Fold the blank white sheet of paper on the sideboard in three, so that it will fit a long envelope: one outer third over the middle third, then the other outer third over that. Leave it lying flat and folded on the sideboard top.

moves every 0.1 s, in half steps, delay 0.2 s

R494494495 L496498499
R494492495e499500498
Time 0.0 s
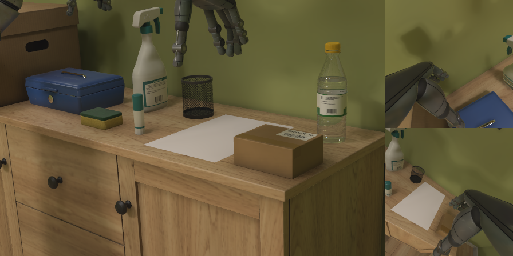C517 R504555552500600500567500574114t518487647i525624648m505625649r485625645l467623622e467460459 L427547707500600500433500426114t518513647i525376648m505376649r485375645l467377622e358555662

R495484497e499494498 L498500501e498494494
R495474497e499488496 L498500501e495490489
R494464495e499474498 Le491486484
R494454495e499464498 L496500499e488480479
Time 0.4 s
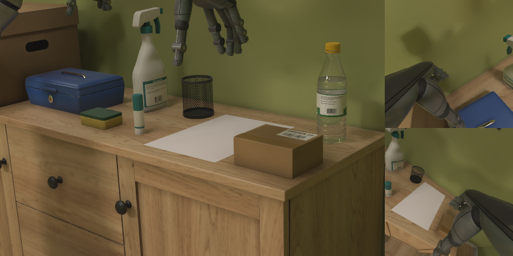C517 R504555552500600500567500574114t518487647i525624648m505625649r485625645l467623622e467459459 L427547707500600500433500426114t518513647i525376648m505376649r485375645l467377622e358555662

R494450495e499458496 Le487478477
R494448495e499458496 L496498499e487476477
R496452495e499462498 Le488476479
R496460495e499470498 Le491480484
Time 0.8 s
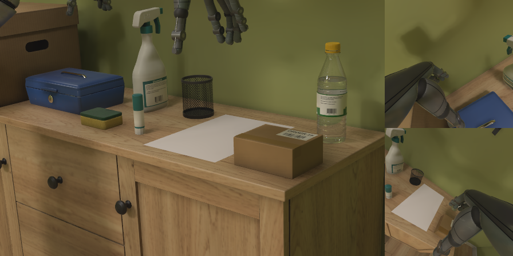C517 R504548552500600500567500574114t518487647i525624648m505625649r485625645l467623622e467454459 L427547707500600500433500426114t518513647i525376648m505376649r485375645l467377622e357552659

R496472495e499480498 L498498499
Re499490498
R495490497
hold
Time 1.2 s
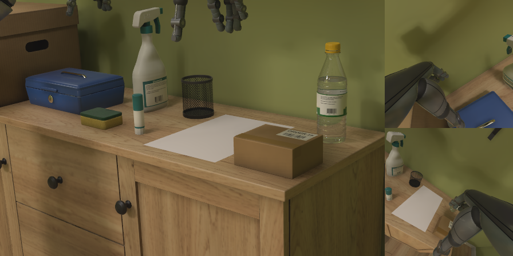C517 R504543552500600500567500574114t518487647i525624648m505625649r485625645l467623622e467448459 L427547707500600500433500426114t518513647i525376648m505376649r485375645l467377622e355549656

hold
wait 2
Rm500499500
Ri498500500m500482499r500490501l500498501
Ri495500500m500452485r500456495l502476508
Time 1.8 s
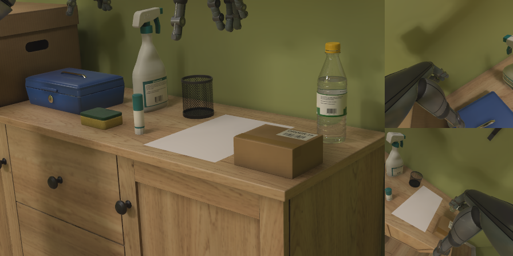C517 R504543552500600500567500574114t518487647i525624648m505625649r485625645l467623622e467448459 L427547707500600500433500426114t518513647i525376648m505376649r485375645l467377622e355549656

Ri494500499m502436458r502427464l506440497
Rm503451444r503439440l509428465
Rm503478458r502471447l506454443
Rl502485457
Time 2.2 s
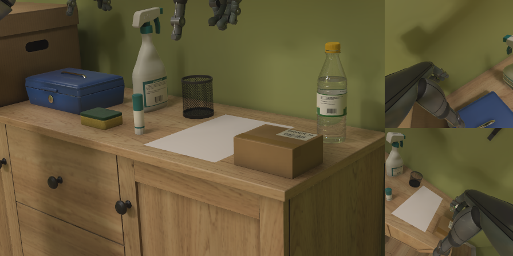C517 R504543552500600500567500574088t518487647i520623648m506563620r486561624l471576627e467448459 L427547707500600500433500426114t518513647i525376648m505376649r485375645l467377622e355549656

Ri499500500m500499495r501500494l500501480
Rr501500497
Rl500501497
Rt500501501i500492502r500501496
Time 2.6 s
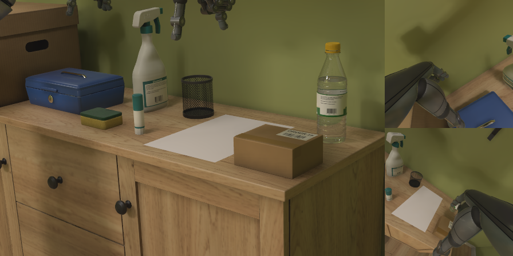C517 R504543552500600500567500574083t518487647i518624647m508552589r488547583l475546573e467448459 L427547707500600500433500426114t518513647i525376648m505376649r485375645l467377622e355549656

R494498502t500505501i500489502l500500499
R489504512t500508501i500487501
R483510522t500511501i500489500
R481514526t500510501i500491500
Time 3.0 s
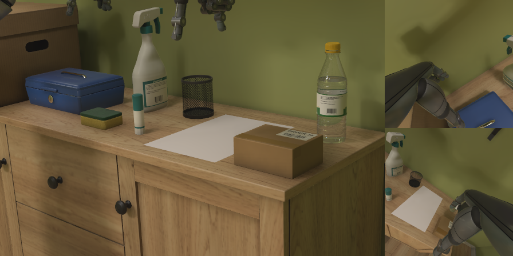C517 R504543552500600500567500574076t518490647i518615649m507552589r488548579l474547571e467449458 L427547707500600500433500426114t518513647i525376648m505376649r485375645l467377622e355549656

R481514528499498502500t500506499i500496500
R481514528t500503499i500497500
R482514530499500502500t500506499
R479528533499500502500t500503500
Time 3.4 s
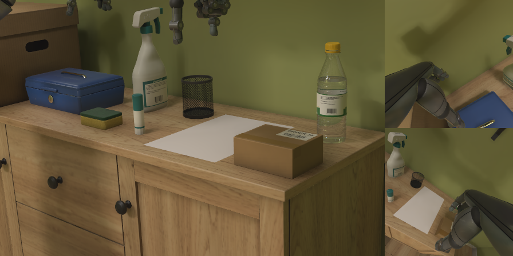C517 R502545556499600500567501574059t518501649i518604649m507552589r488548579l474546571e466471454 L427547707500600500433500426114t518513647i525376648m505376649r485375645l467377622e355549656

R478544540499500502500t500503500
R477560542499500504500i500497500m500500499r500500499
R476574547497498505500t500508500i500491500m500500497r500500498l501500498
R476586547497498505500t500501500i500501500m500500499r499500500l501500500
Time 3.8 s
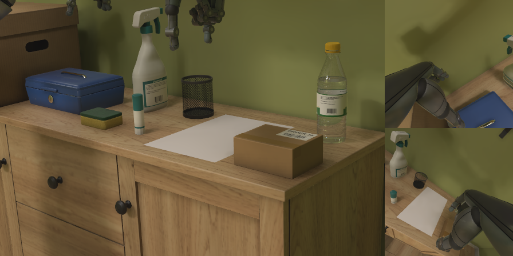C517 R499550561498600499567502574054t518506648i518603649m507552589r488548579l474546571e466492457 L427547707500600500433500426114t518513647i525376648m505376649r485375645l467377622e355549656

R474598547497498505500t500501500m500500501 L496498501
R476606547497500505500i500505500r500500501l500500501
R476614545497500505500
R477618542498500507500
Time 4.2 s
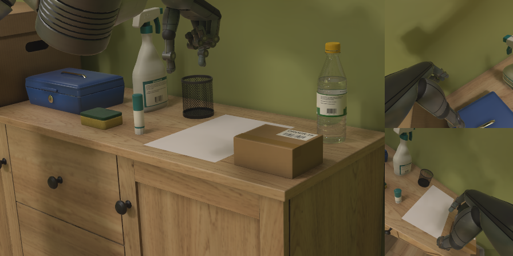C517 R496562568495600498566505575051t518509648i518602649m507552588r488548579l475546571e461522467 L427547707500600500433500426114t518513647i525376648m505376649r485375645l467377622e355549656

R478620540498498507500
R480622537497498505500
R484600530497500503500
hold
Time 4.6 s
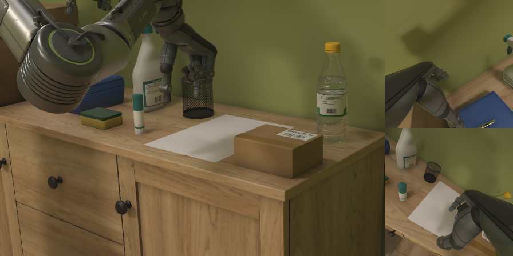C517 R493583575491599497566509575051t518509648i518603649m507552589r488548579l475546571e449545479 L427547707500600500433500426114t518513647i525376648m505376649r485375645l467377622e355549656

R492528509500500500500
hold
hold
hold
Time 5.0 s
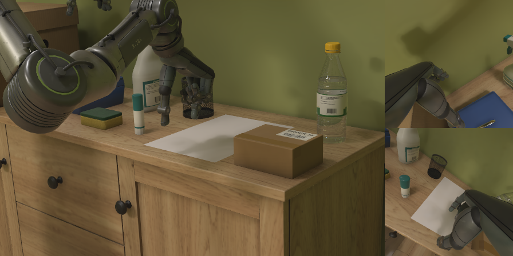C517 R491593578489599495565510575051t518509648i518603649m507552589r488548579l475546571e441555487 L427547707500600500433500426114t518513647i525376648m505376649r485375645l467377622e355549656

hold
hold
hold
R496494499
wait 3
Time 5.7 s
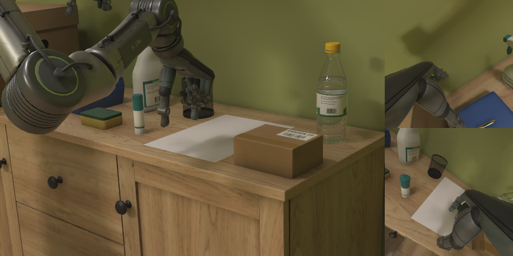C517 R491593578489599496565510575051t518509648i518603649m507552589r488548579l475546571e440556487 L427547707500600500433500426114t518513647i525376648m505376649r485375645l467377622e355549656

R498502499
R498534494500502500500
R499566490
R499576490
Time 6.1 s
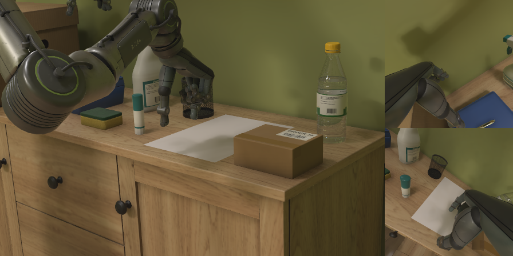C517 R491593578489599496565510575051t518509648i518603649m507552589r488548579l475546571e441556487 L427547707500600500433500426114t518513647i525376648m505376649r485375645l467377622e355549656

R498564494
R499544498
R498530499
R498518499
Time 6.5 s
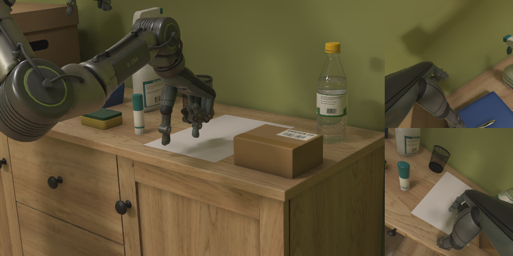C517 R491604577489599496566510575051t518509648i518603649m507552589r488548579l475546571e435559488 L427547707500600500433500426114t518513647i525376648m505376649r485375645l467377622e355549656

hold
hold
hold
R492500494
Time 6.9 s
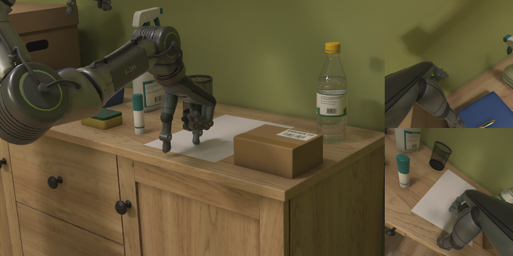C517 R491607576489599496566510575051t518509648i518603649m507552589r488548579l475546571e433560488 L427547707500600500433500426114t518513647i525376648m505376649r485375645l467377622e355549656

R485500486
R468500463
R450502442501502498500
R436502425503502497500
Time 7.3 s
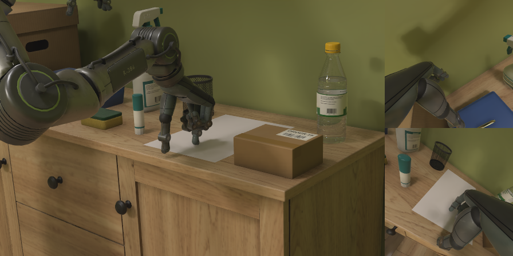C517 R491607576490599496566510575052t518509648i518604649m507552589r488548579l475546571e432560487 L427547707500600500433500426114t518513647i525376648m505376649r485375645l467377622e355549656

R433502420505502494500
R439506428510500491500i500498500
R452508443515500487500i500498500
R460512455520500482500
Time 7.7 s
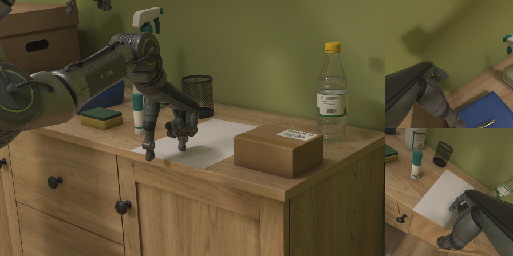C517 R482608565492600499567506574052t518509648i518604649m507552589r488548579l475546571e425558476 L427546707500600500433500426114t518513647i525376648m505376649r485375645l467377622e355549656

R466512462520500482500
R475508472516500485500
Ri500498500
hold
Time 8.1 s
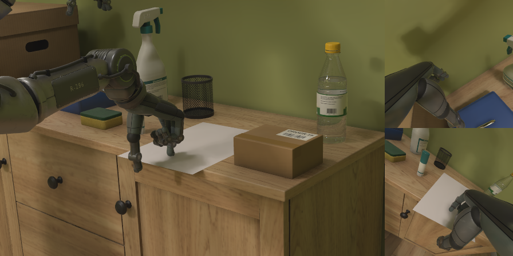C517 R477609558501600509567493574051t518509648i518604649m507552589r488548579l475546571e414554464 L427547707500600500433500426114t518513647i525376648m505376649r485375645l467377622e355549656

R496500499
Ri500501500
hold
R498500499499500498500i500500501
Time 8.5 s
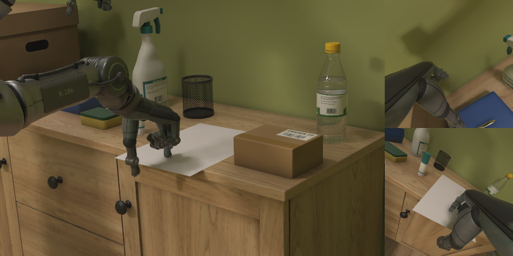C517 R476610557503599512567489574051t518509648i518602649m507552589r488548579l475546571e410553461 L427547707500600500433500426114t518513647i525376648m505376649r485375645l467377622e355549656

R496504499504500486500i500499500
R496510499507498473500
R494514500512498463500t500503500i501498500m500500499r500500499
R494516500513500459500t500511500i501490500m500500496r500500497l500501497
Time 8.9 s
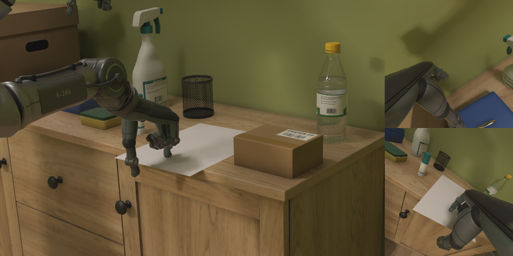C517 R476610557507599513566486574051t518509648i518602649m507552589r488548579l475546571e408553460 L427547707500600500433500426114t518513647i525376648m505376649r485375645l467377622e355549656

R494516500514502456500t500519498i501482499r500500496l501500497
R496516501515502458500t500519498i501480498m500500496l501501497
R498512501509502468500t500496500i500501500m500500503r500500502l500500502
R501508502t500494501i500501500
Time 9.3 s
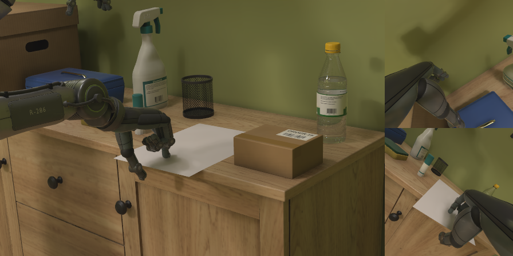C517 R476612558527594521561467572032t518523648i518593649m507552585r488548576l475547568e396556461 L427546707500600500433500426114t518513647i525376648m505376649r485375645l467377622e355549656

R504502505502500491500
R507496510t500501500i500498500m500500501r500500501
R508494512t500504500i500496500
R505492511t500505500i500496500
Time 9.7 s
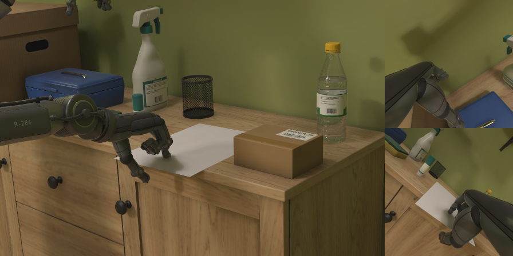C517 R477613558537590524557458570035t518520648i518593649m507552588r488548578l474547570e388558464 L427546707500600500433500426114t518513647i525376648m505376649r485375645l467377622e355549656

R505492511t500505500i500496500
R505492511t500504500i500495500
R507490510t500504500i500492500
R507490510t500505500i500495500
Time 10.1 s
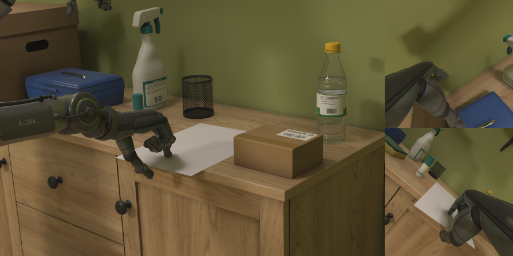C517 R478612560538590524557457570027t518525648i518588649m507552588r488548578l474547570e390559465 L427547707500600500433500426114t518513647i525376648m505376649r485375645l467377622e355549656

R507492508i500496500
R504492507t499505500i499496500
R502494506
R502492506t500504500i500496500
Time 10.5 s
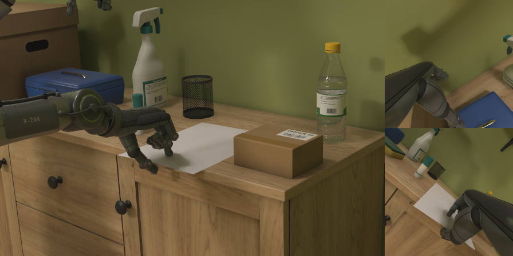C517 R480611562537590524557457570020t518530648i518582649m507552588r488548578l474547570e391560466 L427547707500600500433500426114t518513647i525376648m505376649r485375645l467377622e355549656

R502490506t500504500i500495500
R502486506t500504500
R501484504t500504500i500495500
R501482504t500504500i501495500
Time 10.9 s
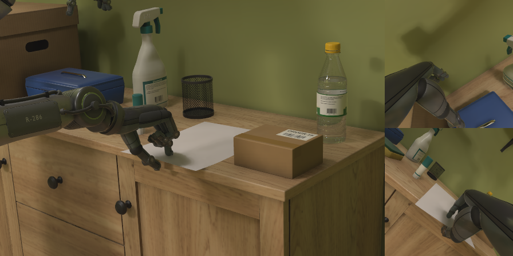C517 R480610563538590524557457570012t518535648i518577649m507552588r488548578l474547570e392560466 L427547707500600500433500426114t518513647i525376648m505376649r485375645l467377622e355549656

R501480504t500504500i501495500
R504478505t500505499i501495499
R504476507t501518494i502483494m500500497r500500497l501500498
R504476507t503528489i505473488m500500496r500500496l501500497
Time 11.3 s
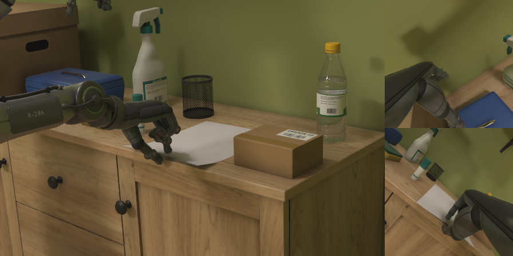C517 R481608563537590524557457570005t518539648i519572649m507552588r488548578l474547570e393560466 L427547707500600500433500426114t518513647i525376648m505376649r485375645l467377622e355549656

R502480506t503527488i505474488
R501488504m500500496r500500497l501501497
Rt503525489m500500496r500500497l501501497
Ri505476488m500500496r500500497
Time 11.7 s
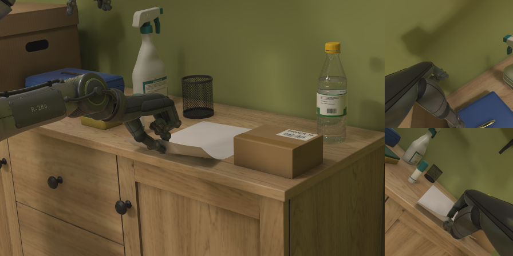C517 R482605564537590524557457570000t519548646i520562647m508552584r489548575l475547568e395559466 L427547707500600500433500426114t518513647i525376648m505376649r485375645l467377622e355549656

Rt503526489m500500496r500501497l500500497
Rt503526488m500500496r500501497
R498496501498500501500i505475487r499501497l500500497
R500490508496504507500t503526488m500500497r499501497l500501498
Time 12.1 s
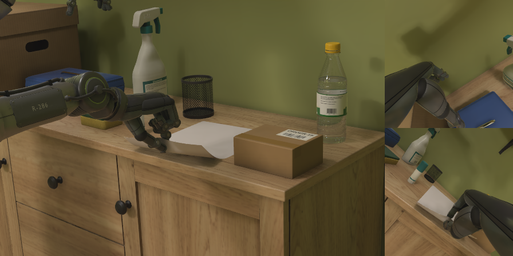C517 R482604564538590524557457570000t519549646i520562647m508552580r489548572l475548564e396559466 L427547707500600500433500426114t518513647i525376648m505376649r485375645l467377622e355549656

R503482518493506512500m500501497
R505476526490508517500r500501498l500501499
R508474529489508520500r500502499l500501499
R519476538488506522500r500502499
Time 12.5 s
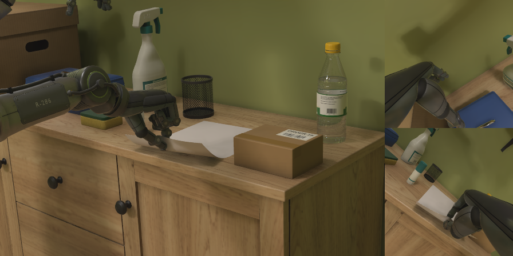C517 R482603566534591521560461570000t519549646i520562647m508553575r488549568l474549561e397560467 L427546707500600500433500426114t518513647i525376648m505376649r485375645l467377622e355549656

R532478547488504522500
R543480554486502523500
R550480558486502523500
R553480560486502523500
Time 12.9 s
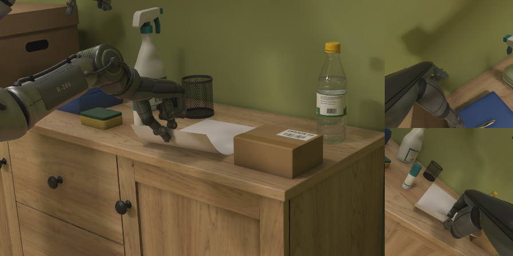C517 R485600571524596515566473570000t519549646i520563647m508554575r488551567l474550561e407562472 L427547707500600500433500426114t518513647i525376648m505376649r485375645l467377622e355549656

R550478556485502521500
R535482542490502515500
hold
hold
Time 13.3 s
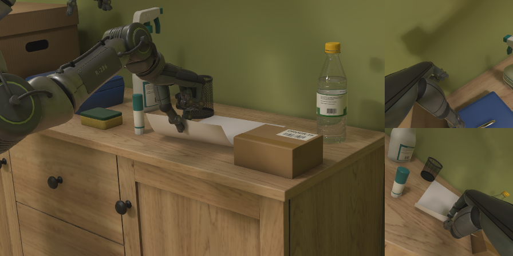C517 R493598580513599507569486571000t519549646i520563647m508554575r488551567l474550561e423563484 L427547707500600500433500426114t518513647i525376648m505376649r485375645l467377622e355549656

hold
hold
hold
R493498512497504505500
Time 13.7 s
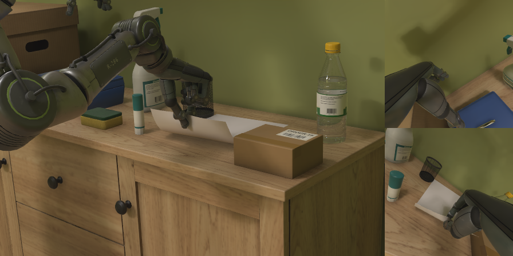C517 R495597582510599505570489571000t519549646i520563647m508554575r488551567l474550561e428563488 L427546707500600500433500426114t518513647i525376648m505376649r485375645l467377622e355549656

R488496522496506507500
R482494532495510510500
R482494537495510512500
R480494537493512512500
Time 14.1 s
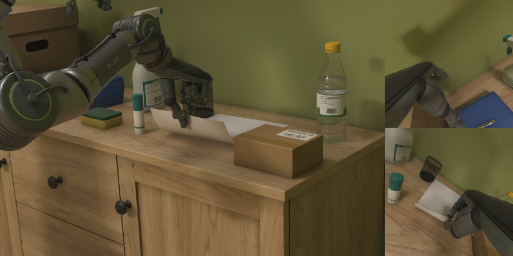C517 R494597584508600504571491570000t519549646i520562647m508554575r488551567l474550561e428564490 L427547707500600500433500426114t518513647i525376648m505376649r485375645l467377622e355549656

R481496535493510512500
R485496527496508509500
hold
R495496506499502502500
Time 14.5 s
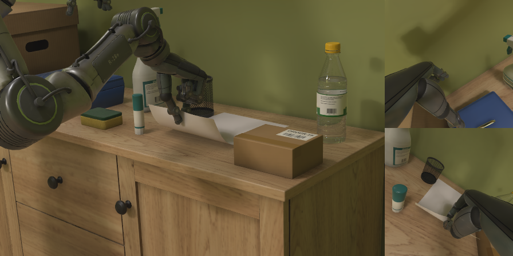C517 R491597589502600501576498565000t519549646i520562647m508554575r488551567l474550561e428567500 L427547707500600500433500426114t518513647i525376648m505376649r485375645l467377622e355549656

hold
hold
hold
R521494523495498506500
R546492543491496511500
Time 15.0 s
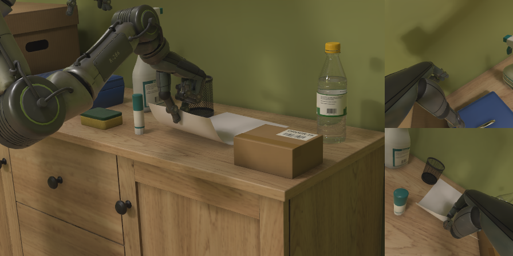C517 R490597590500600500577500564000t519549646i520562647m508554575r488551567l474550561e428568503 L427546707500600500433500426114t518513647i525376648m505376649r485375645l467377622e355549656

R568488561486494517500
R576488567482494518500t504528488i505474487
R574486560484494517500
R568484549486492517500
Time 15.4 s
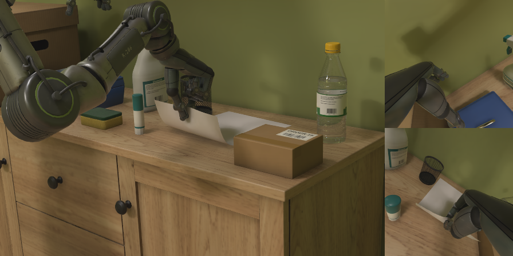C517 R495596595496600496575506566000t518549646i520562647m508553575r488551567l474550561e436566510 L427546707500600500433500426114t518513647i525376648m505376649r485375645l467377622e355549656

R565482537486492515500t505528487i505474487
R565484535487490512500
R563486538487492512500
R563492544487492512500t505530486
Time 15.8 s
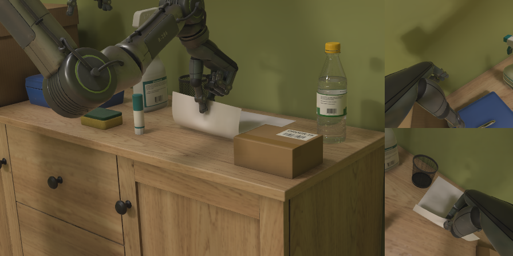C517 R505595603487598488572517567000t517548647i520561647m508553575r488551567l474550561e449560524 L427547707500600500433500426114t518513647i525376648m505376649r485375645l467377622e355549656

R562494549487494512500i505475487
R558496548487494512500
R542496536
hold
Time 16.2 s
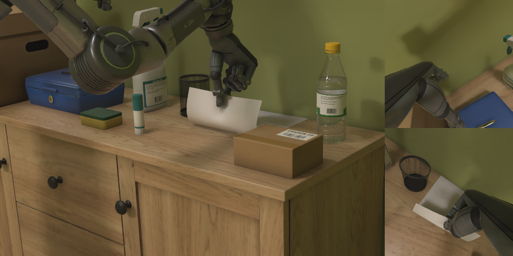C517 R516594609480596479567529569000t517548647i520560647m508553575r488551567l474550561e459552537 L427547707500600500433500426114t518513647i525376648m505376649r485375645l467377622e355549656

hold
hold
hold
hold
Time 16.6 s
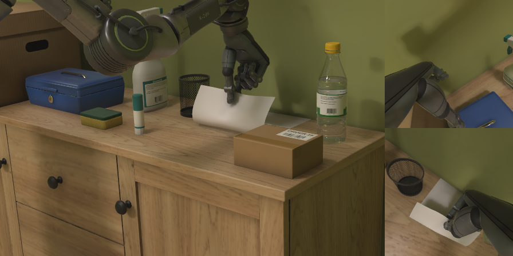C517 R522593614476594475564535569000t516548647i520560647m508553575r488551567l474550561e463547545 L427547707500600500433500426114t518513647i525376648m505376649r485375645l467377622e355549655

R510506512497506503500
R523512522493512506500
R532516532490516509500
R535518535490518509500
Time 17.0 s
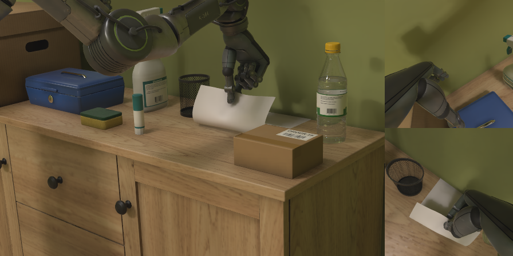C517 R522594614476594475564535568000t516548647i520560647m508553575r488551567l474550561e464547545 L427547707500600500433500426114t518513647i525376648m505376649r485375645l467377622e355549656

R527520529492514507500
R519520522
R512522513498506501500
R507520510
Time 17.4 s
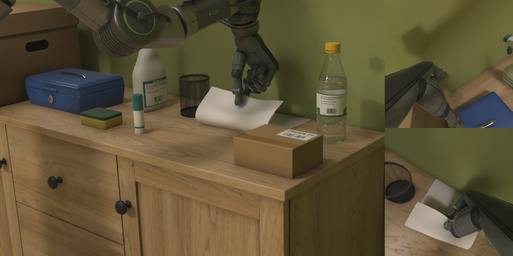C517 R527597619469591473568542560000t516548647i520560647m508553575r488551567l474550561e467540556 L427547707500600500433500426114t518513647i525376648m505376649r485375645l467377622e355549655

R504514507
hold
hold
hold
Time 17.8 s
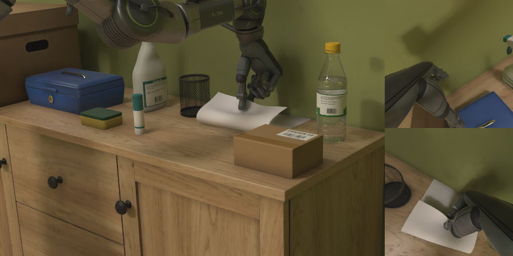C517 R529600621467590472569543558000t516548647i520560647m508553575r488551567l474550561e468537561 L427546707500600500433500426114t518513647i525376648m505376649r485375645l467377622e355549655

R498498499
hold
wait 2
R498498501505502496500t505528488i505477488
R501500504509504495500t503511495i502492496m500500502r500498503l501499502
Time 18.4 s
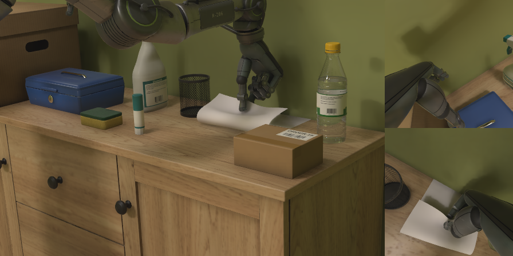C517 R529601621467590473569543558000t516548647i520560647m508553575r488551567l474550561e468537561 L427547707500600500433500426114t518513647i525376648m505376649r485375645l467377622e355549655

R504504505513504496500t502488501i499515501m500498509r500498504l501498507
R506504507515504496500t502497501i499509502m500499508r500498509
R504506505514502492500t502493502i498510503r500499505l500499504
R504506505515502487500t500493501i498506501m500500503l500500502
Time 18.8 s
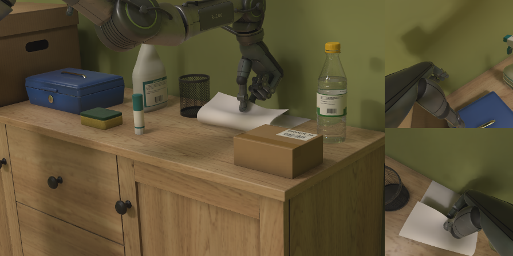C517 R530601622469592476571539559000t516546647i521562647m508553578r488549569l475548563e467538559 L427547707500600500433500426114t518513647i525376648m505376649r485375645l467377622e355549655

R504504505516500483500t500488500i498507500m500500503r500500502l500500502
R504504505516500483500t500485500i499509500
R504504505515500481500t501484499i500511500m499500503r500500502l500500502
R503504503515500481500t500499500i500501500r500500502
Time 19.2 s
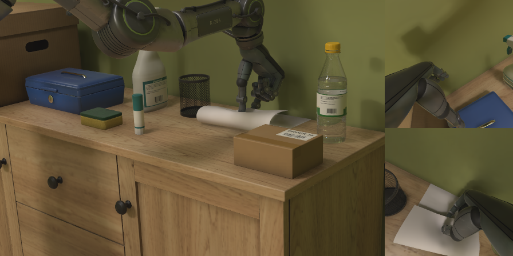C517 R531603623472595483573532561007t518538648i518573649m508552584r488548575l474548568e466541556 L427547707500600500433500426114t518513647i525376648m505376649r485375645l467377622e355549655

R501500504517500480500t500504500i500500499m500500502l500499501
R498498501519500478500t500503500i500502500
R498496501519500478500t500496500i500507500m500500501r500500501l501499501
R496498499519500478500t500499500i500502500
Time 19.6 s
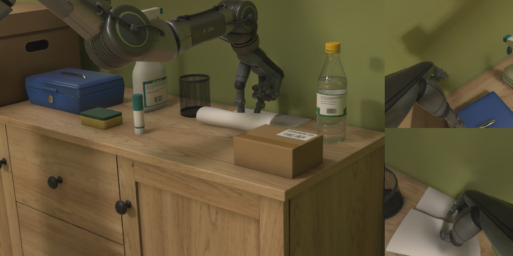C517 R533604624481598491575520563024t518525648i518582649m507552587r488548578l474547570e463546551 L427547707500600500433500426114t518513647i525376648m505376649r485375645l467377622e355549656

R496496499519500478500t500497500i500503500
R496496499519500478500t500494500i500505500
R496496499519500478500t500492500i500508500
R496496499519500478500
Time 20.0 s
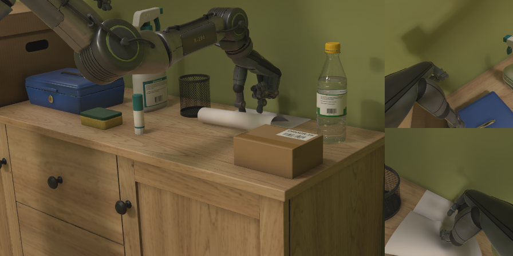C517 R533604625494600502576503564025t518526648i518585649m507552588r488548579l475546571e458552544 L427547707500600500433500426114t518513647i525376648m505376649r485375645l467377622e355549656

R496496499514500483500t500496500
hold
hold
hold
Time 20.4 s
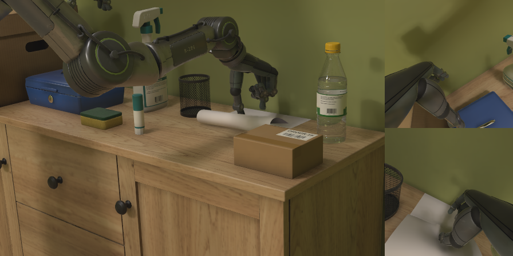C517 R534604625505599511576489564036t518518648i518593649m507552588r488548579l475546571e454556539 L427547707500600500433500426114t518513647i525376648m505376649r485375645l467377622e355549656

hold
hold
R496498493503506497500
R496496485504512493500
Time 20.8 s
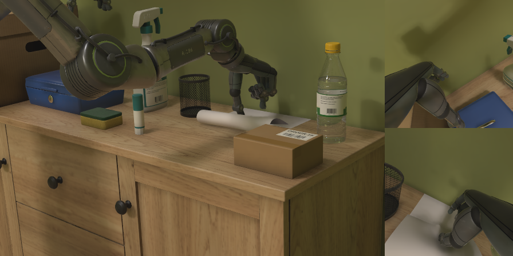C517 R534604625507599513576486564037t518517648i518593649m507552588r488548579l475546571e453557538 L427547707500600500433500426114t518513647i525376648m505376649r485375645l467377622e355549656

R496498478507516490500
R496496478507518490500t500501500
R495496483506514492500
hold
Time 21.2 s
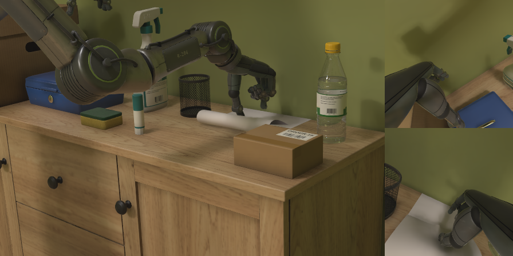C517 R534603623511598515579482559037t518517648i518593649m507552588r488548579l475546571e451558536 L427547707500600500433500426114t518513647i525376648m505376649r485375645l467377622e355549656

hold
hold
Rt500499500
hold
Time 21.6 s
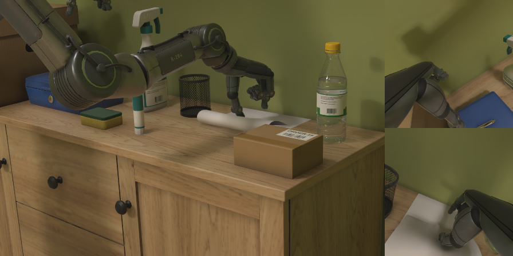C517 R534603622514598516581479555036t518519648i518593649m507552588r488548579l475546571e449560534 L427547707500600500433500426114t518513647i525376648m505376649r485375645l467377622e355549656

R498498499499502498500t500498500i500501500
R499496496504510493500
R498494492507520488500t500497500
R495492491509528481500
R495490491510532478500t500497500i500502500
R493490492512534476500
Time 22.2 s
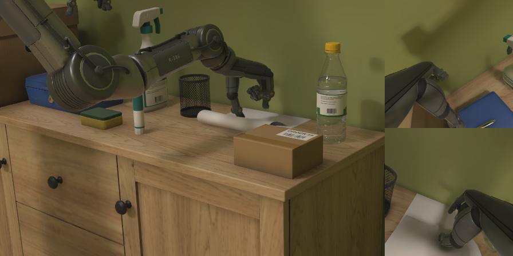C517 R534603621518597517583476551038t518517648i518594649m507552588r488548579l475546571e447561533 L427547707500600500433500426114t518513647i525376648m505376649r485375645l467377622e355549656

R495490491510536476500
R495492491507540481500
R497494490503544489500
R499496490500548494500t499499500
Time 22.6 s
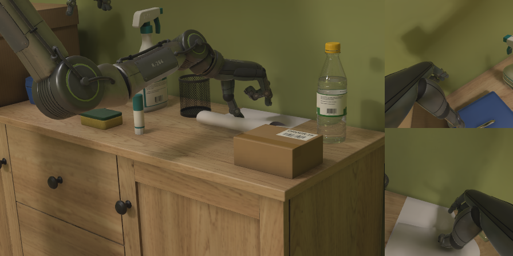C517 R534602620531593518587464534041t518515648i518596649m507552588r488548579l475546571e439566534 L427547707500600500433500426114t518513647i525376648m505376649r485375645l467377622e355549656

R499496490499552496500
R499496490498552499500
R497496488498552499500t500500501
R495496489498552501500
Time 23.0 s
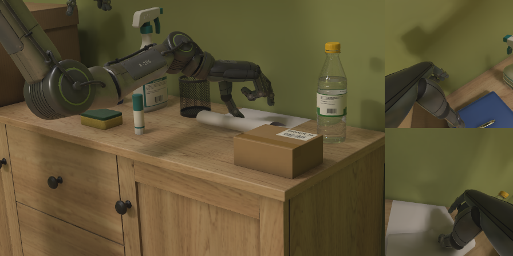C517 R535602618539592511591460512042t517515648i518596649m507552588r488548579l475546571e435567541 L427547707500600500433500426114t518513647i525376648m505376649r485375645l467377622e355549656

R495496489499552498500
R495496489500552500500t501500499
R495496489498552499500
R493496490498554501500
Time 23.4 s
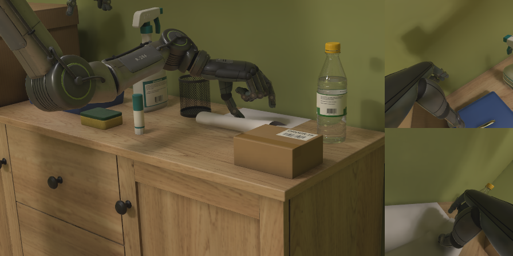C517 R535602615540592500591460487041t517515649i518596649m507552588r488548579l475546571e434566551 L427547707500600500433500426114t518513647i525376648m505376649r485375645l467377622e355549655

R491496490498554501500
R491494490498552501500
R491494490498552501500
R491496490498552501500
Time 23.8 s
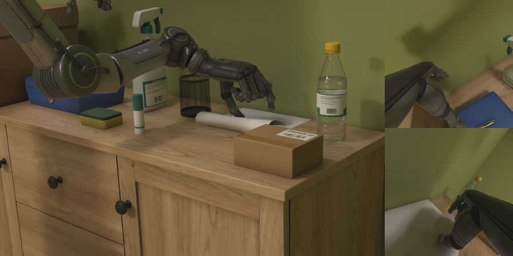C517 R534602613539592489584460463041t518515648i518596649m507552588r488548579l475546571e436562561 L427547707500600500433500426114t518513647i525376648m505376649r485375645l467377622e355549655

R491496492501550502500t499500500
R493502492510536512500t500505500i500496500m500500499r500500499l500500499
R497508490519522524500t500501500i500499500m501500500r500499500l500500499
R503514489530510533500t500504500i500496500m500500499
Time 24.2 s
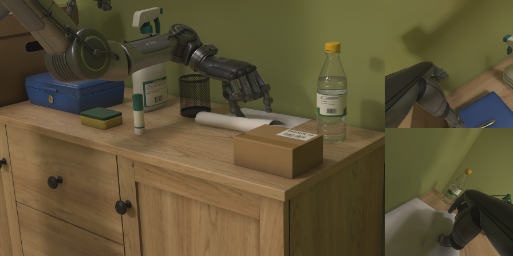C517 R533602611535592480572460444041t518515648i518596649m507552588r488548579l475546571e440555571 L427547707500600500433500426114t518513647i525376648m505376649r485375645l467377622e355549655

R505516490533504536500t500500501i499500500m500500501l500500501
R504516493530500531500
R503514495524500524500i500501500r500501500
R501514496520498519500
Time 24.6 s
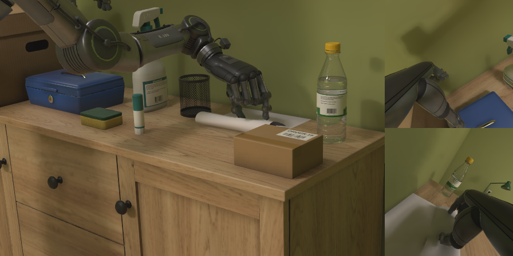C517 R533604610519597488569478431035t518519648i518593649m507552588r488547579l475546570e446552570 L427547707500600500433500426114t518513647i525376648m505376649r485375645l467377622e355549655

R501512496517500516500
R499508496512500511500t500499499
Rt499499499
R498500499503500503500
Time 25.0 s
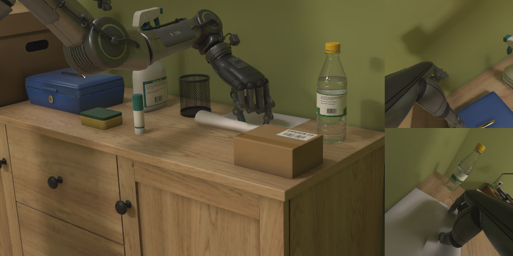C517 R533607610507600500571495429036t518519649i518593649m507552589r489548579l475546571e451551565 L427547707500600500433500426114t518513647i525376648m505376649r485375645l467377622e355549655

hold
hold
hold
R495476497
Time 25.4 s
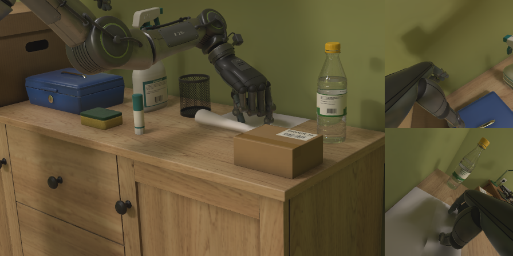C517 R533608610504600503570499429037t518518648i518593649m507552589r489548579l475546571e452551564 L427547707500600500433500426114t518513647i525376648m505376649r485375645l467377622e355549655

R492456494
R482436482
R468428470t500497500i500502500
R448438471500496500500t500494500i500505500
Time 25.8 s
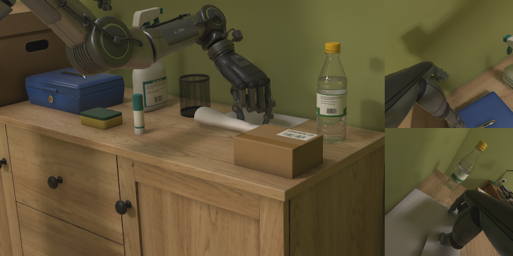C517 R533604610504600503570499429037t518518648i518593649m507552589r489548579l475546571e452551563 L427547707500600500433500426114t518513647i525376648m505376649r485375645l467377622e355549655

R431454478500492500500t501498500i500502500
R419470488500490500500t501497500i500503500
R421478492498488501500t500495500i500506500
R438486495t500492500i500509500
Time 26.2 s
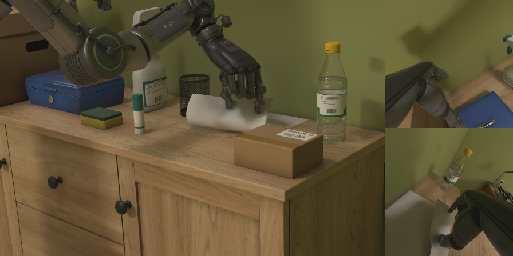C517 R525596606504600504572499431042t518514648i518597649m507552589r489548579l475546571e449555557 L427546707500600500433500426114t518513647i525376648m505376649r485375645l467377622e355549655

hold
Ri500503500
hold
hold
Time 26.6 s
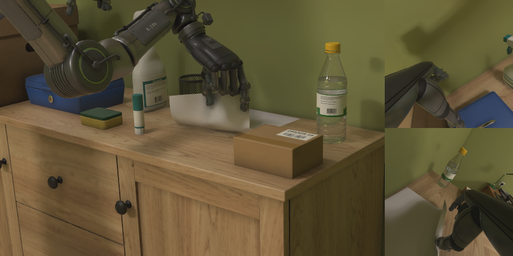C517 R517594605504600503575499434053t518508648i518605649m507552589r489548579l475546571e442561555 L427547707500600500433500426114t518513647i525376648m505376649r485375645l467377622e355549656

hold
R511496488
R529496477
R542496467
R543498460
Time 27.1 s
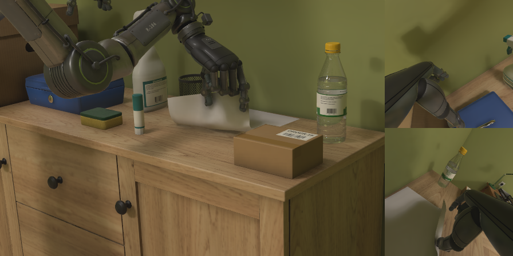C517 R516594605504600503575499434054t518507648i518605649m507552589r489548579l475546571e442561554 L427547707500600500433500426114t518513647i525376648m505376649r485375645l467377622e355549655

R521498452
R492502444
R463512436502502499500
R448520436
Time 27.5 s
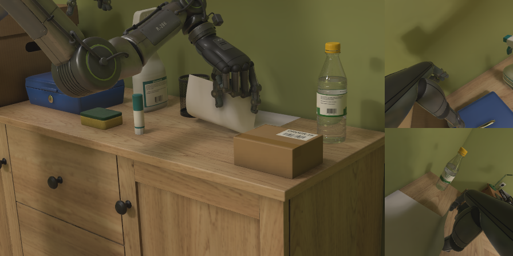C517 R523594599504600503575499434055t518506648i518605649m507552589r489548579l475546571e447559550 L427547707500600500433500426114t518513647i525376648m505376649r485375645l467377622e355549655

R456518450
R473512471500502500500
hold
hold
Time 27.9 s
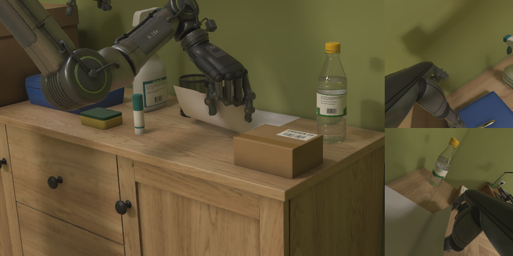C517 R518596591504600504575500434055t518506648i518605649m507552589r489548579l475546571e442564540 L427546707500600500433500426114t518513647i525376648m505376649r485375645l467377622e355549656

hold
R496496499
R495496497501500498500
R487500491510500491500
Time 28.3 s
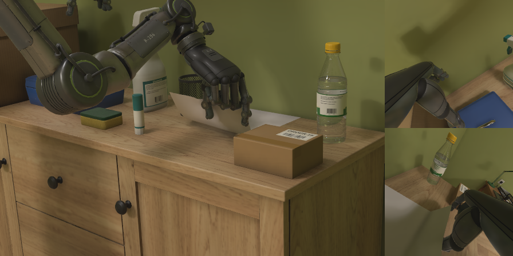C517 R516597588504600504574500433055t518506648i518605649m507552589r489548579l475546571e441564539 L427547707500600500433500426114t518513647i525376648m505376649r485375645l467377622e355549656

R477506484520500482500
R468512476526498476500
R460512478531498470500
R444516500531498470500
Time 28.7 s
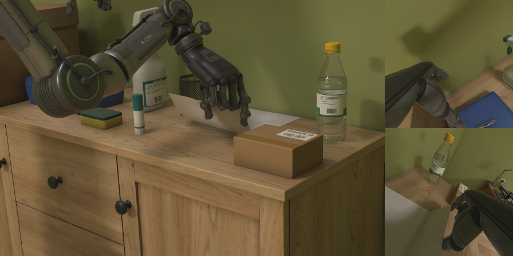C517 R515598588507599507574500433055t518506648i518605649m507552589r489548579l475546571e439566536 L427547707500600500433500426114t518513647i525376648m505376649r485375645l467377622e355549656

R427520530529500473500
R424518562522500481500
R431514578513500488500
R453508568
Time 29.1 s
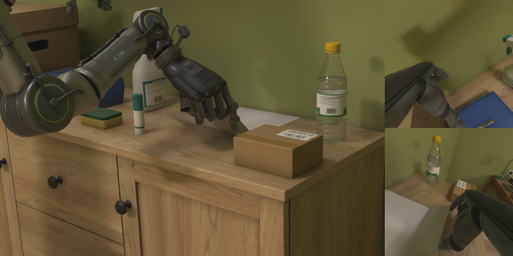C517 R510600586520596521575499434055t518506648i518605649m507552589r489548579l475546571e424572527 L427546707500600500433500426114t518513647i525376648m505376649r485375645l467377622e355549656

R473504541
hold
hold
hold
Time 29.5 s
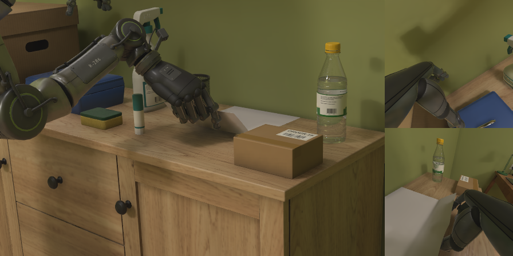C517 R501602598526592528575499434055t518506648i518605649m507552589r489548579l475546571e412576536 L427547707500600500433500426114t518513647i525376648m505376649r485375645l467377622e355549656

hold
R502510506512502490500
R505520511522502481500
R514518521522502481500
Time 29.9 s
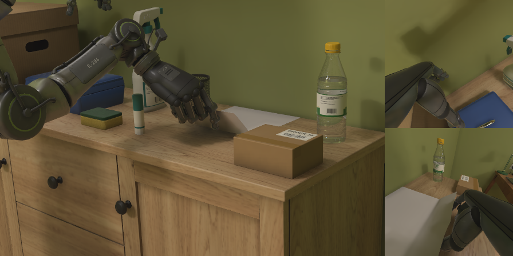C517 R500602598526592529575499434055t518506648i518605649m507552589r489548579l475546571e412576536 L427546707500600500433500426114t518513647i525376648m505376649r485375645l467377622e355549656

R523502529513500488500
R529486533501500498500
R529478533490500507500
R531478535480500518500
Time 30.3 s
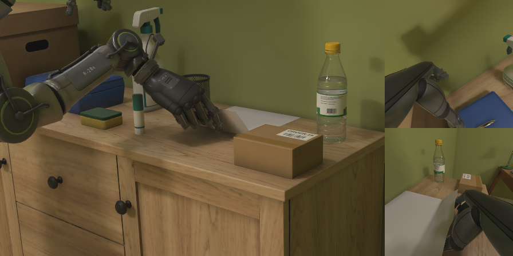C517 R502604601534587537574500433055t518506648i518605649m507552589r489548579l475546571e409576535 L427546707500600500433500426114t518513647i525376648m505376649r485375645l467377622e355549656

R533478536474500524500
R536486537469500530500
R535492535467500530500
R524496526474500524500
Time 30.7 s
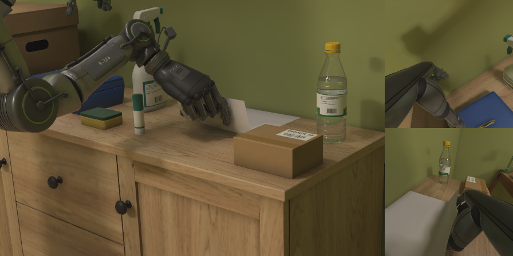C517 R507602606528591530574499433055t518506648i518605649m507552589r489548579l475546571e418573543 L427547707500600500433500426114t518513647i525376648m505376649r485375645l467377622e355549656

hold
hold
R498494501
hold
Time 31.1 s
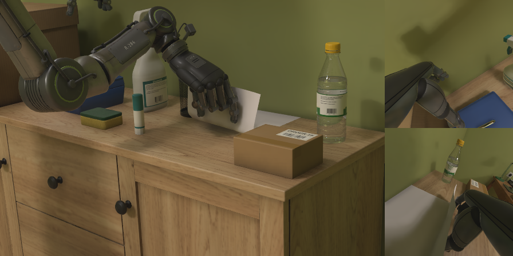C517 R511602610515598516574499433055t518506648i518605649m507552589r489548579l475546571e430567553 L427547707500600500433500426114t518513647i525376648m505376649r485375645l467377622e355549655

hold
hold
R483500486
R471498473
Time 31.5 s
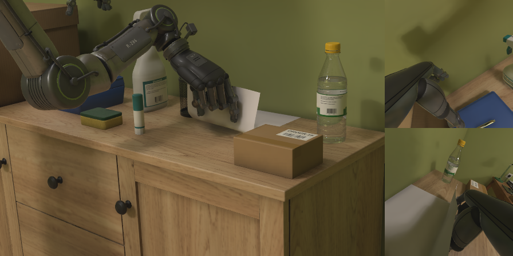C517 R511602610514598515574499433055t518506648i518605649m507552589r489548579l475546571e431567554 L427546707500600500433500426114t518513647i525376648m505376649r485375645l467377622e355549655

R460492464503500497500
R461480466510500493500
R474472474521500492500
R490468488527500494500
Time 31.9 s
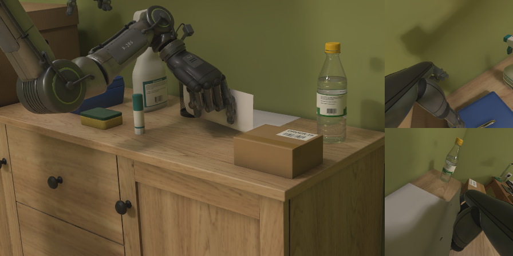C517 R509602608515598515574499433055t518506648i518605649m507552589r489548579l475546571e428569551 L427547707500600500433500426114t518513647i525376648m505376649r485375645l467377622e355549656

R510474507524500497500
R524486524513500500500
R534496538493500506500
R536504544477500513500
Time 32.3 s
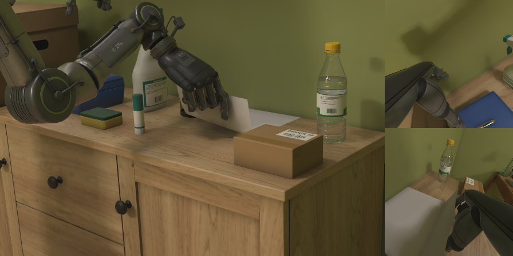C517 R506598605518595527574505433055t518506648i518605649m507552589r489548579l475546571e425571544 L427546707500600500433500426114t518513647i525376648m505376649r485375645l467377622e355549656

R527504534477500513500
R514500521484500509500
hold
hold
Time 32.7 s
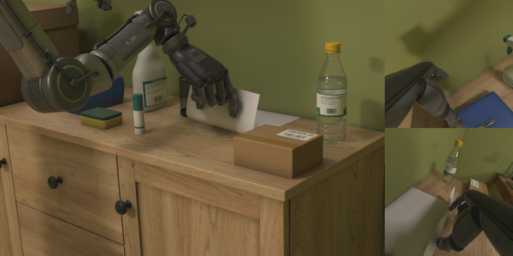C517 R511598610514596522574505433055t518506648i518605649m507552589r489548579l475546571e432566552 L427547707500600500433500426114t518513647i525376648m505376649r485375645l467377622e355549656

hold
hold
hold
R498498501
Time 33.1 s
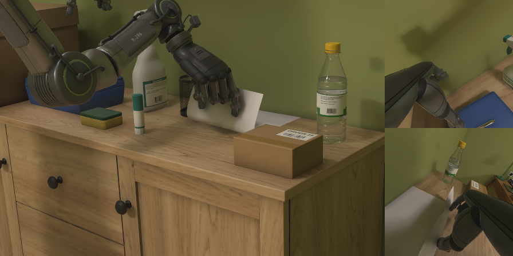C517 R512598612511598518574503433055t518506648i518605649m507552589r489548579l475546571e434565554 L427546707500600500433500426114t518513647i525376648m505376649r485375645l467377622e355549655

hold
hold
R502504506495500504500
R509514516487500506500
R513524523482498509500
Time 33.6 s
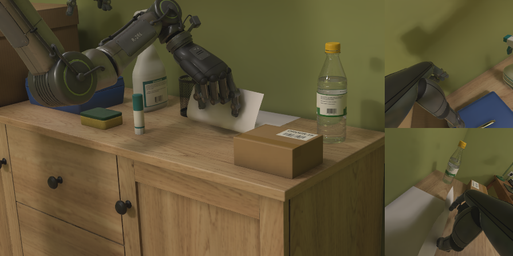C517 R512598612511598518574503433055t518506648i518605649m507552589r489548579l475546571e434565554 L427547707500600500433500426114t518513647i525376648m505376649r485375645l467377622e355549655

R513532523480498510500
R510532520481500508500
R504532513485500506500
R500528508488500503500
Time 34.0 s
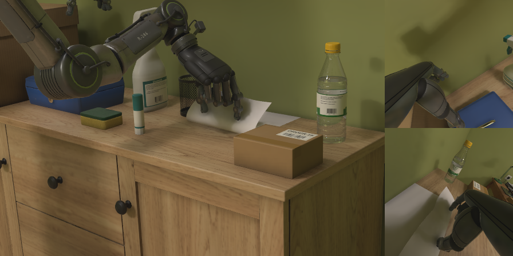C517 R514602614507599510574501433055t518506648i518605649m507552589r489548579l475546571e437562559 L427547707500600500433500426114t518513647i525376648m505376649r485375645l467377622e355549655

R499524504t500499501
R498518501
hold
hold
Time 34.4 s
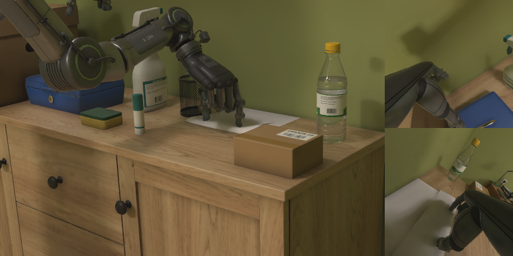C517 R515607616504600503574499433055t518506648i518605649m507552589r489548579l475546571e438560564 L427547707500600500433500426114t518513647i525376648m505376649r485375645l467377622e355549655

Rt500497500
Rt500502500i500495500m500500499r500500499l500500499
Rt500508500i500490500m500500496r500500497l501500497
Rt500514500i501485500r500500496
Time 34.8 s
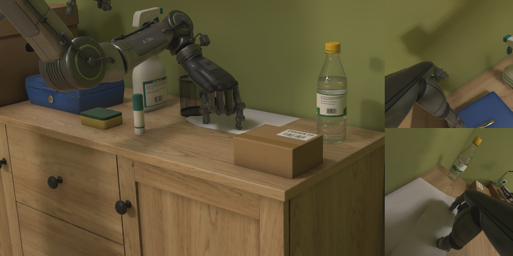C517 R515608616505600503574498433055t518505649i518605649m507552589r489548579l475546571e438560565 L427547707500600500433500426114t518513647i525376648m505376649r485375645l467377622e355549655

Rt500515499i501487499m500500496l501501497
Rt500512499i500490499m500500496r500500497l501501497
Rt500509499i500493499m500500496r500500497l501501497
Rm500500496r500500497l500500497
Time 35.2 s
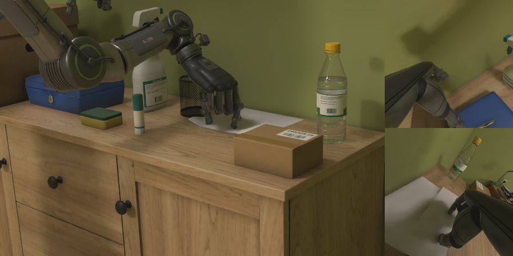C517 R515608616504600503574499433039t518515648i519591649m507552585r489548575l475547568e438560565 L427547707500600500433500426114t518513647i525376648m505376649r485375645l467377622e355549655

Ri500498500m500500496r499500497l500500497
Rm500501497r499501498l500501498
Rm500500501l500501500
Rt500501500m500500503r500501502l500500502
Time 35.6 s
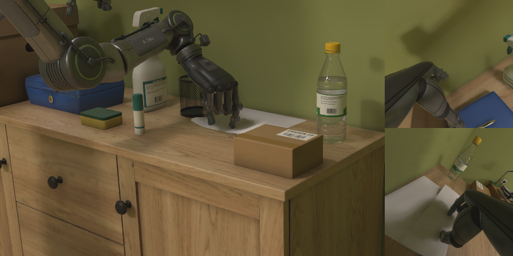C517 R515608616504600503574498433028t518523648i519585648m507552579r488548571l475548564e438560565 L427547707500600500433500426114t518513647i525376648m505376649r485375645l467377622e355549655

R498492499m500499504r500500503l500499503
R495480497i500500501m500500504r500500503
R492466494502500499500t500500501r500500503l501499502
R486456487507500496500m500500503l501499502
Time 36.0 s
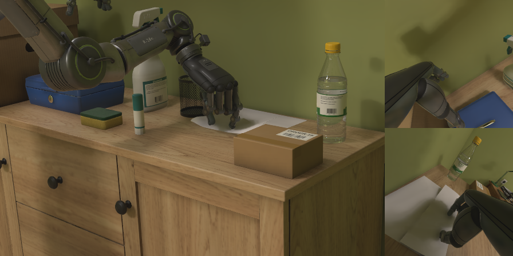C517 R515608616504600503574498433028t518523648i518585648m507552581r488549572l474548566e438560565 L427547707500600500433500426114t518513647i525376648m505376649r485375645l467377622e355549655

R479452477512500492500t500501500i500499500r500500502
R466456462515500487500i500498500m500500502l500500501
R460466449516500485500t500502500r500500501l500500501
R463480438515500487500t500499500i500504500m500500503r500500503l500500502
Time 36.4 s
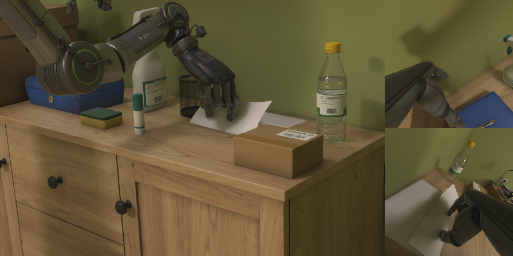C517 R513602614507600507574499433027t518524648i518585649m507552585r488548576l475547568e437562562 L427547707500600500433500426114t518513647i525376648m505376649r485375645l467377622e355549655

R474492441512500490500t500495500i500508500
R486498458507500494500t500491500i500510500l500500502
Rt500489500i499511500
Rt500489500i499511500
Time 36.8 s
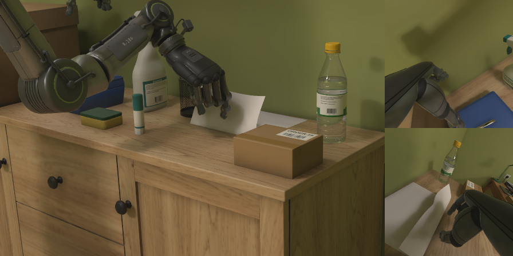C517 R508599606513598514574500433032t518522648i519590649m508552588r488548578l474546570e430568551 L427546707500600500433500426114t518513647i525376648m505376649r485375645l467377622e355549656

Rt500489500i500510500
Rt500493500
Ri500503500
hold
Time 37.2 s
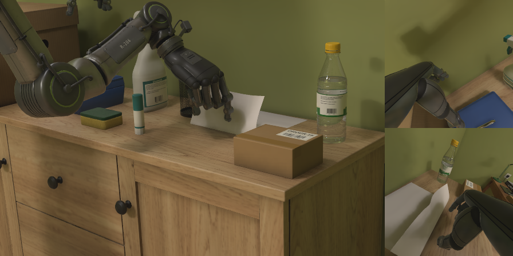C517 R508599604514598515574499433050t518509648i518602649m508552588r488548579l474546571e429569548 L427547707500600500433500426114t518513647i525376648m505376649r485375645l467377622e355549656

R494500508499502502500t500505500i500497500
R490504524493502506500t500505500
R484508538490504509500i500494500
R481510547486506510500t500504500
R477512550485506513500t500506500i500494500
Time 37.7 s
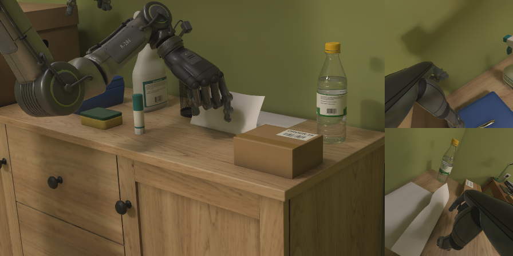C517 R508599605513598514574500433050t518510648i518603649m507552588r488548579l474547571e429569549 L427546707500600500433500426114t518513647i525376648m505376649r485375645l467377622e355549656

R478512552485506513500t500509500
R486512546489504512500t500504500i500496500
R499512540t500503500i500495500
R510514528497502503500t500503500i500495500
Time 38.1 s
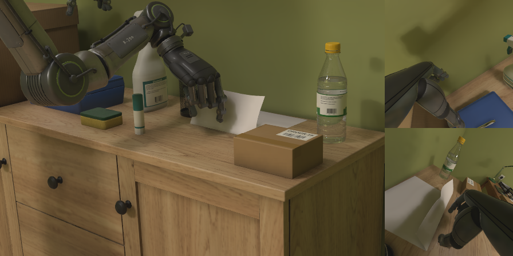C517 R505601611508599507572499431042t518514648i518597649m507552588r488548579l474547571e429566560 L427547707500600500433500426114t518513647i525376648m505376649r485375645l467377622e355549655

R515518523t501509499i501491499m500500499r500500499l501500499
R516522518t500500499i500498500m500500501r500499500l501500500
R512528513t500502500i500496500m500500501
R507526508t499497500i499503500m500500501
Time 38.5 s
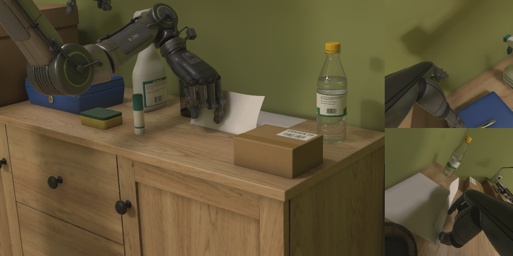C517 R505604617504600503571499430032t518521648i518590649m508552588r488548579l474546571e432562566 L427547707500600500433500426114t518513647i525376648m505376649r485375645l467377622e355549655

R501518504
R496500499t500499500
R492484494i500502500
R485470486t501498501
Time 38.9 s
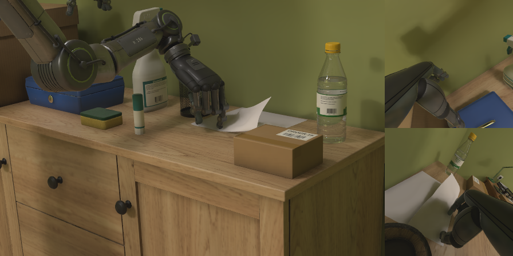C517 R507608619504600503571499430031t517522647i518589649m508552589r488547579l475546571e433561568 L427547707500600500433500426114t518513647i525376648m505376649r485375645l467377622e355549655

R477462478
R487466462
R513478446
R544488431t500501500i500499500
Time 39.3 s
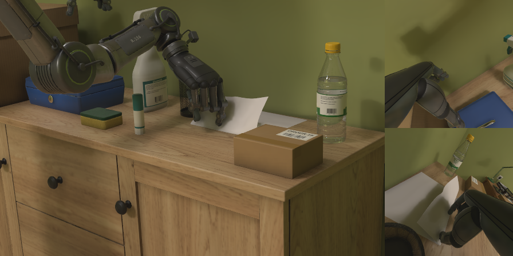C517 R506605618504600503571499430033t518520648i518591649m508552589r488547579l475546571e432562566 L427547707500600500433500426114t518513647i525376648m505376649r485375645l467377622e355549655

R567494422
R575496420
R576498419
R567498437
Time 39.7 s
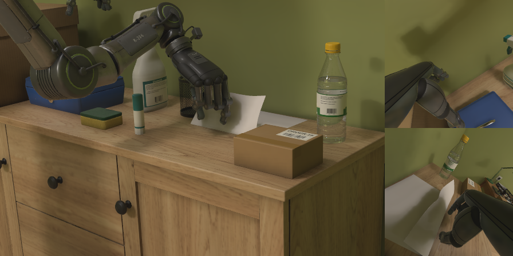C517 R510603609505600503571499430033t518521648i518590649m508552589r488547579l475546571e435563559 L427547707500600500433500426114t518513647i525376648m505376649r485375645l467377622e355549655

R551502466
R534508494
R522514512
R517522516
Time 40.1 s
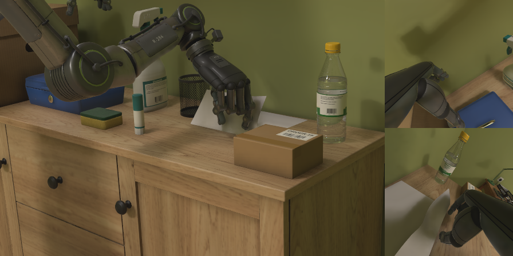C517 R522603598504600503571499430032t518521648i518590649m508552589r488547579l475546571e444561550 L427546707500600500433500426114t518513647i525376648m505376649r485375645l467377622e355549655

R512528513
R507526508
R501518504
R496502499
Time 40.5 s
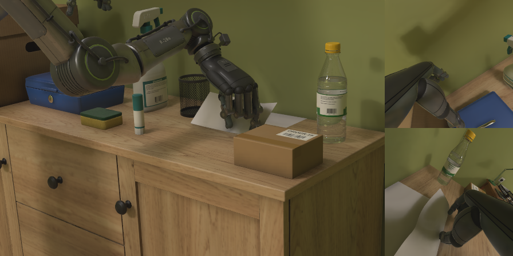C517 R525607600504600503571499429032t518521648i518590649m508552589r488547579l475546571e446559553 L427547707500600500433500426114t518513647i525376648m505376649r485375645l467377622e355549656

R492484494
R486472487
R477462478t501500499
R465466481t501496499i500504500
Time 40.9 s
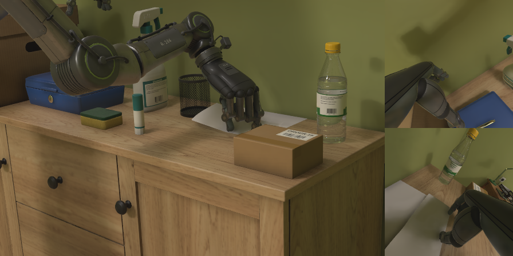C517 R525608601504600503571499430032t518521648i518590649m508552589r488547579l475546571e446559553 L427547707500600500433500426114t518513647i525376648m505376649r485375645l467377622e355549655

R460476499t500494500i500506500
R458488519t500497500i500503500
R458494533t500496500i500504500
R459496539t500498500i500502500
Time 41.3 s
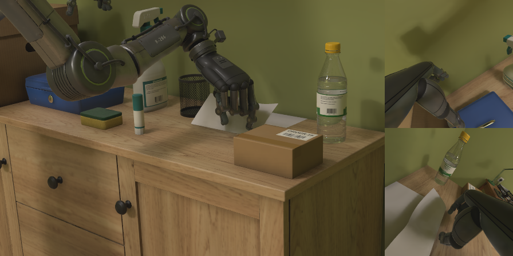C517 R522603598505600503571499430035t518519647i518592649m508552589r488547579l475546571e444561550 L427547707500600500433500426114t518513647i525376648m505376649r485375645l467377622e355549656

R459496539t500494500i500505500
R469498538t500492500i500507500
R487504533t500490500i500510500
R502510529
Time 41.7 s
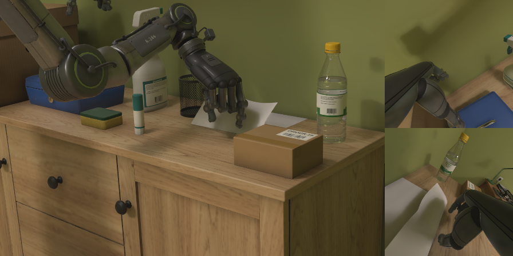C517 R515603603504600503571499430043t518514648i518597649m508552589r488547579l475546571e439562554 L427547707500600500433500426114t518513647i525376648m505376649r485375645l467377622e355549656

R512516521
R513522517
R512528511
R506528507
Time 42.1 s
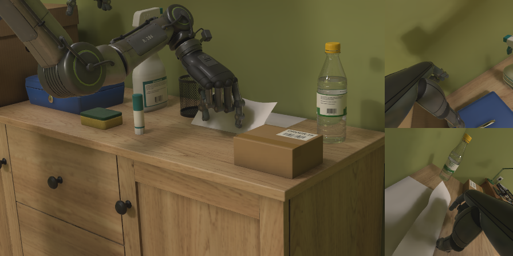C517 R514604608504600503571499430057t518505648i518607649m508552589r488547579l475546571e438562559 L427546707500600500433500426114t518513647i525376648m505376649r485375645l467377622e355549655

R501518504
hold
hold
hold
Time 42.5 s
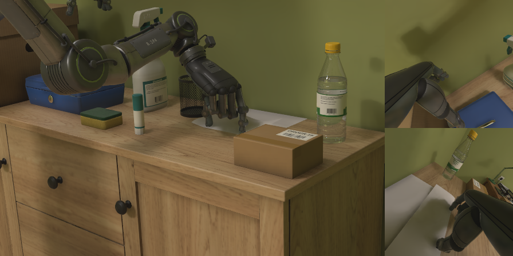C517 R516608610504600503571499430058t518504648i518607649m508552589r488547579l475546571e439560560 L427547707500600500433500426114t518513647i525376648m505376649r485375645l467377622e355549655

hold
hold
Rt501499501
R498500499
R494488495
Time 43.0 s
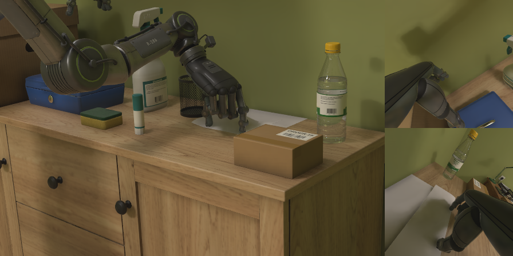C517 R516608610504600504571500430058t517504648i518608649m508552589r488547579l475546571e439560560 L427547707500600500433500426114t518513647i525376648m505376649r485375645l467377622e355549655

R490476493
R480464483
R472462475t500498500i500498501
R474470474t500504500i500493501m500500498r500501499l500500499
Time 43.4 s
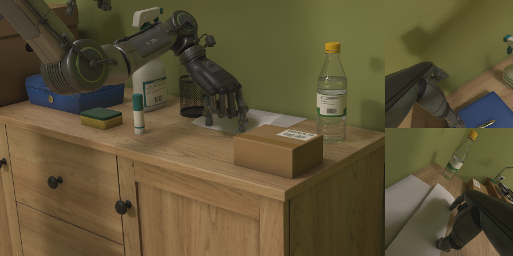C517 R516608610504600503571500430058t518504649i518608649m508552589r488547579l475546571e439561560 L427547707500600500433500426114t518513647i525376648m505376649r485375645l467377622e355549656

Rt500510500i501487500m500500496r500500496l500500497
Rt500498499i500503499m499500500r500501500l500500501
Rt500497499i500502499m500500502r500500501l500500501
Ri500508500m500500502
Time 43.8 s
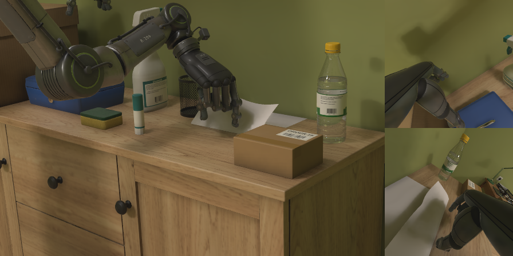C517 R513603606505600503571499430051t518507649i518600650m508552587r488548577l475547570e437563557 L427546707500600500433500426114t518513647i525376648m505376649r485375645l467377622e355549655

Ri500504500
hold
hold
hold
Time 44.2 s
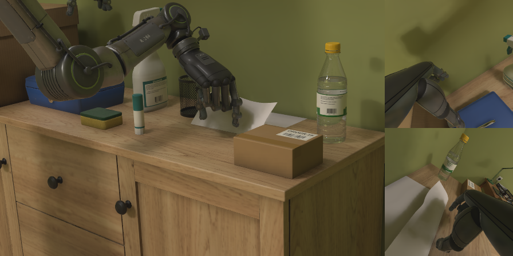C517 R513603606504600503571499430057t518504648i518606649m507552588r488548578l475546571e437563557 L427547707500600500433500426114t518513647i525376648m505376649r485375645l467377622e355549655

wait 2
R478500525500496500500t500505500i500496500
R460502549500494500500t500508500i500493500
R442504573500490500500t500511500i500490500
R439504578500490500500t500511500i500490500
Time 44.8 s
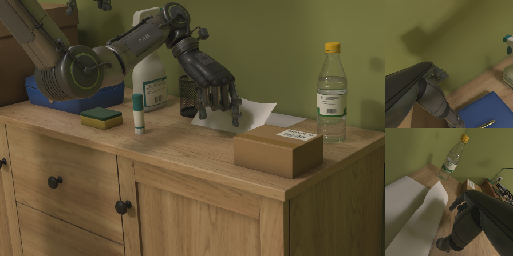C517 R512603607504600503571499430054t518507648i518605649m507552588r488548578l475546571e437563557 L427547707500600500433500426114t518513647i525376648m505376649r485375645l467377622e355549655

R458508562t500511500i500489500
R479514542t500502500i500497500
R498516521t500514498i501485498m500500497r500500498l500500498
R501518512t500499500i500498500m500501500r500500501l501500500
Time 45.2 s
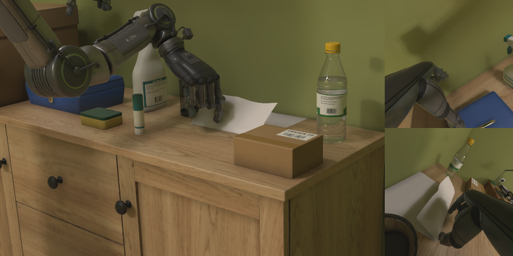C517 R504604618504600503575499433036t518519648i518594649m507552588r488548578l475546571e430563565 L427547707500600500433500426114t518513647i525376648m505376649r485375645l467377622e355549655

R504522505t500501500i500499500m500500501r500500501l500500501
R501526504
R498522501
R498512501t500503500i500496500r500500499l500500499
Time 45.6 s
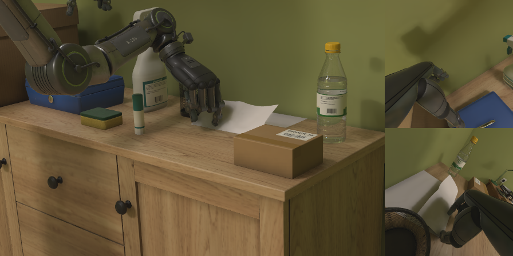C517 R504608621504600503575499434030t518523648i518588649m507552588r489548579l475546571e430563567 L427547707500600500433500426114t518513647i525376648m505376649r485375645l467377622e355549655

R497498497t501508499i501490499m500500497r500500497l501500497
R494482493t501514498i501484497m500500496r500500496
R491472490m500500496r500500496l501501497
R491464484t500506499i500494499m500500497
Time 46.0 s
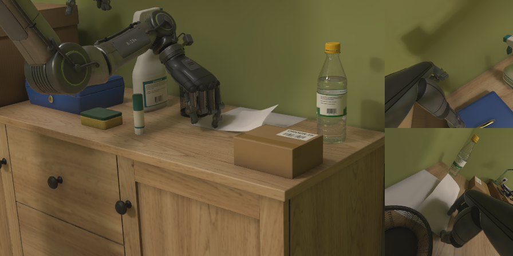C517 R504608621504600504575500434024t518526647i519584649m507552587r489548577l475547569e430562568 L426547707500600500433500426114t518513647i525376648m505376649r485375645l467377622e355549655

R511470468t500498501i500503501m500500499r500500499l501500499
R533482455t499490502i499510502m500500503r500500502l500500502
R541498463t500487502i499514502m500500503
R534510482t500490501m500500503r500500502l500500502
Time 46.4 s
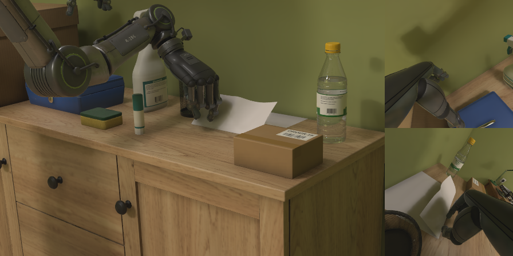C517 R504605619504600503575499434010t518535646i519575647m507552583r489548574l475547567e430563566 L427547707500600500433500426114t518513647i525376648m505376649r485375645l467377622e355549656

R518516499m500500503r500500503l500500502
R510514505
R504520505t500499500l500499501
R501526504
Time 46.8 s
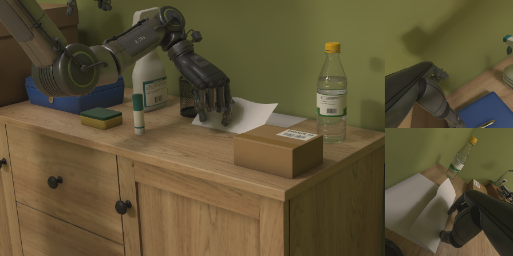C517 R510606615503600503575500434030t518523648i518589649m508551588r489548578l475547570e434562563 L427547707500600500433500426114t518513647i525376648m505376649r485375645l467377622e355549655

R498524501
R498512499
R494498495
R494484493
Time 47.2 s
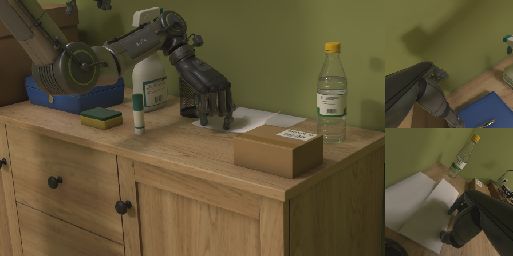C517 R510608616504600503575499434030t517522647i518589649m508551589r489548579l475546571e434562563 L427546707500600500433500426114t518513647i525376648m505376649r485375645l467377622e355549655

R491472490t500499501
R491464484i500501501
R511470468
R539482449t500501500i500499500
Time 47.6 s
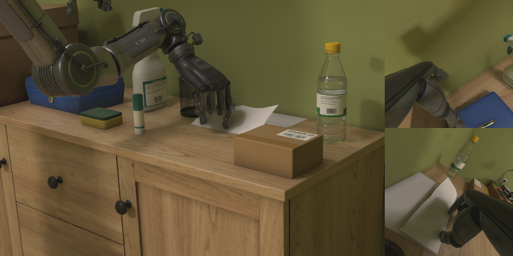C517 R510606615504600503575500434031t518522648i518589649m508551589r489548579l475546571e434562563 L427547707500600500433500426114t518513647i525376648m505376649r485375645l467377622e355549656

R564490435
R577496428
R579496427
R575498430
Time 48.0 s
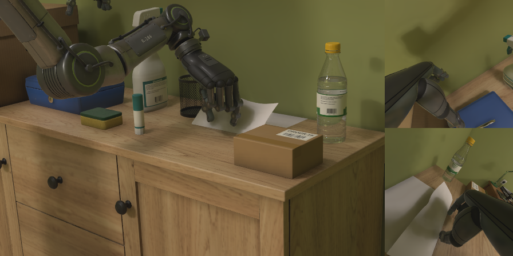C517 R514604609504600503575499434031t518522648i518589649m508551589r489548579l475546571e438562558 L426546707500600500433500426114t518513647i525376648m505376649r485375645l467377622e355549655

R557502452
R537510477
R518514499
R510516505499500498500
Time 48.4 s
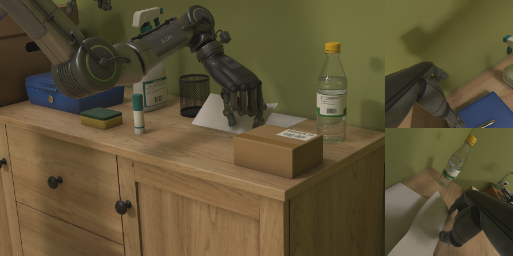C517 R527604598503600503575500434030t518522648i518589649m508551589r489548579l475546571e447559549 L427546707500600500433500426114t518513647i525376648m505376649r485375645l467377622e355549655

R504520505
R501526504
R498522501
R498512501
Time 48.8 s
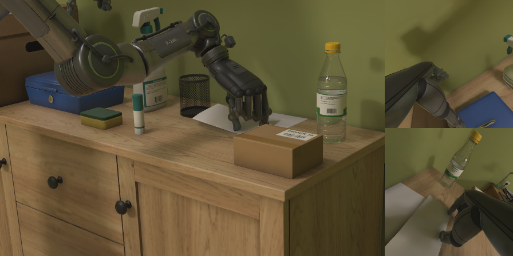C517 R529607598504600503575499434030t518522648i518589649m508551589r489548579l475546571e448558550 L427547707500600500433500426114t518513647i525376648m505376649r485375645l467377622e355549656

R495498497
R494484493
R491472490
R486464487t501500500
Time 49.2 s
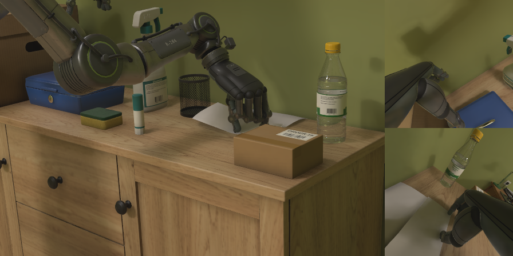C517 R529608599504600504575500434030t517523648i518589649m508551589r489548579l475546571e448558550 L426547707500600500433500426114t518513647i525376648m505376649r485375645l467377622e355549655

R486470489
hold
hold
Rt499500500
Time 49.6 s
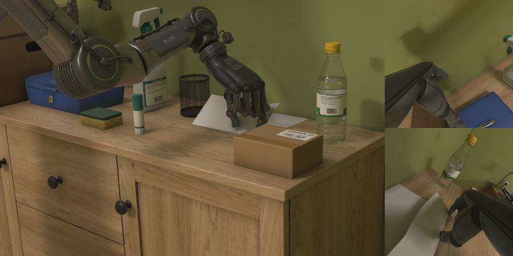C517 R528604597504600504575499434030t518522648i518589649m508551589r489548579l475546571e448559548 L427546707500600500433500426114t518513647i525376648m505376649r485375645l467377622e355549656

hold
R498496499
hold
hold
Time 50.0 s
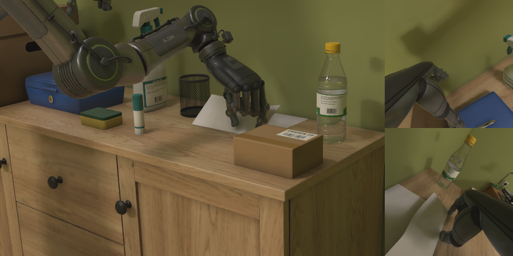C517 R528604597504600503575499434030t518523648i518589649m508551589r489548579l475546571e448559548 L427547707500600500433500426114t518513647i525376648m505376649r485375645l467377622e355549656

R475498520t500499500i500501500
R457498538
R459504545
R475510536
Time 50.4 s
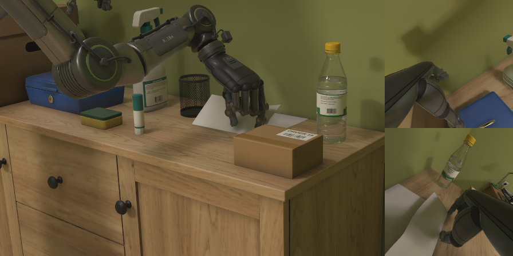C517 R527604598504600503575499434030t518522648i518589649m508551589r489548579l475546571e447559548 L427546707500600500433500426114t518513647i525376648m505376649r485375645l467377622e355549656

R494514521
R501518512
R504522505
R501526504
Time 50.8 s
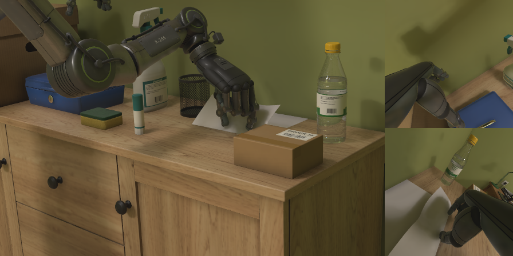C517 R523606603504600503575499434031t518522648i518590649m508551589r489548579l475546571e444560553 L427547707500600500433500426114t518513647i525376648m505376649r485375645l467377622e355549656

R499522502
R496510501
R495498497
R494484493t502499500i500499500
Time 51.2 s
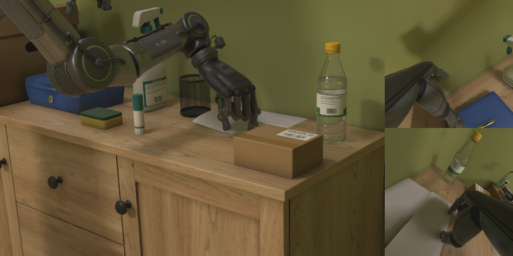C517 R524608604504600504575499434031t517522648i518590649m508551589r489548579l475546571e444560554 L426546707500600500433500426114t518513647i525376648m505376649r485375645l467377622e355549655

R491472490
R483462486i500499500
R464458485
R448460486
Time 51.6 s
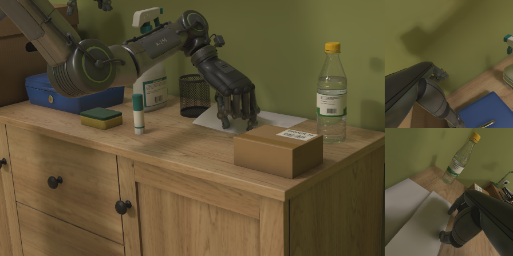C517 R523606603504600503575499434031t518522648i518590649m508551589r489548579l475546571e444560554 L427547707500600500433500426114t518513647i525376648m505376649r485375645l467377622e355549656

R454470491t499500500
R469482494
hold
hold
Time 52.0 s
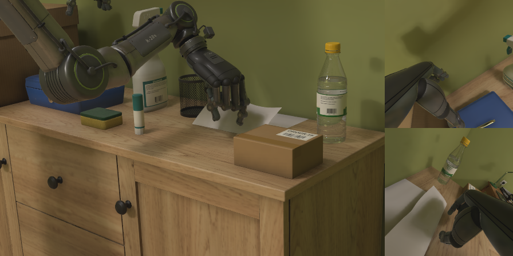C517 R517601601504600503575499434031t518522648i518590649m508551589r489548579l475546571e440563551 L427546707500600500433500426114t518513647i525376648m505376649r485375645l467377622e355549656

hold
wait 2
R498502513t500497500i500503500
R500508527499500498500t500498500i500502500
R501512539t500495500i500505500
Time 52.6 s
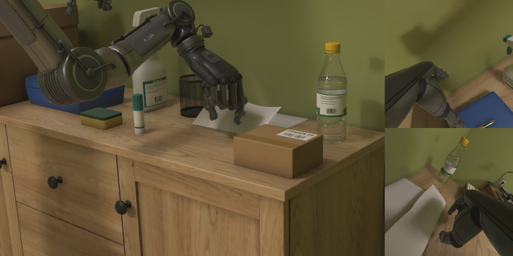C517 R516601601504600503575499434031t518522648i518590649m508551589r489548579l475546571e440563551 L427546707500600500433500426114t518513647i525376648m505376649r485375645l467377622e355549655

R502516541497502497500t500493500i500507500
R506516536t500492500i500508500
R505520526
R506518515
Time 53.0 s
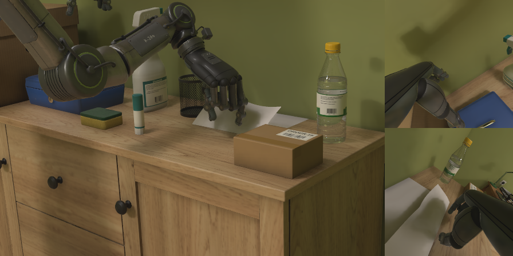C517 R516603606505600503575498434039t518517648i518595649m508551589r489548579l475546571e439562555 L427547707500600500433500426114t518513647i525376648m505376649r485375645l467377622e355549655

R505516509i500501500
R504514505t500499500
R498512501
R485506486
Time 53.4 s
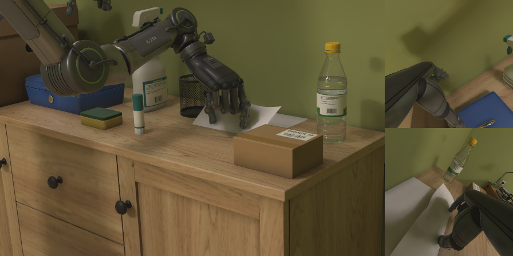C517 R518606609505600502574497433047t518511648i518600649m508551589r489548579l475546571e440561559 L427547707500600500433500426114t518513647i525376648m505376649r485375645l467377622e355549655

R470502467
R453500445500498500500
R439498428500494500500
R435498415500488500500
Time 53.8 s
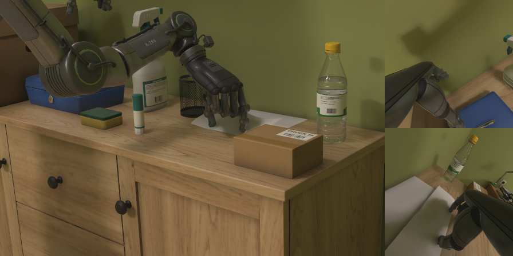C517 R517608608505600502574497433047t518511648i518600649m508551589r489548579l475546571e438562558 L427547707500600500433500426114t518513647i525376648m505376649r485375645l467377622e355549655

R436498408500482500500
R446498407500472500500i500501500
R458500412500464500500
R475500422500456500500
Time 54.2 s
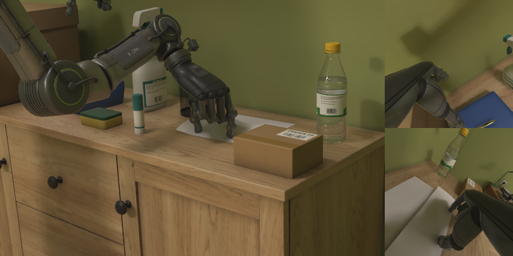C517 R508607596506600502578497437047t518511648i518600649m508551589r489548579l475546571e430569545 L427547707500600500433500426114t518513647i525376648m505376649r485375645l467377622e355549656

R487498435500454500500
R493498456500464500500
hold
hold
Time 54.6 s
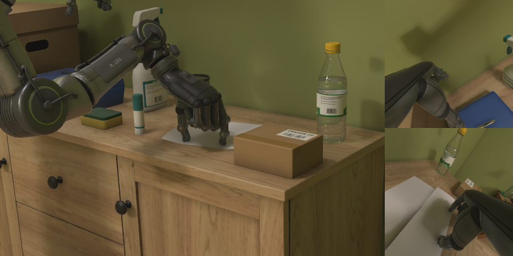C517 R503608584505600504589497454047t518511648i518601649m508551589r489548579l475546571e423573527 L427547707500600500433500426114t518513647i525376648m505376649r485375645l467377622e355549656

hold
hold
hold
hold
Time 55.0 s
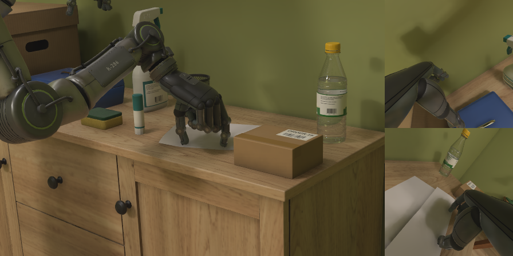C517 R503608581504600504593497463047t518511648i518601649m508551589r489548579l475546571e423573522 L427547707500600500433500426114t518513647i525376648m505376649r485375645l467377622e355549656

hold
hold
R504498491500484500500
R511498482500468500500
R518498476500454500500
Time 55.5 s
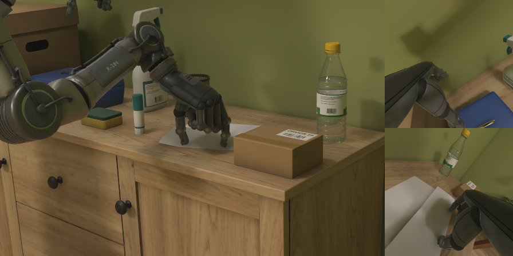C517 R503608581504600504593497463048t518511648i518601649m508551589r489548579l475546571e423573521 L427547707500600500433500426114t518513647i525376648m505376649r485375645l467377622e355549656

R524496476500448500500
R525496480500446500500
R527496484500446500500
R528496490502444499500i499500500
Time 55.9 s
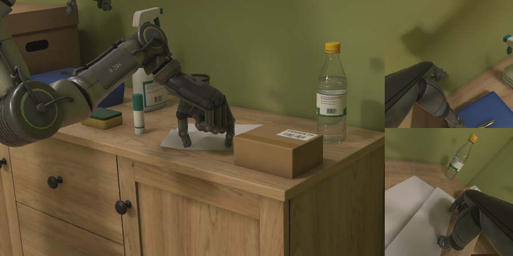C517 R505608578503600504598498482048t518511648i518601649m508551589r489548579l475546571e425571512 L427547707500600500433500426114t518513647i525376648m505376649r485375645l467377622e355549656

R529496492502444499500t501500501
R529496493502444499500
R528496496502446499500t502500501
R527496500502446499500i501500500
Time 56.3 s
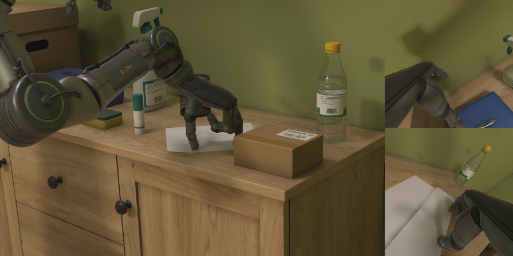C517 R510608576502600505599498511048t518511648i517601649m508551589r489548579l475546571e431566501 L427547707500600500433500426114t518513647i525376648m505376649r485375645l467377622e355549656

R526496503502446499500t500499500i501498500
R526496505502446499500t499506499i501492500m500500498r499500498l500501499
R525496507502446499500t499514498i501485499m500500496r500500496l501500497
R524496512502446499500t499519498i501482498l501501497
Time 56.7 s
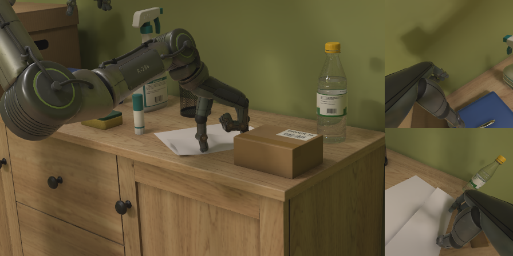C517 R514608576500600505592498539048t520510649i518600649m508551589r489548579l475546571e438560494 L427547707500600500433500426114t518513647i525376648m505376649r485375645l467377622e355549656

R521496515502444499500m500500496r500500496l501501497
R520496517502444499500m500500496r500500497l501501497
R518496518502446499500i500498500m500500496r500500497
R516494520502446499500t500500501i500500501m500500496r500501497l500500497
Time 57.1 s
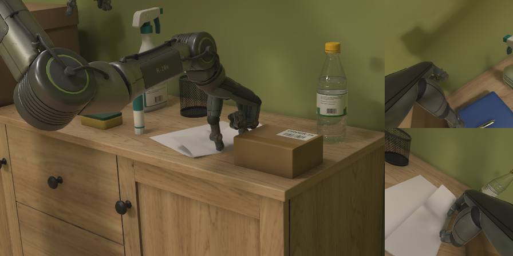C517 R518608577498600505577498564022t519527647i519582648m508551584r489548574l475547567e444555492 L427547707500600500433500426114t518513647i525376648m505376649r485375645l467377622e355549656

R513494523502446499500i499501501m500501497
R509496524502446499500m500501499r499502499l500501499
R507496525502446499500i499500500m500500502r499501501l500500501
R505496526502446499500i500500501m500500504r500500503l500500503
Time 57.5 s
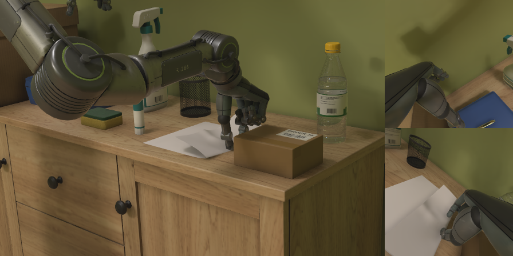C517 R521608580497600504558498582019t519529647i519580648m508552580r489548571l475548564e451552495 L427547707500600500433500426114t518513647i525376648m505376649r485375645l467377622e355549656

R502496527500446500500m500500504l500499503
R498496530500446500500m500500503r500500503l501499503
R496496530501446502500i500499500m500500503
R492496529501446502500r500500502
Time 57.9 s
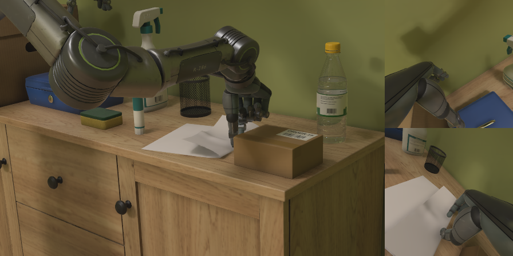C517 R522608584496600504532498595020t519529648i518581649m508552582r488549573l474548566e457549501 L427547707500600500433500426114t518513647i525376648m505376649r485375645l467377622e355549656

R489496528500444500500m500500502l500500501
R480496525500444500500r500499501l500500501
R472496519500446500500m500500501l500500501
R462496511500446500500r500500501
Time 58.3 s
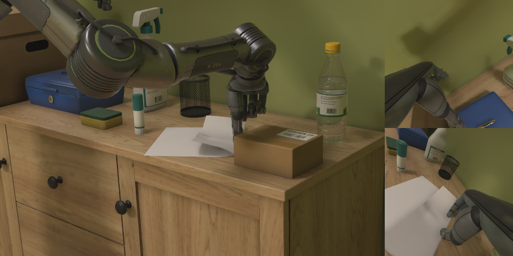C517 R522608589495600502499498600020t519529648i518581649m508552585r489549576l475547568e462547510 L427547707500600500433500426114t518513647i525376648m505376649r485375645l467377622e355549656

R456496505500446500500m500500501
R450496500500446500500
R446498495501446502500
R442498494501446502500l500500501
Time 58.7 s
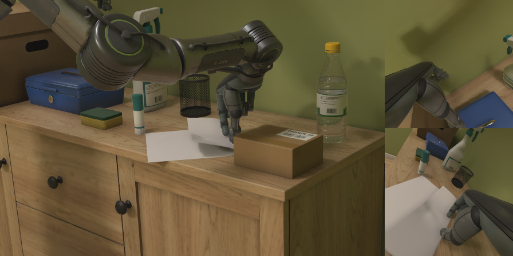C517 R517608591495600501470498595019t518529648i518580649m508552586r489548577l475547569e464546517 L427547707500600500433500426114t518513647i525376648m505376649r485375645l467377622e355549656

R441498497501446502500
R442496500498446501500
R449496503498448501500
R463496502498462501500
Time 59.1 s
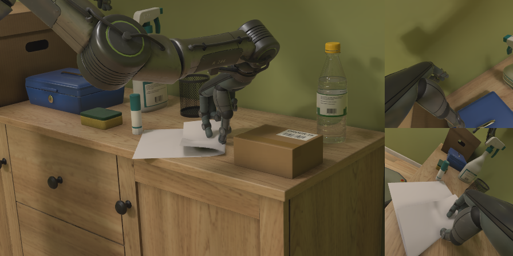C517 R509608590495600500444497583019t518529648i518580649m508551586r489548577l474547570e464547521 L427547707500600500433500426114t518513647i525376648m505376649r485375645l467377622e355549656

R477498500
hold
hold
R496496501500498500500
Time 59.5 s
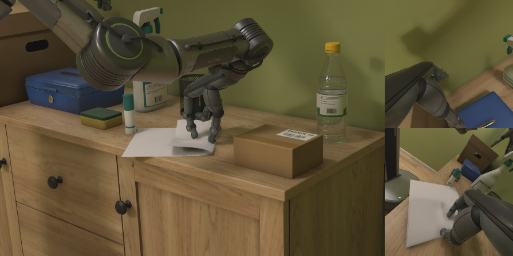C517 R502608590495600498427498568019t518529648i518580649m508551586r489548577l474547570e463549525 L427547707500600500433500426114t518513647i525376648m505376649r485375645l467377622e355549656

R496496501
hold
hold
R513498488
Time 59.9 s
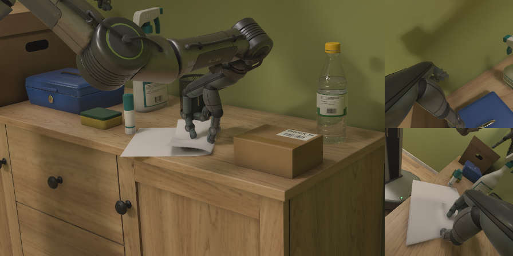C517 R502608590495600498426498567019t518529648i518580649m508551586r489548577l474547570e463549525 L427547707500600500433500426114t518513647i525376648m505376649r485375645l467377622e355549656

R530498475
R546498464
R549494461
R540478465
R528458475500502500500
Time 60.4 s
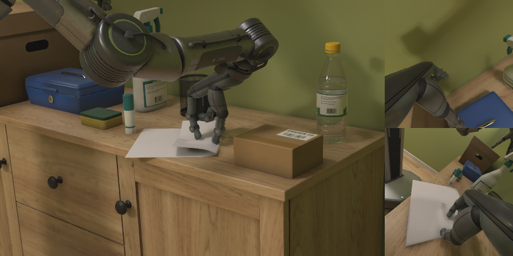C517 R505608588495600498426498567019t518529648i518580649m508551586r489548577l474547570e465546525 L427547707500600500433500426114t518513647i525376648m505376649r485375645l467377622e355549656

R520440482500510500500
R513434488500520500500
R512450492500534500500t499497500i499505500m500500502r500499502l501500501
R512470497500544500500t499494500i499508500
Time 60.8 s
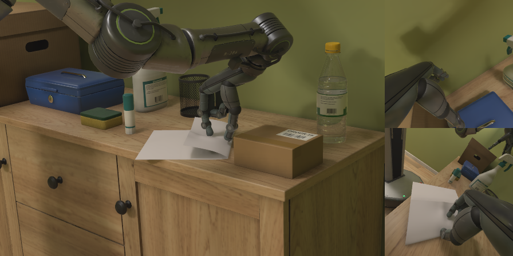C517 R512603583494600498426497568019t518529648i518580649m508551586r489548577l474547570e469542523 L427547707500600500433500426114t518513647i525376648m505376649r485375645l467377622e355549656

R513488500500550500500t500491500i500511500
R511496503500552500500t500490500i500511500
R512498505500554500500t500489500i500511500
R512500505502554499500t500491500i500509500
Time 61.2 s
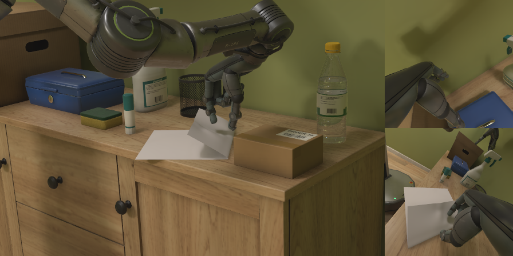C517 R514598582494600499442498581029t518523648i518588649m508551588r489547579l475547571e469541515 L427547707500600500433500426114t518513647i525376648m505376649r485375645l467377622e355549656

R512500505502554499500t500494500i500505500
R511500503501554498500
R511500503501554498500
R512500505501554498500
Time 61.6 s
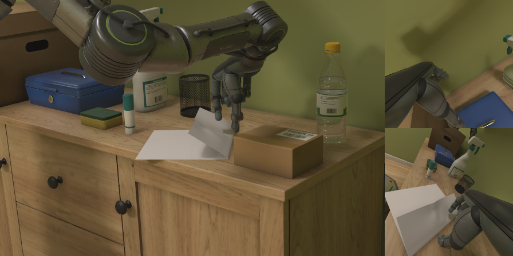C517 R516598583494600500467498594046t518512648i518600649m508551588r489547579l475547571e467542508 L427547707500600500433500426114t518513647i525376648m505376649r485375645l467377622e355549656

R512500505502554499500
R512498505502552499500
R507498502502538499500
hold
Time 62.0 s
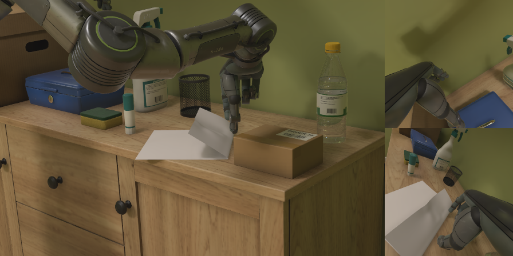C517 R518598584494600502492498600047t518511648i518600649m508551588r489547579l475547571e463544502 L427547707500600500433500426114t518513647i525376648m505376649r485375645l467377622e355549656

hold
hold
hold
hold
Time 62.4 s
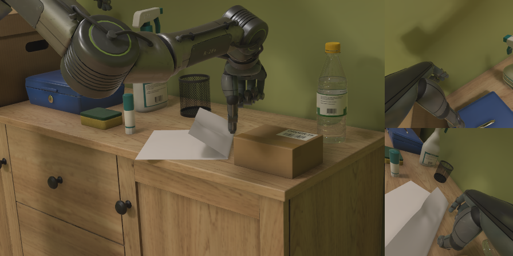C517 R520598584495600504512497599047t518511648i518600649m508551588r489547579l475547571e461545500 L427547707500600500433500426114t518513647i525376648m505376649r485375645l467377622e355549656

R482516501499502498500t500497500i500503500
R469532501498504499500t500495500i500505500
R463540501
R469534501500502500500
R478526502
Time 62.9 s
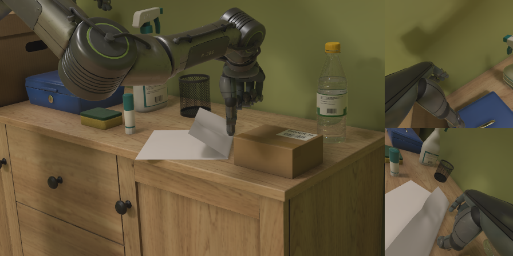C517 R518600585495600503513497599051t518508648i518603649m508551588r489547579l475547571e459547499 L427547707500600500433500426114t518513647i525376648m505376649r485375645l467377622e355549656

R484520503
R488516501
R492510500
R499504502500490500500
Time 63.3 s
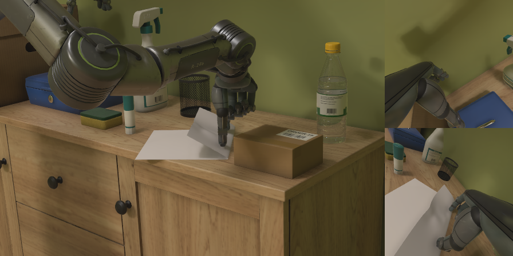C517 R515606585495600503514497599054t518506648i518605649m508551588r489547579l475547571e456550499 L427547707500600500433500426114t518513647i525376648m505376649r485375645l467377622e355549656

R502500508500480500500
R504498515500468500500
R500498521500458500500
R494498523500452500500
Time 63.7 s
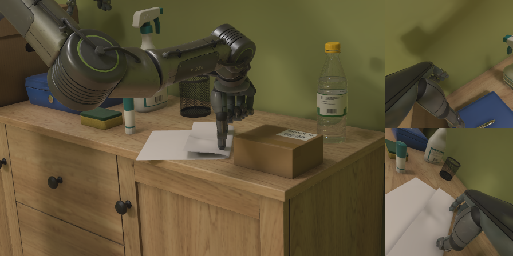C517 R514607585495600503512497599054t518506648i518605649m508551588r489547579l475547571e456550501 L427547707500600500433500426114t518513647i525376648m505376649r485375645l467377622e355549656

R488496522500448500500
R480496518500448500500
R477496513500448500500
R471496508500448500500
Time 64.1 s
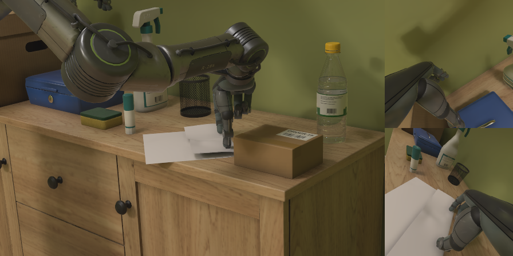C517 R514608588494600502487497599054t518506648i518605649m508551588r489547579l475547571e460549509 L427547707500600500433500426114t518513647i525376648m505376649r485375645l467377622e355549656

R468496505500448500500
R465496502500448500500
R464496498500448500500
R463496494498448501500
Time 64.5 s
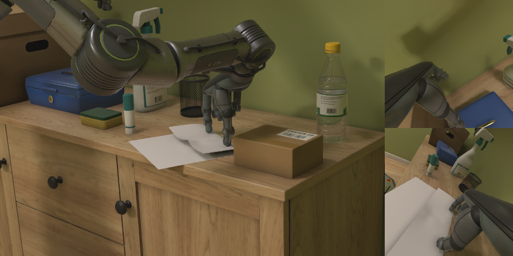C517 R510607590495600501460497591054t518506648i518605649m508551588r489547579l475547571e463548516 L427547707500600500433500426114t518513647i525376648m505376649r485375645l467377622e355549656

R465496494498450501500
R469496494498456501500
R476496495500466500500
R482498495501478502500
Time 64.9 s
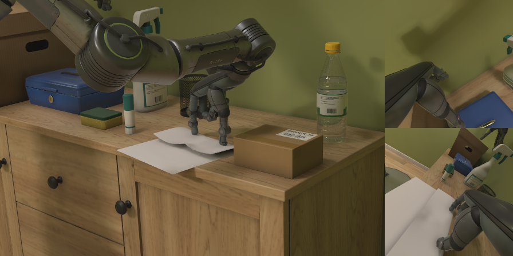C517 R505607589495600499436498577054t518506648i518605649m508551588r489547579l475547571e463548521 L427547707500600500433500426114t518513647i525376648m505376649r485375645l467377622e355549656

hold
hold
R496498499498498501500
hold
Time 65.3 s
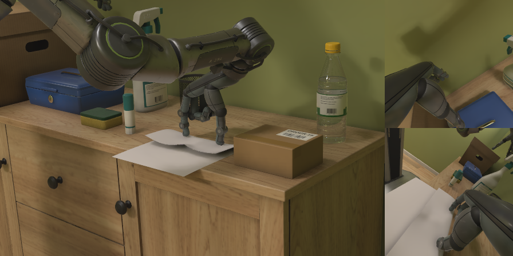C517 R502607589495600498425497566054t518506648i518605649m508551588r489547579l475547571e463548524 L427547707500600500433500426114t518513647i525376648m505376649r485375645l467377622e355549656

R498496501
R498496501
hold
hold
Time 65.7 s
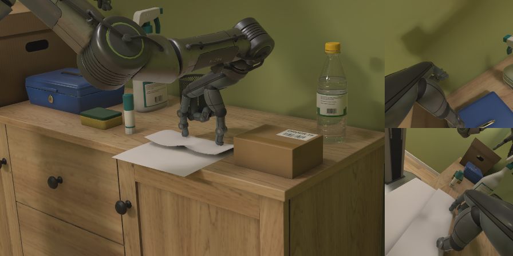C517 R502607588494600498424497565054t518506648i518605649m508551588r489547579l475547571e463548524 L427547707500600500433500426114t518513647i525376648m505376649r485375645l467377622e355549656

hold
R499488502
R499480504
R498472515
R493472525
R476484545
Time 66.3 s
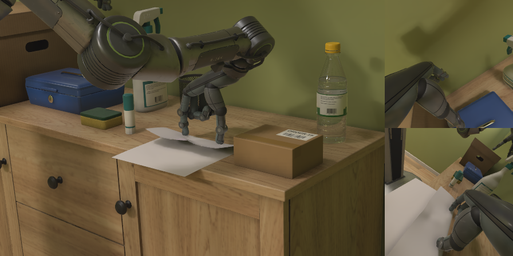C517 R502606589494600497425497566054t518506648i518605649m508551588r489547579l475547571e464548525 L427547707500600500433500426114t518513647i525376648m505376649r485375645l467377622e355549656

R458500556
R457512544
R467518524
R480516504
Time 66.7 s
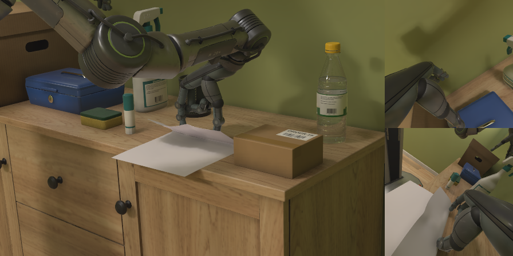C517 R500604594494600498424497565054t518506648i518605649m508551588r489547579l475547571e463549528 L427547707500600500433500426114t518513647i525376648m505376649r485375645l467377622e355549656

R489518497
R493530496
R495542497
R496538499
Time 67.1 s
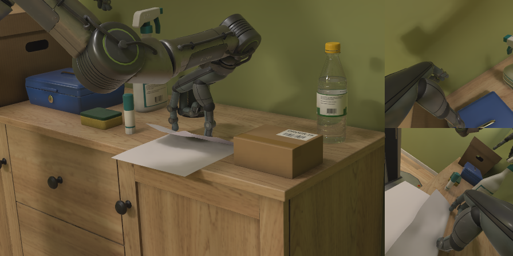C517 R496607597494600497425497566054t518506648i518605649m508551588r489547579l475547571e460551529 L427547707500600500433500426114t518513647i525376648m505376649r485375645l467377622e355549656

hold
hold
Rt498502501i500501500
Ri500501500
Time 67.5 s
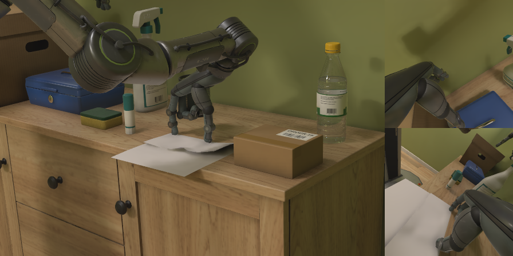C517 R496609597496600497424499565056t519504647i518605649m508551588r489547579l475547571e460551530 L426546707500600500433500426114t518513647i525376648m505376649r485375645l467377622e355549656

Rt497502501
R496528495
R498510494t496502500
R499484498
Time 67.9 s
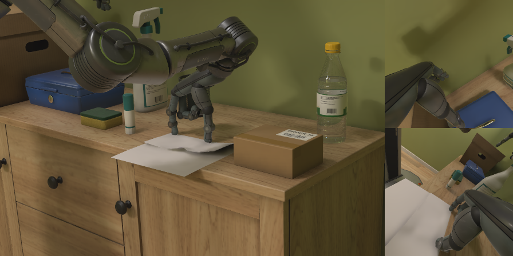C517 R496608597497600496424500565056t520505648i518605649m508551588r489547579l475547571e460552531 L426546707500600500433500426114t518513647i525376648m505376649r485375645l467377622e355549656

R504458501t495502500
R506434507t496502500
R504434507
Rt502500500
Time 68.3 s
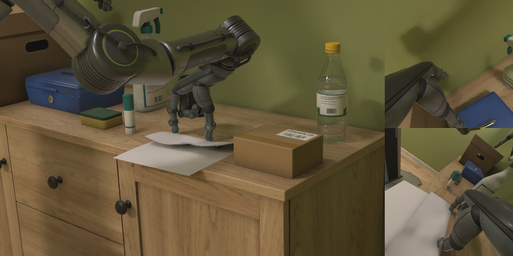C517 R497606597495600497425499566054t516507648i518606649m508551588r489547579l475547571e460552530 L427547707499600500433500426114t518513647i525376648m505376649r485375645l467377622e355549656

Rt502499500
hold
Rt501499500
hold
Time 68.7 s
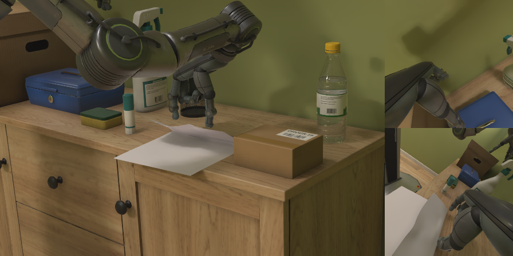C517 R497600598495600497424498565054t517507648i518606649m508551588r489547579l475547571e462549529 L427546707500600500433500426114t518513647i525376648m505376649r485375645l467377622e355549656

hold
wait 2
R497480497502516499500t500498500i500501500
R494464495502532499500
R494450493502544499500t500497500i500502500
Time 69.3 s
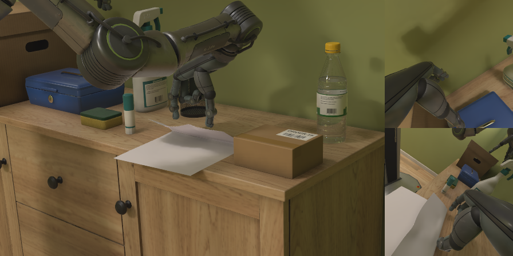C517 R497600598494600498424497566055t517506648i518606649m508551588r489547579l475547571e463549529 L427546707500600500433500426114t518513647i525376648m505376649r485375645l467377622e355549656

R491446490502550501500
R486460475503550503500
R481478456505550503500i500501500
R475494443507550504500
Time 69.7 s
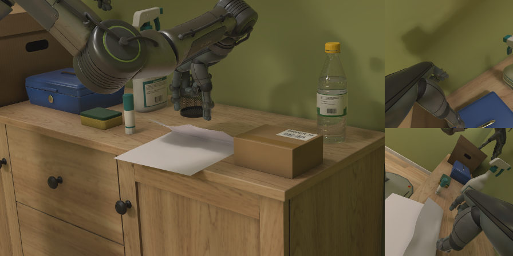C517 R497594598494600499438497579058t517504648i518608649m508551588r489547579l475547571e462549521 L427546707500600500433500426114t518513647i525376648m505376649r485375645l467377622e355549656

R473502435507552504500t500499500i500501500
R470504434509552502500
R471504436509552502500
R469504438509550502500
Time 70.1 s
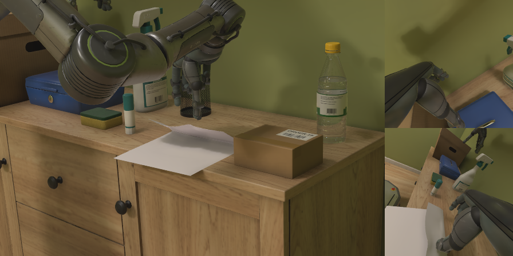C517 R494591590493600503462494592059t517503648i518609649m508551588r489547579l475547571e458549503 L427547707500600500433500426114t518513647i525376648m505376649r485375645l467377622e355549656

R470504440509550502500i500501500
R469504443508550500500
R467504443508550500500
R467504445508550500500
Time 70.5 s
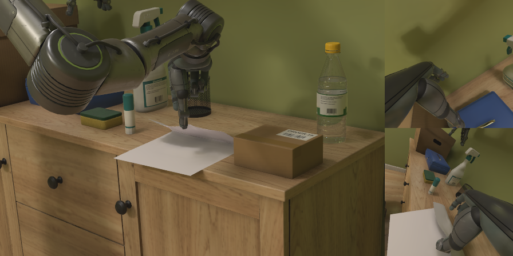C517 R491592582494599509486491598060t517502648i518609649m508551588r489547579l475547571e450547484 L427546707500600500433500426114t518513647i525376648m505376649r485375645l467377622e355549656

R468504447508550500500t500499500
R468504449508552498500
R467504451508552498500i500501500
R468504453507550496500
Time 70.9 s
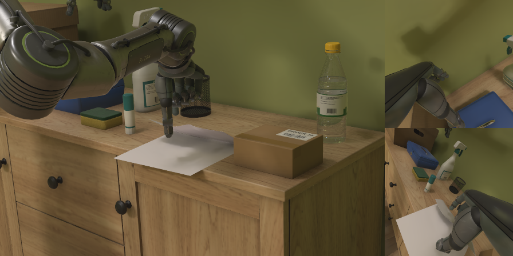C517 R486593572497599514516486598061t517502648i518610649m508551588r489547579l475547571e440544468 L427546707500600500433500426114t518513647i525376648m505376649r485375645l467377622e355549656

R468504455507550496500
R469504457507550496500
R469502459507548496500
R477500471505536496500
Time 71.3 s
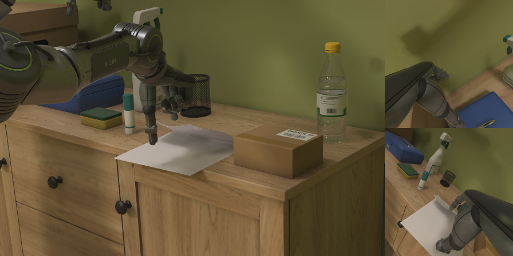C517 R482594565503598518542483589062t517502648i518610649m508551588r489547579l475547571e429542458 L427547707500600500433500426114t518513647i525376648m505376649r485375645l467377622e355549656

hold
R494500493
hold
hold
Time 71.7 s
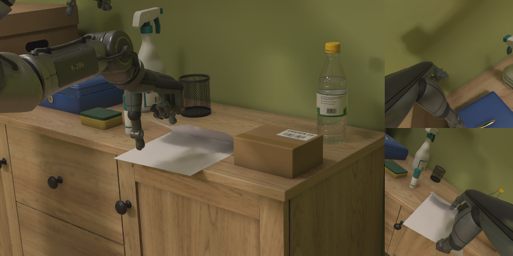C517 R479595560508598520559479578062t517502648i518610649m508551588r489547579l475547571e419543454 L427546707500600500433500426114t518513647i525376648m505376649r485375645l467377622e355549656

hold
R498532499
R496564499
R496584501
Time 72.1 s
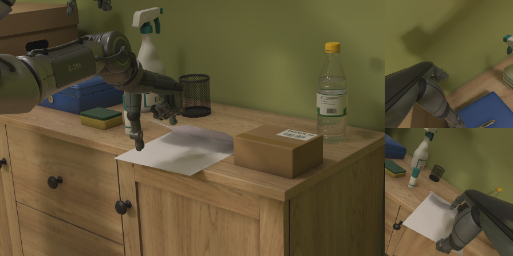C517 R479595560509598520560479577062t517502648i518610649m508551588r489547579l475547571e418544454 L427547707500600500433500426114t518513647i525376648m505376649r485375645l467377622e355549656

R498580501
R498562501
R496542499499502498500
R486526494500506494500
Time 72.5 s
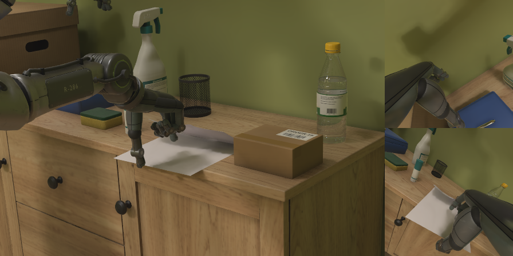C517 R479606560508598520560479577062t517502648i518610649m508551588r489547579l475547571e412550458 L427547707500600500433500426114t518513647i525376648m505376649r485375645l467377622e355549656

R476514488501512489500
R466510483502516487500
R463506482504516484500i500499500
R471506486505514482500t500504501i500495501m500500499r500501499l500500499
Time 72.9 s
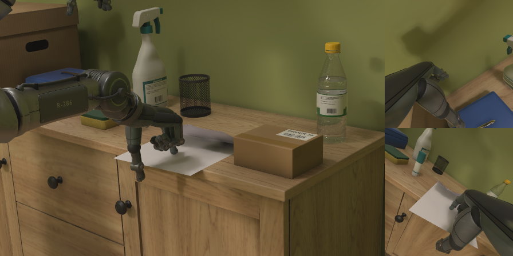C517 R478611559510597520561478576062t517502648i518610649m508551588r489547579l475547571e406554460 L427547707500600500433500426114t518513647i525376648m505376649r485375645l467377622e355549656

R481508493508510477500t500501500i500498500m499500500r500501500l500499500
R489510499509508474500
R494512502509506474500
R497512503509506474500t501500500i500498500
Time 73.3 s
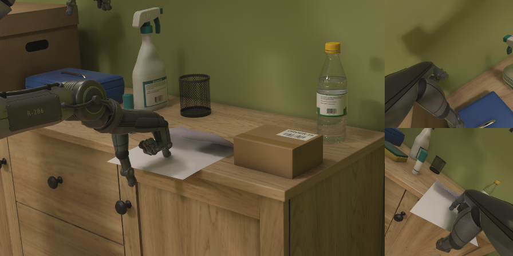C517 R474613557522595522565470570059t517504649i518609649m508551588r489548578l475547570e394556461 L427546707500600500433500426114t518513647i525376648m505376649r485375645l467377622e355549656

R497510503511506474500t501506501i501493501m501500499r499500498l500501499
R497512503511506472500t500501500i500499500m501500500r499500500l500501500
R497512503509506474500i500498500
R497508505507504481500t500501499i500497500m500500501l500500501
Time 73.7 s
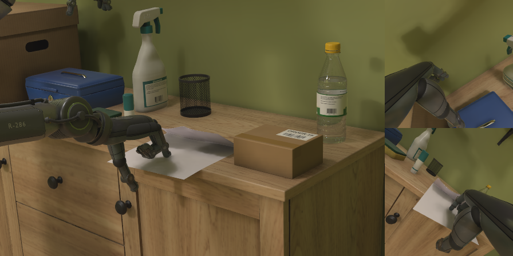C517 R474614557535590526562457566058t518504648i518607649m507551588r488548578l475546571e385559464 L427547707500600500433500426114t518513647i525376648m505376649r485375645l467377622e355549656

R502500508t500504500i500495500
R505494509t500504500i500495500
R507492508t500506500i500494500
R507492508t500508500i500495500
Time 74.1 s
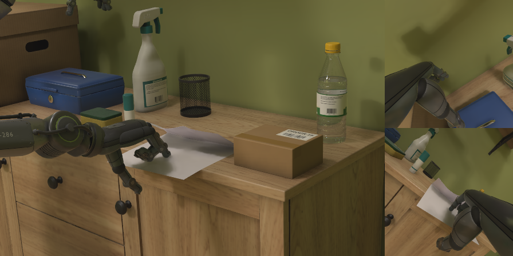C517 R475615558546584529558447562054t518507648i518605649m508551588r488548579l474547571e379561467 L427547707500600500433500426114t518513647i525376648m505376649r485375645l467377622e355549656

R507490508t500509500i500494500
R507490508t500509500i500495500
R507490508t500504500i500494500
R507490508t500503500i500492500
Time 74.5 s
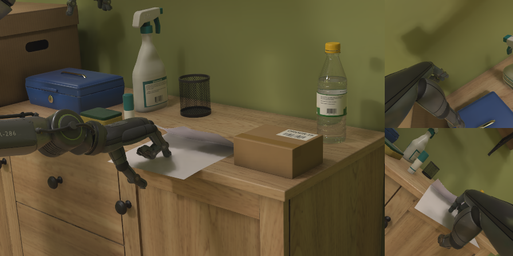C517 R476615560546584529558447562042t518515648i518598649m508551588r488548579l474547571e380561468 L427547707500600500433500426114t518513647i525376648m505376649r485375645l467377622e355549656

R505490509t500503500i500495500
R504492507i500495500
R501494504t500504500i500495500
Rt500499500i500499500
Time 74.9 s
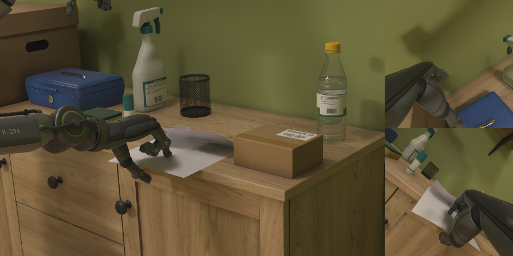C517 R477613561546584529558447562033t518520648i518591649m508551588r488548579l474547571e382562469 L427547707500600500433500426114t518513647i525376648m505376649r485375645l467377622e355549656

Rt501512498i501488498m500500498r500500498l501500498
Rt502525494i503477494m500500496r500500496l501500497
Rt503530492i504472492
Rt501516496i502481495m500500496r500500497l501501497
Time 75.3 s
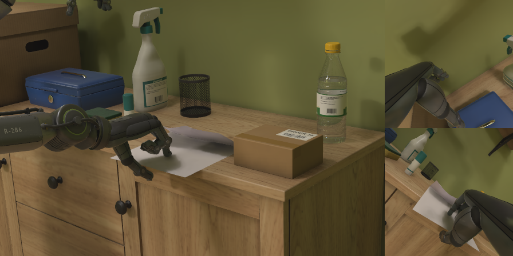C517 R478613562546584529558447562027t518524648i518586649m508551588r488548578l474547571e382562469 L427547707500600500433500426114t518513647i525376648m505376649r485375645l467377622e355549656

Rt500499501i501492499m500500496r500500497l501501497
Rt499490504i500499501m500500496r500500497
Rt498489504i499501502m500500496r500501497l500500497
Rt499494503m500501497r500501497
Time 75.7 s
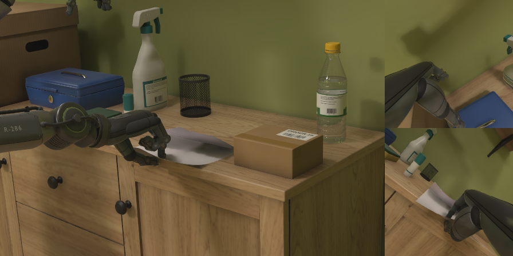C517 R478611562547583530557446561000t520548643i519571646m508551582r488548574l475548567e382562469 L426547707500600500433500426114t518513647i525376648m505376649r485375645l467377622e355549656

Rl500501498
Rr500501499
Rm500500501r500501500l500500501
Rt500499500m500500503r500500502l501499502
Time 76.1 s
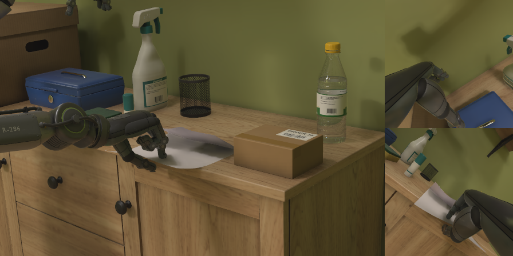C517 R477612562547583530557446561007t519538647i518574648m508552578r488549570l474549563e382562469 L427547707500600500433500426114t518513647i525376648m505376649r485375645l467377622e355549656

Ri500500501
R502506501t500497501i500502501r500500502l501500502
R505504503t500496501i500503501m499500506r500500504l501498503
R508500506497500503500t500495500i500504500m499500506l501498504
R508498506t500501500i500499500m500500506r500499505l500499505
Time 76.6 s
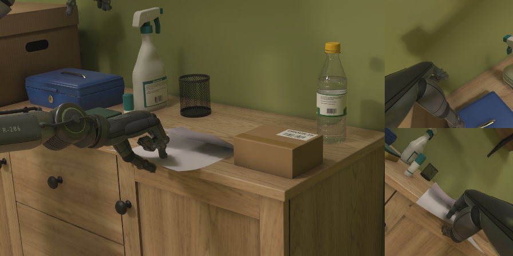C517 R478612562546583530558446562010t518536648i518576649m508552581r488549573l475548566e382562469 L427547707500600500433500426114t518513647i525376648m505376649r485375645l467377622e355549656

R506494507t500508499i501492499m500500502r500499503l500501502
R504492507496500501500i501491498m500500499r500499500l500501499
R504488507495500504500t500506499m500500497r500500498
R504484507493500504500t500503499i500495499r500500497l500500498
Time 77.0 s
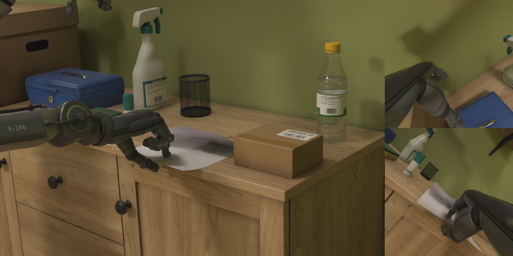C517 R479611563545584529558448562007t518539647i519575649m508552587r488548578l475546570e384562469 L427547707500600500433500426114t518513647i525376648m505376649r485375645l467377622e355549656

R504480507493500506500
R504478505493500506500t500502500i500498500m500500499r500501499
R504476505493500506500t500503499i500496499m500500499r500501499l500501499
R504474507493500506500t500505499i501495499m500500498r500501498
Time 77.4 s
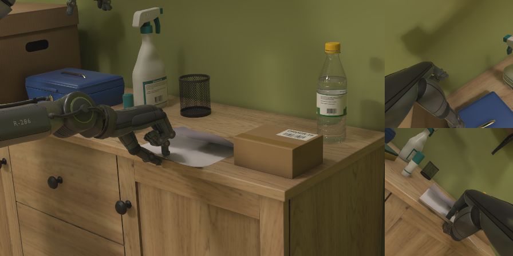C517 R480610564543586526559451564000t519543646i519570648m508552584r489548575l474547568e386562470 L427547707500600500433500426114t518513647i525376648m505376649r485375645l467377622e355549656

R505474509493500506500t500506499i501495499l501501498
R505474509493500506500t500505499i501495499
Rt501506498i501494498m500500499
R501486504t500507498i501493498r499500499l500500499
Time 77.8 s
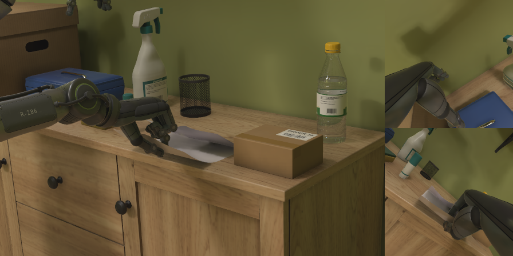C517 R481606565540589523561455565000t519548646i520565647m508552582r489549573l475548566e390562469 L427547707500600500433500426114t518513647i525376648m505376649r485375645l467377622e355549656

Rt500508498i501492497m500500499
Rt500509497i501491497m500500499
Rt501511496i502489496m500500499r500501499
Rt501512496i502488496m500500498l500500499
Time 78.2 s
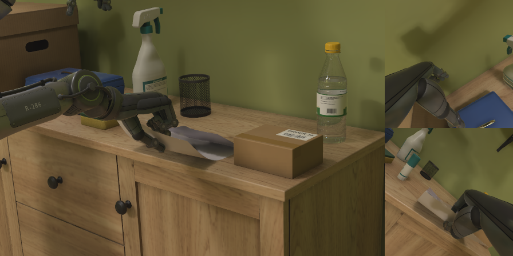C517 R481604565539590521562457566000t519549646i520565647m508552581r488549572l474548565e392562469 L427547707500600500433500426114t518513647i525376648m505376649r485375645l467377622e355549656

R499498502501500502500t501513495i502487495r500501499
R506492513498500507500t501514495i502485494r500500499
R516486525497500511500t502516494i503484493m500501499r500500499l501500499
R525480534496502516500i503483493r500500499
R531478543497502520500t502518493i504482492m500500499l501501499
R548478559496500522500t502518492i504480491m500500499r500501499
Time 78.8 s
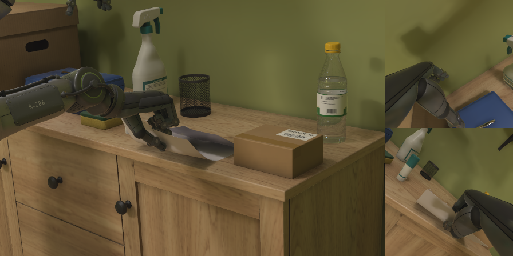C517 R482604567537591521563459566000t519549646i519565648m508552579r488550571l474548564e395562470 L427546707500600500433500426114t518513647i525376648m505376649r485375645l467377622e355549656

R569480578493498525500t501519492i503479491l500501499
R585482592491496526500t500520491i501478490m500500499r500501498
R590484593491496526500t500521491i501477489m500500499l500500499
R566486570493498519500t502523490i504476488m500500498
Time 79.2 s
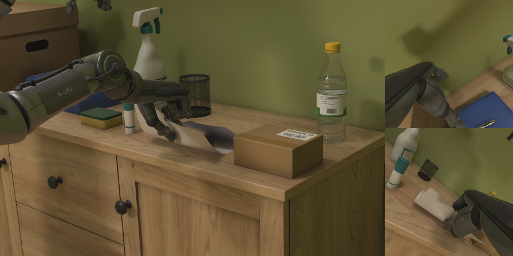C517 R487602573528594519567466567000t521549646i523565648m508553578r488550570l475549563e409564477 L427547707500600500433500426114t518513647i525376648m505376649r485375645l467377622e355549656

R537490541t503524490i505475488
Rt502524489i504474487r500500499l500500499
Rt503525489i506472487
Rt503526488i506472486m500501499l500501499
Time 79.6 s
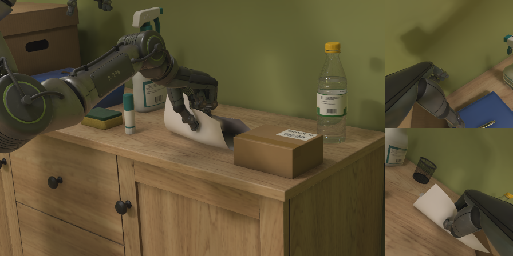C517 R500600587515598515569479569000t519550646i519565648m508553576r488551568l474549562e426564490 L427547707500600500433500426114t518513647i525376648m505376649r485375645l467377622e355549656

Rr499501499
R498498501i506471486
Rm500500499
Rt503527487
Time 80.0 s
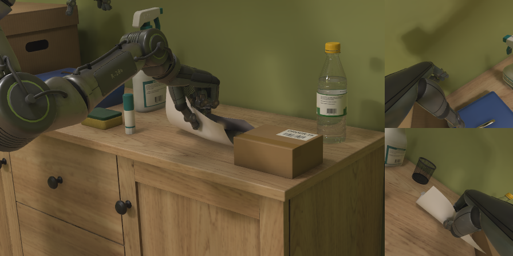C517 R500600587515598515569479569000t519550646i519565648m508553576r488551567l474550561e427564491 L427546707500600500433500426114t518513647i525376648m505376649r485375645l467377622e355549656

Rt503528487
Ri506471485r500500499
hold
R498498501
R498498509500506500500
R498498521500516500500
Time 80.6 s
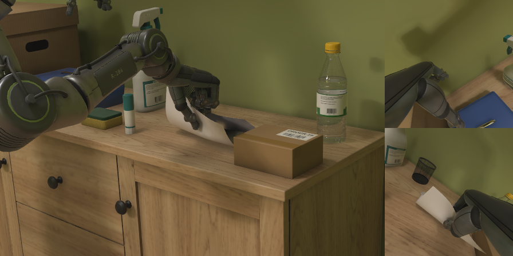C517 R500600587515598515569479569000t519550646i520564648m508554575r488551567l474550561e427564491 L427547707500600500433500426114t518513647i525376648m505376649r485375645l467377622e355549656

R497496534500524500500
R498496542500530500500
R517498551500526500500
R548498565
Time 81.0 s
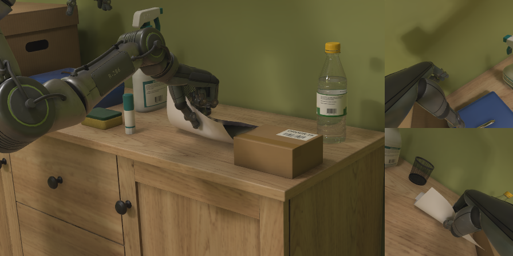C517 R500600590516598514575479563000t519550646i519565649m508554575r488551567l474550561e426566495 L427547707500600500433500426114t518513647i525376648m505376649r485375645l467377622e355549656

R576498576
R595496583i506469484
R581496570
R553494545
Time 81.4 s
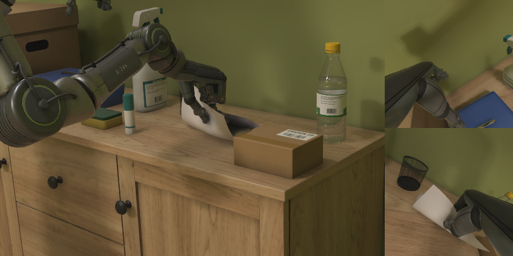C517 R508600600517598512580479556000t519551646i519566649m508554575r488551566l474550561e428569508 L427547707500600500433500426114t518513647i525376648m505376649r485375645l467377622e355549656

hold
hold
hold
hold
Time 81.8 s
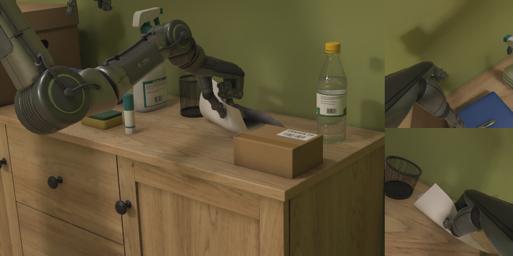C517 R516600608516598512580480556000t520551646i520566649m508554575r488551566l474550561e436567518 L427547707500600500433500426114t518513647i525376648m505376649r485375645l467377622e355549656

hold
hold
hold
R496498499
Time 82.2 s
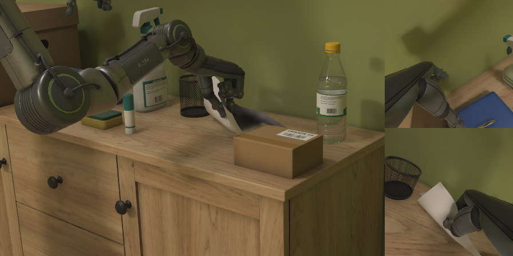C517 R517600608517598512580479556000t520551646i520566649m508554575r488551566l474550561e436567518 L427547707500600500433500426114t518513647i525376648m505376649r485375645l467377622e355549656

hold
hold
hold
hold
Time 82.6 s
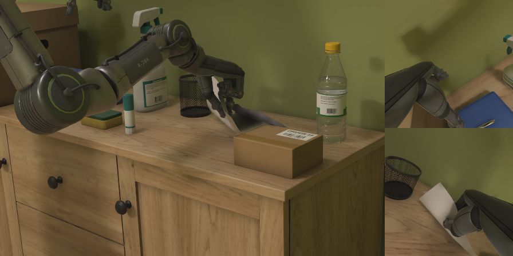C517 R517600608517598512580479556000t520551646i520565649m508554575r488551566l474550561e436567518 L427547707500600500433500426114t518513647i525376648m505376649r485375645l467377622e355549656

hold
hold
hold
hold
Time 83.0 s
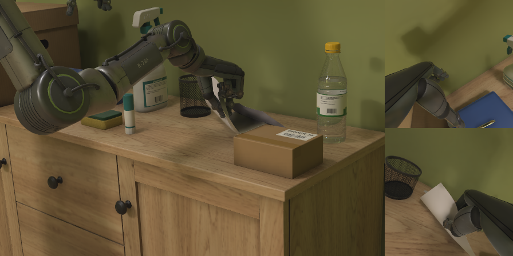C517 R516600608517598512580479556000t520551646i520565649m508554575r488551566l474550561e436567518 L427547707500600500433500426114t518513647i525376648m505376649r485375645l467377622e355549656

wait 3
R515496510494498495500
R535494521489496491500
R551494531484492488500
R556494534482492487500
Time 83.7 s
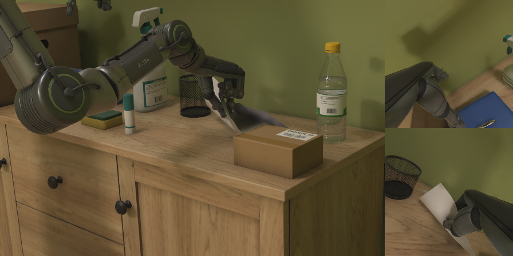C517 R518600608518598511580479557000t520551646i520565649m508554575r488551566l474550561e436567518 L427546707500600500433500426114t518513647i525376648m505376649r485375645l467377622e355549656

R553494532482488487500
R550492527483486486500
R547492524483484484500
R542494521485484484500
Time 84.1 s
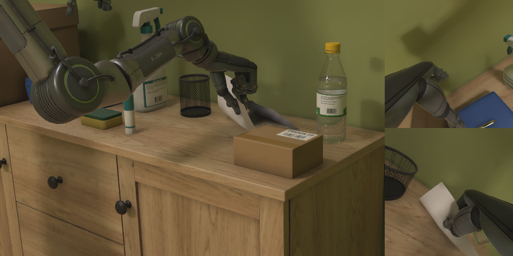C517 R525599612523597504576479561000t520551646i520565649m508554575r488551566l474550561e441565527 L427547707500600500433500426114t518513647i525376648m505376649r485375645l467377622e355549656

R535494519486484487500
R528494517487484491500
R523492516488484495500
R518492513491486496500
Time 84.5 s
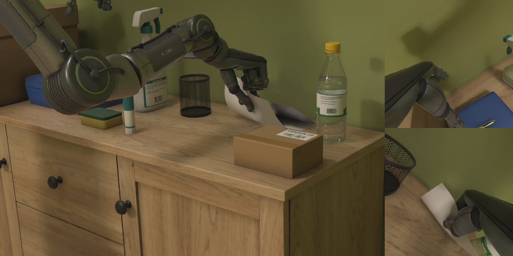C517 R534599616531595498568480570000t520551646i520565649m508554575r488551566l474550561e446562532 L427547707500600500433500426114t518513647i525376648m505376649r485375645l467377622e355549656

R514492511493490498500
hold
hold
hold
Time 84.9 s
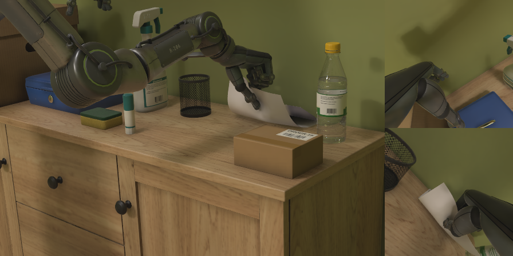C517 R537598618533594495563482576000t520551646i520565649m508554575r488551566l474550561e449560535 L427547707500600500433500426114t518513647i525376648m505376649r485375645l467377622e355549656

hold
hold
hold
R504482507490498507500
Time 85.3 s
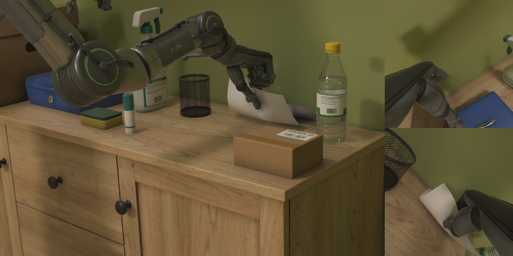C517 R537598618533594495562483576000t520551646i520565649m508554575r488551566l474550561e450559535 L427547707500600500433500426114t518513647i525376648m505376649r485375645l467377622e355549656

R513468515480496516500
R519460524471494521500
R522468527469494524500
R521482527473494521500
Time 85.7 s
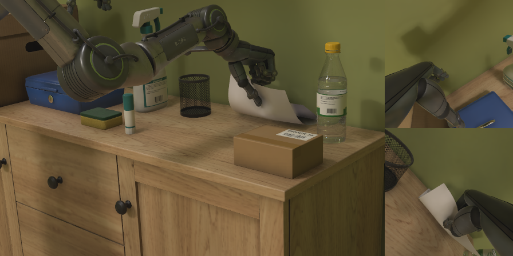C517 R538597619530595491562487577000t520551646i520565649m508554575r488551566l474550561e452558538 L427546707500600500433500426114t518513647i525376648m505376649r485375645l467377622e355549656

R518496526478494517500
R511508518
R505516509493496506500
R499520502
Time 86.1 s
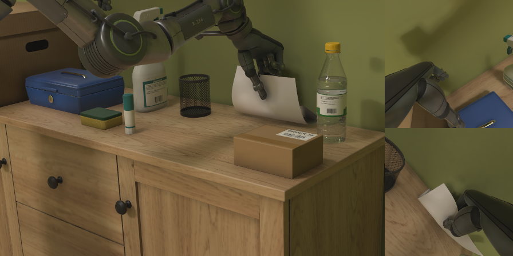C517 R542594623519595477560508580000t520551646i520565649m508554575r488551566l474550561e460549549 L427547707500600500433500426114t518513647i525376648m505376649r485375645l467377622e355549656

R498520501
R496514501500500500500
hold
hold
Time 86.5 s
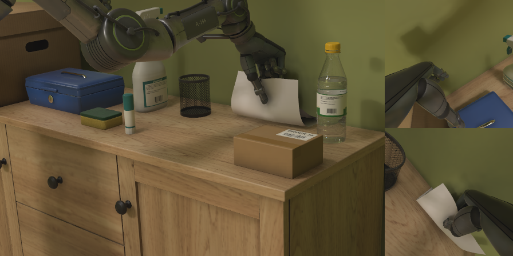C517 R542597623518595475558510581000t520551646i520565649m508554575r488551566l474550561e461547553 L427546707500600500433500426114t518513647i525376648m505376649r485375645l467377622e355549655

hold
R498498499
hold
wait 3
R498500501503502497500i505470485
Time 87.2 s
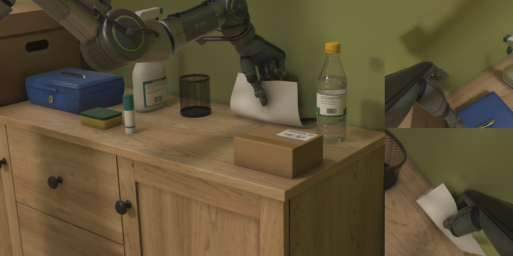C517 R542598624518595475559510580000t520551646i520565649m508554575r488551566l474550561e461547553 L427547707500600500433500426114t518513647i525376648m505376649r485375645l467377622e355549656

R499502502507504496500t501518492i504478490m500500502r500499502l501499502
R499506502511506495500t499501499i500495497m500499505r500499505l501499504
R501506502513506494500t498489501i499506500m500497510r501496508l502496507
R501506502515508494500t498487502i499508501m499499510r500498509l501498507
R501504502518512491500t498490502i499506501m499500507
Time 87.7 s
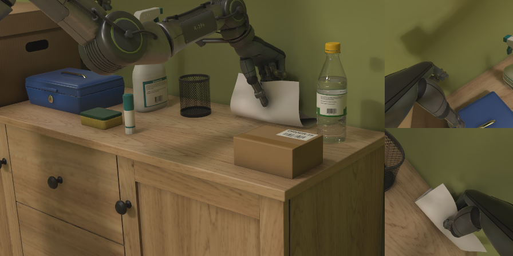C517 R542599624519596478560506580000t519550646i519566649m508553578r488550570l474549564e460548552 L427547707500600500433500426114t518513647i525376648m505376649r485375645l467377622e355549655

R501500502522514489500t499492501i499504500m500500503r500500503l500500502
R502500499523514487500i500501500m500500502r500500502l500500502
R502500499523514487500t500493500i499504500m500500502r500500501
R502498499523514485500t501496500i500503500
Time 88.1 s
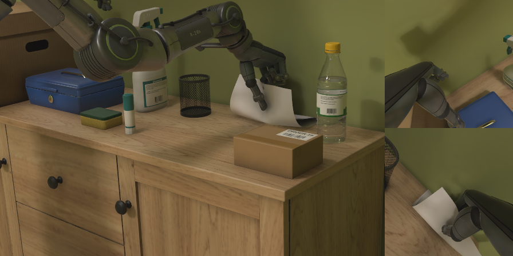C517 R543600625521596485564498576007t517537648i518572649m507552587r488548578l475547570e458551549 L427547707500600500433500426114t518513647i525376648m505376649r485375645l467377622e355549655

R502498499523516487500t501494500i500505500
R502496499523516487500t501498500i500503500
R504494499523516487500t500496499i499505500
R503494497523516487500
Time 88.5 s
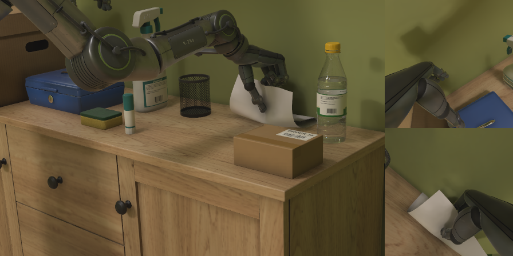C517 R544600625527596495570484570016t518530648i518576649m508552588r488548579l474547571e455554545 L427547707500600500433500426114t518513647i525376648m505376649r485375645l467377622e355549656

R503492497523516487500t501495499i500506500
R503494495523516485500t501497500i500504500
R503492497523516485500t501495500i500506500
R503492495522516483500
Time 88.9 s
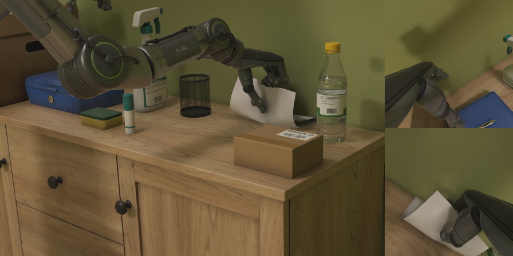C517 R545599625533594504574471561023t517525647i518581649m508552588r488548579l474547571e451557542 L427547707500600500433500426114t518513647i525376648m505376649r485375645l467377622e355549656

R503492495521518486500t501494500i500506500
R503492497519520486500t501497500i500503500
R503490497518522489500t501495500i500506500
R505492494516522489500i499503500
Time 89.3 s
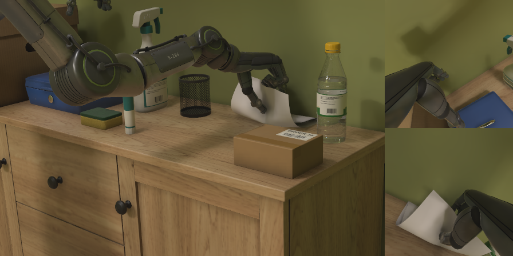C517 R547598625542590513577458549034t518519647i518588649m508552589r488548579l474547571e447560540 L427547707500600500433500426114t518513647i525376648m505376649r485375645l467377622e355549656

R505490494516522489500t500494500i500506500
R502490493515522487500t500497500i500503500
R502490493515522487500t500495500i500505500
R502490493513520488500t500494500i500506500
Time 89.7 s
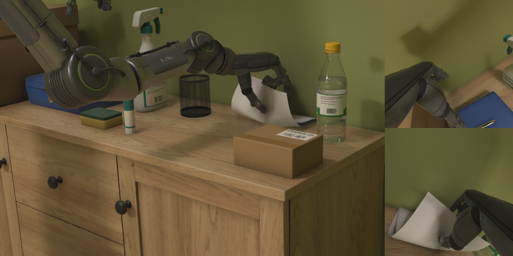C517 R548597624548586515579450535042t518513647i518594649m507552589r488548579l474547571e445562541 L427547707500600500433500426114t518513647i525376648m505376649r485375645l467377622e355549656

R501492496509516489500t500494500
R499494498
Rt499499501
Rt499501501
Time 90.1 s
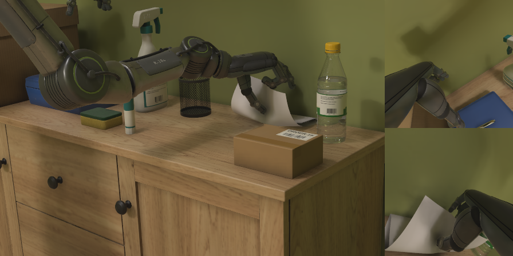C517 R549596623554583516579444525050t518507647i518600649m507552589r488548579l474547571e442563543 L427547707500600500433500426114t518513647i525376648m505376649r485375645l467377622e355549656

hold
R498496501500500500500t500503500
hold
Rt501503500
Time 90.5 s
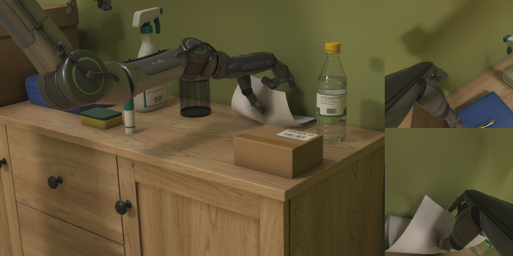C517 R549596623555582515579442522051t517507648i518600649m507552589r488548579l474547571e441564544 L427547707500600500433500426114t518513647i525376648m505376649r485375645l467377622e355549656

Rt501503500
hold
hold
Rt501502500
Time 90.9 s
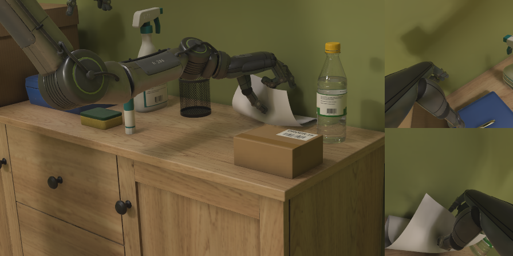C517 R549596623555582516579443523049t517509648i518600649m507552589r488548579l474547571e441564544 L427547707500600500433500426114t518513647i525376648m505376649r485375645l467377622e355549655

hold
R498496499501502498500t501499500i500503500
R499494498501504496500t501501500i500501500
R499494498502506493500t500497500i500503500
R500492500502506491500t500499500i500499500
R500492500503508489500t500496500i500503500
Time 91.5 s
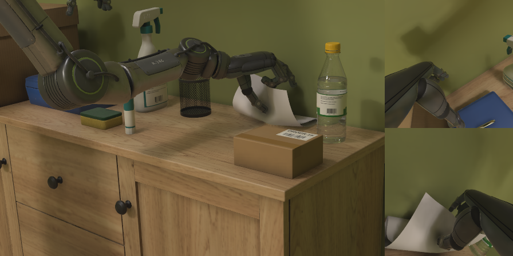C517 R549595623556581515578442522049t518510648i518602649m507552589r488548579l474547571e441564544 L427547707500600500433500426114t518513647i525376648m505376649r485375645l467377622e355549656

R500492500503508489500i500500501
R499492498503508489500t500496500i500504500
R499492498502508491500i500501500
R501492498502512491500t500495500i500504500
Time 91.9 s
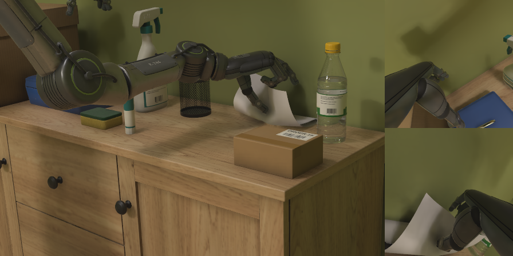C517 R550594623561578514576438518054t518506648i518604650m507552589r488548579l474547571e440564545 L427547707500600500433500426114t518513647i525376648m505376649r485375645l467377622e355549656

R503492497503516495500i500502500
R505492496503520497500t501495500i500504500
R507492496502524499500
R507490496502524499500t501496499i500505500
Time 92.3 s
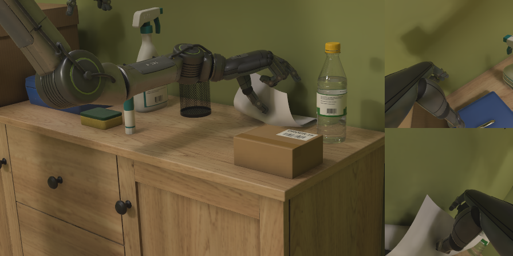C517 R550593623564576511575435512061t517501648i518607649m507552589r488548579l474547571e439564547 L427547707500600500433500426114t518513647i525376648m505376649r485375645l467377622e355549656

R507490496504526499500t500497500i500505500
R507492494504526499500t500496500i500505500
R507490494504526499500t500495500i500506500
R505490494502520499500t501494499i500507499
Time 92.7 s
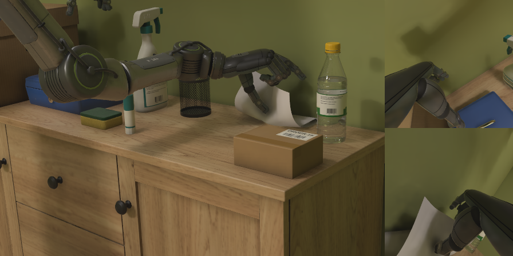C517 R552593622565576504576435501069t518496648i518614649m507552589r488548579l474547571e440563553 L427547707500600500433500426114t518513647i525376648m505376649r485375645l467377622e355549655

Rt502495499i501506499
Rt502498500
Rt501501500i500502499
Rt501503501
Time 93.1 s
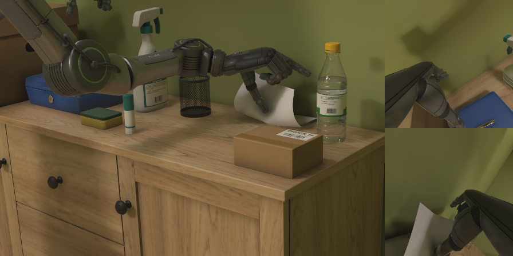C517 R553592621566576499575435493080t519489647i518622648m507552589r488548579l474547571e441561557 L427547707500600500433500426114t518513647i525376648m505376649r485375645l467377622e355549655

Rt501504501
hold
Rt501502500
Rt500500499
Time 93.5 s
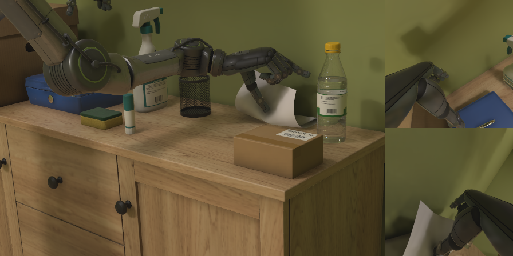C517 R553592621566576498575435492075t519492648i518618650m507552589r488548579l474547571e441560558 L427547707500600500433500426114t518513647i525376648m505376649r485375645l467377622e355549655

hold
hold
hold
hold
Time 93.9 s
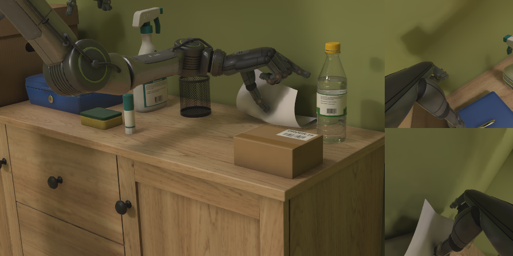C517 R553592621565576498575435492074t519493647i518618650m507552589r488548579l474547571e441560558 L427547707500600500433500426114t518513647i525376648m505376649r485375645l467377622e355549655

hold
Rt500501500
Rt501501500
hold
Rt501500501
Rt501500501
Rt502500500
Rt502500500
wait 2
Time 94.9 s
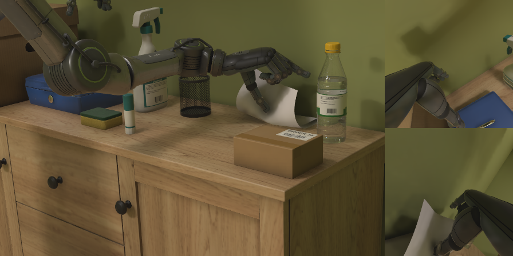C517 R553592621566576498575435492074t519493647i518618650m507552589r488548579l474547571e441560558 L427547707500600500433500426114t518513647i525376648m505376649r485375645l467377622e355549655

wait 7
R491498496504512501500
R483500492507522502500
R481502491507526504500
R483504492508524506500
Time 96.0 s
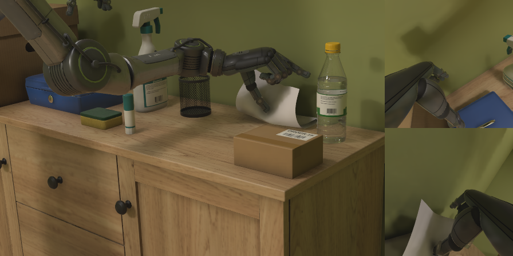C517 R553592620565576498575435492075t520492647i518618650m507552589r488548579l474547571e441560558 L427547707500600500433500426114t518513647i525376648m505376649r485375645l467377622e355549655

R487504491508522506500
R490502493508520506500
hold
R495498497501508504500
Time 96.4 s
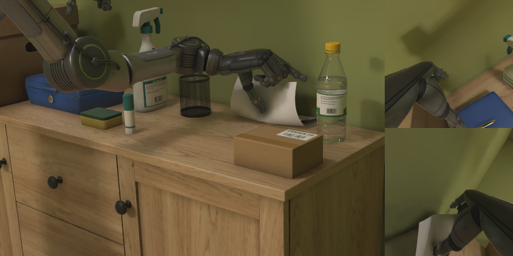C517 R551593619563578493575437479075t520492647i518618650m507552589r488548579l474547571e441559562 L427547707500600500433500426114t518513647i525376648m505376649r485375645l467377622e355549655

R496498499501504502500
hold
hold
hold
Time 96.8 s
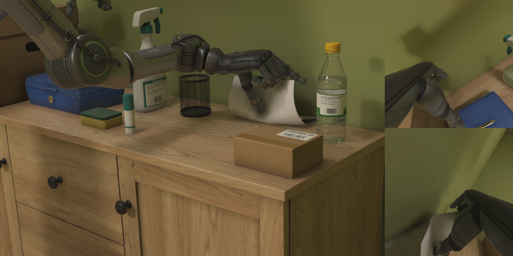C517 R550593618560579491575440473075t520493647i518618650m507552589r488548579l474547571e441558564 L427547707500600500433500426114t518513647i525376648m505376649r485375645l467377622e355549655

hold
hold
hold
hold
hold
hold
hold
hold
hold
hold
hold
hold
hold
hold
hold
R498496499
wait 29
R496502501500496494500
R494508502502492487500
R495512504502488485500
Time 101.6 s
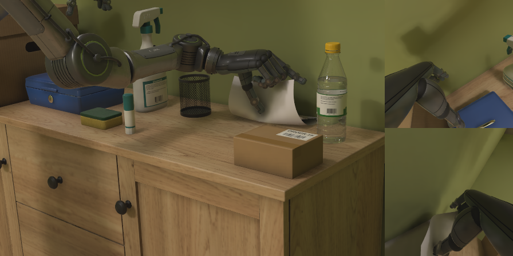C517 R550593618560579491575440473075t520493647i518618650m507552589r488548579l474547571e441558564 L427547707500600500433500426114t518513647i525376648m505376649r485375645l467377622e355549655

R497514505502488487500
R500512506504490491500
R502512506
R501506504503496497500
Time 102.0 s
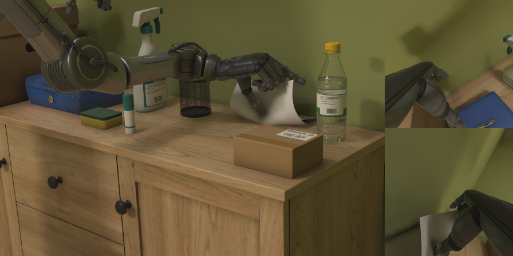C517 R550595619566575495572435476074t520493647i518618650m507552589r488548579l474547571e439560562 L427546707500600500433500426114t518513647i525376648m505376649r485375645l467377622e355549655

hold
Rt500498499i500506498
Ri500507498
hold
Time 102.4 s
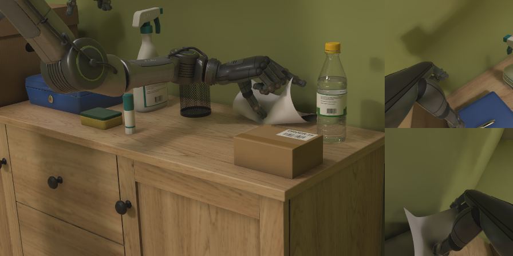C517 R551596620567574498572434477073t520494648i518618650m507552589r488548579l474547571e439560562 L427547707500600500433500426114t518513647i525376648m505376649r485375645l467377622e355549655

Rt501499500i500503499
hold
hold
hold
Rt502498500
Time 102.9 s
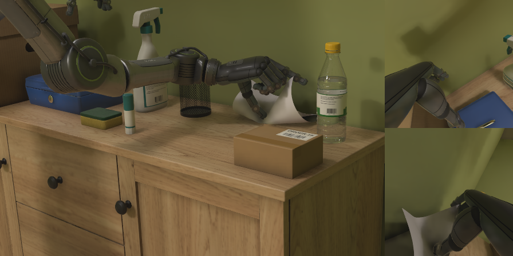C517 R551596620567574498572434477076t520494647i518623648m507552589r488548579l474547571e439560562 L427547707500600500433500426114t518513647i525376648m505376649r485375645l467377622e355549655

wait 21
R496494501499498496500t501502501i500496501
R496492501498494494500t500503501
R495490504498492492500t501499499i500500501
R494488502497492490500t501497499i500504499
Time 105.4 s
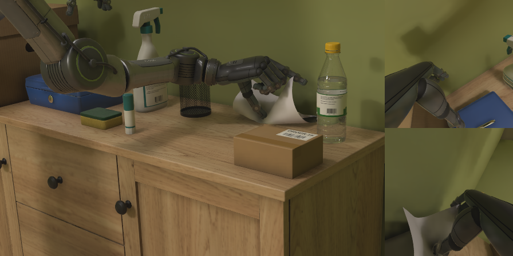C517 R551596620568574498572434478074t520494648i518621649m507552589r488548579l474547571e439560562 L427547707500600500433500426114t518513647i525376648m505376649r485375645l467377622e355549655

R496488499500502494500
R496494495504512499500t501503502i500496501
R498498492507520504500t501501500i500499500
R497504490511522509500t501503501i500498501
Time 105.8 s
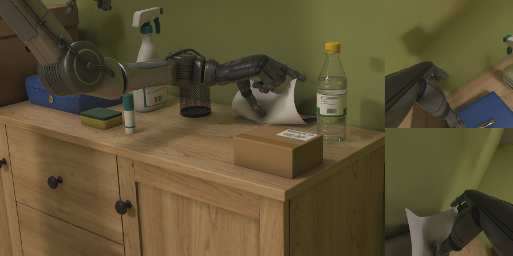C517 R550595620570571499570431480077t520492647i518623648m507552589r488548579l474547571e438561560 L427547707500600500433500426114t518513647i525376648m505376649r485375645l467377622e355549655

R497506488514522513500
R497506488514520513500
R497504490509514510500t501500500
hold
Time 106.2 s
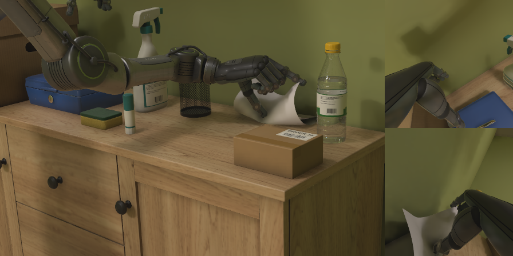C517 R550596619567574496570435470073t520495648i518621649m507552589r488548579l474547571e439559564 L427547707500600500433500426114t518513647i525376648m505376649r485375645l467377622e355549655

hold
hold
hold
R496490499499500498500t500499500
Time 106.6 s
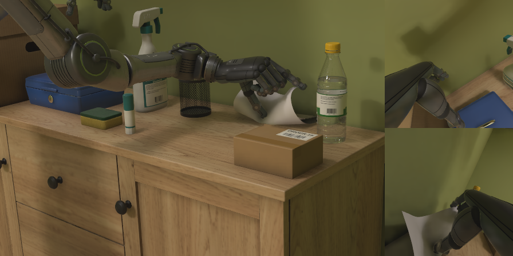C517 R550597618563577495571440463072t520496648i518621649m507552589r488548579l474547571e440558565 L427547707500600500433500426114t518513647i525376648m505376649r485375645l467377622e355549655

R496484499498500494500
R493478498498498492500t501497498i500502499
R493476498497500490500t501496498i500504499
R492478494500508494500
R489484491503518495500
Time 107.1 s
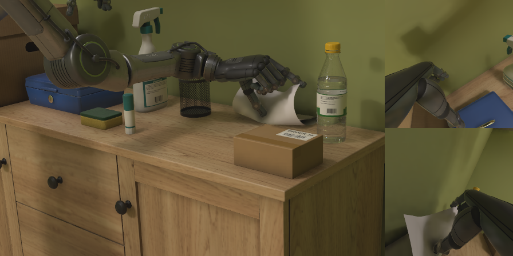C517 R550595618565576495570438464073t520495648i518621649m507552589r488548579l474547571e440559564 L427547707500600500433500426114t518513647i525376648m505376649r485375645l467377622e355549655

R488488489506526498500t501499500
R486492487508530498500t501505503i500494502
R486494487509532502500t501503501i500497501
R486500487509532504500t501504502i500496501
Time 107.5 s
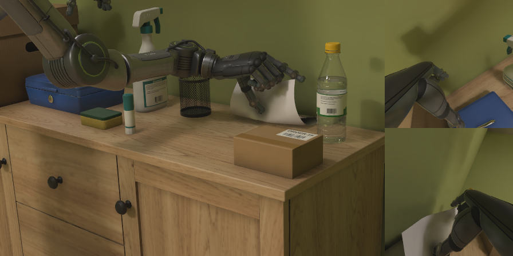C517 R549593617566574492566437460079t520492646i518624648m507552589r488548579l474547571e440558566 L427546707500600500433500426114t518513647i525376648m505376649r485375645l467377622e355549655

R487500491509530504500t501500499i500501500
R488502493509528504500t500499499i500502499
R491500496507520502500t500499499
R493500496505512503500i500503499
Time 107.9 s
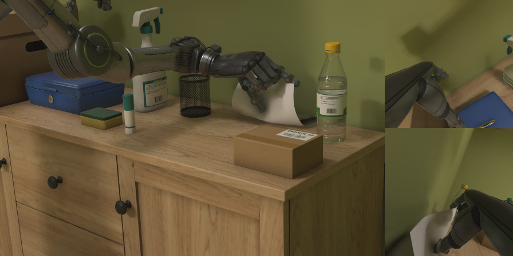C517 R547593614564576484558440445071t520496649i518617650m507552589r488548579l474547571e441555572 L427547707500600500433500426114t518513647i525376648m505376649r485375645l467377622e355549655

R495498497502506501500
hold
hold
hold
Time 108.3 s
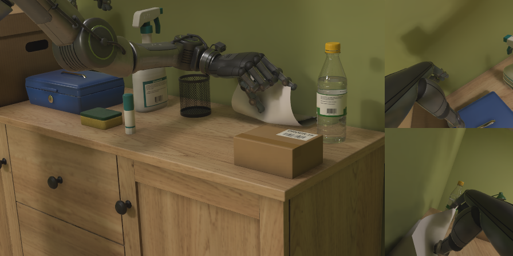C517 R546594614561577482554442439072t520495648i518617650m507552589r488548579l474547571e443552575 L427547707500600500433500426114t518513647i525376648m505376649r485375645l467377622e355549655

hold
R496496501
Rt499500500
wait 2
Rt501500500
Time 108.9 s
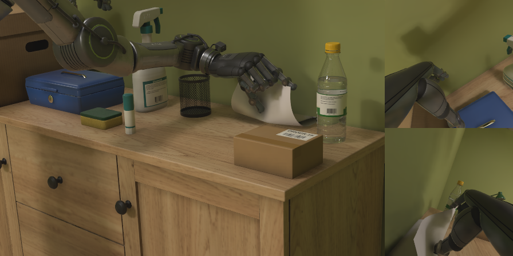C517 R546594614561577481554442438072t519495648i518618650m507552589r488548579l474547571e443552575 L427547707500600500433500426114t518513647i525376648m505376649r485375645l467377622e355549655

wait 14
Rt502499500
hold
hold
hold
hold
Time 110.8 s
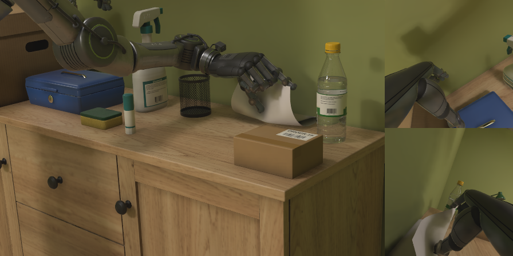C517 R546594614561577481554442438073t520495648i518619650m507552589r488548579l474547571e443552575 L427547707500600500433500426114t518513647i525376648m505376649r485375645l467377622e355549655

hold
hold
hold
Rt501500500
Rt500499500
Rt500499500
Rt500499500
Rt501500500
Rt500501500
hold
hold
hold
hold
hold
Rt501499500
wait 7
R504502493511500509500t500501501i500501500
R511506486522498519500
R517510480531498526500t501498499i500503499
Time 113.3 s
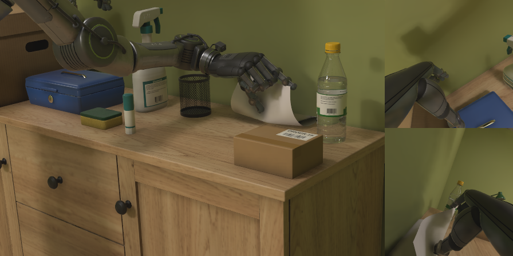C517 R546594614561577481554443438073t519495648i518619649m507552589r488548579l474547571e443552575 L427547707500600500433500426114t518513647i525376648m505376649r485375645l467377622e355549655

R519512478536496529500t501496498i500504498
R515514481536500529500i500504499
R510514485536502529500
R504518486533504528500t501500500
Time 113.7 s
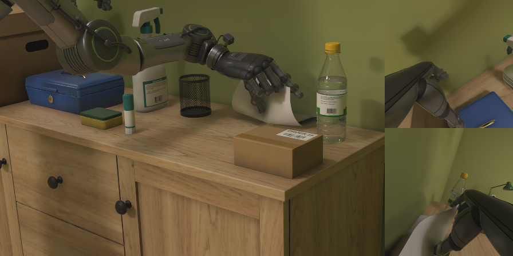C517 R548596612552585492560458432075t520493647i518621648m507552589r488548579l474547571e446553570 L427547707500600500433500426114t518513647i525376648m505376649r485375645l467377622e355549655

R503516489531504526500
R500512492523504520500t502501501
R499504496
Rt501500500
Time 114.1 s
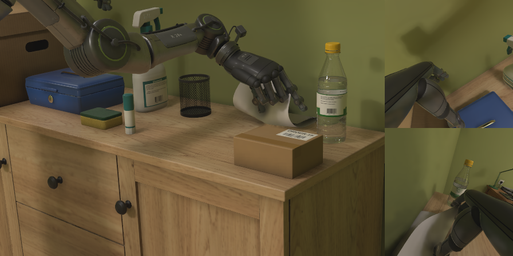C517 R549600610537592509564482425078t520492647i518624648m507552589r488548579l474547571e451552563 L427547707500600500433500426114t518513647i525376648m505376649r485375645l467377622e355549655

Rt501499499
hold
Rt501499500
Rt501500501
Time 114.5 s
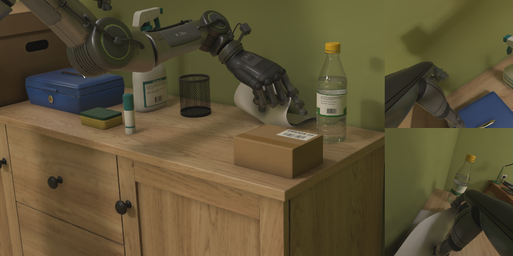C517 R549601610533593513564488424078t521493647i518624648m507552589r488548579l474547571e453551561 L427547707500600500433500426114t518513647i525376648m505376649r485375645l467377622e355549655

hold
hold
Rt500499499
hold
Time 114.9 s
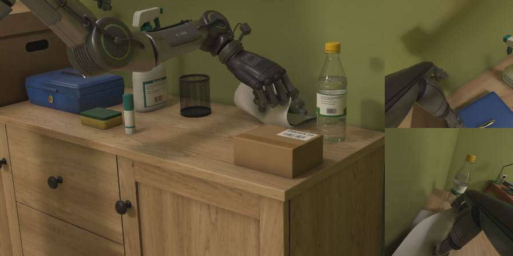C517 R549601610533593513564488424078t521493648i518624648m507552589r488548579l474547571e453551561 L427547707500600500433500426114t518513647i525376648m505376649r485375645l467377622e355549655

hold
Rt501500500
Rt501499500
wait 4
Rt501500500
hold
hold
hold
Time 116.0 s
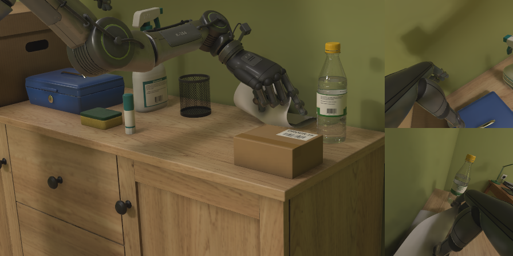C517 R549601610533593513564488424079t520492647i518624648m507552589r488548579l474547571e453551561 L427547707500600500433500426114t518513647i525376648m505376649r485375645l467377622e355549655

hold
hold
hold
Rt500499500
Rt500499500
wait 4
R502492506493486496500
R508488512487474491500
R509486518482462487500
R510484520478460483500
R506482519475460480500
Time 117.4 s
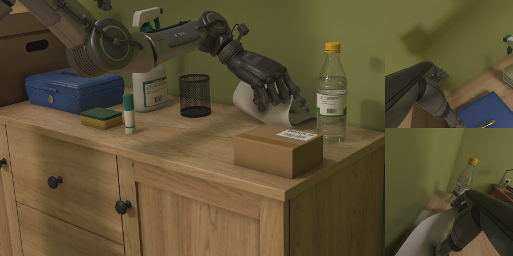C517 R550600611534593512569483430079t520491647i518624648m507552589r488548579l474547571e452552561 L427547707500600500433500426114t518513647i525376648m505376649r485375645l467377622e355549655

R502480520476464476500
R496478522475468472500
R492478521476472469500
R489480518478478469500
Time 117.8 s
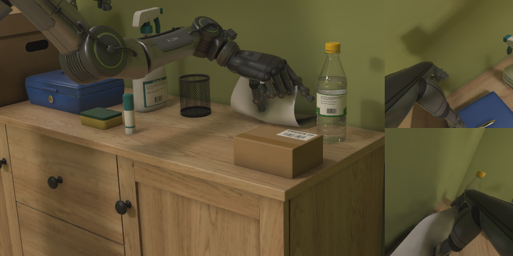C517 R552597614542591508579468448079t520491647i518624648m507552589r488548579l474547571e449555559 L427547707500600500433500426114t518513647i525376648m505376649r485375645l467377622e355549655

R486480515480486468500
R484484511484492467500
R482486509486496467500
R487490506489498476500
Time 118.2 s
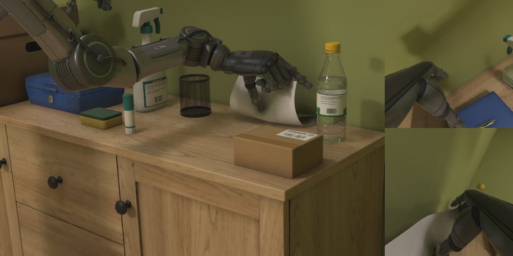C517 R551594617555583503578450462079t520491647i518624648m507552589r488548579l474547571e444558559 L427547707500600500433500426114t518513647i525376648m505376649r485375645l467377622e355549655

R490492503494498485500
hold
R496496499t499500500
hold
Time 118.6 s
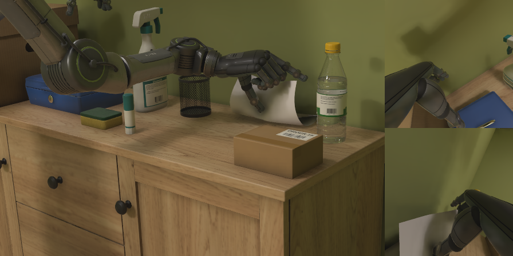C517 R550593618564576500572439467079t520491647i518624648m507552589r488548579l474547571e439560560 L427547707500600500433500426114t518513647i525376648m505376649r485375645l467377622e355549655

hold
hold
Rt501500500
hold
hold
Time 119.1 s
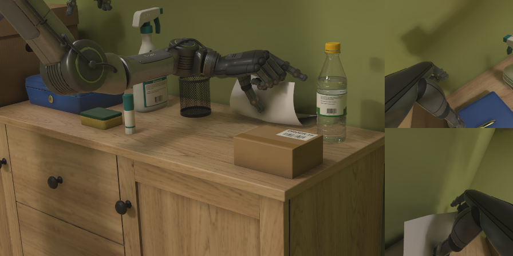C517 R550593618565576500571438467079t519491647i518624648m507552589r488548579l474547571e439561560 L427547707500600500433500426114t518513647i525376648m505376649r485375645l467377622e355549655

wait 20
R500496494503506497500
R502496487505512494500t501500500
R502496485507520494500
R498496486507524494500
R497496490
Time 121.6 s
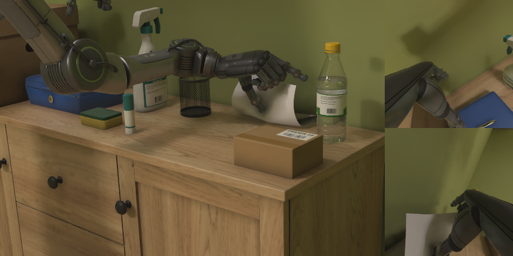C517 R550593616566575499569438464079t520491647i518624648m507552589r488548579l474547571e439560561 L427547707500600500433500426114t518513647i525376648m505376649r485375645l467377622e355549655

R496496495503512497500
hold
hold
hold
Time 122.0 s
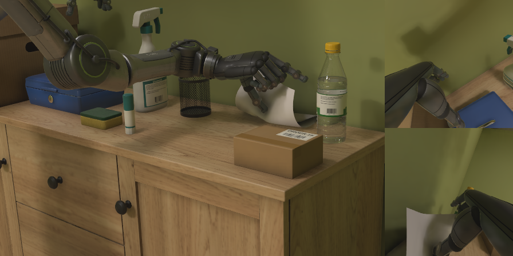C517 R550592615568574495564438456079t520491647i518624648m507552589r488548579l474547571e440559564 L427547707500600500433500426114t518513647i525376648m505376649r485375645l467377622e355549655

hold
hold
R496498499
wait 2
R498496499
hold
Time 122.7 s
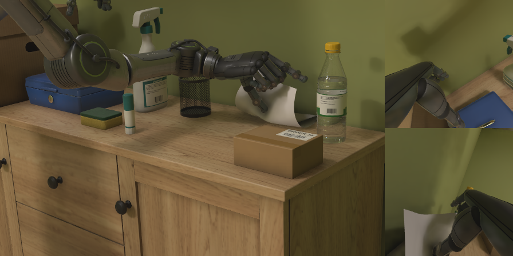C517 R550593615568574494564438455079t520491647i518624648m507552589r488548579l474547571e440559564 L427547707500600500433500426114t518513647i525376648m505376649r485375645l467377622e355549655

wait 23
Rt500501500
Rt500501500
Rt499500500
Rt500499500
Rt501500500
Rt501500500
hold
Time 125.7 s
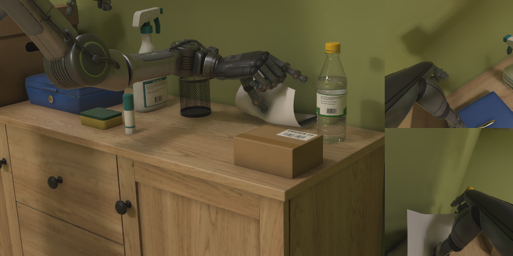C517 R550592615568574494564438455079t519491647i518624648m507552589r488548579l474547571e440559564 L427547707500600500433500426114t518513647i525376648m505376649r485375645l467377622e355549655

hold
Rt500501500
hold
hold
hold
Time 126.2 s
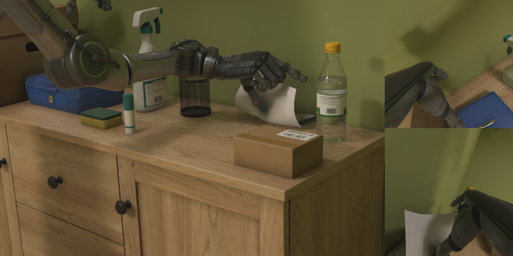C517 R550592615568574494564438455079t520491647i518624648m507552589r488548579l474547571e440559564 L427547707500600500433500426114t518513647i525376648m505376649r485375645l467377622e355549655

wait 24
R495496497502510499500
R490496495504522499500
R488494493504530499500
R486494494504534499500
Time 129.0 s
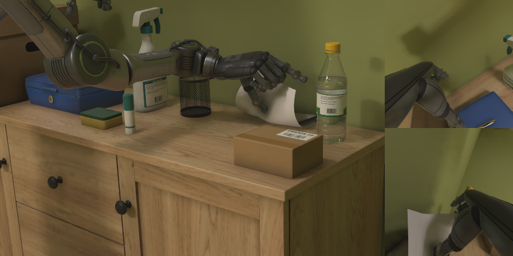C517 R550593615568574494564438455078t520492647i518624648m507552589r488548579l474547571e440558564 L427547707500600500433500426114t518513647i525376648m505376649r485375645l467377622e355549655

R488494493504534499500
R486494494504534499500
R486494494504534501500
R484494496504534501500
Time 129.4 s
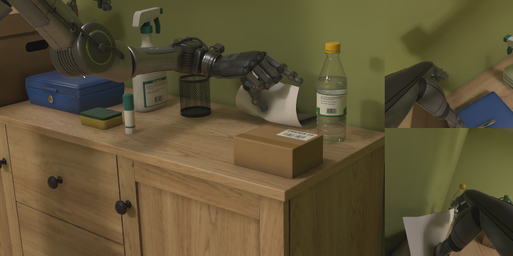C517 R548592613566573484554439442078t520492647i518624648m507552589r488548579l474547571e442554572 L427547707500600500433500426114t518513647i525376648m505376649r485375645l467377622e355549655

R487494498502526501500
hold
Rt501500501
hold
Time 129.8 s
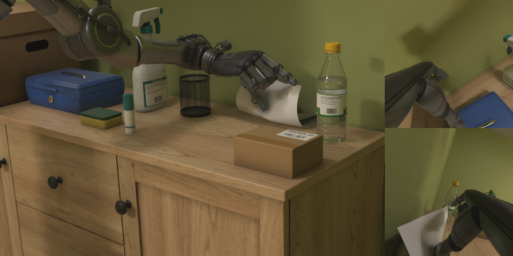C517 R547592612563574475544440433078t520492647i518624648m507552589r488548579l474547571e446547580 L427547707500600500433500426114t518513647i525376648m505376649r485375645l467377622e355549655

R497496497t501500500
Rt501499499
hold
hold
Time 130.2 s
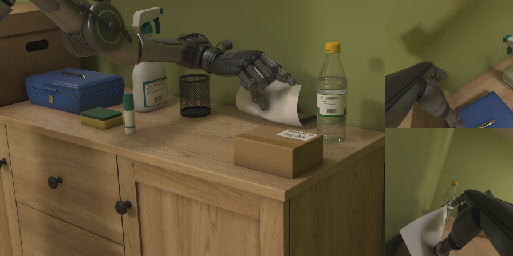C517 R546592612562574474543440432078t520493647i518624648m507552589r488548579l474547571e446545582 L427547707500600500433500426114t518513647i525376648m505376649r485375645l467377622e355549655

Rt501500501
hold
hold
Rt501499499
Rt501499499
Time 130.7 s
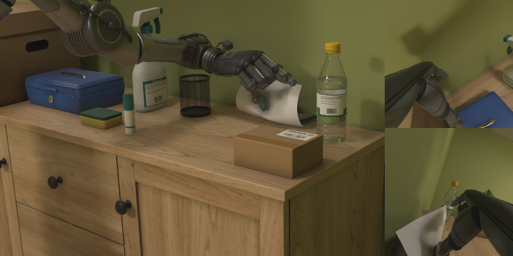C517 R547592612562574474543440432078t520492647i518624648m507552589r488548579l474547571e447545582 L427547707500600500433500426114t518513647i525376648m505376649r485375645l467377622e355549655

hold
hold
Rt501500500
hold
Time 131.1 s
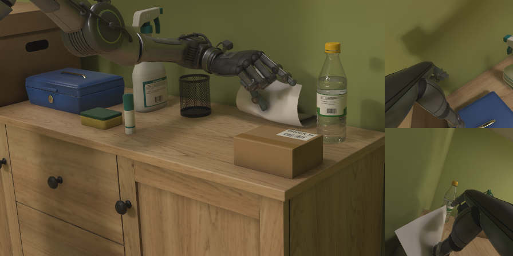C517 R547592612562574474543440432078t521492647i518624648m507552589r488548579l474547571e447545582 L427547707500600500433500426114t518513647i525376648m505376649r485375645l467377622e355549655

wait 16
Rt500499500
hold
hold
hold
hold
hold
R495498497502500499500t500505502i500495501
R494502500504500501500
R492506500507500504500i500496501
R492508502509500504500t499502501i500497500
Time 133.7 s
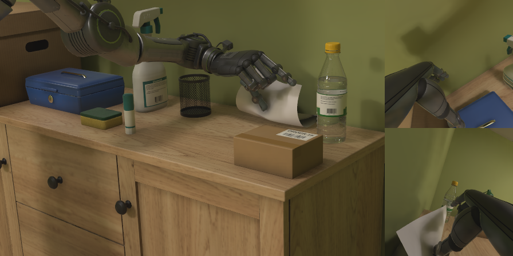C517 R547592612562574474543441432077t520493647i518623648m507552589r488548579l474547571e447545582 L427547707500600500433500426114t518513647i525376648m505376649r485375645l467377622e355549655

R492508502510500505500t498501500i500495501
R494506502509500504500t499507501i500489502m500500497r500500498l500500498
R494508502508498506500t500499499i500498500m500500499r500500501l501500500
R493508504508496506500t500500499i500498499m500500501r500500501
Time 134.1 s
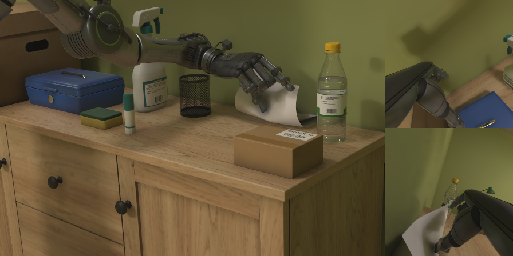C517 R546594613560576477544444430069t518497649i518616649m507552589r488548579l474547571e446546581 L427547707500600500433500426114t518513647i525376648m505376649r485375645l467377622e355549655

R493510504508496506500i500500499m500500502r500500501l500500501
R493512504509496508500t500503499i500497499m500500501
R493512504509494508500i500495500
R493512504509494508500t501504500i500495500
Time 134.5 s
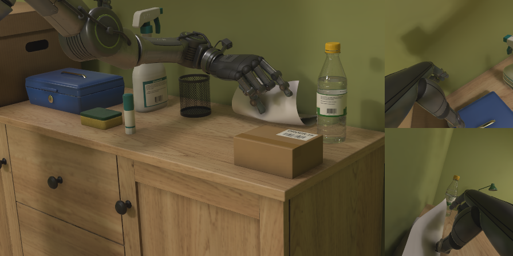C517 R545596613558579481547449428064t517499648i518611649m507552588r488548579l475547571e446547579 L427547707500600500433500426114t518513647i525376648m505376649r485375645l467377622e355549655

R493508506508494506500t501505500i500494500
R495508506506494505500t501505500i500494500
R495506506505494503500t500504500i499494500
R495506506505494503500t500505500i499495500
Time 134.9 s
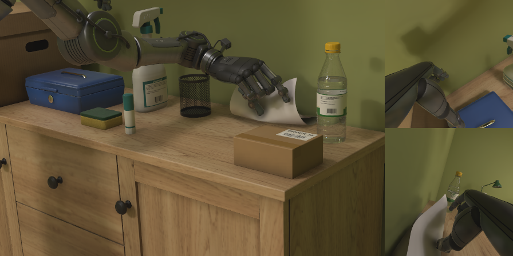C517 R544598614555582486550454427057t517504648i518606649m507552589r488548579l474547571e445549577 L427547707500600500433500426114t518513647i525376648m505376649r485375645l467377622e355549655

R493506506505494503500t501505500i500495500
R493506506506494505500t501504500
Rt500504500
Rt501512499i501488499m500500498r500500498l501500498
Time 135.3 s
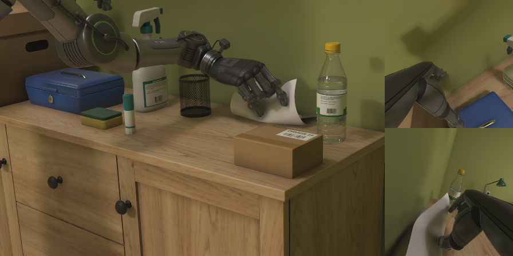C517 R544600616554584490554457428047t517511648i517599649m507552589r488548579l474547571e444550576 L427547707500600500433500426114t518513647i525376648m505376649r485375645l467377622e355549655

Rt502522497i502477496m500500496r500500496l501500497
Rt502523497i502476496
Rt501513498i501488498m500500496r500500496l501501497
Rt500503500i500498501m500500496r500500497l501501497
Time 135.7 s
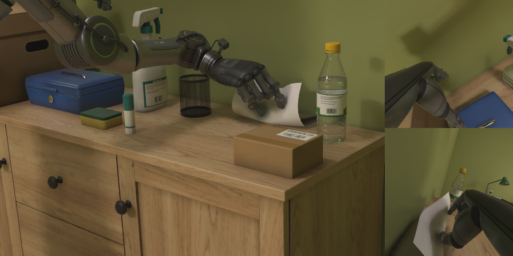C517 R544601617552585493556459428026t518525647i519584648m507552587r488548577l475547569e444551575 L427547707500600500433500426114t518513647i525376648m505376649r485375645l467377622e355549655

Rt500497501i499502502m500500496r500500497
Rt500496502i499503502m500500496r500501497l500500497
Rm500500496r500501497
Ri499501501m500501498l500501498
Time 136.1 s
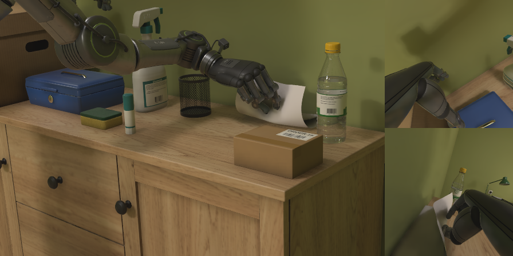C517 R544601617552585493556459428008t519537646i520573647m508552581r488548573l475548566e444551575 L427547707500600500433500426114t518513647i525376648m505376649r485375645l467377622e355549655

Rm500501501r499501500l500501500
Rm500500503r499501502l500500502
R498496499502500499500t500498501i500501501r500500502
R501496496505500503500t499491501i499509501m500500503r500500502
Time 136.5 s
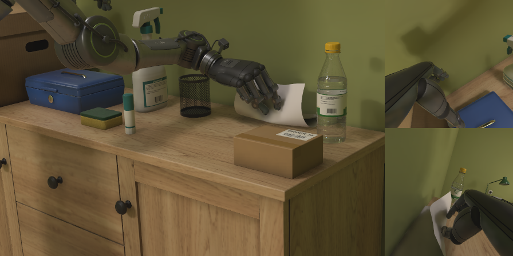C517 R544601616552585493556459428012t518534647i519576649m508552578r488549570l475548563e444551575 L427547707500600500433500426114t518513647i525376648m505376649r485375645l467377622e355549655

R502494491507500504500t499483501i499518501m500501505r500501504l500500502
R503494489508502506500t500481501i500520500r500500504
R505494488510502507500t500484500m500500503r500501504l500500502
R505496488510502507500t501489499i500506499m500499504r500500502l500500502
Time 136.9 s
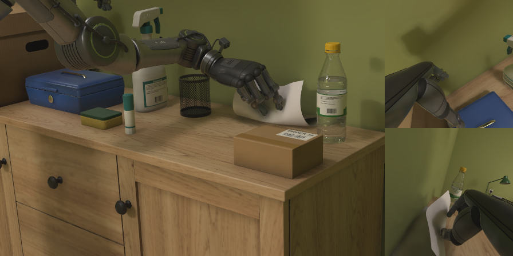C517 R544601616552585494556461427025t517526648i518585650m508552583r488549573l474548566e444551574 L427547707500600500433500426114t518513647i525376648m505376649r485375645l467377622e355549655

R505496490511502509500t501493499r500499502l500500502
R504496491511502509500r500499501
R505494490513500509500r500499501
R505496488513500509500t501500500l501499501
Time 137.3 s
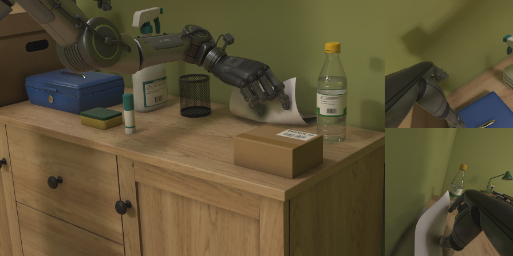C517 R545601615548588498557467425047t518510648i518598649m508552588r488549577l474548569e446552571 L427547707500600500433500426114t518513647i525376648m505376649r485375645l467377622e355549655

R505498488513500509500t500501500
R505500490513500509500t500502500
R505500490513500509500t500503500l501499501
R505500488513500509500
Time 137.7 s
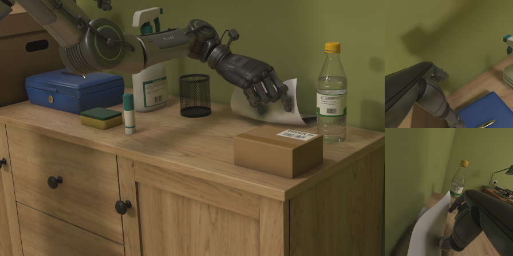C517 R546601613544590504558475423049t518509647i518599649m508552588r488548578l474547570e448552568 L427547707500600500433500426114t518513647i525376648m505376649r485375645l467377622e355549655

R504500491511500509500t501503500
R502498493t501503501
hold
hold
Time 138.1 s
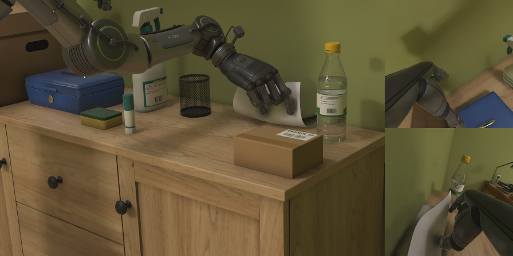C517 R547601612539591510559484421046t518511647i518599649m508552588r488548579l475546571e450552565 L427547707500600500433500426114t518513647i525376648m505376649r485375645l467377622e355549655

Rt500501500
Rt500501500
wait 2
R498500501502496501500
R499504502505492503500
R501508504508488506500
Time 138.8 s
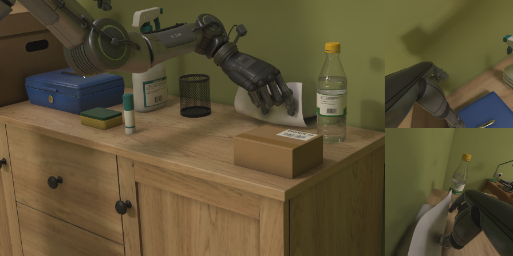C517 R547601612538592512560486421044t518514648i518599649m508552588r488548579l475546571e451552564 L427547707500600500433500426114t518513647i525376648m505376649r485375645l467377622e355549655

R501512504510490507500t500500499
R503514503513490509500
R506516505513488509500t499499499
R507516504511482509500t500498500
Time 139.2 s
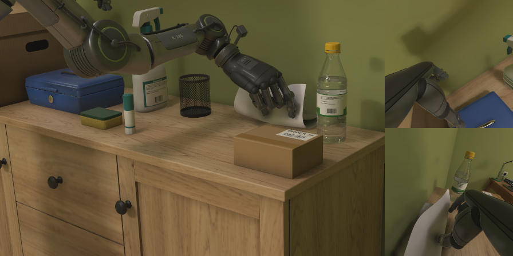C517 R547603613534592516563490423043t518514648i518599649m508552588r488548579l475546571e451552562 L427547707500600500433500426114t518513647i525376648m505376649r485375645l467377622e355549655

R510514507509476508500
R508510506506476507500
Ri500499501
Rt501498501
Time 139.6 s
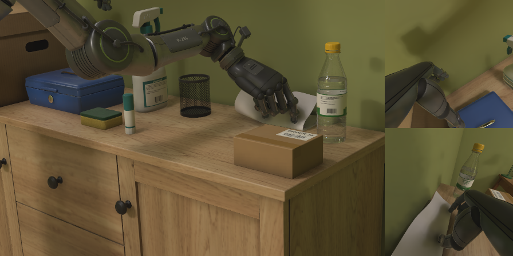C517 R548605614529593523569497427044t517514647i518599649m508552588r488548579l475546571e453552558 L427547707500600500433500426114t518513647i525376648m505376649r485375645l467377622e355549655

Rt501497501
Rt502497501
Ri501501500
hold
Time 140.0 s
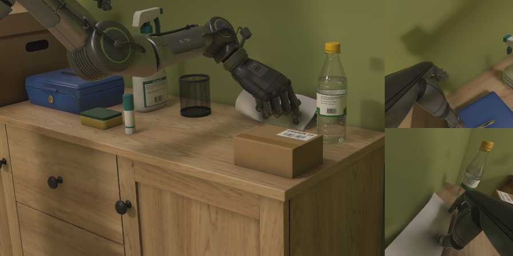C517 R549606615525593528575500434044t519513648i518598650m508552588r488548579l475546571e454552556 L427547707500600500433500426114t518513647i525376648m505376649r485375645l467377622e355549656

Rt501498500
Ri500501499
Rt499502500i500499500m500500499r500500499l500500499
Ri499498500m500500497r500500498l500501498
Rt498503500r500500497l500501498
Rm500500497l500501498
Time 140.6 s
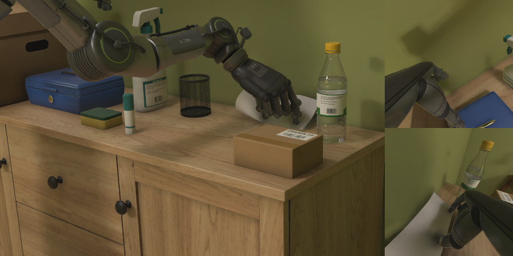C517 R549607614525593528575500434045t520513648i518598649m508552588r488548578l475546571e454552556 L427547707500600500433500426114t518513647i525376648m505376649r485375645l467377622e355549656

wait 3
R495498497m500500501l500499501
R490500495t500501500r500500501
R490506493m500500502
R492510494
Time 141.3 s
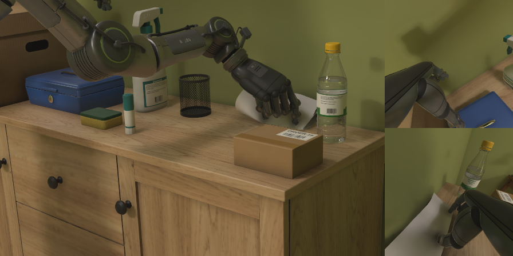C517 R549606615525593528575500434043t518514648i517597650m508552584r488548576l474548568e454552556 L427547707500600500433500426114t518513647i525376648m505376649r485375645l467377622e355549656

R495514497499500498500
R495516497498500499500
Rl501500501
R495510497498500499500
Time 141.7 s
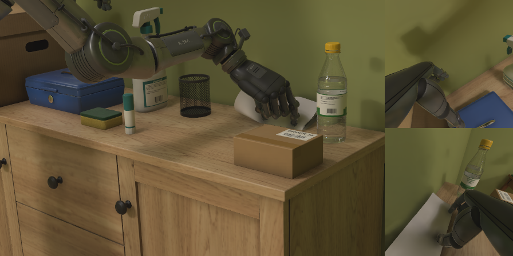C517 R549607614525593528575500434042t520514648i518596650m508552586r488548576l474547569e453553555 L427546707500600500433500426114t518513647i525376648m505376649r485375645l467377622e355549655

hold
hold
hold
hold
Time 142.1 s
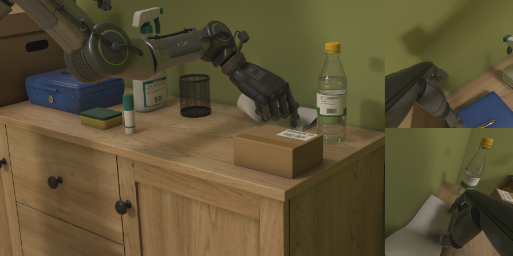C517 R548608614526593528575499434042t521514648i518596650m508552586r488548577l475547570e452553556 L427547707500600500433500426114t518513647i525376648m505376649r485375645l467377622e355549655

R498500492508496512500
R499492490517490522500r500500501
R499490488520484525500m500500501
R497490488519480524500t498498500i500502500m500500502r500500501l500500501
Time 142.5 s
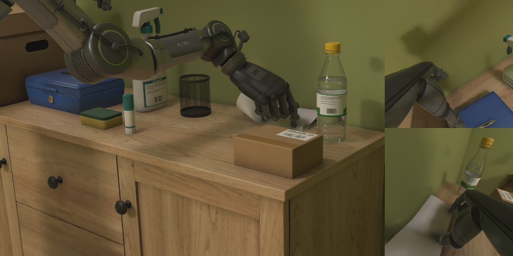C517 R548608614524593529575502434042t520515648i518597650m508552586r488548577l475547570e453553555 L427547707500600500433500426114t518513647i525376648m505376649r485375645l467377622e355549655

R495492489516478520500t499497500i500503500r500500501
R495492491514478519500t499498500
R494494493511480516500t499496500i499505500
R492494494508480512500t500498500
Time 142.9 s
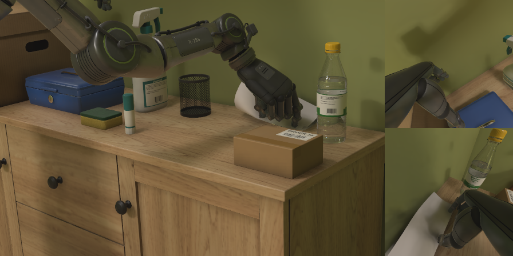C517 R548606613509591539581516443045t518513648i519598649m508552588r488548578l475547571e457552548 L427546707500600500433500426114t518513647i525376648m505376649r485375645l467377622e355549655

R488494495505482509500t500495499i499507499
R488496495504484507500t500498499i499505499
R489496499504488505500t500495500i499508500
R490496501t500499500i499503500
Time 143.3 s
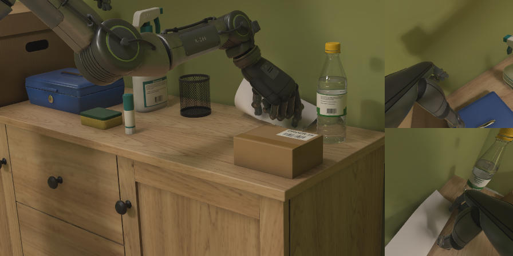C517 R547605612500590543585523452051t518509648i518603649m508552588r488548578l475547571e459551543 L427547707500600500433500426114t518513647i525376648m505376649r485375645l467377622e355549656

R488498503501498502500t500496500i499506500
R488498503
R488498503t500494500i500508499
R488498503t500498500i500505499
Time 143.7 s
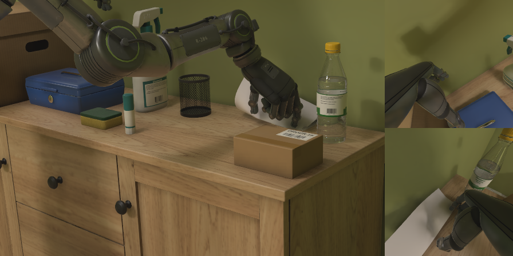C517 R545605613497590544586525456057t518506648i518608649m508552588r488548578l475547571e460551541 L427547707500600500433500426114t518513647i525376648m505376649r485375645l467377622e355549656

R488498503t500496500i500507499
R488498503500502500500t500498500i499504500
R488498503t500495500i499506500
R489498505t500498500i500502500
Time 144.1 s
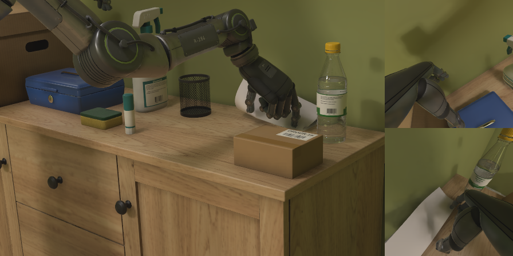C517 R544605613497590544586525455065t518501648i518615648m508552588r488548578l475547571e459552541 L427547707500600500433500426114t518513647i525376648m505376649r485375645l467377622e355549656

R489498505t500496500i500504500
R488498503500502500500t500494500i500506499
R490496503t500491500i500508498
Ri500508497
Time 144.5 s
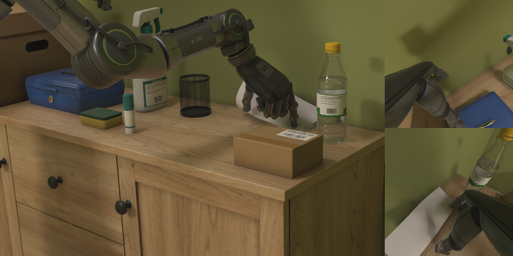C517 R543605614498590544586524455070t517497648i518619649m508552588r488548578l475547571e458552542 L427547707500600500433500426114t518513647i525376648m505376649r485375645l467377622e355549656

R496496501500500500500
hold
Ri500502499
hold
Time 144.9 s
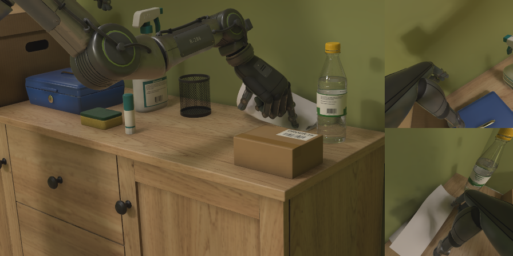C517 R542605614498590543586524454082t517488647i518625647m508552588r488548578l475547571e457553542 L427547707500600500433500426114t518513647i525376648m505376649r485375645l467377622e355549656

Ri500502499
hold
R496498501
R496500501
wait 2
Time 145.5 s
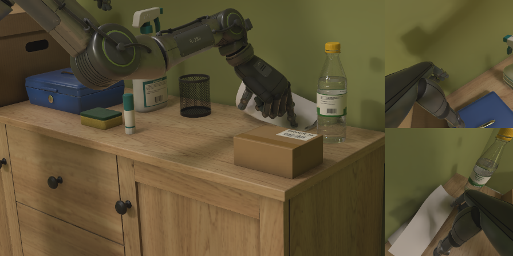C517 R542604614498590543586524454081t517488647i518623648m508552588r488548578l475547571e457553542 L427547707500600500433500426114t518513647i525376648m505376649r485375645l467377622e355549656

R498498501
Ri501504499
hold
hold
Ri500502499
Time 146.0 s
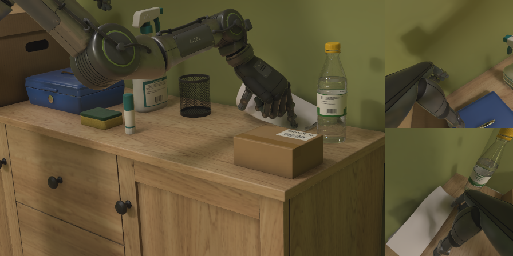C517 R542605615498590543586524454082t517488647i518624648m508552588r488548578l475547571e457553542 L427547707500600500433500426114t518513647i525376648m505376649r485375645l467377622e355549656

hold
R501494504503510503500i500501500
R505492509505524509500
R506492515504532507500
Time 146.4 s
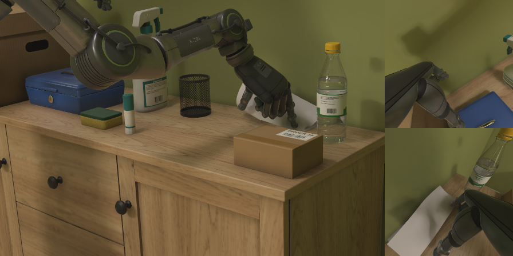C517 R542605615498590543586524454082t517488647i518623648m508552588r488548578l475547571e457553542 L427547707500600500433500426114t518513647i525376648m505376649r485375645l467377622e355549656

R505496517501532502500
R501502516494528493500
R498508515488524487500i500499500
R496512514484518480500
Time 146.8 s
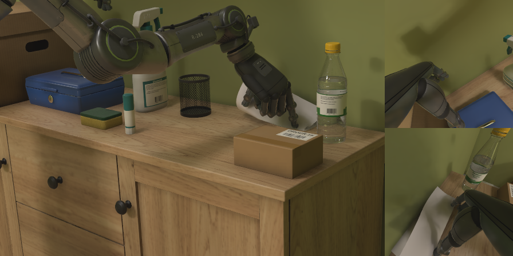C517 R544604617502589545577527442082t517488647i518625647m508552588r488548578l475547571e458551547 L427547707500600500433500426114t518513647i525376648m505376649r485375645l467377622e355549656

R496514514481514476500
R495514510479510477500t501500500
R494514508479508479500i500499500
R493512506482504480500t501500500
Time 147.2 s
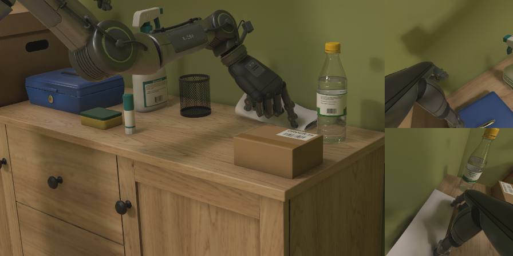C517 R544606618515592537573515433082t517488647i518624647m508552588r488548578l475547571e455552554 L427547707500600500433500426114t518513647i525376648m505376649r485375645l467377622e355549656

R493512506485502484500i500498500
R493512504488500487500i500497501
R497506503i500495502
Rt501502500i499493502
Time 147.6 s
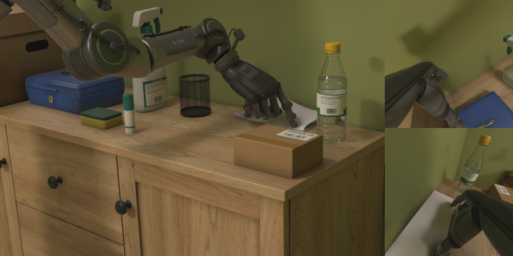C517 R544609619525593527572501430083t518487647i518623647m508552588r488548578l475547571e451553560 L427547707500600500433500426114t518513647i525376648m505376649r485375645l467377622e355549655

Rt502502501i500492502
Rt501503501i500493502
R498504501500502500500i500494501
Rt501504501i500494501
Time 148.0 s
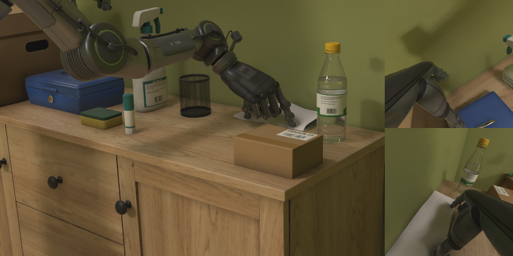C517 R544609619527593526572498431081t518486646i518617649m508552588r488548578l475547571e450554561 L427546707500600500433500426114t518513647i525376648m505376649r485375645l467377622e355549655

Rt502504501
hold
Rt502505501i500495501
Ri501494501
hold
Rt503506502i501494502
Rt502506501i500494501
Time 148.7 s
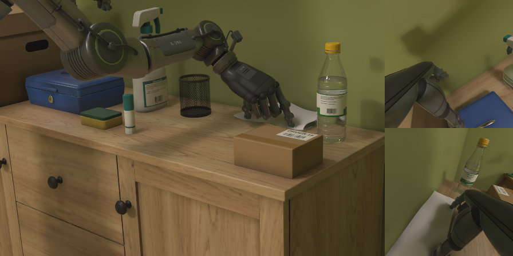C517 R544609619527593526572498430079t517486646i518615650m508552588r488548578l475547571e450553561 L427546707500600500433500426114t518513647i525376648m505376649r485375645l467377622e355549656

Ri500494501
Rt502505501i500495501
hold
hold
hold
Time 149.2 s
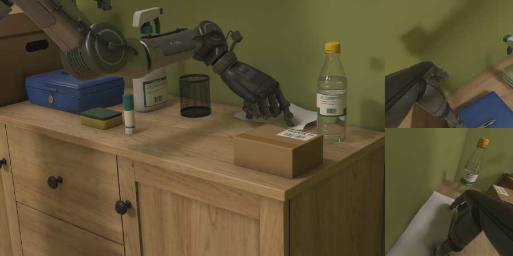C517 R544609619527593526572498430075t519489647i518613650m508552588r488548578l475547571e450553561 L427546707500600500433500426114t518513647i525376648m505376649r485375645l467377622e355549656

Rt500503501i500497501
Ri500498500
Ri501499500
R498504499i501501499
Ri500505498
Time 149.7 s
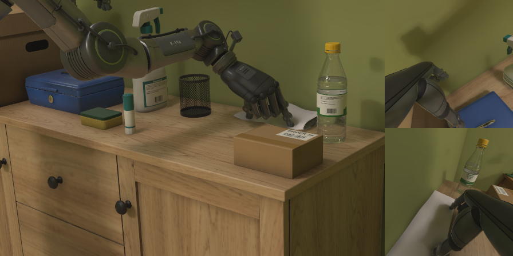C517 R544609619528593525571498430075t519489647i518612651m508552588r488548578l475547571e450553562 L427546707500600500433500426114t518513647i525376648m505376649r485375645l467377622e355549656

Rt500503501i500508498
Rt499503500i500510497
Rt499503500i500512496
Ri499513496
Ri499513496
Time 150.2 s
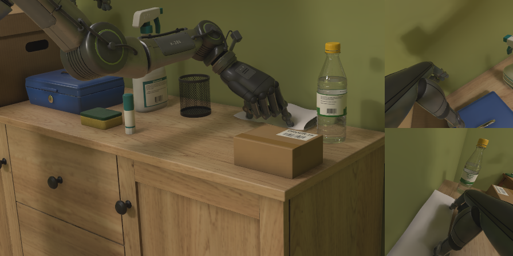C517 R544608619528593525571498430074t519490647i518613651m508552588r488548578l475547571e450553562 L427547707500600500433500426114t518513647i525376648m505376649r485375645l467377622e355549656

Ri500512496
Ri500508497
hold
Ri500502499
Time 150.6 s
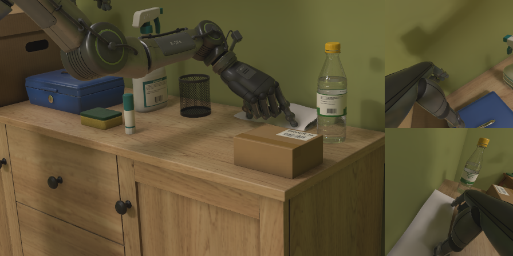C517 R544609619527593526572499430080t518491647i518626647m508552588r488548578l475547571e450553561 L427546707500600500433500426114t518513647i525376648m505376649r485375645l467377622e355549656

Ri500501499
hold
Ri500501499
Ri500502499
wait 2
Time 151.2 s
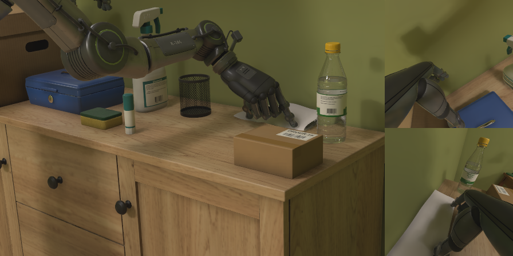C517 R544609619527593526572499430079t519491647i518623648m508552588r488548578l475547571e450553561 L427546707500600500433500426114t518513647i525376648m505376649r485375645l467377622e355549655

hold
hold
Rt499502500
hold
hold
hold
Rt498502500i499505498
hold
hold
Ri500504499
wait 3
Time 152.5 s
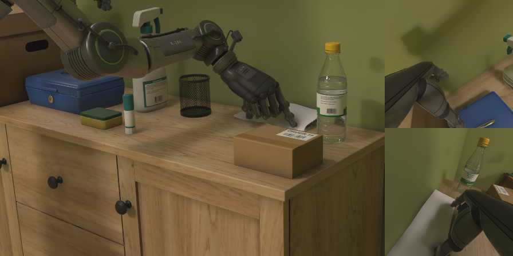C517 R544609619527593526572499430079t518491647i517624648m508552588r488548578l475547571e450553561 L427547707500600500433500426114t518513647i525376648m505376649r485375645l467377622e355549655

Ri501499501
Rt499502501
Ri501498501
Ri500498501
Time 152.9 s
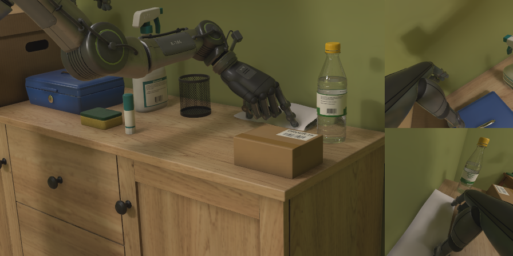C517 R544609619527593526572499430081t518491646i518626647m508552588r488548578l475547571e450553561 L427547707500600500433500426114t518513647i525376648m505376649r485375645l467377622e355549655

R498496499496496501500
R500490500495492504500
R497482497495492504500t498502500
R494478493497494503500
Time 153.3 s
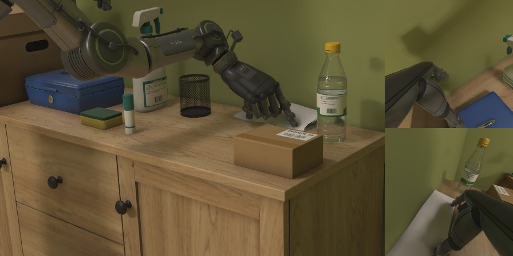C517 R544609619526593526572499431079t519491647i518624648m508552588r488548578l475547571e450553561 L427547707500600500433500426114t518513647i525376648m505376649r485375645l467377622e355549655

R488474489i500499500
R485476484
R480476481t501497500
R476480476t501496500
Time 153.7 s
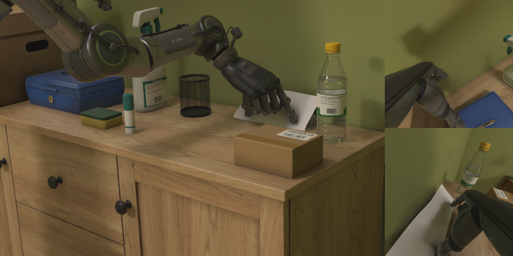C517 R543606619524594525574499433077t517493647i518623648m508552588r488548578l475547571e450554560 L427547707500600500433500426114t518513647i525376648m505376649r485375645l467377622e355549655

R479484479t501496500
R485490486
hold
hold
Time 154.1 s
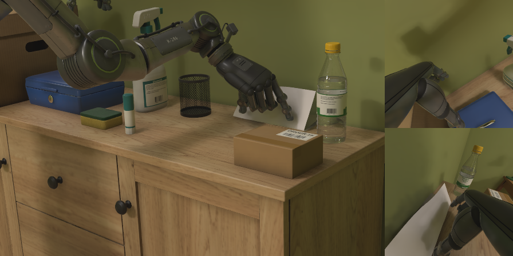C517 R540603615524594525574499433082t518488647i518623648m508552588r488548578l475547571e449556556 L427547707500600500433500426114t518513647i525376648m505376649r485375645l467377622e355549656

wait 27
R507496494t500503501i499498501
R517498487t500505501i499496501
R525498480i500496501
R527500478i500497500
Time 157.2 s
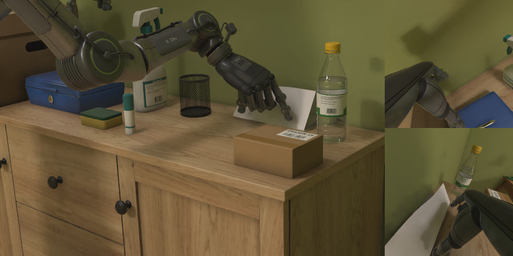C517 R540603615524594525574499433082t518488647i518623648m508552588r488548578l475547571e448557555 L427547707500600500433500426114t518513647i525376648m505376649r485375645l467377622e355549655

R529498477t500501500i500499500
R527498479t500503501i500497501m500500498r500500499l500500499
R524502491t500501500i500498500m499500500r500500501l500500501
R520506505t500501500i500497500r499500500l501500500
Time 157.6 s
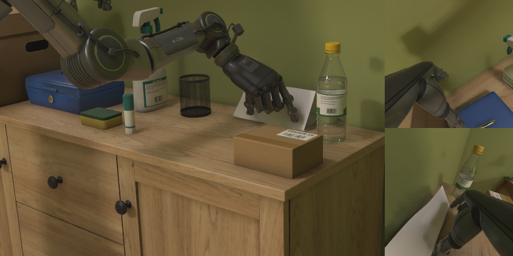C517 R544604612524594525574499433074t518493648i518618649m508552588r488548578l475547571e451555553 L427547707500600500433500426114t518513647i525376648m505376649r485375645l467377622e355549655

R518510513t500501500i500498500m500500499r500500499l501500499
R515514516t500500499i500501500m500500501r500500501l501500500
R512522513t500501500r500500501
R507530508m500500501r500500501l500500501
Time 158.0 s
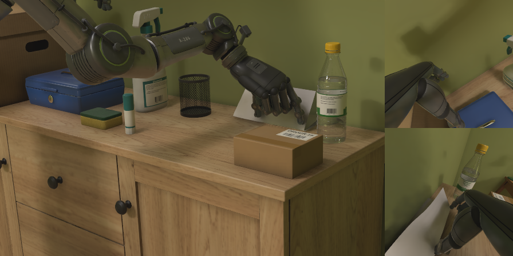C517 R548605611524594525574499433071t518495648i518615649m507552588r488548578l475547571e454553554 L427546707500600500433500426114t518513647i525376648m505376649r485375645l467377622e355549656

R502522506
R499512502
R495494497
R492478494t502501500
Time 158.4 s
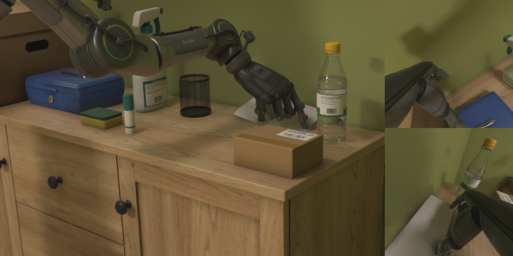C517 R551608613524594525574499433072t516495648i518616649m507552588r488548579l475546571e455551557 L427546707500600500433500426114t518513647i525376648m505376649r485375645l467377622e355549655

R483468484
R473464479
R464472490
R463484509
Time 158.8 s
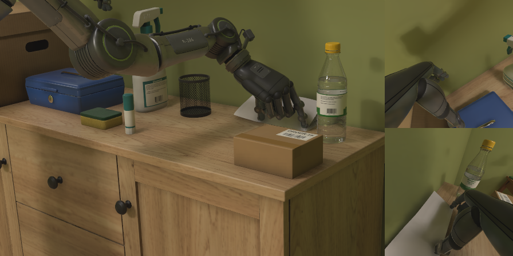C517 R550607612523594525574499433071t518495648i518616649m507552588r488548579l475546571e455552556 L427547707500600500433500426114t518513647i525376648m505376649r485375645l467377622e355549656

R476496524t499500500
R493506527
R507512525
R512516519
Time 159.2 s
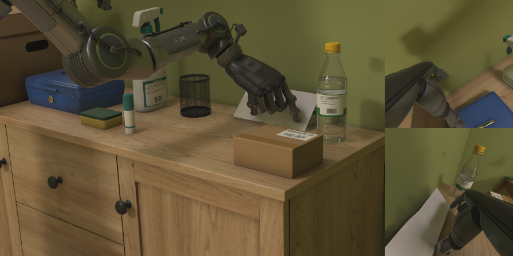C517 R545604612524594525574499433070t518496648i518616649m507552588r488548579l475546571e452555554 L427546707500600500433500426114t518513647i525376648m505376649r485375645l467377622e355549656

R510522512
R504526507
R501522504
R499510502t501500500
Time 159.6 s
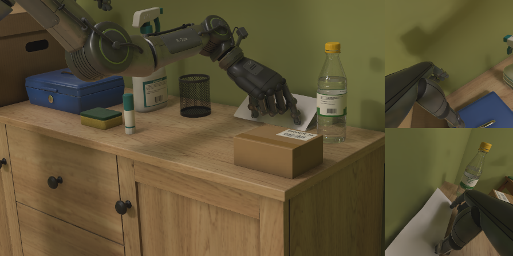C517 R547607615524594525574499433071t517496648i518616649m507552588r488548579l475546571e453553558 L427547707500600500433500426114t518513647i525376648m505376649r485375645l467377622e355549655

R495494497
R492480494
R483470486
R475466480i500499500
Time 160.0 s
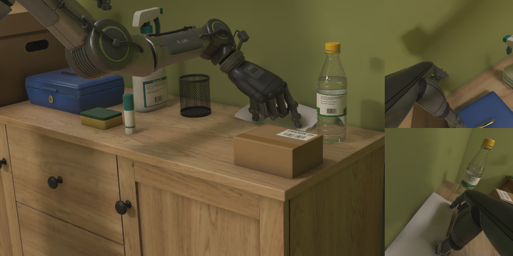C517 R547608616524594525574499433071t517496648i518616649m507552588r488548579l475546571e453552559 L426546707500600500433500426114t518513647i525376648m505376649r485375645l467377622e355549655

R467472493
R464484511
R476496526
R491506528
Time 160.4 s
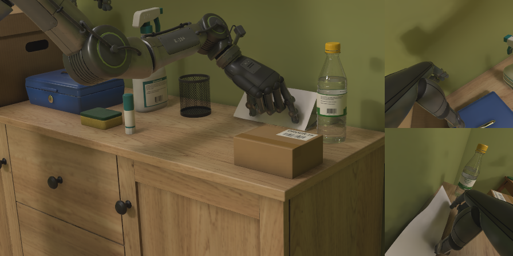C517 R545604614524594525574499433070t518496648i518615649m507552588r488548579l475546571e451555555 L427547707500600500433500426114t518513647i525376648m505376649r485375645l467377622e355549656

R505512524
R509516516
R507522510
R504526507
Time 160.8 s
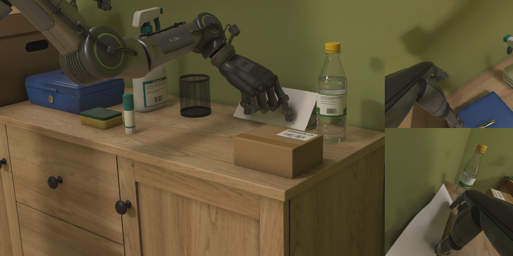C517 R542605618524594525574499433070t518496648i518615649m507552588r488548579l475546571e450555558 L427547707500600500433500426114t518513647i525376648m505376649r485375645l467377622e355549656

R501520504
R499510502i500501500
R495494497
R492480494
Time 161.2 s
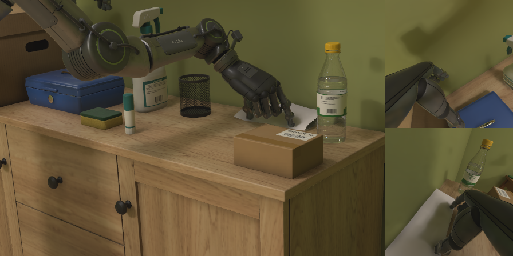C517 R544608619524594525574499433070t518495648i518615649m507552588r488548579l475546571e450553561 L427546707500600500433500426114t518513647i525376648m505376649r485375645l467377622e355549655

R485470486
R479466479
R480472481
hold
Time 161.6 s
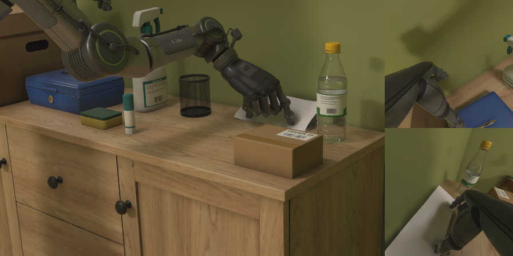C517 R543607619524594525574499433070t518496648i518616649m507552588r488548579l475546571e450554560 L427547707500600500433500426114t518513647i525376648m505376649r485375645l467377622e355549656

hold
hold
hold
hold
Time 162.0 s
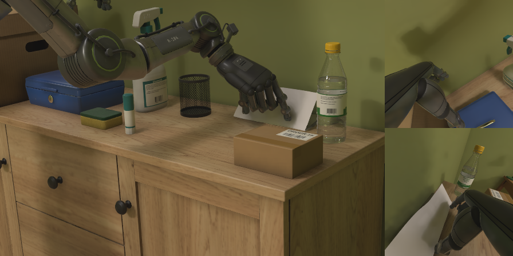C517 R541604616524594525574499433070t518496648i518616649m507552588r488548579l475546571e449556557 L427546707500600500433500426114t518513647i525376648m505376649r485375645l467377622e355549656

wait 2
R498496499
R498496499
hold
R498496499
hold
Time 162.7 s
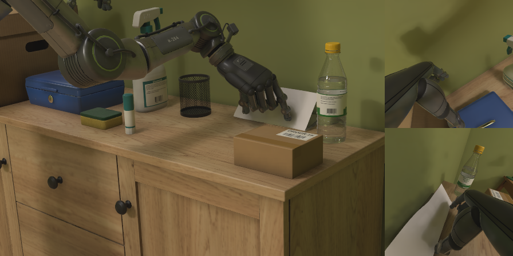C517 R541604616524594525574499433070t518496648i518616649m507552588r488548579l475546571e449556557 L427547707500600500433500426114t518513647i525376648m505376649r485375645l467377622e355549655

hold
R485496513
R474498524
R478502531
R491508528
R504512522
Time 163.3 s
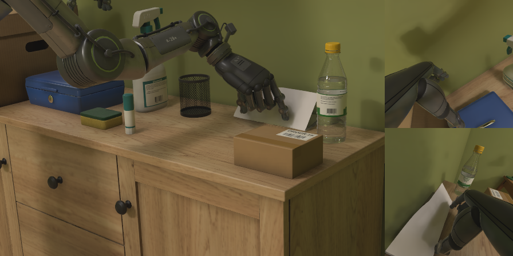C517 R540604617524594525574499433070t518496648i518616649m507552588r488548579l475546571e448556557 L427547707500600500433500426114t518513647i525376648m505376649r485375645l467377622e355549655

R509516516
R507522510
R504526507
R499520504
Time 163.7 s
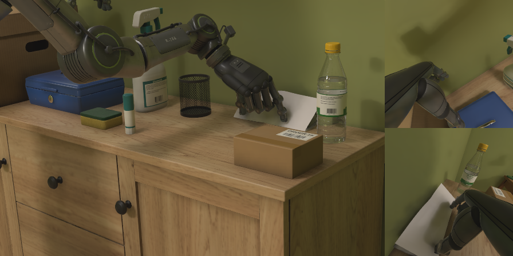C517 R540606622524594525574499433070t518496648i518616649m507552588r488548579l475546571e448555561 L427547707500600500433500426114t518513647i525376648m505376649r485375645l467377622e355549655

R498510501
R495494497
R491480492498500501500i500499500
R485470486
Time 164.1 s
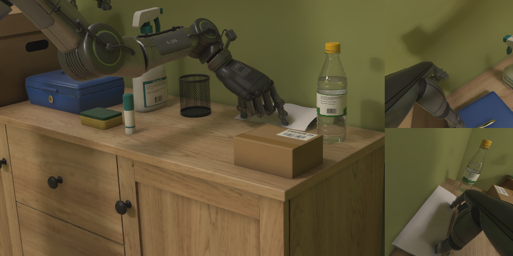C517 R540608622524594525574499433071t518496648i518616649m507552588r488548579l475546571e448554563 L427546707500600500433500426114t518513647i525376648m505376649r485375645l467377622e355549655

R478466481
R469472494
R464482511
R475496522
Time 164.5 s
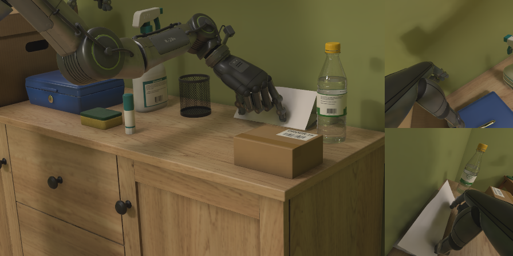C517 R538605621524594525574499433070t518496648i518615649m507552588r488548579l475546571e447555561 L427547707500600500433500426114t518513647i525376648m505376649r485375645l467377622e355549656

R491506526
R504512522
R509516516
R507522510
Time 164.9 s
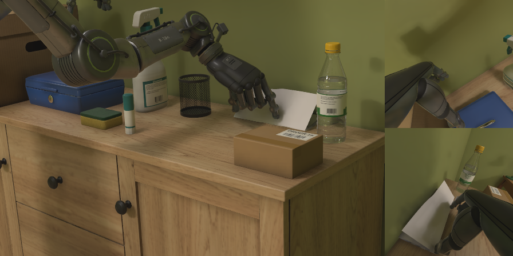C517 R535604623524594524574499433070t518496648i518615649m507552588r488548579l475546571e445557562 L427546707500600500433500426114t518513647i525376648m505376649r485375645l467377622e355549655

R504526507
R501522504
R498510501i500501500
R495494497
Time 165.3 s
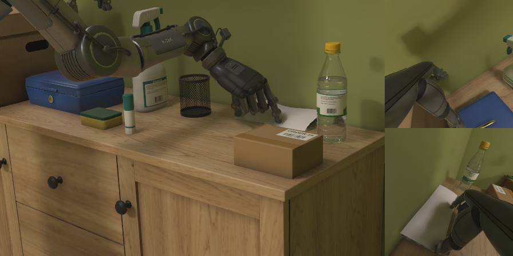C517 R537608625523594524574499433070t518496648i518615649m507552588r488548579l475546571e446555565 L427547707500600500433500426114t518513647i525376648m505376649r485375645l467377622e355549655

R492480494t499500500
R485470486
R479464479
R482472480
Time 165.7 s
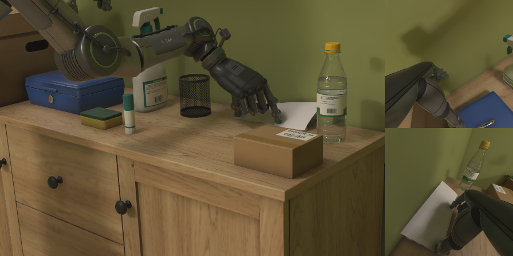C517 R536607625523594525574499433070t518496648i518616649m507552588r488548579l475546571e446555565 L427547707500600500433500426114t518513647i525376648m505376649r485375645l467377622e355549655

hold
hold
hold
hold
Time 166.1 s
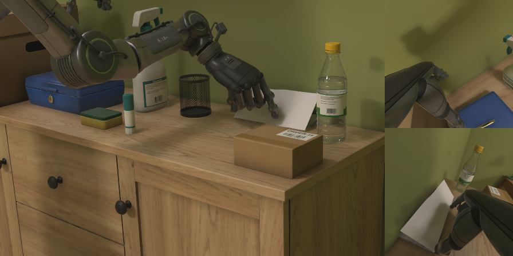C517 R534604622524594524574499433071t517496648i518616649m507552588r488548579l475546571e445557561 L427546707500600500433500426114t518513647i525376648m505376649r485375645l467377622e355549655

hold
R508504500
R520512498
R523516502
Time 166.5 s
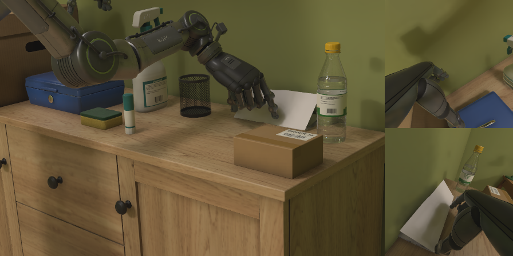C517 R534604622523594524574499433071t517496648i518616649m507552588r488548579l475546571e445557561 L427547707500600500433500426114t518513647i525376648m505376649r485375645l467377622e355549655

R518518503
R507522504
R501524504
R499520502
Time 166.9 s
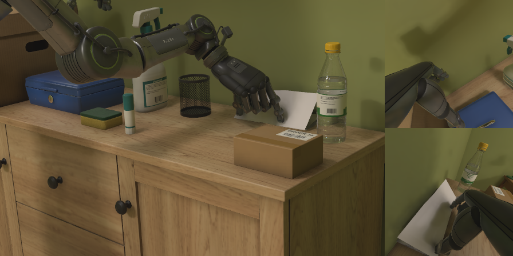C517 R538607623523594524574499433071t517496648i518616649m507552588r488548579l475546571e447555562 L427547707500600500433500426114t518513647i525376648m505376649r485375645l467377622e355549655

R496510501
R495498497t501500500
R493484496i500499500
R488474489
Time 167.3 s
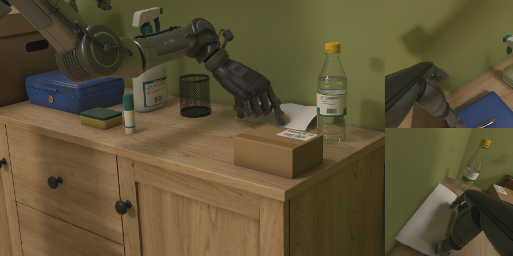C517 R538608623523594525574500433071t518496648i518616649m507552588r488548579l475546571e447555563 L426546707500600500433500426114t518513647i525376648m505376649r485375645l467377622e355549655

R485468484
R497474474
R512484469t499500500
R523498479i500501500
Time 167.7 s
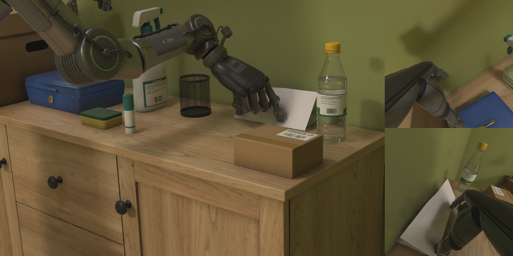C517 R537605622523594525574499433070t518496648i518615649m507552588r488548579l475546571e446556561 L427547707500600500433500426114t518513647i525376648m505376649r485375645l467377622e355549656

R524506495
R516510506
R509512510
R504518507
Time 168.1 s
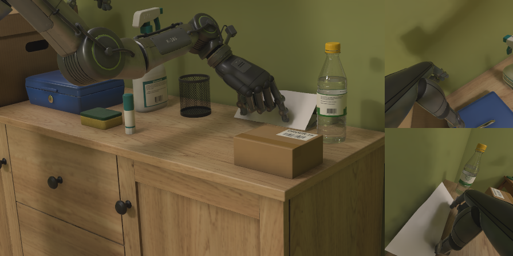C517 R540606619523594524574499433071t518496648i518616649m507552588r488548579l475546571e448555559 L427547707500600500433500426114t518513647i525376648m505376649r485375645l467377622e355549655

R501524504
R499520502
hold
R495498497
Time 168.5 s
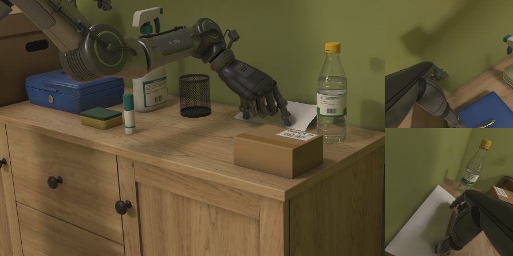C517 R542608620524594525574499433071t517495648i518616649m507552588r488548579l475546571e449554561 L427546707500600500433500426114t518513647i525376648m505376649r485375645l467377622e355549655

R493484496i500499500
R486474489
R485468484
R498474473
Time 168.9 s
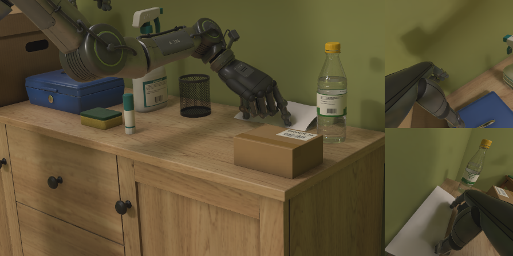C517 R542608620523594525574499433071t518496648i518616649m507552588r488548579l475546571e449554561 L427547707500600500433500426114t518513647i525376648m505376649r485375645l467377622e355549655

R514484469
R522498477
R523506493i500501500
R516510506
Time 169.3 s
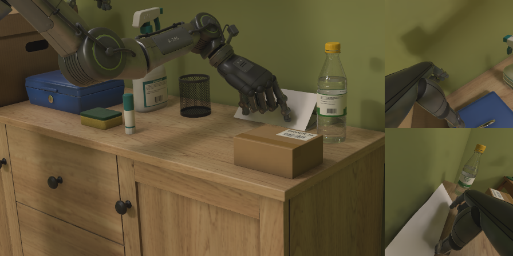C517 R542605616524594524574499433070t518496648i518615649m507552588r488548579l475546571e449555557 L427546707500600500433500426114t518513647i525376648m505376649r485375645l467377622e355549656

R509512510
R504520507
R501524504
R499520502
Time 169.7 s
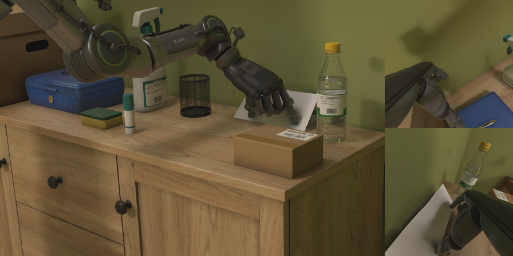C517 R545606616523594524574499433071t518496648i518616649m507552588r488548579l475546571e451554558 L427547707500600500433500426114t518513647i525376648m505376649r485375645l467377622e355549655

R498510501
R495498497
R493484496
R488474489i499499500
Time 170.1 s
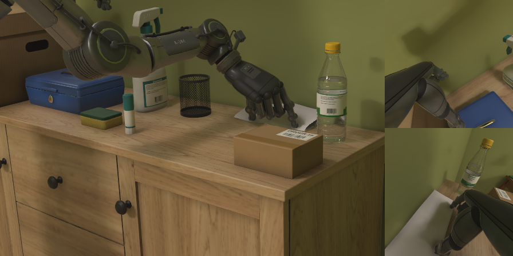C517 R545608617523594525574499433071t518495648i518616649m507552588r488548579l475546571e452553559 L426546707500600500433500426114t518513647i525376648m505376649r485375645l467377622e355549655

R483468486
R485474486
R489484491
hold
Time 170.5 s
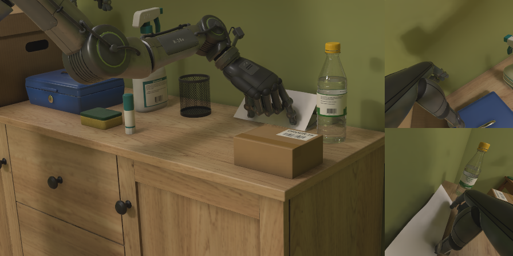C517 R544606616523594525574499433070t518496648i517615649m507552588r488548579l475546571e451554557 L427547707500600500433500426114t518513647i525376648m505376649r485375645l467377622e355549656

hold
hold
hold
hold
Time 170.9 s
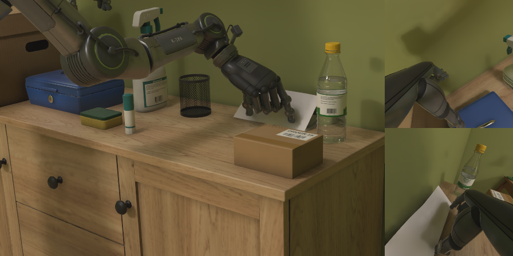C517 R543605615523594524574499433070t518496648i517615649m507552588r488548579l475546571e450555556 L427547707500600500433500426114t518513647i525376648m505376649r485375645l467377622e355549655

R509496487
R520498477
R526502482
R521506494
R514508506
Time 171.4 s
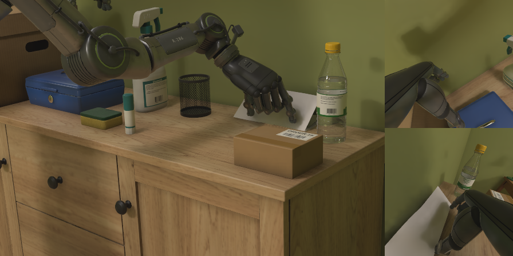C517 R544605614524594524574499433070t518496648i517615649m507552588r488548579l475546571e451555555 L427547707500600500433500426114t518513647i525376648m505376649r485375645l467377622e355549655

R509512508
R504520507
R501524504
R501520502
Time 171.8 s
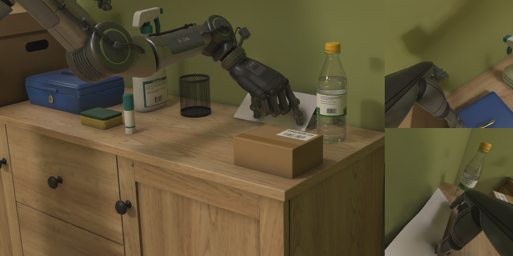C517 R548606613523594524574499433070t518496648i517615649m507552588r488548579l475546571e453553556 L427547707500600500433500426114t518513647i525376648m505376649r485375645l467377622e355549655

R498510501
R495498497t501500500i501501500
R493484496
R488474489
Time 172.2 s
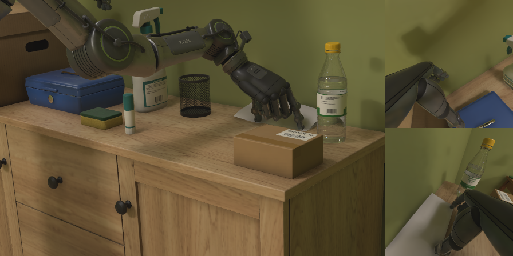C517 R548608614523594525574499433071t518495648i517615649m507552588r488548579l475546571e454552558 L426546707500600500433500426114t518513647i525376648m505376649r485375645l467377622e355549655

R487468483
R495474476
R505484476
R514498485
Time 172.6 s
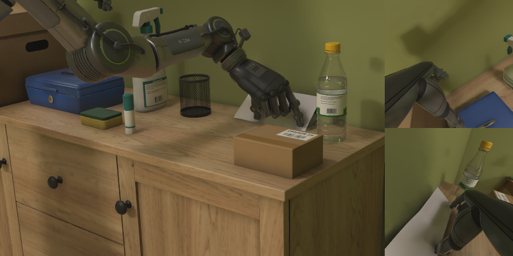C517 R548607613523594524574499433071t518496648i518616649m507552588r488548579l475546571e453553556 L427547707500600500433500426114t518513647i525376648m505376649r485375645l467377622e355549656

R516506499
R513510509
R509512510
R504518507
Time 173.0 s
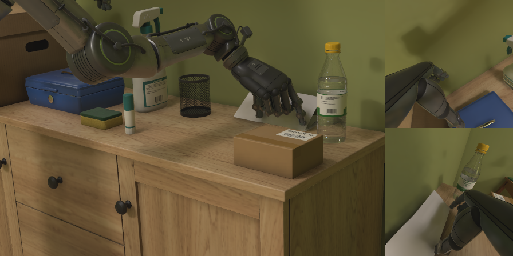C517 R549605610523594525574499433071t518496648i518616649m507552588r488548579l475546571e454553554 L427546707500600500433500426114t518513647i525376648m505376649r485375645l467377622e355549655

R501524504
R499520502
R498510501
R495496497
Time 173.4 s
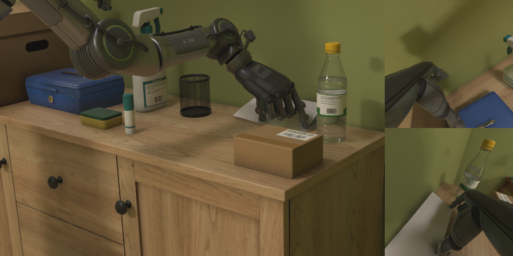C517 R551608611523594524574499433071t518495648i518616649m507552588r488548579l475546571e455551556 L427547707500600500433500426114t518513647i525376648m505376649r485375645l467377622e355549655

R493484496
R488474489i499500500
R483468486t499501501
R485474486
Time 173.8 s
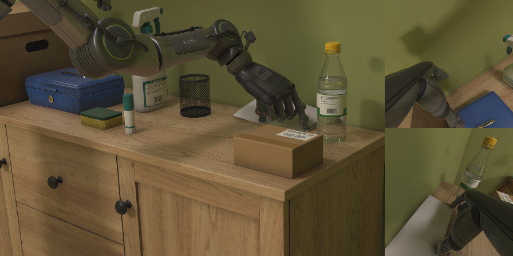C517 R551608611523594525575500433071t518495648i518616649m507552588r488548579l475546571e455551556 L427547707500600500433500426114t518513647i525376648m505376649r485375645l467377622e355549655

R489482491
hold
Rt500500499
hold
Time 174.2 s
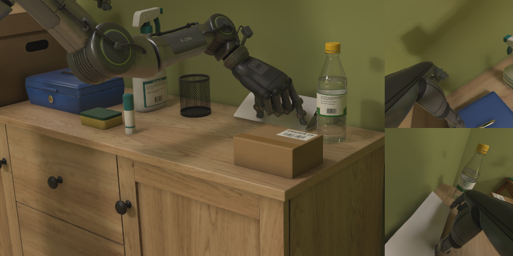C517 R549605610524594525574499433070t518496649i517616649m507552588r488548579l475546571e454553553 L427546707500600500433500426114t518513647i525376648m505376649r485375645l467377622e355549656

hold
R499496498t500501500i500499500
R501498496t500504500i500496500
R503498495t500506500
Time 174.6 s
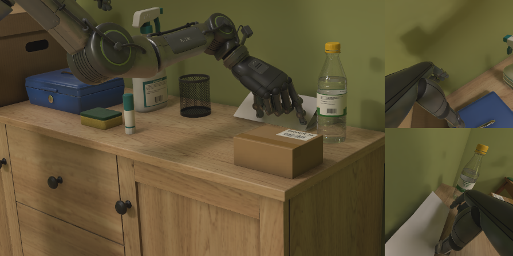C517 R549605610523594524574499433070t518496648i517616649m507552588r488548579l475546571e454553553 L427547707500600500433500426114t518513647i525376648m505376649r485375645l467377622e355549656

R505498494t500506500i500495500
R505498494t500506500i500496500
R505498494t500506500i500495500
R505498494t500505500i500493500
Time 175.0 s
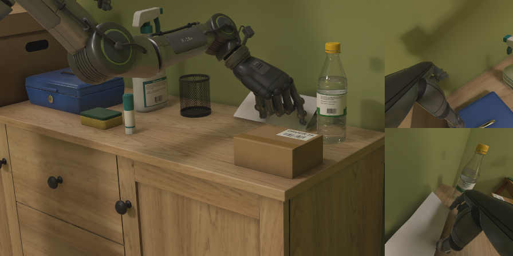C517 R550605609524594524574499433061t518502648i517610649m507552588r488548579l475546571e454553553 L427547707500600500433500426114t518513647i525376648m505376649r485375645l467377622e355549655

R505496494t500506500i500491500
R505496494i500490500
R505498494t500505500i500496500
R506504500t500504500i500496500
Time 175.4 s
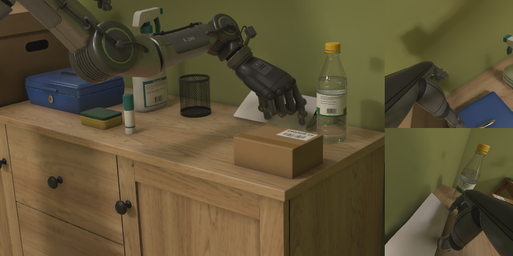C517 R551605608523594524574499433049t518509648i517601649m507552588r488548579l475546571e455552552 L427547707500600500433500426114t518513647i525376648m505376649r485375645l467377622e355549656

R508510506t500504500
R507510508t500502500i500496500m500500499r500500499l500500499
R505512509i500499500m501500500r500500499l500500499
R502516506t500501500m500500501r499500500l501500500
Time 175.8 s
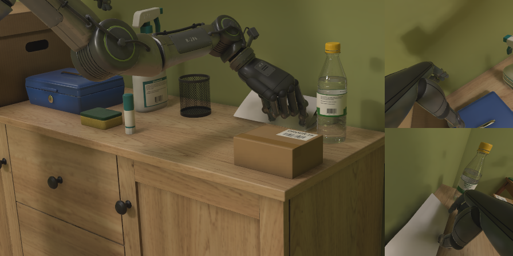C517 R553606608523594524574499433042t518514648i518596649m507552588r488548579l475546571e456551553 L427547707500600500433500426114t518513647i525376648m505376649r485375645l467377622e355549656

R499520504m500500501r500500501l500500501
R498518501
R496512499
R495502497
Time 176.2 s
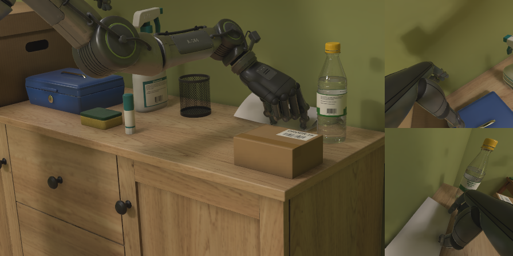C517 R553608609524594525574499433041t517515648i517595649m507552589r488548579l475546571e457550555 L427546707500600500433500426114t518513647i525376648m505376649r485375645l467377622e355549655

R494488495t501501501
R491480490
R485474490
R477476498
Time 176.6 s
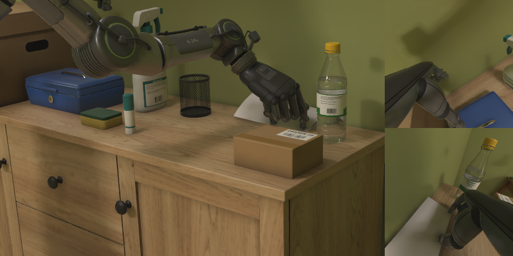C517 R553608609523594525575499433040t518516648i518595649m507552589r488548579l474546571e457550555 L427547707500600500433500426114t518513647i525376648m505376649r485375645l467377622e355549655

R472484510
R478498519
R491508519
R503510516
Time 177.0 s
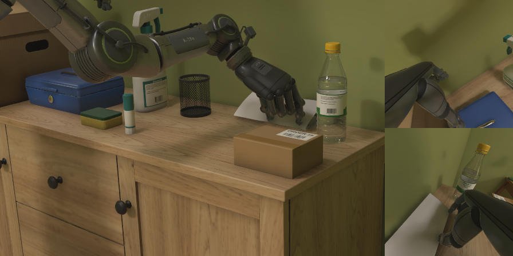C517 R550605609524594525574499433040t518516649i518595649m507552589r488548579l474546571e455552553 L427546707500600500433500426114t518513647i525376648m505376649r485375645l467377622e355549656

R505512509
R502516506
R499520502t500499499
R499516502
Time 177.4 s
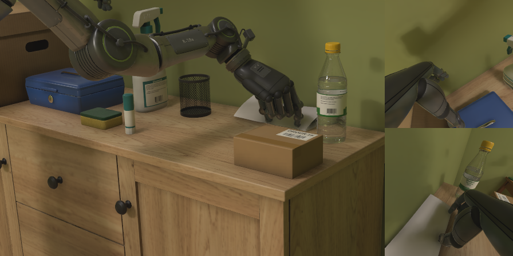C517 R550607611523594524574499433040t518516649i518595649m507552589r488548579l474546571e455552555 L427547707500600500433500426114t518513647i525376648m505376649r485375645l467377622e355549655

hold
R498502499t501499500
R494488495i501500500
R490480493
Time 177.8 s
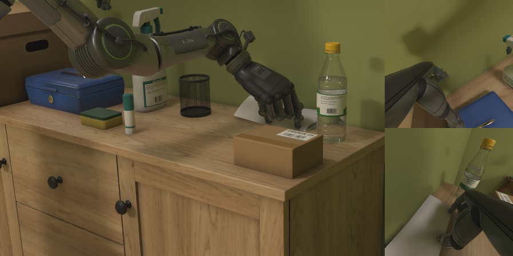C517 R550608612523594525574499433040t517516647i517596649m507552589r488548579l474546571e455551556 L426546707500600500433500426114t518513647i525376648m505376649r485375645l467377622e355549655

R486474489
R486476489t501499501
R489482491t500500501
hold
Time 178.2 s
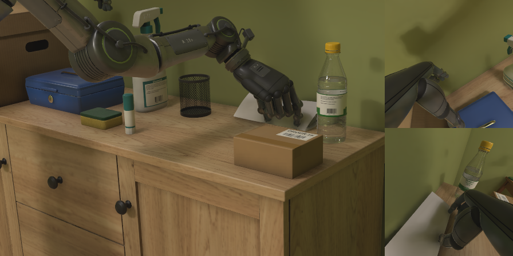C517 R550606611523594524574499433041t518515648i518596649m507552589r488548579l474546571e454552555 L427547707500600500433500426114t518513647i525376648m505376649r485375645l467377622e355549656

hold
hold
hold
hold
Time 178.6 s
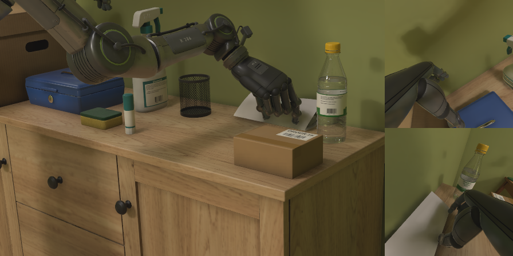C517 R549605610524594524574499433041t518515649i518596649m507552589r488548579l474546571e454553553 L427547707500600500433500426114t518513647i525376648m505376649r485375645l467377622e355549656

hold
R488496510
R480498518
R482504524
R492508521
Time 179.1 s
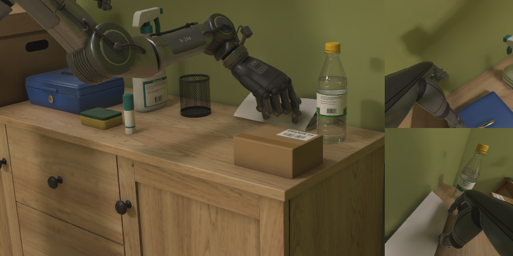C517 R548605610523594524574499433041t518515649i518596649m507552589r488548579l474546571e454553553 L427546707500600500433500426114t518513647i525376648m505376649r485375645l467377622e355549655

R499512517
R503512510
R502518506
R501520504
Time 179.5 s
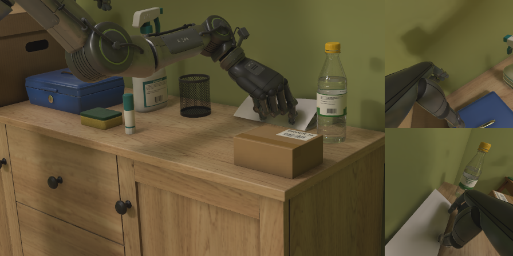C517 R547607614523594524574499433041t518515649i518596649m507552589r488548579l474546571e453553556 L427547707500600500433500426114t518513647i525376648m505376649r485375645l467377622e355549656

R499518502t500500499
R498514499
R497502497
R494488495i499500500
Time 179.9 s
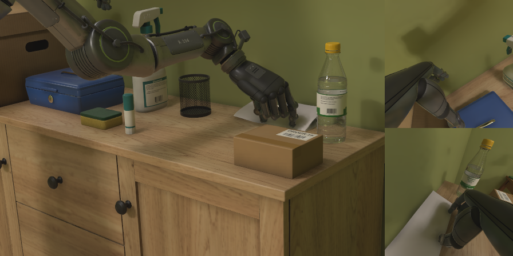C517 R548608614523594525574499433040t517516648i518596649m507552589r488548579l474546571e453552558 L426546707500600500433500426114t518513647i525376648m505376649r485375645l467377622e355549655

R491480490
R485472490
R473476502
R465484516
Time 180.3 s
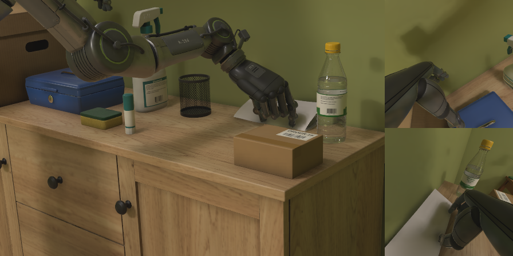C517 R547607614523594524574499433041t518515647i517596649m507552589r488548579l474546571e453553557 L427547707500600500433500426114t518513647i525376648m505376649r485375645l467377622e355549656

R472498525
R488508522
R499512517
R503514512
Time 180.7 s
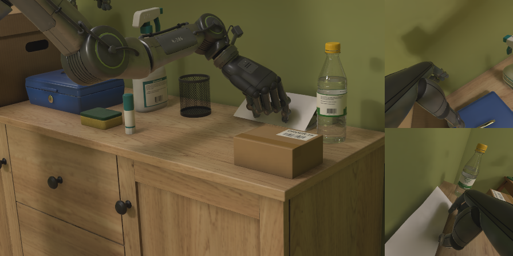C517 R543605616524594524574499433041t518515647i517596649m507552589r488548579l474546571e451555557 L427546707500600500433500426114t518513647i525376648m505376649r485375645l467377622e355549655

R502516506
R501520504
R499516502i501500500
R498512501t501500501
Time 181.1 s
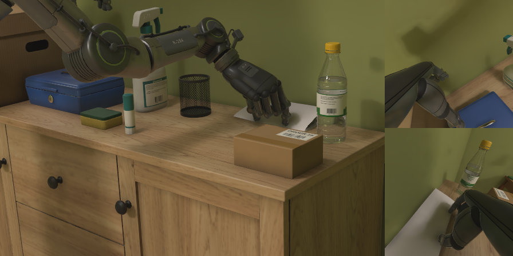C517 R544608617523594524574499433041t517515647i517596649m507552589r488548579l474546571e451554559 L427547707500600500433500426114t518513647i525376648m505376649r485375645l467377622e355549655

R498500499i501499500
R494488495t501500501
R491480492
R483474492
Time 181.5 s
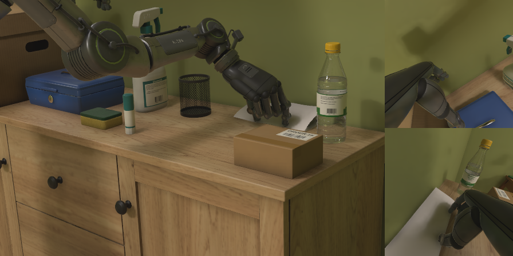C517 R544608617523594525574499433040t518516648i518596649m507552589r488548579l474546571e451553560 L426546707500600500433500426114t518513647i525376648m505376649r485375645l467377622e355549655

R462474511
R446484535
R452498541
R475508536
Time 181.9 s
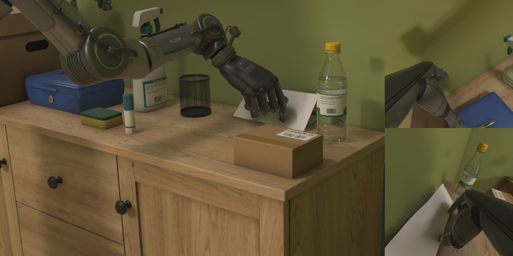C517 R541605618523594525574499433040t518516648i518595649m507552589r488548579l474546571e450555558 L427546707500600500433500426114t518513647i525376648m505376649r485375645l467377622e355549656

R494512523
R503514512
R502518506
R501520502
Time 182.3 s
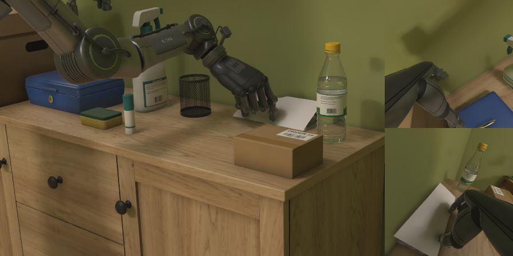C517 R537607623524594524574499433040t518516648i518595649m507552589r488548579l474546571e446556562 L427547707500600500433500426114t518513647i525376648m505376649r485375645l467377622e355549655

R499516502
hold
R496502499t500499500
R494488495
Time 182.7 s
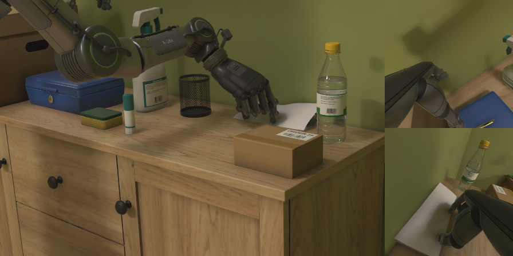C517 R537608623523594525574499433040t518516648i518596649m507552589r488548579l474546571e447555563 L426546707500600500433500426114t518513647i525376648m505376649r485375645l467377622e355549655

R491480492i499500500
R486474487
R486476489
R489484491
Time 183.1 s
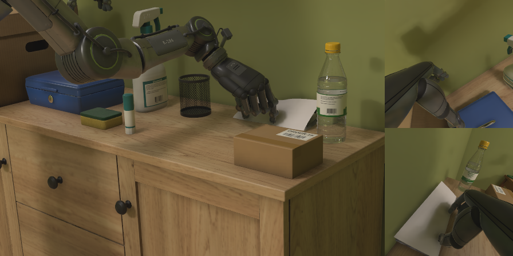C517 R537607623523594525574499433040t518516648i518596649m507552589r488548579l474546571e446555563 L427547707500600500433500426114t518513647i525376648m505376649r485375645l467377622e355549656

Ri501500500
hold
hold
R498496501
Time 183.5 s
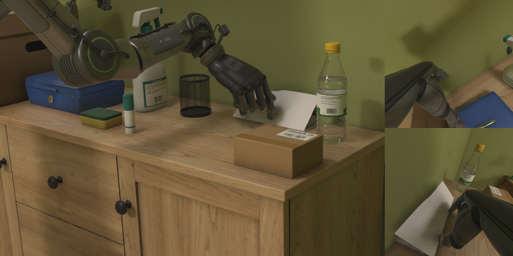C517 R536605622524594524574499433040t518516648i518596649m507552589r488548579l474546571e445557561 L427546707500600500433500426114t518513647i525376648m505376649r485375645l467377622e355549655

hold
hold
R498496501
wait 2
R498496501
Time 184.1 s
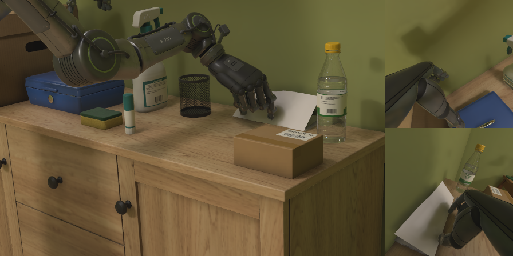C517 R536605622523594524574499433041t518516648i518596649m507552589r488548579l474546571e446557561 L427547707500600500433500426114t518513647i525376648m505376649r485375645l467377622e355549655

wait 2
R521490488
R541486477
R546488478
R535500490
R520508503
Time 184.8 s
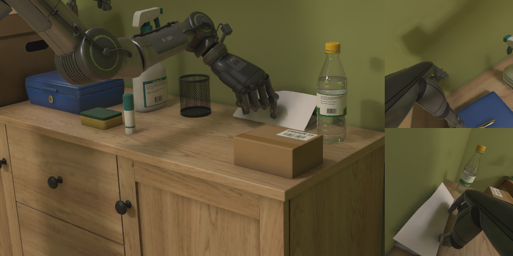C517 R539604621524594524574499433041t518516648i518596649m507552589r488548579l474546571e448555561 L427547707500600500433500426114t518513647i525376648m505376649r485375645l467377622e355549655

R511516509
R505526509
R502534506
R501528504
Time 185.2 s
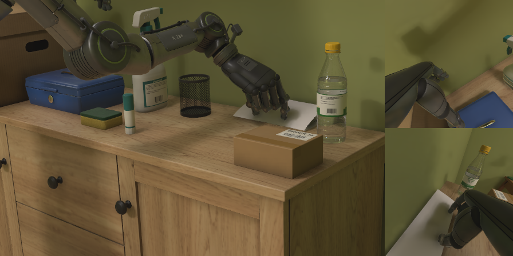C517 R543605620523594525574499433041t518516648i518596649m507552589r488548579l474546571e451553561 L427547707500600500433500426114t518513647i525376648m505376649r485375645l467377622e355549655

R498514501
R495498497
R494480495t501500500
R489468491
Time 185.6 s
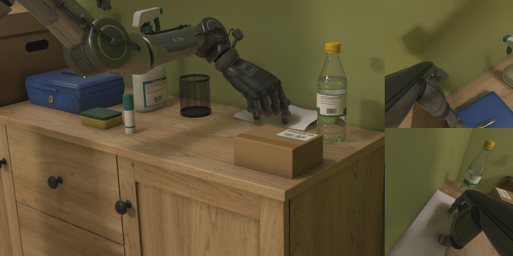C517 R544608621523594525574499433041t517515648i518596649m507552589r488548579l474546571e451552563 L426546707500600500433500426114t518513647i525376648m505376649r485375645l467377622e355549655

R487460483i499500500
R498468471
R515480466
R524496476
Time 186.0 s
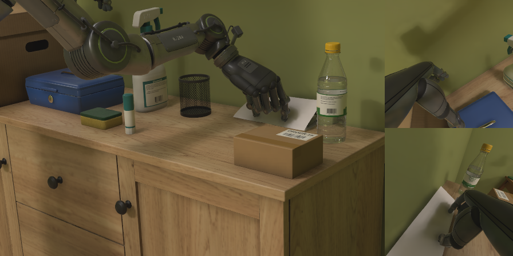C517 R544606620523594525574499433041t518516648i518596649m507552589r488548579l474546571e451553561 L427547707500600500433500426114t518513647i525376648m505376649r485375645l467377622e355549656

R522506491
R514514504
R509516510
R505526509
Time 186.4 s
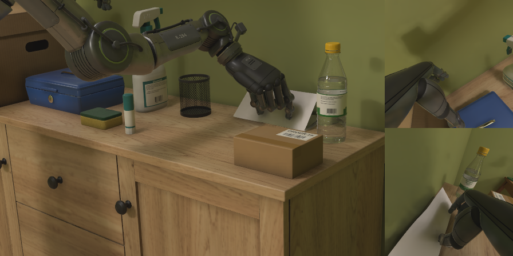C517 R546604616523594524574499433041t518516648i517596649m507552589r488548579l474546571e453552558 L427546707500600500433500426114t518513647i525376648m505376649r485375645l467377622e355549655

R502534506
R501528502
R498514501
R495498497i501500500
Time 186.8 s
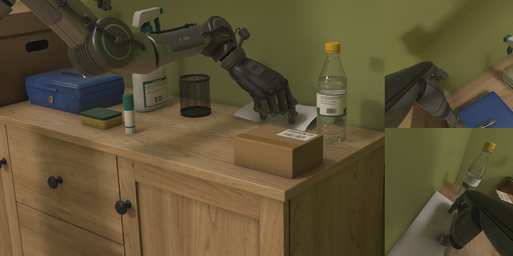C517 R548608617523594524574499433041t518515648i517596649m507552589r488548579l474546571e453551561 L427547707500600500433500426114t518513647i525376648m505376649r485375645l467377622e355549655

R493480496
R488468489
R483460486t499500500
R483466486
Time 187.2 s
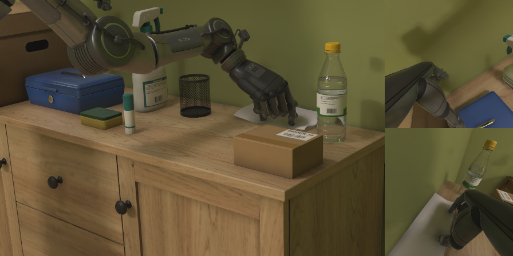C517 R548608617523594525574499433041t518516648i518596649m507552589r488548579l474546571e453551560 L426547707500600500433500426114t518513647i525376648m505376649r485375645l467377622e355549655

hold
R494490495
hold
hold
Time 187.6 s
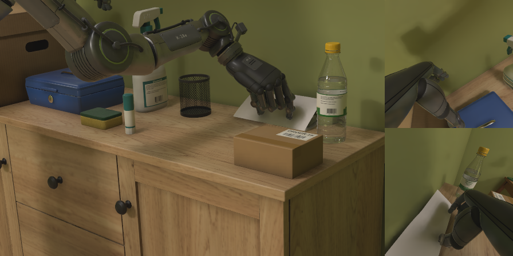C517 R546603616524594524574499433041t518515648i518596649m507552589r488548579l474546571e453553557 L427546707500600500433500426114t518513647i525376648m505376649r485375645l467377622e355549656

hold
hold
hold
R511496486
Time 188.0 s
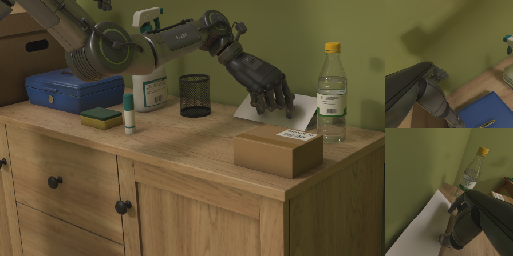C517 R546603615523594524574499433041t518515648i518596649m507552589r488548579l474546571e453553557 L427547707500600500433500426114t518513647i525376648m505376649r485375645l467377622e355549655

R524498476
R529502479
R522508491
R514512504
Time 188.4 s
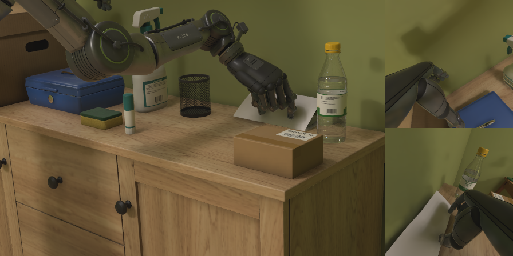C517 R547603614524594524574499433041t518515648i518596649m507552589r488548579l474546571e454552556 L427547707500600500433500426114t518513647i525376648m505376649r485375645l467377622e355549655

R509516510
R505526509
R502534506
R501528502
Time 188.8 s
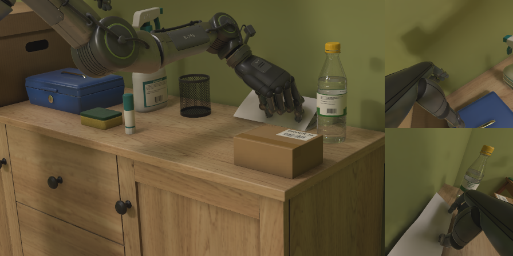C517 R551605613523594524574499433041t518515648i518596649m507552589r488548579l474546571e456550557 L427547707500600500433500426114t518513647i525376648m505376649r485375645l467377622e355549656

R498514501t501500500
R495498497
R492480494
R488468489i499500500
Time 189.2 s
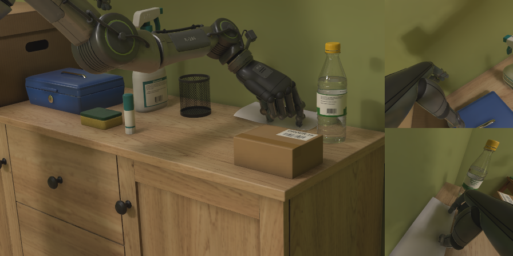C517 R552608614523594525574499433040t517515648i518595649m507552589r488548579l474546571e456549559 L426546707500600500433500426114t518513647i525376648m505376649r485375645l467377622e355549655

R487460483
R497468476
R512480469
R520496477
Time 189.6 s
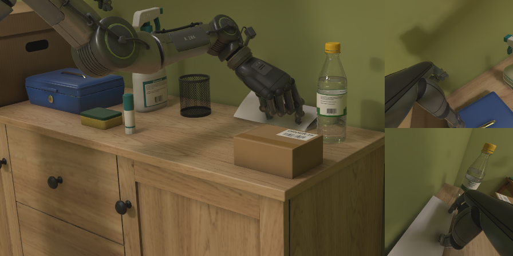C517 R551605613523594525574499433040t518515648i518596649m507552589r488548579l474546571e455551557 L427547707500600500433500426114t518513647i525376648m505376649r485375645l467377622e355549656

R521506492
R514512506
R509516510
R505526509
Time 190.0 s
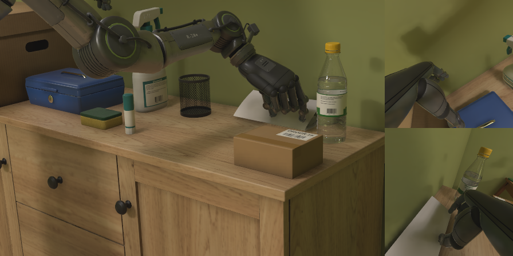C517 R553604609523594524574499433040t518515648i517595649m507552589r488548579l474546571e457550554 L427546707500600500433500426114t518513647i525376648m505376649r485375645l467377622e355549655

R502534506
R499528504
R498514501
R494496495i501500500
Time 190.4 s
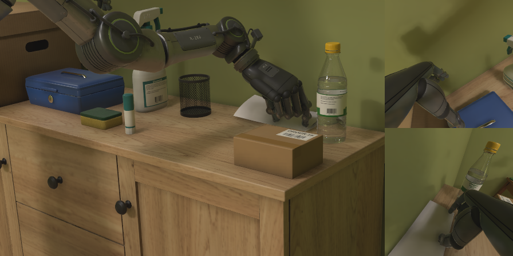C517 R555607611523594524574499433040t518515648i517595649m507552589r488548579l474546571e458548557 L427547707500600500433500426114t518513647i525376648m505376649r485375645l467377622e355549656

R492480494
R488468489
R483460486
R483466486
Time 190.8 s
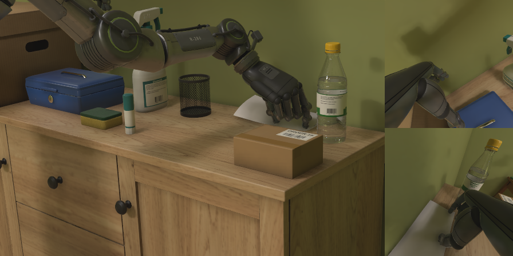C517 R555608611523594525574499433040t518516648i518596649m507552589r488548579l474546571e458548557 L427547707500600500433500426114t518513647i525376648m505376649r485375645l467377622e355549655

hold
hold
hold
hold
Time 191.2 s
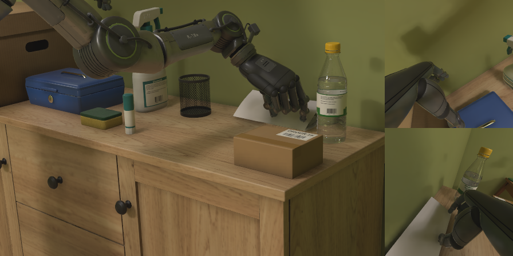C517 R553603609524594524574499433040t518515648i518596649m507552589r488548579l474546571e457551554 L427546707500600500433500426114t518513647i525376648m505376649r485375645l467377622e355549656

hold
hold
R494496508
R492498517
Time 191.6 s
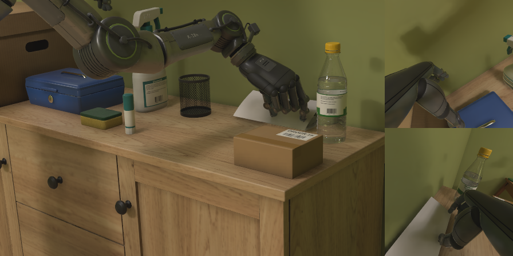C517 R553603609523594524574499433040t518515648i518596649m507552589r488548579l474546571e457551553 L427547707500600500433500426114t518513647i525376648m505376649r485375645l467377622e355549656

R494504521
R497510518
R501514512
R505518509
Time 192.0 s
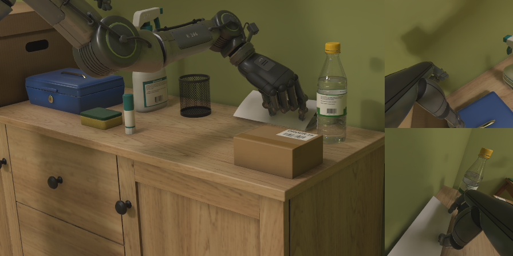C517 R553604611524594524574499433040t518515648i518596649m507552589r488548579l474546571e457550555 L427547707500600500433500426114t518513647i525376648m505376649r485375645l467377622e355549655

R504526505
R502532506
R499526502
R498512501
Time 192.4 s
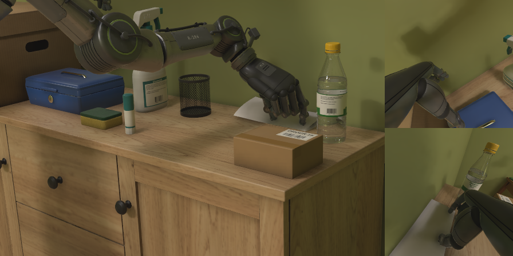C517 R554607613523594524574499433040t518515648i518595649m507552589r488548579l474546571e457549558 L427547707500600500433500426114t518513647i525376648m505376649r485375645l467377622e355549655

R494498495i499500500
R494482493
R491470490
R485462490
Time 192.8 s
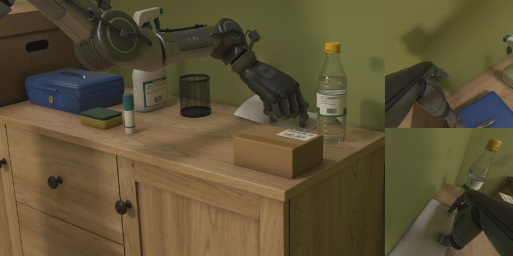C517 R554608613523594525575499433040t518516648i518596649m507552589r488548579l474546571e457548559 L426546707500600500433500426114t518513647i525376648m505376649r485375645l467377622e355549655

R473468502
R467480516
R473496522
R487506520
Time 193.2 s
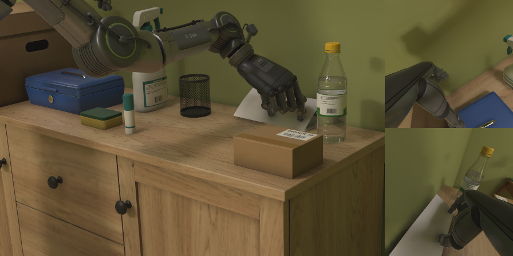C517 R551604612524594525574499433040t518515648i517596649m507552589r488548579l474546571e456550556 L427546707500600500433500426114t518513647i525376648m505376649r485375645l467377622e355549656

R498512515
R501518510
R502526508
R501532504
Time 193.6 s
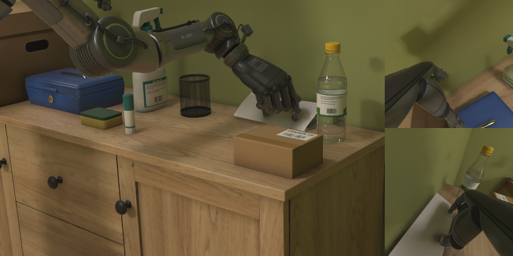C517 R550605615523594524574499433040t518515648i517596649m507552589r488548579l474546571e455551558 L427547707500600500433500426114t518513647i525376648m505376649r485375645l467377622e355549655

R499526502
R498512501
R495498497i501500500
R494482493
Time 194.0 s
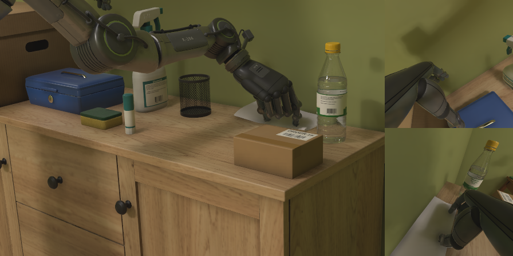C517 R550608616523594525574499433040t517516648i517596649m507552589r488548579l474546571e455550560 L426546707500600500433500426114t518513647i525376648m505376649r485375645l467377622e355549655

R491470490
R485462490
R474468503
R466480518
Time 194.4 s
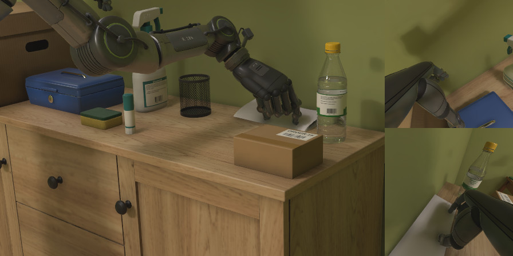C517 R550606616523594524574499433040t518516648i518596649m507552589r488548579l474546571e455551559 L427547707500600500433500426114t518513647i525376648m505376649r485375645l467377622e355549656

R472496525
R485506521
R498514515
R503518510
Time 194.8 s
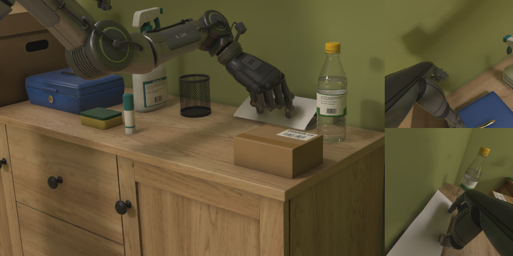C517 R546604618524594524574499433040t518516648i518596649m507552589r488548579l474546571e453552559 L427546707500600500433500426114t518513647i525376648m505376649r485375645l467377622e355549656

R502526508
R501532504
R499526502
R498512501
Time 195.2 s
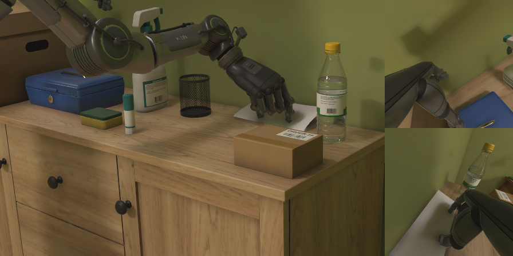C517 R546607619523594524574499433041t518515648i518596649m507552589r488548579l474546571e453551562 L427547707500600500433500426114t518513647i525376648m505376649r485375645l467377622e355549655

R495498497
R494480493
R491470490i499499500
R488462487
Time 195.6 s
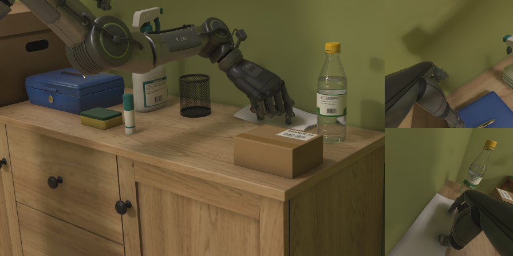C517 R546608619523594525575499433040t518516648i518596649m507552589r488548579l474546571e453551562 L426546707500600500433500426114t518513647i525376648m505376649r485375645l467377622e355549655

R486468489
hold
hold
R498496501
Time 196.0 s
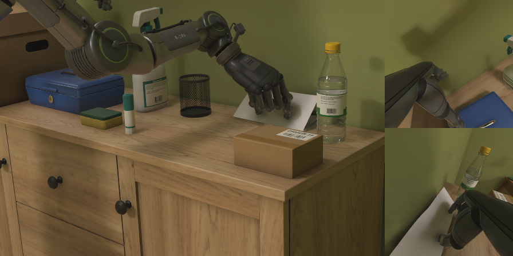C517 R545604618524594524574499433040t518515648i517595649m507552589r488548579l474546571e452553560 L427547707500600500433500426114t518513647i525376648m505376649r485375645l467377622e355549656

hold
R498496501
hold
hold
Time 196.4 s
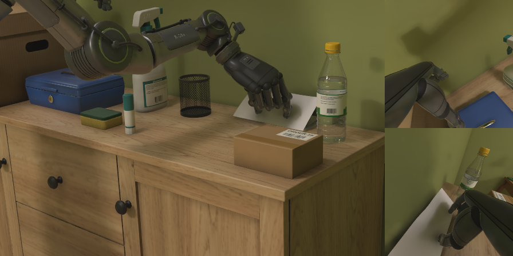C517 R545603618523594524574499433040t518515648i517595649m507552589r488548579l474546571e452553559 L427547707500600500433500426114t518513647i525376648m505376649r485375645l467377622e355549655

R484496511
R467496529
R461500537
R474506531
R490510522
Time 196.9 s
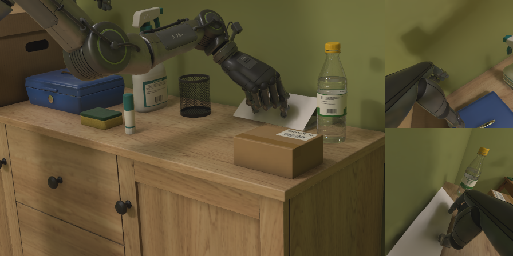C517 R543603619523594524574499433040t518515648i517595649m507552589r488548579l474546571e451553560 L427547707500600500433500426114t518513647i525376648m505376649r485375645l467377622e355549655

R500516513
R502522508
R502532506
R501530504
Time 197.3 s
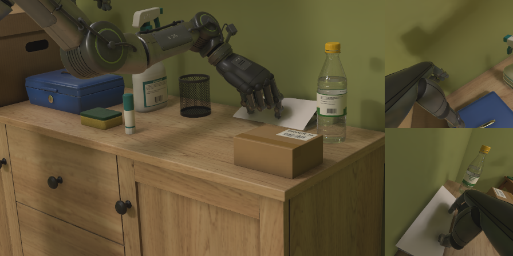C517 R541605624523594524574499433040t518515648i517595649m507552589r488548579l474546571e449553564 L427547707500600500433500426114t518513647i525376648m505376649r485375645l467377622e355549655

R499520502
R495504497i501501500
R494488495
R491474492
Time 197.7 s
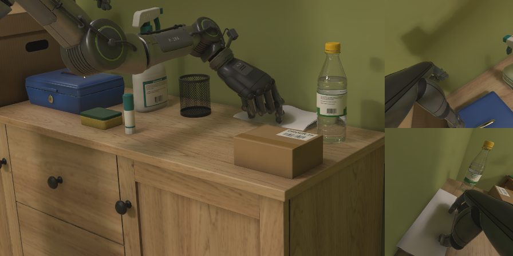C517 R541608624523594525574499433040t518516648i517596649m507552589r488548579l474546571e449552565 L426546707500600500433500426114t518513647i525376648m505376649r485375645l467377622e355549655

R488464489
R480464495
R468474511
R469490522
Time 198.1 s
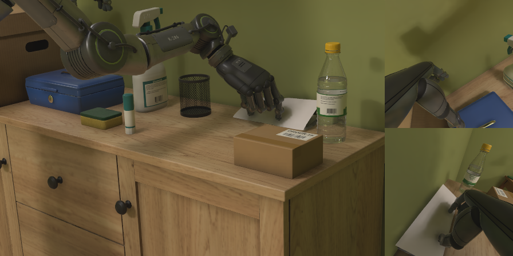C517 R540605623523594525574499433041t518516648i518596649m507552589r488548579l474546571e449553564 L427547707500600500433500426114t518513647i525376648m505376649r485375645l467377622e355549656

R481504522
R495512518
R503516512
R502522508
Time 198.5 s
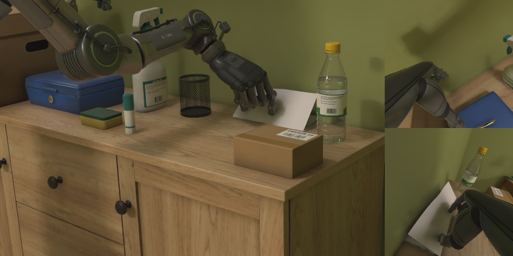C517 R537604626524594524574499433041t518516648i518596649m507552589r488548579l474546571e447554565 L427547707500600500433500426114t518513647i525376648m505376649r485375645l467377622e355549655

R502530506
R499528504
R498520501
R495504497i500499500
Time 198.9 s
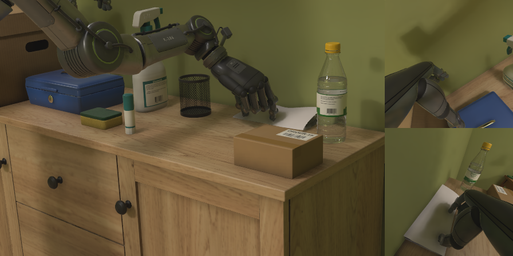C517 R538608627523594524574499433041t518516648i518596649m507552589r488548579l474546571e447553567 L427546707500600500433500426114t518513647i525376648m505376649r485375645l467377622e355549655

R494486495
R491474492
R488464489
R480464495
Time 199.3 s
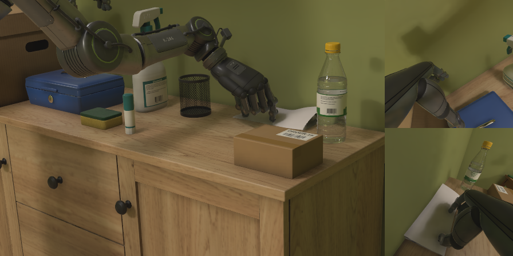C517 R537608627523594525574499433040t519516648i518596649m507552589r488548579l474546571e447553567 L427547707500600500433500426114t518513647i525376648m505376649r485375645l467377622e355549655

R472476510
R472490519
R483504522
R496510516
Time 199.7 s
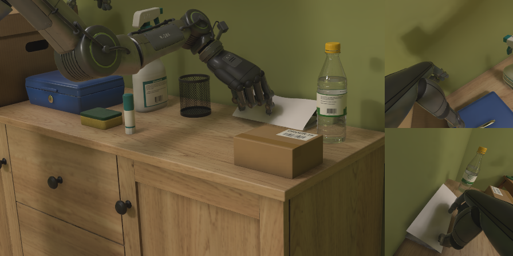C517 R535603627524594525574499433040t518516648i518596649m507552589r488548579l474546571e446555565 L427546707500600500433500426114t518513647i525376648m505376649r485375645l467377622e355549655

R503516512
R504522507
R502530506
R499530502
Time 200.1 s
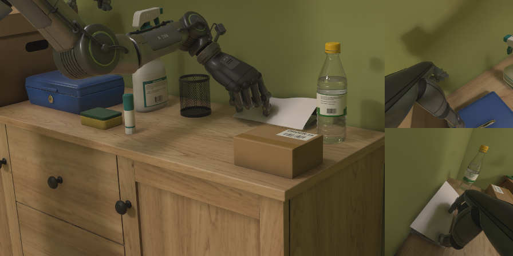C517 R534606630523594524574499433040t518516648i518596649m507552589r488548579l474546571e445554568 L427547707500600500433500426114t518513647i525376648m505376649r485375645l467377622e355549655

hold
R495504497
R494486495
R493474492
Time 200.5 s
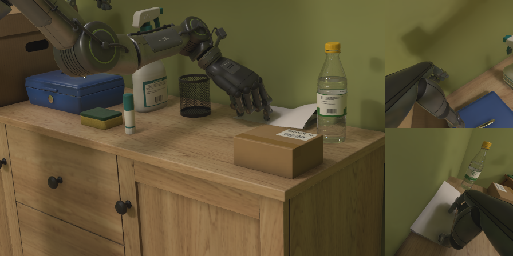C517 R534608630524594525574499433040t518516648i518596649m507552589r488548579l474546571e445553569 L426546707500600500433500426114t518513647i525376648m505376649r485375645l467377622e355549655

R488464489
R488466489t499500500
R489476491
hold
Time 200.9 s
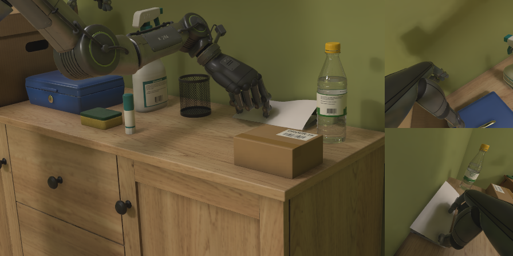C517 R534605629523594524574499433040t518516648i518596649m507552589r488548579l474546571e445555568 L427547707500600500433500426114t518513647i525376648m505376649r485375645l467377622e355549656

hold
hold
hold
hold
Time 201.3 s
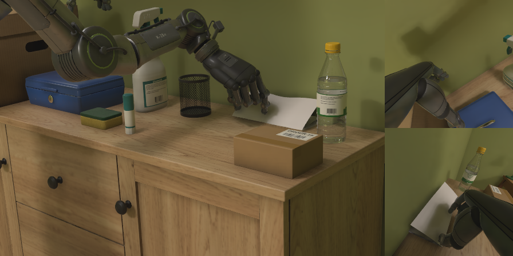C517 R533603629524594524574499433040t518516648i518595649m507552589r488548579l474546571e444555567 L427547707500600500433500426114t518513647i525376648m505376649r485375645l467377622e355549655

R487466477497494503500t500499500i500501500
R476436453495488504500t500498500i500502500
R465408431490476507500t500495500i500505500
R458394421488464510500t500492500i500508500
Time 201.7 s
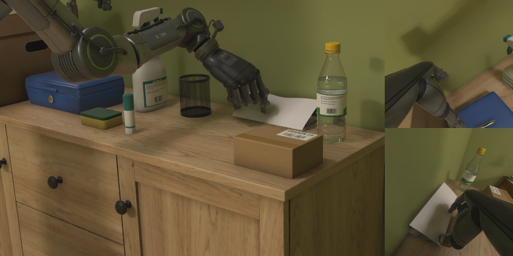C517 R532602627523594524575499434041t518515648i518596649m507552589r488548579l474546571e444556566 L427547707500600500433500426114t518513647i525376648m505376649r485375645l467377622e355549655

R455386417484456511500t500490500i500510500
R452386416484452511500t500489500i500511500
R448398415484452509500t500489500i500511500
R442412415486452508500t500489500i500511500
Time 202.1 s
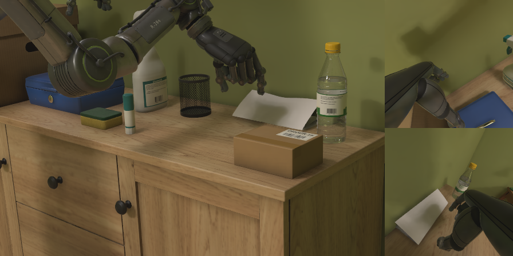C517 R526586615515597521585498448055t518506648i518606649m507552589r488548579l474546571e444560553 L427546707500600500433500426114t518513647i525376648m505376649r485375645l467377622e355549655

R438424416487454506500t500489500i500509500
R435430415487454506500t500490499i500508499
R435432415488456503500i500505499
R435432415488454503500
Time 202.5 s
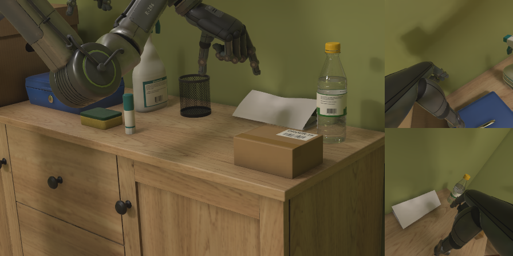C517 R518573602507598517596498471078t517491648i518620649m507552589r488548579l474546571e448560537 L427547707500600500433500426114t518513647i525376648m505376649r485375645l467377622e355549656

R436432417488454503500
R437434420488456503500
R452452441490468503500
hold
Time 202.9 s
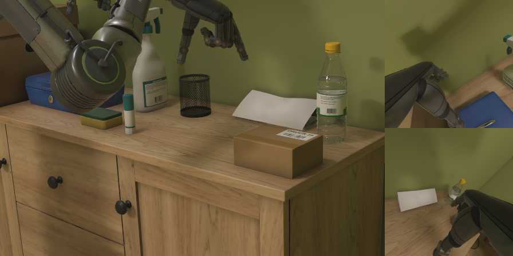C517 R509563589503599512600498494083t517487647i518624648m507552589r488548579l474546571e453557518 L427547707500600500433500426114t518513647i525376648m505376649r485375645l467377622e355549656

R486486487
hold
hold
hold
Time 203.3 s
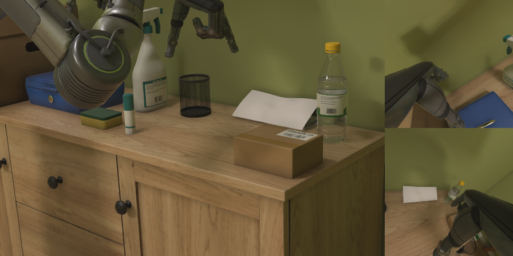C517 R504558583501600509600498505083t517487647i518624648m507552589r488548579l474546571e457551507 L427547707500600500433500426114t518513647i525376648m505376649r485375645l467377622e355549656

hold
hold
R498498499
R497498497
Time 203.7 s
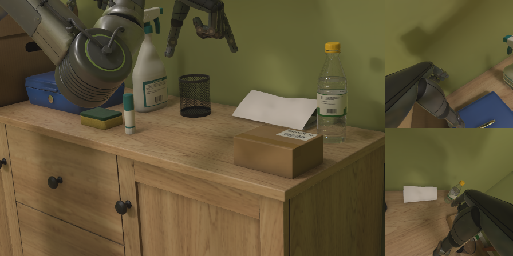C517 R504558583501600509600499505083t517487647i518624648m507552589r488548579l474546571e457551507 L427546707500600500433500426114t518513647i525376648m505376649r485375645l467377622e355549656

hold
hold
hold
hold
hold
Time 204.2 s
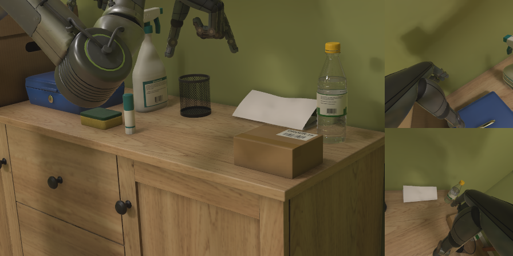C517 R504558582501600509600499505083t517487647i518624648m507552589r488548579l474546571e457551506 L427547707500600500433500426114t518513647i525376648m505376649r485375645l467377622e355549656

hold
hold
hold
hold
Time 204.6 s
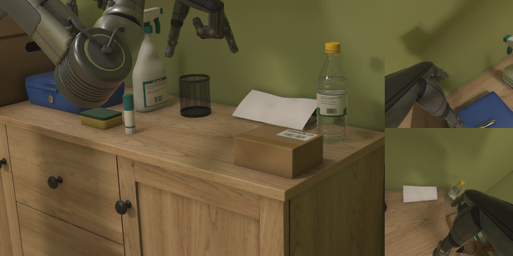C517 R504558582501600509600499505083t517487647i518624648m507552589r488548579l474546571e457551506 L427547707500600500433500426114t518513647i525376648m505376649r485375645l467377622e355549656

hold
hold
hold
hold
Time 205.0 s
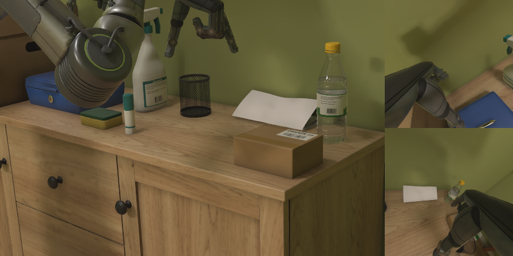C517 R504558582501600509600499505083t517487647i518624648m507552589r488548579l474546571e457551506 L427547707500600500433500426114t518513647i525376648m505376649r485375645l467377622e355549656

done
